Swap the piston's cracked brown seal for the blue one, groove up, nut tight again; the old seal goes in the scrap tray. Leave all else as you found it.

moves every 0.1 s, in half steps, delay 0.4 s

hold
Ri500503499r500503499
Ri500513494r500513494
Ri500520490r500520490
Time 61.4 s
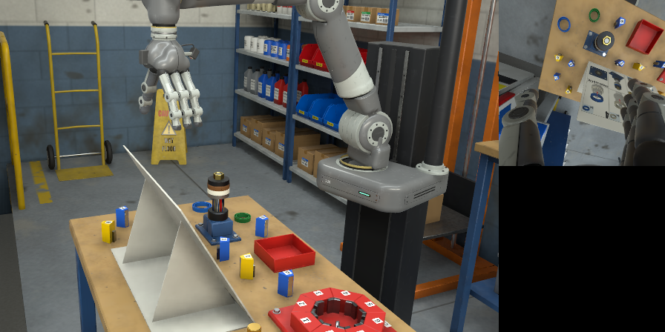C518 R454571567500600500569500428152t500408676i530590678m500590678r470590678e546503603

Ri500528482r500528482
Ri500522485r500522485
Ri500515489r500515489
Ri500508494r500508494
hold
Rt500501500m500499500
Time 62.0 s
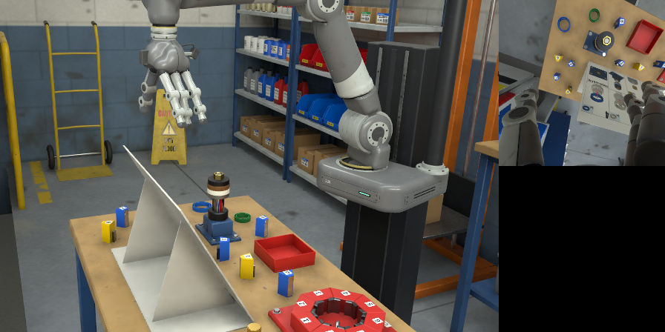C518 R454571567500600500569500428152t500407676i530617663m500590678r470617663e546503603

Rt500509500m500491500
R503500501t500512500m500488500
R506502501500502500500t500511500m500489500
R508504502500506500500t500509499m500490499
R511504503500506500500t500508499m500489499
R515504502500508500500t500507500m500489500
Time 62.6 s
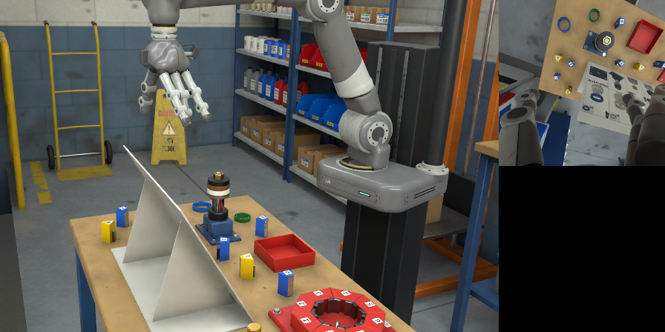C518 R454571567500600500569500428144t500415677i530624658m500582679r470624658e546503603

R521506503500510500500t500507500m500488500
R524506504500512500500t500507500m500488500
R524508504500512500500t500507500m500488500
R527510505500514500500t500508500m500488500
R528512506500516500500t500508500m500488500
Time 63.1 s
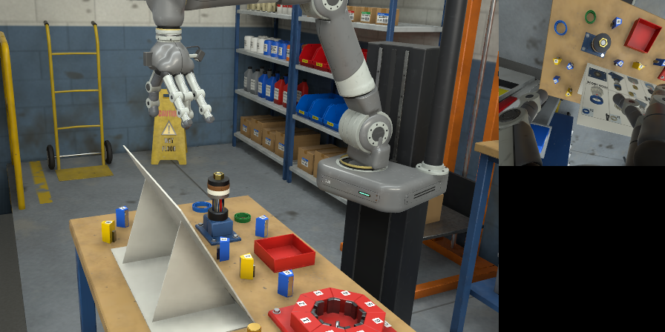C518 R458573567500600500564500423116t500426676i530624658m500566678r470624658e550501604

R530512507500516500500t500509500m500488500
R531510509500516500500t500510500m500488500
R530510507500516500500t500510500m500488500
R529512508500514500500t500510500m500495500
R529512508499514498500t500509500m500495500
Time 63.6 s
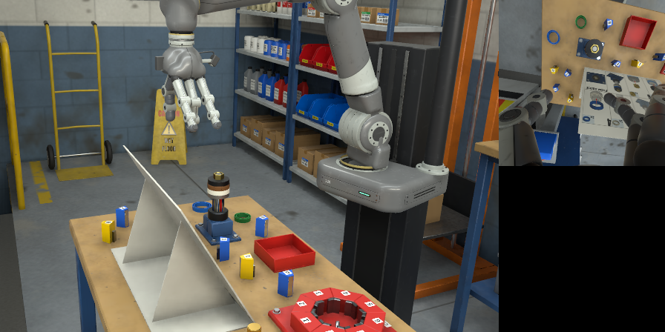C518 R465576569500600500552500415088t500436676i530624658m500548678r470624658e557498606

R529510508499516498500t500511500m500496500
R529510505502516499500t500511500
R529510505502516499500t500512500
R530510507500516500500t500501499m500498499
R529512508500516500500t500508498i500499501m500486496r500499501
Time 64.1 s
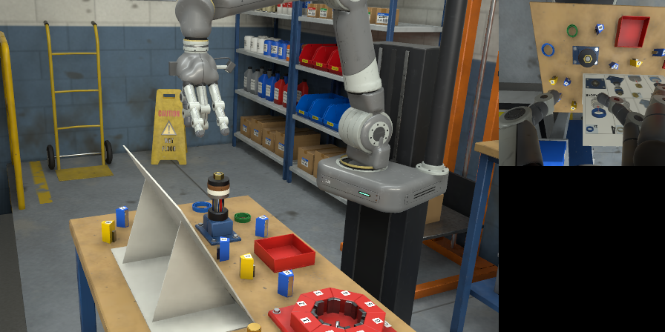C518 R473579571500600499540499408066t500448676i530624658m500538678r470624658e563496609

R528514506500516500500t500505499i500501499m500499500r500501499
R527520505500516500500t500508499i500500499m500492499r500500499
R524520504500516500500t500516497i500497503m500484495r500497503
R520524502499516498500t500501501i500503497m500505501r500503497
R515528502499514498500t500498501
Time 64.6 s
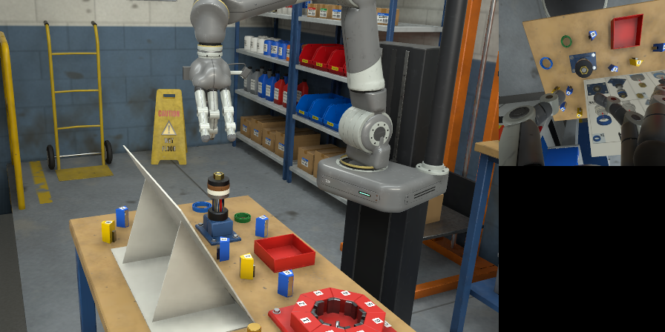C518 R481582573500600500525500403046t500459675i530623658m500529676r470623658e569495612

R508530502500514500500i500504496m500515504r500504496
R506530501500516500500
R501528502500516500500
R499526503500514500500
R501522502500510500500
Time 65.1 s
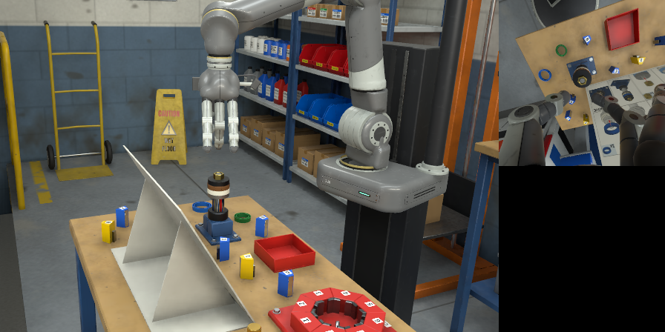C518 R486590574500600500509500400044t500465676i530624657m500532678r470624657e573494613

R500520500500508500500
R499516498500508500500
R497514499500506500500
R500510500500504500500
R500506500
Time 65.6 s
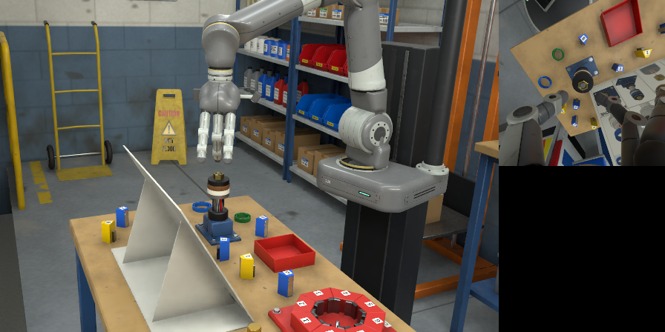C518 R486596574500600500497500400047t500464676i530624657m500534678r470624657e572494612

R500502500500502500500
hold
hold
R502502499t500505500m500495500
R502508499
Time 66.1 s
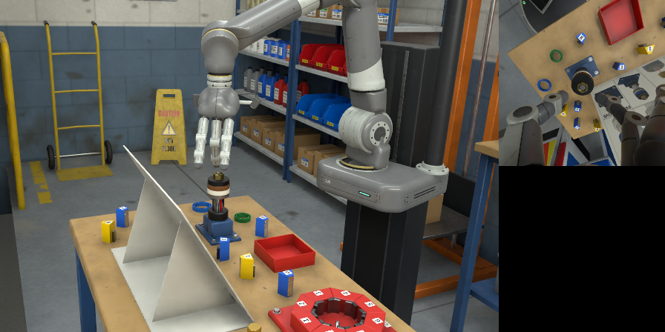C518 R486599574501600500493500400047t500464676i530624657m500534678r470624657e570494612

R502514499m500495500
R502520499t500505500m500495500
R502520499t500503499i500499501m500494498r500499501
R499520498t500512497i500495505m500481494r500495505
R499520498t500503500i500500501m500495499r500500501
R500520500t500509498i500495504m500488497r500495504
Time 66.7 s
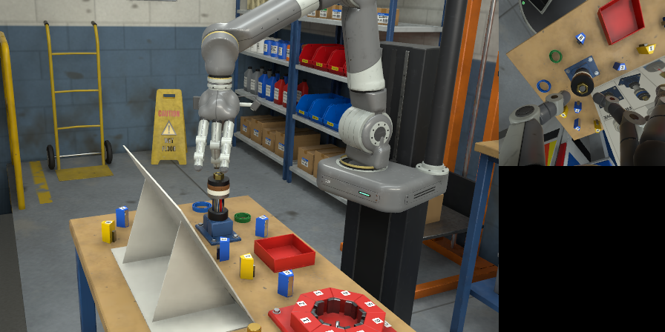C518 R486601574501600500492500400039t500468676i530624657m500530678r470624657e570495611

R503514501t500496502i500502498m500510504r500502498
R503508501i500503497m500509503r500503497
R500504500m500511503
Ri500505496r500505496
Ri500505496r500505496
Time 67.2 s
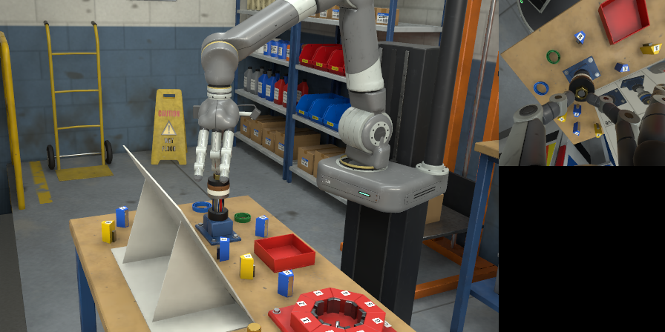C518 R486607573501600500492500400017t500476674i530620661m500516675r470620661e567495610

hold
Ri500501499r500501499
Ri500501499r500501499
R500502500
hold
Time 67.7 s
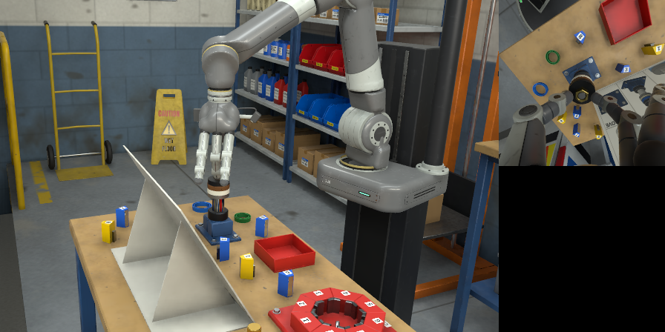C518 R487608573501600500492500400032t500472676i530623658m500527678r470623658e567495610

R500504500
hold
R500504500
hold
R500502500
R500502500
hold
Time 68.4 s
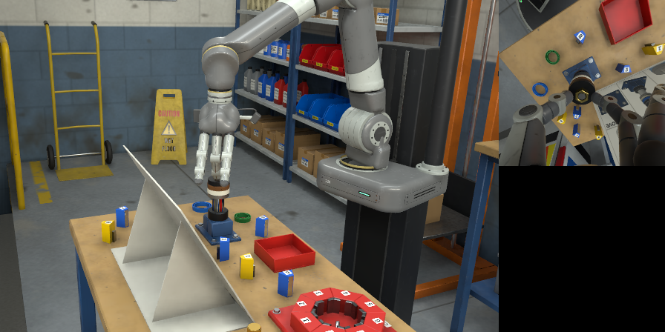C518 R486608573501600500492500400032t500472676i530623658m500527678r470623658e567495610

R500502500
R500504500
Rm500499500
R500500500
hold
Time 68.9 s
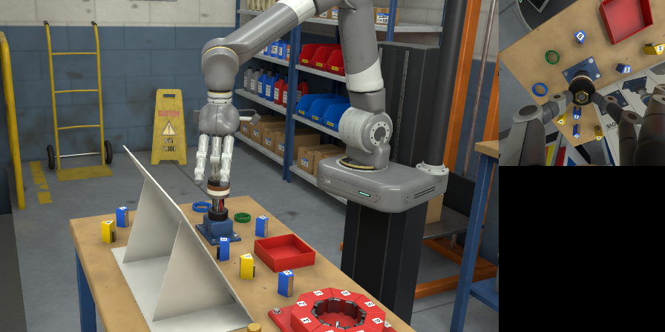C518 R486609573501600500492500400032t500472676i530623658m500527678r470623658e567495610

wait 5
R500498500
Rm500500501
hold
hold
Rm500500499
R500500500498500501500
R498500501497500502500
R499500503496500500500
R499502503493500500500
R501502502493500500500
R501500502
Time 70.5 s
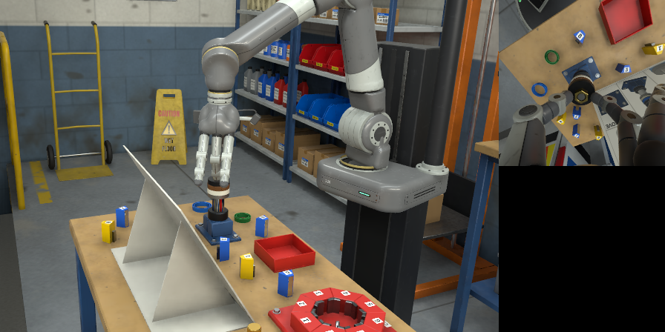C518 R486609573500600499492499400031t500472676i530623658m500526678r470623658e567495610

hold
hold
Rt500505500m500496501
hold
Rt500505500m500496500
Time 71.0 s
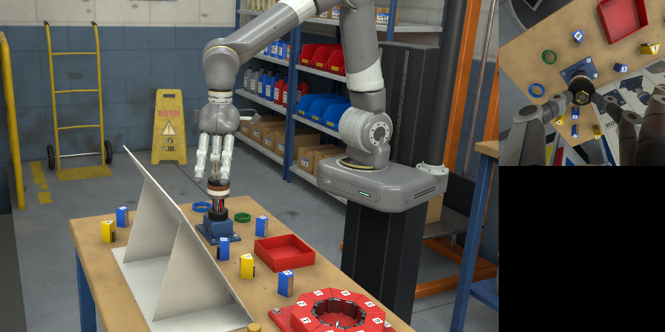C518 R486609574500600495492495400032t500472676i530623658m500526678r470623658e568495611

Rt500505500m500494500
Rt500501500m500494500
Rm500498500
Rt500508497i500500499m500489496r500500499
Rt500520492i500497502m500474487r500497502
Rt500530486i500494505m500459477r500494505
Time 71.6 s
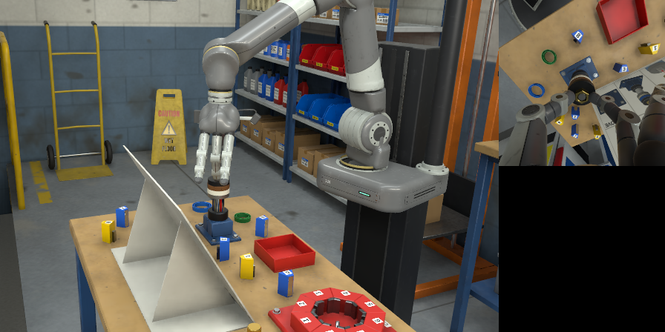C518 R486609574500600495492495400023t500476676i530623658m500522679r470623658e568495611

Rt500531485i500493505m500457475r500493505
R500500500498500501500t500532485i500494504r500494504
Ri500496503r500496503
Ri500499500r500499500
Rt500531485
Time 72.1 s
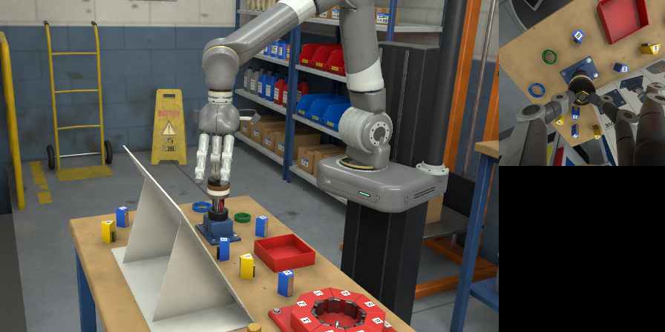C518 R486609574500600495493495400020t500476676i530615665m500520678r470615665e568495611

hold
R499500498498498501500
R499498498500494500500i500504497r500504497
R499498498500492500500
R499498498500490500500
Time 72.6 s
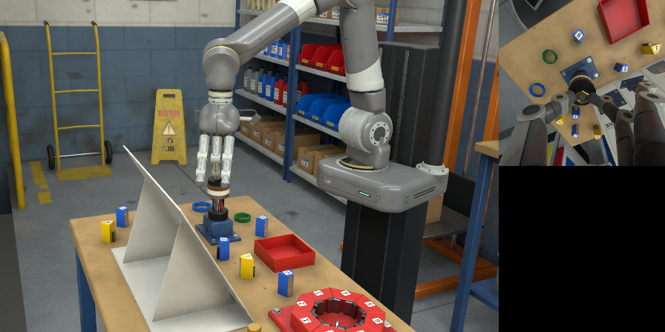C518 R486609574500600496493496400020t500476676i530604673m500520678r470604673e568495611

R499498498500492500500
hold
hold
R500498500498494501500
R500498500498490501500m500459477
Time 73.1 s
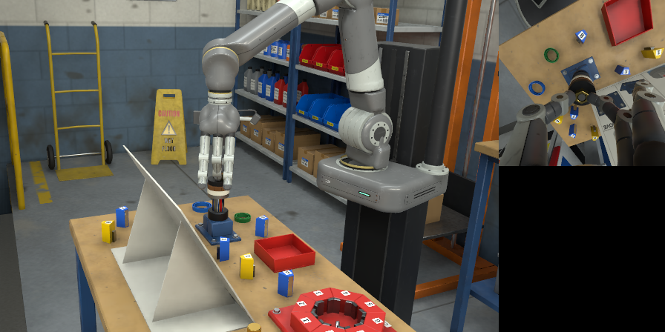C518 R486609573500600498498498400019t500476676i530602674m500519677r470602674e567495610

R500498500498488501500
R500498500498488501500
R500498500500492500500
hold
hold
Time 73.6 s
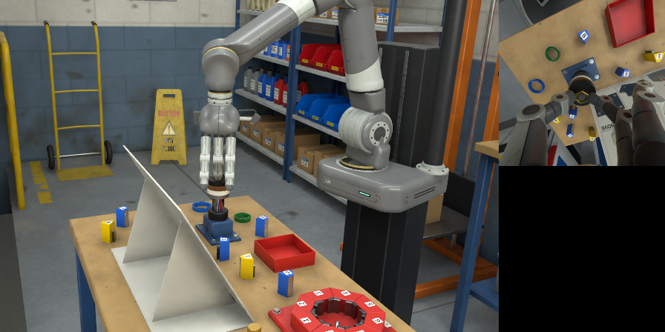C518 R486609573500600498503498400019t500476676i530602674m500519677r470602674e567495610

hold
hold
R500496500
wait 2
R500496500498492501500
R500496500498486501500
R502496499500484500500
R502496499500486500500
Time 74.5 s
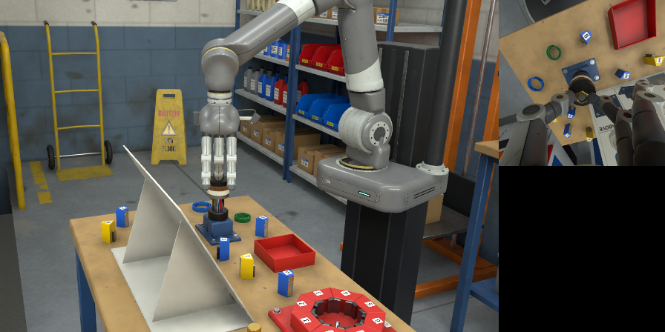C518 R486609573501600499507499400019t500476676i530602674m500519677r470602674e567495610

R502496499500490500500
hold
hold
hold
Rt500527488m500465482
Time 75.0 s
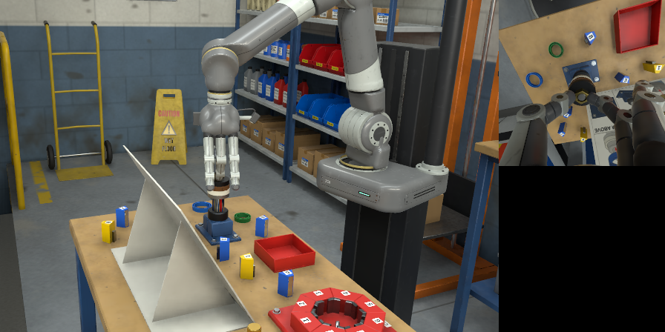C518 R487609573501600500518500402019t500476676i530602674m500519677r470602674e567495610

R500496500t500521491i500506497m500472487r500506497
Rt500518493m500477490
Rt500516494m500480492
Rt500514495i500501499m500483493r500501499
Rt500513495i500497501m500485494r500497501
R500498500500500500500t500512496i500496502m500486495r500496502
Ri500496502m500487495r500496502
Rt500511497i500495503m500487496r500495503
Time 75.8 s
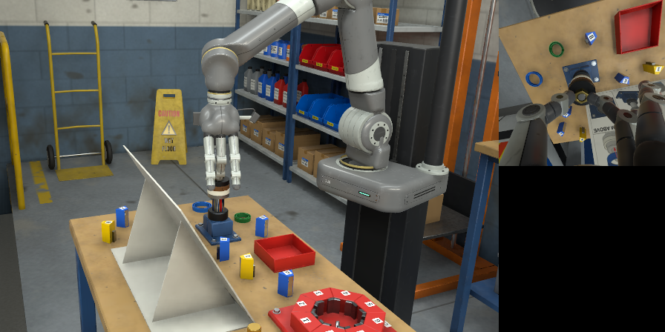C518 R486609573501600500518500402020t500476676i530606671m500519677r470606671e566495610

Rm500488496
Ri500496502r500496502
Rt500510496m500488496
Ri500499500r500499500
Ri500499500m500489496r500499500
Ri500498500r500498500
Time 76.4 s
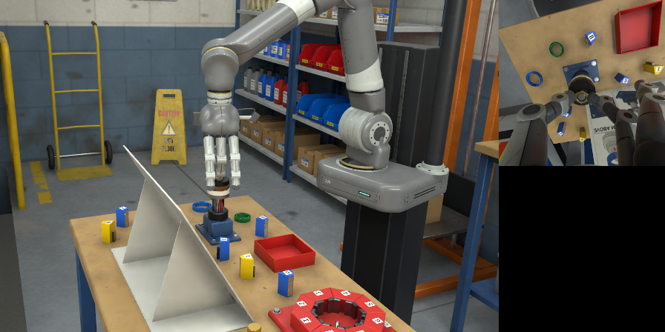C518 R486609573501600500518500402020t500476677i530598675m500520678r470598675e566495610

Rt500510497i500497501r500497501
R500498500500488500500
R500498500500474500500
R500498500498470501500
R500498500498470501500
R501498502500470500500
R500498500500470500500
R500498500500470500500
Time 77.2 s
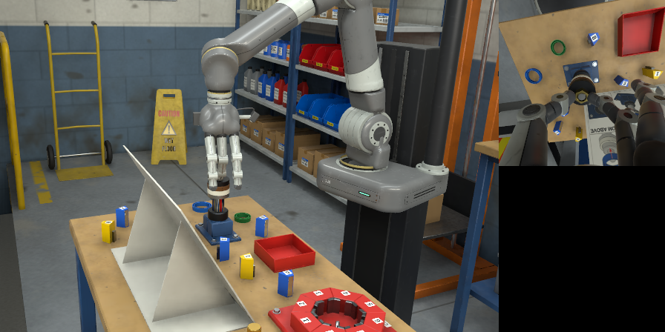C518 R486609573501600500528500404020t500476676i530595676m500520678r470595676e566495610

R501498502500470500500
R500498500500470500500
R502498499500470500500
R502500499498470501500
R500500500498470501500
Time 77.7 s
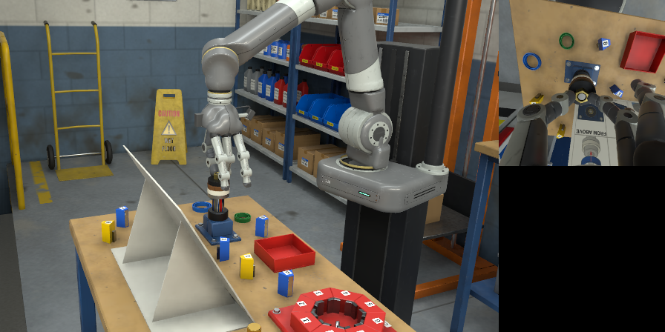C518 R487609573500600500554500416020t500476676i530595676m500520678r470595676e567495610

R501498502500470500500
R500498500500470500500
R500498500500470500500
R500498500500470500500
R500500500500470500500
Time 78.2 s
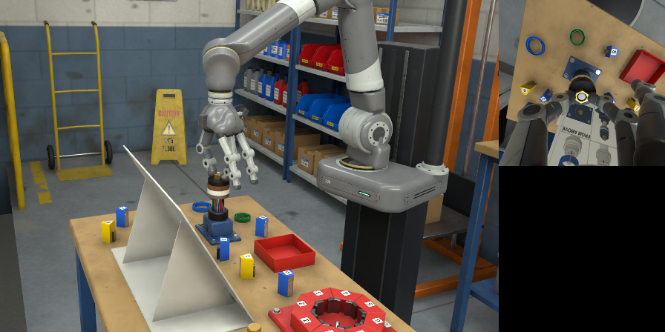C518 R487609573500600500576500435020t500476676i530595676m500520678r470595676e567495611

R501498502500472500500
R501498502500484500500
hold
hold
R500500500t500507498m500491497
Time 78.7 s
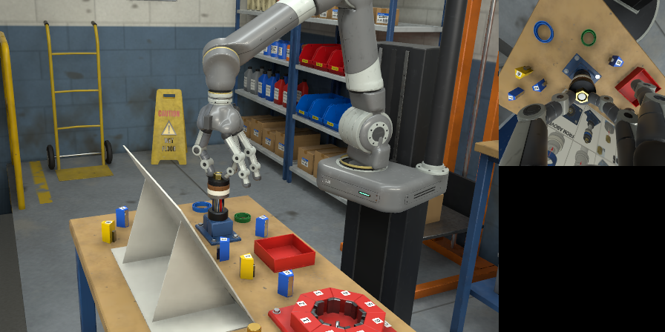C518 R487609573500600500591500459020t500477676i530595676m500520678r470595676e567495611

Rt500502499m500497499
Rt500499500m500501500
Rt500498500m500502500
Rt500496500m500503500
Rt500496500m500503500
hold
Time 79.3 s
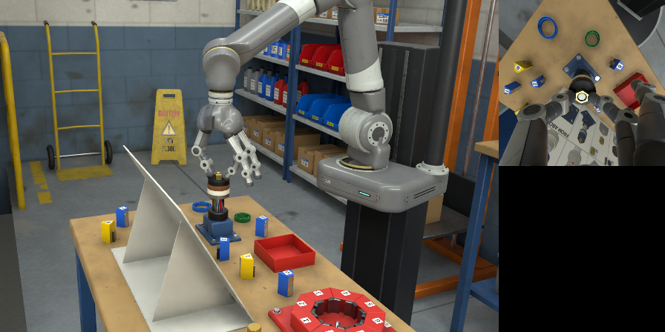C518 R487609573499600500594500466021t500476676i530595676m500521678r470595676e567495611

Ri500514493r500514493
Ri500520489r500520489
Rt500500499i500520488r500520488
Rt500501499i500515489r500516489
Ri500512491r500512491
Ri500509493r500508493
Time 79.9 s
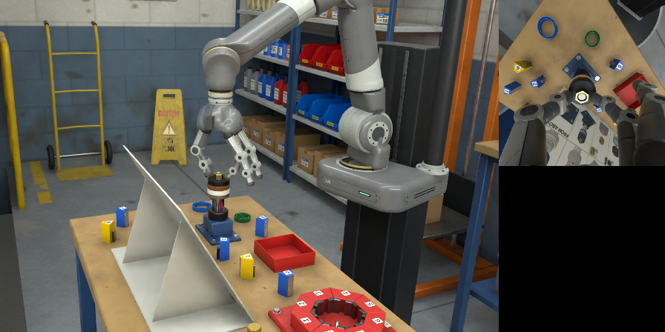C518 R487609574500600500594500466029t500472677i530605671m500525678r470605671e567495611

Rr500504496
Ri500502498r500503497
hold
hold
Ri500503497r500505496
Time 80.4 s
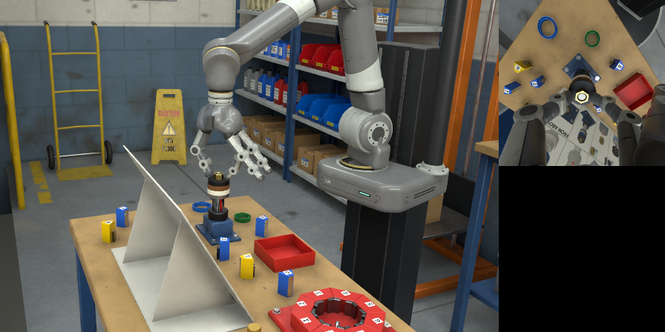C518 R487609574500600500594500466028t500473676i530624658m500525678r470622660e567495611

R500502500
Rr500503497
hold
hold
R500498500
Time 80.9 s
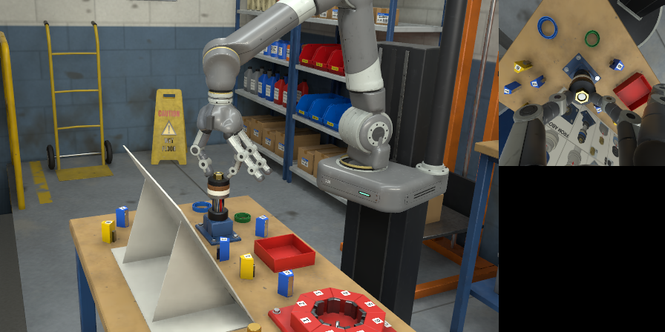C518 R487609574500600500594500466028t500473676i530622659m500525678r470624658e567495611

hold
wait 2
R500500500500514500500
R500500500500538500500
R500500500500554500500
R500500500500560500500
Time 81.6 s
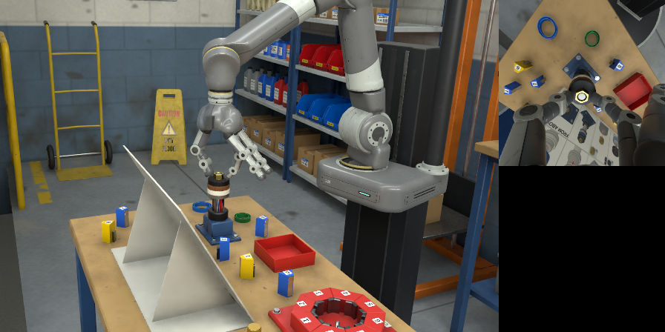C518 R487609574500600500594500466028t500473676i530622659m500525678r470625656e567495611

R501500502500560500500
R501500502500560500500
R500500500500560500500
R500500500499560498500
R500500500499560498500
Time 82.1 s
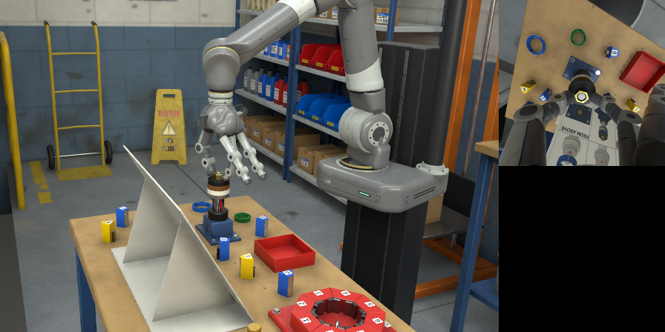C518 R487609573500600500567500426028t500473676i530622659m500525678r470625656e567495611

R500498500500558500500
R500498500502558499500
R500500500502560499500
R500502500500560500500
R500500500500560500500
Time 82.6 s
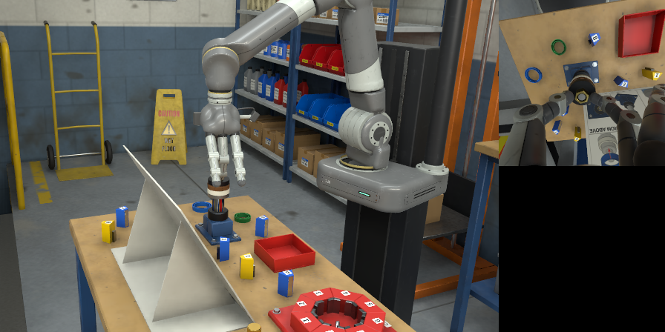C518 R487609573500600500515500401028t500473676i530622659m500525678r470625656e567495610

R502498499500560500500
R500500500500560500500
R500500500499558498500
R500500500499558498500
R500500500500560500500
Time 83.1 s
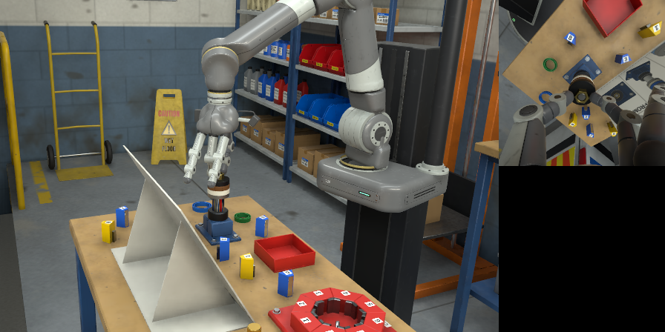C518 R486609573501600500464501407028t500473676i530622659m500525678r470625656e567495609

R500500500500560500500
R500500500500558500500
R500500500500558500500
R500500500500560500500
R500500500500560500500
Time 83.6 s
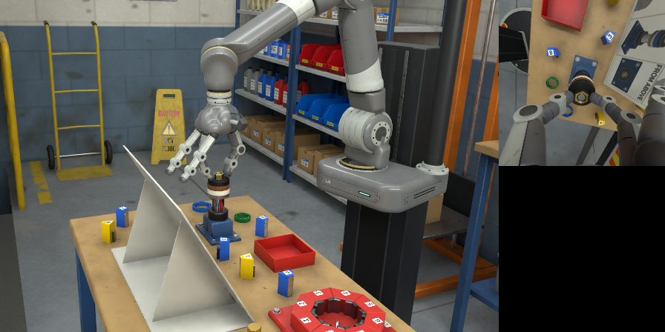C518 R486609574501600499415501447028t500473676i530622659m500525678r470625656e567495609

R500500500500560500500
R500500500500560500500
R500500500500560500500
R500500500499546498500
hold
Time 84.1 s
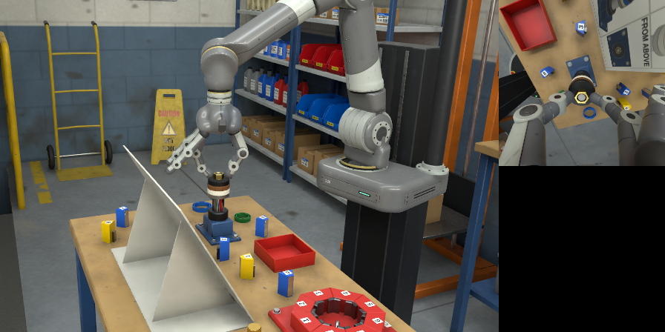C518 R486609574501600499400501496028t500473676i530622659m500525678r470625656e567495609

R498500501500504500500
R501500502
hold
hold
hold
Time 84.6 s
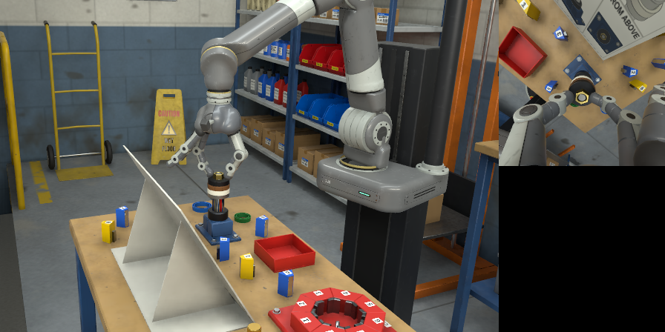C518 R486609574501600498406502534028t500473676i530622659m500525678r470625656e567495608

hold
Rt500504500i500502498m500495500
hold
Rt500504500
Rt500504500m500501500
Rt500501500m500501500
R500500500t500502499m500495498r500498501
Rt500504498i500499500m500490497r500493506
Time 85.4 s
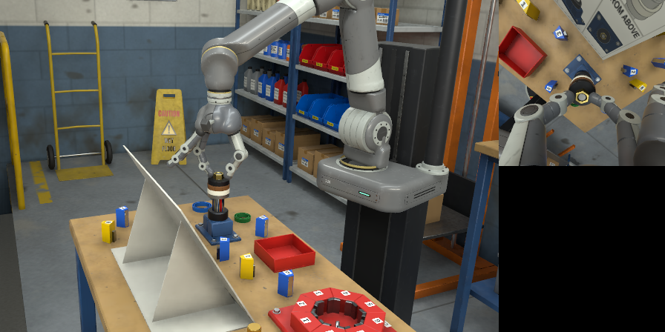C518 R486609574501600498406501534023t500476676i530622660m500522678r470625656e567495608

Rt500507498i500495504m500487496r500493506
Ri500492506m500488496r500492506
Ri500494505r500492506
Ri500496503r500492506
Rt500506498i500498501r500492505
Rr500492505
Rr500492505
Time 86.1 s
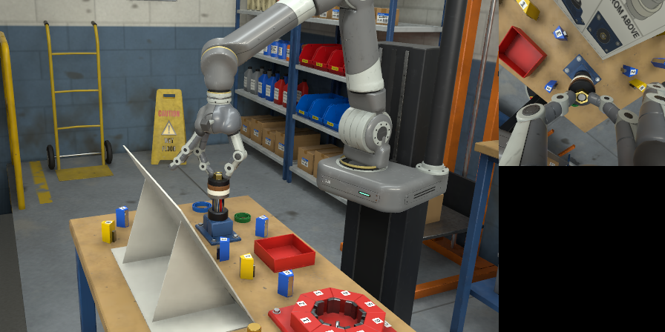C518 R486609574501600498406501534019t500477675i530612668m500520678r470617663e567495608

Ri500496502r500492505
Ri500495503r500492505
Ri500494503r500492504
Ri500494503
hold
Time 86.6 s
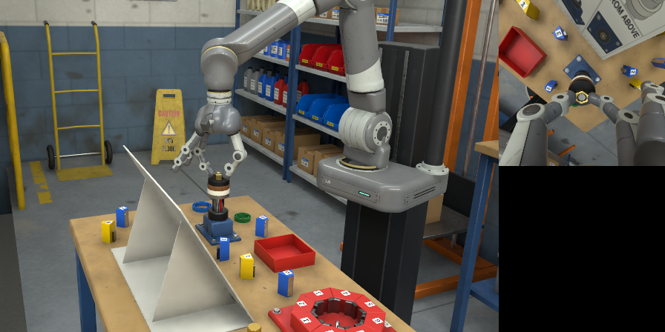C518 R486609574501600498406502534019t500478676i530608670m500520678r470605671e567495608

Ri500495502r500497501
R500500500500482500500
R500498500500450500500i500496502
R500498500501428502500
R500500500501422502500
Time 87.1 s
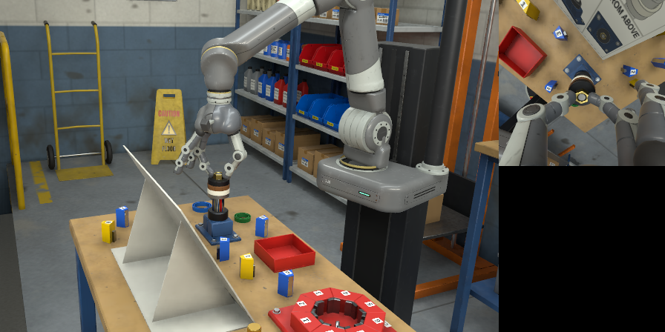C518 R486609574501600498406502534019t500478676i530600674m500520678r470596676e567495608

R500498500500422500500
R500498500500424500500
R500500500498424501500
R500498500498422501500
R499498498500422500500
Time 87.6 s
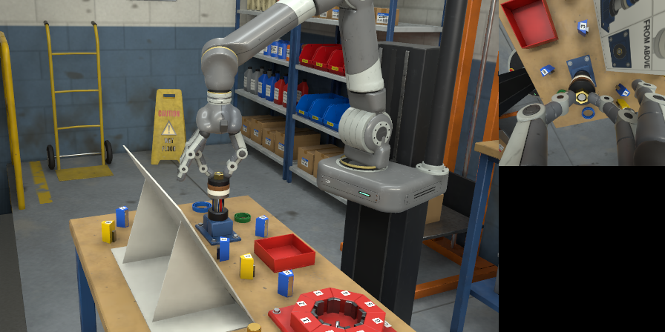C518 R486609574501600499402501479019t500477676i530596676m500520678r470594676e567495609

R499500498500424500500
R500500500501422502500
R500498500501422502500
R500498500500424500500
R500500500500424500500
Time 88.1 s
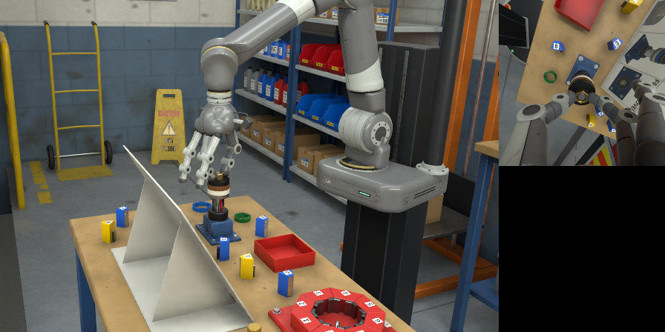C518 R486609573501600500442500418019t500477676i530596676m500520678r470594676e567495609

R500498500498422501500
R500498500498422501500
R500500500500422500500
R500498500501424502500
R500498500500424500500
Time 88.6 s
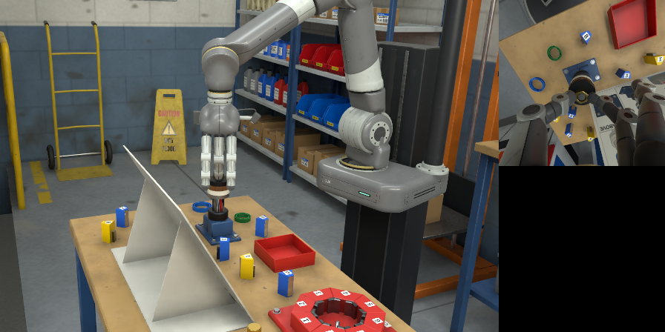C518 R487609573500600500520500402019t500477676i530596676m500520678r470594676e567495610

R500498500500422500500
R497500499500422500500
R500498500498442501500
R500498500498474501500
R499500498500494500500
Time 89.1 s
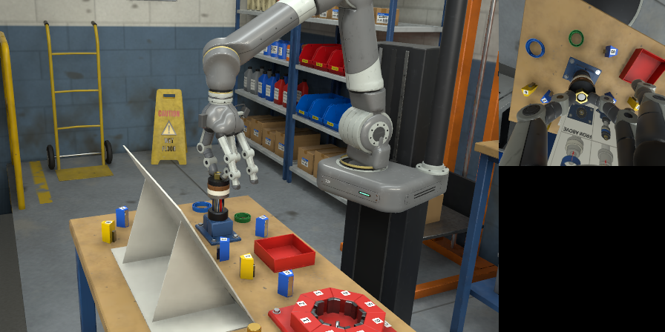C518 R487609574500600500582500442019t500477676i530596676m500520678r470594676e567495611

hold
hold
R500500500
R500498500
R498498501500500500500
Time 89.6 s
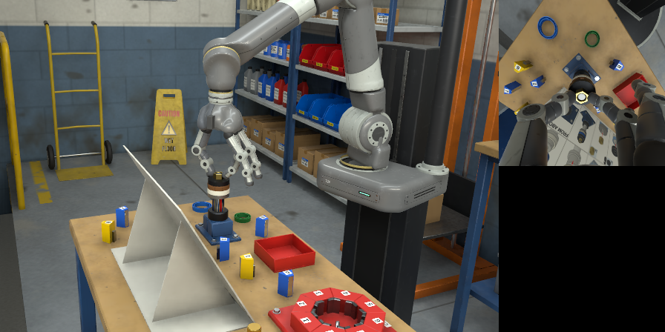C518 R487609574500600500594500466019t500477676i530596676m500520678r470594676e567495611

R498498501
R500500500
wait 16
Rt500504499i500499500m500494498
Rt500501500i500499500m500499500
Rt500499500i500501500m500501500
Rt500497500i500501500m500503500
Rt500497500
hold
Ri500506497m500501500r500507497
Rt500499500i500516491m500501500r500516491
Rt500499500i500517490m500501500r500517491
Ri500516489m500501500r500516490
Ri500513490r500514490
Ri500512491r500513490
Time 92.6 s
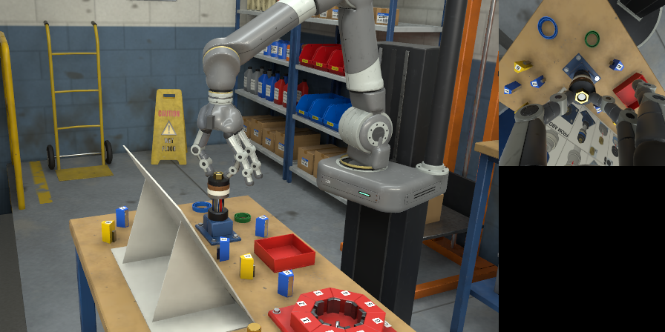C518 R487609574500600500594500466026t500474676i530598675m500524678r470597675e567495611

hold
R500500500500512500500i500505496
R500500500500536500500r500502498
R500500500500554500500
R500500500500560500500
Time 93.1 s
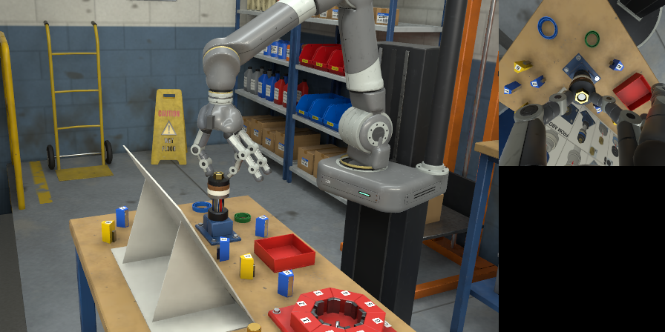C518 R487609574500600500594500466028t500473676i530623658m500525678r470622659e567495611

R500500500500560500500
R500500500500560500500
R500500500499560498500
R500500500499560498500
R500500500500558500500
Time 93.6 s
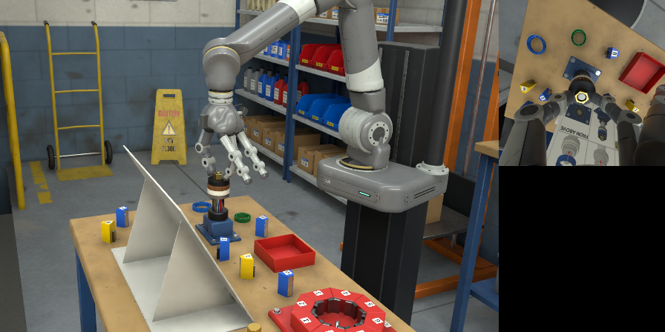C518 R487609573500600500568500427028t500473676i530625657m500525678r470624657e567495611

R500500500502558499500
R500500500500560500500
R500500500500560500500
R501498502500560500500
R500500500500560500500
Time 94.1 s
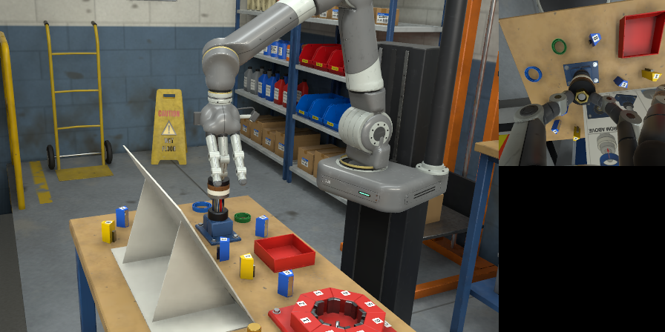C518 R487609573501600500517500401028t500473676i530625657m500525678r470624657e567495610

R500500500499558498500
R500500500499558498500
R500500500500560500500
R500500500500560500500
R500500500500558500500
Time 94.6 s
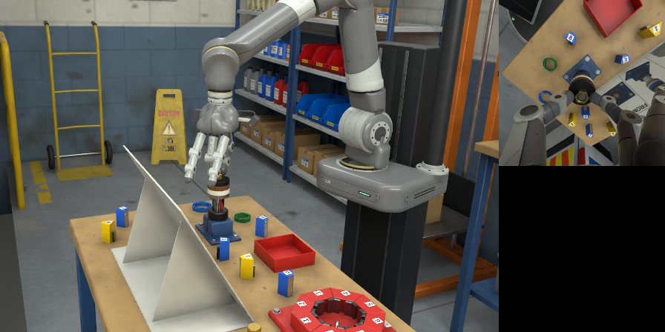C518 R486609573501600500465500406028t500473676i530625657m500525678r470624657e567495610

R500500500500560500500
R500500500500560500500
R502498499500558500500
R502500499499560498500
R500500500499560498500
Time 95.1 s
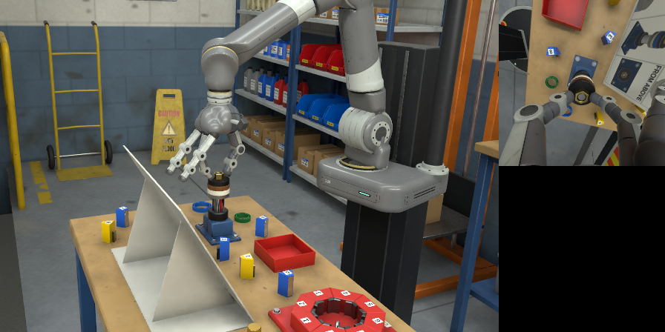C518 R486609574501600499419500441028t500473676i530625657m500525678r470624657e567495609

R500500500500558500500
R501500502500560500500
R501500502500560500500
R500500500500548500500
R500500500500522500500
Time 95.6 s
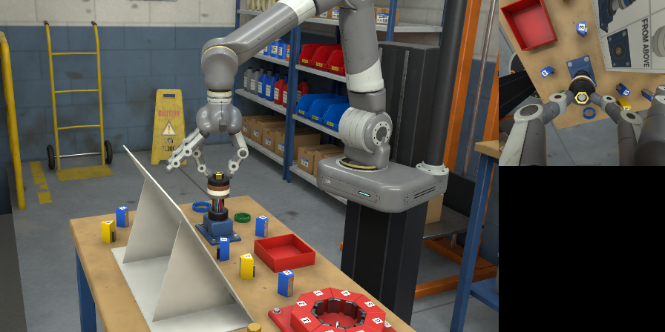C518 R486609574501600499400501501028t500473676i530625657m500525678r470624657e567495609

R500500500500504500500
hold
hold
hold
hold
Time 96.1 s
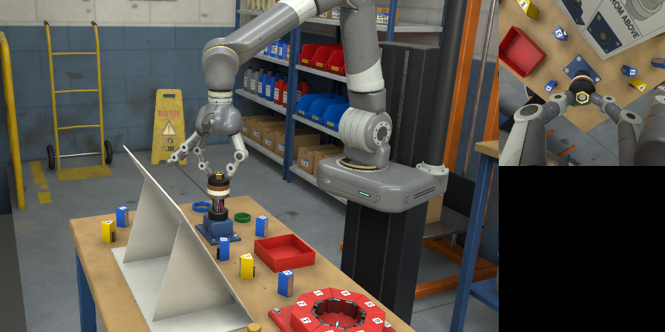C518 R486609574500600498406501534028t500473676i530625657m500525678r470624657e568495609

hold
Rt500505500m500495500
hold
Rt500505500m500495500
Rt500505500m500501500
Rt500502499m500496499r500500501
Rt500504498i500497502m500492497r500496504
Rt500507497i500493506m500487496r500493506
Ri500493506r500493506
Ri500492506m500488496r500492506
Ri500492506m500488496r500492506
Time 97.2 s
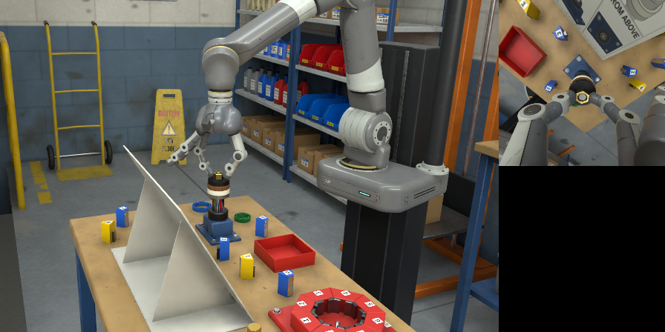C518 R486609574500600498406501534021t500478676i530624658m500522678r470624657e568495609

Ri500492506r500492506
R500498500i500492505r500492505
Ri500492505r500492505
Ri500492505r500492505
Ri500492505r500492505
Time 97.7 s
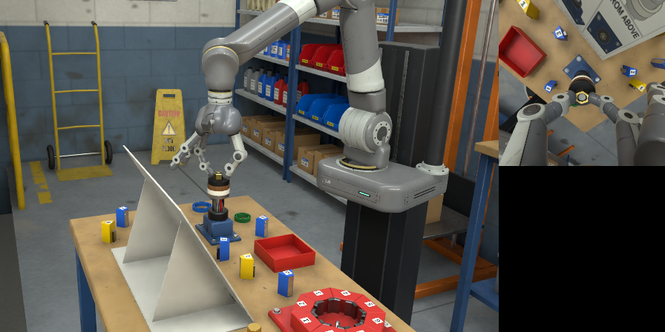C518 R486609574500600498406501534019t500478676i530613667m500521678r470612667e568495609

hold
hold
R500498500500486500500
R500498500500458500500
R500498500500436500500
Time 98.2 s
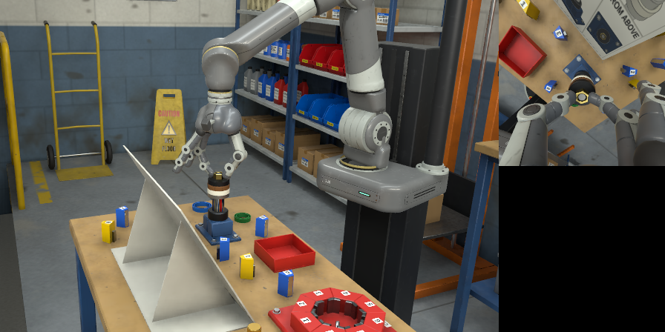C518 R486609574500600498406501534019t500478676i530602673m500521678r470602673e568495609

R500498500500428500500
R500498500500426500500
R500498500500428500500
R500498500500428500500
R500498500500428500500
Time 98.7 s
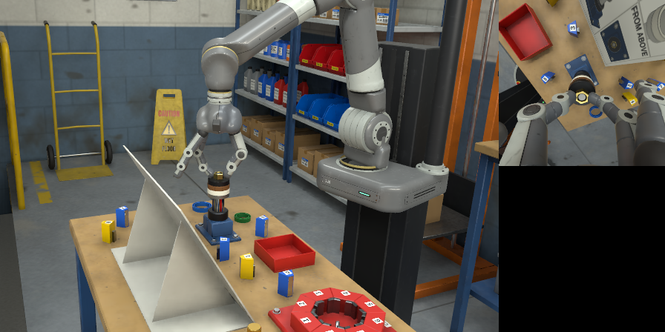C518 R486609574501600499400501499019t500478676i530600675m500521678r470600675e567495609

R500498500500428500500
R500498500498428501500
R500498500499428503500
R500498500501428502500
R500498500500428500500
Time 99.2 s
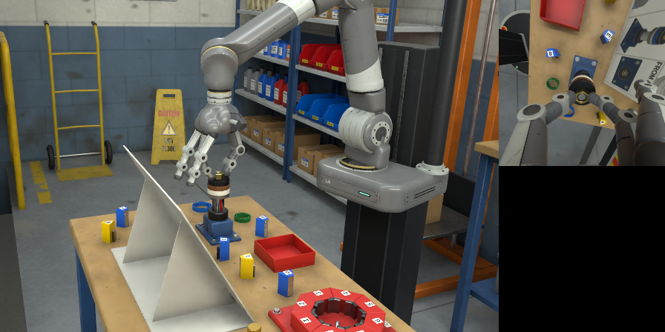C518 R486609574501600499429500429019t500478676i530600675m500520678r470600675e567495609

R500498500500430500500
R500498500501428502500
R500498500500442500500
R500498500500472500500
hold
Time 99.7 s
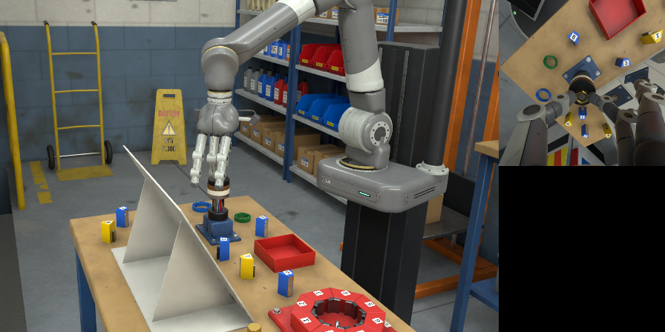C518 R486609573501600499484500401019t500478676i530600675m500520678r470600675e567495610

hold
R500500500500500500500
R500498500
hold
R500496500
hold
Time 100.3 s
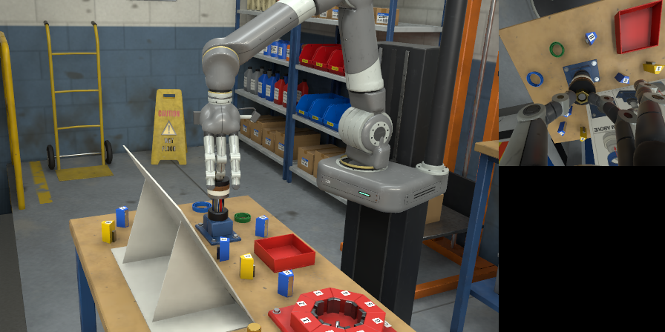C518 R487609573500600500518500402019t500478676i530600675m500520678r470600675e567495610

R500500500
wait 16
Rt500504499m500493498
Rt500501500m500499500
Rt500499500m500501500
Rt500497500m500503500
Rt500496500m500503500
hold
Ri500506497r500506497
Ri500514491r500514491
Ri500518488r500514491
Ri500515489r500512492
Ri500511491r500512490
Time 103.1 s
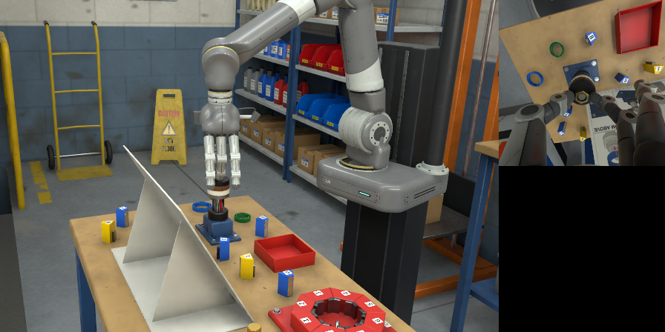C518 R487609573500600500518500402028t500473676i530601674m500524678r470601674e567495610

Ri500508493r500510492
Rr500508493
Ri500504497
Rt500506500m500494500
hold
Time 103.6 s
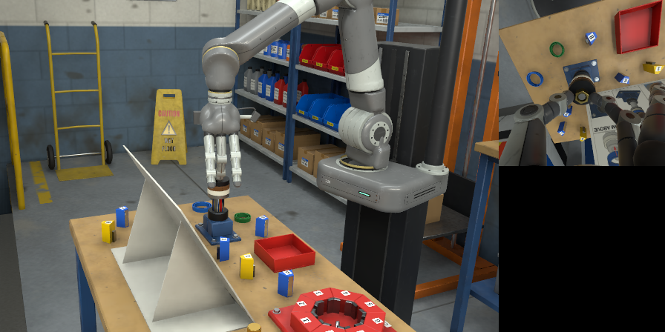C518 R487609573500600500518500402028t500473676i530621660m500524678r470620661e567495610

Rm500494500
Rt500501499m500498499
Rt500503498i500499501m500493497r500502498
Rt500506497i500495504m500489495r500498501
Rt500508497i500491508m500486495r500494505
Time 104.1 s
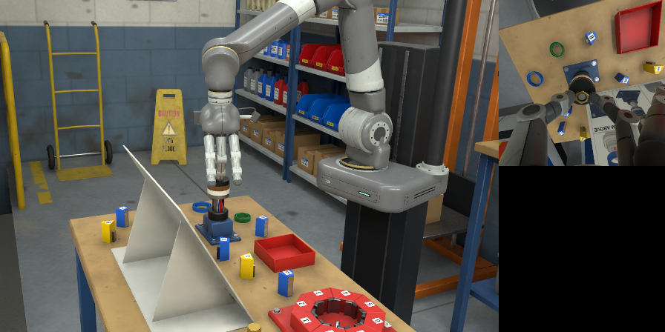C518 R487609573500600500518500402021t500477676i530625657m500521679r470622660e567495610

Rr500492506
Ri500492506r500494505
Ri500492506m500488496r500495503
Ri500492506r500498501
Ri500492505r500498501
Ri500495503r500494503
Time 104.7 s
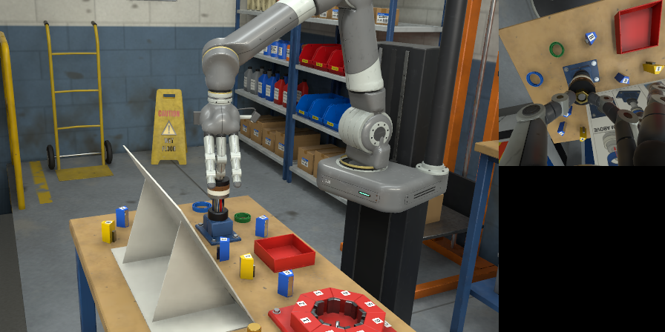C518 R487609573500600500518500402019t500477675i530617664m500520678r470612667e567495610

hold
Ri500497502r500494504
Ri500496502r500494503
hold
Rr500498501
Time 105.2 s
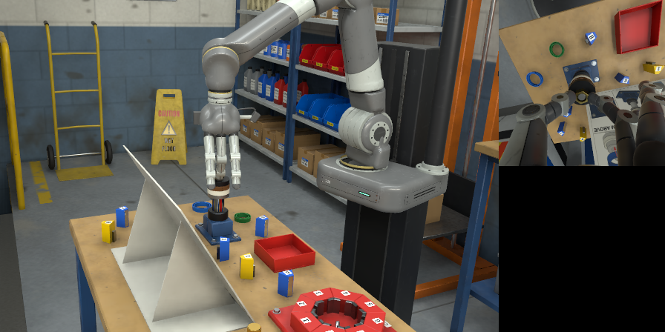C518 R487609573500600500518500402019t500477675i530606671m500520678r470606671e567495610

Ri500497501r500497501
Ri500496502r500497501
hold
R500498500500498500500i500496502r500498501
R500498500500488500500
R500498500500476500500
R500498500500472500500
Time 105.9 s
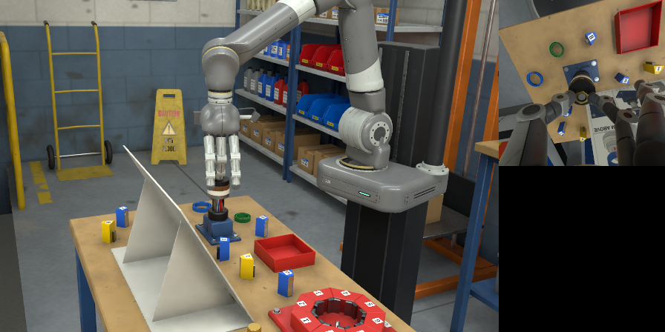C518 R487609573500600500518500402019t500477675i530599675m500520678r470596676e567495610

R500498500500470500500
R500498500500470500500
R500498500500470500500
R500498500500470500500
R500498500500470500500
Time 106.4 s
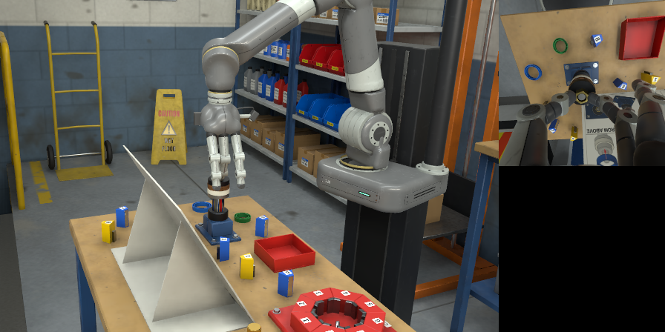C518 R487609573500600500535500406019t500477675i530596676m500520678r470595676e567495610

R500498500500470500500
R500498500500470500500
R500498500500470500500
R500498500500470500500
R500498500500470500500
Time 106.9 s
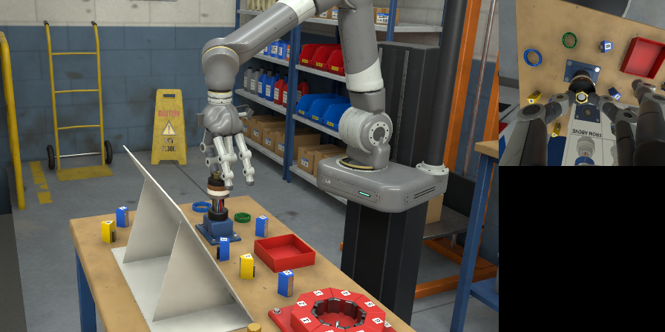C518 R487609573501600500561500420019t500477675i530596676m500520678r470595676e567495610

R500498500500470500500
R500498500500472500500
R500498500500472500500
R500498500500470500500
R500498500500470500500
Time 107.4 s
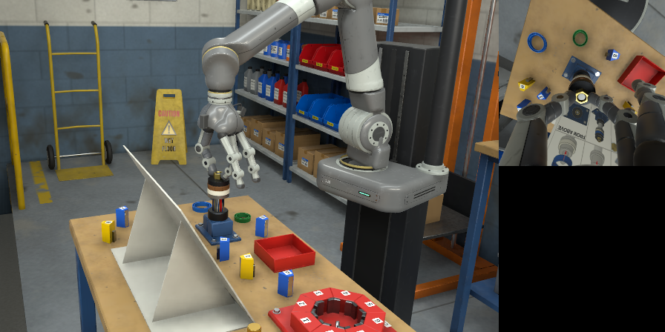C518 R487609574501600500583500444019t500477675i530596676m500520678r470595676e567495611

R500498500500482500500
hold
hold
R500500500t500506498i500499500m500490496
Rt500502499m500496499
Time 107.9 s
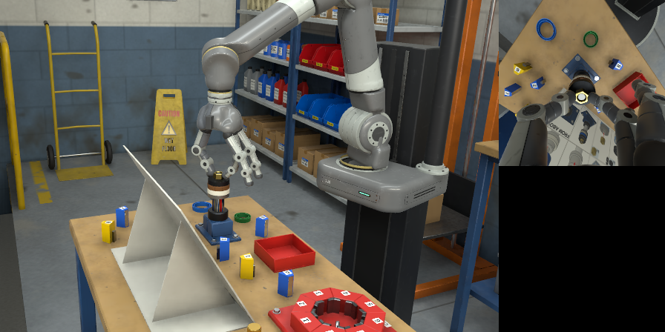C518 R487609574501600500594499466019t500477675i530596676m500520678r470595676e566495611

Rt500499500i500501500m500501500
Rt500498500i500501500m500502500
Rt500497500m500503500
Rt500497500m500503500
hold
Ri500513493m500502500r500513493
Ri500517490r500518490
Ri500516490r500519489
Ri500513490r500516489
Rt500499500i500513490r500512490
Ri500511492r500509492
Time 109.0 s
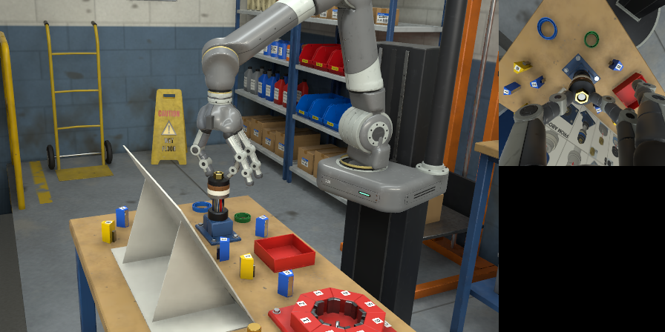C518 R487609574501600500594500466028t500473676i530602673m500525678r470600674e566495611

Rr500506495
R500500500500502500500i500502498
R500500500500522500500i500501499
R500500500500548500500
R500500500500558500500i500504497
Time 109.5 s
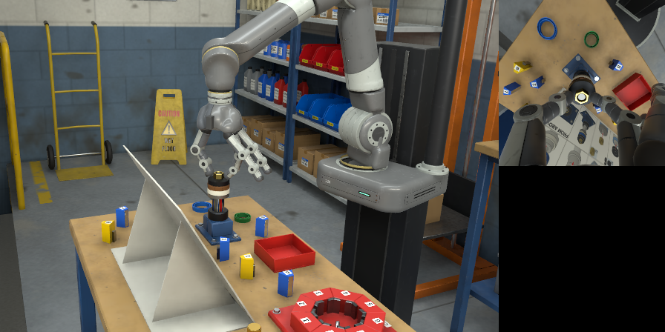C518 R487609574501600500594500466029t500472676i530624658m500525678r470622659e566495611

R500500500500560500500i500503497
R501500502500560500500i500502498
R500500500500560500500
R500498500500560500500
R500498500500560500500
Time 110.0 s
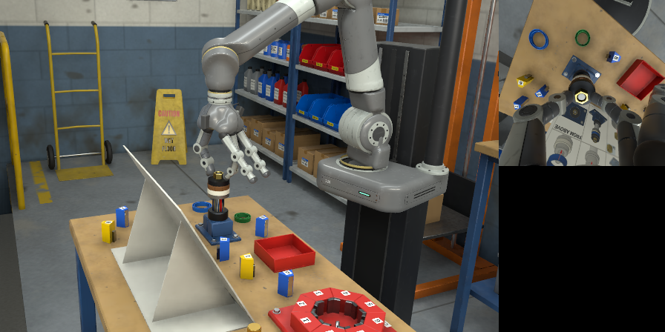C518 R487609573501600500580499440029t500472676i530623659m500525678r470624657e566495610

R500500500500560500500
R500500500500558500500
R500500500500558500500
R501500502500560500500
R501500502500560500500
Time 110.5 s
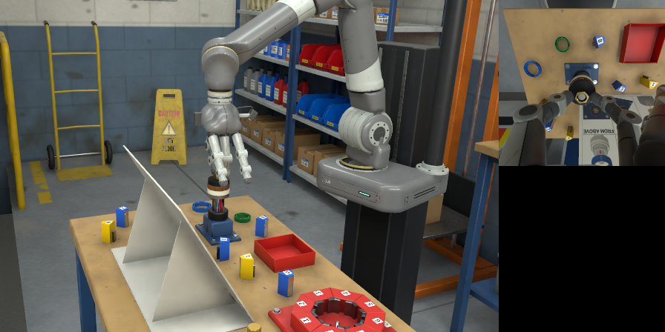C518 R487609573501600500528500404029t500472676i530625656m500525678r470624657e567495610

R500500500500560500500
R500500500500560500500
R500500500500560500500
R500500500500558500500
R499500498500558500500
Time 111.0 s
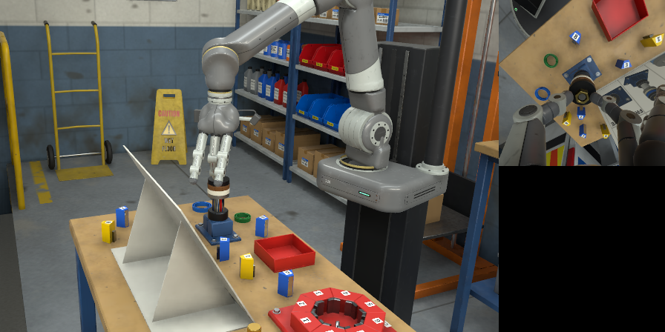C518 R486609574501600500476500403029t500472676i530625656m500525678r470624657e567495610

R500500500500560500500
R500500500500560500500
R500500500500558500500
R500500500500558500500
R500500500500560500500
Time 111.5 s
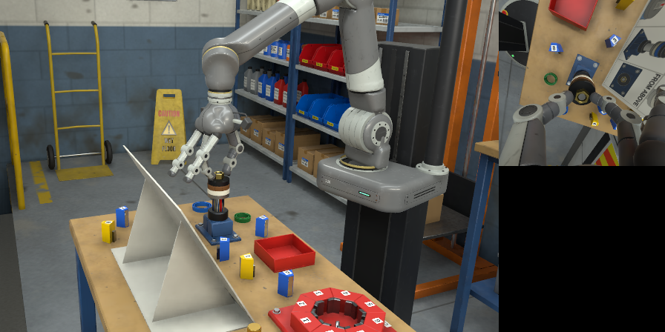C518 R486609574500600499423500436029t500472676i530625656m500525678r470624657e567495609

R500498500500560500500
R502500499500560500500
R502500499500560500500
R500500500500556500500
R500500500500536500500
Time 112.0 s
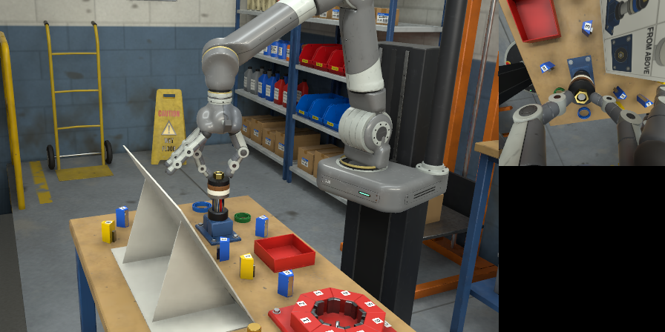C518 R486609574500600499401500489029t500472676i530625656m500525678r470624657e567495609

hold
hold
hold
hold
hold
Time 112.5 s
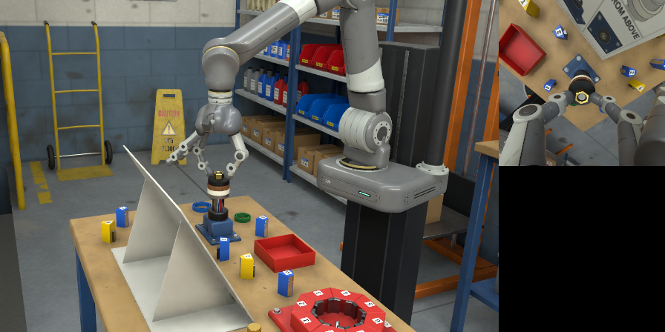C518 R486609574500600500406500534029t500472676i530625656m500525678r470624657e568495608

hold
Rt500505500m500494500
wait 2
Rt500505500m500499499
Rt500501500m500497499
Rt500503499i500498502m500493498r500499501
Rt500505498i500493506m500488496r500496504
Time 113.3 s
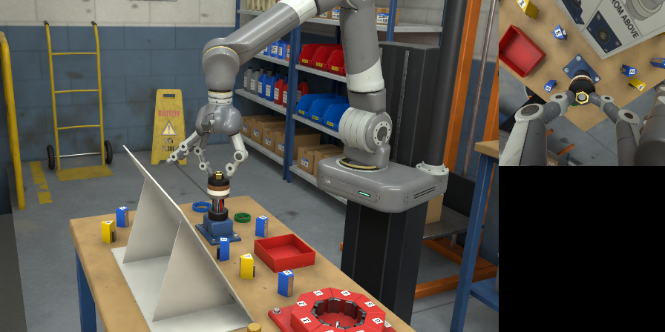C518 R486609574500600500406500534023t500476676i530625656m500522679r470624657e568495608

Rt500507497m500486495r500491507
Ri500493506r500491507
Ri500492506r500492506
Ri500492506r500492506
Ri500492506r500492505
Ri500492505m500487496r500492505
Ri500492505r500492505
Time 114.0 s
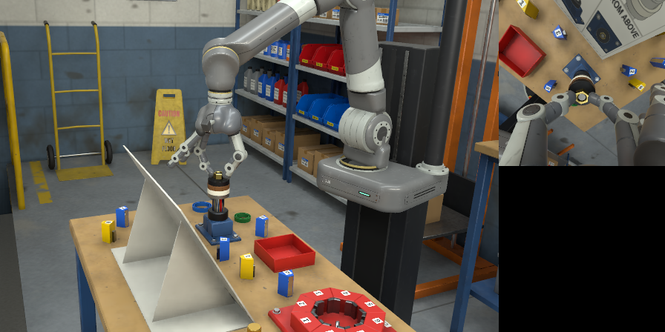C518 R486609574500600500406500534019t500478675i530619662m500520678r470617664e568495608

Rr500492505
Ri500494503r500492504
hold
Ri500495502
Ri500495502r500496501
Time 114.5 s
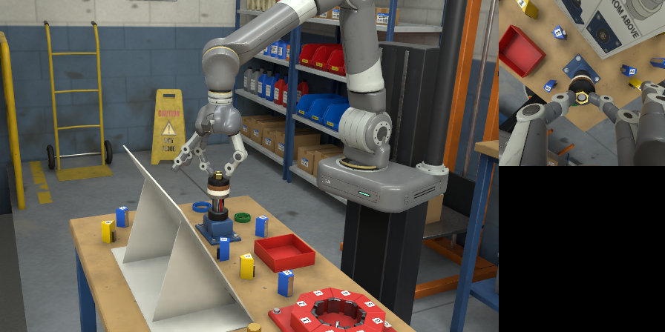C518 R486609574500600500406500534019t500478675i530606671m500520678r470605672e568495608

Ri500495502
R501498502500486500500
R501498502500454500500
R500498500500430500500
R500498500500424500500
R500498500500422500500
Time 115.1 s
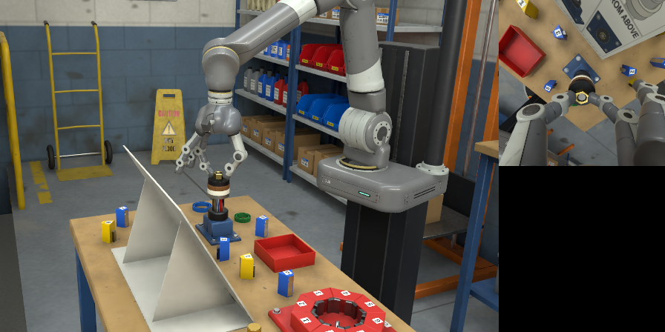C518 R486609574500600500404500530019t500477675i530596675m500520678r470594676e568495609

R500498500500422500500
R501498502500422500500
R501498502500424500500
R500498500500422500500
R500498500500422500500
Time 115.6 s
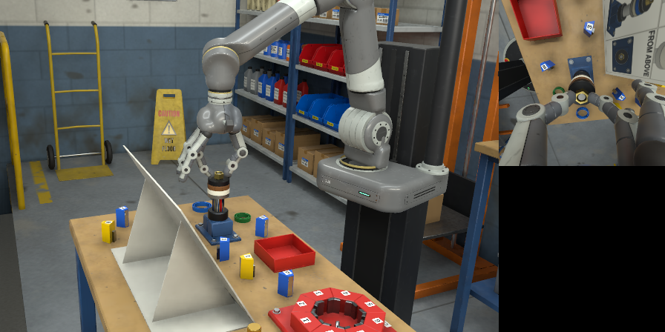C518 R486609574500600499406500466019t500477675i530596676m500520678r470594676e568495609

R501498502500424500500
R500498500500424500500
R500500500500422500500
R500500500500422500500
R500498500502424499500
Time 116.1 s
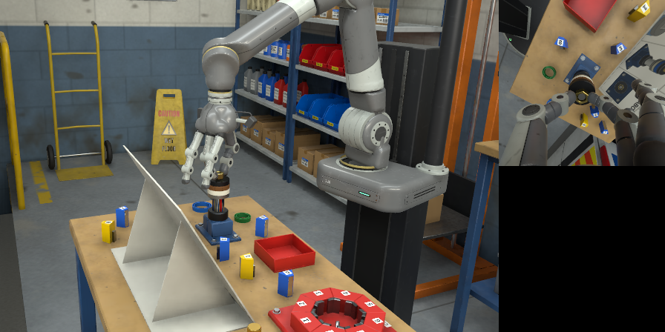C518 R486609573500600499460499408019t500477675i530596676m500520678r470594676e567495610

R500498500500424500500
R501500502500422500500
R501498502500422500500
R500498500500424500500
R500498500500424500500
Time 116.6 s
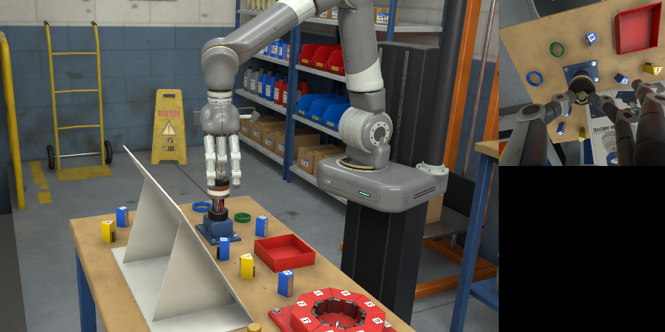C518 R487609573501600500526500403019t500477675i530596676m500520678r470594676e567495610

R500500500500422500500
R500500500500438500500
R500498500500470500500
R500498500500492500500
hold
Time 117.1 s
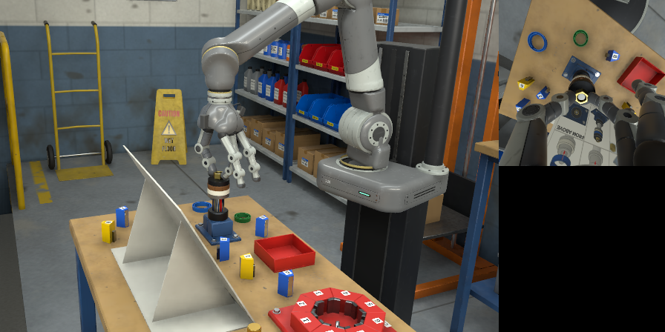C518 R487609574501600500589499454019t500477675i530596676m500520678r470594676e566495611

hold
R500500500
hold
R500498500
hold
R500496500
hold
R500500500
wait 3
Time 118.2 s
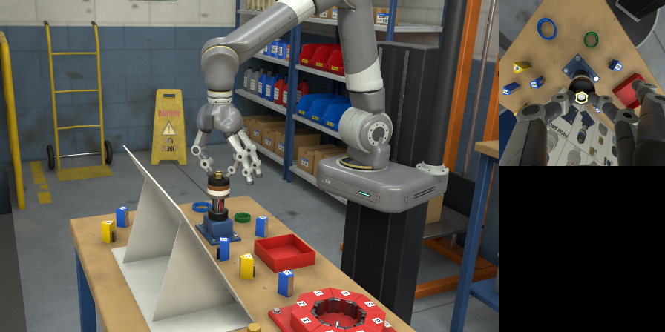C518 R487609574501600500594499466019t500477675i530596676m500520678r470594676e566495611

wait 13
Rt500504499m500493498
Rt500501500m500499500
R500500500t500499500m500501500
Rt500497500m500503500
Rt500496500m500504500
hold
Ri500508496m500503500r500509496
Ri500516491r500516492
Ri500517490m500501499r500521488
Ri500516490r500519487
Ri500513491r500514490
Ri500511492r500510492
Ri500507494
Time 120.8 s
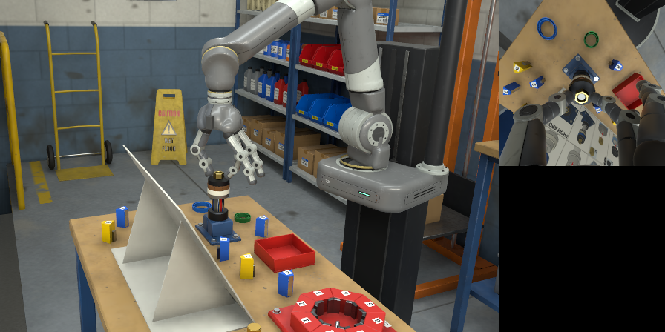C518 R487609574501600500594499466030t500472676i530608669m500525679r470608669e566495611

Ri500504496
R500500500500512500500r500502499
R500500500500536500500i500505496
R500500500500554500500i500505496
R500500500500560500500
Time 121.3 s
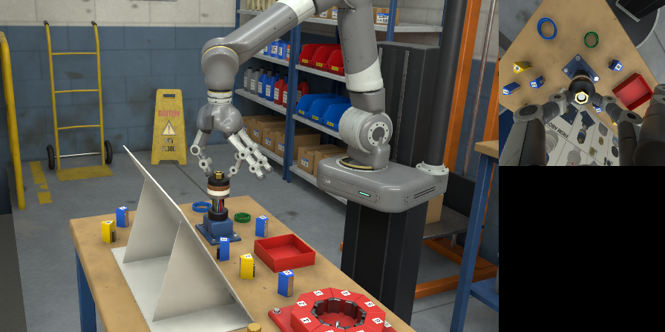C518 R487609574501600500594499466030t500472676i530622660m500525678r470624658e566495611

R500500500500560500500
R500500500500560500500
R500500500500560500500
R500500500500560500500
R501498502500560500500
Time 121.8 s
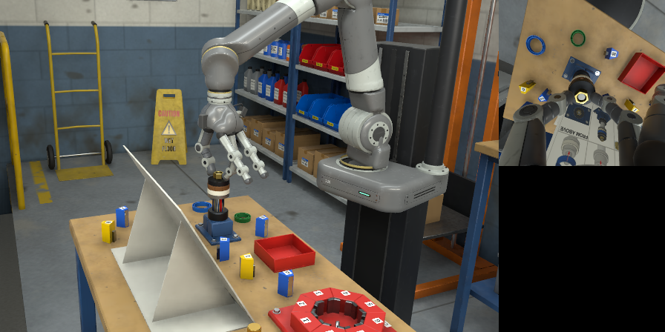C518 R487609573501600500572499431030t500472676i530624658m500525678r470625657e566495610

R500498500500558500500
R500500500500558500500
R498500501500560500500
R500500500500560500500
R500500500500560500500
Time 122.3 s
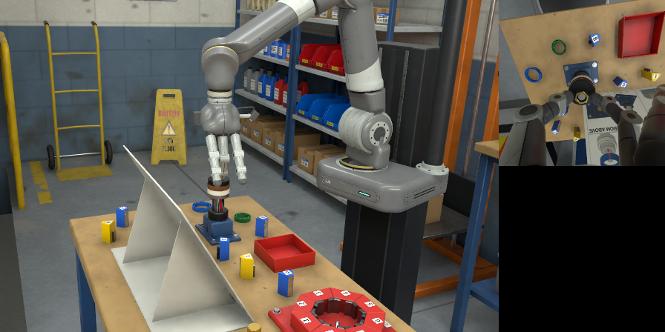C518 R487609573501600499522499402030t500472676i530625657m500525678r470625657e567495610

R500500500500560500500
R501500502500558500500
R501500502500558500500
R502500499500560500500
R501500497500560500500
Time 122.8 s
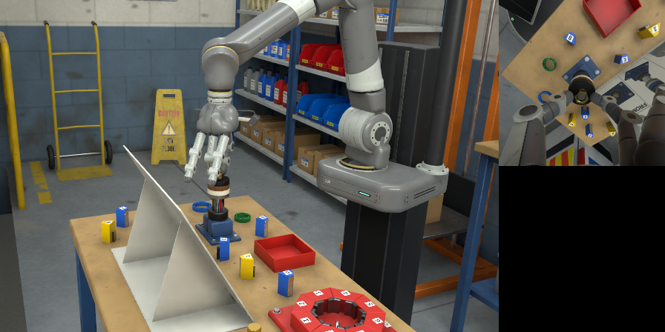C518 R486609573500600499459499409030t500472676i530625657m500525678r470625657e567495610

R500500500500560500500
R500500500500560500500
R500500500500558500500
R500500500500558500500
R500500500500560500500
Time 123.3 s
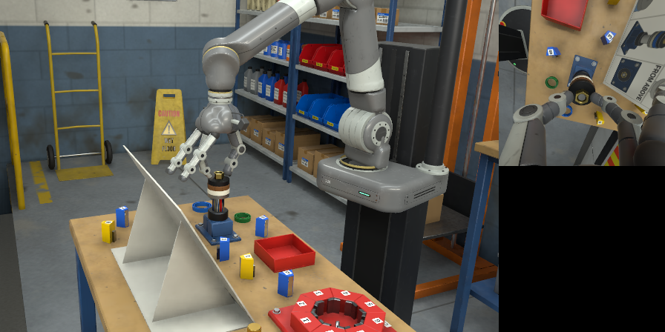C518 R486609574500600499416500446030t500472676i530625657m500525678r470625657e568495609

R500500500500560500500
R500500500500560500500
R500500500500560500500
R500500500500548500500
R500500500500522500500
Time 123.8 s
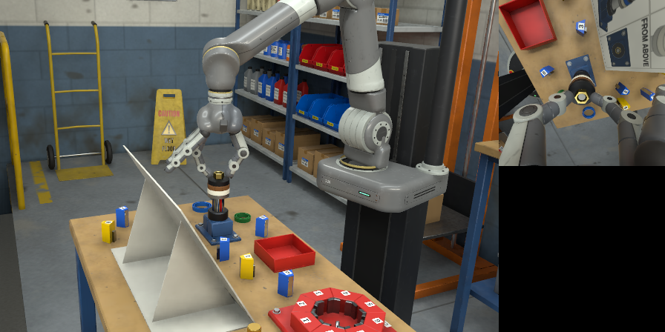C518 R486609574500600499400500495030t500472676i530625657m500525678r470625657e568495609

hold
hold
hold
R500498500500500500500
hold
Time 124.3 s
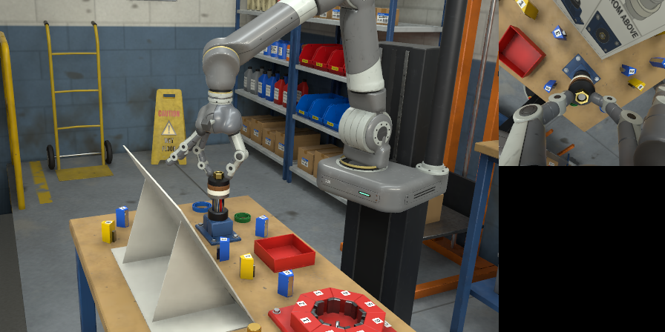C518 R486609574500600500406500534030t500472676i530625657m500525678r470625657e568495609

R500500500
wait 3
Rt500505500m500496500
hold
Rt500505500m500496500
Rt500505500m500495500
Rt500499500
Rt500502499m500498499
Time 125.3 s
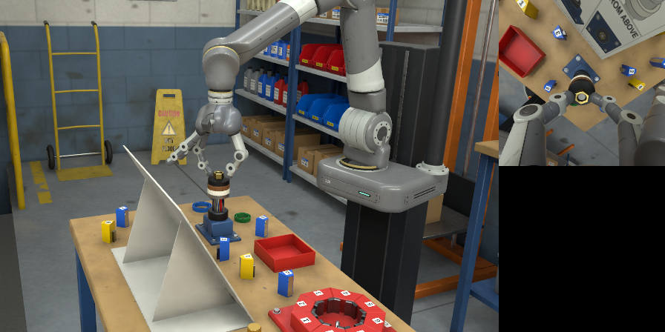C518 R486609574500600500406500534027t500474676i530625657m500524678r470625657e568495609

Rt500504498i500498502m500494497r500496503
Rt500508497i500493506m500490496r500493506
Rt500508497i500492506m500489496r500493506
Ri500492507r500492506
Ri500492506r500492506
Ri500492506r500492506
Rt500507498i500492505r500492505
Ri500492505r500492505
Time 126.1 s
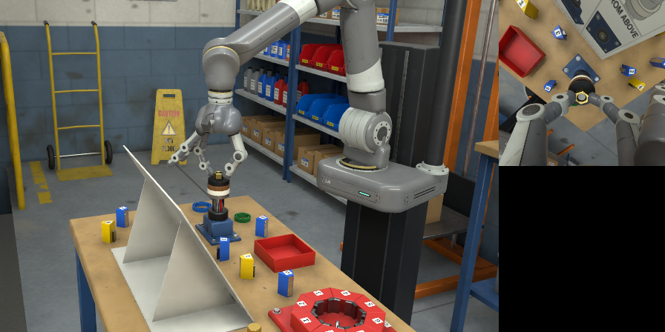C518 R486609574500600500406500534020t500477675i530618663m500520677r470618662e568495609

Ri500492505r500492505
Ri500492505r500492505
hold
hold
R500498500500484500500
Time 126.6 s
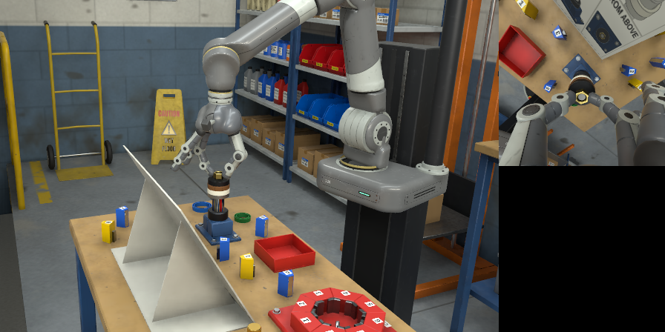C518 R486609574500600500406500534020t500477675i530607670m500520677r470606670e568495609

R500498500500454500500
R500498500500432500500
R500498500500422500500
R500498500500422500500
R500498500500422500500
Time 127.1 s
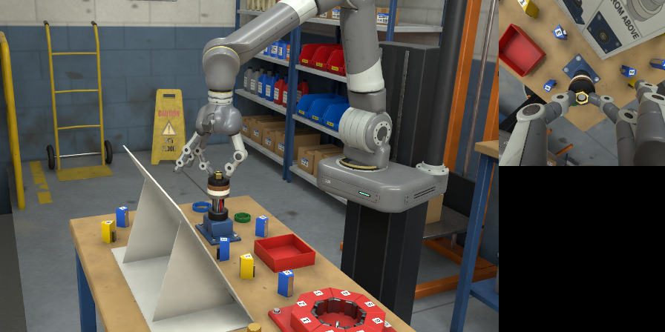C518 R486609574500600500404500529020t500477675i530600675m500520677r470600675e568495609

R500498500500422500500
R500500500500424500500
R500500500500424500500
R500498500500422500500
R500498500500422500500
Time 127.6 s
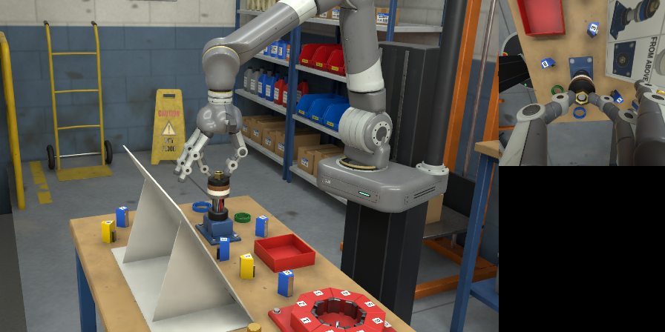C518 R486609574500600499412500453020t500477675i530600675m500520677r470599675e568495609

R500498500500424500500
R500498500500424500500
R500500500500422500500
R500500500500422500500
R500498500500424500500
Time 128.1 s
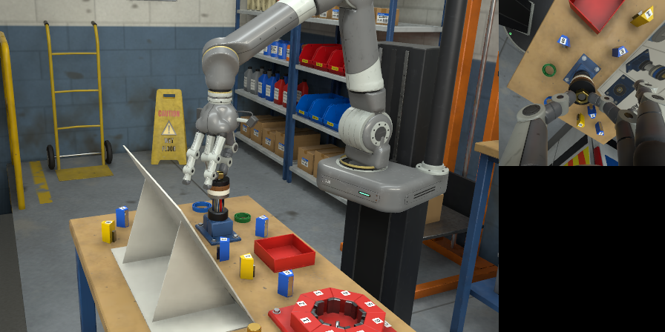C518 R486609573500600499460499408020t500477675i530600675m500520677r470599675e567495610

R500498500500424500500
R500498500500422500500
R500500500500422500500
R500500500500424500500
R500498500500424500500
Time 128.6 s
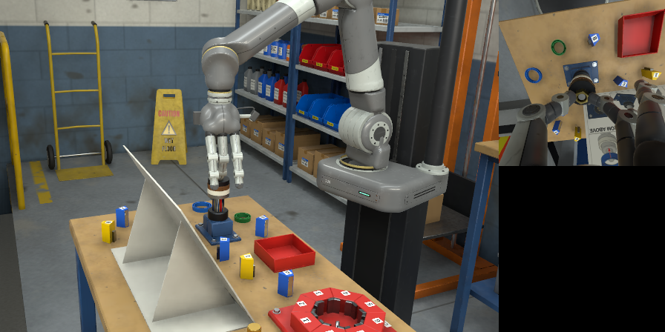C518 R487609573501600500540499408020t500477675i530600675m500520677r470599675e567495610

R500498500500438500500
R500500500500468500500
hold
hold
R500500500500500500500
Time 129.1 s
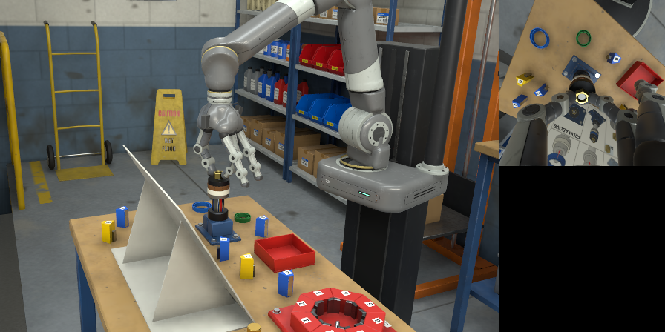C518 R487609574501600500588499453019t500478675i530600675m500520677r470599675e566495611

hold
R500498500
hold
hold
R500496500
hold
R500500500
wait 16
Rt500504499m500495498
Rt500501500m500499500
Rt500498500m500502500
Rt500497500m500503500
Rt500497500
hold
Rt500498500i500508495m500501500r500508495
Ri500514491m500501500r500514491
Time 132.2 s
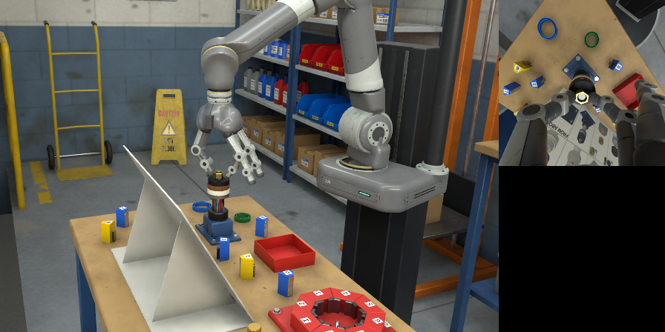C518 R487608574501600500594499466023t500476676i530600675m500523678r470599675e566495611

Ri500518487r500515490
Rt500499500i500514490m500501500r500515489
Ri500512491r500513490
Ri500508494
Rr500506495
R500500500500514500500i500502498
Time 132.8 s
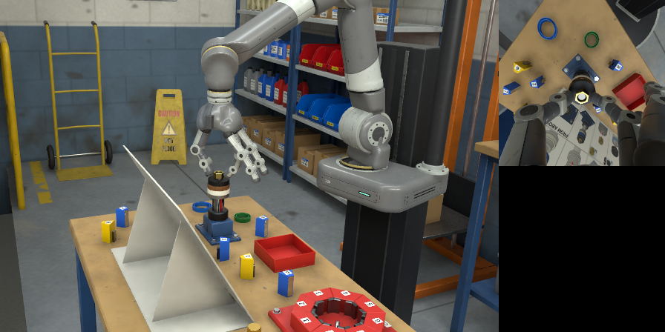C518 R487608574501600500594499466028t500473676i530616664m500525678r470614665e566495611

R500500500500538500500
R500500500500556500500
R500500500500560500500i500502498
R500500500500560500500i500503497
R500500500500560500500
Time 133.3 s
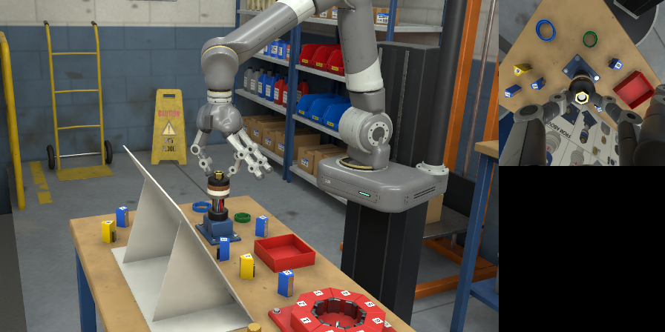C518 R487609574501600500589499454029t500473676i530623658m500525678r470624657e566495611

R500500500500560500500
R501500502500560500500
R501500502500560500500
R500500500500558500500
R500500500500558500500
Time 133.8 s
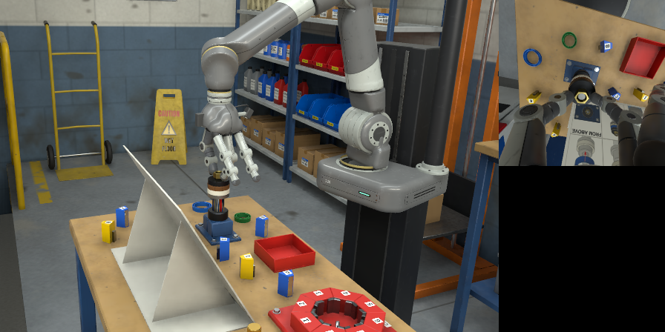C518 R487609573501600500553499415029t500473676i530622659m500525678r470624657e567495610

R500500500500560500500
R500500500500560500500
R500500500500560500500
R500500500500560500500
R500498500500558500500
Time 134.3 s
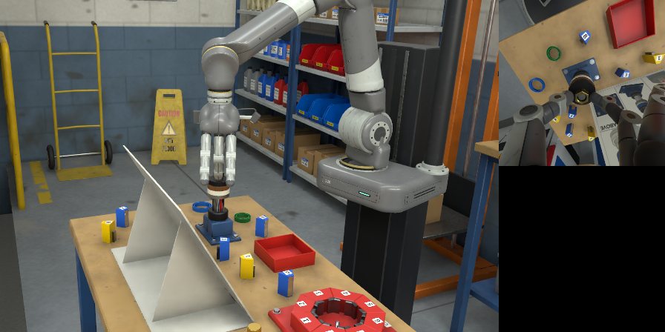C518 R486609573501600499498499400029t500473676i530622659m500525678r470624657e567495610

R500498500500558500500
R500500500500560500500
R500500500500560500500
R500500500500560500500
R502500499500558500500
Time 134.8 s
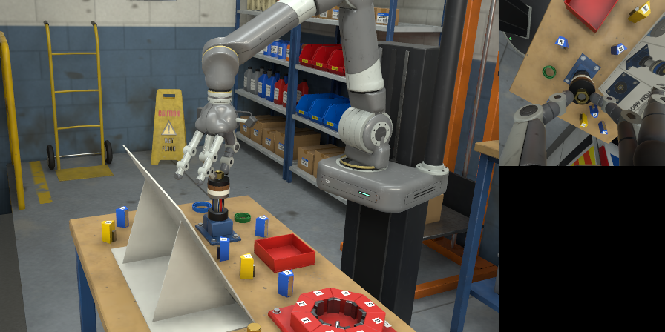C518 R486608574500600499439499421029t500473676i530622659m500525678r470624657e567495609

R502500499500558500500
R500500500500560500500
R500500500500560500500
R500500500500560500500
R500500500500560500500
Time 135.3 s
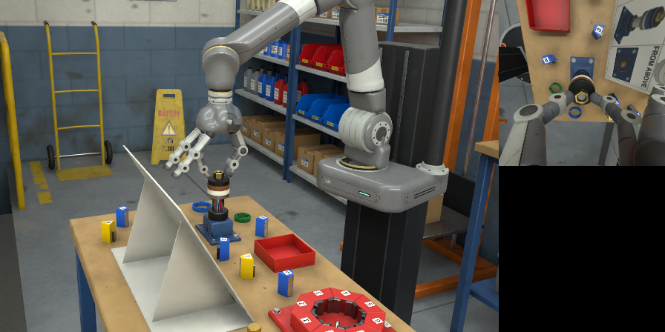C518 R486609574500600499405500467029t500473676i530622659m500525678r470624657e568495609

R501500502500560500500
R500500500500546500500
R500500500500520500500
hold
hold
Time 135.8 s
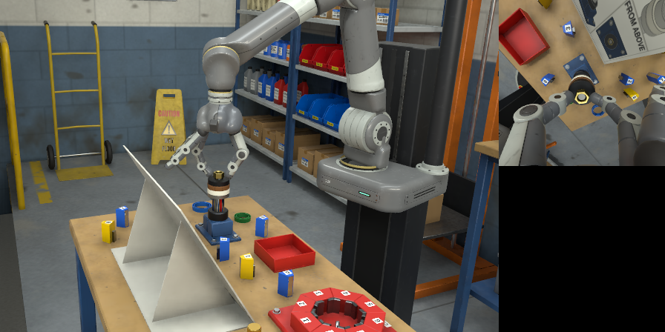C518 R486609574500600500402500519029t500473676i530622659m500525678r470624657e568495609

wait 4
Rt500505500i500502498m500496500
R499500498
Rt500505500m500496500
Rt500505500i500503497m500496500
Rt500501500m500499500
Rt500503499i500503498m500495499r500498502
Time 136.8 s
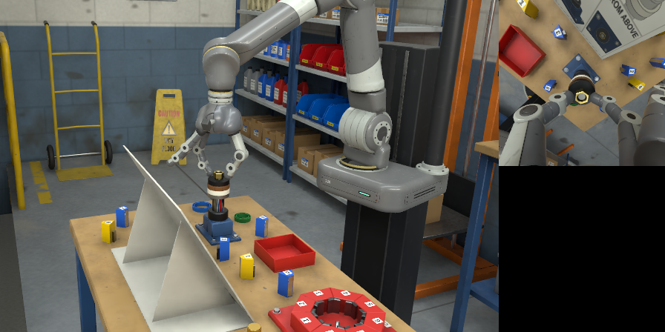C518 R486609574500600500406500534026t500474676i530622660m500524678r470624657e568495609

Rt500506498i500499501m500491497r500493506
Rt500508497i500494504m500489496
Ri500492506r500492506
Rt500509497i500492506m500488496r500492506
Ri500492505r500492506
Ri500492505r500492505
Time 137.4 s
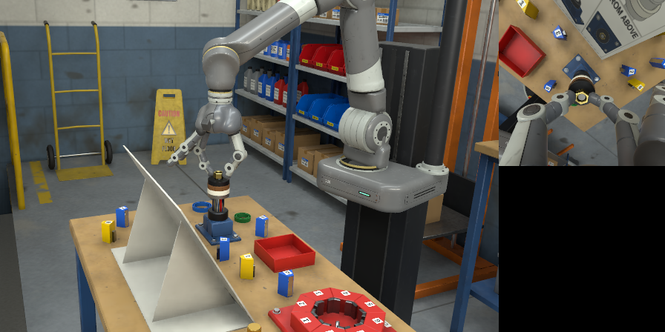C518 R486609574500600500406500534020t500477676i530620661m500520678r470620661e568495608

Ri500492505r500492505
Ri500492505r500492505
Ri500492505r500492505
Ri500492504r500492505
hold
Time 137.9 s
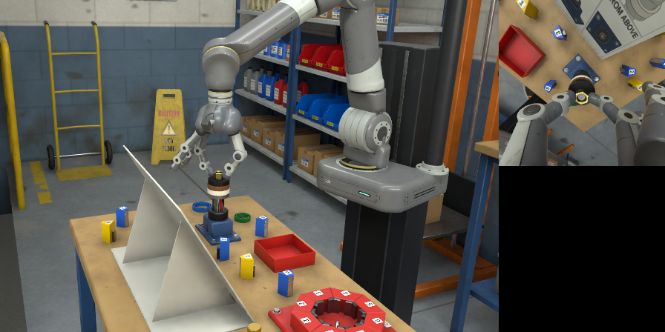C518 R486609574500600500406500534019t500478676i530607670m500520678r470608669e568495608

R500498500500482500500i500496502
R500498500500450500500i500496502r500499500
R500500500500430500500
R500498500500424500500
R500498500500422500500i500499500r500498501
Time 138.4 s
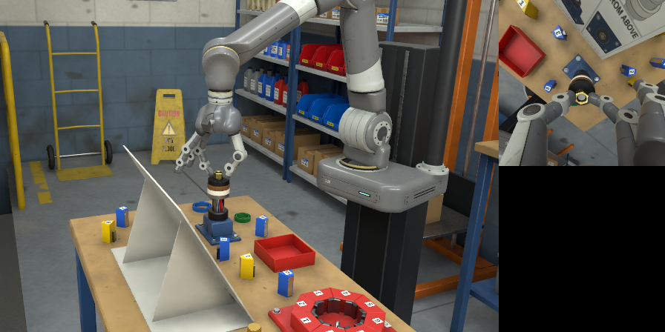C518 R486609574500600500405500532019t500478676i530598675m500520678r470599675e568495608

R500500500500422500500
R500498500500422500500
R501498502500424500500
R500500500500424500500
R500500500500422500500
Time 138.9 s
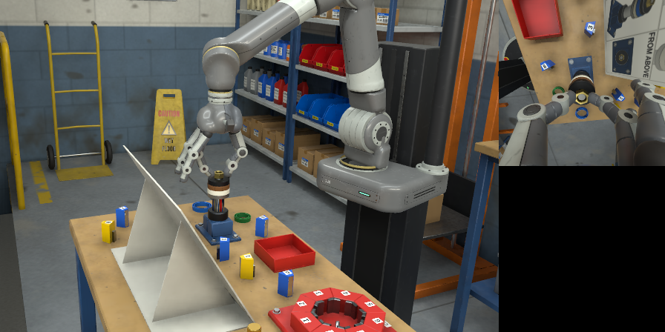C518 R486609574500600499409500458019t500478676i530594677m500520678r470597676e568495609

R500498500500422500500
R500498500500422500500
R500500500500424500500
R500500500500424500500
R500498500500422500500
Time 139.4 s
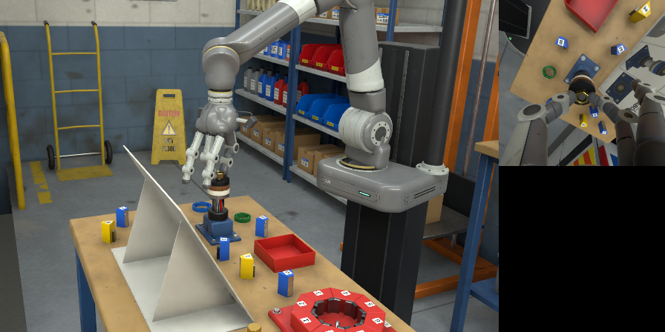C518 R486609573500600499462499408019t500478676i530594676m500520678r470596676e567495610

R500500500500422500500
R500500500500422500500
R500498500500424500500
R500500500500424500500
R500500500500422500500
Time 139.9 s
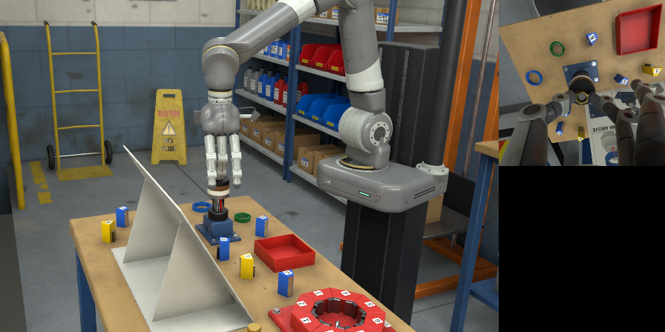C518 R487609573501600499535499406019t500478676i530594676m500520678r470596676e567495610

R500498500500422500500
R500500500500442500500
R500500500500474500500
R500498500500494500500
hold
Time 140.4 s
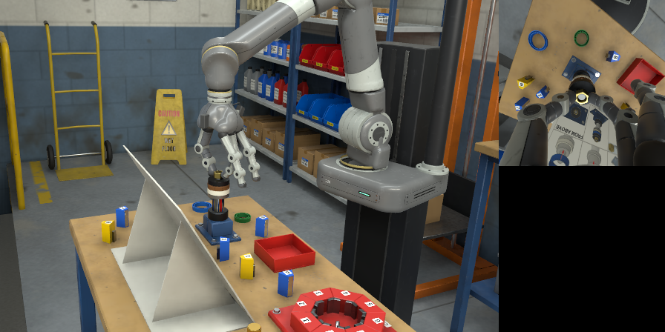C518 R487608574501600500589499455019t500478676i530594676m500520678r470596676e566495611

hold
R500500500500500500500
R500498500
hold
hold
R500496500
hold
R500500500
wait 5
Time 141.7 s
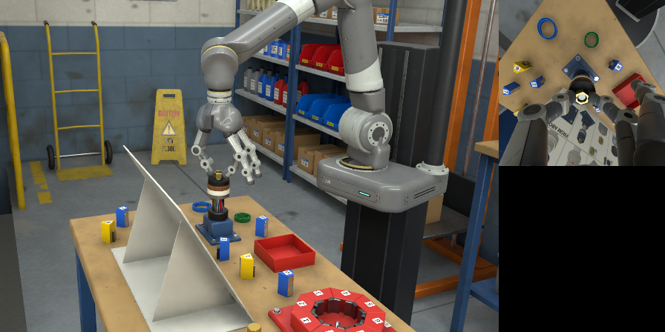C518 R487608574501600500594499466021t500477676i530594676m500522678r470596676e566495611

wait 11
Rt500506498m500492497
Rt500502499m500498499
Rt500499500m500501500
Rt500497500m500502500
Rt500496500m500503500
Rm500503500
Rt500497500i500504498r500504498
Ri500515492r500516491
Ri500520489r500517490
Ri500520488r500516490
Ri500516488r500514490
Ri500511491r500512491
Ri500507494r500508493
Ri500504497r500504496
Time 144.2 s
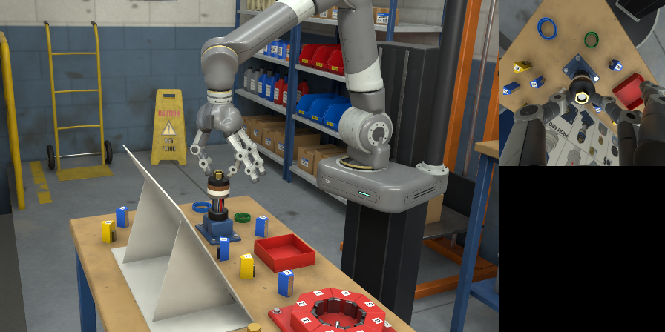C518 R487608574501600500594499466029t500473676i530610668m500525678r470610668e566495611

R500500500500506500500r500503497
R500500500500528500500i500501499r500505496
R500500500500550500500
R500500500500560500500
R500500500500560500500r500501499
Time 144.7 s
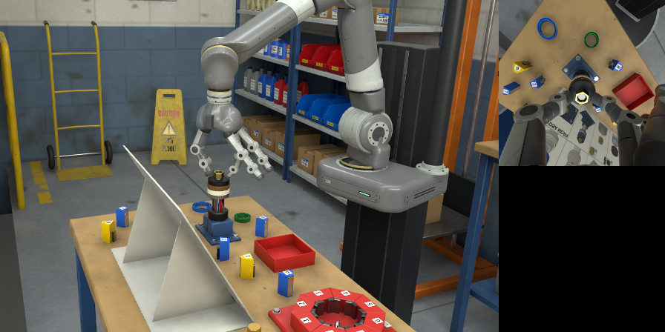C518 R487608574501600500594499466029t500472676i530624657m500525678r470620661e566495611

R500500500500560500500
R500500500500560500500
R500500500500560500500
R500500500500558500500
R500500500500558500500
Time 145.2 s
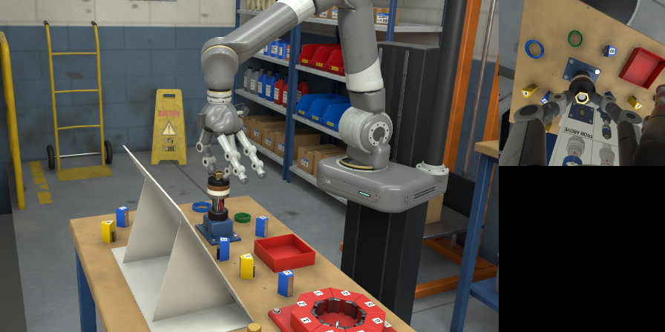C518 R487608574501600499567499425029t500472676i530625657m500525678r470625657e567495610

R500500500500560500500
R501500502500560500500
R501500502500560500500
R500498500500560500500
R500498500500558500500
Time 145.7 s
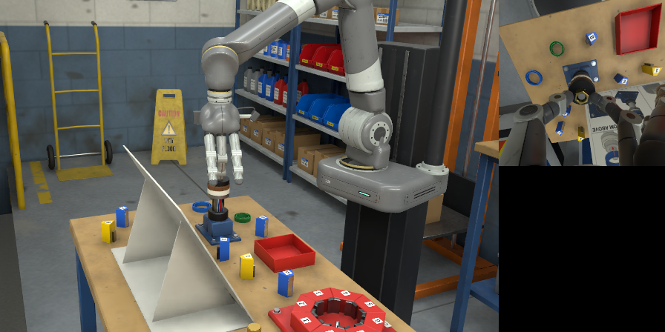C518 R486609573501600499509499400029t500472676i530625657m500525678r470625657e567495610

R500500500500558500500
R500500500500560500500
R502500499500560500500
R500500500500560500500
R500500500500560500500
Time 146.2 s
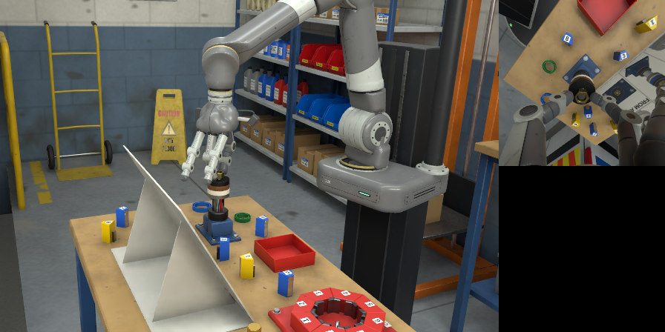C518 R486608574500600499453499412029t500472676i530625657m500525678r470625657e568495610

R500500500500558500500
R500500500500558500500
R500500500500560500500
R499500498500560500500
R499500498500558500500
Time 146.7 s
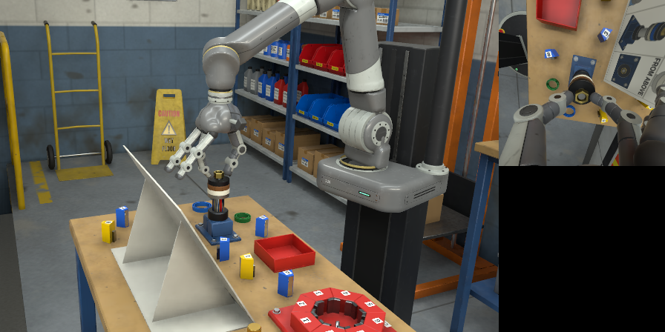C518 R486608574500600499415499448029t500472676i530625657m500525678r470625657e568495609

R500500500500560500500
R501500502500560500500
R501500502500554500500
R502500499500530500500
R502500499500508500500
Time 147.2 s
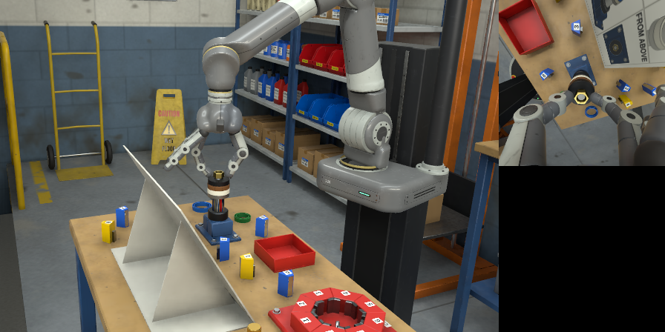C518 R486608574499600500400499509029t500472676i530625657m500525678r470625657e568495609

hold
hold
hold
hold
hold
Rt500505500m500495500
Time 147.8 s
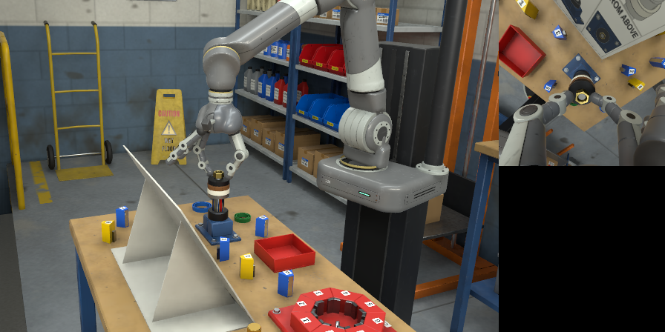C518 R486608574499600500406499533029t500472676i530625657m500525678r470625657e568495609

hold
Rt500505500m500495500
Rt500505500m500499500
Rt500501499m500497499
Rt500504498i500497503m500493497r500497502
Rt500506497i500493506m500488496r500493506
Rt500508497i500493506m500487495r500493506
Ri500492506m500488496r500492506
Ri500492506r500492506
Ri500492506r500492506
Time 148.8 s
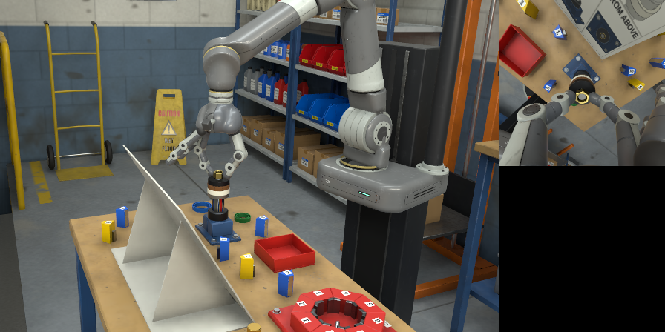C518 R486609574499600500406499533021t500477676i530624658m500521678r470623658e568495609

Ri500492505r500492505
Ri500492505r500492505
Ri500492505r500492505
Ri500492505r500492505
Ri500492505r500492504
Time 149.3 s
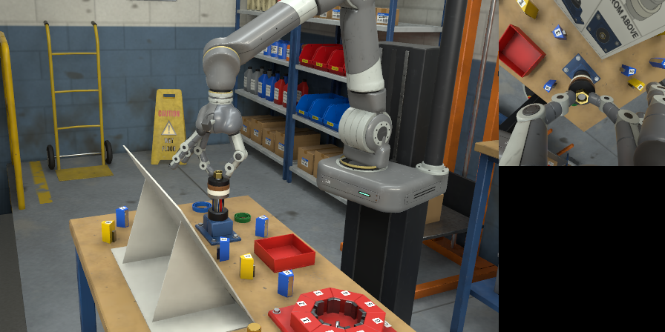C518 R486609574499600500406499533020t500477675i530612667m500520678r470612667e568495609

hold
hold
R500498500500494500500r500496501
R500498500500464500500
R500498500500434500500
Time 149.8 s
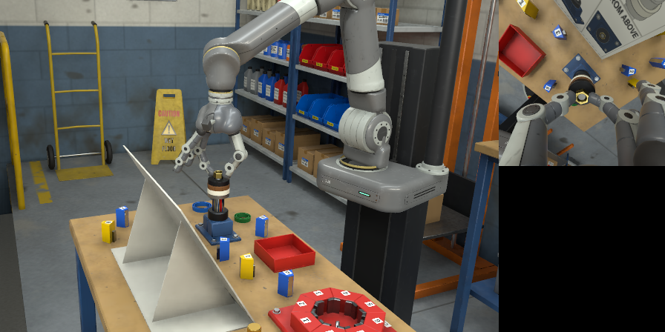C518 R486609574499600500406499533020t500477675i530600674m500520678r470599675e568495609

R500498500500424500500
R500498500500422500500
R500498500500422500500
R500498500500422500500
R500498500500424500500
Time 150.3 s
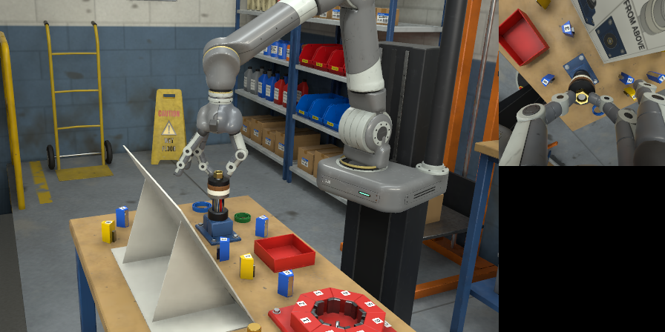C518 R486609574499600500400499500020t500477675i530598675m500520678r470594676e568495609

R500498500500424500500
R500498500500422500500
R500498500500422500500
R500498500500424500500
R500498500500424500500
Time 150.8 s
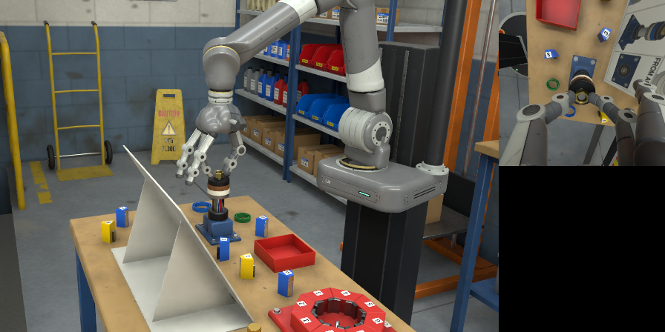C518 R486609574500600499426499432019t500477675i530598675m500520678r470594676e568495610

R500498500500422500500
R500498500500422500500
R500498500500424500500
R500498500500424500500
R500498500500422500500
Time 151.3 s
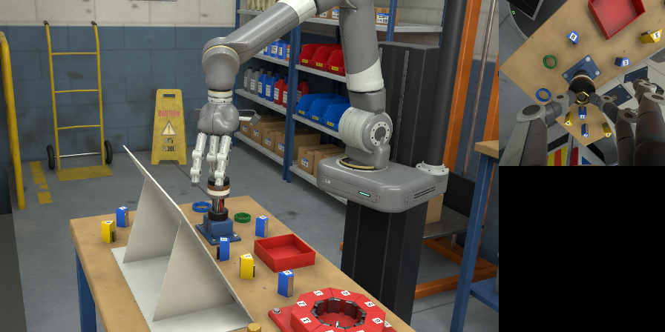C518 R486608573500600499485499401019t500477675i530598675m500520678r470594676e567495610

R500498500500422500500
R500498500500422500500
R500498500500424500500
R500498500500430500500
R500498500500460500500
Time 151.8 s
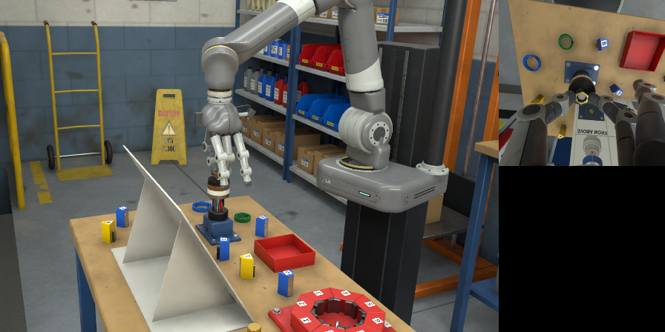C518 R487608573501600499556499417019t500477675i530598676m500520678r470594676e567495610

R500498500500488500500
hold
hold
R500500500500500500500
hold
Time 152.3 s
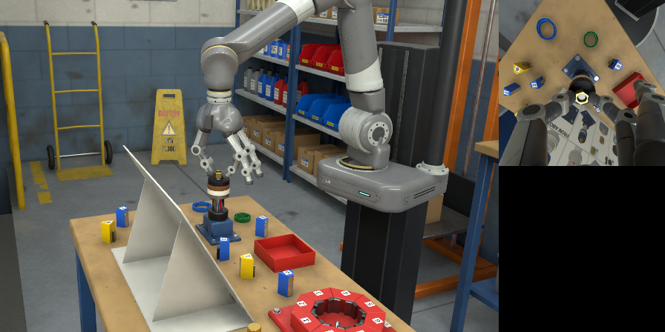C518 R487608574501600500594499466019t500477675i530598676m500520678r470594676e566495611

R500498500
hold
R500496500
hold
R500500500
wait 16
R500500500t500504499m500494498
Rt500501500m500499500
Rt500499500m500501500
Rt500497500m500503500
Rt500496500m500503500
Rt500497500
Ri500508496m500502500r500509496
Ri500515491r500519490
Rt500499500i500515491r500518490
Ri500511492r500516490
Ri500510492r500513490
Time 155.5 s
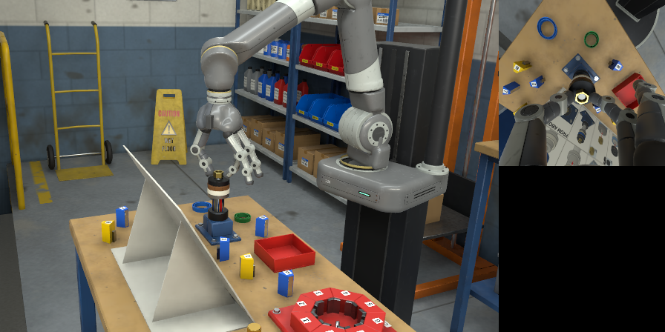C518 R487608574501600500594499467027t500474676i530598676m500524678r470594676e566495611

Ri500506495r500511492
Ri500508494r500508494
hold
Rr500501499
R500498500i500506495
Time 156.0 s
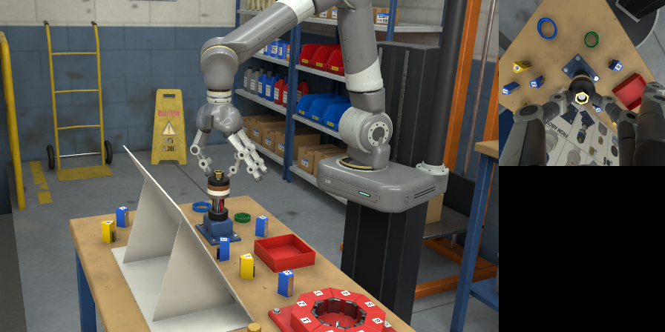C518 R487608574501600500594499467029t500473676i530613666m500525678r470618662e566495611

hold
R500498500r500502498
hold
hold
R500500500500502500500r500503497
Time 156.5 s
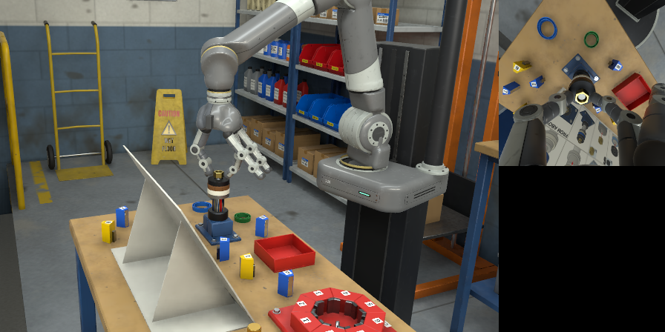C518 R487608574501600500594499467029t500473676i530623659m500525678r470623659e566495611

R500500500500524500500
R500500500500548500500
R501500502500558500500
R501500502500560500500
R500498500500560500500
R500498500500560500500
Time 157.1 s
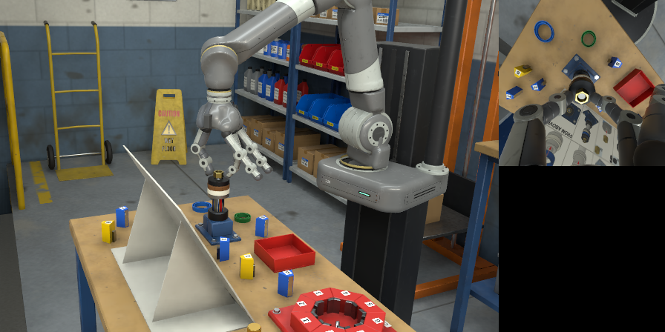C518 R487608574501600500586499450029t500473676i530623658m500525678r470622659e566495610

R500500500500560500500
R500500500500560500500
R500500500500558500500
R500500500500558500500
R501500502500560500500
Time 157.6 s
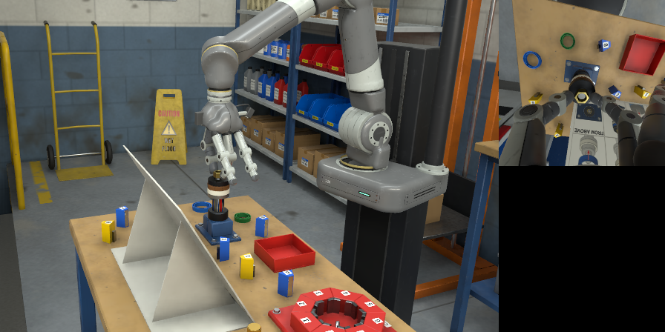C518 R487608573501600499549499413029t500473676i530623658m500525678r470622659e567495610

R500500500500560500500
R502500499500558500500
R500500500500558500500
R500500500500560500500
R500500500500560500500
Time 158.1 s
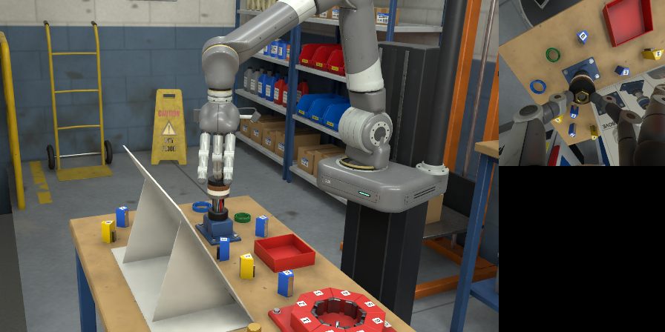C518 R486608573500600499488499401029t500473676i530623658m500525678r470622659e567495610

R500500500500560500500
R500500500500560500500
R500500500500560500500
R502500499500558500500
R502500499500558500500
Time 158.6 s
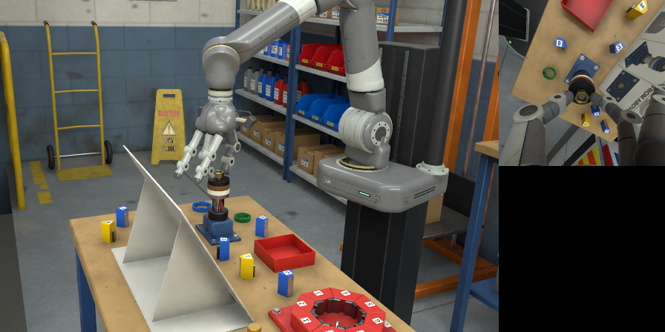C518 R486608573500600499440499420029t500473676i530623658m500525678r470622659e568495610

R500500500500560500500
R498500501500560500500
R500500500500560500500
R502500499500560500500
R500498500500560500500
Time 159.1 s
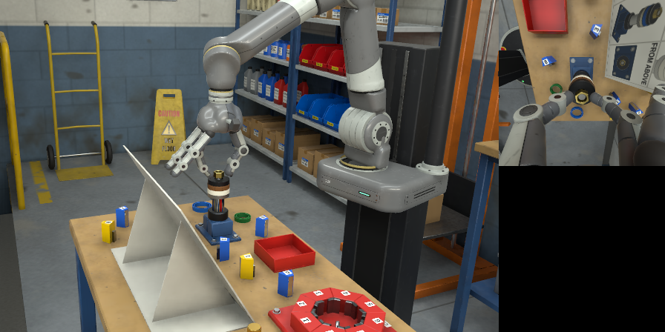C518 R486608574499600499404499472029t500473676i530623658m500525678r470622659e568495609

R500498500500556500500
R500500500500536500500
hold
hold
R501500502
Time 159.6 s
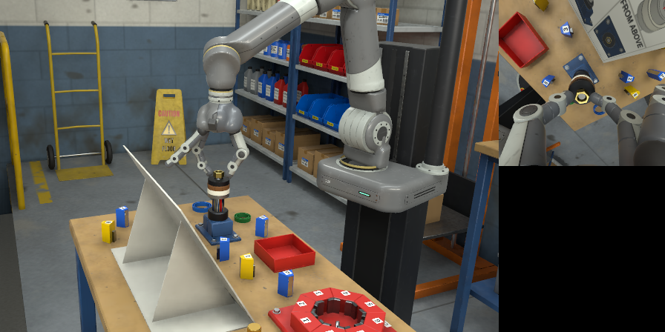C518 R486608574499600500404499529029t500473676i530623658m500525678r470622659e568495609

hold
hold
hold
Rt500505500m500495500r500502498
hold
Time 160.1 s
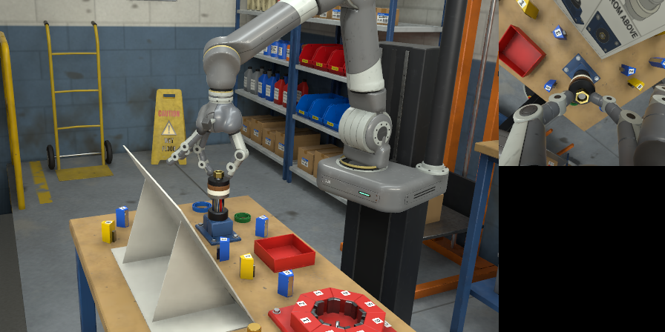C518 R486608574499600500406499534029t500473676i530623658m500525678r470622659e568495609

Rt500505500m500495500
Rt500505500m500499500r500503497
Rt500501499m500497499
Rt500504499i500499500m500493498r500502498
Rt500506498i500495504m500488496r500498502
Rt500507497i500492507m500487495r500494505
Rt500508497i500492506r500492506
Ri500494504r500492506
Ri500495503m500488496r500493505
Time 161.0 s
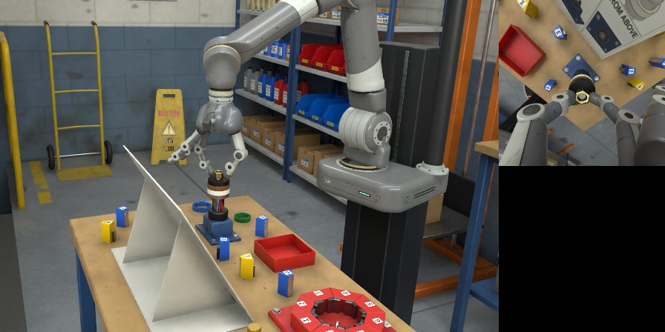C518 R486608574499600500406499533021t500477676i530621660m500521678r470620661e568495609

Ri500494504r500494504
Ri500493504r500495503
Ri500493504r500496502
Rr500496502
Ri500495503r500495503
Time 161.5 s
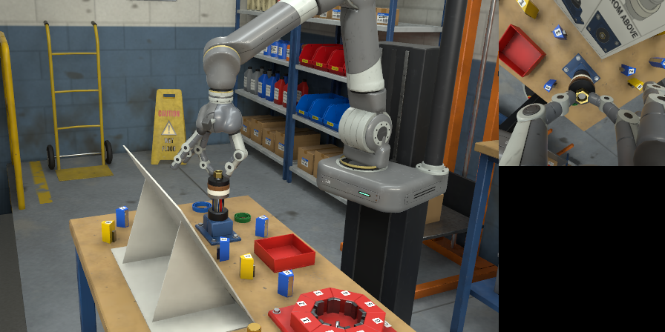C518 R486608575499600500406499534019t500478675i530610669m500520678r470610668e568495609

Ri500495502r500494503
hold
hold
R500500500500486500500i500496501r500497501
R500500500500454500500r500496501
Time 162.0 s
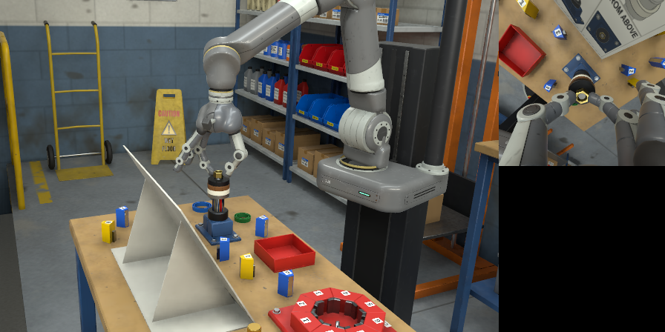C518 R486608575499600500406499534019t500478675i530600674m500520678r470602673e568495609

R500498500500430500500
R500498500500422500500
R500500500500422500500
R500500500500422500500
R500498500500424500500
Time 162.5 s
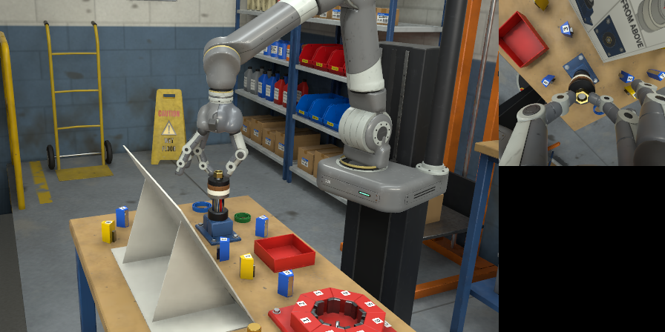C518 R486608574499600500401499511019t500478675i530594676m500520678r470596675e568495609

R500498500500424500500
R500500500500422500500
R499500498500422500500
R499498498500424500500
R500498500500424500500
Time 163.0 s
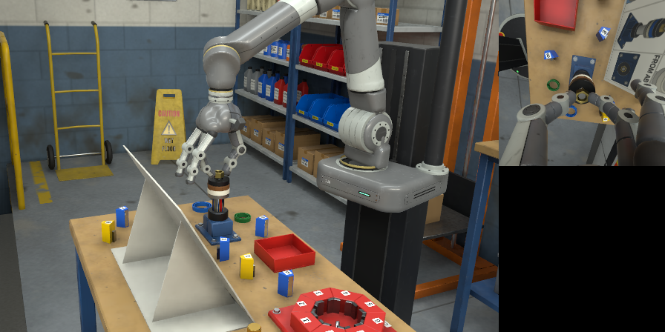C518 R486608574499600499425499434019t500478675i530594676m500520678r470595676e568495610

R500500500500422500500
R500500500500422500500
R500498500500424500500
R500500500500424500500
R500500500500422500500
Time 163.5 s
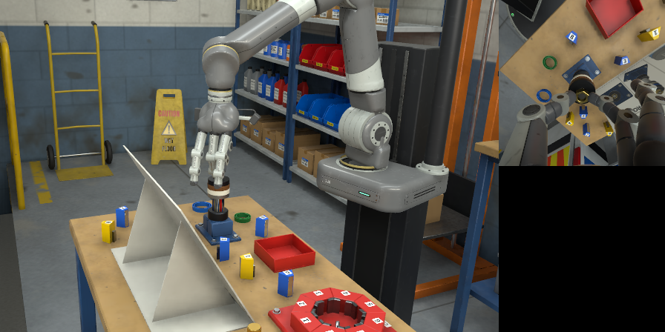C518 R486608573500600499490499401019t500478675i530594676m500520678r470595676e567495610

R500498500500422500500
R500500500500424500500
R500500500500424500500
R500498500500422500500
R500500500500436500500
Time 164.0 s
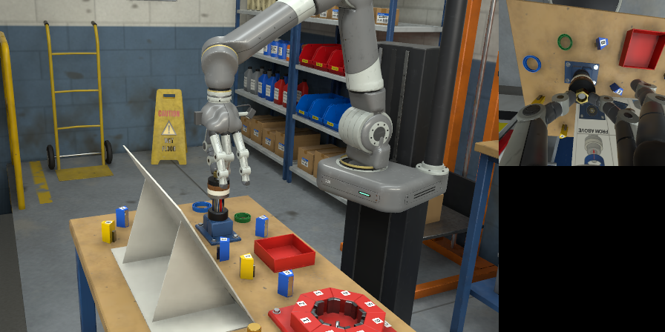C518 R487608573501600499554499416019t500478675i530594676m500520678r470595676e567495610

R500500500500470500500
hold
R500500500500500500500
hold
hold
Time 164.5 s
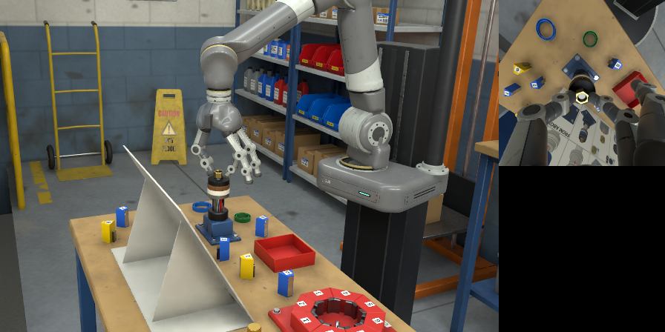C518 R487608574502600500594498466019t500478675i530594676m500520678r470595676e566495611

hold
R500498500
hold
R500498500
R500496500
hold
R500500500
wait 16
Rt500505498m500491497
Rt500501499m500497499
Rt500499500m500501500
Rt500498500m500502500
Rt500497500m500504500
Rt500497500
Ri500504498r500504498
Ri500515493r500516491
Rt500499500i500522488r500520489
Ri500520488r500517490
Ri500516489r500512492
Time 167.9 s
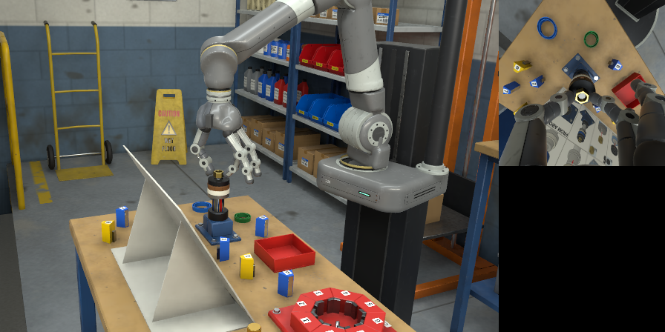C518 R487608574502600500594498466027t500474676i530594676m500524678r470595676e566495611

Ri500510492r500510492
Ri500507494r500508493
Rt500504500m500495500r500506495
hold
Rt500504500i500501499m500495500
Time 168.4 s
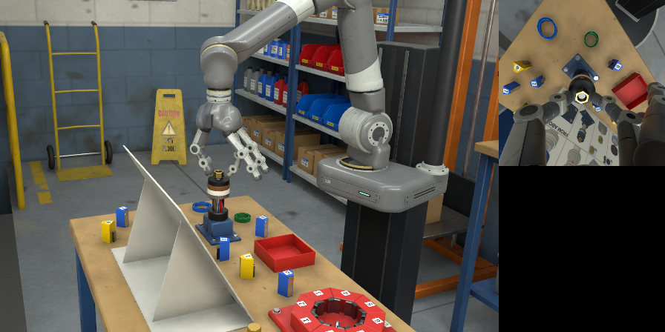C518 R487608574502600500594498466029t500473676i530619662m500525678r470617663e566495611

Rt500504500m500499500
Rt500501500m500498499
Rt500503499i500498502m500493498r500497503
Rt500506498i500493506m500488496r500493506
Rt500507497m500487495r500493506
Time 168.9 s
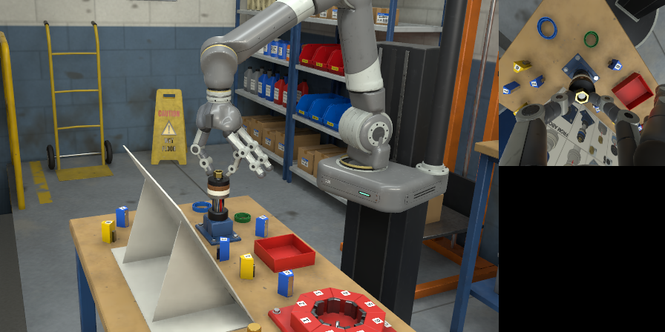C518 R487608574502600500594498466022t500477676i530624657m500522678r470625657e566495611

Ri500492506m500487496r500492506
Rt500507498i500492506r500492506
Ri500492506r500492506
Ri500492505r500492505
Ri500492505r500492505
Ri500492505r500492505
Ri500492505r500492505
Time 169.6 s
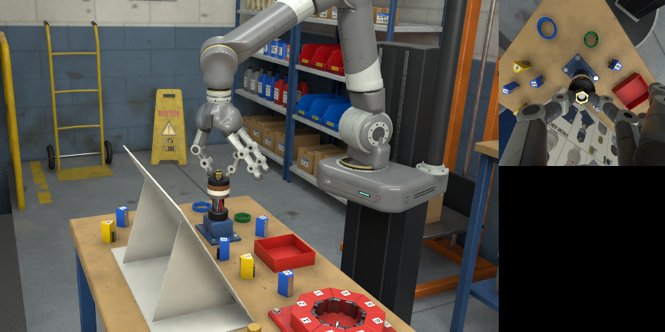C518 R487608574502600500594498466019t500477675i530614665m500520678r470614665e566495611

Ri500492505r500492504
hold
hold
Rt500505498i500499500m500491497r500499501
Rt500501499i500501499m500497499r500501500
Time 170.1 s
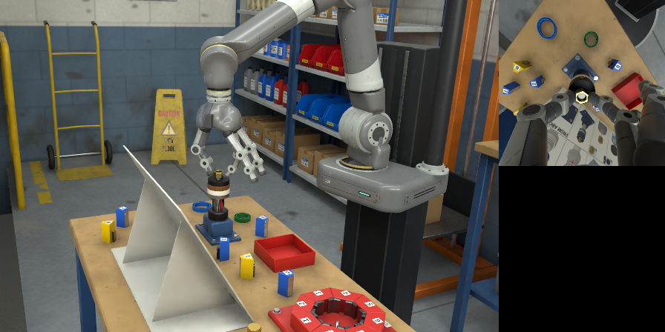C518 R487608574502600500594498466019t500477676i530602673m500520678r470602673e566495611

Rt500499500i500502499m500501500r500502499
Rt500498500m500502500r500501499
Rt500497500m500503500
Rt500497500m500503500
Rt500498500
Ri500509495r500510495
Ri500514491r500515491
Ri500518487r500516490
Ri500515488r500514489
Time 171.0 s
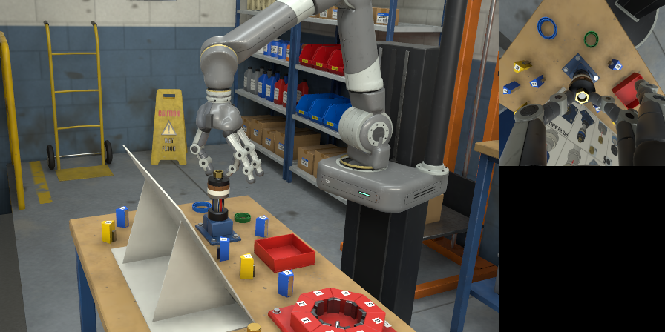C518 R487608574502600500594498466027t500474676i530600674m500524678r470599674e566495611

Ri500511491r500512491
Ri500507494
Rt500499500i500504497r500505496
R500500500500506500500
R500500500500528500500
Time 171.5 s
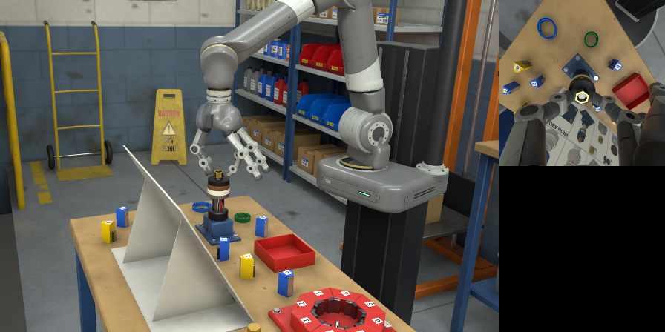C518 R487608574502600500594498466028t500473676i530620660m500525678r470619661e566495611

R500500500500550500500r500502498
R500500500502560499500
R500500500502560499500
R502500499500560500500r500504497
R503500501500560500500
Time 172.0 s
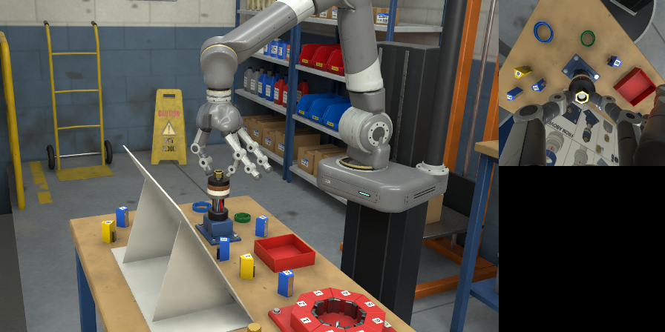C518 R487608573502600499585498448029t500473676i530624657m500525678r470622660e566495610

R501500502500560500500r500502498
R498500501502560499500
R499500498502558499500
R499500498500558500500
R500500500500560500500
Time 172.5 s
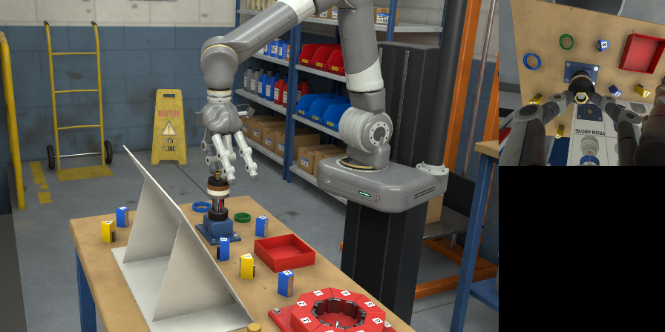C518 R487608573502600499542499409029t500472676i530624657m500525678r470625657e567495610

R501498502502560499500
R500500500502558499500
R500500500501558502500
R501500502501560502500
R501500502500560500500
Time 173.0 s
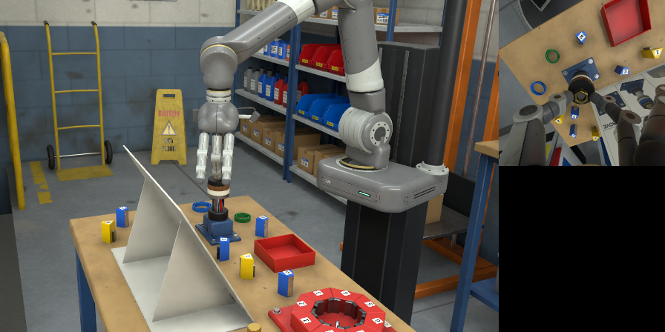C518 R486608573502600499485500401029t500472676i530624657m500525678r470625657e567495609

R500500500500560500500
R500500500502560499500
R500498500502558499500
R499500498500558500500
R500500500500560500500
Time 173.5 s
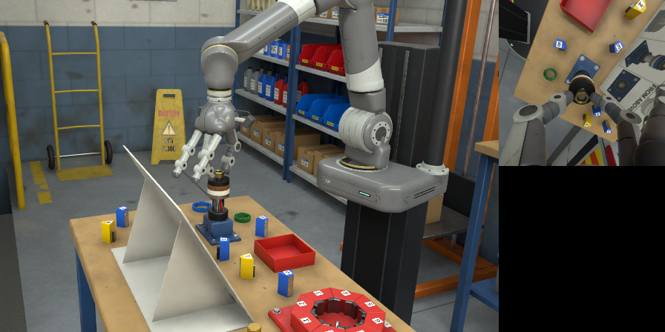C518 R486608573501600499438500422029t500473676i530624657m500525678r470625657e567495609

R501500502500560500500
R500500500500560500500
R500500500502560499500
R499500498502558499500
R499500498500558500500
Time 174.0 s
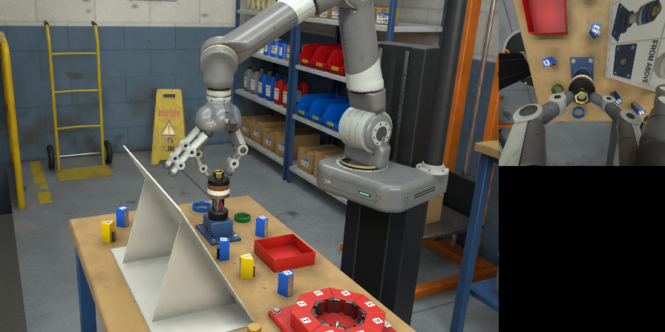C518 R486608574501600499403501474029t500473676i530624657m500525678r470625657e567495609

R500500500500554500500
R501500502500532500500
R502500499
hold
hold
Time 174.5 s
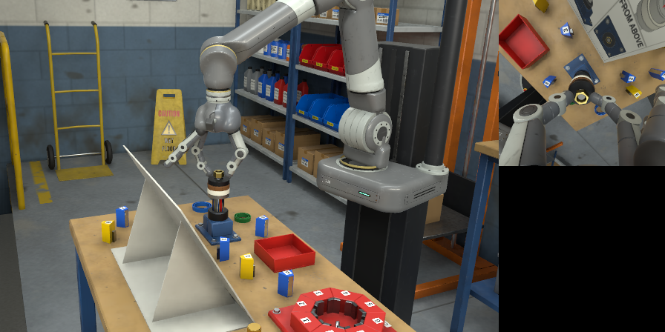C518 R486608574501600499405502530029t500473676i530624657m500525678r470625657e567495608

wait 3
Rt500505500m500494500
hold
hold
Rt500505500m500499499
R500500500t500501500m500496499
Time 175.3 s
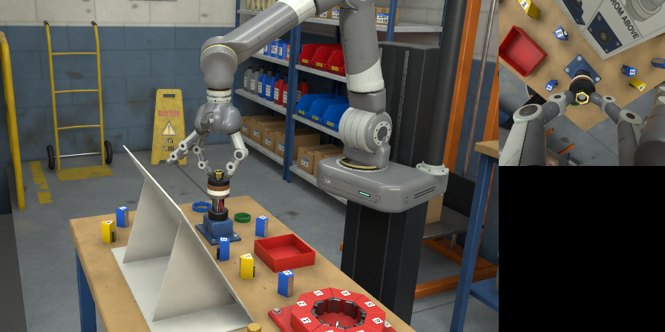C518 R486608574501600499406502533028t500473676i530624657m500524678r470625657e567495608

Rt500504499i500497502m500491497r500497503
Rt500506497i500493506m500486495r500493506
Rt500507497i500493506m500486495r500493506
Rt500508497i500492506m500486495r500492506
Ri500492506r500492506
Rt500507498i500492506r500492506
Ri500492505r500492505
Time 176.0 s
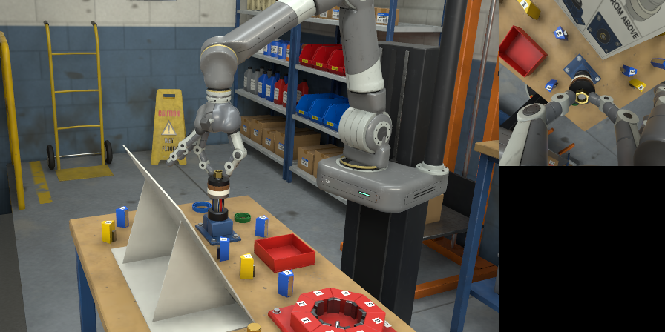C518 R486608574501600499406502533020t500477676i530620660m500520678r470621660e567495608

Ri500492505r500492505
Ri500492505r500492505
Ri500492505r500492505
Ri500492504r500493504
hold
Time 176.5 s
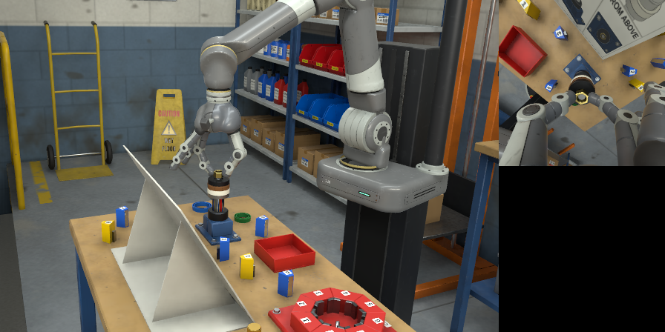C518 R486608574501600499406501533019t500477676i530608669m500520678r470609669e567495608

hold
R500498500500498500500i500497501r500498501
R500498500500486500500
R500500500500474500500
R500500500500470500500
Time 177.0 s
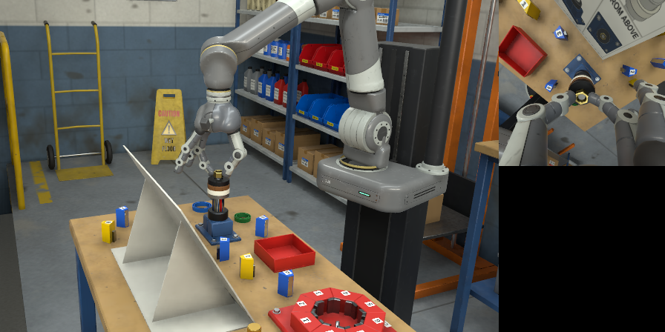C518 R486608574501600499406501533019t500477676i530597675m500520678r470599675e567495608

R500498500500470500500
R500498500500470500500
R500500500498470501500
R500500500498470501500
R500498500500470500500
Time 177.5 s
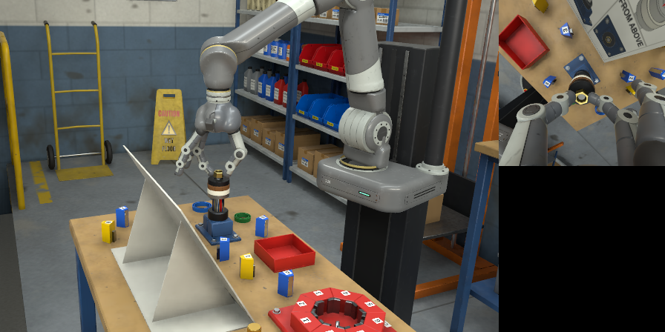C518 R486608574501600500401501515019t500477676i530595676m500520678r470598675e567495608

R500498500500470500500
R500500500500470500500
R500500500500470500500
R500498500500470500500
R500498500500470500500
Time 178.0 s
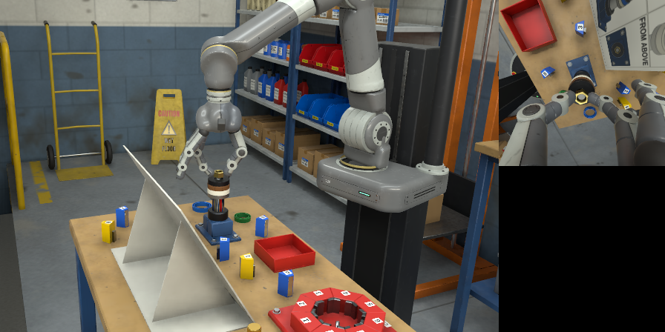C518 R486608574501600499401501489019t500477676i530595676m500520678r470598675e567495608

R500500500500472500500
R500500500500472500500
R500498500498470501500
R500498500498470501500
R500500500500474500500
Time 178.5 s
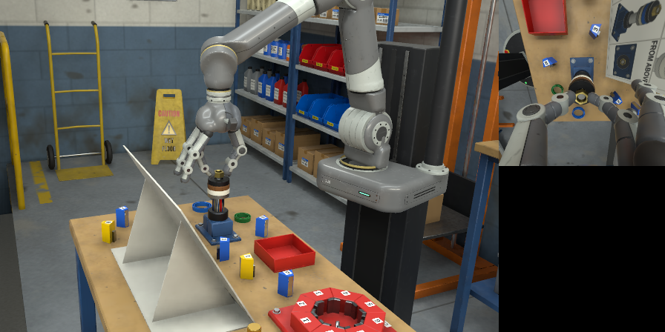C518 R486608574501600500409501458019t500477676i530595676m500520678r470598675e567495609

R500500500500484500500
hold
hold
R500500500500494500500
R500498500500466500500
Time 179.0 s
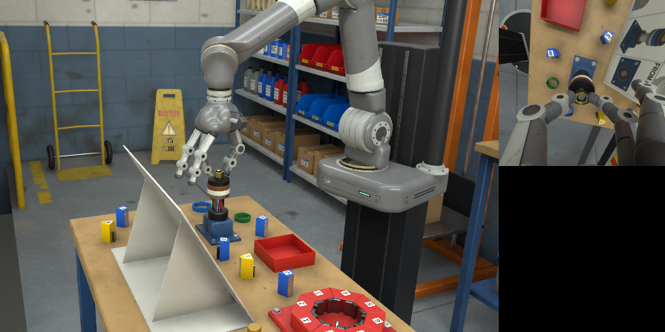C518 R486608573501600499423501436019t500477676i530595676m500520678r470598675e567495609

R500498500500440500500
R500500500500430500500
R500500500498428501500
R500498500497428499500
R500498500499426498500
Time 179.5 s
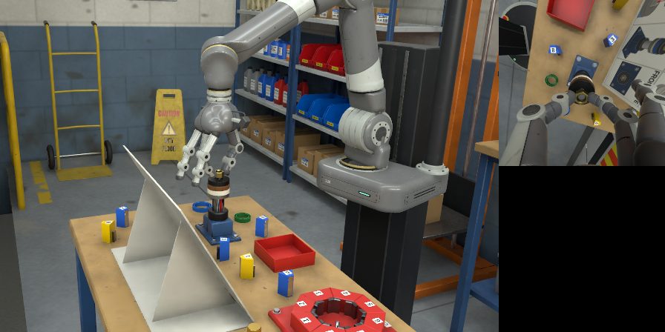C518 R486608573501600500437500423019t500477676i530595676m500520678r470598675e567495609

R500500500500428500500
R500500500498428501500
R500498500498428501500
R498500501498428501500
R500500500498428501500
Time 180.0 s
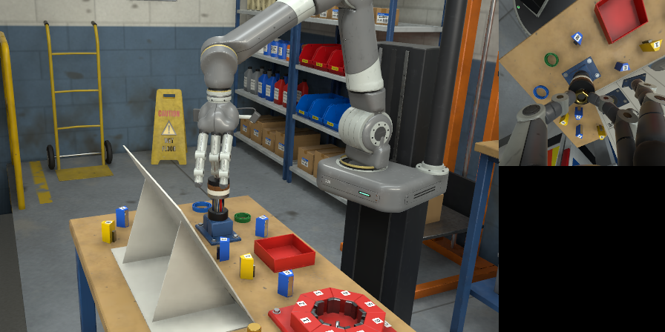C518 R487608573502600500501500400019t500477676i530595676m500520678r470598675e567495610

R500500500500428500500
R500500500500428500500
R500500500500428500500
R500498500498436501500
R498500501498464501500
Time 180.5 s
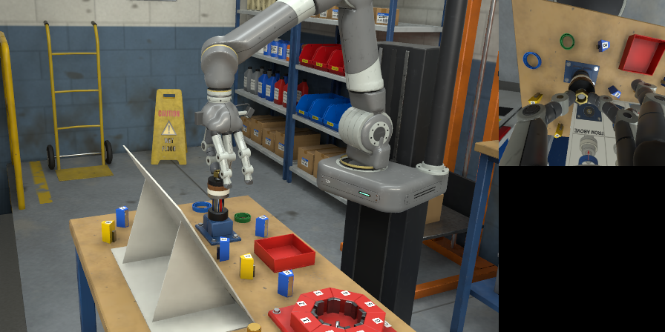C518 R487608573501600499565499424019t500477676i530595676m500520678r470598675e567495610

R500500500500488500500
hold
hold
R500500500500500500500
R500498500
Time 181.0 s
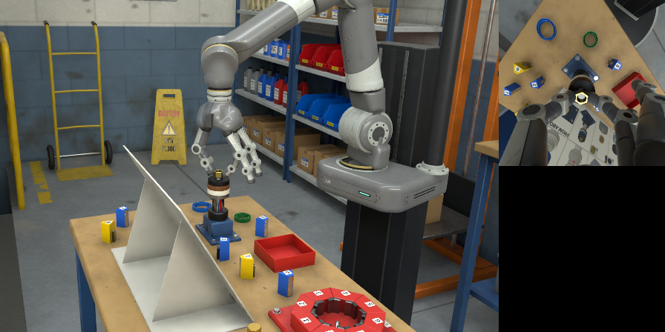C518 R487608574501600499594499466019t500477676i530595676m500520678r470598675e567495611

hold
R500496500
hold
hold
hold
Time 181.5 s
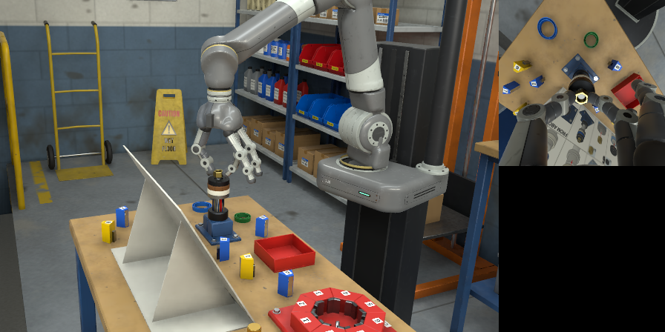C518 R487608574502600500594498467019t500477676i530595676m500520678r470598675e567495611

R500498500
hold
R500498500
R500498500
hold
R500498500
R500498500
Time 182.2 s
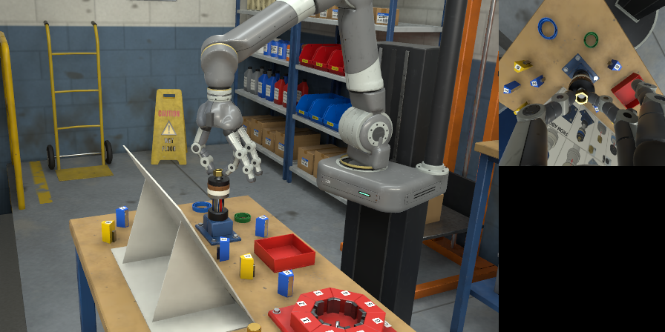C518 R487607574502600500594498467019t500477676i530595676m500520678r470598675e567495611

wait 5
R500496500t500511496i500502499m500483494r500500499
R499492503t500520492i500505498m500470486r500502498
R499486503t500529486i500504498m500457476r500502499
R500482500500502500500t500529486i500501500m500457475r500499500
R499474498i500497501m500456475r500497501
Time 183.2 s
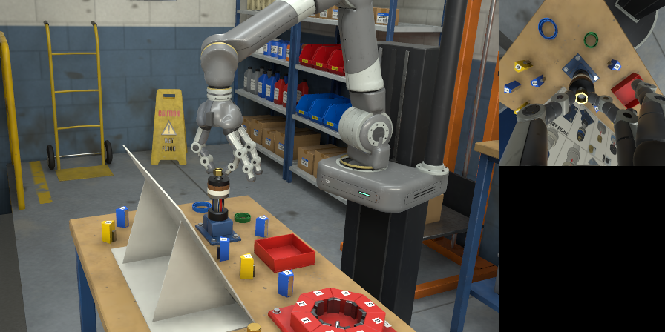C518 R487607574502600500594498467019t500477676i530595676m500520678r470598675e567495611

R501470502500504500500r500496502
R502472515500504500500i500497501
R507478531500504500500
R509492544500504500500
R512504554502506499500
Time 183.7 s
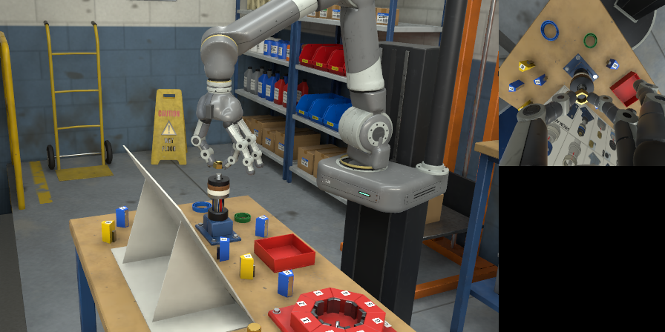C518 R487601574501600500594499466017t500479675i530597675m500519678r470597675e569495612

R515510559502506499500
R517510560500506500500
R515510561500506500500
R515510561502506499500
R515510561502506499500
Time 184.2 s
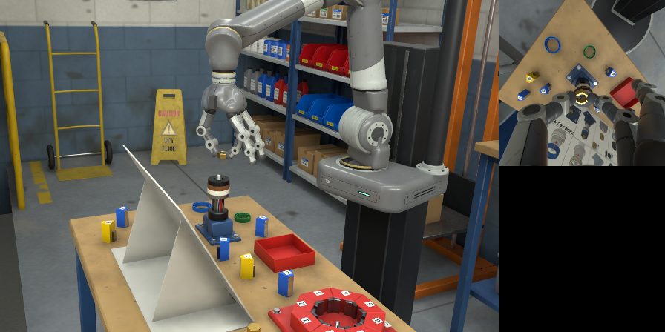C518 R490599585501600500592499461017t500479675i530595676m500519678r470596676e574494615

R515510561500506500500
R515510561500506500500
R515508561502506499500
R515510561502506499500
R515512561502506499500
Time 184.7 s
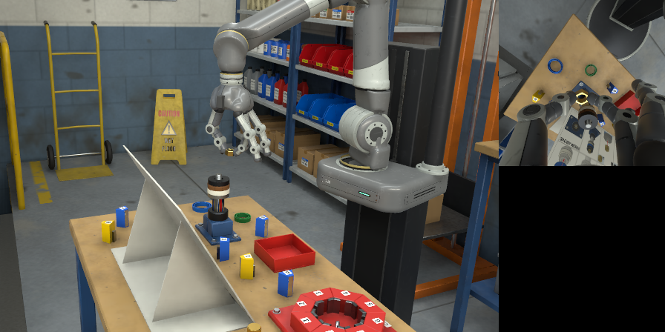C518 R494602603501600500590499456017t500479675i530595676m500519678r470595676e582493620

R515518559502504499500
R514524557501506502500
R512536549501506502500
R511546540502506499500
R505556527502506499500
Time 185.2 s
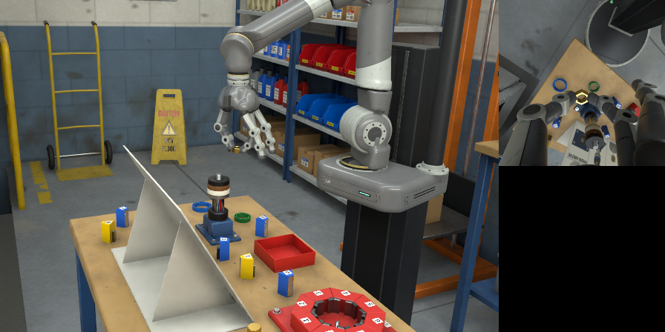C518 R498605620502600500587498451017t500479675i530595676m500519678r470595676e585493622

R502560515500506500500
R503562508501506502500
R505562504501506502500
R503560501501504502500
R503560501500504500500
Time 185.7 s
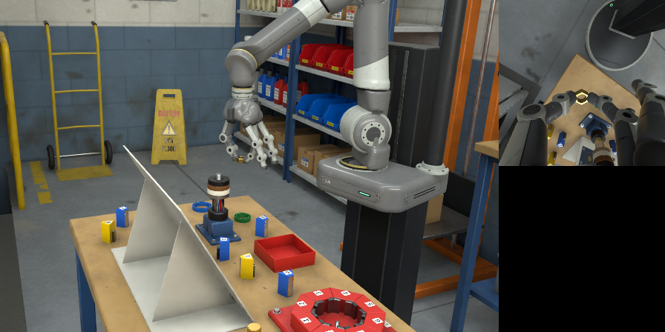C518 R500617630502600500585498447017t500479675i530595676m500519678r470595676e581493622

R500554500500504500500
R500548500501504502500
R502540499501504502500
R499534498500504500500
R499526498
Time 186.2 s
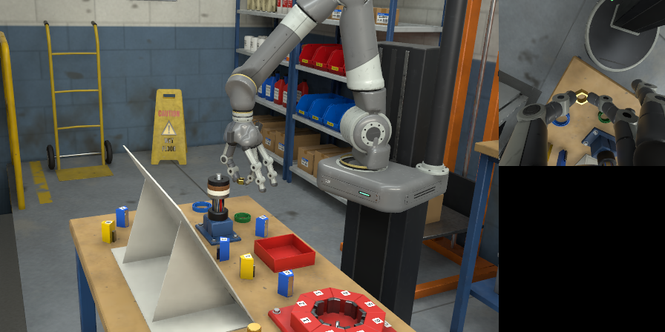C518 R501636631502600500582498442017t500479675i530595676m500519678r470595676e566495619

R500520500500502500500
R500512500
R500508500
hold
hold
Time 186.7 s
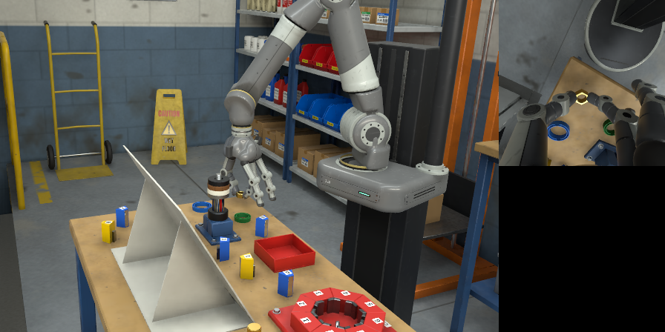C518 R501645630502600501580499440017t500479675i530595676m500519678r470595676e557497618

hold
R500500500
R502502499
hold
R500502500
R498502501
R500504500
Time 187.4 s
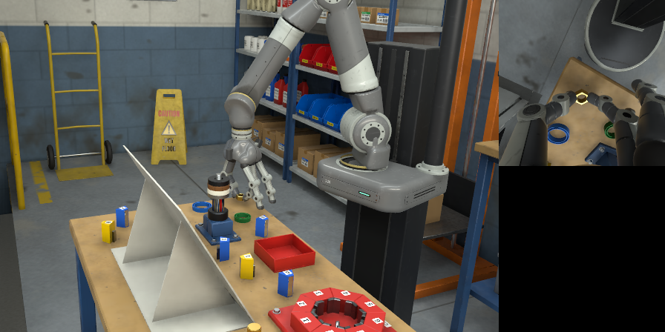C518 R501646630502600501580499440017t500479675i530595676m500519678r470595676e556498618

hold
R500504500
hold
R500502500
R502502499
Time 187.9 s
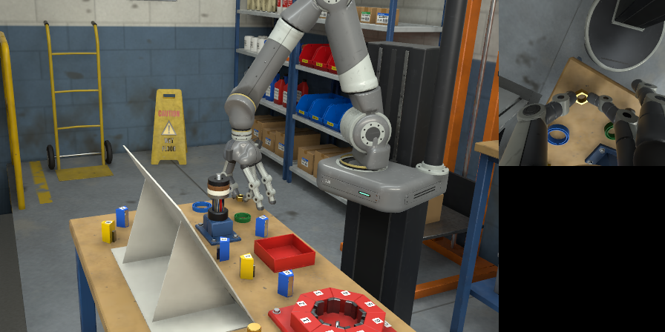C518 R501647630502600501580499440017t500479675i530595676m500519678r470595676e556498618

hold
R500502500
R500504500
hold
R500502500
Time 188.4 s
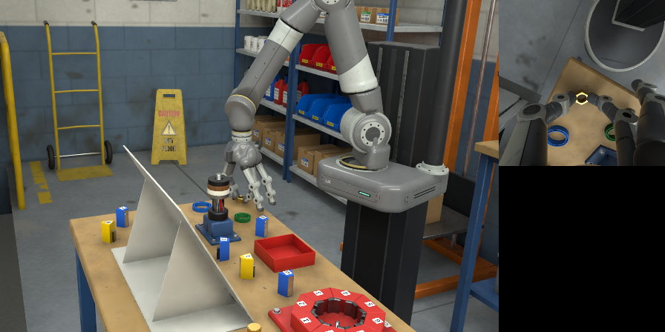C518 R501647630502600501580499440017t500479675i530595676m500519678r470595676e555498618

R500502500
hold
R500500500
hold
hold
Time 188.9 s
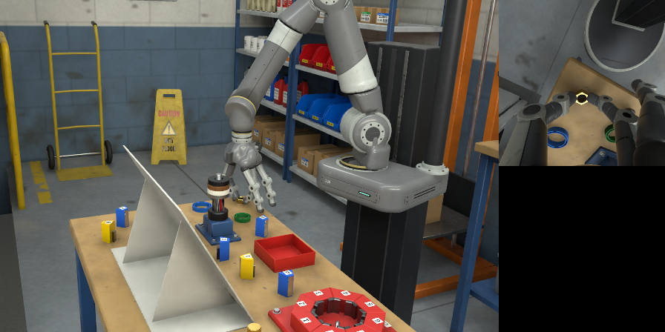C518 R501648630502600501580499440017t500479675i530595676m500519678r470595676e554498618

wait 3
Rt500521491m500465482r500499500
Rt500507498m500487496
Rt500499500m500501500r500501500
Rt500498500m500502500r500501500
Rt500497500m500503500
Rt500496500m500503500
Rt500493500i500514493m500506500r500514492
Rt500492500i500517491m500507499r500520488
Rt500492501i500517490m500507500r500521487
Ri500516489m500503500r500516489
Rt500496501i500513490m500499500r500511492
Ri500510492m500498500
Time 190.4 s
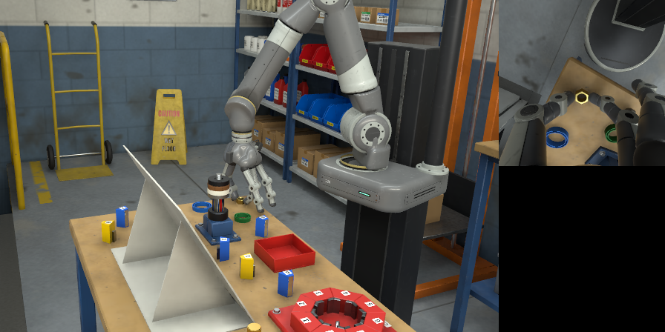C518 R501648630502600501580499440026t500474675i530598675m500523678r470598675e554498618

Rr500503497
Rr500503497
hold
R498500501i500501499r500504496
R498492501
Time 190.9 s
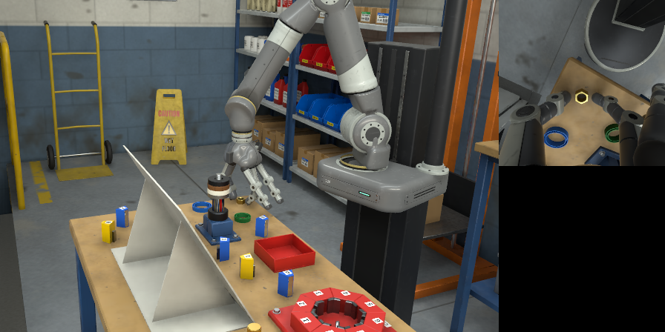C518 R501648630502600501580499440036t500468676i530623659m500528678r470622659e554498618

R501482502t500500501
R501470502t500503500r500505496
R501462502t500504500
R500458500r500503497
R500460500
R500468500500500500500
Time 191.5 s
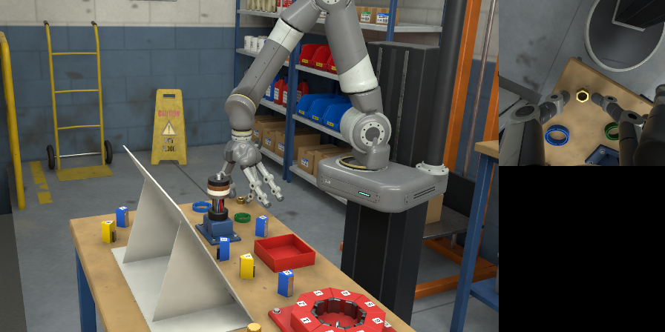C518 R501646630502600501580499440037t500466676i530625657m500527678r470621660e556498618

R499478498
R499488498
hold
hold
hold
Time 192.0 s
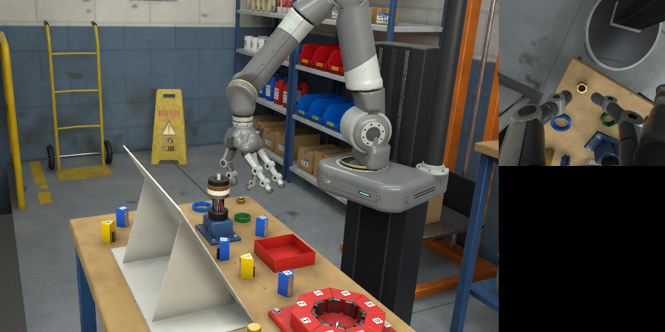C518 R501635631501600501580499440034t500470676i530625657m500527678r470625657e567495620

Rt500492503i500495504m500509503r500495504
Rt500471507i500485512m500524505r500484512
Rt500451504i500474518m500547504r500473518
Rt500445497i500471517m500550499r500471517
Rt500462494i500478511m500536496r500479511
Rt500479494m500522494
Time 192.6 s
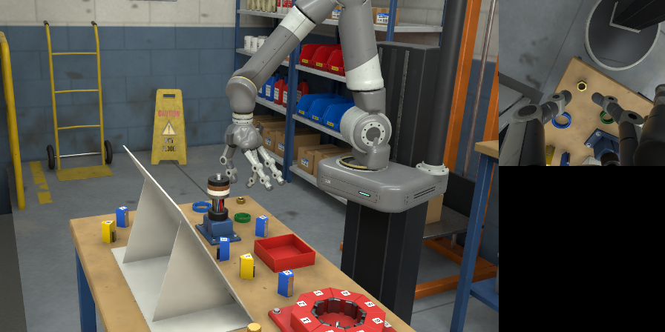C518 R501634630502600501580499440041t500467677i530622659m500531679r470623658e567495620

Rt500488496r500496502
hold
Rt500500499i500495501m500497500r500494501
R500496500500502500500t500512499i500487500m500488500r500487500
R501492497t500512500i500487500m500488500r500488500
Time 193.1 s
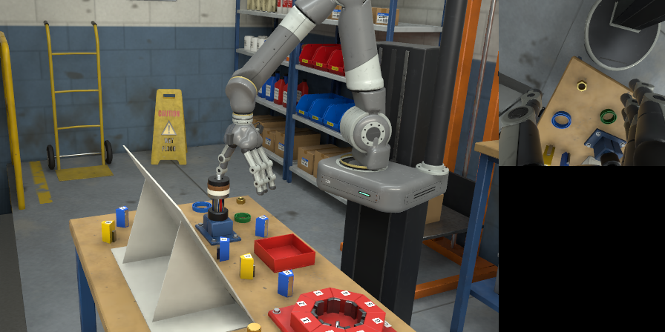C518 R501634630502600501580499440152t500411677i530591678m500588679r470591678e567495620

R501486497500504500500t500510499i500489499m500489499r500490499
R499482498500506500500t500508500i500489500m500489500r500489500
R498474497500508500500t500507500i500488500m500488500r500488500
R500466496500510500500t500506499i500487500m500488500r500488500
R500458496500512500500t500507499i500488500m500488500r500489500
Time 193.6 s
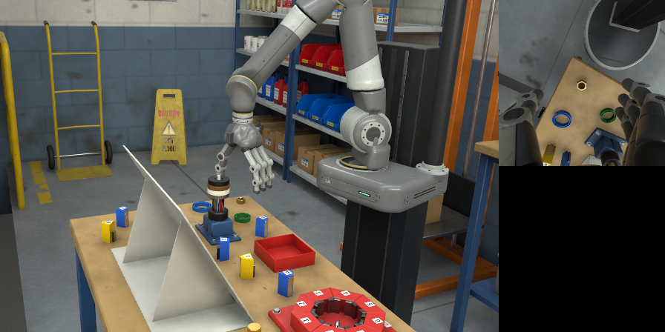C518 R501633630502600501579499438134t500419676i530577678m500576678r470577678e569494620

R500452496500514500500t500508499i500488500m500488500r500488500
R499444494500516500500t500509500i500488500m500488500r500488500
R499438494500518500500t500509500i500489500m500490500r500488500
R497436492500520500500t500510500i500495500m500495500r500495500
R497436488499520498500t500511500i500496500m500497500r500496500
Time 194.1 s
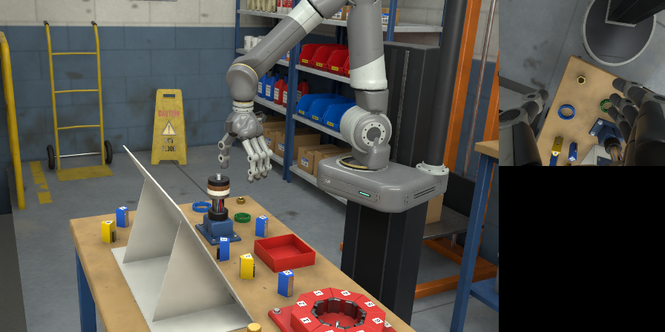C518 R501624629501600501573500432109t500428676i530561678m500561678r470562678e575493621

R496438482499518498500t500511500m500498500r500498500
R494442475500518500500t500499500i500499500m500499500r500499500
R492448465500518500500t500506500i500495500m500495500r500494500
R489456455499520498500t500503500i500499500m500499500r500499500
R488470446501518497500i500501500
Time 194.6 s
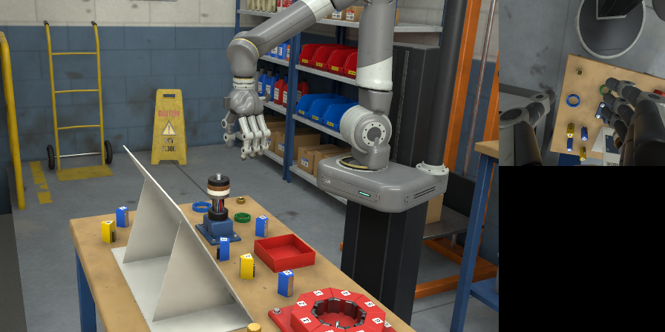C518 R500605626500600500558500419084t500442676i530549678m500550678r470550678e588493623

R486480440500518500500t500501500i500501500r500501500
R485488439500520500500t500510499i500496499m500496499r500496499
R486494440500518500500t500503500i500501500m500501500r500501500
R483498440498518501500t500506500i500498500m500498500r500498500
R485498439498518501500t500499500i500503500m500503500r500503500
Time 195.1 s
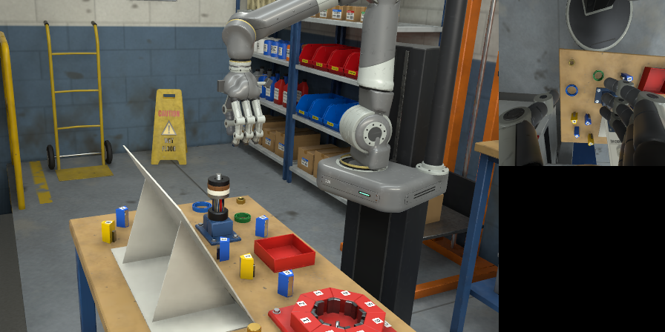C518 R497594613500600500542500409078t500446676i530548678m500548678r470548678e589493622

R486498436498518501500i500502500m500502500r500502500
R486500436498518501500t500498500
R486500436498518501500
R486500436500520500500
R483500435500520500500
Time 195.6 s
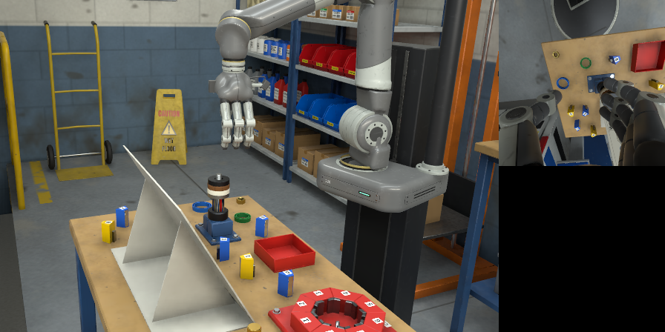C518 R493593597500600500527500404073t500451676i530547678m500547678r470547678e584493620

R483506440498518501500
R489518453498516501500
R492530468498514501500
R496538482498512501500
R499536494498510501500
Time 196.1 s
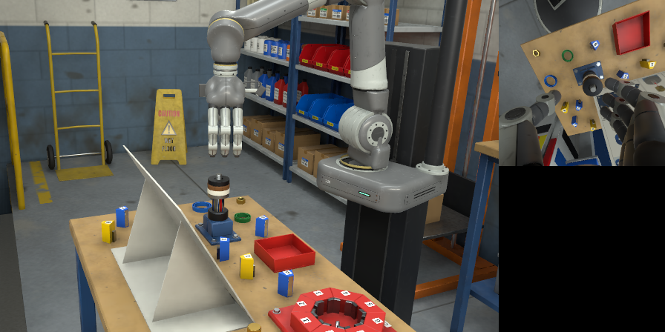C518 R488594578500600500506500400075t500450676i530548678m500548678r470548678e575494615

R500528500498508501500
R498520501498506501500
R498514501500504500500
R498510501
R500504500500502500500
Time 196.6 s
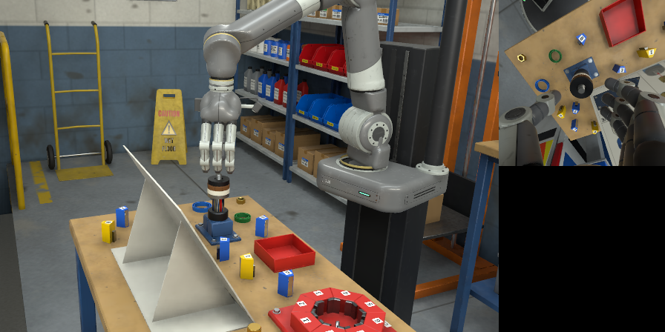C518 R487602573500600500496500400075t500450676i530548678m500548678r470548678e570494612

hold
hold
hold
R498506501t500504500i500496500m500496500r500496500
R498512501i500498500m500498500r500498500
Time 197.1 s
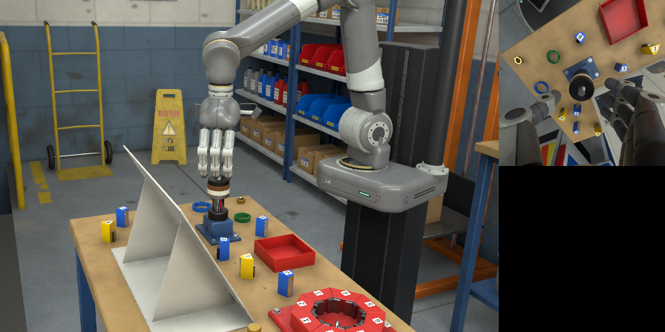C518 R487605573500600500492500400075t500450676i530548678m500548678r470548678e568495611

R500518500t500514499i500493500m500493500r500493500
R500520500t500503500i500498500m500498500r500498500
R500522500t500513498i500492499m500492499r500492499
R500522500t500496500i500500501m500500501r500499500
R500518500m500501500r500501500
R500512500i500502501
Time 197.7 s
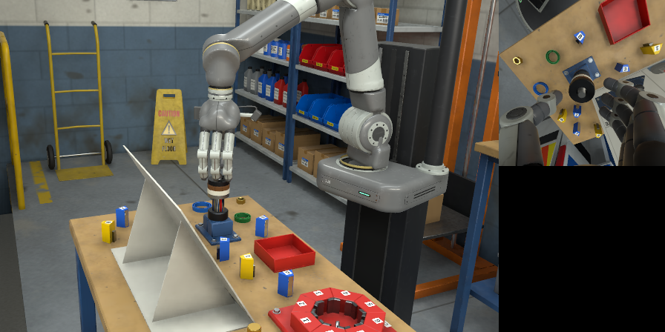C518 R487607573500600500492500400068t500454676i530546678m500546678r470546678e567495611

R500506500i500501500m500501500
hold
hold
Rt500504500i500495499m500496500r500496500
Ri500495500m500495500
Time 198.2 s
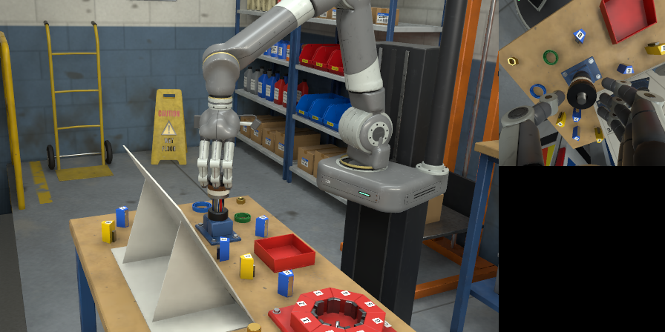C518 R487612573500600500492500400064t500456675i530543679m500543678r470543678e565496610

Rt500505500i500495500m500495500r500495500
Rt500505500i500495500m500495500r500495500
Rt500505500i500495500m500495500r500495500
Ri500495500m500495500r500495500
Rt500499500i500495500m500499500r500495500
Rt500499500i500495500r500495500
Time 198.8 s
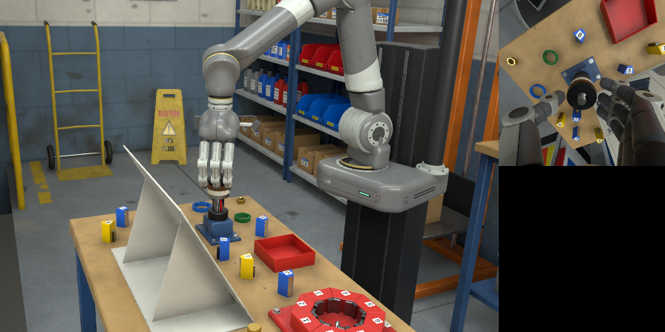C518 R487613573500600500492500400058t500458676i530539678m500539678r470540678e565496610

Ri500495500r500495500
Ri500495500r500495500
Ri500495500r500496500
Ri500495500r500496500
Ri500495500r500496500
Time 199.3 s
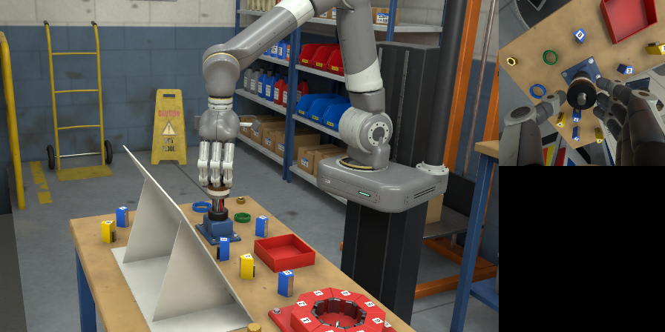C518 R487613573500600500492500400054t500459676i530532678m500537678r470532678e565496610

Ri500495500r500496500
Ri500495500r500496500
Ri500495500r500496500
Ri500495500r500496500
Ri500499500r500496500
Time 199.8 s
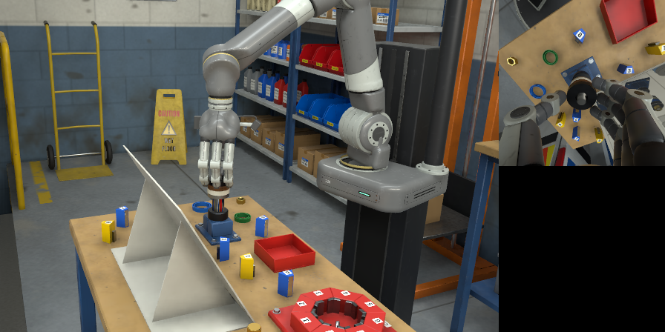C518 R487613573500600500492500400055t500459676i530525678m500537678r470527678e565496610

Ri500501500r500496500
Rr500496500
Rt500503500i500497499m500498500r500499500
Rt500509499i500494499m500495499r500497499
Rt500515497i500491497m500492498r500495497
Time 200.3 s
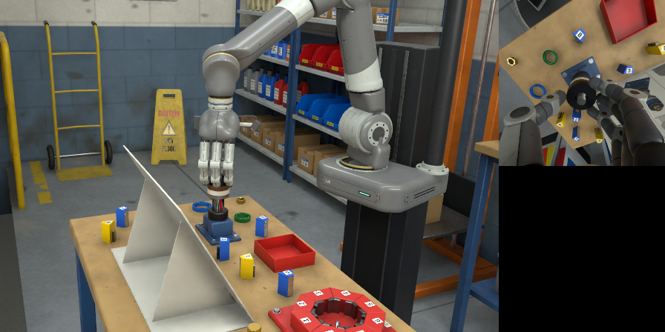C518 R487613573500600500492500400055t500459676i530520678m500537678r470521678e565496610

Rm500492498r500494497
Rt500515496i500491497m500491498r500492497
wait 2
R500498500t500514497
R498494501
R498488501
R500484500
R500482500
R500482500
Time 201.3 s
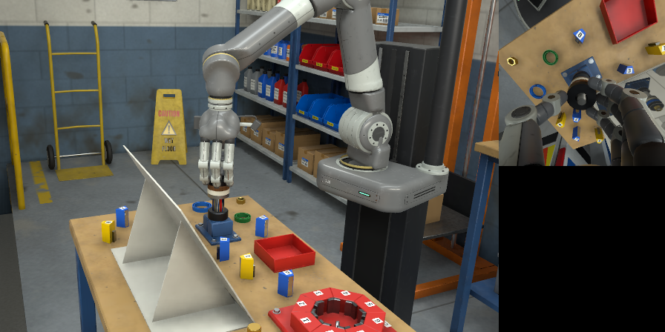C518 R486612573500600500492500400051t500462675i530519678m500536678r470520677e565496610

R500480500
R500480500
R500480500
R500480500
R500482500
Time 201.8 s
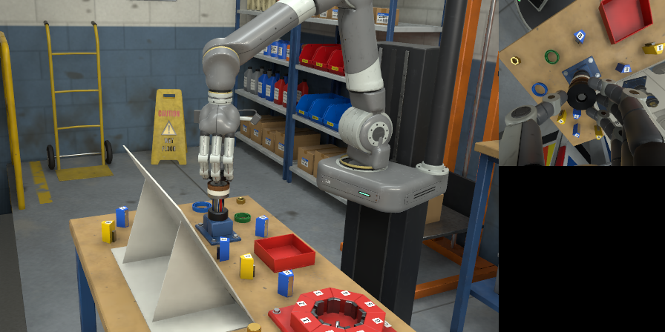C518 R486608573500600500492500400051t500462675i530519678m500536678r470520677e567495611

R503486501
R500490500
R500492500
hold
hold
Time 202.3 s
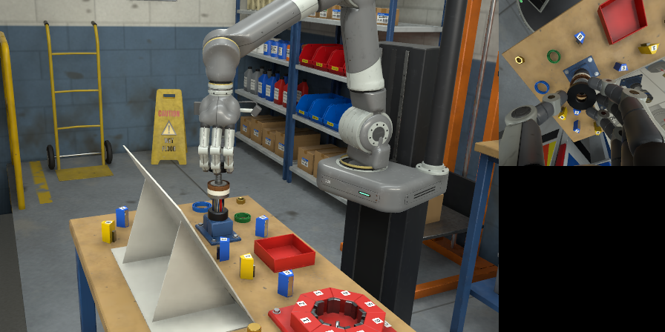C518 R486603573500600500492500400051t500462675i530519678m500536678r470520677e569495612

hold
R503500498
R507498496
R513498490
R518498484
R524498478
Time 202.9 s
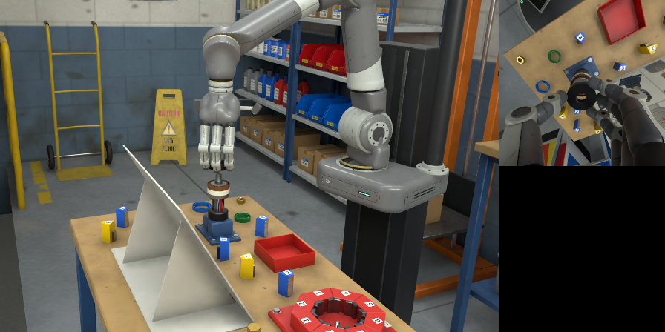C518 R487602573500600500492500400051t500462675i530519678m500536678r470519677e569495612

R528498473
R535498469
R542498465
R549498458
R551500454
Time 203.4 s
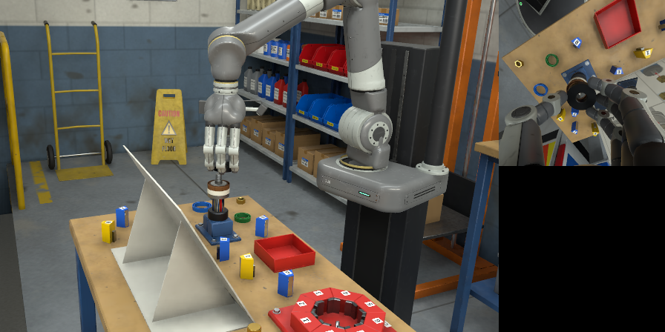C518 R491602570500600500492500400051t500462675i530519678m500536678r470519677e572494612

R555502452
R555502452
R554504450
R554510450
R554514450
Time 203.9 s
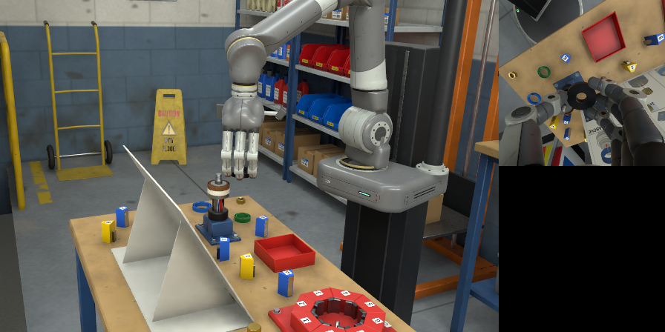C518 R503602559500600500492500400051t500462675i530519678m500536678r470519677e576493613

R555514452
R553516453r500494499
R551520454
R551522454
R550522452
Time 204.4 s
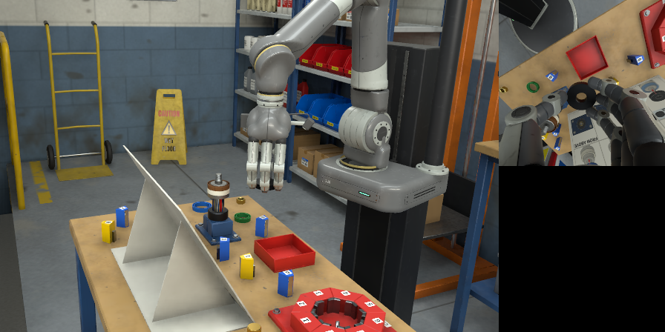C518 R519605544500600500492500400051t500462675i530519678m500536678r470519677e579493611

R549522453
R549522453
R551528454
R548534456
R540546463
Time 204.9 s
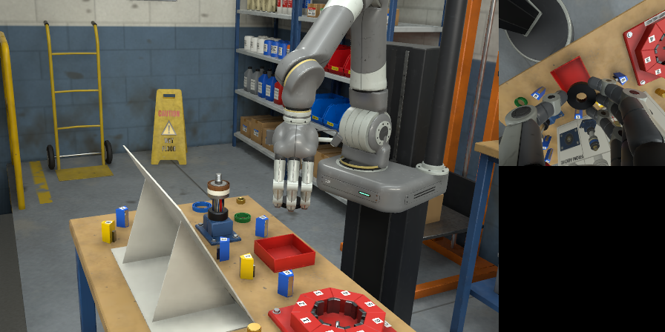C518 R534611531500600500492500400051t500462675i530519678m500536678r470520678e576494606

R532554468
R522562479
R513566490
R508564497
R503556501
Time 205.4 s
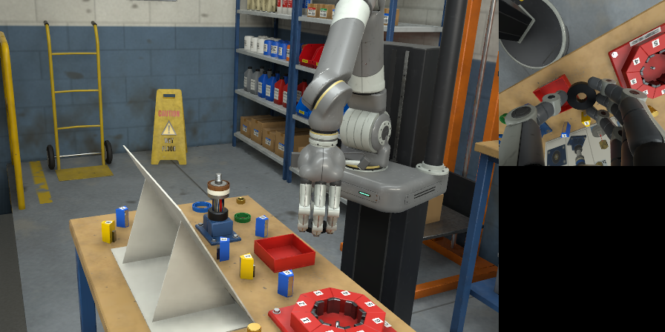C518 R546622519500600500492500400051t500462675i530519678m500536678r470520678e571497596

R500546500i500492498r500493498
R500540500
R498532501
R499524503
R499514503
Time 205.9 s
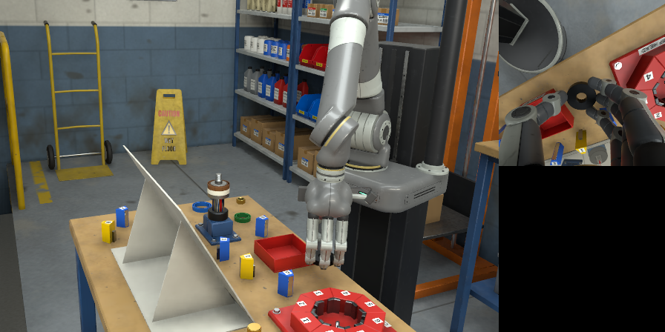C518 R549639517500600500492500400051t500462675i530519678m500536678r470520678e565502586

R498508501
hold
hold
hold
hold
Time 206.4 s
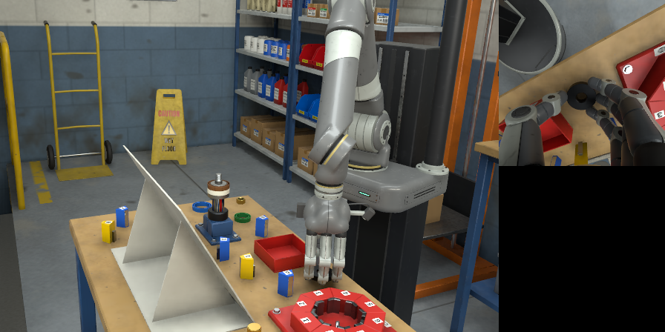C518 R549646517500600500492500400051t500462675i530519678m500536678r470519678e563504582

R500500500
R500502500
hold
R498500501
R500500500
R500502500
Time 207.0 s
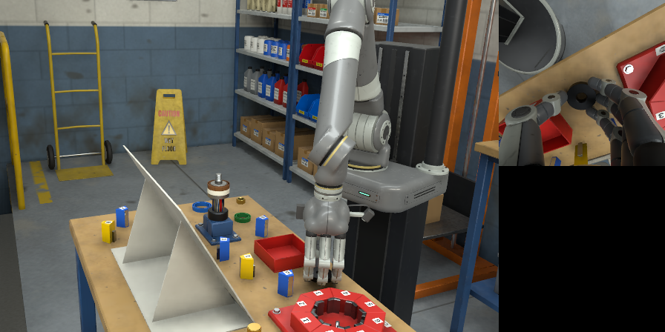C518 R549647517500600500492500400051t500462675i530519678m500536678r470519678e563504582

R500502500
R500502500
hold
R500502500
hold
hold
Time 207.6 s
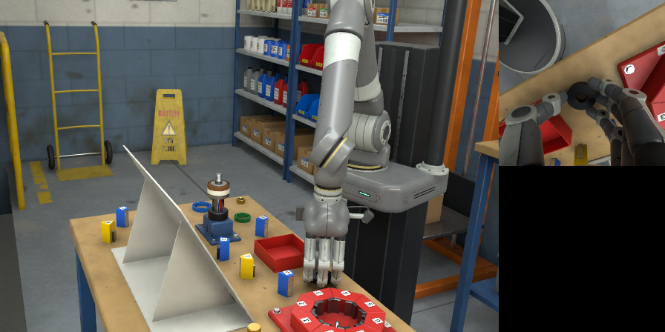C518 R549648517500600500492500400051t500462675i530519678m500536678r470519678e562504581

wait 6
Rt500509498i500495498m500495499r500495498
Rt500501500i500499500m500499500r500499500
Rt500499500i500501500m500501500r500501500
Rt500498500i500503500m500503500r500503500
R500500500t500497500i500504500m500504500r500504500
Rt500494500i500510500m500506500r500509500
Rt500489500i500521500m500508500r500521500
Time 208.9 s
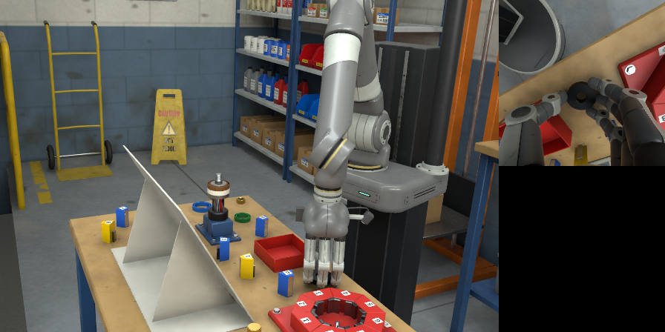C518 R549648517500600500492500400052t500460676i530519678m500536678r470520678e562504581

Rt500493500i500520500m500505500
Rt500498500i500518500m500501500
Rt500503500i500512499
Rt500504500i500508499
Ri500502500m500499500
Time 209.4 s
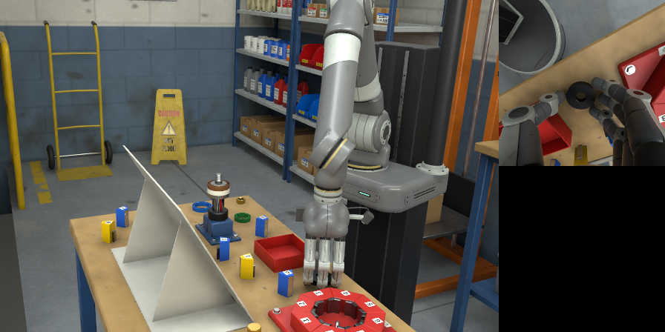C518 R549648517500600500492500400067t500453676i530532678m500543678r470533678e562504581

Ri500497500
Ri500495500
Ri500496500m500499500
R500498500
R500496500
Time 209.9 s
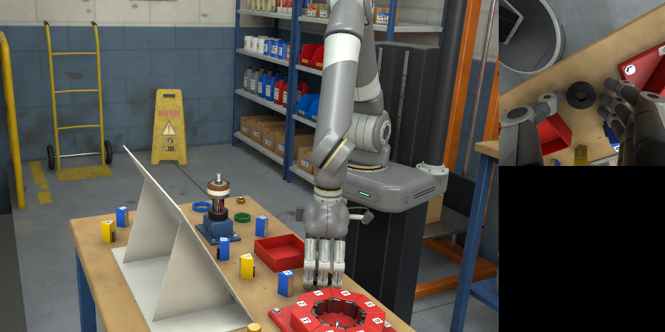C518 R549648517500600500492500400066t500454676i530547678m500543678r470543678e562504581

R500490500
R501480502
R501470502
R500460500
R500452500
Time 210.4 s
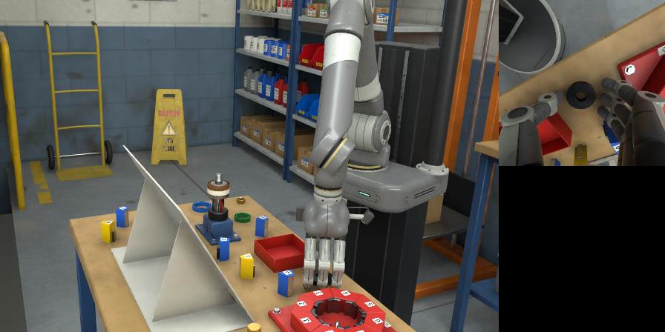C518 R549648517500600500492500400065t500455676i530543678m500543678r470543678e563504582

R502444499
R500436500
R497428502
R489422509
R479424520
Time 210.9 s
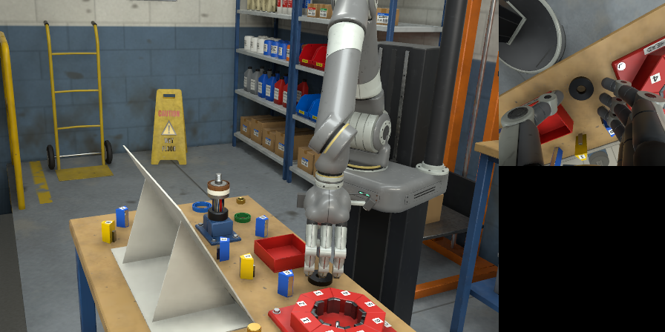C518 R549637517500600499492499400065t500455676i530543678m500543678r470543678e567500589

R468434532t500498500i500503500m500503500r500503500
R457448544
R451460550
R446468550t500498500
R444474549
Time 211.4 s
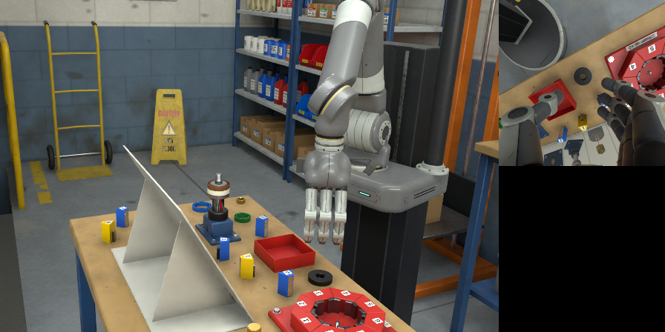C518 R547619519500600499492499400065t500455676i530543678m500543678r470543678e574496599

R445476551
R444474554
R443474552
R442476550
R443478552
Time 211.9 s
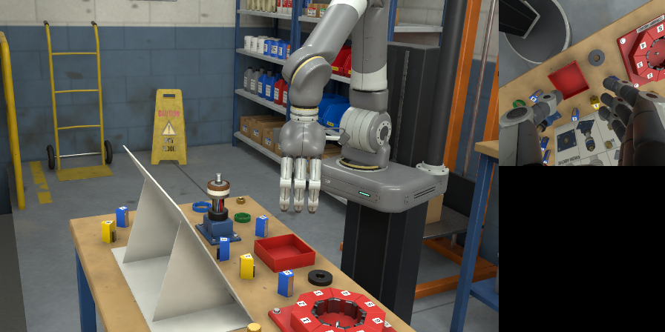C518 R531607534500600499492499400069t500453676i530545678m500545678r470545678e579493610

R442482555
R441488556
R438494555
R437498554
R437500554
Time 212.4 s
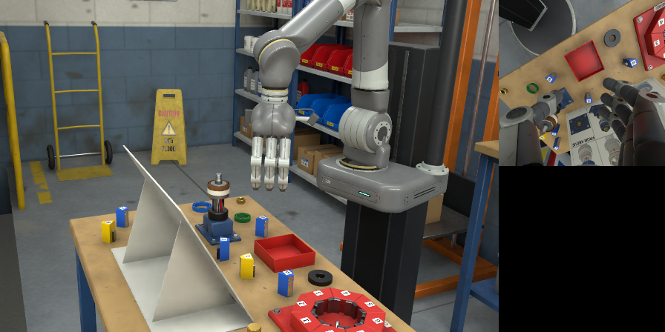C518 R517601547500600499492499400070t500452676i530545678m500545678r470545678e580493613

R435500555
R439502553
R445508548
R456516539
R474528523
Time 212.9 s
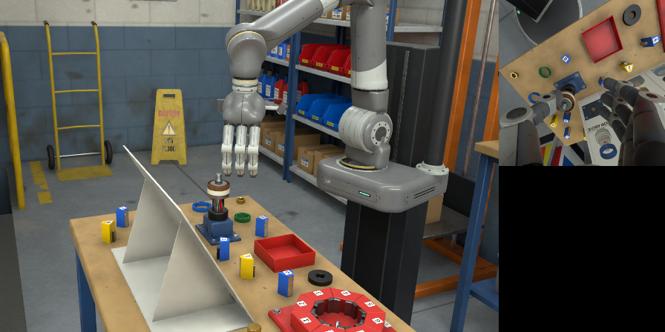C518 R500599562500600499492499400070t500452676i530545678m500545678r470545678e577493613

R487536510
R497534502
R500526500
R502516499
R502508499
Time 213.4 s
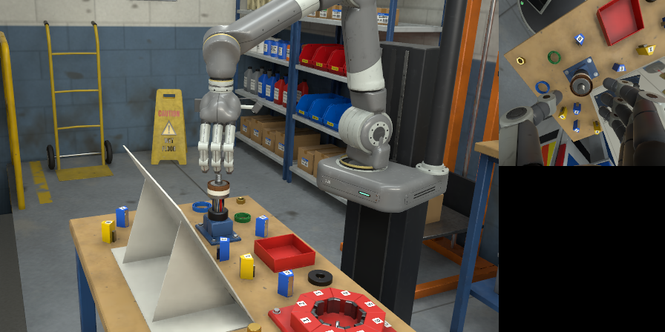C518 R486604573501600500492500400070t500452676i530545678m500545678r470545678e568495611

R500504500
hold
hold
R500504500t500502500i500498500m500498500r500498500
R500508500t500504500
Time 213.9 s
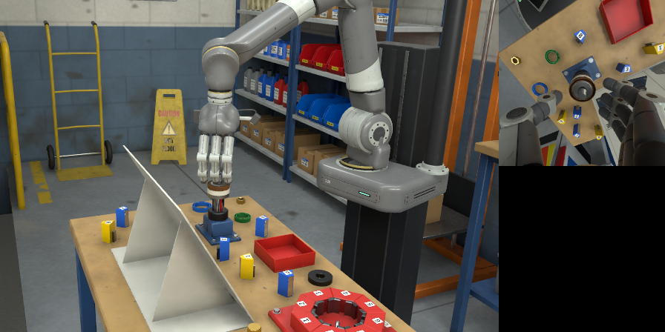C518 R486609573500600500492500400070t500452676i530545678m500545678r470545678e567495610

R502514499t500502500
R502520499t500505500i500497500m500497500r500497500
R501520497t500499500i500499500m500499500r500499500
R499518498t500499500
R498514501i500501500m500501500r500501500
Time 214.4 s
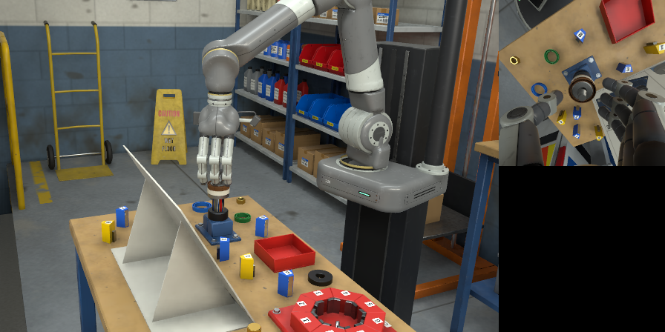C518 R486610573500600500492500400067t500454676i530544678m500544678r470544678e566495610

R499510503t500499500
R501506502
hold
R500500500
hold
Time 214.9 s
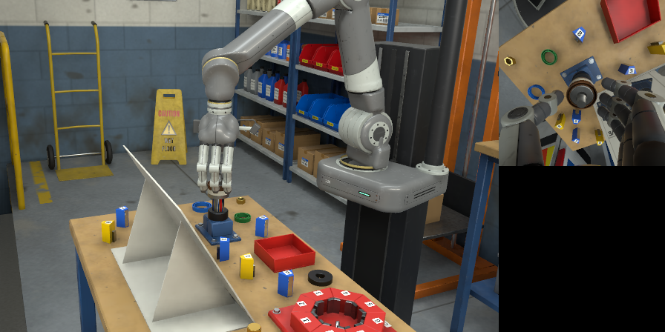C518 R486615573500600500492500400065t500454676i530543678m500543678r470543678e564496609

Rt500504500i500496500m500496500r500496500
Rt500505500i500495500m500495500r500495500
Rm500495500r500495500
Rt500505500i500495500m500495500r500495500
Rt500505500i500495500m500495500r500495500
Rt500501500i500495500m500499500r500495500
Ri500495500r500495500
Rt500499500i500495500r500495500
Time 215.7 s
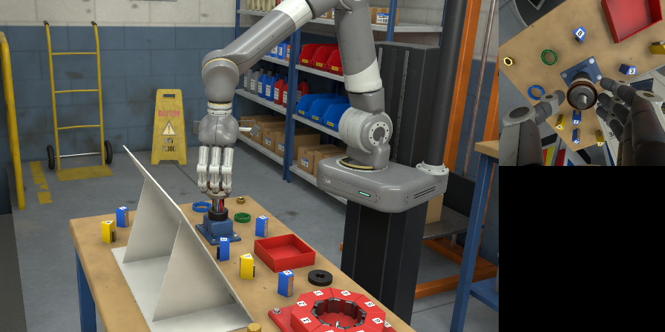C518 R486616573500600500492500400057t500458676i530539678m500539678r470539678e564496609

Ri500495500r500495500
Ri500496501r500495500
Ri500496500r500495500
Ri500495500r500495500
Ri500494500r500495500
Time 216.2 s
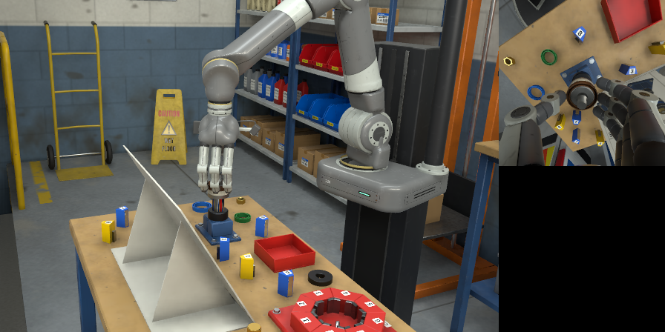C518 R486616573500600500492500400056t500459676i530533678m500539679r470533678e564496609

Ri500495500r500495500
Ri500495500r500495500
Ri500500499r500495500
Ri500501500r500495500
Rt500505499i500497499m500497499r500498499
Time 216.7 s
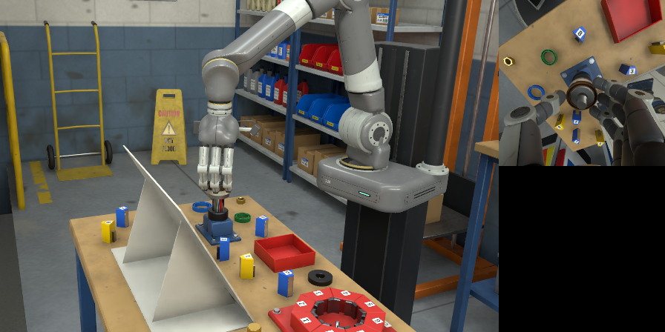C518 R486616573500600500492500400057t500459676i530526678m500539678r470526678e564496609

Rt500513498i500492498m500493499r500496498
Rt500520495i500488497m500490498r500492497
Rt500520495m500489498r500491497
Rt500520495i500489497m500488498r500489497
Rm500487498
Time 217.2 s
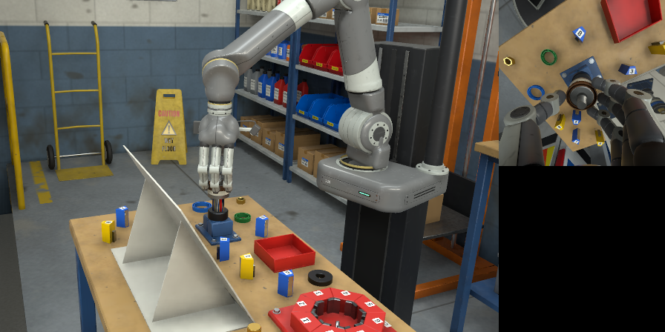C518 R486616573500600500492500400055t500459676i530525678m500538678r470521678e564496609

hold
hold
hold
hold
R500496500
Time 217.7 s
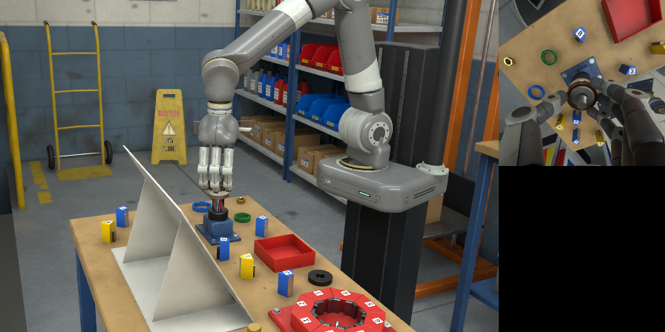C518 R486616573500600500492500400052t500462676i530522678m500537678r470521678e564496609

R500492500
R500492500
R500492500
R500492500
R500492500
R500492500
R500492500
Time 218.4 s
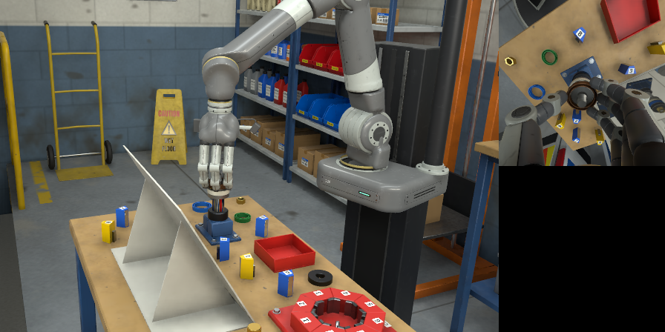C518 R486614573500600500492500400052t500462676i530522678m500537678r470521678e564496609

R500492500
hold
R500498500
hold
hold
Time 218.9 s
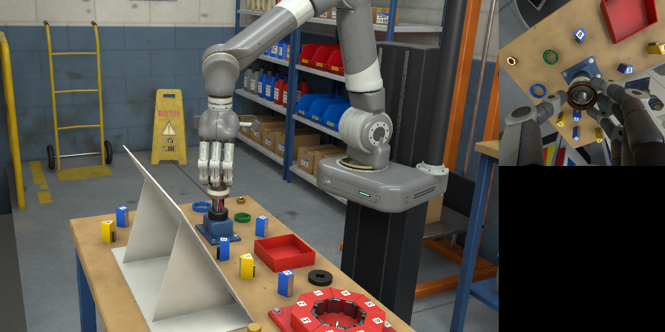C518 R486612573500600500492500400052t500462676i530522678m500537678r470521678e565496610

R500496500
R500492500
R501486502
R501478502
R501468502
R503462498
R514464489500496500500
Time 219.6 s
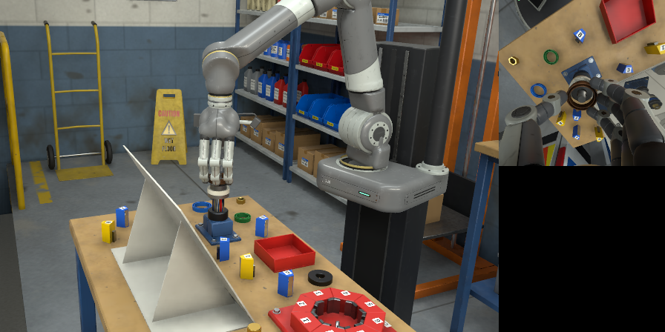C518 R486610573500600500492500400052t500462676i530522678m500537678r470521678e566495610

R528470478500492500500
R541484467500488500500
R549496462500486500500
R551502461500484500500
R551504461502484499500
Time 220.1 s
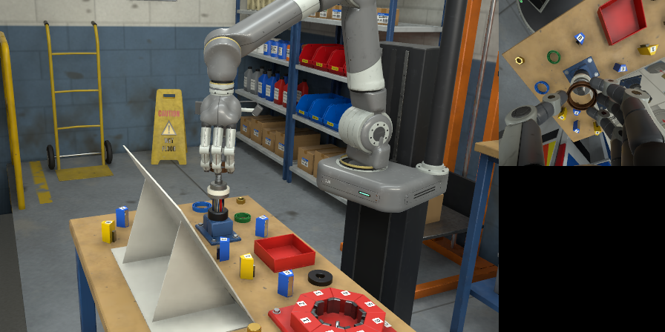C518 R488602573500600499493499400052t500462676i530522678m500537678r470521678e570494612

R549506462502484499500
R549510462499484498500
R550514464499486498500
R550518464500486500500
R547524466500484500500
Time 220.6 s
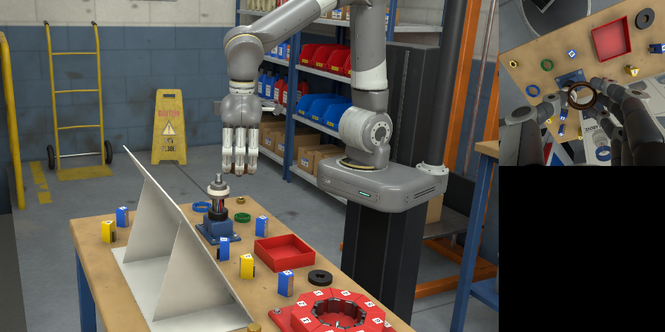C518 R502601562499600500509500400052t500462676i530522678m500537678r470521678e578493614

R546530469499484498500
R545534470499486498500
R544536468500484500500
R540540470498484501500
R537546472497484499500
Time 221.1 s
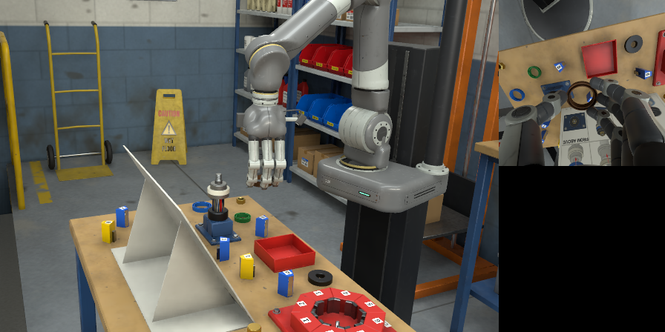C518 R515605553499600500522501402052t500462676i530522678m500537678r470521678e580493613

R527554479499484498500
R519558486500486500500
R514558492498490501500
R507556496
R501550497
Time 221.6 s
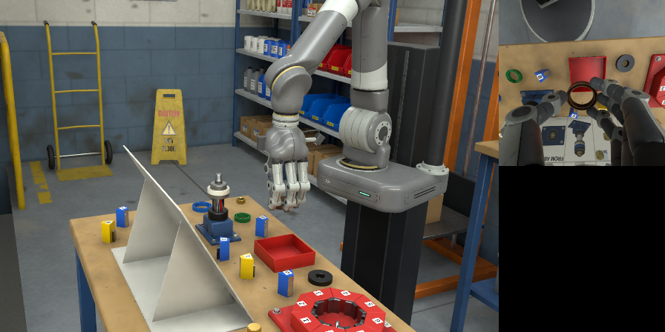C518 R526616544500600500536500407052t500462676i530522678m500537678r470521678e578494610

R500542500
R501532502
R499524503
R498516501
R498508501
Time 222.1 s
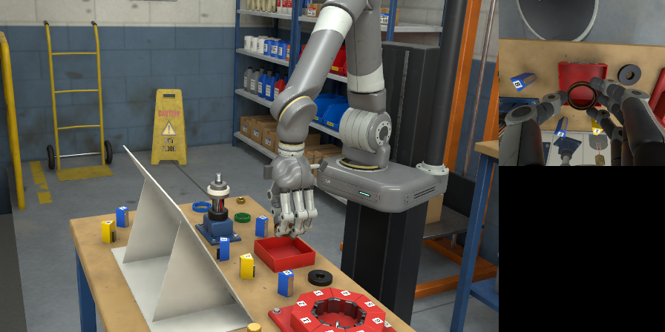C518 R529632542500600500543500410052t500462676i530522678m500537678r470521678e570496602

R498504501
hold
R500500500
hold
hold
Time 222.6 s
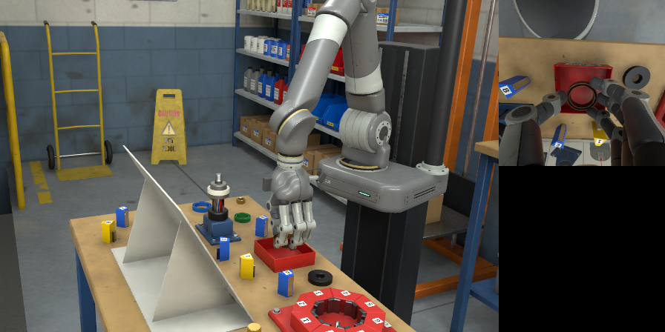C518 R529638542500600500543500410052t500462676i530522678m500537678r470521678e567497599

R500502500
R500506500
R501508502
R501508502
hold
hold
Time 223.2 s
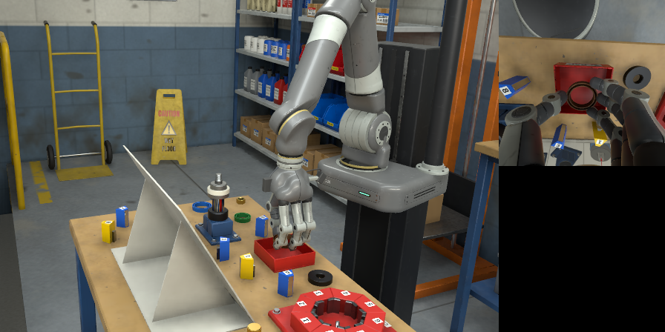C518 R529639542500600499543500410052t500462676i530522678m500537678r470521678e566497599

Ri500491498m500487497r500489496
hold
Rt500514497i500493498m500490498r500491497
Rt500505499i500497499m500497499r500497499
Rt500499500i500501500m500501500r500501500
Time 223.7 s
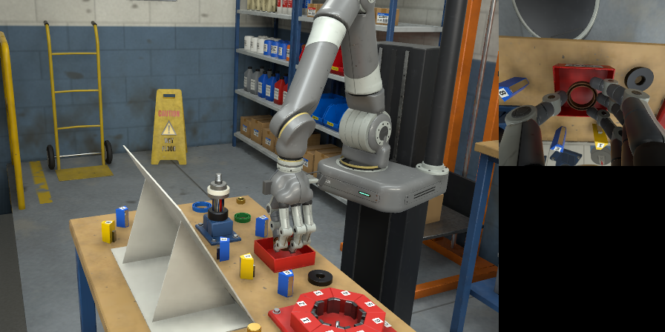C518 R529640542500600499543500410052t500462676i530522678m500537678r470520678e566497598

Rt500498500i500502500m500502500r500503500
Rt500497500i500504500m500503500r500504500
Rt500496500i500504500m500504500r500504500
Rt500492500i500517500m500507500r500517500
Rt500494500i500516500m500504500r500519500
Rt500497500m500500499r500514500
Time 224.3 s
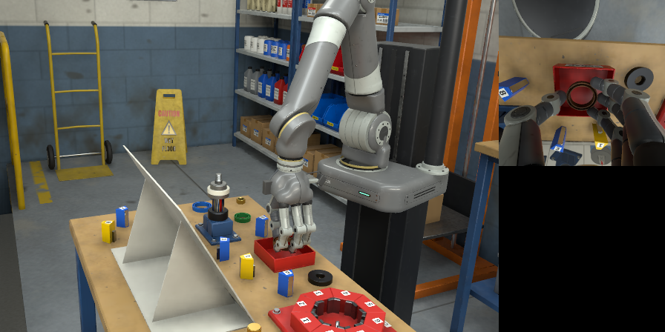C518 R529640542500600499543500410056t500459676i530524678m500539678r470523678e566497598

Ri500505499m500497500
Rt500501500
hold
hold
R500496500t500503500
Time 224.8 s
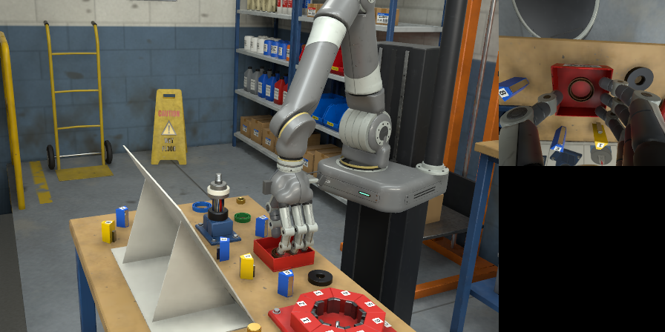C518 R529640542500600499543500410067t500453676i530541679m500543678r470541678e566497598

R500492500
R497486499
R497478499
R500470500
R502464499
R500456500
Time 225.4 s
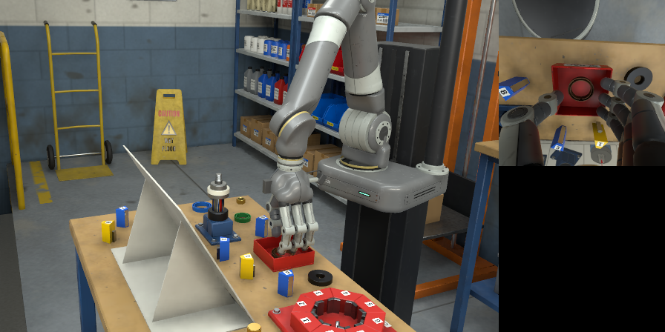C518 R529639542500600499543500410063t500455676i530541678m500541678r470541678e566497599

R500448500t500496500i500505500m500504500r500505500
R500442504t500495500i500506500m500505500
R496438509
R488432519
R480430532502500499500
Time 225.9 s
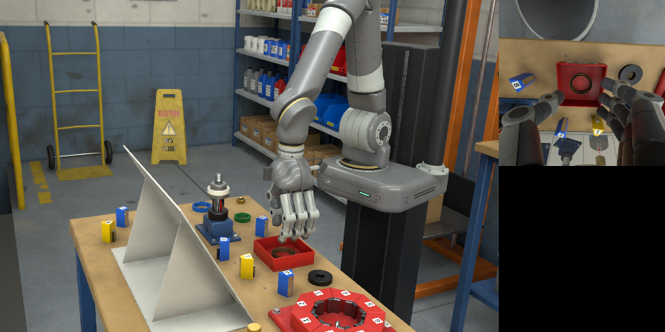C518 R529630542499600499543500410062t500456676i530541678m500541678r470541678e572495604

R468438543
R459452552
R452462559
R451468561
R451476561
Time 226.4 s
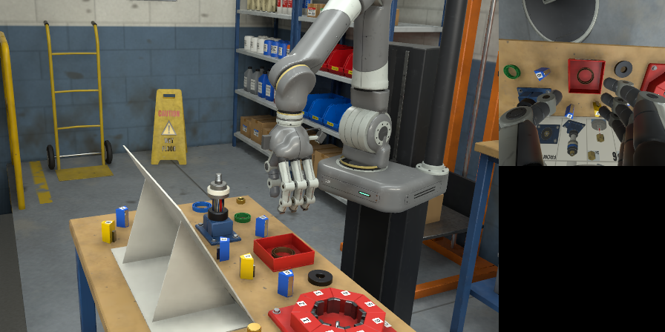C518 R527612547499600499543500410071t500452676i530546678m500546678r470546678e582493613

R450482560
R449488562
R449494565
R448500568
R447502566
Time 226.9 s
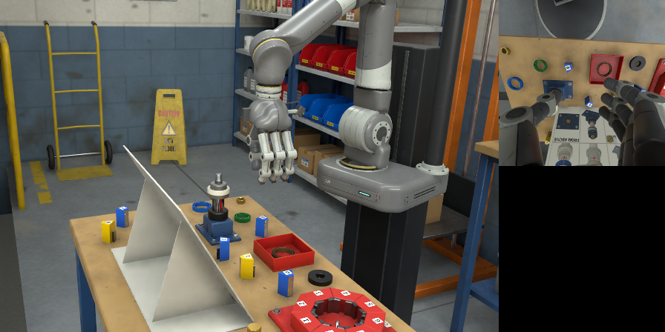C518 R513601564500600499543499410071t500451676i530547678m500546678r470546678e586493619

R449502565
R449500562
R449500565
R448500568
R449502565
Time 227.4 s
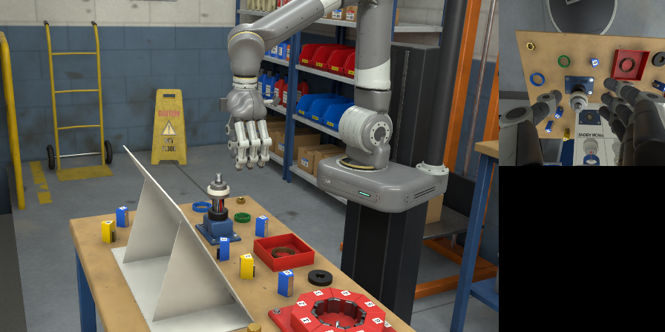C518 R500600580500600499543499410071t500451676i530547678m500546678r470546678e583493618

R449506562
R451516561
R454528559
R462544552
R469558545
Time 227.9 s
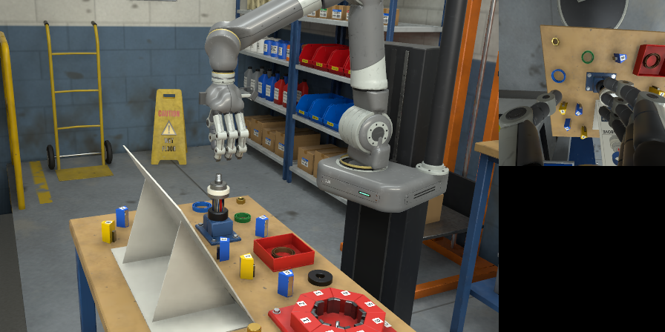C518 R486600598500600499543499410071t500451676i530547678m500546678r470546678e575493617

R481570531
R491576515
R493574504
R496568500
R500562500
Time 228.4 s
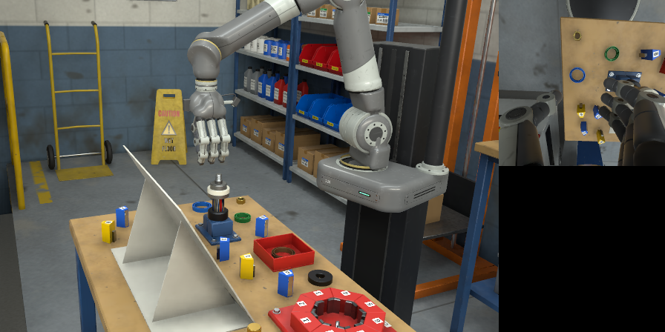C518 R473612614500600500543499410071t500451676i530547678m500546678r470546678e559497615

R503554501
R502546499
R502538499
R502530499
R502522499
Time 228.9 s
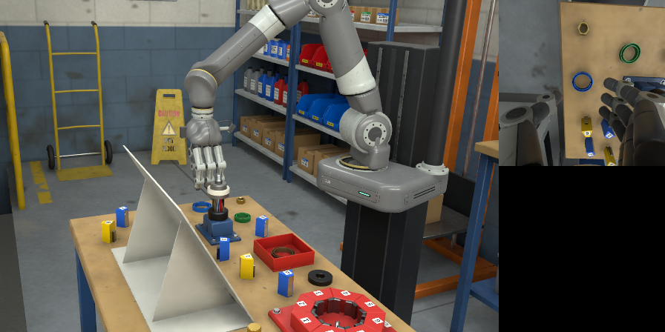C518 R472630616500600500543500410071t500451676i530547678m500546678r470546678e550500613

R502516499
R501510497
hold
R500502500
hold
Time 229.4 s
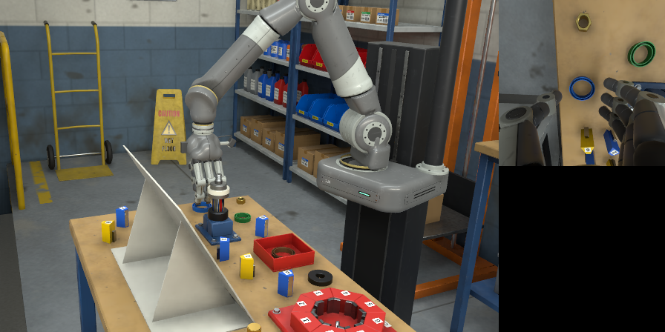C518 R472640615500600500543500410071t500451676i530547678m500546678r470546678e544503612

hold
R500502500t500503500i500497500m500498500r500498500
R500506500t500505499r500497499
R500512500t500503500r500498500
R498516501t500506500i500497500m500496500r500496500
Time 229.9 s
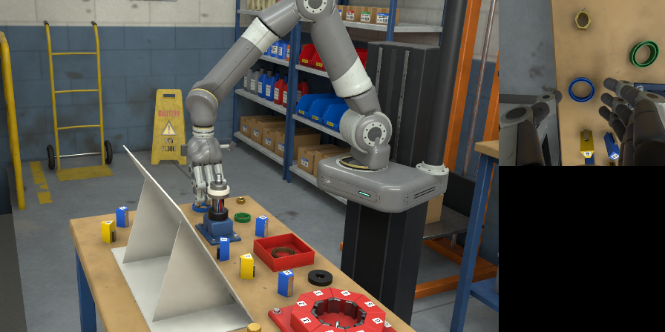C518 R472642615500600500543500410071t500451676i530547678m500546678r470546678e543504612

R500516500t500500501i500499500m500499500r500500501
R500516500r500501500
R500512500t500498500r500501500
R500508500
hold
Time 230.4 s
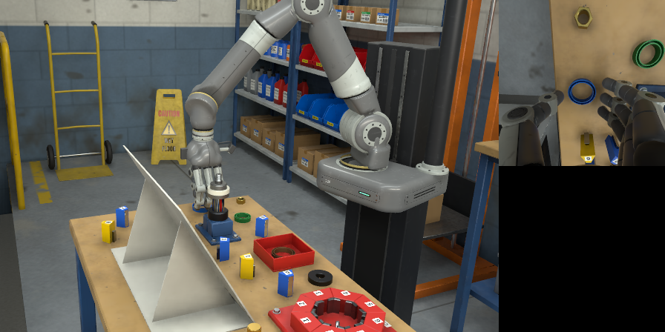C518 R472645615500600500543500410063t500457676i530543678m500543678r470542678e541505611

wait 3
R499502498
hold
R502502499
R503502501
R502502499
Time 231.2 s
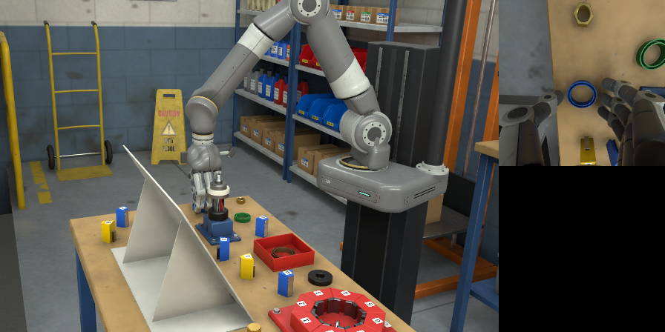C518 R472647615500600500543500410065t500455676i530543678m500543678r470543678e539506611

R499504498
R500504500
R500502500
R500502500
hold
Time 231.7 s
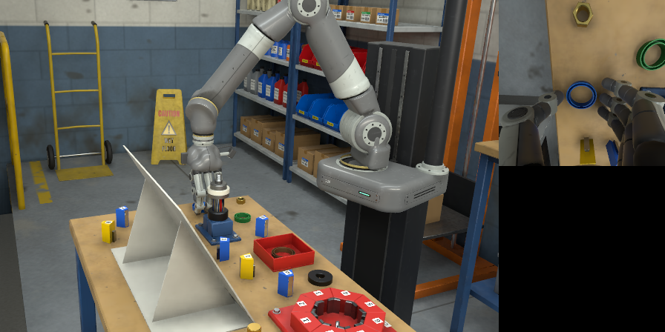C518 R473647615500600500543500410065t500455676i530543678m500543678r470543678e539506611

R500500500
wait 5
Rt500501500i500499500m500499500r500499500
Rt500505500i500495500m500495500r500495500
hold
R498500501t500505500i500495500m500495500r500495500
Rt500505500i500495500m500495500r500495500
R500500500t500505500i500495500m500495500r500495500
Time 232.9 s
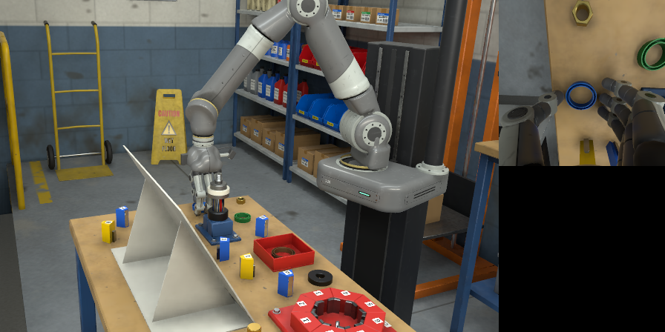C518 R473648615500600500543500410065t500455676i530543678m500543678r470543678e539506611

Rt500501500i500495500m500499500r500494500
Rt500499500i500495500r500494500
Ri500495500r500494500
Ri500495500r500494500
Ri500495500r500494500
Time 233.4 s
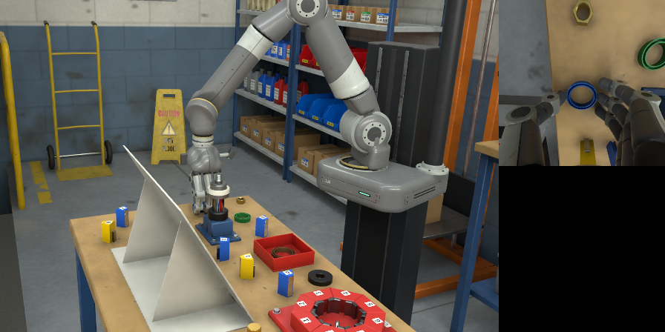C518 R472648615500600500543500410054t500460676i530535678m500538678r470536678e539506611

Ri500495500r500494500
Ri500495500r500494500
Ri500495500r500494500
Ri500495500r500494500
Ri500496500r500499500
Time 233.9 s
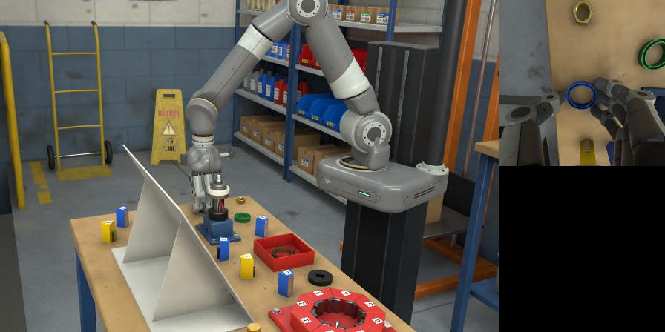C518 R472648615500600500543500410056t500459676i530529678m500538678r470528678e539506611

Ri500495500
Ri500495500
Rt500504500i500499500m500498500r500496499
Rt500509498i500498499m500495499r500493498
Rt500515497i500495498m500492499r500490497
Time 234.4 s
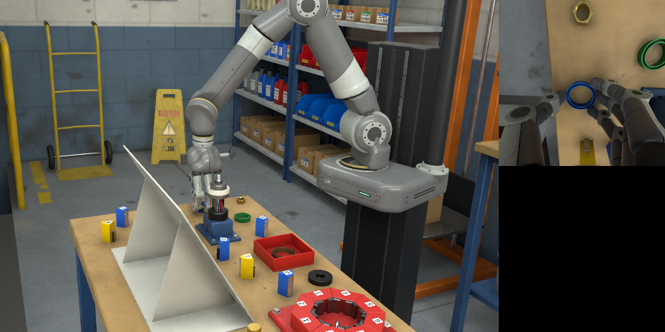C518 R472648615500600500543500410056t500458676i530522678m500538678r470522679e539506611

Rt500516496i500493497m500493498
Ri500492497m500492498r500490497
hold
Rt500515497i500493498
Rm500493499
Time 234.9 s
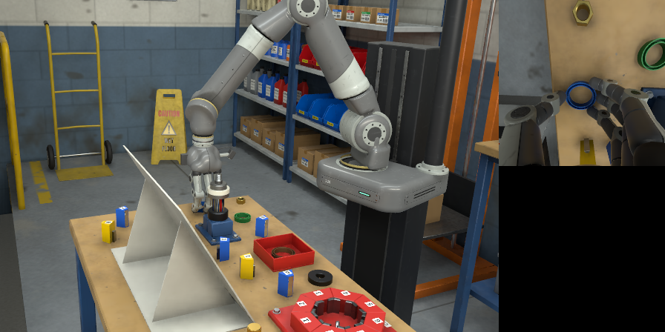C518 R472648615500600500543500410053t500460676i530521678m500536678r470521678e539506611

R500498500
R500496500
R498490501
R498484501
R500478500
R502472499
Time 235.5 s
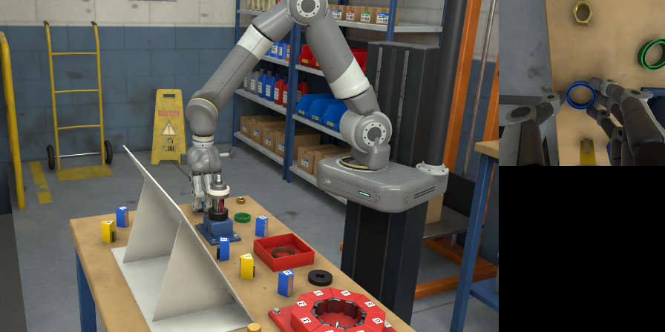C518 R472648615500600500543500410052t500460676i530520678m500535678r470521678e539506611

R502466499
R502462499
R500454500
R500448500
R500444500
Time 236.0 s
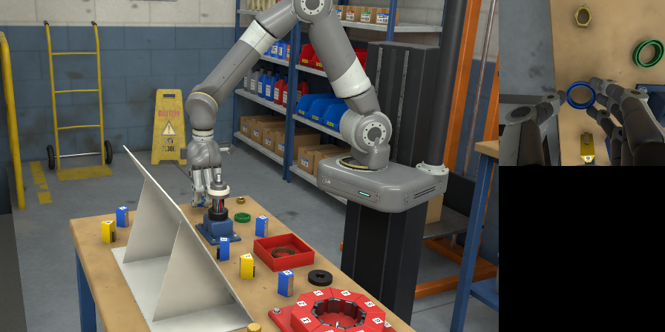C518 R472643615500600500543500410052t500460676i530520678m500535678r470521678e542504612

R499444498
R497442499
R498442501
R500440500
R502440499
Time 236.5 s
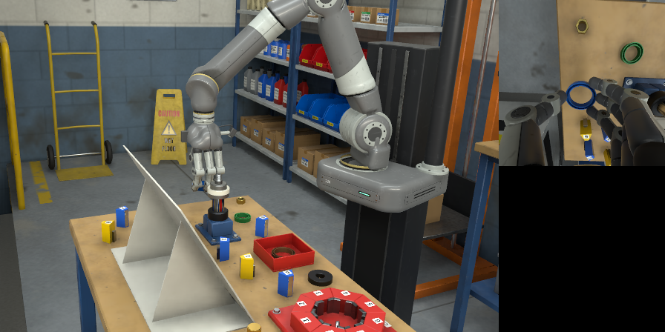C518 R473630615499600500543500410052t500460676i530520678m500535678r470521678e551500613

R501442497500504500500
R502444496499510498500
R505448485499516498500
R510456470502518499500
R514468458502516499500
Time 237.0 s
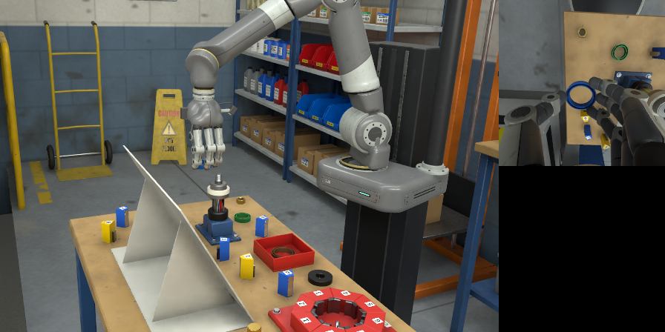C518 R472612615499600500543500410052t500460676i530520678m500535678r470521678e561496615

R516482450500516500500
R519492448499518498500
R520498445499518498500
R519498443500516500500
R521498442500516500500
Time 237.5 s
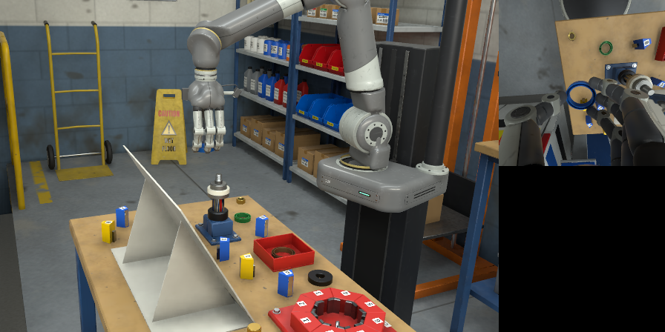C518 R475600609499600500531500405052t500460676i530520678m500535678r470521678e566495616

R521498442499516498500
R522498444499516498500
R520498445500518500500
R520498445498518501500
R519498448497514499500
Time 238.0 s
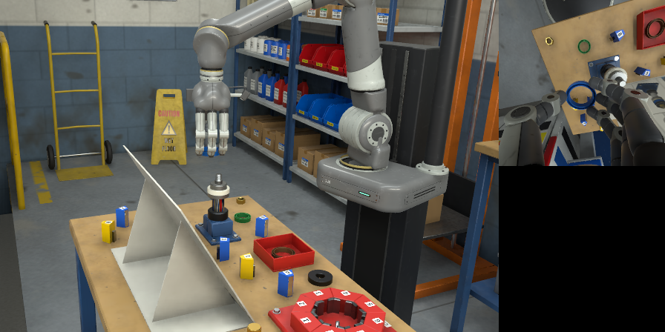C518 R480599592500600500513500401052t500460676i530520678m500535678r470521678e570494614

R516500454499512498500
R512508467500510500500
R505518478500506500500
R503520489
R501518497498502501500
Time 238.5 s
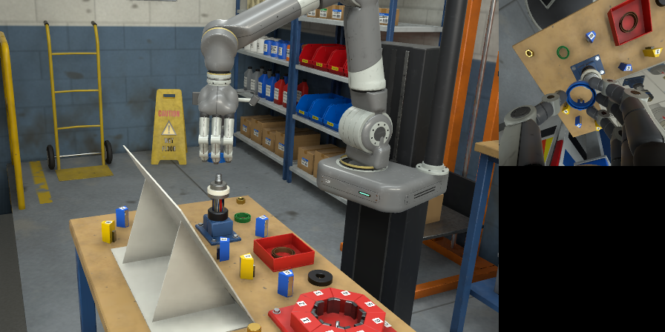C518 R486598577500600500497500400052t500460676i530520678m500535678r470521678e571494612

R500514500
R500510500
hold
hold
R501500502
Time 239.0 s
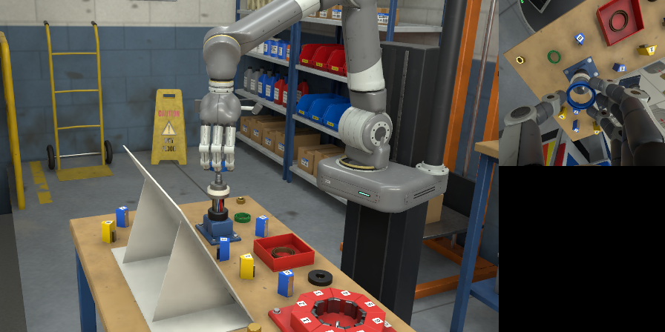C518 R487603573500600500493500400052t500460676i530520678m500535678r470521678e570495611

R501502502
R498506501
R498510501502500499500
R498516501
R498518501
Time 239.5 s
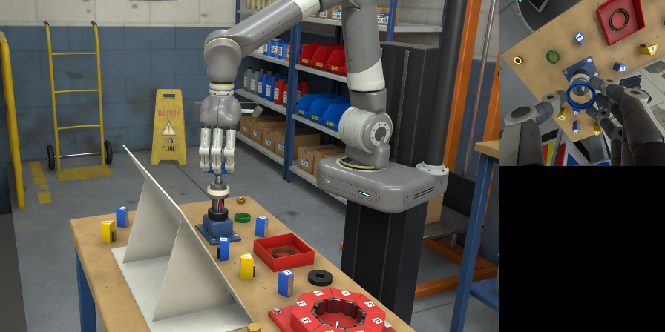C518 R487604573499600499492499400052t500460676i530520678m500535678r470521678e570495611

R500516500
R500514500501500502500
R500516500
R500514500
R500508500502500499500
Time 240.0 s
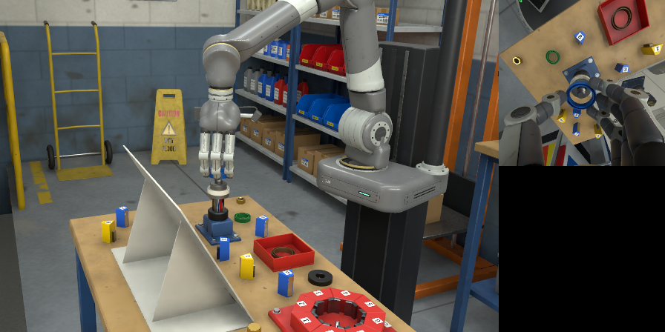C518 R487608573500600500493500400052t500460676i530520678m500535678r470521678e568495610

hold
hold
hold
R502502499
hold
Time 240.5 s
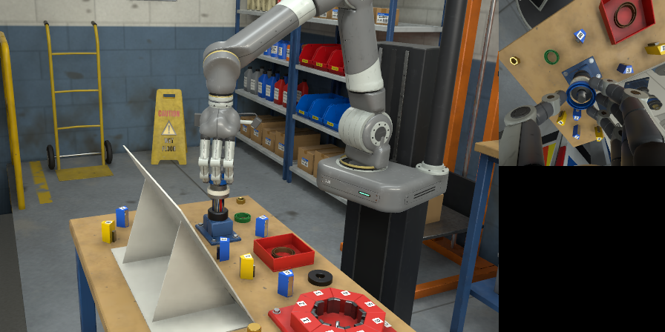C518 R487611573500600501492501400052t500460676i530520678m500535678r470521678e566495609

R499502498
R499502498
hold
R500502500
R500502500
R500504500
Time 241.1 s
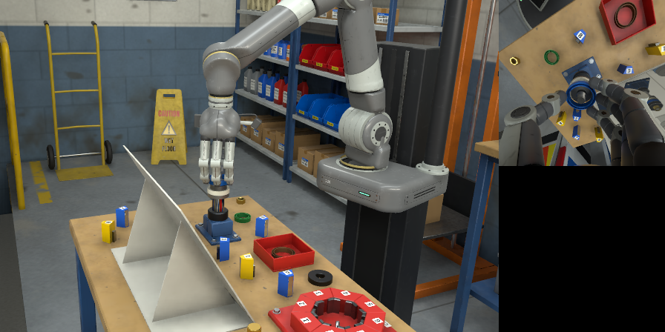C518 R487611573500600501493501400052t500460676i530520678m500535678r470521678e566496609

hold
R500502500
R498504501
R500504500
hold
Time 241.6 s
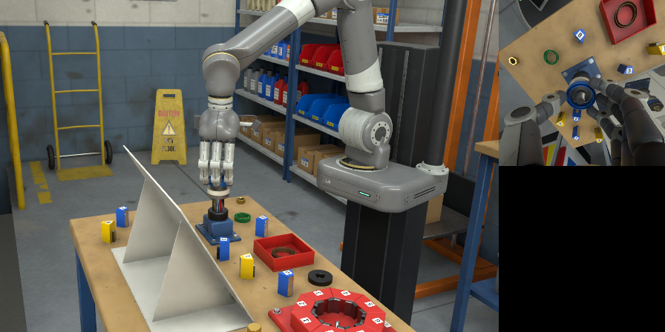C518 R487612573500600501493501400052t500460676i530520678m500535678r470521678e566496608

R502502499
hold
R500504500
R500504500
R500504500
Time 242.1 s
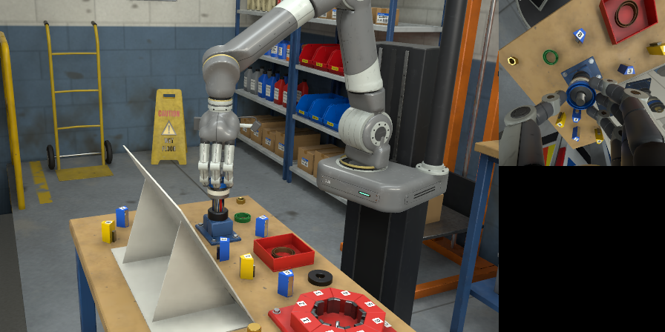C518 R487613573500600501493501400052t500460676i530520678m500535678r470521678e565496608

hold
R500502500
R500504500
R500504500
R500504500
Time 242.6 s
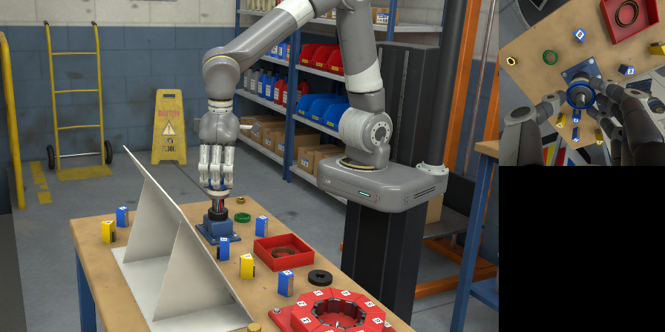C518 R487614573500600501493501400052t500460676i530520678m500535678r470521678e565496608

hold
R500504500
R501504502
R501504502
hold
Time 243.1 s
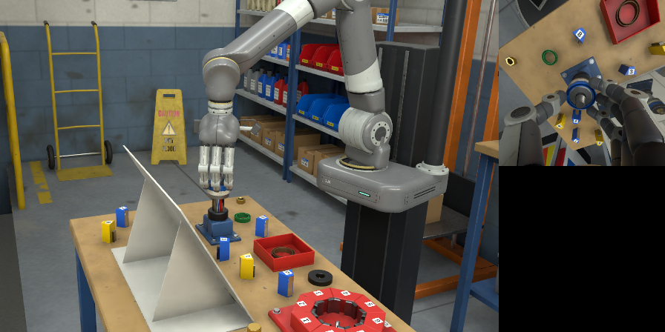C518 R487615573500600501493501400052t500460676i530520678m500535678r470521678e564496608

R500506500
R500508500
R500500500
hold
hold
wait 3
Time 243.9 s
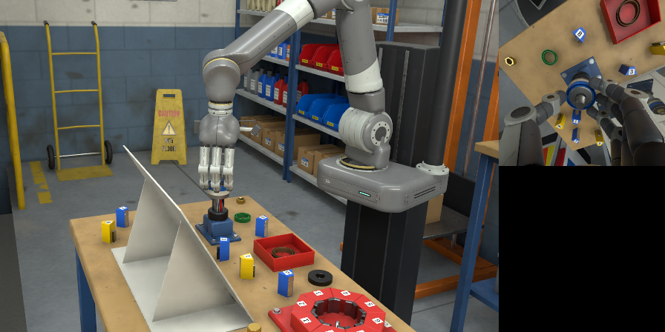C518 R487615573500600501493501400052t500460676i530520678m500535678r470520678e564496608

Rt500513497m500494499r500493498
Rt500505499i500497499m500497499r500497499
Rt500499500i500501500m500501500r500501500
Rt500498500i500502500m500502500r500502500
Rt500497500i500503500m500503500r500503500
Rt500496500i500504500m500504500r500504500
Rt500489500i500517500m500510500r500516500
Rt500491500i500521500m500507500r500521499
Rt500496500i500517500m500503500r500517499
Rt500502500r500509500
Rt500505500r500503500
Rt500504500
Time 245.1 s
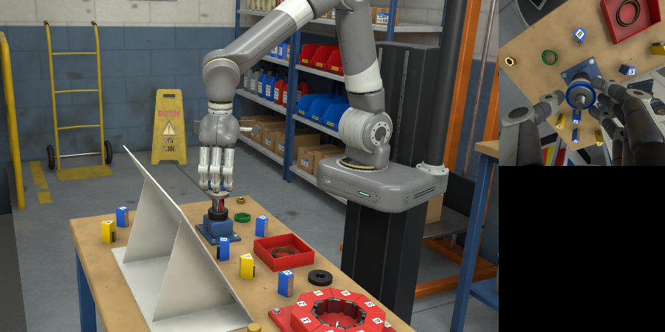C518 R487615573500600501493501400066t500453676i530530678m500542678r470530679e564496608

hold
hold
R501496502
R501492502
R500486500
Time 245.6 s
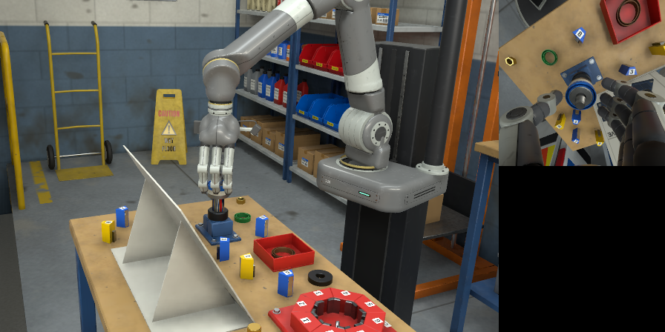C518 R487615573500600501493501400067t500454676i530543678m500544678r470543678e564496608

R499478498
R500470500
R502464499
R503460498
R506456494
R517456482
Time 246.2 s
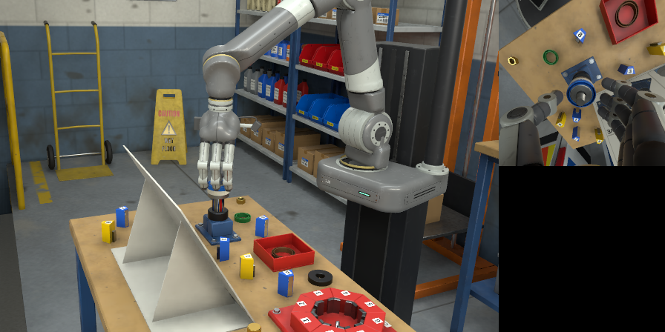C518 R487612573500600501493501400067t500454676i530543678m500544678r470543678e566496608

R532466468
R545482458
R551496454
R556500453
R556502453499500498500
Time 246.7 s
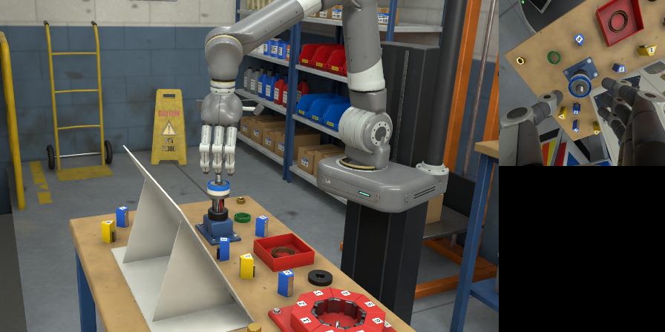C518 R490600570500600501492501400067t500454676i530543678m500544678r470543678e573494612

R556502453
R556504453
R556508453
R554512454497500499500
R553516453
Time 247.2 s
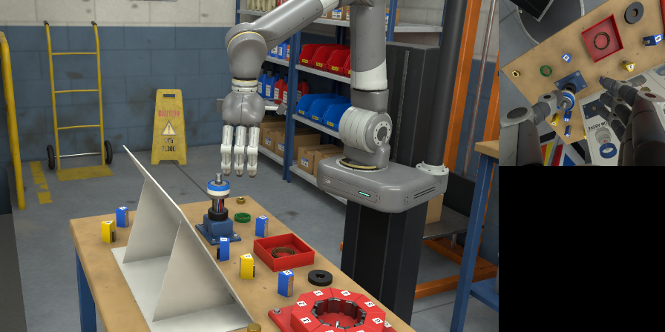C518 R504599557500600501493501400067t500454676i530543678m500544678r470543678e578493613

R552518455
R551524454
R550526452
R552526451
R552526451
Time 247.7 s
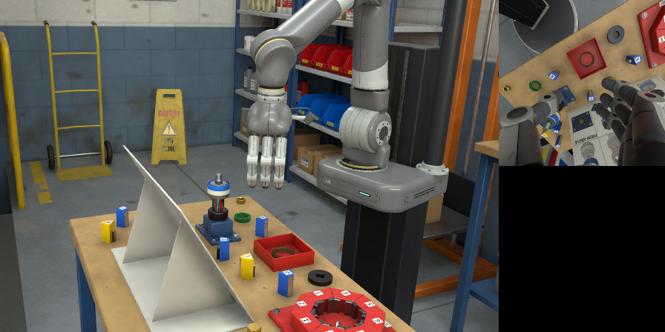C518 R518601546500600500492500400067t500454676i530543678m500544678r470543678e580493612

R549526453
R546528453
R547530454497500499500
R546534457
R539542461
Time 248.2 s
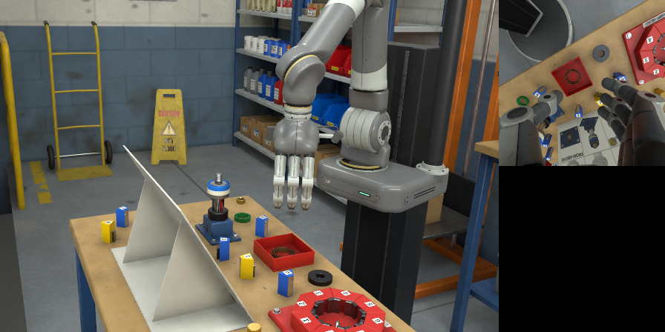C518 R532608533500600501492501400067t500454676i530543678m500544678r470543678e578494608

R532550468
R522558479
R514560492
R505558497
R500552500
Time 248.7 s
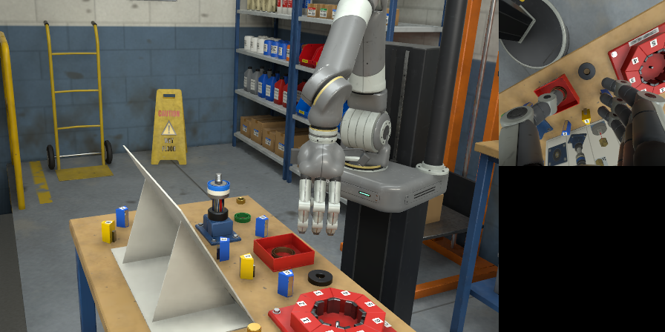C518 R546619519500600500492500400067t500454676i530543678m500544678r470543678e573496596

R498544501
R498536501
R500530500
R500524500
R501516502
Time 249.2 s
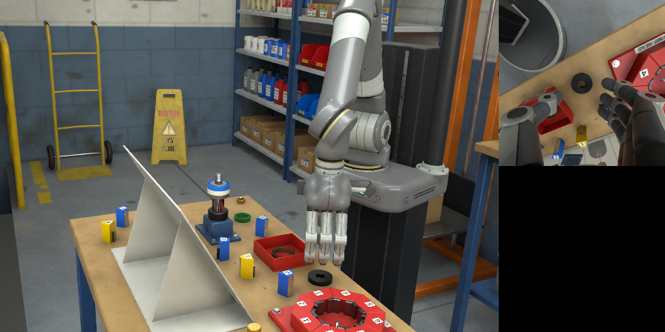C518 R548634517500600500492500400067t500454676i530543678m500544678r470543678e569499589

R501510502
hold
hold
hold
R500502500
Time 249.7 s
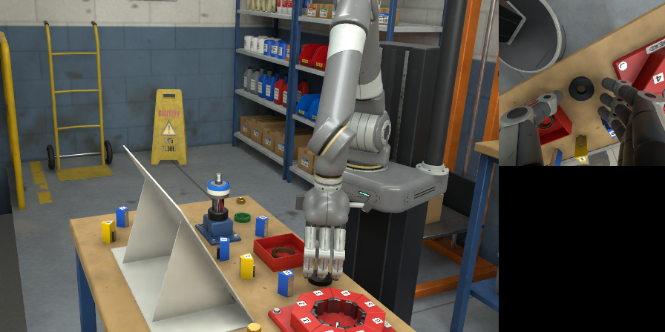C518 R548642517500600500492500400067t500454676i530543678m500544678r470543678e567502584

R500504500
R499508498
R499512498
R500514500
R501514502
R500512500
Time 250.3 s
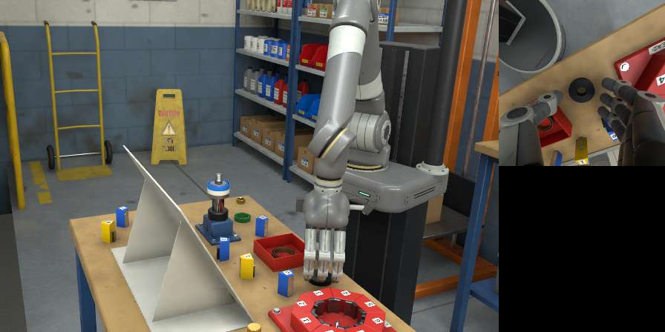C518 R548643517500600500492500400067t500454676i530543678m500544678r470543678e566502584

R500508500
R500504500
hold
hold
hold
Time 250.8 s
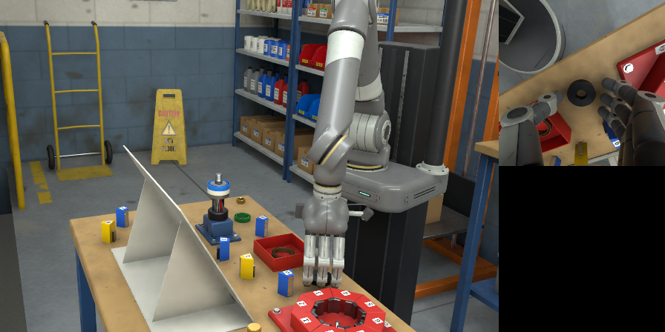C518 R548647517500600500492500400067t500454676i530543678m500544678r470543678e565503581

R500500500
R500502500
hold
R498502501
R498502501
R500502500
R500502500
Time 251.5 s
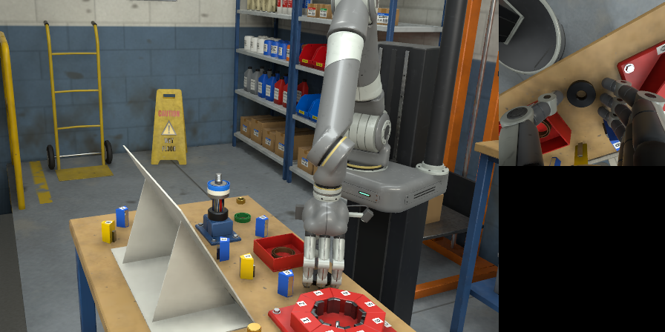C518 R548647517500600500492500400067t500454676i530543678m500544678r470543678e565504581

R500502500
R500502500
R500502500
R500502500
R501502502
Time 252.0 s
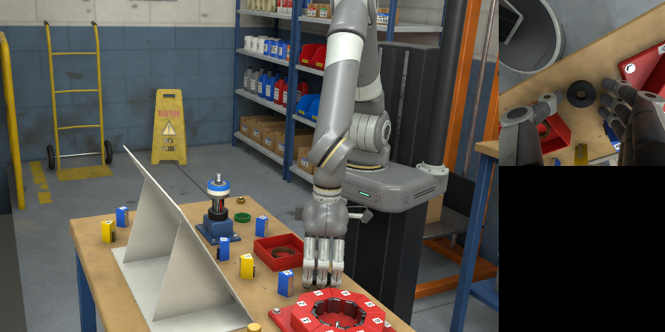C518 R548648517500600500492500400067t500454676i530543678m500544678r470543678e565504581

R501502502
R500502500
R500504500
R500500500
hold
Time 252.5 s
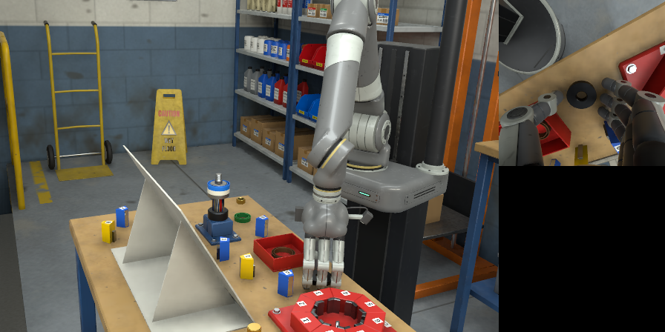C518 R548648517500600499492499400067t500454676i530543678m500544678r470543678e564504580

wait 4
Rt500503500i500497500m500497500r500497500
Rt500505500i500495500m500495500r500495500
hold
Rt500505500i500495500m500495500r500495500
Rt500505500i500495500m500495500r500495500
Rt500505500i500495500m500495500r500495500
Rt500505500i500495500m500495500r500495500
Rt500499500i500495500m500501500r500495500
Rt500499500i500495500r500495500
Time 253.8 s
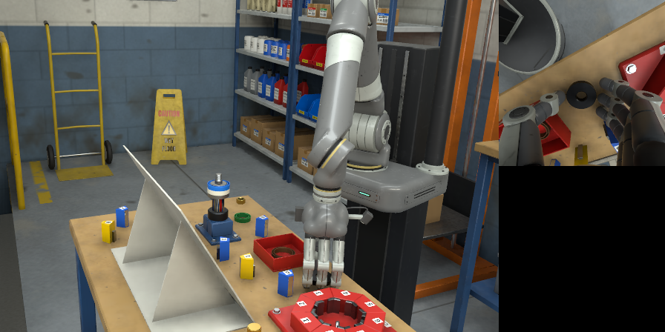C518 R548648517500600499492499400058t500458676i530538678m500539678r470539678e564504580

Ri500496500r500495500
Ri500496500r500495500
Ri500496500r500495500
Ri500496500r500495500
Ri500496500r500495500
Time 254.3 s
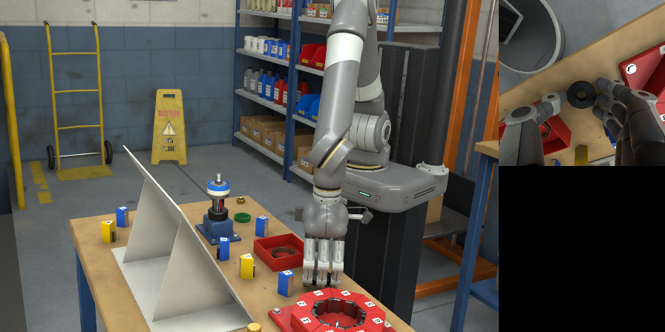C518 R548648517500600500492500400055t500460676i530531678m500538678r470531678e564504580

Ri500496500r500495500
Ri500496500r500495500
Ri500496500r500495500
Ri500496500r500495500
Ri500496500r500495500
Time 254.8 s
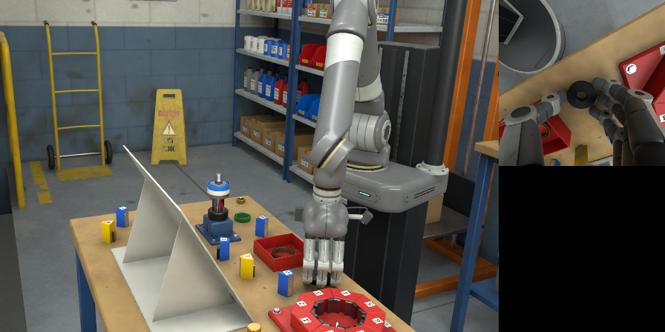C518 R548648517500600500492500400055t500460676i530525678m500538678r470524678e564504580

Rt500503500i500499500m500499500r500499500
Rt500510498i500497499m500495499r500497499
Rt500517496i500494497m500492498r500495497
Rt500519495i500492497m500491498r500492497
Rt500518495i500491497m500491498r500491497
Rm500491499
hold
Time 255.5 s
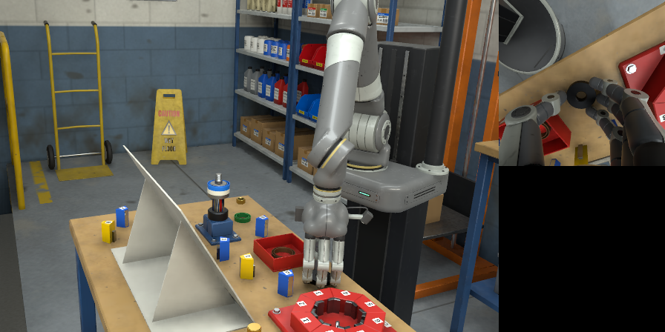C518 R548648517500600500492500400050t500462675i530521678m500536677r470518677e564504580

Rt500517496
hold
R500496500
R500492500
R500486500
R500482500
R500484500
R500486500
hold
R500496500
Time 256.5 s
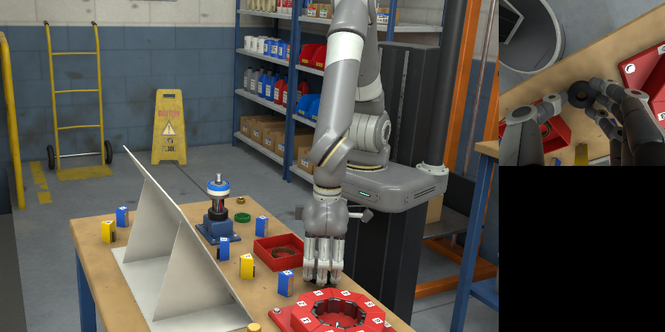C518 R548646517500600499492499400050t500463675i530521678m500536678r470517678e565503582

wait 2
R500496500
R500492500
R498486501
R499480503
R500474500
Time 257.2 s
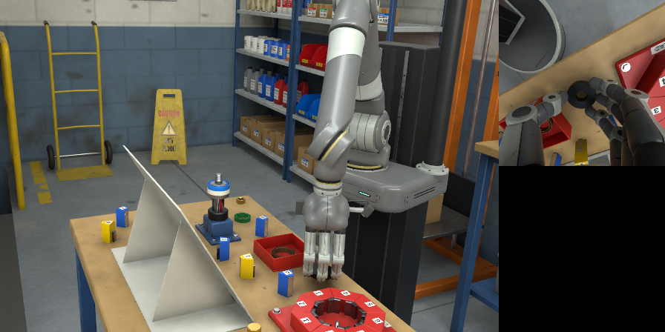C518 R548644517500600500492500400050t500463675i530521678m500536678r470517678e566502583

R500468500
R500462500
R501456502
R501450502
R498444501
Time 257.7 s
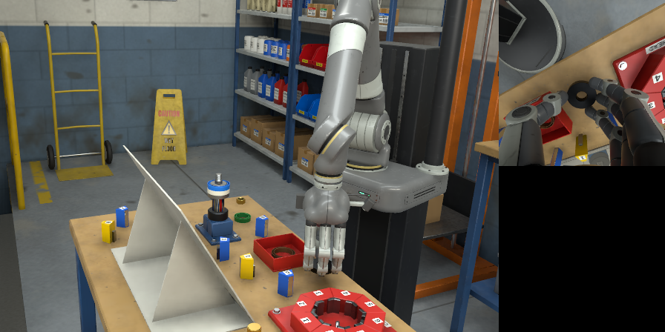C518 R548639517500600499492499400050t500463675i530521678m500536678r470517678e568500587

R495440503
R490438511
R481442522
R473450529
R465458534
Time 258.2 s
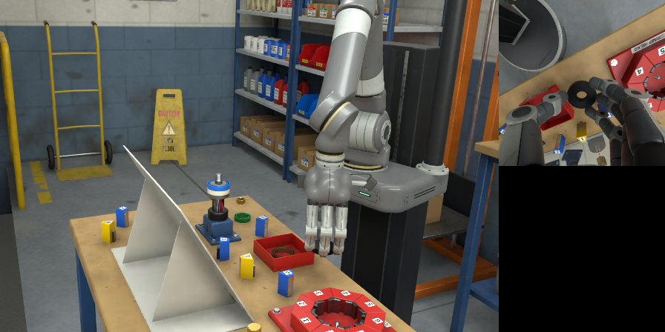C518 R548626518500600499492499400050t500463675i530521678m500536678r470517678e573497595

R456466539
R451472542i500490497m500490498r500493498
R452476544
R454476543
R455474542
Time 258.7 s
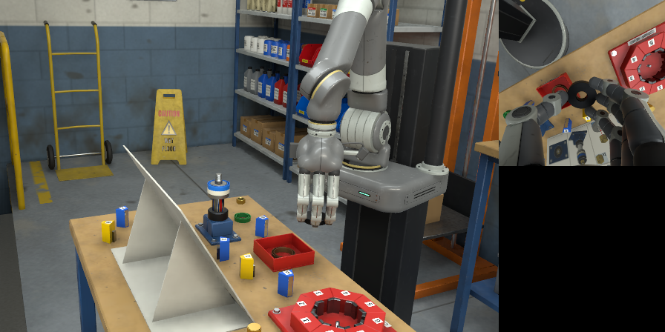C518 R542613524500600499492499400050t500463675i530521678m500536678r470517678e577495603

R454476540
R454476540
R453480541
R453482541
R453484541
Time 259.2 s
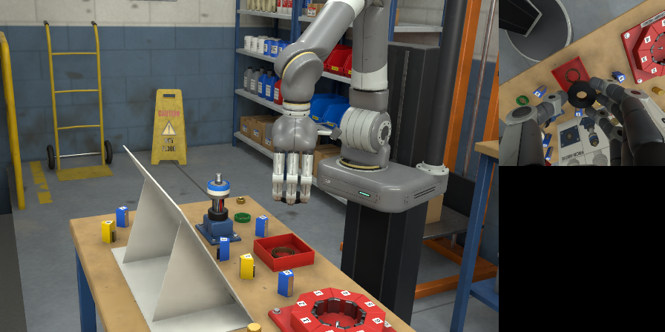C518 R528605537500600499492499400050t500463675i530521678m500536678r470517678e580493611

R452486544
R452488544
R451490542
R451494542
R450498545
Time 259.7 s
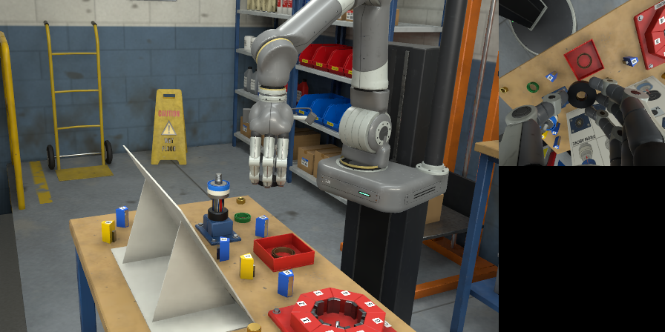C518 R515600548500600499492499400050t500463675i530521678m500536678r470517678e580493613

R450500545
R449498546
R451498542
R455498538
R462500533
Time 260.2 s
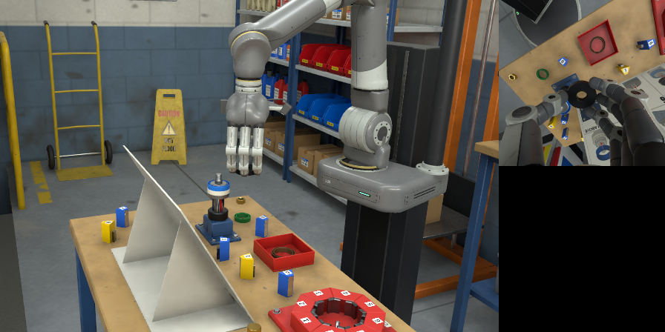C518 R502599559500600499493499400050t500463675i530521678m500536678r470517678e577493613

R469502529
R478510521
R484518512
R494520506
R499516503
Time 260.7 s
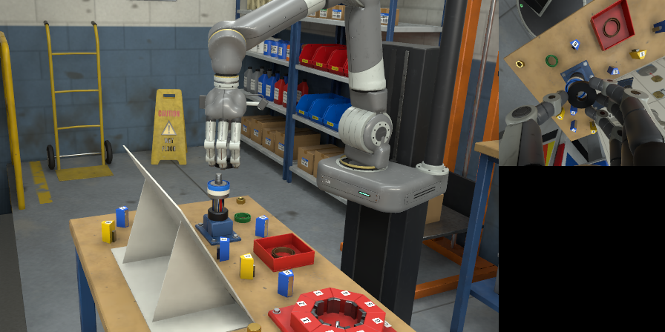C518 R490599570501600499492499400050t500463675i530521678m500536678r470517678e572494612

R501512502
R501508502
hold
hold
hold
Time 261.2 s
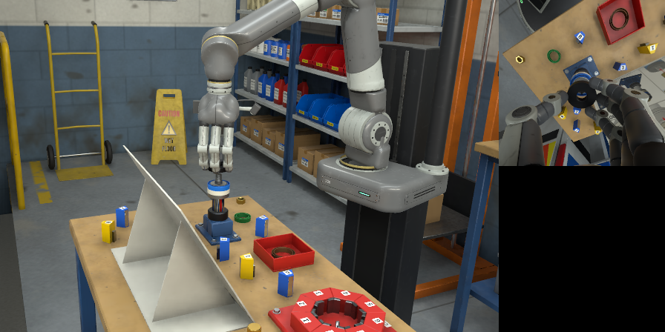C518 R486603573500600499492499400050t500463675i530521678m500536678r470517678e569495611

R500500500
R500502500
R500504500
R500506500
R500506500
R502506499
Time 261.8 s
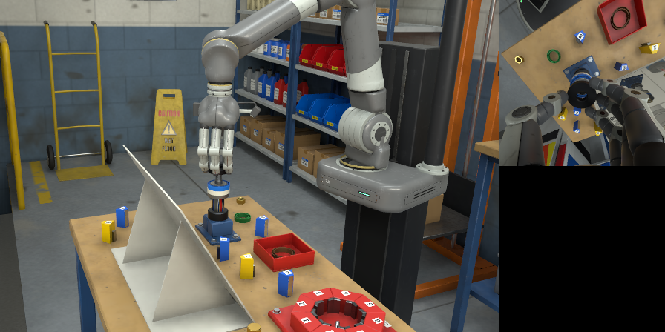C518 R486604574500600500492500400050t500463675i530521678m500536678r470517678e569495611

R500506500
R500506500
R501506502
R501506502
R500504500
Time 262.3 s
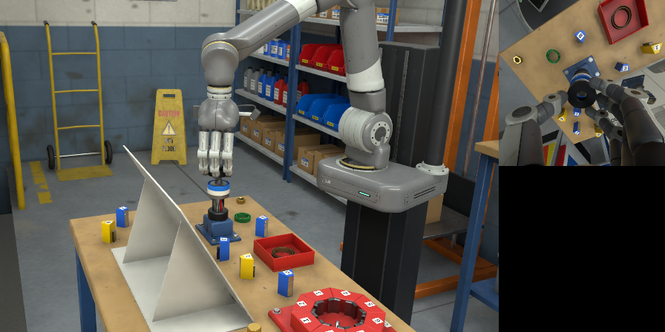C518 R486606573500600500492500400050t500463675i530521678m500536678r470517678e568495610

R500504500
R500504500
R500504500
hold
R500502500
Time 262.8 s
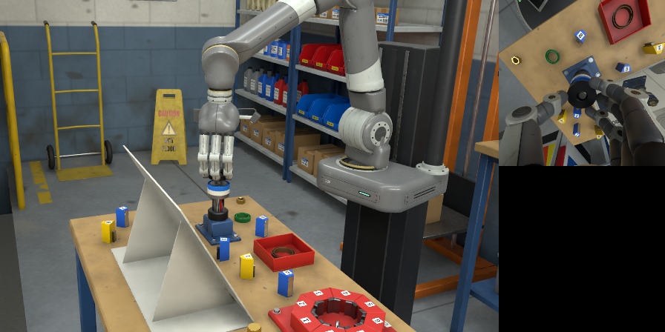C518 R486608574500600500492500400050t500463675i530521678m500536678r470517678e567495610

hold
R500502500
R502504499
hold
R500502500
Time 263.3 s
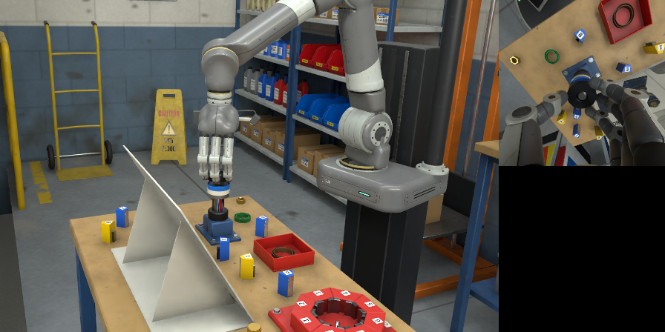C518 R486609574500600500492500400050t500463675i530521678m500536678r470517678e567495609

hold
R501502502
hold
R500502500
hold
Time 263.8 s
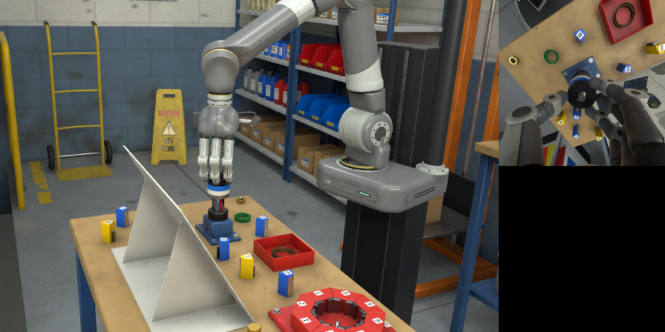C518 R486611573500600500492500400050t500463675i530521678m500536678r470517678e566495609

R501502502
R501502502
R501504502
hold
R500502500m500489497
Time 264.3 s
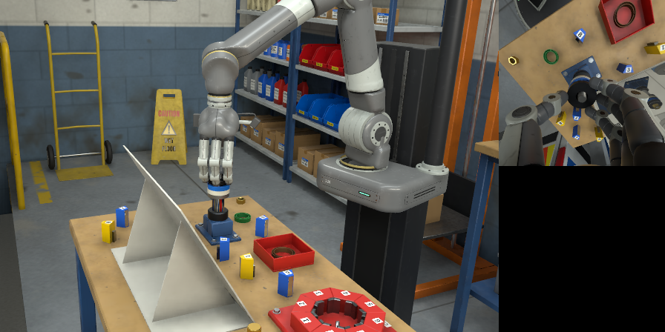C518 R486611573500600500492500400050t500463675i530521678m500536678r470517678e566496609

R500502500
R500504500
hold
R500504500
R500506500
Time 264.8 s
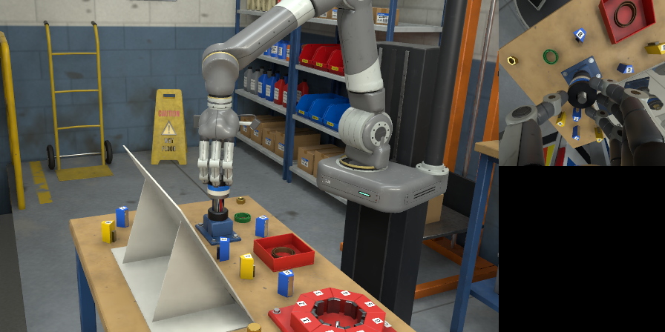C518 R486612573500600499492499400050t500463675i530521678m500536678r470517678e566496609

hold
R500498500
hold
R500500500
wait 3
Rt500511498i500493498m500493499r500496499
Rt500502500i500498500m500498500r500499500
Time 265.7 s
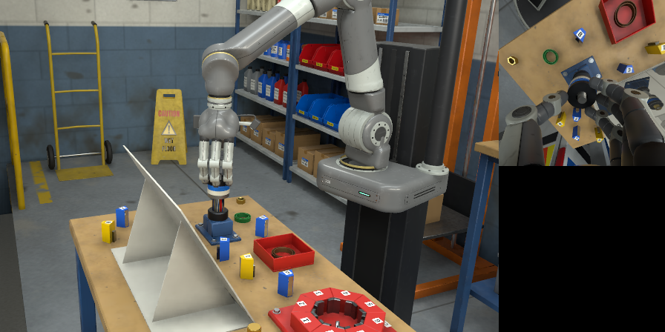C518 R486612573500600500492500400053t500461676i530522678m500537678r470518678e566496609

Rt500499500i500501500m500501500r500501500
Rt500498500i500503500m500502500r500503500
Rt500497500i500504500m500504500r500504500
Rt500495500i500507500m500505500r500508500
Rt500488500i500522500m500511500r500518500
Rt500491500i500519500m500507500r500523500
Rt500496500m500503500r500518500
Rt500502500m500498500
Ri500501500r500503500
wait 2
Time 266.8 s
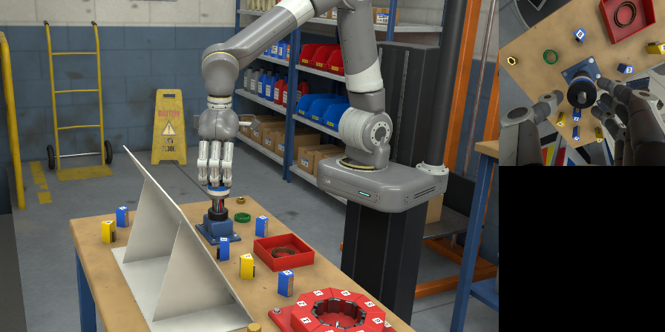C518 R486612573500600500492500400070t500452676i530539679m500546678r470534678e566496609

Rm500499500
hold
Rt500494500i500506500m500506500r500506500
R500492500t500488500i500512500m500512500r500512500
R500482500t500489500m500511500
R500472500
R500466500
R500464500
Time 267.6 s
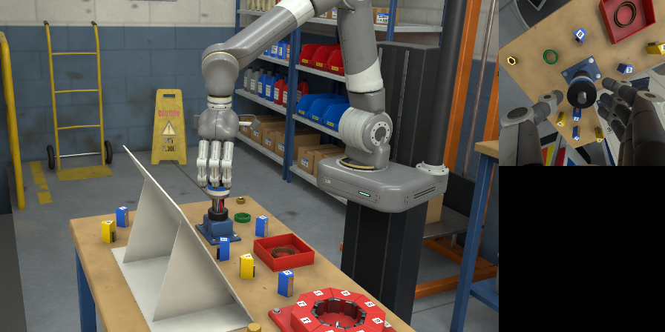C518 R486612573500600500492500400071t500452676i530546678m500546678r470546678e566496609

R502466499
R503472501
R501480502
hold
hold
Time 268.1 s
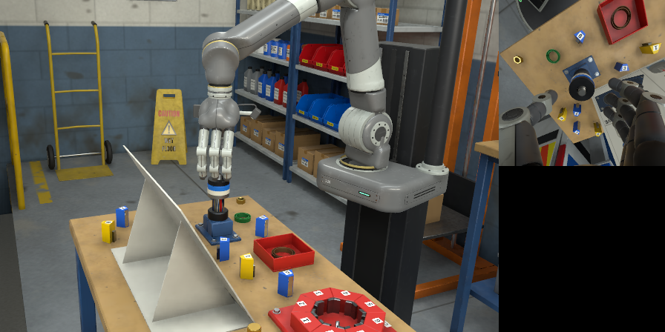C518 R486604573500600499492499400089t500443676i530555678m500555678r470555678e569495611

hold
hold
Rt500499500i500502500m500501500r500502500
Rt500492502i500512500m500507502r500511500
Rt500482503i500538497m500519502r500538497
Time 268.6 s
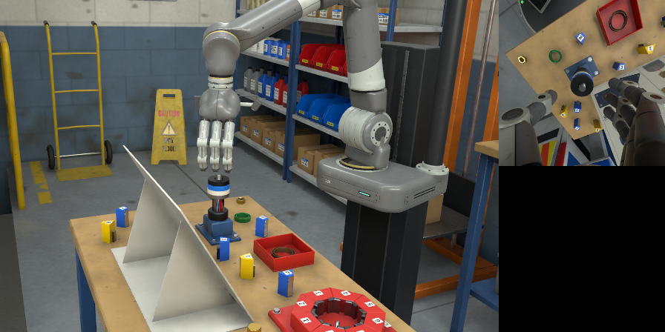C518 R486600574500600499492500400089t500443676i530555678m500555678r470555678e571494612

Rt500473502i500553488m500529501r500554488
Rt500472499i500546486m500527499r500547486
Rt500479497i500529486m500518498r500530486
Rt500489497i500516490r500516490
Rt500495498i500510492r500510493
Ri500508494r500508493
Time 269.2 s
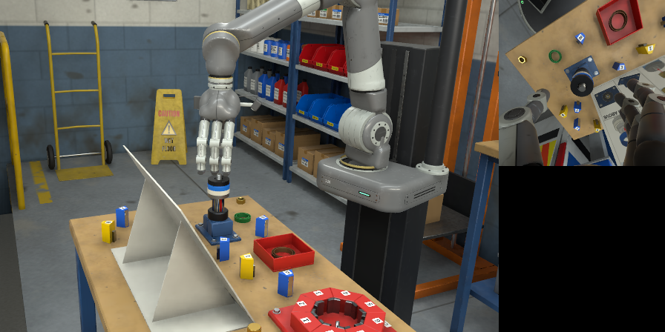C518 R486600574500600500492500400141t500419679i530604671m500583680r470604670e570494611

Rt500504500i500506495m500494500
R499500503500498500500t500512500m500488500
R500500504
R501500509500496500500t500510499m500490499
R503502512500494500500t500508499m500490499
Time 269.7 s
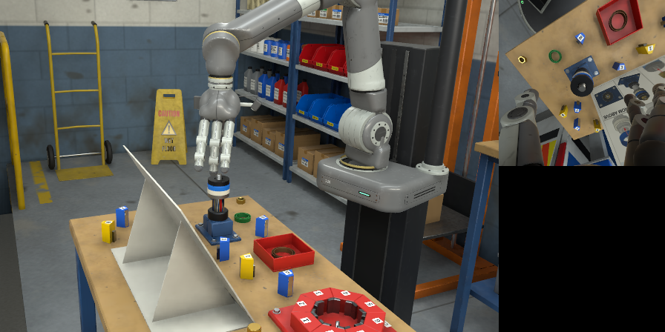C518 R486600574500600500492500400152t500408676i530623659m500590678r470622659e570494611

R504502518500492500500t500507500m500489500
R505500523500490500500t500506500m500488500
R504500526500488500500t500507500m500488500
R505502527500486500500t500507500m500488500
R508502532500484500500t500508499m500488500
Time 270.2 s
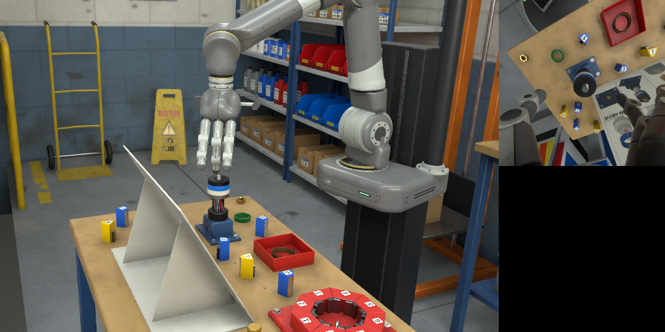C518 R487600576500600499497499400123t500424676i530625657m500571678r470624657e572494613

R509504537500482500500t500508499m500488500
R509504541500480500500t500508500m500488500
R509504544502480499500t500509500m500488500
R511504547502478499500t500509500m500488500
R511502547500478500500t500510500m500488500
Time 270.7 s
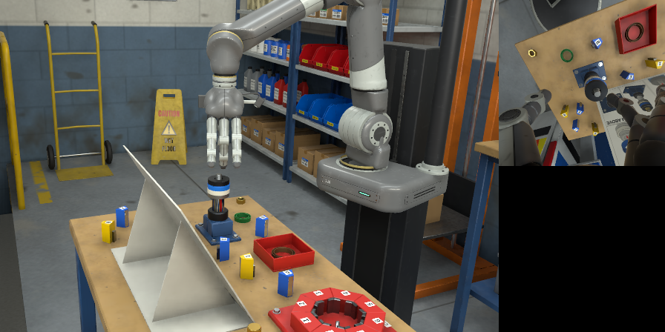C518 R489601585500600499512499401096t500434676i530625657m500553678r470624657e575493615

R511502545500478500500t500510500m500488500
R510502546500478500500t500510500m500488500
R510504546502480499500t500512500m500495500
R511504545503480501500t500512500m500495500
R511506545501478502500t500512500
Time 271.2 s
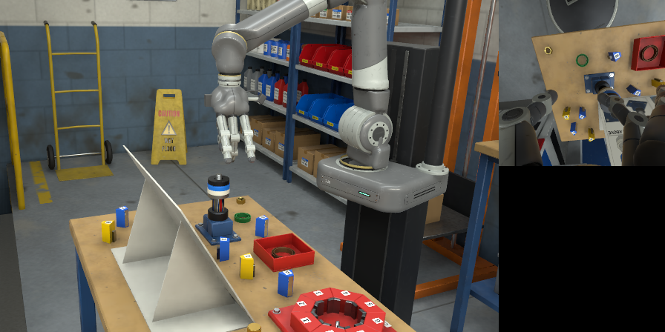C518 R492602598500600499533499406066t500446676i530625657m500536678r470624657e580493619

R510508546500478500500t500512500
R510512546500478500500t500508500
R509518544502478499500t500504499i500498502m500492498r500499501
R509522541502480499500t500504500i500500501m500499500r500501500
R509528537500480500500t500505499i500499501m500494499r500500501
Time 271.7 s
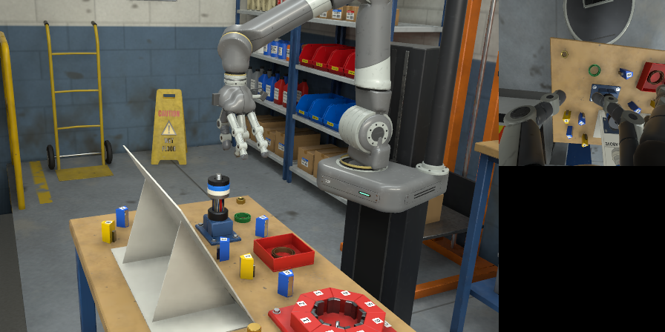C518 R495603610500600499552499415043t500462676i530625657m500528678r470624657e584493621

R510530534500478500500t500501500i500501500m500504501
R510530531500478500500t500503500r500499501
R507534526501478502500
R505536523501480502500
R507540519502486499500
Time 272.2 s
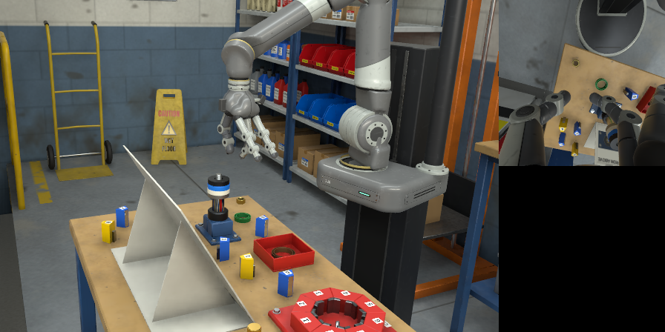C518 R498610621501600499569499428031t500468676i530623659m500523677r470625657e583493622

R506542517500492500500
R505544516
R503546512
R503546508
R502546503
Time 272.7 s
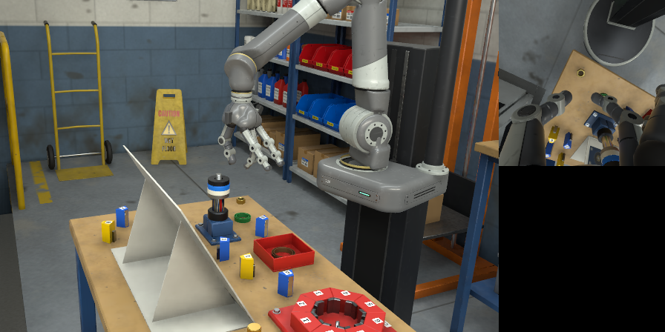C518 R499621628501600499580499439034t500470676i530625657m500527678r470625657e578493621

R502540503
R502536503
R501532502
R500530500
R500526500
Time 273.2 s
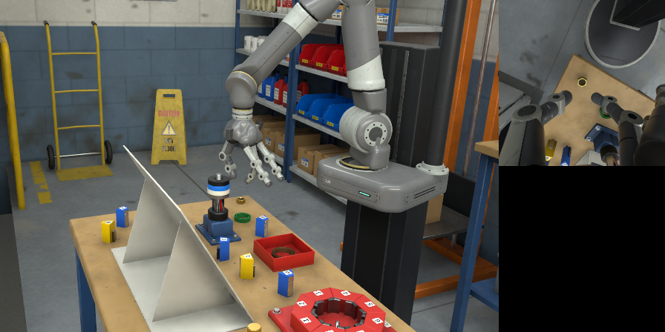C518 R500632630501600499580499439034t500470676i530625657m500527678r470625657e570494619

R502522499
R501516497
R501512497
R500508500
R500504500
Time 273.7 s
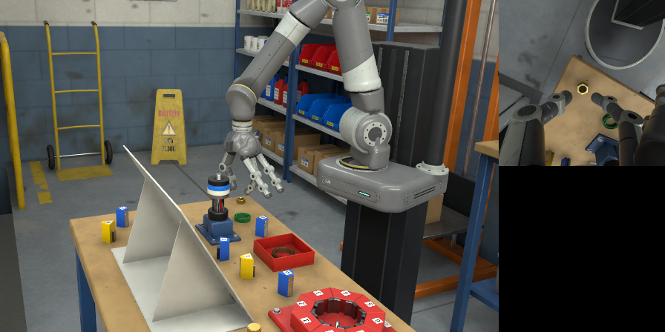C518 R500641630501600499579499439034t500470676i530625657m500527678r470625657e562496617

hold
hold
R500502500t500501500m500499500
R503504501t500502500i500499501m500496499
R503508501t500506498i500495504m500490497r500497502
R503512501t500502500i500500501m500496499r500499500
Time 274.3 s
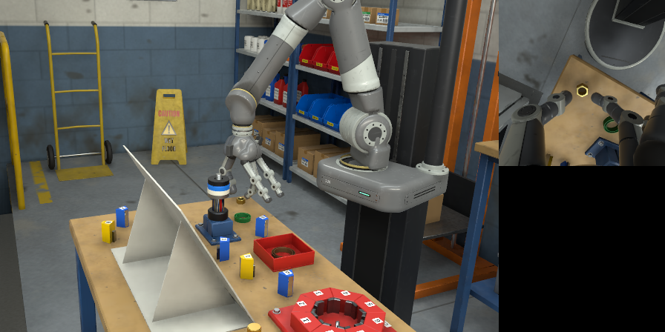C518 R500643630500600499580499439034t500470676i530625657m500527678r470625657e559497617

R501512502t500500501i500501499m500502501r500501499
R501510502t500498501
R501508502
R500506500
Rm500501500r500503497
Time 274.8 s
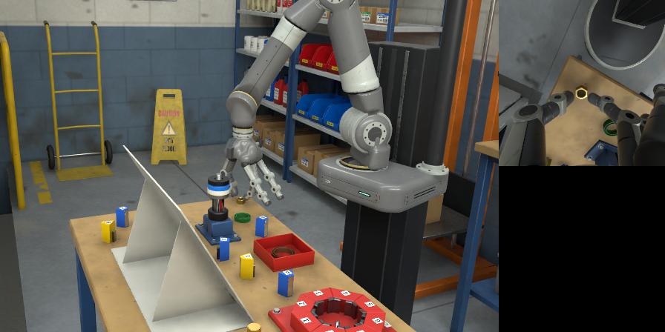C518 R501646630500600499580499439025t500473675i530623658m500522677r470619662e557497616

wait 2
Rr500503497
R500502500
Rr500504496
R500502500
R500502500
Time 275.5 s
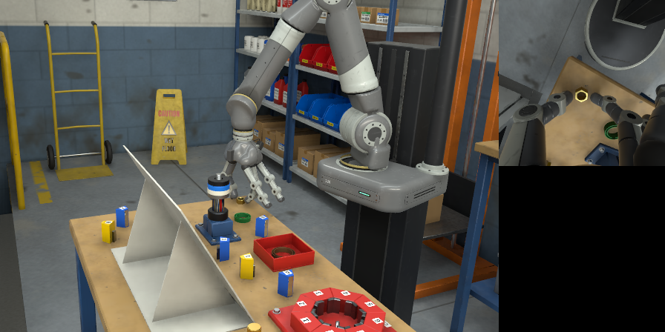C518 R501647630500600499580499439031t500472676i530624657m500526678r470622659e556498616

R500502500
R500502500
R500502500
R500502500
R500502500e498500508
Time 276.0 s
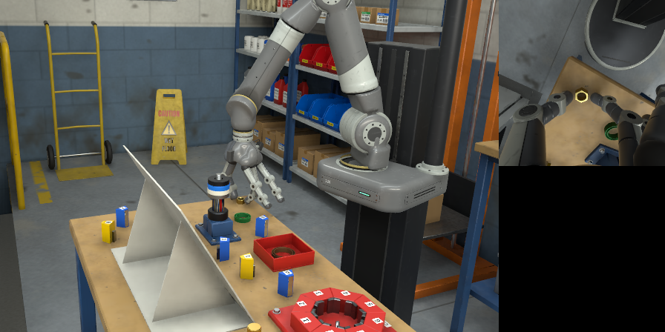C518 R501648630500600499580499439031t500472676i530624657m500526678r470622659e555498616

R502502499e499500510
R500502500e499500506
R500504500
R500500500
hold
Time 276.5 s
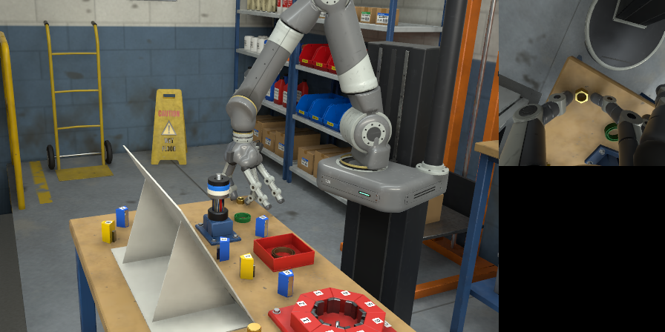C518 R501648630500600499580499439031t500472676i530624657m500526678r470622659e555498617

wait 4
Rm500499500r500503497
Rt500505500m500495500
hold
Rm500495500r500503497
Rt500505500m500495500
Rt500500501m500495500
Rt500503499i500499501m500494498r500503497
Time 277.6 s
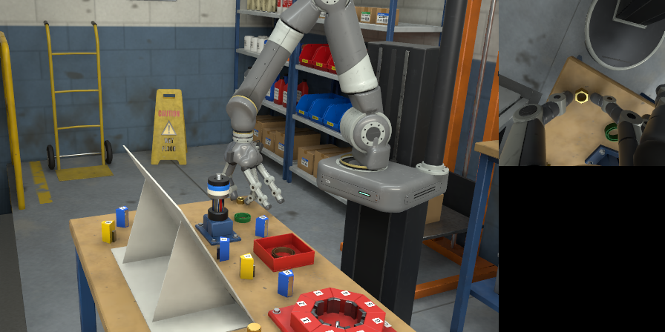C518 R501648630500600499580499439027t500473676i530624657m500524678r470621660e555498618

Rt500508497i500495504m500487495r500500499
Rt500513494i500493506m500481491r500496503
Rt500513495i500492506m500481492r500494505
Rt500514495i500492506m500480492r500494504
Ri500492506r500496503
Ri500492505r500496502
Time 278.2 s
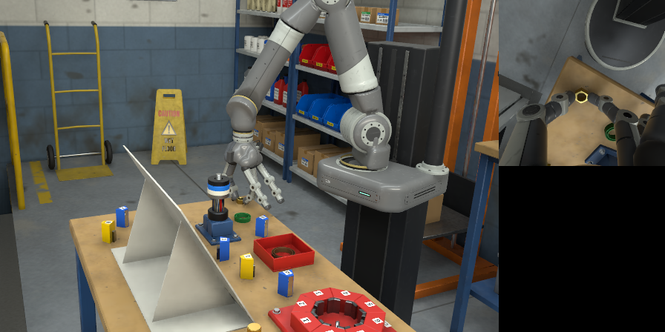C518 R501648630500600499580499439020t500476676i530623658m500520678r470620661e555498618

Ri500492505r500495503
R500498500i500492505r500496502
R500496500i500492505r500494504
R500490500i500492504r500494503
R500486500i500492504r500494503
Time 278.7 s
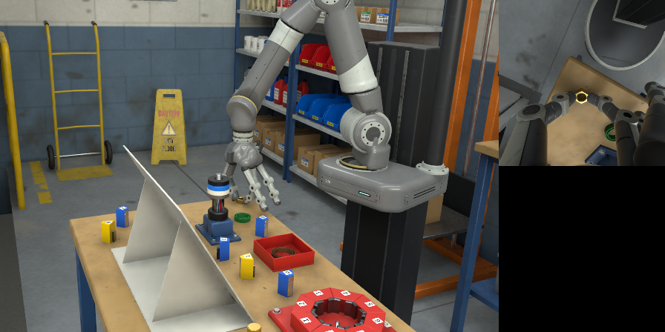C518 R501648630500600499580499439018t500478675i530612667m500519678r470610669e555498618

R500480500i500493504r500497501
R500472500i500495503r500496502
R502466499
R500462500r500496502
R500456500
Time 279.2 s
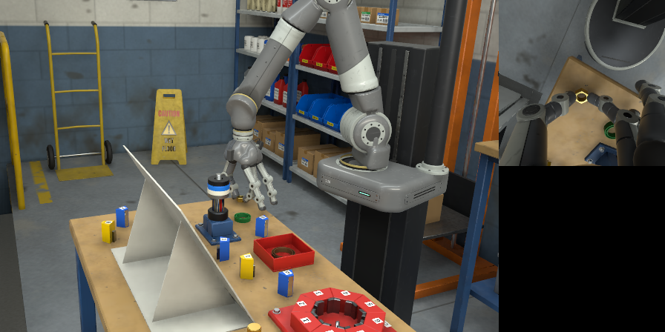C518 R501646630500600499580499439018t500478675i530599674m500519678r470600674e558497618

R500450500
R499446498
R499442498r500498500
R498440497
R497442492
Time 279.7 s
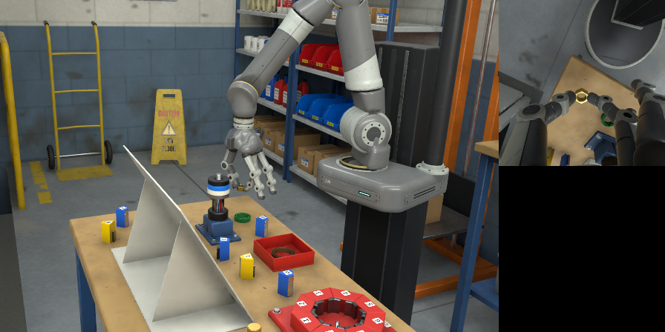C518 R501635630500600499580500439018t500478675i530595676m500519678r470597676e569494620

R493446485
R492450479
R493452474
R492454468
R489458460
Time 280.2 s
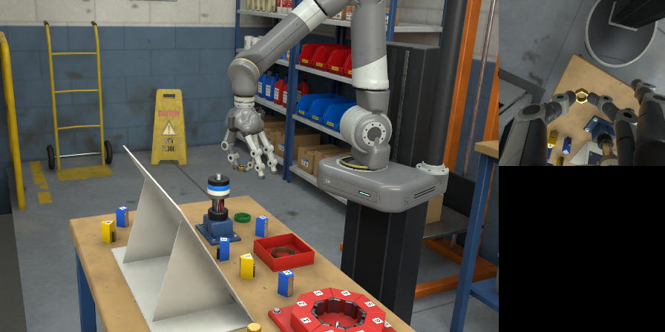C518 R500619628500600499580500439018t500478675i530595676m500519678r470594676e581493622

R489464455502498499500
R487468454
R487470454500498500500
R485476450
R486480447
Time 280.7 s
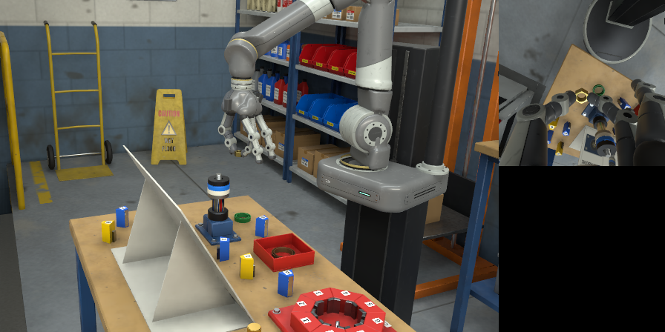C518 R498606620500600500580500440018t500478675i530595676m500519678r470594676e586493622

R487486445499498498500
R486490443
R487494442500498500500
R487496442
R487498442498498501500
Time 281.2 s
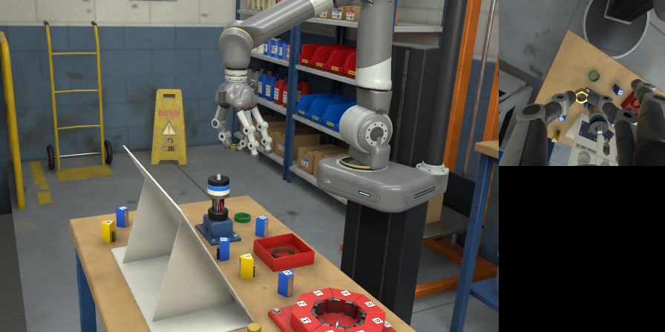C518 R494599606500600500580500441018t500478675i530595676m500519678r470594676e583493620

R486500443498498501500
R486498443
R489496445500498500500
R491498451
R491500456498498501500
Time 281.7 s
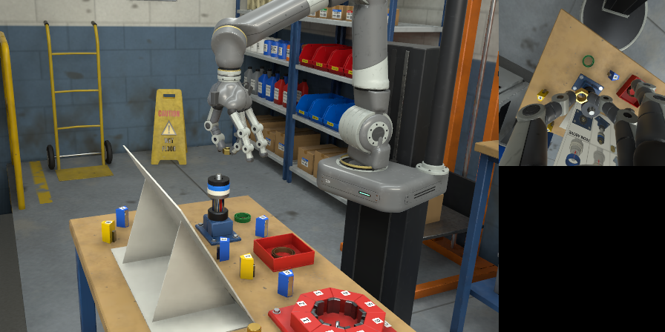C518 R491598591501600501581500442018t500478675i530595676m500519678r470594676e579493618

R493508467
R496518479
R498522489
R498522497
R500516500
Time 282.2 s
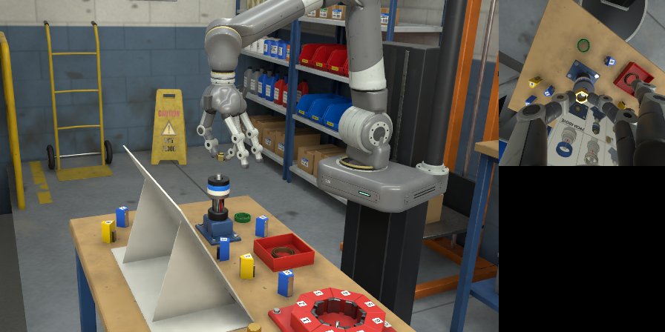C518 R488598577500600501582500443018t500478675i530595676m500519678r470594676e572494613

R499508503
R501504502
R500502500
hold
hold
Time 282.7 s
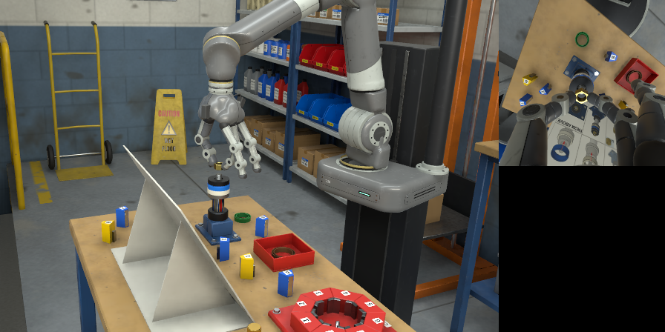C518 R487603574500600500582500443018t500478675i530595676m500519678r470594676e569495611

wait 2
R499502498
R497504499
R497504499
R500504500
hold
R500502500
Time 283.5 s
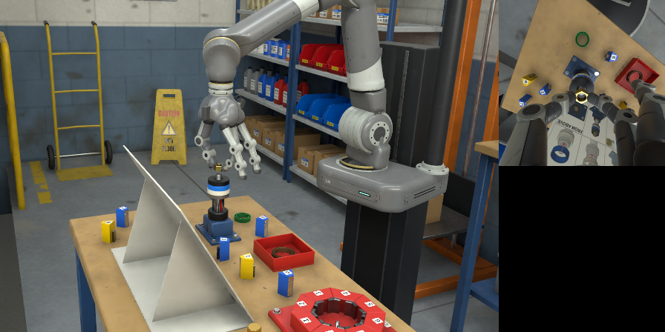C518 R487604574500600500582500443018t500478675i530595676m500519678r470594676e569495611

R500504500
R500504500
hold
R500502500
R500504500
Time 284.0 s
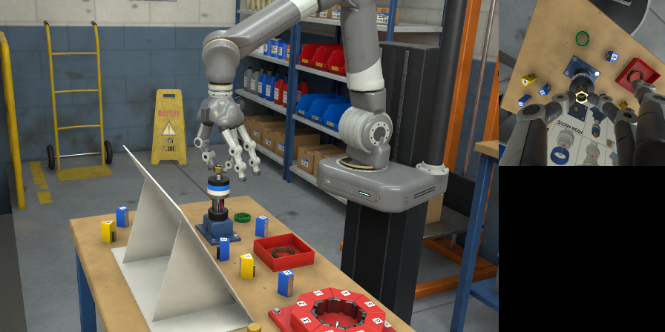C518 R487605574500600500582500443018t500478675i530595676m500519678r470594676e568495611

R500504500
R500504500
hold
R500502500
R500502500
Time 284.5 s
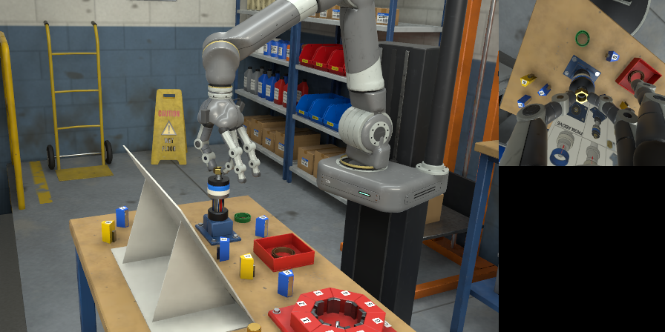C518 R487606574500600500582500443018t500478675i530595676m500519678r470594676e568495611

R500502500
R500502500
R500504500
R500504500
hold
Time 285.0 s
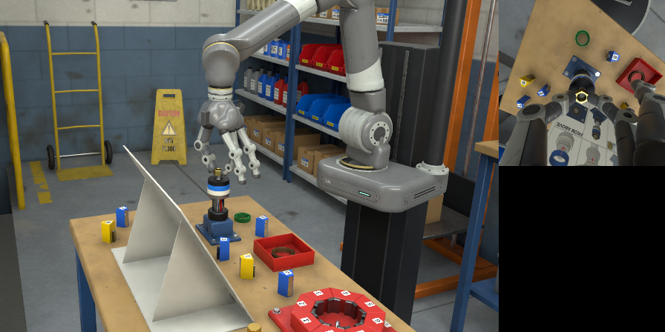C518 R487607574500600500582500443018t500478675i530595676m500519678r470594676e568495611

R500502500
R500502500
R498502501
R498504501
hold
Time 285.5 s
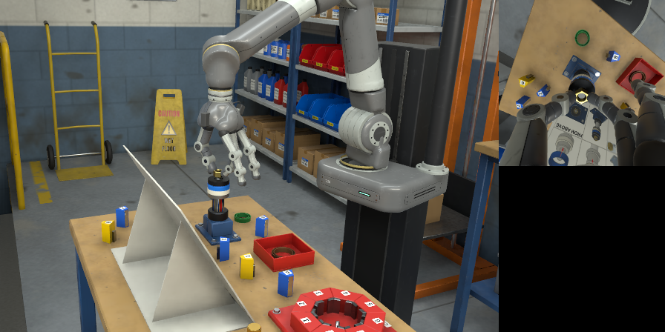C518 R487607573500600500582500443018t500478675i530595676m500519678r470594676e567495610

R500500500
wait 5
Rt500512496m500481493
R498500501t500511497m500483494
Rt500510497m500485494
Rt500509497m500485495
Rm500486495
Rt500508497
Rm500487495
hold
hold
Rt500507498m500487496
hold
hold
R500500500500502500500
R500502500500514500500
R500502500500526500500
R500500500500530500500
R500502500500530500500
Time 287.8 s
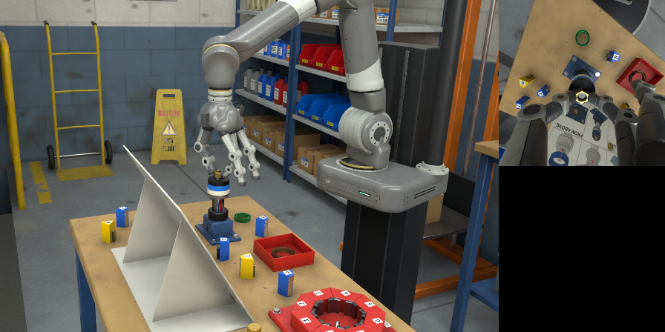C518 R487608574500600500582500443019t500478676i530595676m500520678r470594676e567495610

R500502500500530500500
R498500501500530500500
R498502501500530500500
R500502500500530500500
R500500500500530500500
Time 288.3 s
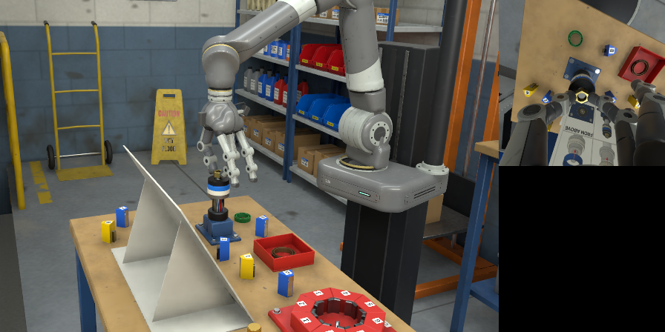C518 R487608573500600500568500427019t500478676i530595676m500520678r470594676e567495610

R500502500502530499500
R500502500500530500500
R500502500500530500500
R501500502500530500500
R498500501500530500500
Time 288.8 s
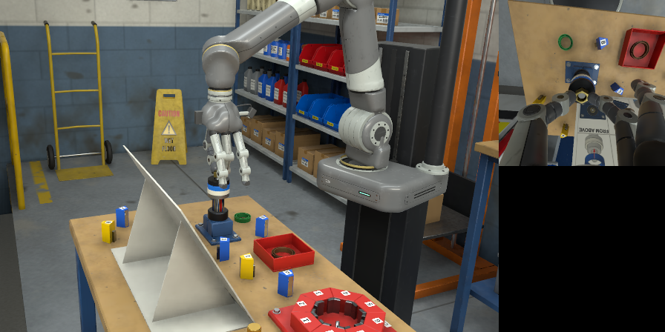C518 R487608573500600500542500409019t500478676i530595676m500520678r470594676e567495610

R498500501500530500500
R500500500500530500500
R500502500500528500500
R500500500500526500500
R500500500500516500500
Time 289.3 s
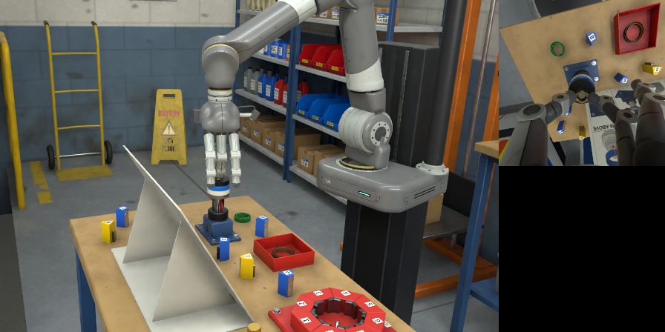C518 R486608573500600500514500401019t500478676i530595676m500520678r470594676e567495610

hold
hold
R500502500500506500500
R500502500500534500500
R500500500500560500500
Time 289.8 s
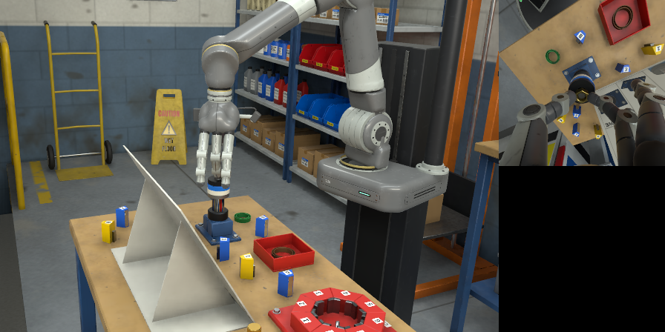C518 R486608573500600500492500400019t500478676i530595676m500520678r470594676e567495610

R500500500500570500500
R500502500500572500500
R500502500500574500500
R500500500500572500500
R500500500500572500500
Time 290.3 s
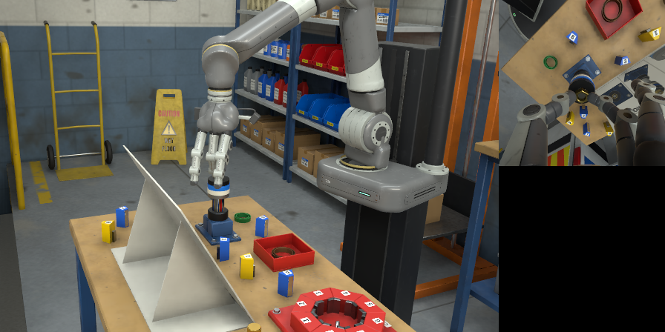C518 R486608573500600500462500408019t500477676i530595676m500520678r470594676e568495609

R500502500500572500500
R500502500500572500500
R500500500500572500500
R500500500500572500500
R500500500500572500500
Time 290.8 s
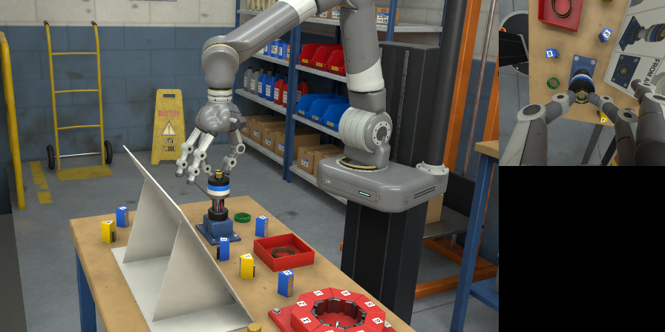C518 R486608574500600500415500448019t500477676i530595676m500520678r470594676e568495609

R500502500500572500500
R500502500500572500500
R500500500500572500500
R500500500500572500500
R500502500500572500500
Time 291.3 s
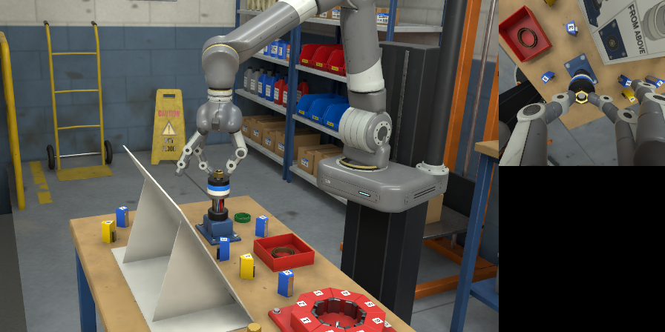C518 R486608574500600500402500522019t500477676i530595676m500520678r470594676e568495608

R500502500500572500500
R500500500500572500500
R500500500500572500500
R500500500500572500500
R500502500500572500500
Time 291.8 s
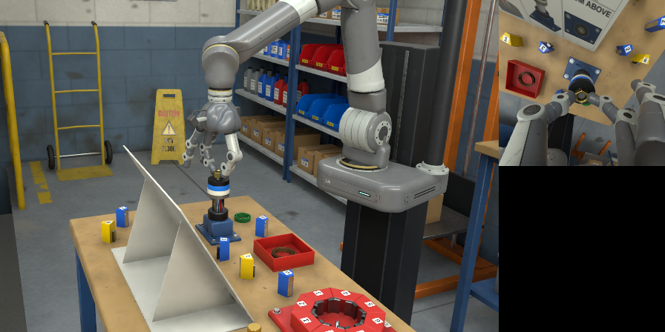C518 R486608575500600500434500575019t500477676i530595676m500520678r470594676e568495608

R500502500501572502500
R500500500501572502500
R500500500500572500500
R500502500500572500500
R500500500500572500500
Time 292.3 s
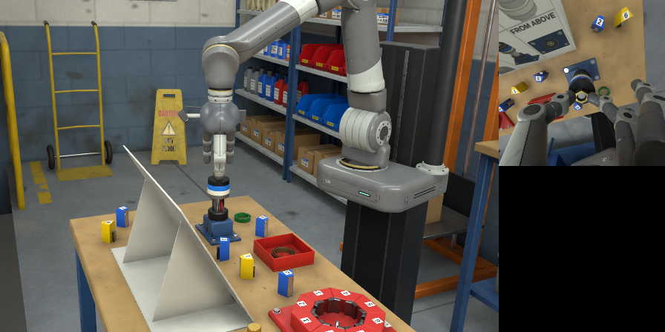C518 R487608575500600500498500600019t500477676i530595676m500520678r470594676e569495607

R500500500500572500500
R500502500500572500500
R500500500500564500500
R500500500500538500500
hold
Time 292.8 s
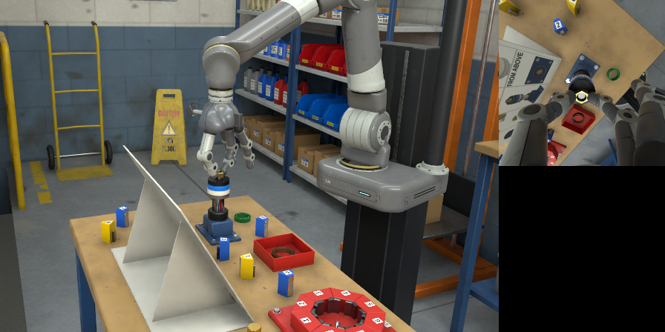C518 R487608575500600500568500573019t500477676i530595676m500520678r470594676e569495607

hold
R500500500500500500500m500489496
Rt500504499m500495499
Rt500499500m500500501
Rt500498500m500502500
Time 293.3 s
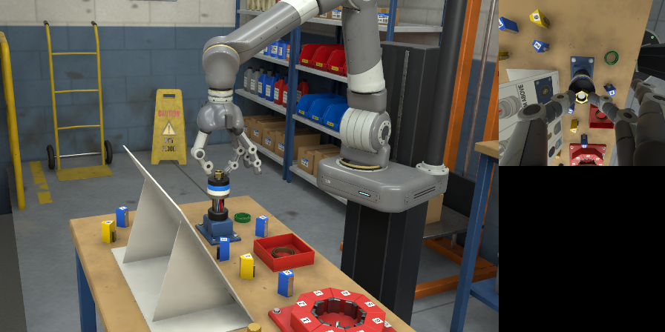C518 R487608574500600500590500543019t500477676i530595676m500520678r470594676e569495606

Rt500497500m500503500
Rt500496500m500504499
Ri500502499r500502499
Rt500498500i500511494r500511495
Ri500519490r500516491
Ri500520488r500521488
Ri500516489r500519487
Ri500507494r500514490
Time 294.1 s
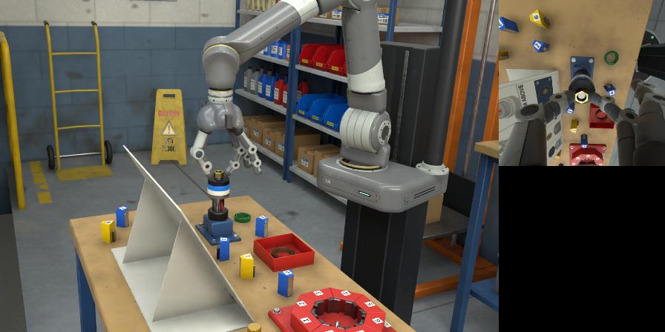C518 R487608574500600500590500543028t500473676i530595676m500524678r470595676e569495606

Rr500508493
hold
Ri500505496r500502498
R500500500500484500500i500506495
R500500500500458500500r500501499
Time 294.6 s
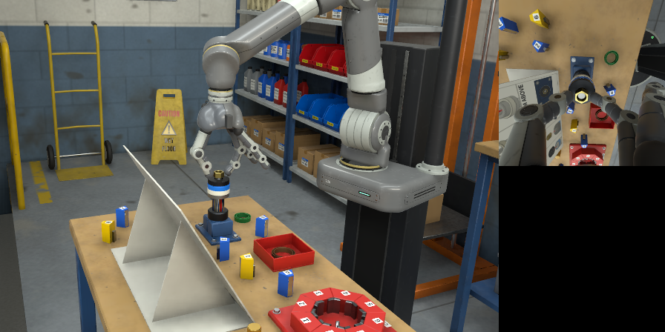C518 R487608574500600500590500543029t500473676i530615665m500525678r470621660e569495606

R500500500500444500500i500505496
R498500501500440500500i500505496
R498500501500440500500i500505496
R500500500500440500500i500505495
R500500500500440500500i500504496
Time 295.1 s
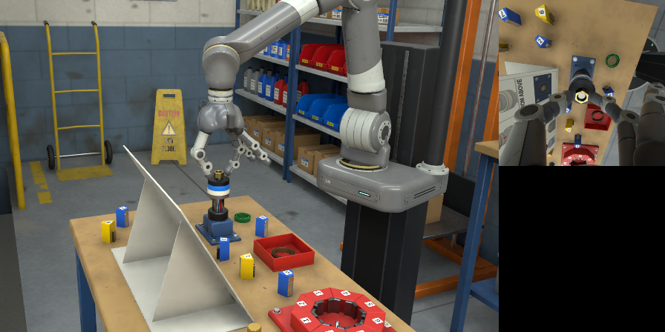C518 R487608574500600500580500561029t500473676i530617664m500525678r470624657e569495606

R500500500500440500500
R500500500500442500500i500505496
R501498502499442498500
R501498502499440498500
R500500500500440500500i500501499
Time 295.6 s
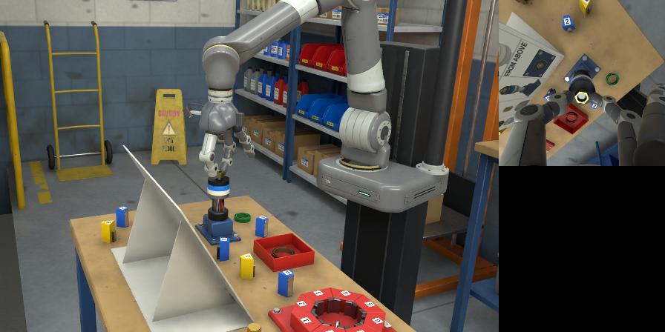C518 R487608575500600500533500594029t500473676i530620661m500525678r470624657e569495607

R500500500500440500500
R500500500500440500500
R500500500500440500500
R500500500500440500500
R499500498500442500500
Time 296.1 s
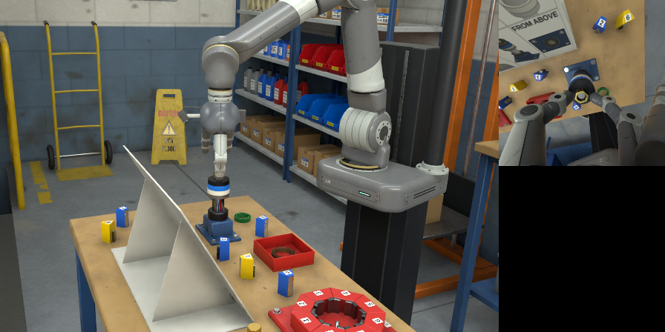C518 R486608575500600500476500597029t500473676i530625657m500525678r470624657e568495608

R500500500500442500500
R500500500500440500500
R500500500500440500500
R500500500500442500500
R501500502500442500500
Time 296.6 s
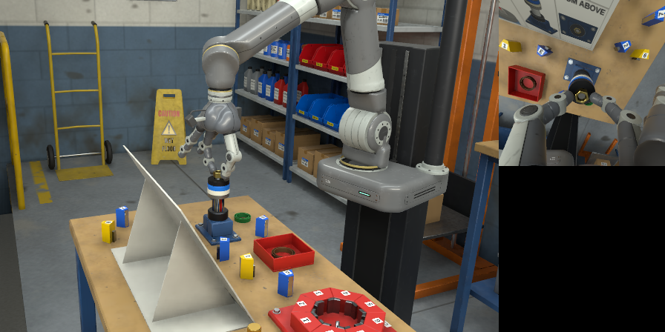C518 R486608575500600500430500572029t500473676i530625657m500525678r470624657e568495608

R501498502500440500500
R500498500500440500500
R500500500502440499500
R500500500502440499500
R500500500499442498500
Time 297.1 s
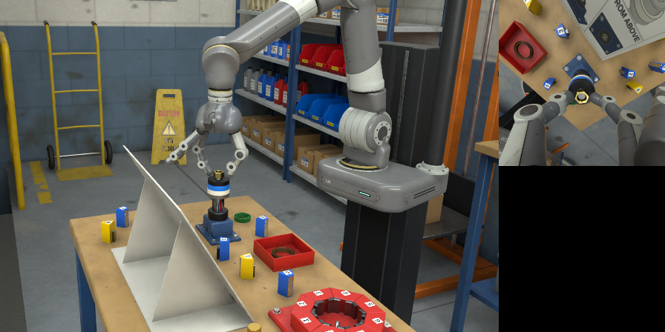C518 R486608574500600500401500516029t500473676i530625657m500525678r470624657e568495609

R500500500499458498500
R500500500500482500500
hold
R500500500
R498500501500500500500
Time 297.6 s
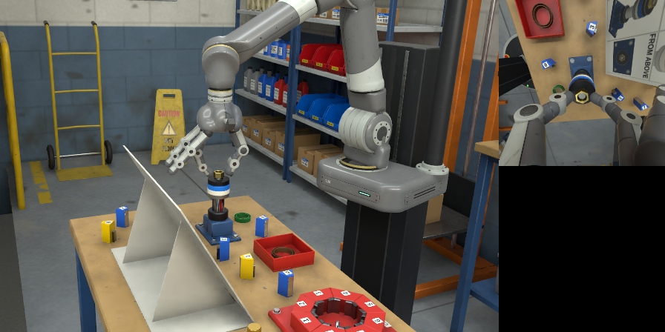C518 R486608574500600500406500465029t500473676i530625657m500525678r470624657e568495609

hold
hold
Rt500502500m500499500
Rt500506500m500495500
hold
Rt500506500m500495500
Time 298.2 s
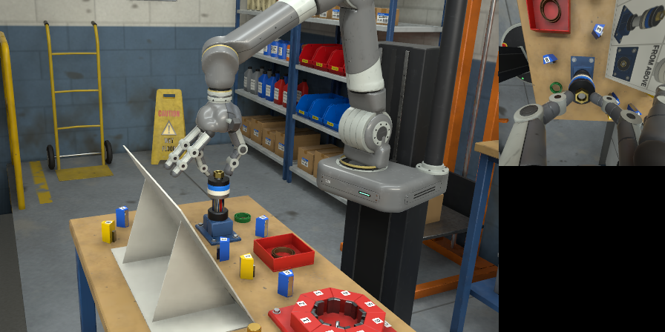C518 R486608574500600500410500457029t500473676i530625657m500525678r470624657e568495609

Rt500501500m500499500
Rt500503498i500499501m500496498r500499501
Rt500506498i500495504m500491497r500496504
Rt500509497i500493506m500488496r500493506
Rt500508497i500493506r500492506
Rt500508497i500492506m500488496r500492506
Ri500492506r500492506
Ri500492506r500492505
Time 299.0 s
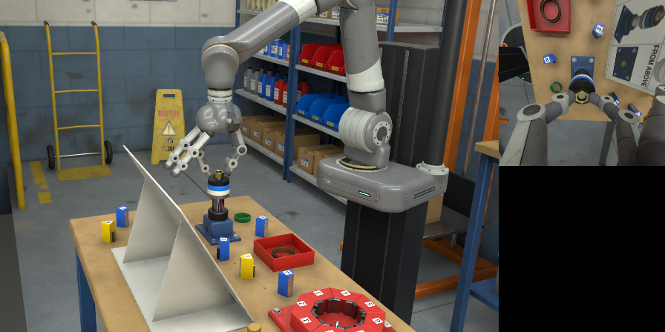C518 R486608574500600500410500457020t500477676i530624658m500521678r470624658e568495609

Ri500492505r500492505
Ri500492505r500492505
Rr500492505
Ri500494504r500492505
Ri500494503r500491504
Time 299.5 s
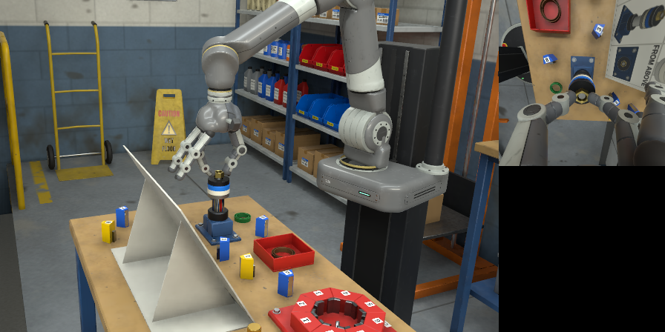C518 R486608574500600500410500457019t500478676i530611668m500520678r470610668e568495609

Ri500496502r500493504
hold
Ri500498501r500497501
hold
R500500500500520500500
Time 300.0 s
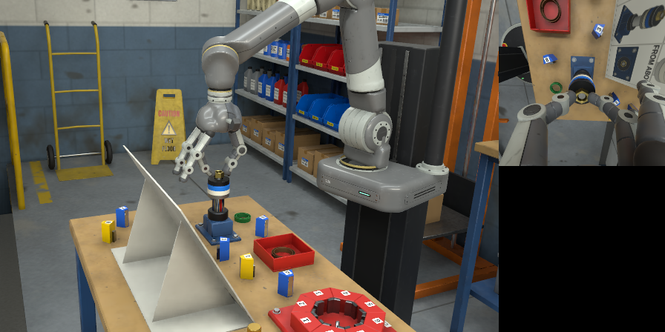C518 R486608574500600500410500457019t500478676i530601674m500520678r470598675e568495609

R500500500500554500500
R500500500500574500500
R500500500500576500500
R500498500500576500500
R500500500500578500500
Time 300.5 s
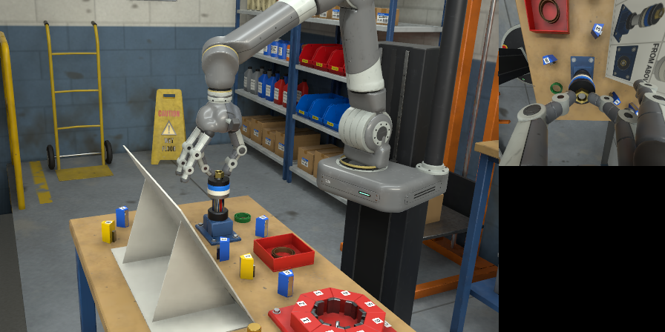C518 R486608574500600500407500463019t500478676i530598675m500520678r470594676e568495609

R500500500500578500500
R500498500500578500500
R500500500500578500500
R500500500501576502500
R500498500501576502500
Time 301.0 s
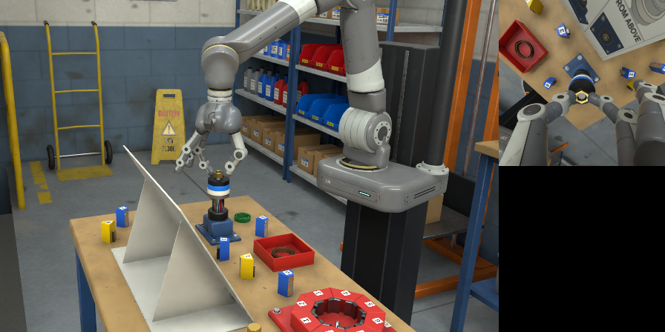C518 R486608574500600500406500534019t500478676i530598675m500520678r470594676e568495608

R500500500500578500500
R500500500500578500500
R500498500500576500500
R500500500500576500500
R500500500500578500500
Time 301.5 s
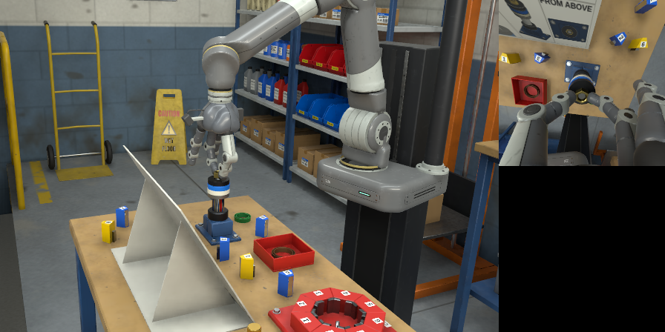C518 R486608575500600500461500592019t500478676i530598675m500520678r470594676e568495607

R500498500500578500500
R500500500501576502500
R500500500501576502500
R500498500500578500500
R500500500500578500500
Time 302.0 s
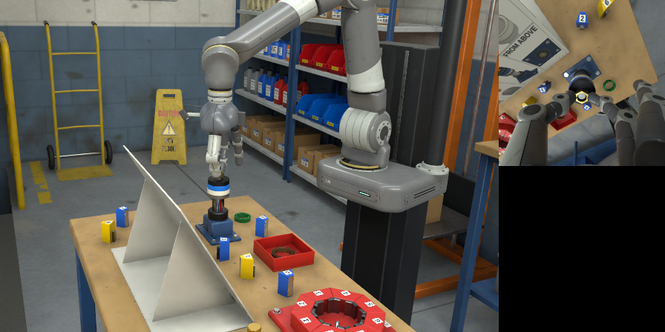C518 R487608575500600500534500594019t500478676i530598675m500520678r470594676e569495607

R500500500500556500500
R500498500500524500500
hold
hold
R500500500500500500500t500506498i500499500m500492497
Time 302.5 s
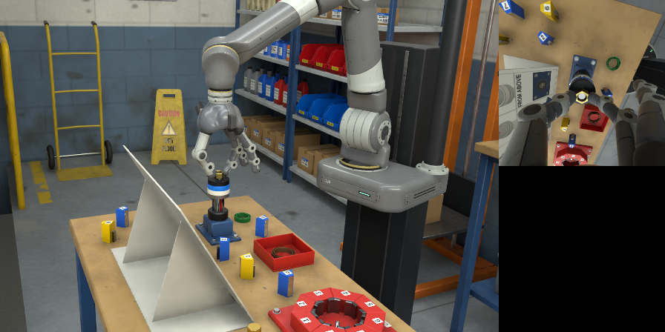C518 R487608574500600501588500547019t500478676i530598675m500520678r470594676e569495606

Rt500502499m500498499
Rt500499500i500501500m500501500
Rt500497500i500501500m500502500
Rt500496500m500503500
hold
Ri500503498r500504498
Ri500514492r500517491
Rt500499500i500520487r500520489
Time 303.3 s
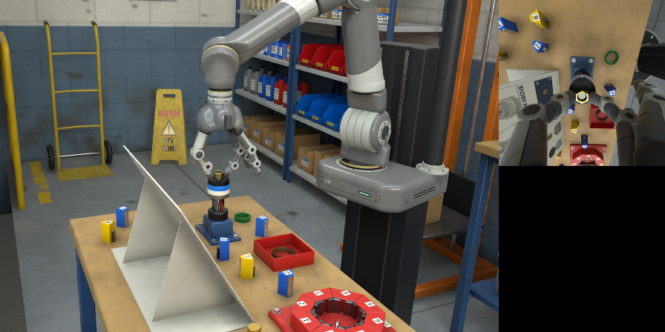C518 R487608574500600501591500542023t500476676i530599675m500522678r470594676e569495606

Ri500519487r500517490
Ri500511491r500516489
Ri500509493m500501500
Ri500505496r500508493
R500500500500494500500i500505496r500504497
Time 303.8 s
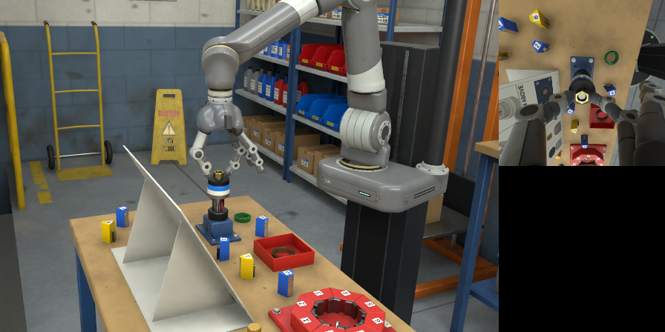C518 R487608574500600501591500542028t500473676i530611669m500524678r470607670e569495606

R500500500500472500500i500503497
R500500500500450500500
R501500502500442500500i500502498
R501500502500440500500i500504496
R500500500500440500500
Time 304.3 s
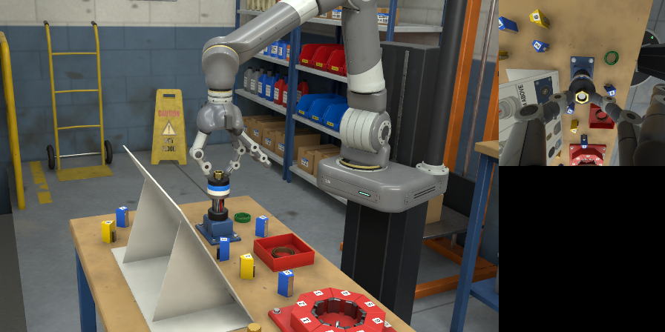C518 R487608574500600501588500547029t500473676i530623658m500525678r470624658e569495606

R500500500500440500500
R498498501500440500500
R500498500500440500500i500503497
R500500500499440498500
R500500500499440498500
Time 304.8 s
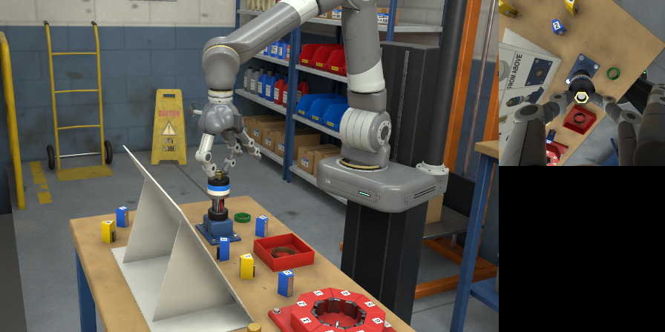C518 R487608575500600501550500587029t500473676i530622660m500525678r470625657e569495607

R500500500500442500500
R500500500500442500500
R500500500500440500500i500503497
R500500500500440500500
R500500500500440500500
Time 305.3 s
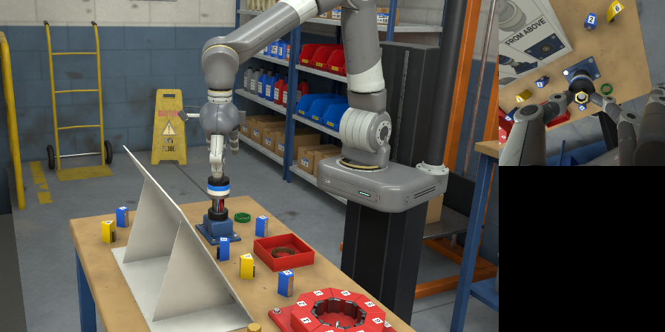C518 R487608575500600500499500600029t500473676i530621660m500525678r470625657e568495607

R500500500500440500500i500503497
R500500500500440500500
R500500500500442500500
R500498500500442500500i500503497
R500500500500440500500
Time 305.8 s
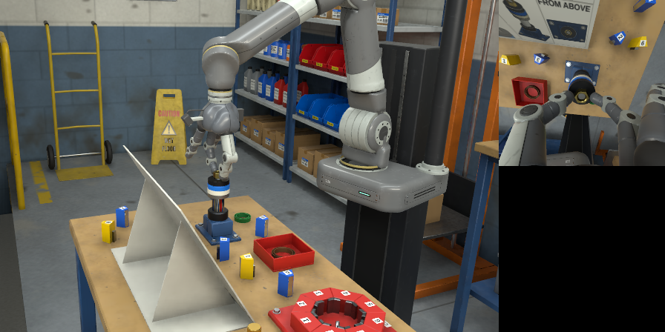C518 R486608575500600500444500583029t500473676i530620661m500525678r470625657e568495608

R500500500500440500500i500503497
R500500500500440500500i500503497
R500500500500440500500i500503497
R500500500500442500500
R499500503502442499500i500505496
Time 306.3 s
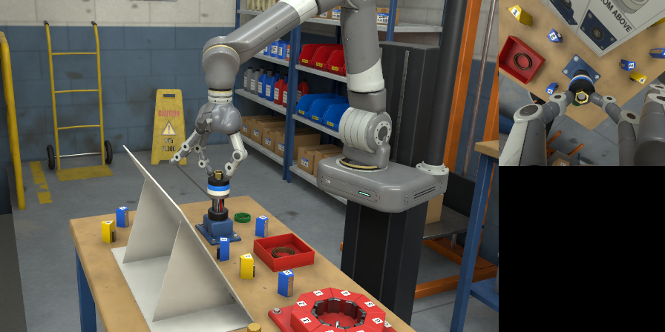C518 R486608574499600500408499539029t500473676i530618663m500525678r470625657e568495608

R501500502502440499500i500506495
R500500500499446498500
R500498500499470498500i500505496
R500500500500490500500i500505496
R500500500i500505496
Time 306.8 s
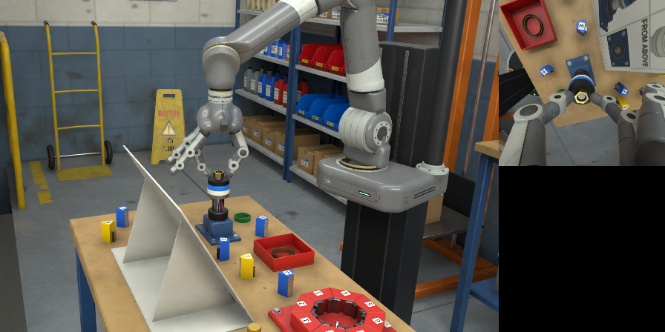C518 R486608574500600501403500476029t500473676i530617664m500525678r470625657e568495609

Ri500504497
R498500501500502500500
hold
hold
Rt500501500m500499500
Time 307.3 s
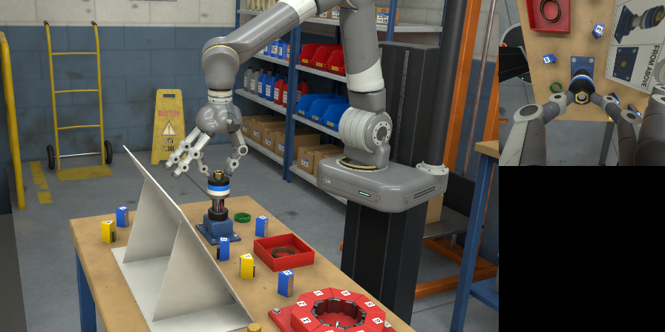C518 R486608574500600500410500457029t500473676i530623659m500525678r470625657e568495609

Rt500505500m500495500
hold
Rt500505500m500495500
Rt500501500m500495500
Rt500502499m500498499
Rt500505498i500499501m500494497r500497502
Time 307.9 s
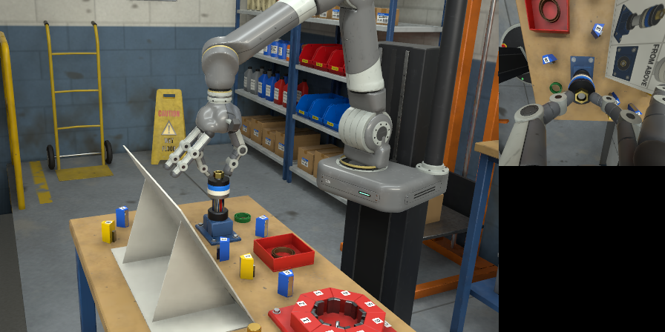C518 R486608574500600500409500458025t500475676i530624658m500523678r470625657e568495609

Rt500508497i500495504m500490496r500493506
Rt500508497i500491508m500488496r500493506
Ri500491507r500492506
R500498500i500492506r500492506
Ri500492506r500492506
Ri500492505r500492505
Ri500492505r500492505
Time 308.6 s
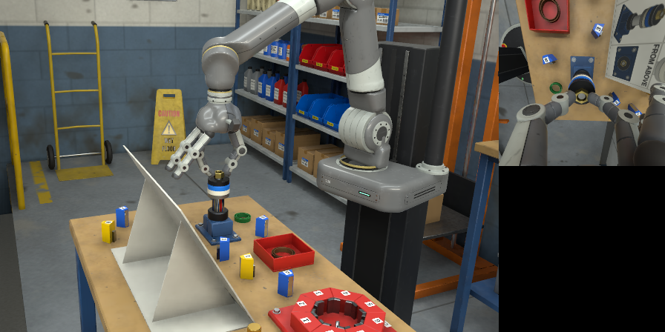C518 R486608574500600500409500458019t500477676i530618663m500520678r470619662e568495609

Ri500496502r500492505
Ri500495503r500492505
Ri500495503r500493504
hold
R500498500500520500500
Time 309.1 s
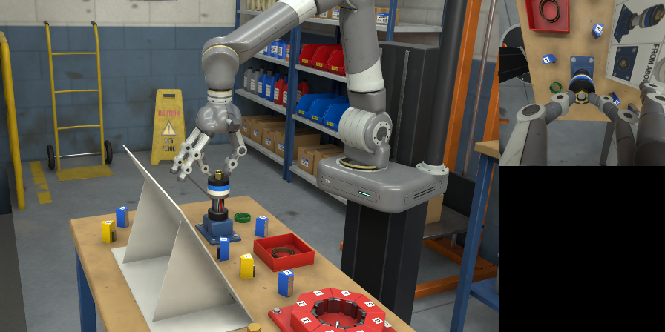C518 R486608574500600500409500458019t500477676i530606671m500520678r470606670e568495609

R500498500500552500500
R500498500500572500500i500499500r500498501
R500498500500578500500
R502498499500578500500
R502498499500578500500i500497501
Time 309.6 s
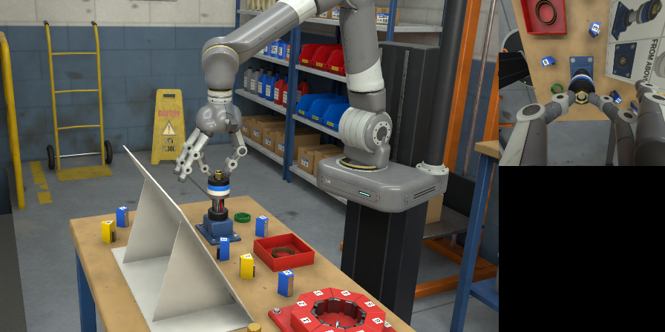C518 R486608574500600500405500469019t500477676i530601674m500520678r470599675e568495609

R500498500500578500500
R500500500500578500500
R502500499501576502500i500497501
R502498499501576502500
R500498500500578500500
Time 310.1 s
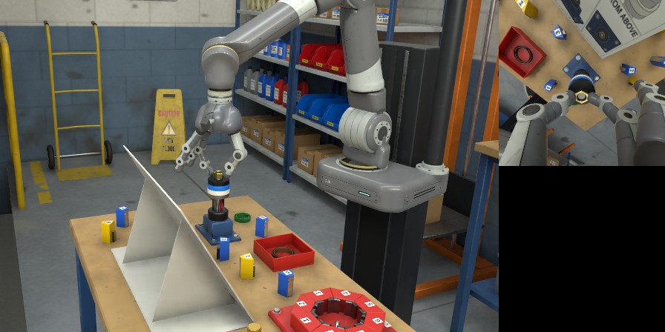C518 R486608575500600500412500548019t500477676i530597675m500520678r470597676e568495608

R500498500500578500500
R500498500500576500500
R500500500498576501500
R500500500500578500500
R500498500500578500500
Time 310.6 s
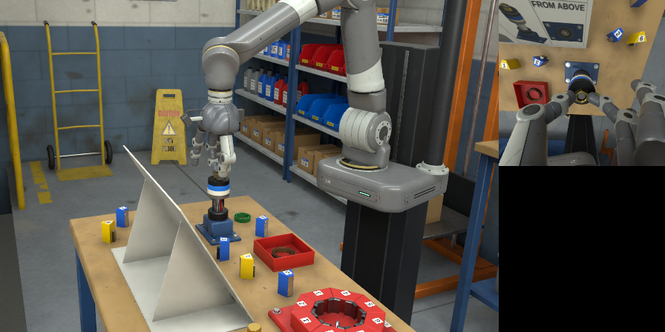C518 R486608575500600501462499592019t500477676i530595676m500520678r470597676e568495607

R500498500500578500500
R502498499501576502500
R500500500501576502500
R500498500500578500500
R500498500500578500500
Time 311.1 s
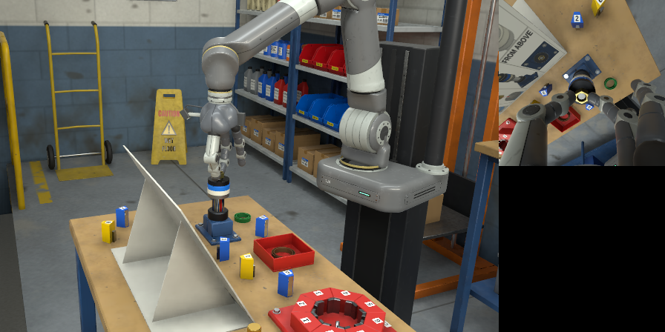C518 R487608575500600500542500591019t500477675i530595676m500520678r470597676e569495607

R500500500500556500500
R500498500500524500500
hold
hold
R500500500500500500500t500505498m500492497
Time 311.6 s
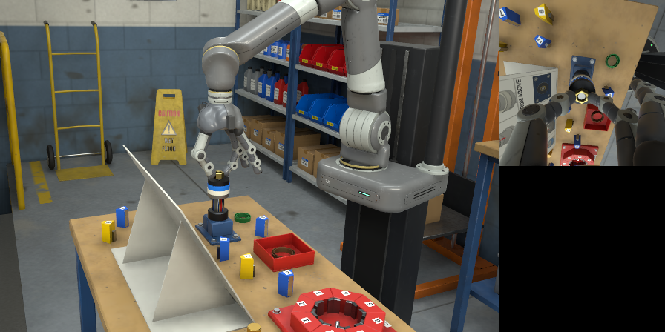C518 R487608574500600501590500544019t500477675i530595676m500520678r470597676e569495606

Rt500502499m500498499
Rt500499500m500501500
Rt500498500m500502500
Rt500497500m500503500
Rt500497500
hold
Ri500514493m500502500r500513492
Ri500520489r500517490
Ri500522487r500516490
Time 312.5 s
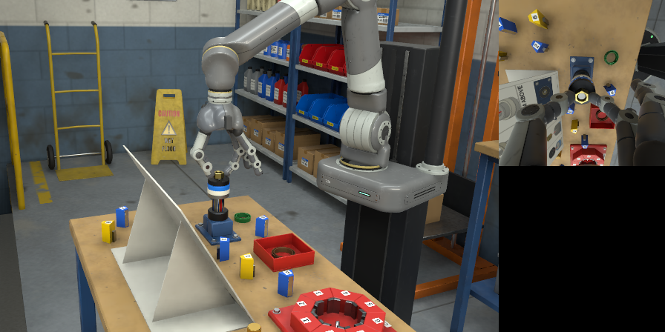C518 R487608574500600501591499542025t500475676i530595676m500523678r470597676e569495606

Ri500516489r500516489
Ri500511491r500512491
Ri500507494r500509492
R500500500500494500500
R500500500500472500500i500503498r500503497
R500500500500450500500
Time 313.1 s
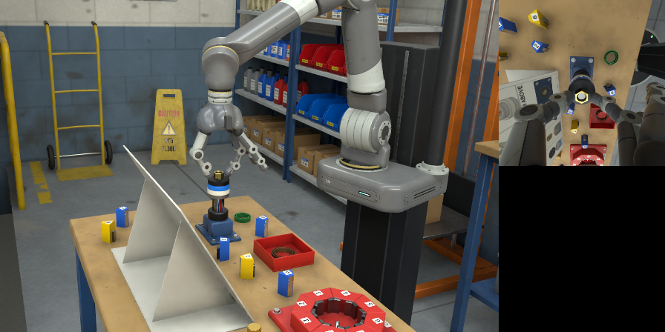C518 R487608574500600501591499542029t500473676i530617664m500525678r470615665e569495606

R500500500500440500500r500505496
R500500500500440500500r500505496
R498500501500440500500
R498498501500440500500i500502498r500501499
R500498500500440500500r500501499
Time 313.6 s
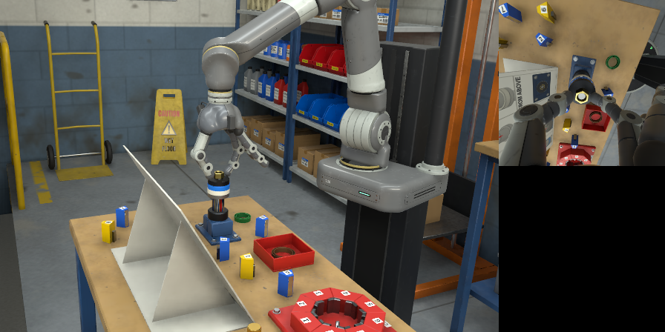C518 R487608574500600501580499559029t500473676i530625657m500525678r470621660e569495606

R500500500500440500500
R500500500499440498500
R500500500499442498500
R501500502500442500500i500503497
R501500502500440500500
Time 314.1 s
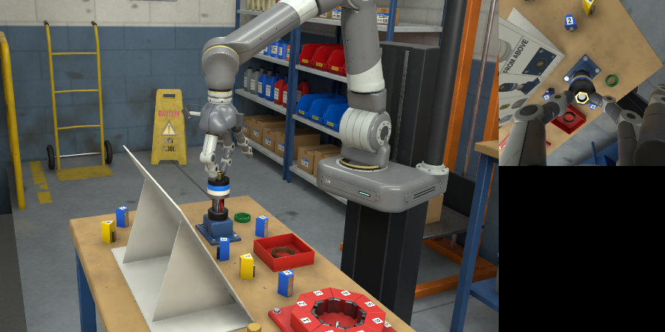C518 R487608575500600501528499596029t500473676i530623659m500525678r470623658e568495607

R500500500500440500500
R499500498500440500500
R502500499500440500500
R500500500500440500500
R500500500500442500500
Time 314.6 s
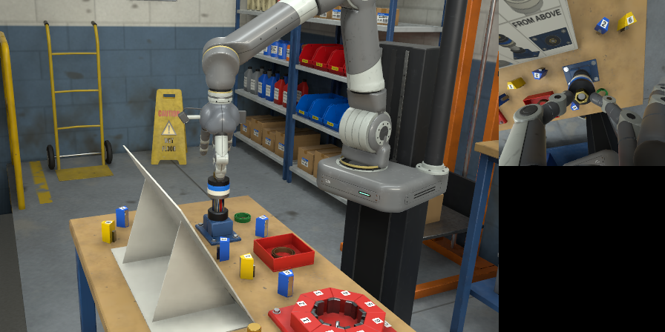C518 R487608575500600501477499597029t500473676i530623659m500525678r470623658e568495607

R500500500500442500500
R500498500500440500500
R500498500500440500500
R498500501500440500500
R499500503500440500500
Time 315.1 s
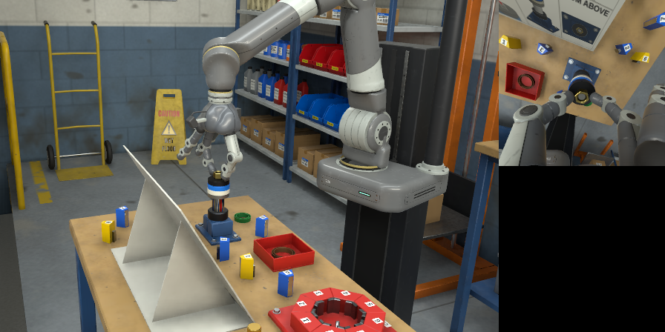C518 R486608574499600500424499564029t500473676i530622659m500525678r470623658e568495608

R500500500500440500500
R500500500500442500500
R500500500502442499500
R501500502502440499500
R500500500499446498500
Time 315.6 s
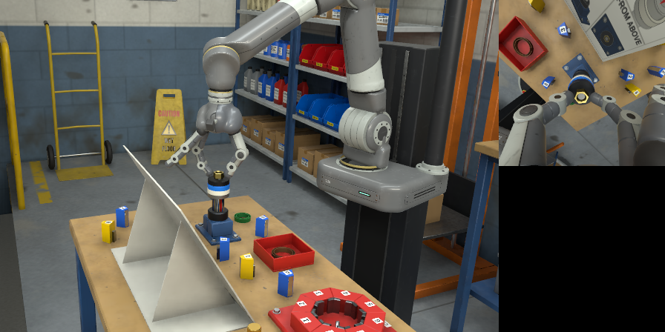C518 R486608574499600500401499511029t500473676i530622659m500525678r470623658e568495609

R500500500499468498500
hold
hold
hold
hold
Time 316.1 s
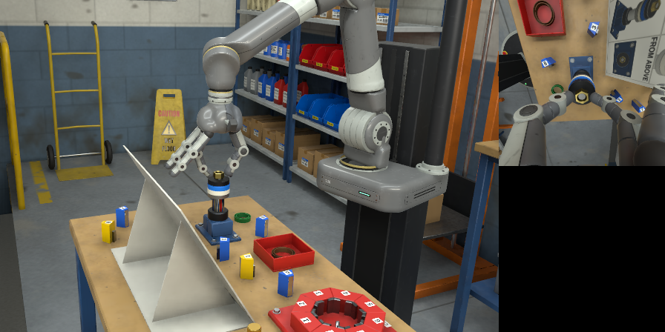C518 R486608574500600500408500462029t500473676i530622659m500525678r470623658e568495609

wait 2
Rt500504500i500502498m500495500
hold
Rt500504500m500495500
Rt500504500m500495500
Rt500501500m500498499
Rt500503499i500501499m500493498r500499500
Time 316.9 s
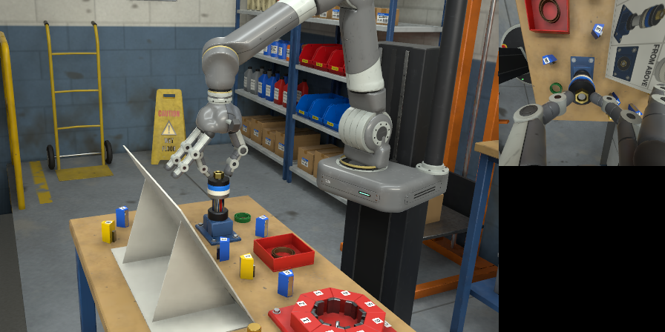C518 R486608574500600500409500458028t500473676i530622659m500524678r470623658e568495609

Rt500506498i500497502m500489496r500495504
Rt500507497i500493505m500488495r500492507
Rt500508498i500492506m500487496r500493506
Ri500495504r500494504
Ri500498501m500488496r500495504
Rr500497502
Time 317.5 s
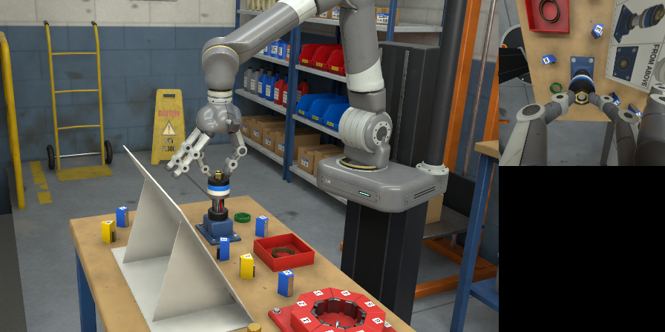C518 R486608574500600500409500458020t500477676i530618663m500520678r470617663e567495609

hold
hold
Ri500504497r500498501
hold
Ri500505497r500497502
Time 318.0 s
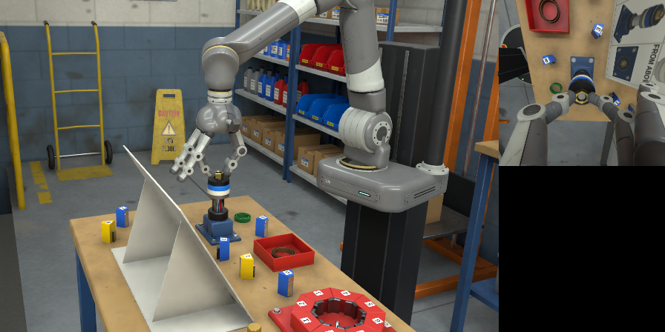C518 R486608574500600500409500458019t500477676i530605672m500520678r470608670e568495609

Rr500496502
hold
hold
R500500500500508500500r500497501
R500500500500536500500r500496502
R500500500501564502500
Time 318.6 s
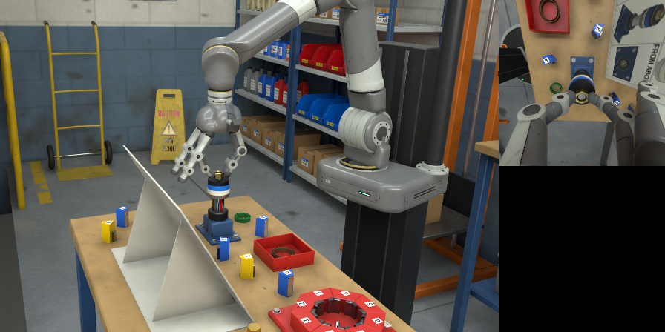C518 R486608574500600500409500458019t500477676i530606672m500520678r470604672e568495609

R500500500501576502500t500507497r500496502
R500500500500578500500
R500500500500578500500
R500500500500578500500
R500500500500578500500r500498501
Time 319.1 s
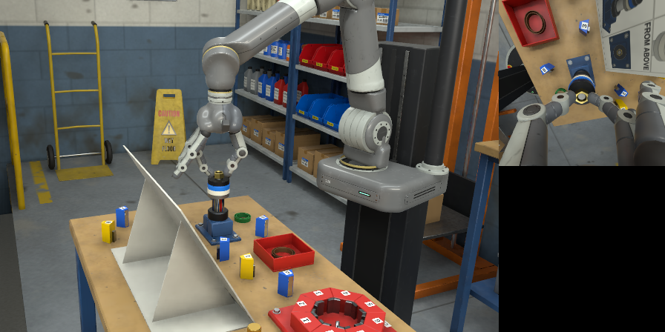C518 R486608574500600500400500491019t500477676i530608670m500520678r470599675e568495608

R500500500500576500500
R500500500500576500500
R500500500501578502500
R500500500501578502500
R500498500498576501500
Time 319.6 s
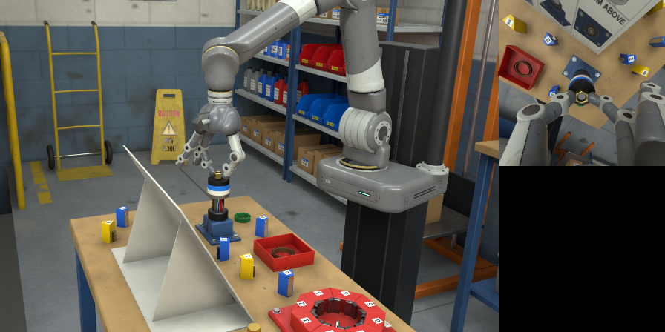C518 R486608575500600501421500561019t500477675i530608670m500520678r470596676e568495608

R500500500498576501500
R500500500500578500500
R500500500500578500500
R500500500500578500500
R500498500500576500500
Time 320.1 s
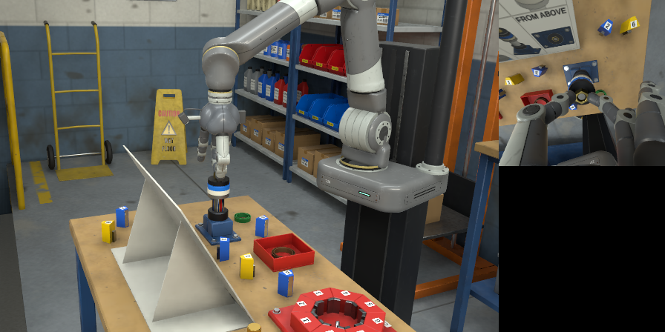C518 R486608575500600500483500599019t500477675i530608670m500520678r470596676e568495607

R500500500500576500500
R500500500500578500500
R500498500500578500500
R500500500500570500500
R500500500500540500500
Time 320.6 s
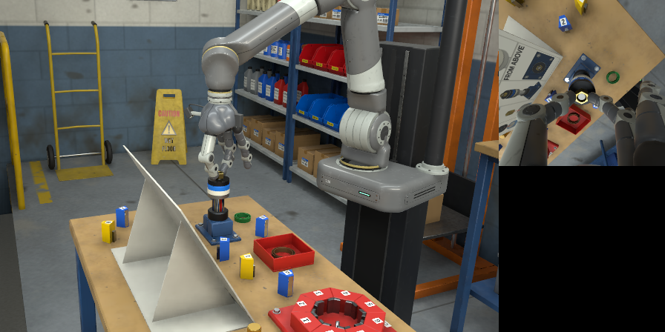C518 R487609575500600500555499584019t500477675i530608670m500520678r470596676e568495606

hold
hold
R500500500500500500500t500507498
Rt500503499m500494498
Rt500499500m500501500
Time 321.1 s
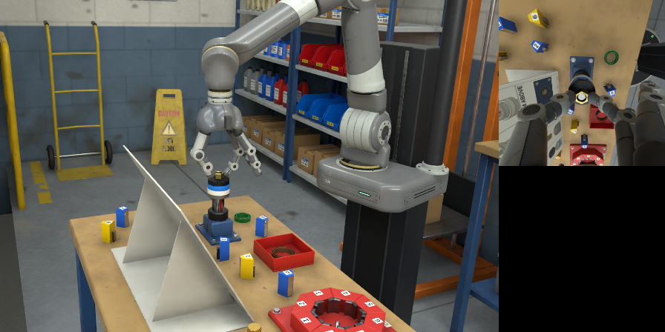C518 R487609574501600500591499542019t500477675i530608670m500520678r470595676e569495606

Rt500498500m500502500
Rt500497500m500503500
Rt500497500m500503500
hold
Rt500499500i500506496m500502500r500511494
Rt500499500i500511491r500517490
Rr500522486
Ri500506495r500516489
Ri500506495r500513490
Ri500513489r500508493
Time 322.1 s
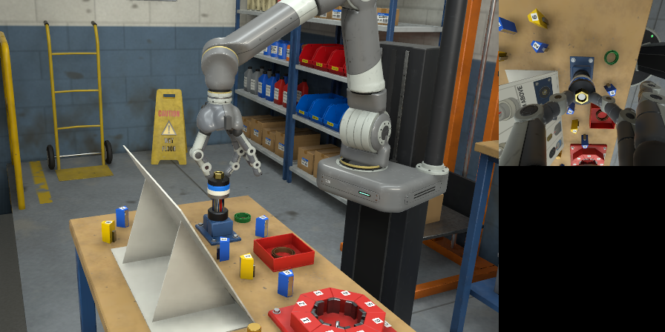C518 R487609574501600500591499542028t500474676i530610669m500524678r470600674e569495606

Rr500506495
R500500500500484500500
R500500500500458500500i500505496
R500500500500444500500i500504496
R500500500500440500500i500502498
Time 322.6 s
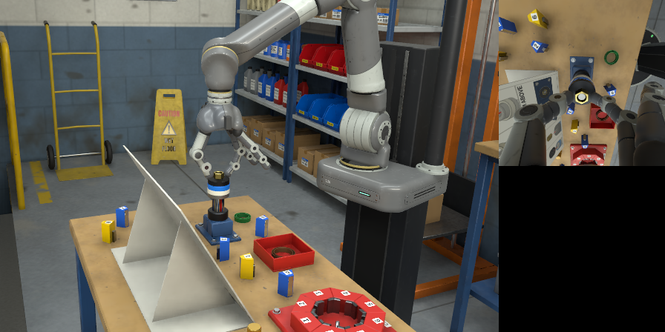C518 R487609574501600500591499542029t500473676i530617664m500525678r470622659e569495606

R500500500500440500500
R500500500500440500500
R500500500500440500500
R500500500500440500500
R500498500500442500500
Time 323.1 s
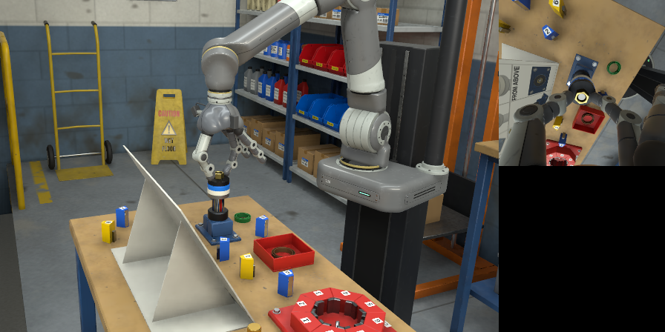C518 R487609575500600501568499573029t500473676i530624657m500525678r470625657e568495606

R500498500499442498500
R500500500499440498500
R500502500500440500500
R500500500500440500500
R500498500500440500500
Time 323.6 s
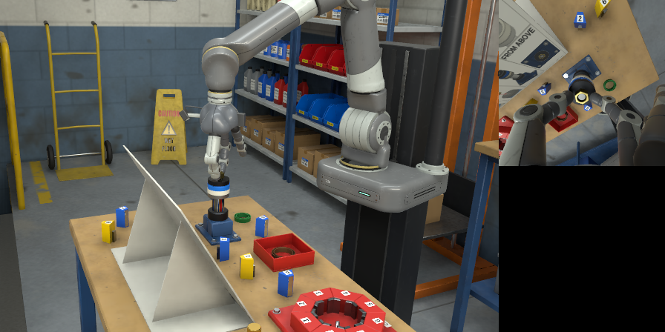C518 R487608575500600501512499599029t500473676i530625657m500525678r470625657e568495607

R500500500500440500500
R500500500500442500500
R501500502500442500500
R501500502500440500500
R500500500500440500500
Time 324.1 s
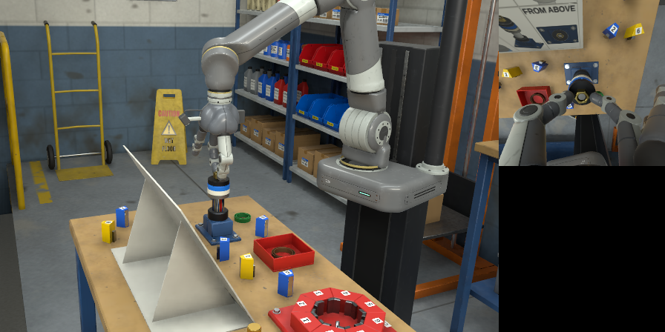C518 R486609575500600501455499589029t500473676i530625657m500525678r470625657e568495607

R499500498500440500500
R500500500500442500500
R498500501500442500500
R500500500500440500500
R500500500500440500500
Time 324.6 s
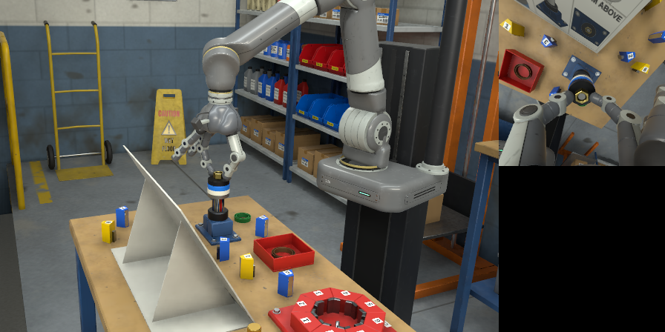C518 R486609574500600501413499550029t500473676i530625657m500525678r470625657e568495608

R501498502500440500500
R501498502502440499500
R500500500502440499500
R500502500500458500500
R500500500500482500500
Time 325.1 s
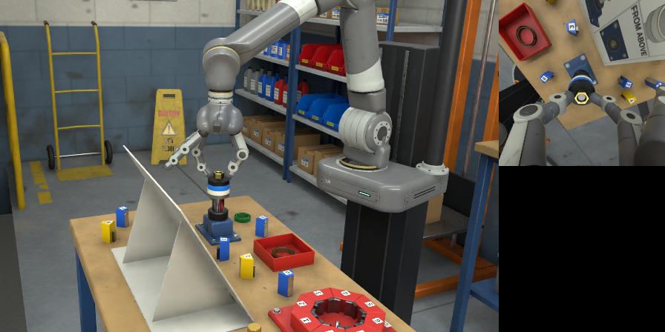C518 R486609574499600500400499500029t500473676i530625657m500525678r470625657e568495608

hold
hold
hold
hold
hold
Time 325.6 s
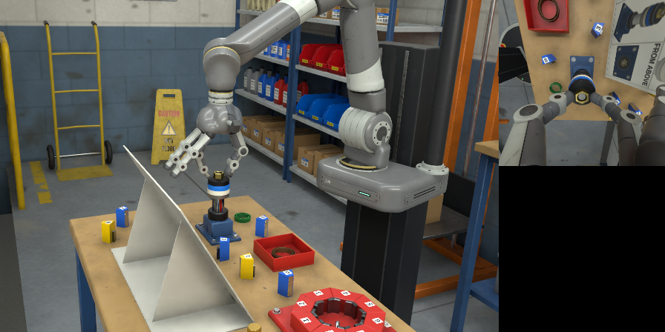C518 R486609574499600501409500458029t500473676i530625657m500525678r470625657e568495609

Rt500505500m500494500
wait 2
Rt500505500m500499499
Rt500502499i500499501m500495498r500499501
Rt500504498i500494505m500490496r500494505
Rt500507497i500493506m500486495r500493506
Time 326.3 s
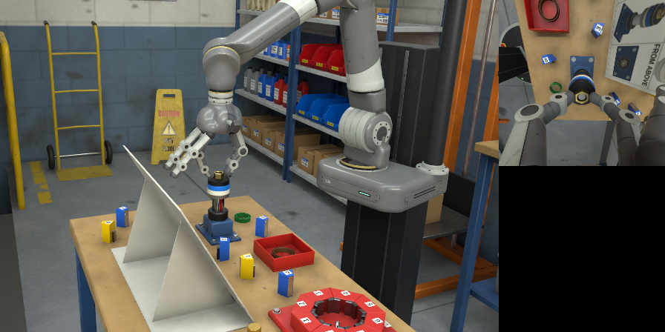C518 R486609574499600501409500458022t500476676i530625657m500521679r470625657e568495609

Ri500493506r500493506
Ri500492506r500492506
Ri500492506m500488496r500492506
Ri500492506r500492506
Ri500492505r500492505
Ri500492505r500492505
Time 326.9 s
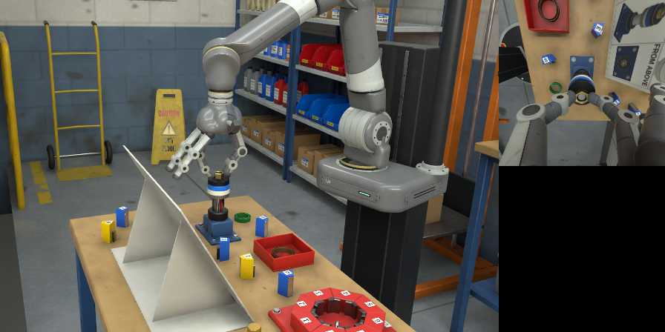C518 R486609574499600501409500458019t500477675i530617664m500520678r470617664e568495609

Ri500493504r500493504
Ri500493504r500492504
hold
Ri500495502r500494503
Rr500495502
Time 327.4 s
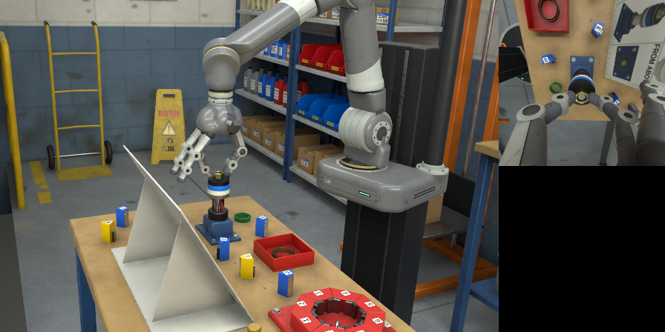C518 R486609574499600501409500458019t500477675i530605672m500520678r470605671e568495609

Ri500497501r500495502
Ri500496502
R500500500500508500500
R500500500500536500500
R501498502500564500500
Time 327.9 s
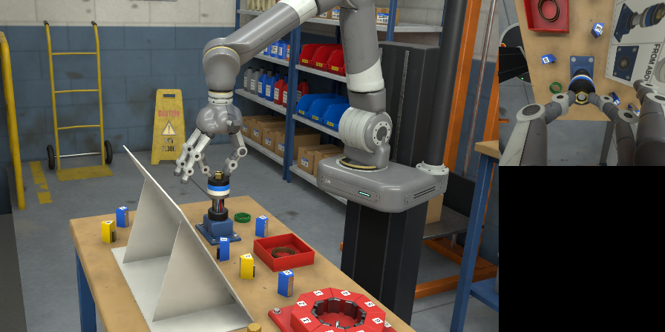C518 R486609574499600501409500458019t500477675i530598675m500520678r470597675e568495609

R501500502500576500500
R500500500500578500500
R500498500500578500500
R500500500498578501500
R500500500498578501500
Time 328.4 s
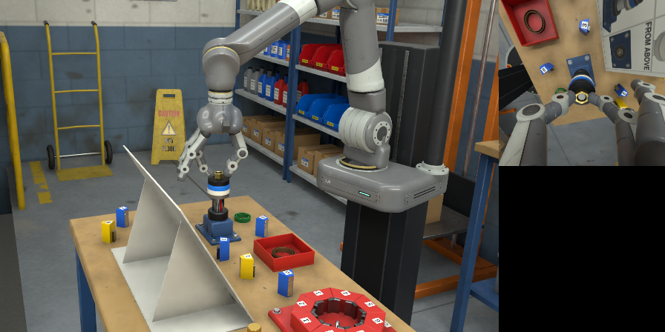C518 R486609574500600501400500498019t500477675i530595677m500520678r470595676e568495608

R500498500500578500500
R500500500500576500500
R500500500500576500500
R500498500500578500500
R500500500500578500500
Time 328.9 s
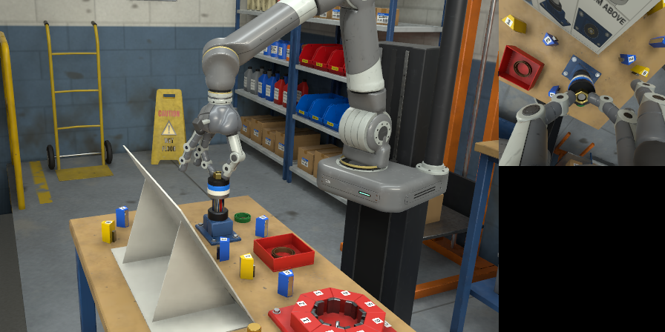C518 R486609575500600501426500567019t500477675i530594677m500520678r470595676e568495608

R500500500500576500500
R500500500500576500500
R500500500501578502500
R501498502501578502500
R500500500500576500500
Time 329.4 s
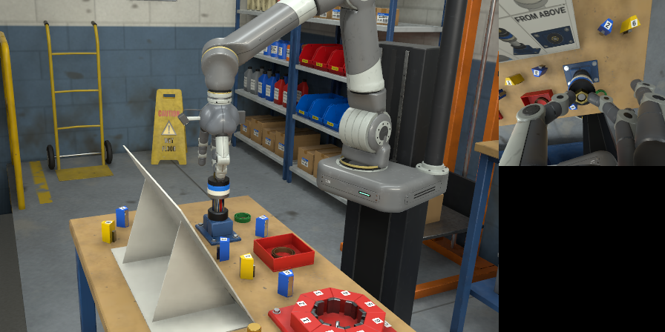C518 R487609575501600500491500600019t500477675i530594677m500520678r470595676e568495607

R500500500500578500500
R500498500500578500500
R500500500500576500500
R500500500500570500500
R500498500500540500500
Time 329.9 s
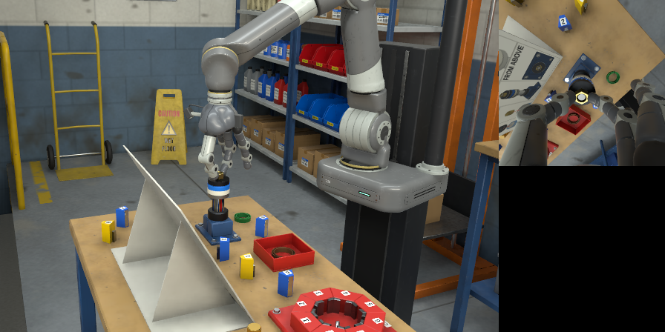C518 R487609575500600501561499579019t500477675i530594677m500520678r470595676e568495606

R500498500500512500500
hold
hold
R500500500500500500500t500505498m500492497
Rt500501499m500497499
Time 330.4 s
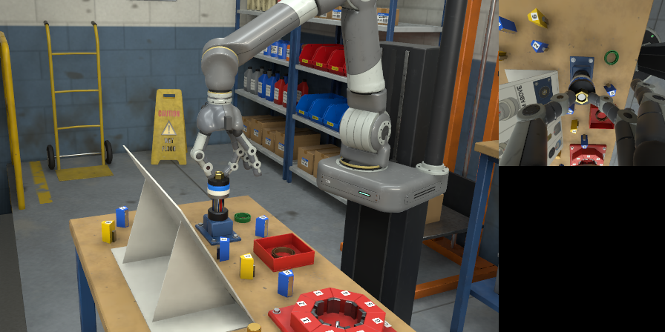C518 R487609574501600500591499542019t500477675i530594677m500520678r470595676e569495606

Rt500499500m500501500
Rt500498500m500502500
Rt500497500m500503500
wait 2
Ri500515492m500502500r500514493
Ri500522487r500517491
Ri500523486r500517490
Ri500516489r500516489
Ri500510492r500514490
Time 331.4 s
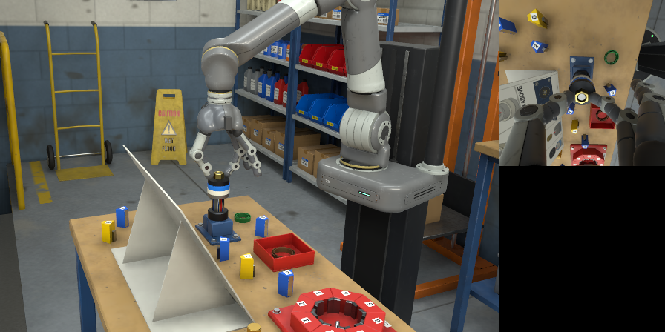C518 R487609574501600500591499542027t500474675i530595677m500524678r470595676e568495606

Ri500505495r500511492
R500500500500494500500i500503497r500506495
R500500500500472500500i500505496
R500500500500450500500i500503497
R500500500500442500500i500505496r500502498
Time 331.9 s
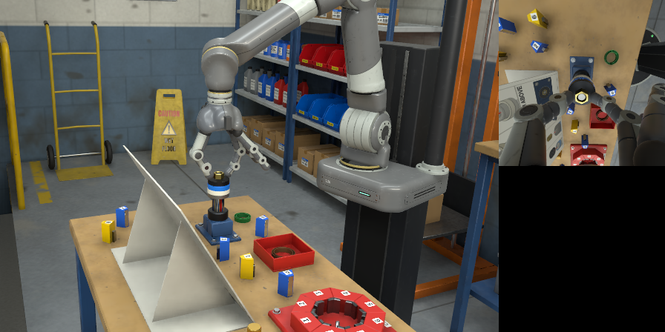C518 R487609574501600500591499542028t500473675i530621660m500525678r470621660e568495606

R500500500500440500500i500502498
R500500500500440500500
R500498500500440500500
R500498500500440500500t500499500r500503497
R500500500500440500500
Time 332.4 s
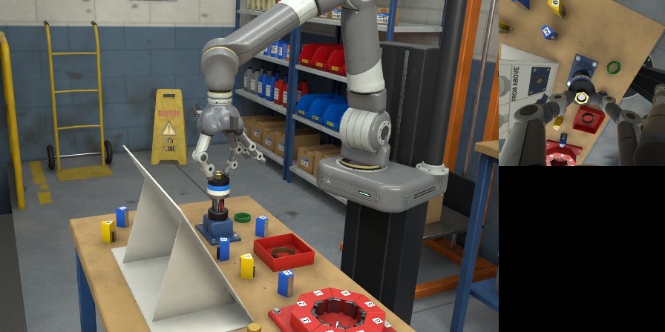C518 R487609575501600501569499572028t500473675i530624658m500525678r470623659e568495606

R500500500499440498500
R500500500499440498500
R500500500500442500500
R500500500500442500500
R500500500500440500500
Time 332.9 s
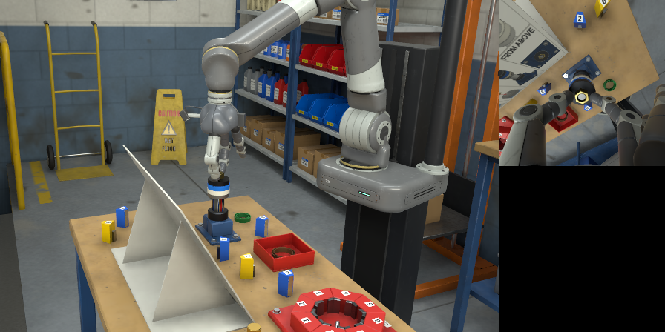C518 R487609575500600501512499599029t500473675i530625657m500525678r470622659e568495607

R500500500500440500500
R500500500500440500500
R500500500500440500500
R500500500500442500500
R501500502500442500500
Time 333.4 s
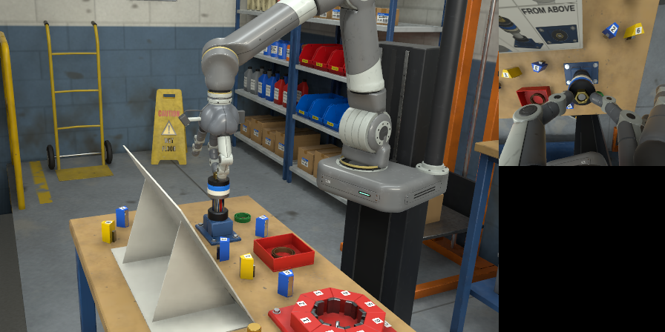C518 R486609575500600501460499592029t500473675i530625657m500525678r470622659e568495607

R501500502500440500500
R500500500500440500500
R498500501500440500500
R498500501500440500500
R500500500500442500500
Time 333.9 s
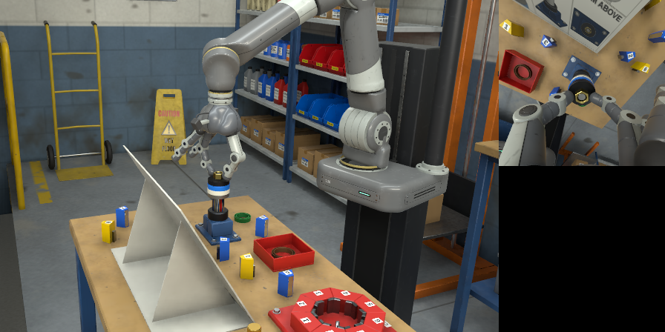C518 R486609575499600501413499550029t500473675i530625657m500525678r470622659e568495608

R500500500502442499500
R501498502502440499500
R500500500499440498500
R502500499499446498500
R500500500500470500500
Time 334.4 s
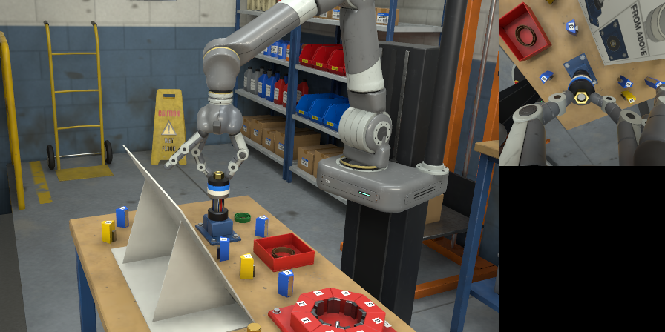C518 R486609574499600501400499495029t500473675i530625657m500525678r470622659e568495608

hold
R500500500500500500500
R500500500500500500500
hold
hold
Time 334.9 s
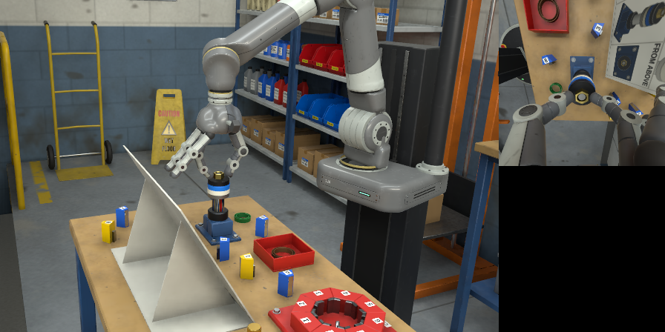C518 R486609574500600500409500459029t500473675i530625657m500525678r470622659e568495609

hold
Rt500504500m500495500r500502498
hold
Rm500495500
Rt500504501m500499500
Rt500504501
Rt500501500m500496499
Rt500503498i500496503m500492497r500501499
Rt500505497i500493506m500487496r500497503
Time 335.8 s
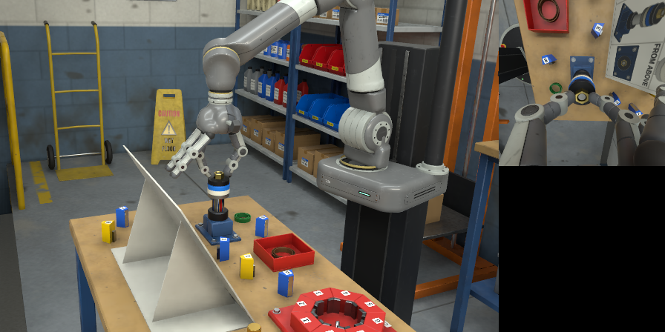C518 R486609574500600500409500459022t500476676i530625657m500522678r470621660e568495609

Rt500506497i500493506m500487495r500493506
Rt500507498i500492506m500487496r500492506
Ri500492506r500492506
Ri500492506r500493505
Ri500492505r500493505
Ri500492505r500495503
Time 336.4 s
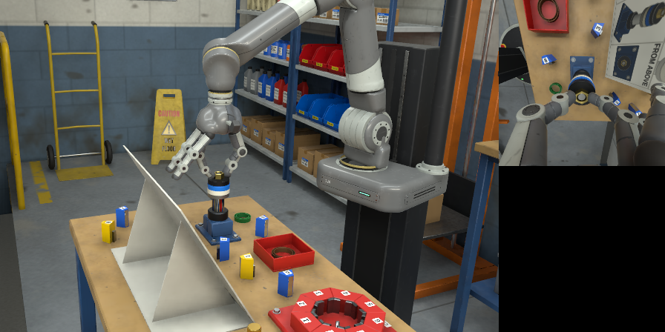C518 R486609574500600500409500459019t500477675i530618662m500520678r470617664e568495609

Ri500492505
Ri500492505r500500499
Ri500492504r500497501
R502500499500506500500r500495503
R502500499500528500500r500492504
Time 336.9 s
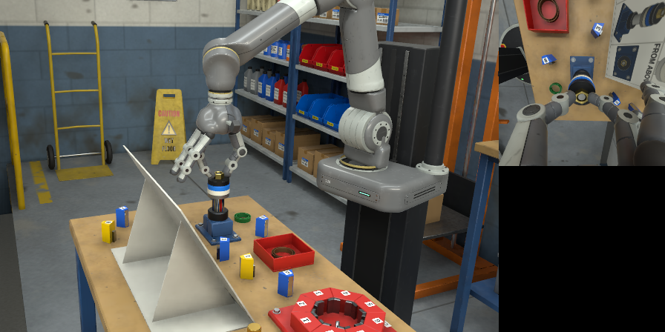C518 R486609574500600500409500459019t500477676i530606670m500520678r470606671e568495609

R500498500500550500500i500496501
R500500500500560500500
R500500500500562500500r500496501
R500500500500560500500
R500500500500560500500
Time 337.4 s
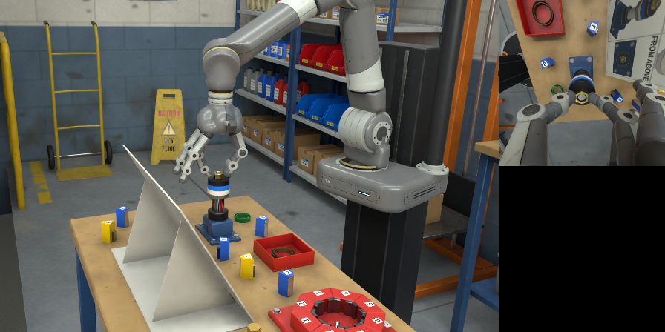C518 R486609574500600500403500478019t500477676i530597675m500520678r470599675e568495609

R500500500500560500500
R502500499500560500500
R502500499500554500500
R500500500500532500500
hold
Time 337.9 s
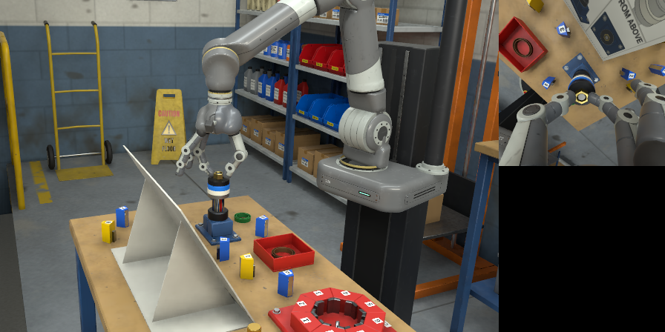C518 R486609574500600501405500530019t500477676i530594676m500520678r470595676e568495608

hold
Rt500505498m500491497
Rt500501499m500497499
Rt500499500m500501500
Rt500498500m500502500
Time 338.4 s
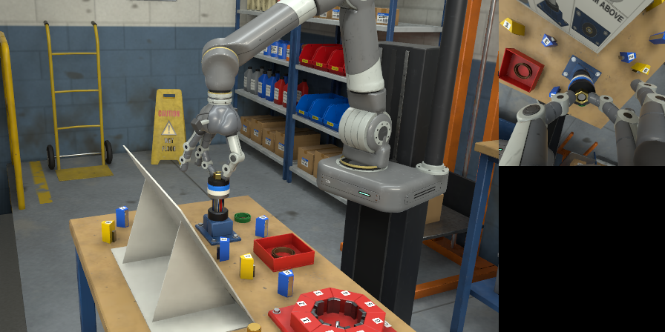C518 R486609575500600501419500558019t500477676i530594676m500520678r470595676e568495608

Rt500497500m500503500
Rt500497500m500503500
Rt500497500i500504498m500503500r500504498
Rt500499500i500513493r500513493
Ri500516492r500520489
Ri500513493
Ri500509495
Ri500506496
hold
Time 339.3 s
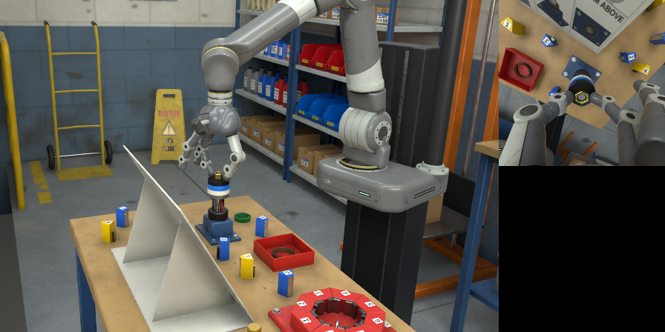C518 R486609575500600501419500558028t500473676i530604671m500525678r470605670e568495608

hold
R503498501
R503498501498500501500
Ri500505497r500504497
Ri500507495r500507495
Ri500507494r500508494
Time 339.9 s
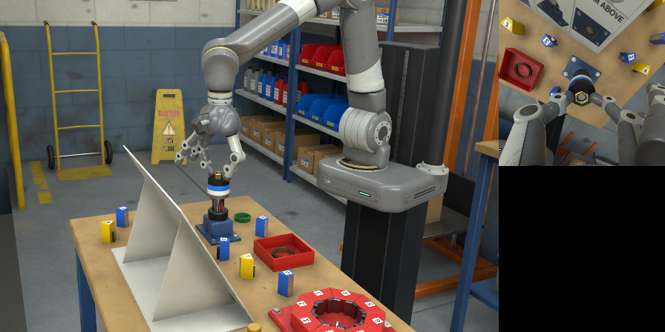C518 R486609575500600501419500558029t500473676i530614665m500525678r470615665e568495608

Ri500505496r500506495
R500498500t500504500i500505496m500495500r500503497
Rt500505500
Rm500494500
Rt500505500m500499500
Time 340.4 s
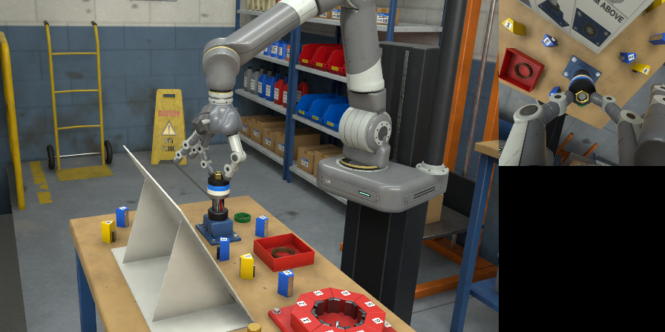C518 R486609575500600500419500558029t500473676i530620661m500525678r470621660e568495608

Rt500501500m500497499
Rt500504498i500499501m500491496r500502498
Rt500508497i500495504m500484494r500498501
Rt500511496i500491508m500481493r500494504
Rr500493505
Ri500492506r500495503
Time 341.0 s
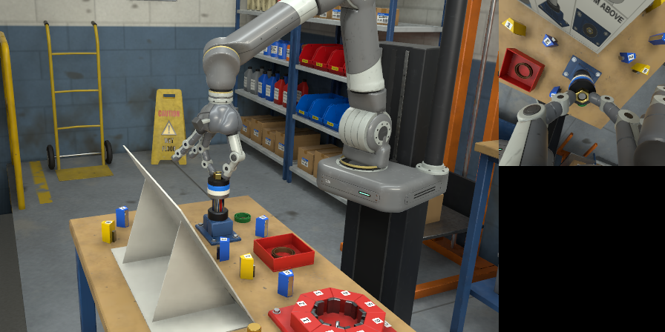C518 R486608575500600500419500558021t500477676i530624657m500522678r470621661e568495608

Ri500492506r500498501
Ri500492506r500501499
Ri500492505r500503498
R502500499500502500500i500496502
R502500499500514500500
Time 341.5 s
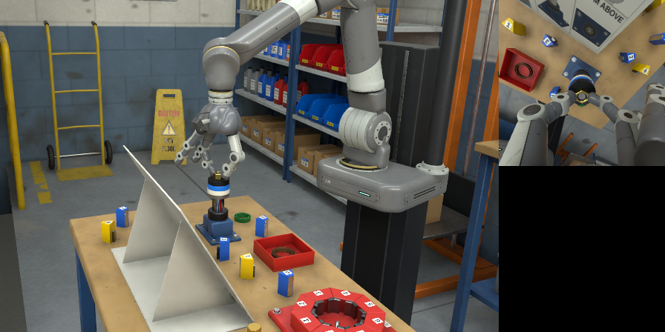C518 R486609575500600500419500558019t500478675i530613667m500520678r470605672e568495608

R502500499500530500500i500497502
R502500499500548500500i500494503r500503498
R502500499500562500500
R502500499500566500500
R500498500500568500500i500496501
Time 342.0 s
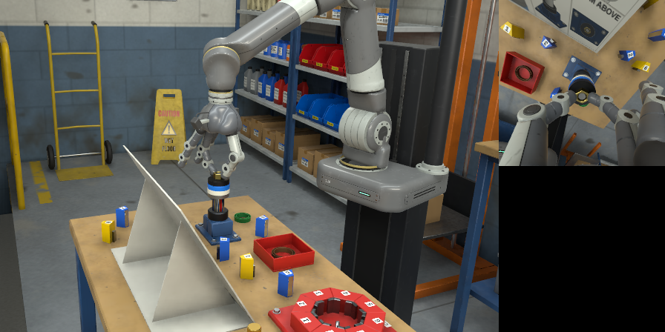C518 R486609575500600500426500567019t500478675i530606671m500520678r470605672e568495608

R500500500500568500500i500496502
R500500500500568500500i500495502
R501498502500568500500
R501498502500568500500
R501498502500566500500
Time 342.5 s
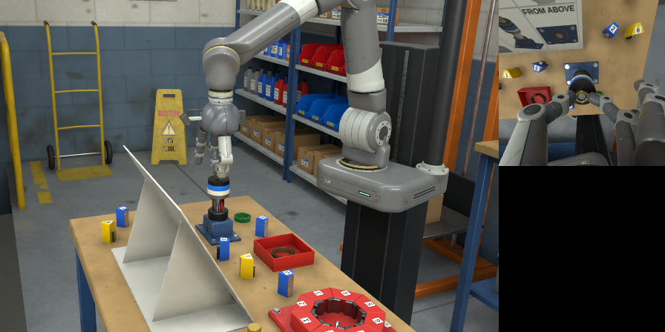C518 R487609575500600500479500598019t500478675i530597675m500520678r470605673e568495607

R501498502500566500500
R501498502500568500500
R501498502500568500500
R501498502500568500500
R501498502500564500500
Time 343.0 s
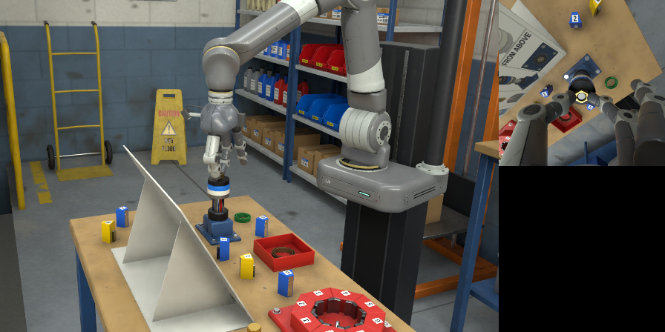C518 R487609575500600500537500593019t500478676i530594676m500520678r470605673e569495607

R501498502500552500500
R501498502500538500500
R501498502500520500500
hold
hold
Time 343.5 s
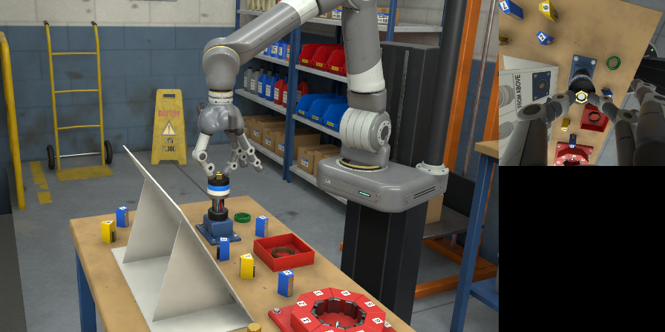C518 R487609574500600500585500553019t500477676i530594676m500519678r470605673e569495607

Rt500509497m500488496
Rt500503499m500496499r500501499
Rt500499500m500501500r500501500
Rt500498500m500502500
Rt500497500m500503500r500502499
Rt500496500m500504500
Rt500494500i500514493m500506500r500510493
Ri500520489m500505500r500510493
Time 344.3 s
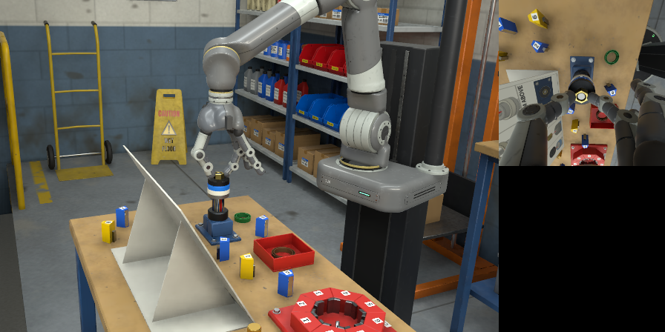C518 R488609574500600500591500542021t500476676i530594676m500520678r470603673e569495607

Rt500498500i500522486m500504500r500516488
Ri500516489r500510492
Ri500512491r500508493
Ri500508494r500505495
hold
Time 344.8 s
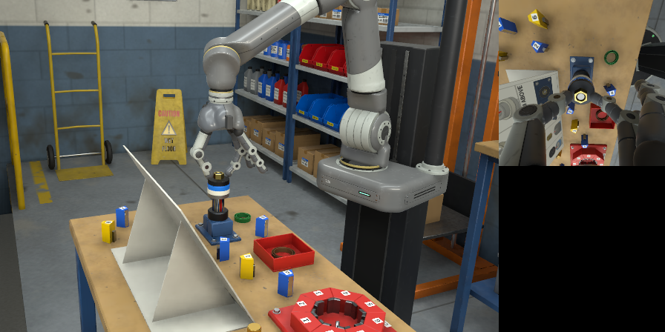C518 R488608575500600500591500542034t500470676i530608669m500527678r470613667e569495607

Ri500502498
Rr500502499
R500500500500498500500
R500500500500480500500i500503498
R500500500500458500500
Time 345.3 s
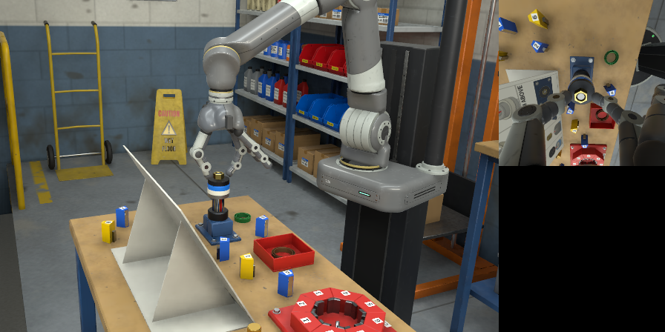C518 R488608574500600500591500542035t500470676i530624657m500528678r470623658e569495607

R500500500500432500500i500502498
R500500500500412500500
R500500500500404500500
R500500500500404500500
R500500500501404502500
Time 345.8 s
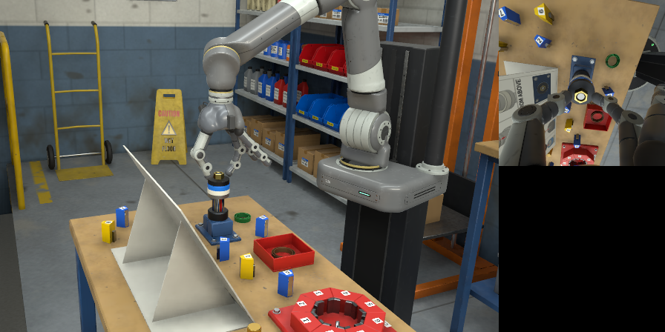C518 R488608575500600500583500556035t500470676i530624658m500528678r470625657e569495607

R500500500500404500500
R500500500500404500500
R500500500500404500500
R500498500500402500500
R500498500500402500500
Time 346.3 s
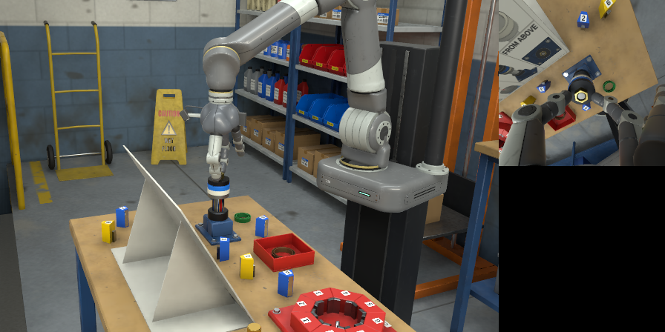C518 R487609575499600500499500600035t500470676i530625657m500528678r470625657e569495608

R500500500500404500500
R500500500500404500500
R500500500500404500500
R500500500500404500500
R500500500500404500500
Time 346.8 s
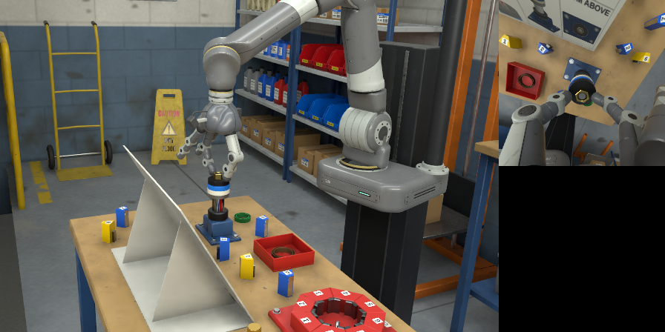C518 R486608575499600500424500565035t500470676i530625657m500528678r470625657e568495608

R500500500502404499500
R500500500502404499500
R501500502500404500500
R501500502500404500500
R498500501500404500500
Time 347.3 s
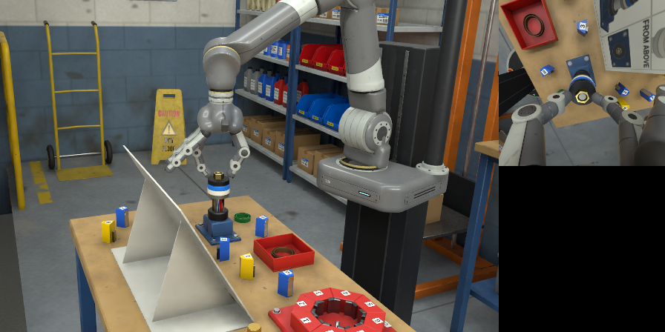C518 R486609574500600500405500469035t500470676i530625657m500528678r470625657e568495609

R499500498500404500500
R500500500500404500500
R500500500500404500500
R500500500500404500500
R500500500500404500500
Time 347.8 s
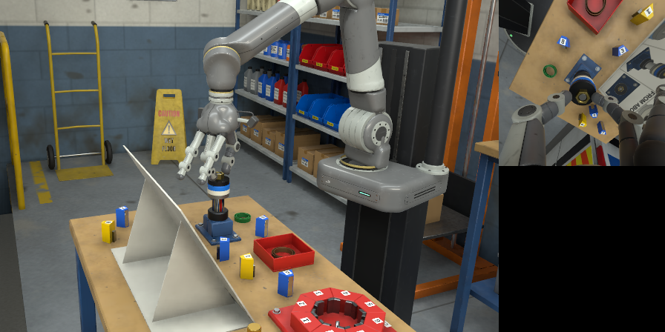C518 R487609573500600500469500405035t500470676i530625657m500528678r470625657e568495610

R500498500500406500500
R500498500501424502500
R500500500500446500500
R500500500500472500500
hold
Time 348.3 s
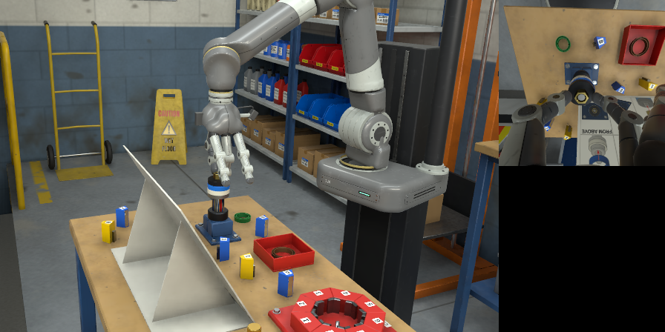C518 R487609573500600500557500418035t500470676i530625657m500528678r470625657e567495610

hold
hold
R498502501502500499500t500502499m500497499
R498502501502498499500t500506498i500497503m500491497r500498502
R497502499t500502499i500499500m500497499r500499500
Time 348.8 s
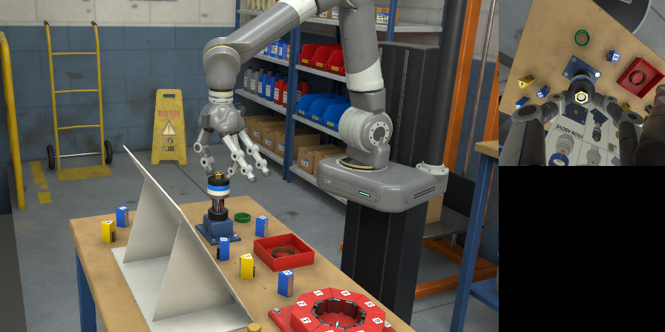C518 R487608574500600500582500442035t500470676i530625657m500528678r470625657e568495611

Rt500506499i500496503m500493498r500498502
Rt500500501i500501499m500502502r500501499
Rt500502500i500503497m500497500r500502498
Rt500506498i500502498m500490497r500499501
Rt500516494i500498502m500475490r500495504
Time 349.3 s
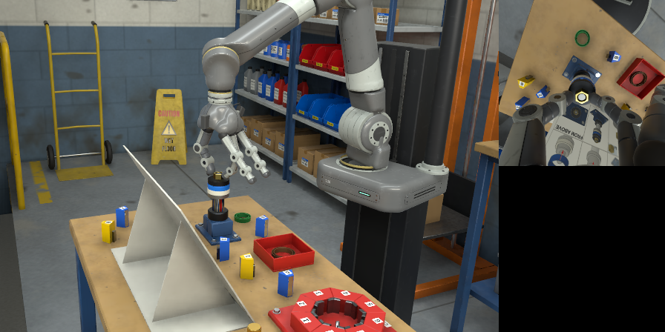C518 R487609574500600501582500443026t500473675i530623659m500523677r470623659e567495610

Rt500525490i500495504m500464482r500493505
Rt500524489i500495504m500463480r500492506
Rt500524489i500494505m500463480r500492506
Ri500494504m500462480r500492505
Rt500524490i500495503r500492505
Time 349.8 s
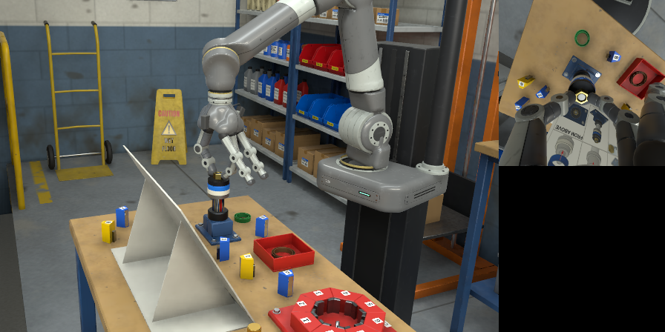C518 R487609574500600501582500443018t500478674i530617664m500519676r470617663e567495610

Ri500495503r500493504
Ri500494504r500492504
R501498502500502500500i500493504r500493504
R501498502500512500500i500495503r500494503
R500498500500524500500i500498501r500494503
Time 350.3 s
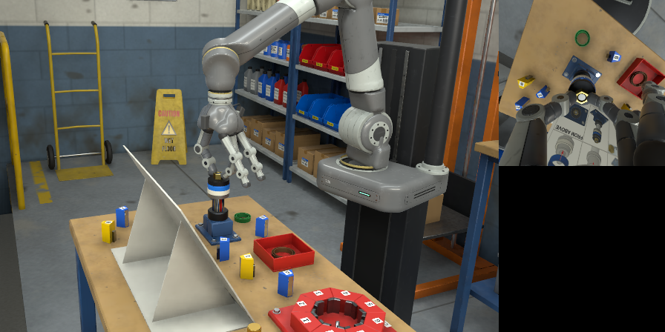C518 R487609574500600501582500443017t500479674i530609669m500519676r470607670e567495610

R501500502500538500500i500498501r500496502
R501500502500550500500
R501500502500554500500
R501500502500554500500
R501500502500554500500
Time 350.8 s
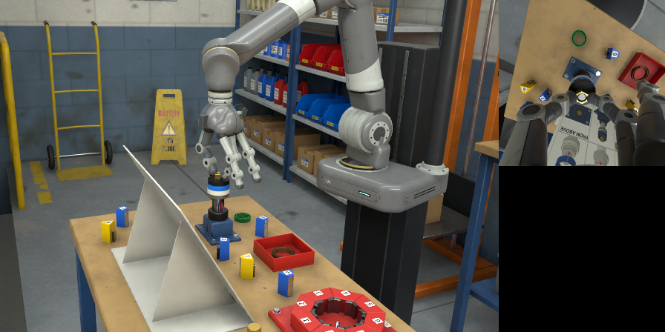C518 R487609574500600501574500433017t500479674i530602673m500519676r470597675e567495610

R501500502500554500500
R501500502500554500500
R501500502500554500500
R501500502500556500500
R501498502500556500500
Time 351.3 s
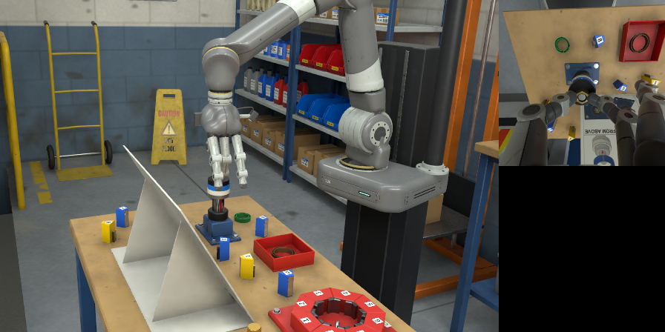C518 R487609573500600501531501405017t500479674i530601674m500520677r470596676e567495610

R501498502500554500500
R500498500500554500500
R500500500500554500500
R500500500500554500500
R500500500500554500500
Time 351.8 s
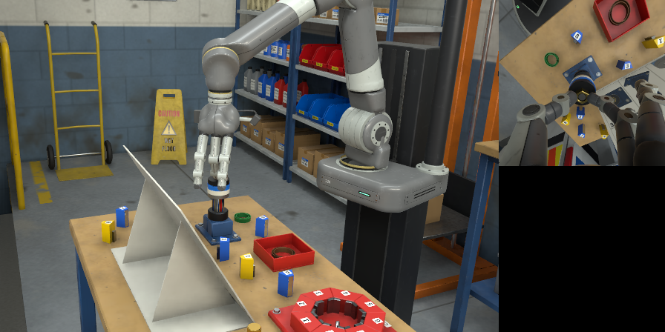C518 R486609573500600501474501403017t500479674i530601674m500520677r470596676e567495609

R500498500500554500500
R500498500498554501500
R500500500498552501500
R498500501500552500500
R498500501500554500500
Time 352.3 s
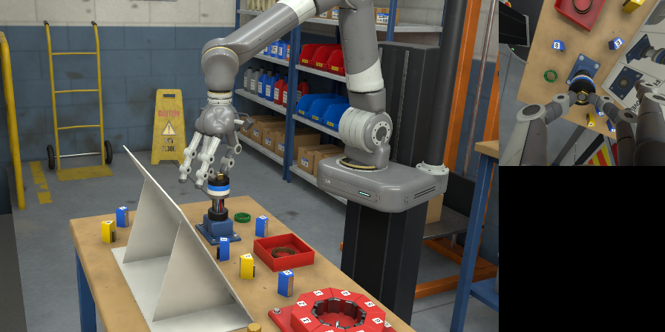C518 R486609574501600501433501426017t500479674i530601674m500519677r470596676e567495609

R500498500501554502500
R500498500501554502500
R501500502500554500500
R501498502500554500500
R501498502500554500500
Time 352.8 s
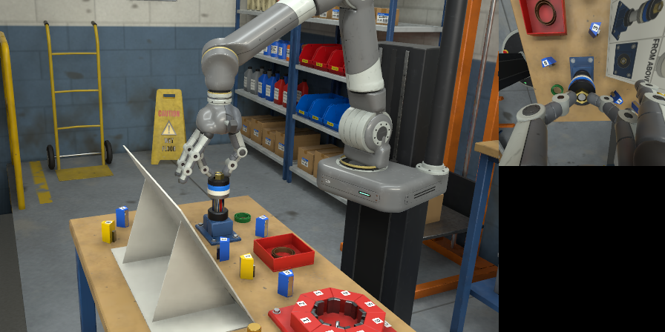C518 R486609574500600500403500474017t500479674i530601674m500519677r470596676e567495608

R501498502500554500500
R501498502500554500500
R501498502501554502500
R500498500501554502500
R500500500500552500500
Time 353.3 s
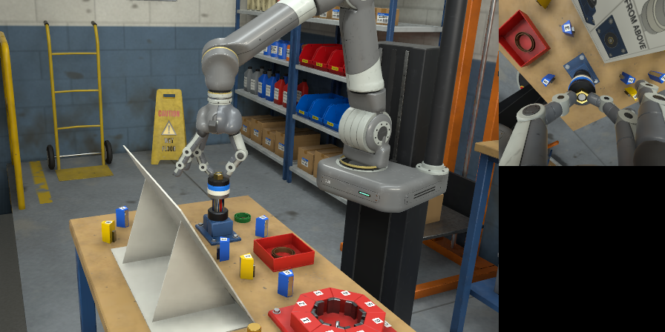C518 R486609574500600500402500521017t500479674i530601674m500519677r470596676e567495608

R501500502500548500500
R501498502500542500500
R500498500500532500500
R500498500501526502500
R500498500501524502500
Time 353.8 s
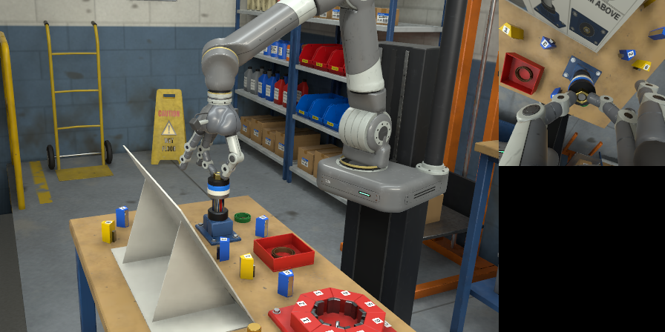C518 R486609575500600500428500570017t500479674i530601674m500519677r470596676e568495607

R498498501500524500500
R499498503500524500500
R501498502500524500500
R501498502500524500500
R500498500500524500500
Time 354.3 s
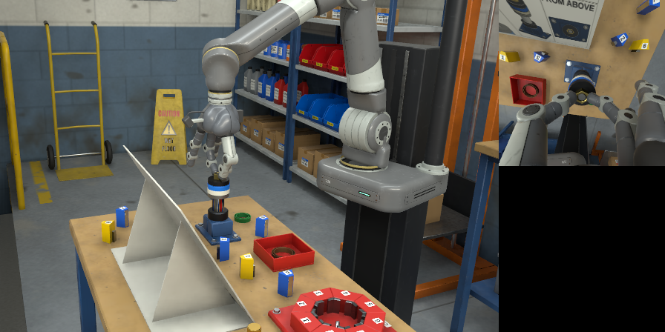C518 R486609575500600500450500587017t500479674i530601674m500519677r470596676e568495607

R501498502501524502500
R501498502501524502500
R501498502500524500500
R501498502500524500500
R500498500500524500500
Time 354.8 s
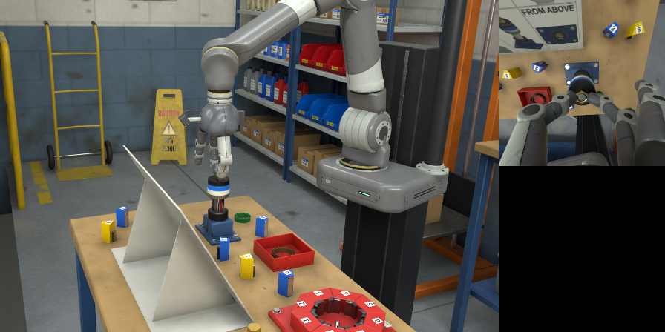C518 R486609575500600500469500595017t500479674i530601674m500519677r470596676e568495607

R500498500502524499500
R500498500502524499500
R500498500500524500500
R501498502501524502500
R501498502501524502500
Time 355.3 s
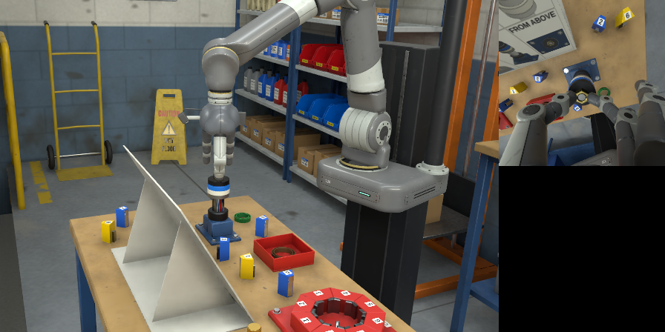C518 R487609575500600500492500600017t500479675i530601674m500519677r470596676e568495607

R500498500500524500500
R500498500500524500500
R500498500500524500500
R500498500500524500500
R500498500500524500500
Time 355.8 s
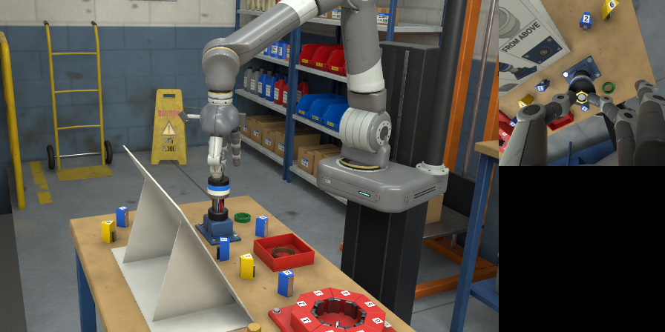C518 R487609575500600500516500599017t500479675i530601674m500519677r470596676e568495607

R500498500500524500500
R500498500502524499500
R500498500502524499500
R500498500500524500500
R500498500500524500500
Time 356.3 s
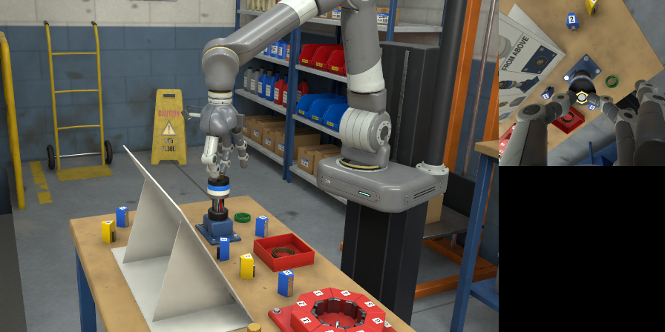C518 R487609575500600500540500592017t500479674i530601674m500519677r470596676e568495607

R500498500500524500500
R500498500500524500500
R500500500500526500500
R500500500500526500500
R500498500500524500500
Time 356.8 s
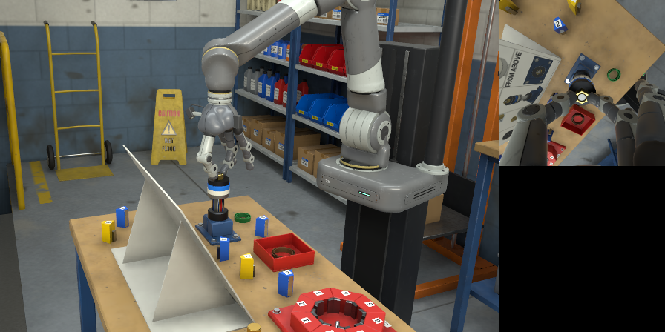C518 R487609575500600500558499581017t500479674i530601674m500519677r470596676e568495606

R500498500500524500500
R500498500502524499500
R501498502502524499500
R501498502500524500500
R501498502500524500500
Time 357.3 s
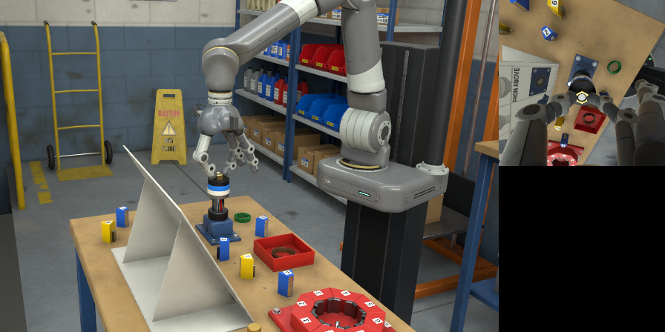C518 R487609574500600500577500563017t500479674i530601674m500519677r470596676e569495606

hold
R501498502500504500500
R501498502500502500500
hold
hold
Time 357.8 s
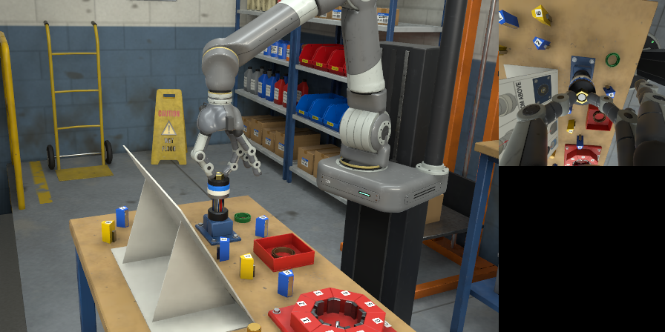C518 R487609574500600501588500547017t500479675i530601674m500519677r470596676e569495606

R501498502500504500500
R501498502500508500500
R501496502500510500500
R501496502500512500500
R500496500502512499500
R500498500502510499500
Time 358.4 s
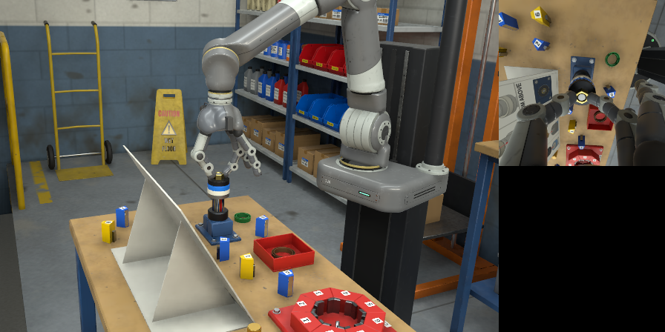C518 R487609574500600500589500546017t500479675i530601674m500519677r470596676e569495606

R500498500500510500500
R501498502500510500500
R501498502500510500500
R500498500500512500500
R500498500500512500500
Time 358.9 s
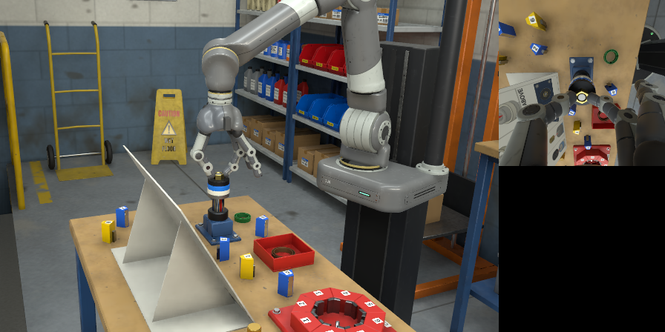C518 R487609574500600501593500537017t500479675i530601674m500519677r470596676e569495606

R500498500499510498500
R500498500499510498500
R500498500500512500500
R500498500500512500500
R500498500500510500500
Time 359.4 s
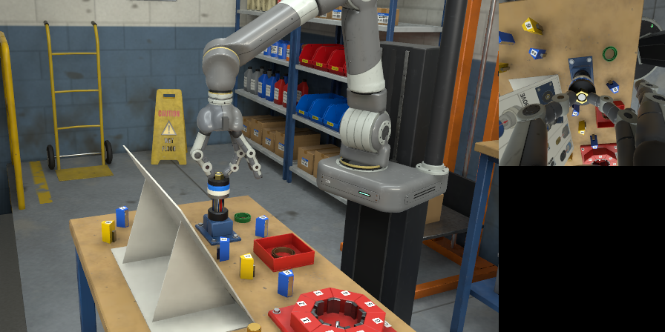C518 R487609574500600501596500528017t500479675i530601674m500519677r470596676e569495605

hold
hold
hold
hold
hold
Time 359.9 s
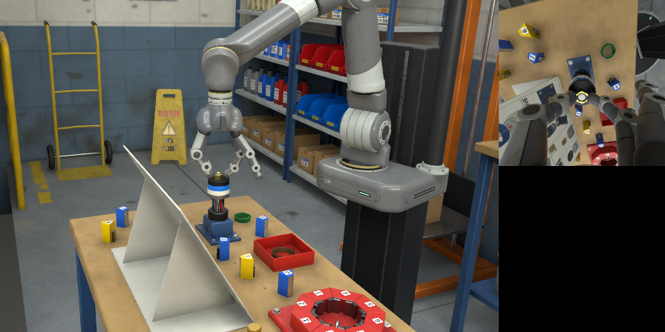C518 R487609574500600500598500520017t500479675i530601674m500519677r470596676e569495605

R500496500
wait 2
Rt500512495i500499500m500479491r500499500
Rt500499500i500501500m500499500r500501500
Rt500498500i500501500m500501500r500501500
Rt500497500m500502500
Rt500497500i500499500m500503499r500499500
Rt500495500i500506496m500505500r500507496
Ri500515490m500505500r500515491
Rt500496501i500518488m500504501r500521487
Rr500519487
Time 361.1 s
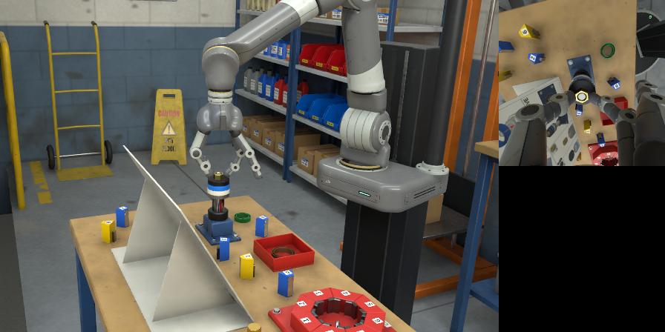C518 R487609574500600500598500519023t500476675i530601674m500522678r470597676e569495606

Rt500498501i500510492r500514489
Ri500506494r500509493
Ri500505495
Ri500504497r500503498
hold
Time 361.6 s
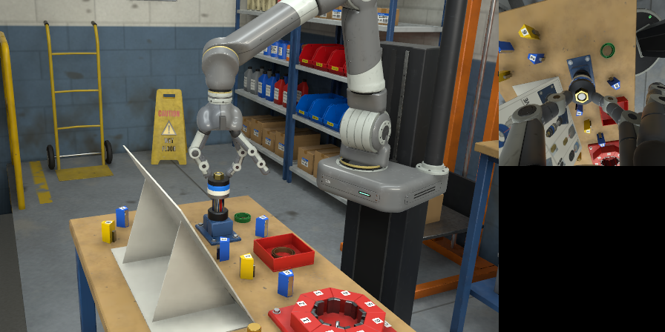C518 R487609574500600500598500519033t500471676i530618663m500527678r470617663e569495605

hold
Rr500501499
hold
R500502500
hold
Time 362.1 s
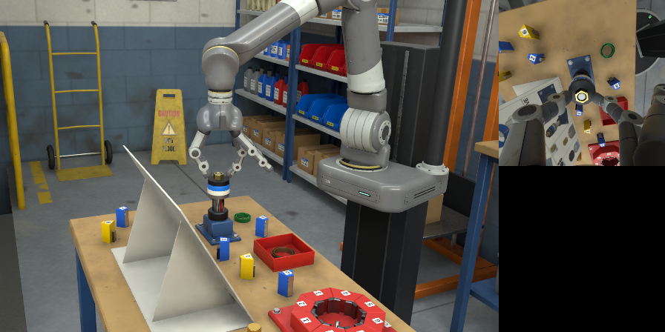C518 R487609574500600500598500519034t500470676i530623658m500527678r470624658e569495605

hold
hold
R501500502500482500500
R501500502500460500500
R500498500500438500500
R500498500500422500500
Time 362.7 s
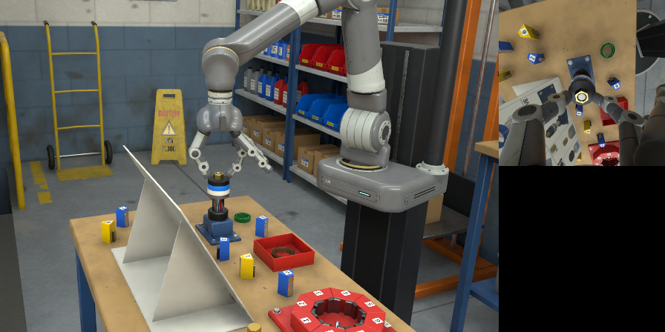C518 R487609574500600500598500519034t500470676i530625657m500527678r470623658e569495605

R500500500500414500500
R500500500500416500500
R500500500500432500500
R500500500500452500500
R500500500500474500500
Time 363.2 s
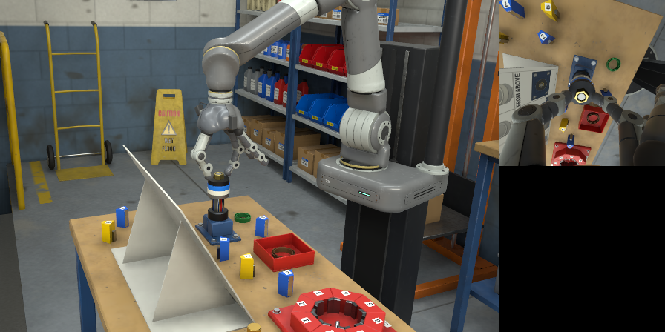C518 R487609575500600501569500572034t500470676i530625657m500527678r470623658e569495606

hold
hold
Rt500504500m500496500
Rt500505500m500495500
Rt500505500m500495500
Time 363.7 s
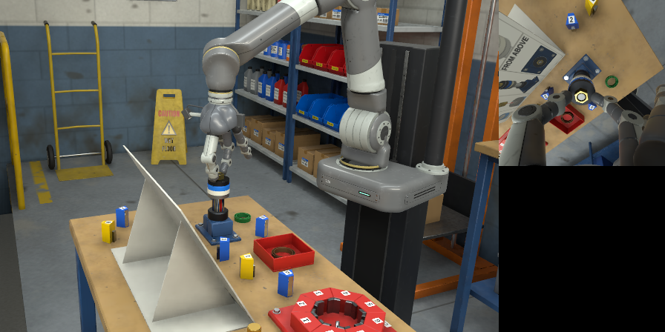C518 R487609575500600501536500593034t500470676i530625657m500527678r470623658e569495607

Rt500505500m500495500
Rt500505500m500495500
Rt500502500m500495500
Rt500505498i500499501m500492497r500501499
Rt500516493i500494505m500476489r500498502
Rt500527488i500493506m500462479r500494505
Rt500529486i500493506m500458476r500491507
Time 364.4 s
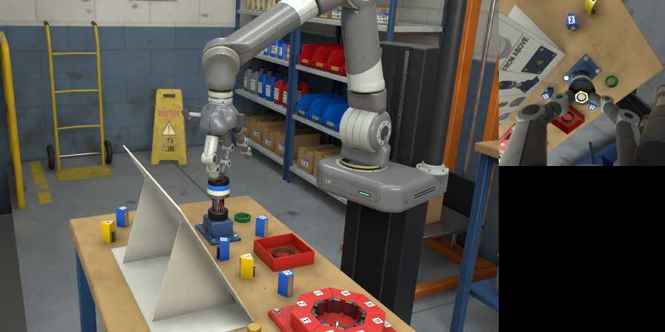C518 R487609575500600500536500593022t500476676i530625657m500521679r470623658e569495607

Rt500529486i500492506r500491507
Ri500492506r500493505
Rt500528487i500492506r500497502
Ri500492505
Ri500492505r500501499
Ri500492505
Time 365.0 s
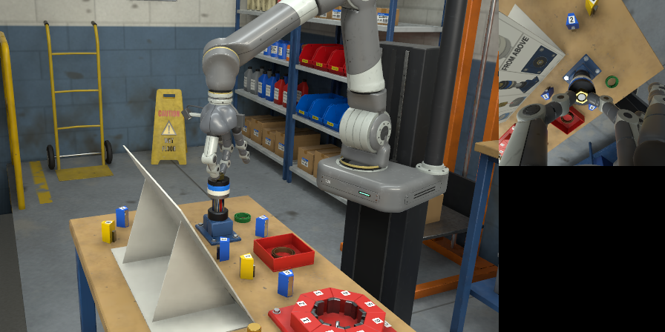C518 R487609575500600500536500593017t500478675i530615664m500519677r470611668e569495607

R500498500500504500500i500492505
R500498500500508500500
R500498500500510500500
R500498500502512499500
R500498500502512499500
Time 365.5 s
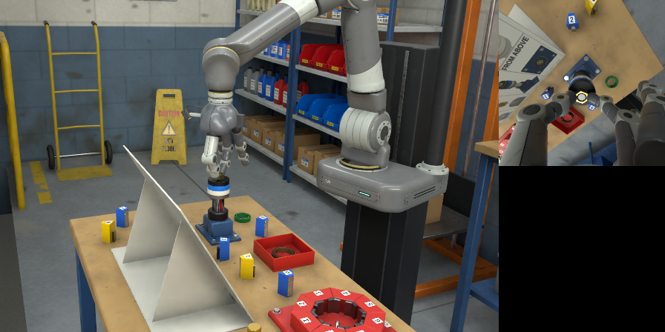C518 R487609575500600500537500593018t500478675i530603673m500519677r470604673e569495607

R500498500500510500500
R501498502500510500500
R501498502500512500500
R501498502500510500500
R501498502500506500500
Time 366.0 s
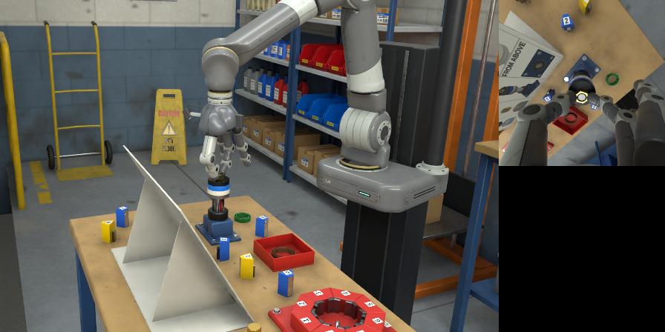C518 R487609575500600501545499589018t500478675i530599675m500519677r470603673e568495606

R500498500500506500500
R500498500500506500500
R501498502500506500500
hold
R500498500500506500500
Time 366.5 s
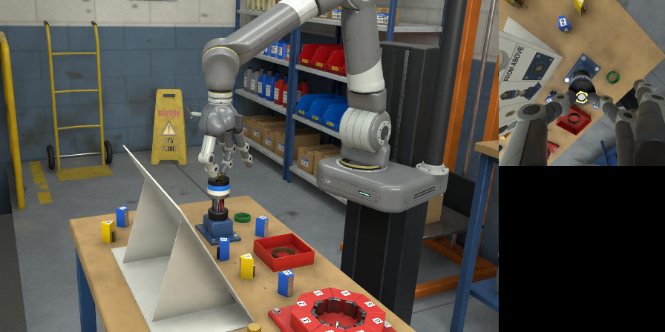C518 R487609575500600501549500587018t500478675i530599675m500519677r470603673e569495606

hold
R500500500500506500500
hold
R500500500502506499500
hold
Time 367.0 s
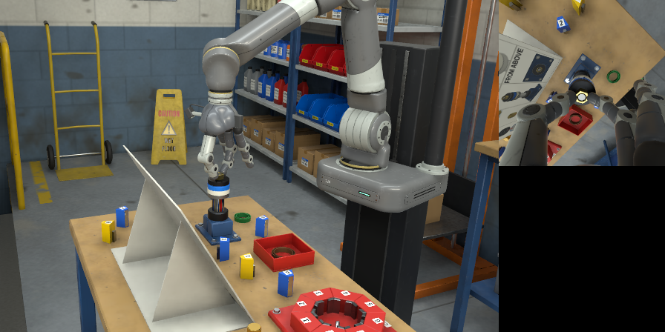C518 R487609575500600500552500585018t500478675i530599675m500519677r470603673e569495606

R500500500500506500500
R501498502500508500500
hold
R500500500500506500500
hold
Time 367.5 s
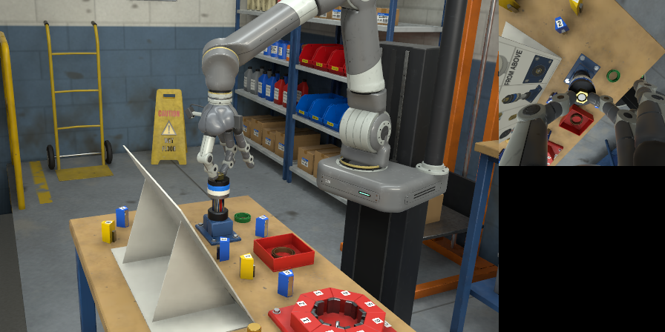C518 R487609575500600501555499584018t500478675i530599675m500520677r470603673e568495606

R500498500500506500500
hold
R500498500500506500500
R500498500500508500500
hold
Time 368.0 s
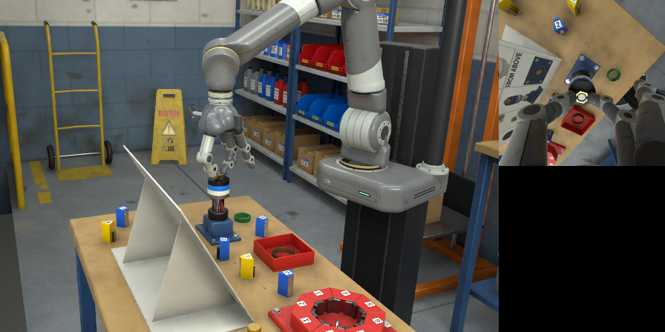C518 R487609575500600501557500582018t500478675i530599675m500520677r470603673e569495606

R500500500500506500500
R501500502500506500500
R501498502500506500500
R500498500499508498500
hold
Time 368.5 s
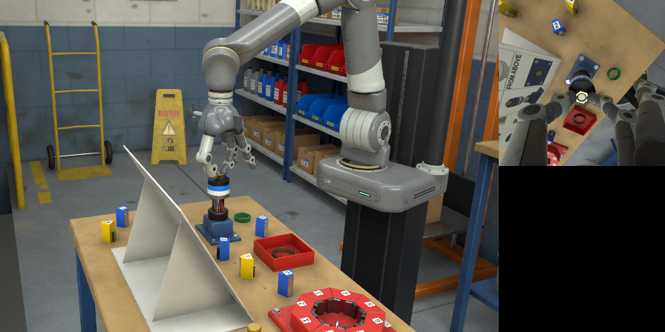C518 R487609575500600501559500580018t500478675i530599675m500520677r470603673e569495606

R500500500502506499500
hold
R500498500500508500500
hold
R500498500500506500500
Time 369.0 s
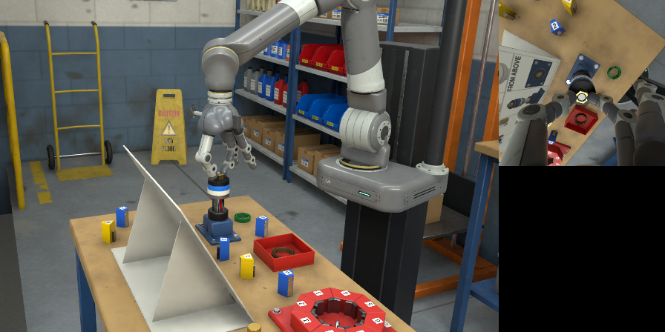C518 R487609575500600501562499578018t500478675i530599675m500520677r470603673e568495606

R500498500500506500500
R500498500500508500500
hold
R500498500500506500500
R500498500500508500500
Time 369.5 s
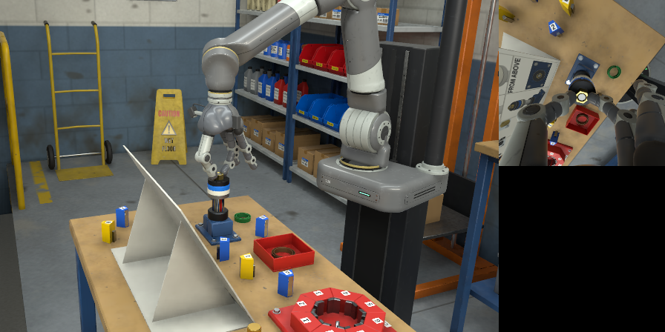C518 R487609575500600500564500577018t500478675i530599675m500520677r470603673e569495606

hold
R500498500500506500500
R500498500500508500500
hold
R500498500502506499500
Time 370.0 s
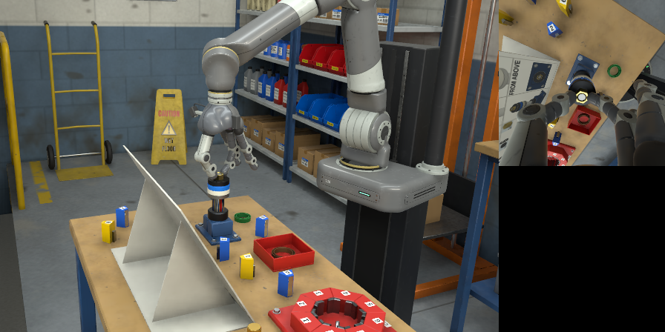C518 R487609575500600500567500575018t500478675i530599675m500520677r470603673e569495606

R500498500502508499500
hold
R501500502500506500500
R500500500500500500500
hold
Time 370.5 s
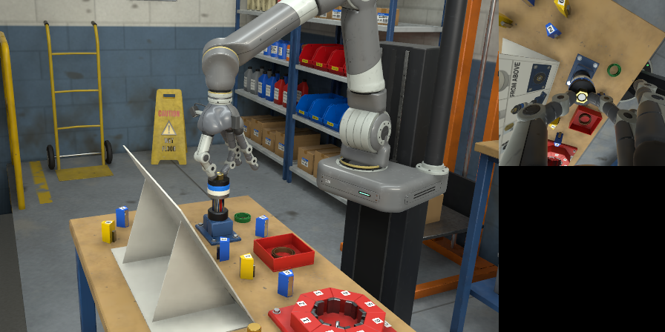C518 R487609575500600501569499572018t500478675i530599675m500520677r470603673e568495606

hold
hold
hold
Rt500521491m500466483r500504498
Rt500507498m500488496r500501499
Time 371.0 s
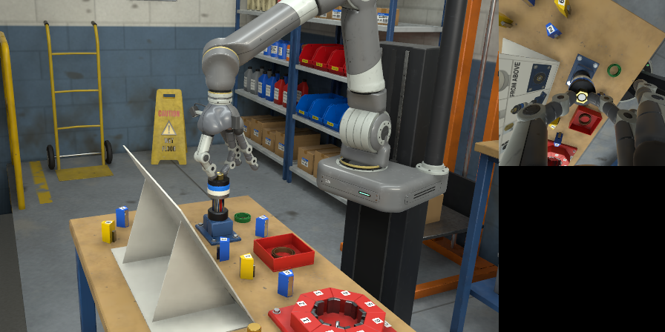C518 R487609575500600501568500573018t500478675i530599675m500520677r470603673e569495606

Rt500499500m500501500r500499500
Rt500498500m500502500r500499501
Rt500497500m500503500
Rt500496500m500503500
Rt500490500i500512492m500509500r500510493
Rt500490500i500519488r500511492
Rt500493500i500519487m500506500r500517488
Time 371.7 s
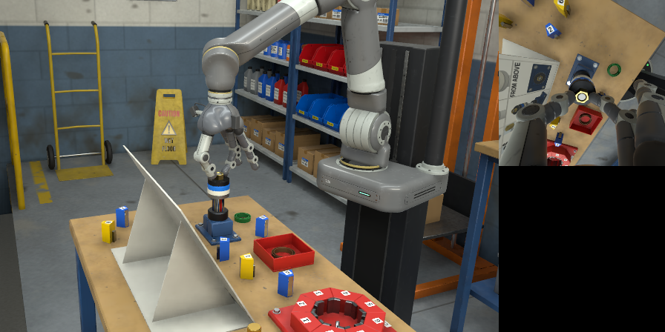C518 R487609574500600501569499573023t500476675i530599675m500523678r470604673e569495606

Rt500497500i500514489
Rr500510492
Ri500507494r500506495
Ri500508493
hold
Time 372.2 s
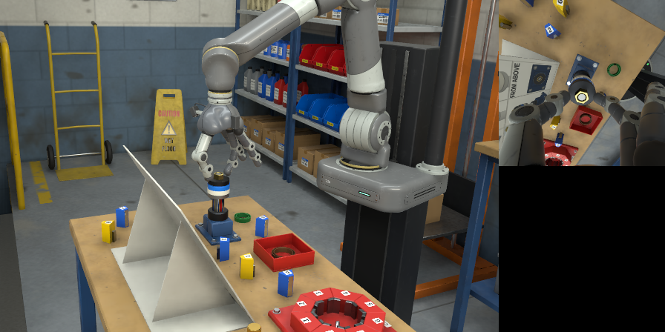C518 R487609575500600501569499572042t500466676i530617664m500531678r470616664e568495606

hold
R500498500t500492500i500505496m500509500
R500494500t500483500m500517500
R500488500t500476500m500524500
R500484500t500472500i500501499m500527500
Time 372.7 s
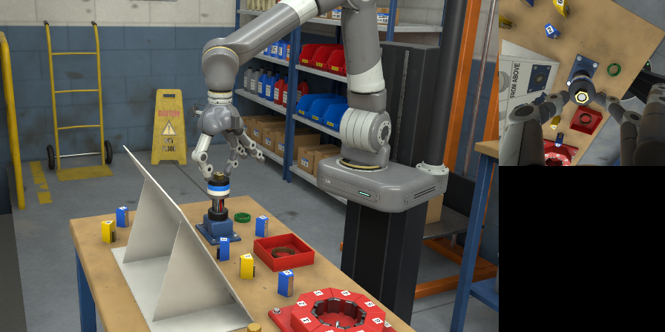C518 R487609575500600501569499572042t500466676i530621660m500531678r470624657e568495606

R500478500t500470500m500528500
R500474500t500470500m500528500
R500470500t500469499m500525500
R499468498t500480500m500519499
R500466500t500488499
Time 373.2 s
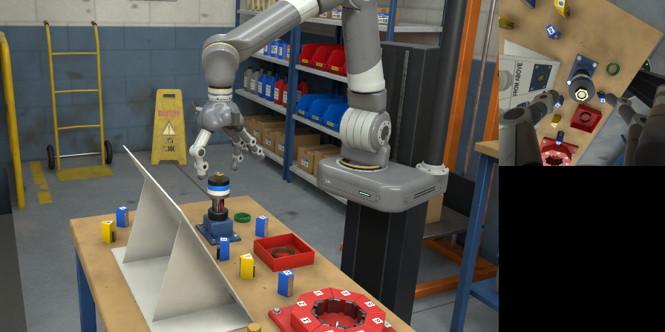C518 R487605575500600501569499572102t500437676i530625657m500562679r470624657e570495607

R501466502
R502466503
R502466503
R502466503
R500466504
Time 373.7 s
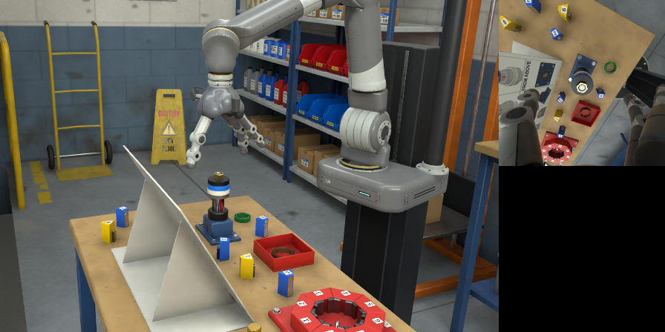C518 R487597574500600501569500572152t500409676i530625657m500590678r470624657e572494609

R501466506
R504466507
R503468505
R502468503
R501472506
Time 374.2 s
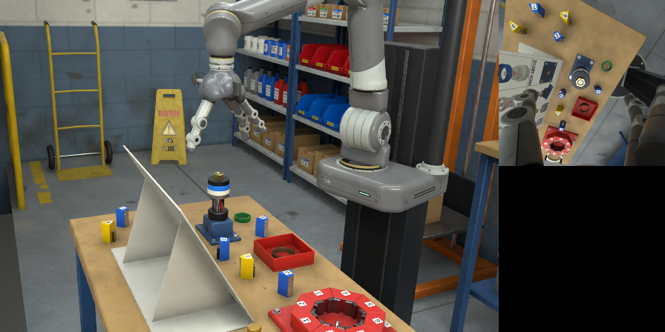C518 R488588576500600501569500572152t500407676i530625657m500590678r470624657e575494612

R501474506
R500478504
R501484502
R501490502
R501492502
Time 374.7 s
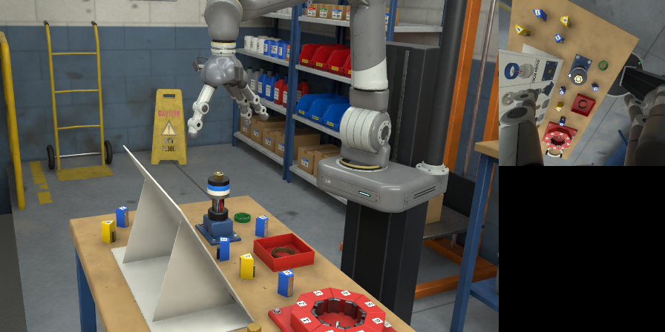C518 R488579577500600501569500572152t500407676i530625657m500590678r470624657e577493615

hold
hold
hold
hold
hold
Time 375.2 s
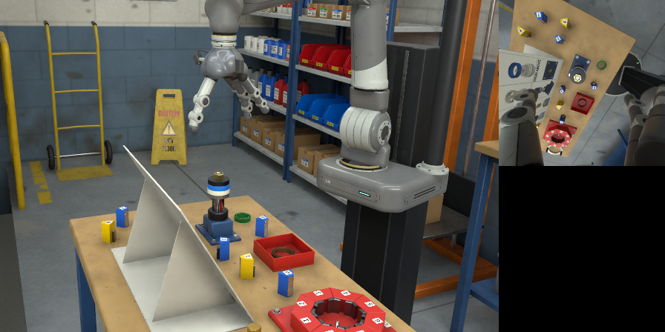C518 R489575578500600501569499572152t500407676i530625657m500590678r470624657e578493616

hold
hold
hold
hold
hold
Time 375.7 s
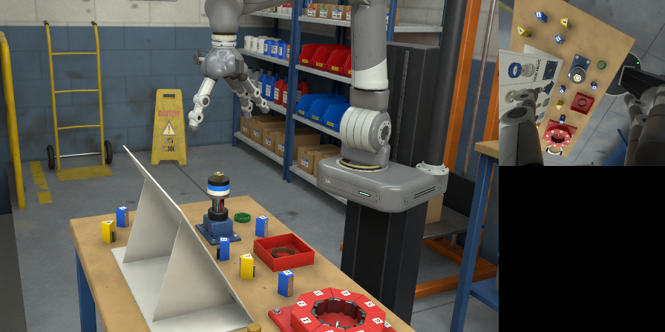C518 R489575578500600501569499572152t500407676i530625657m500590678r470624657e578493616

hold
hold
hold
hold
hold
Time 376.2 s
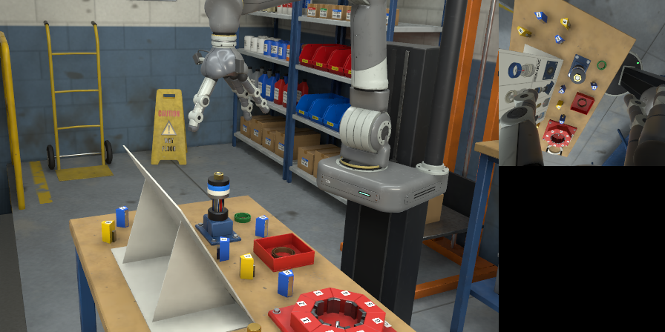C518 R489575578500600501569499572152t500407676i530625657m500590678r470624657e578493616

done
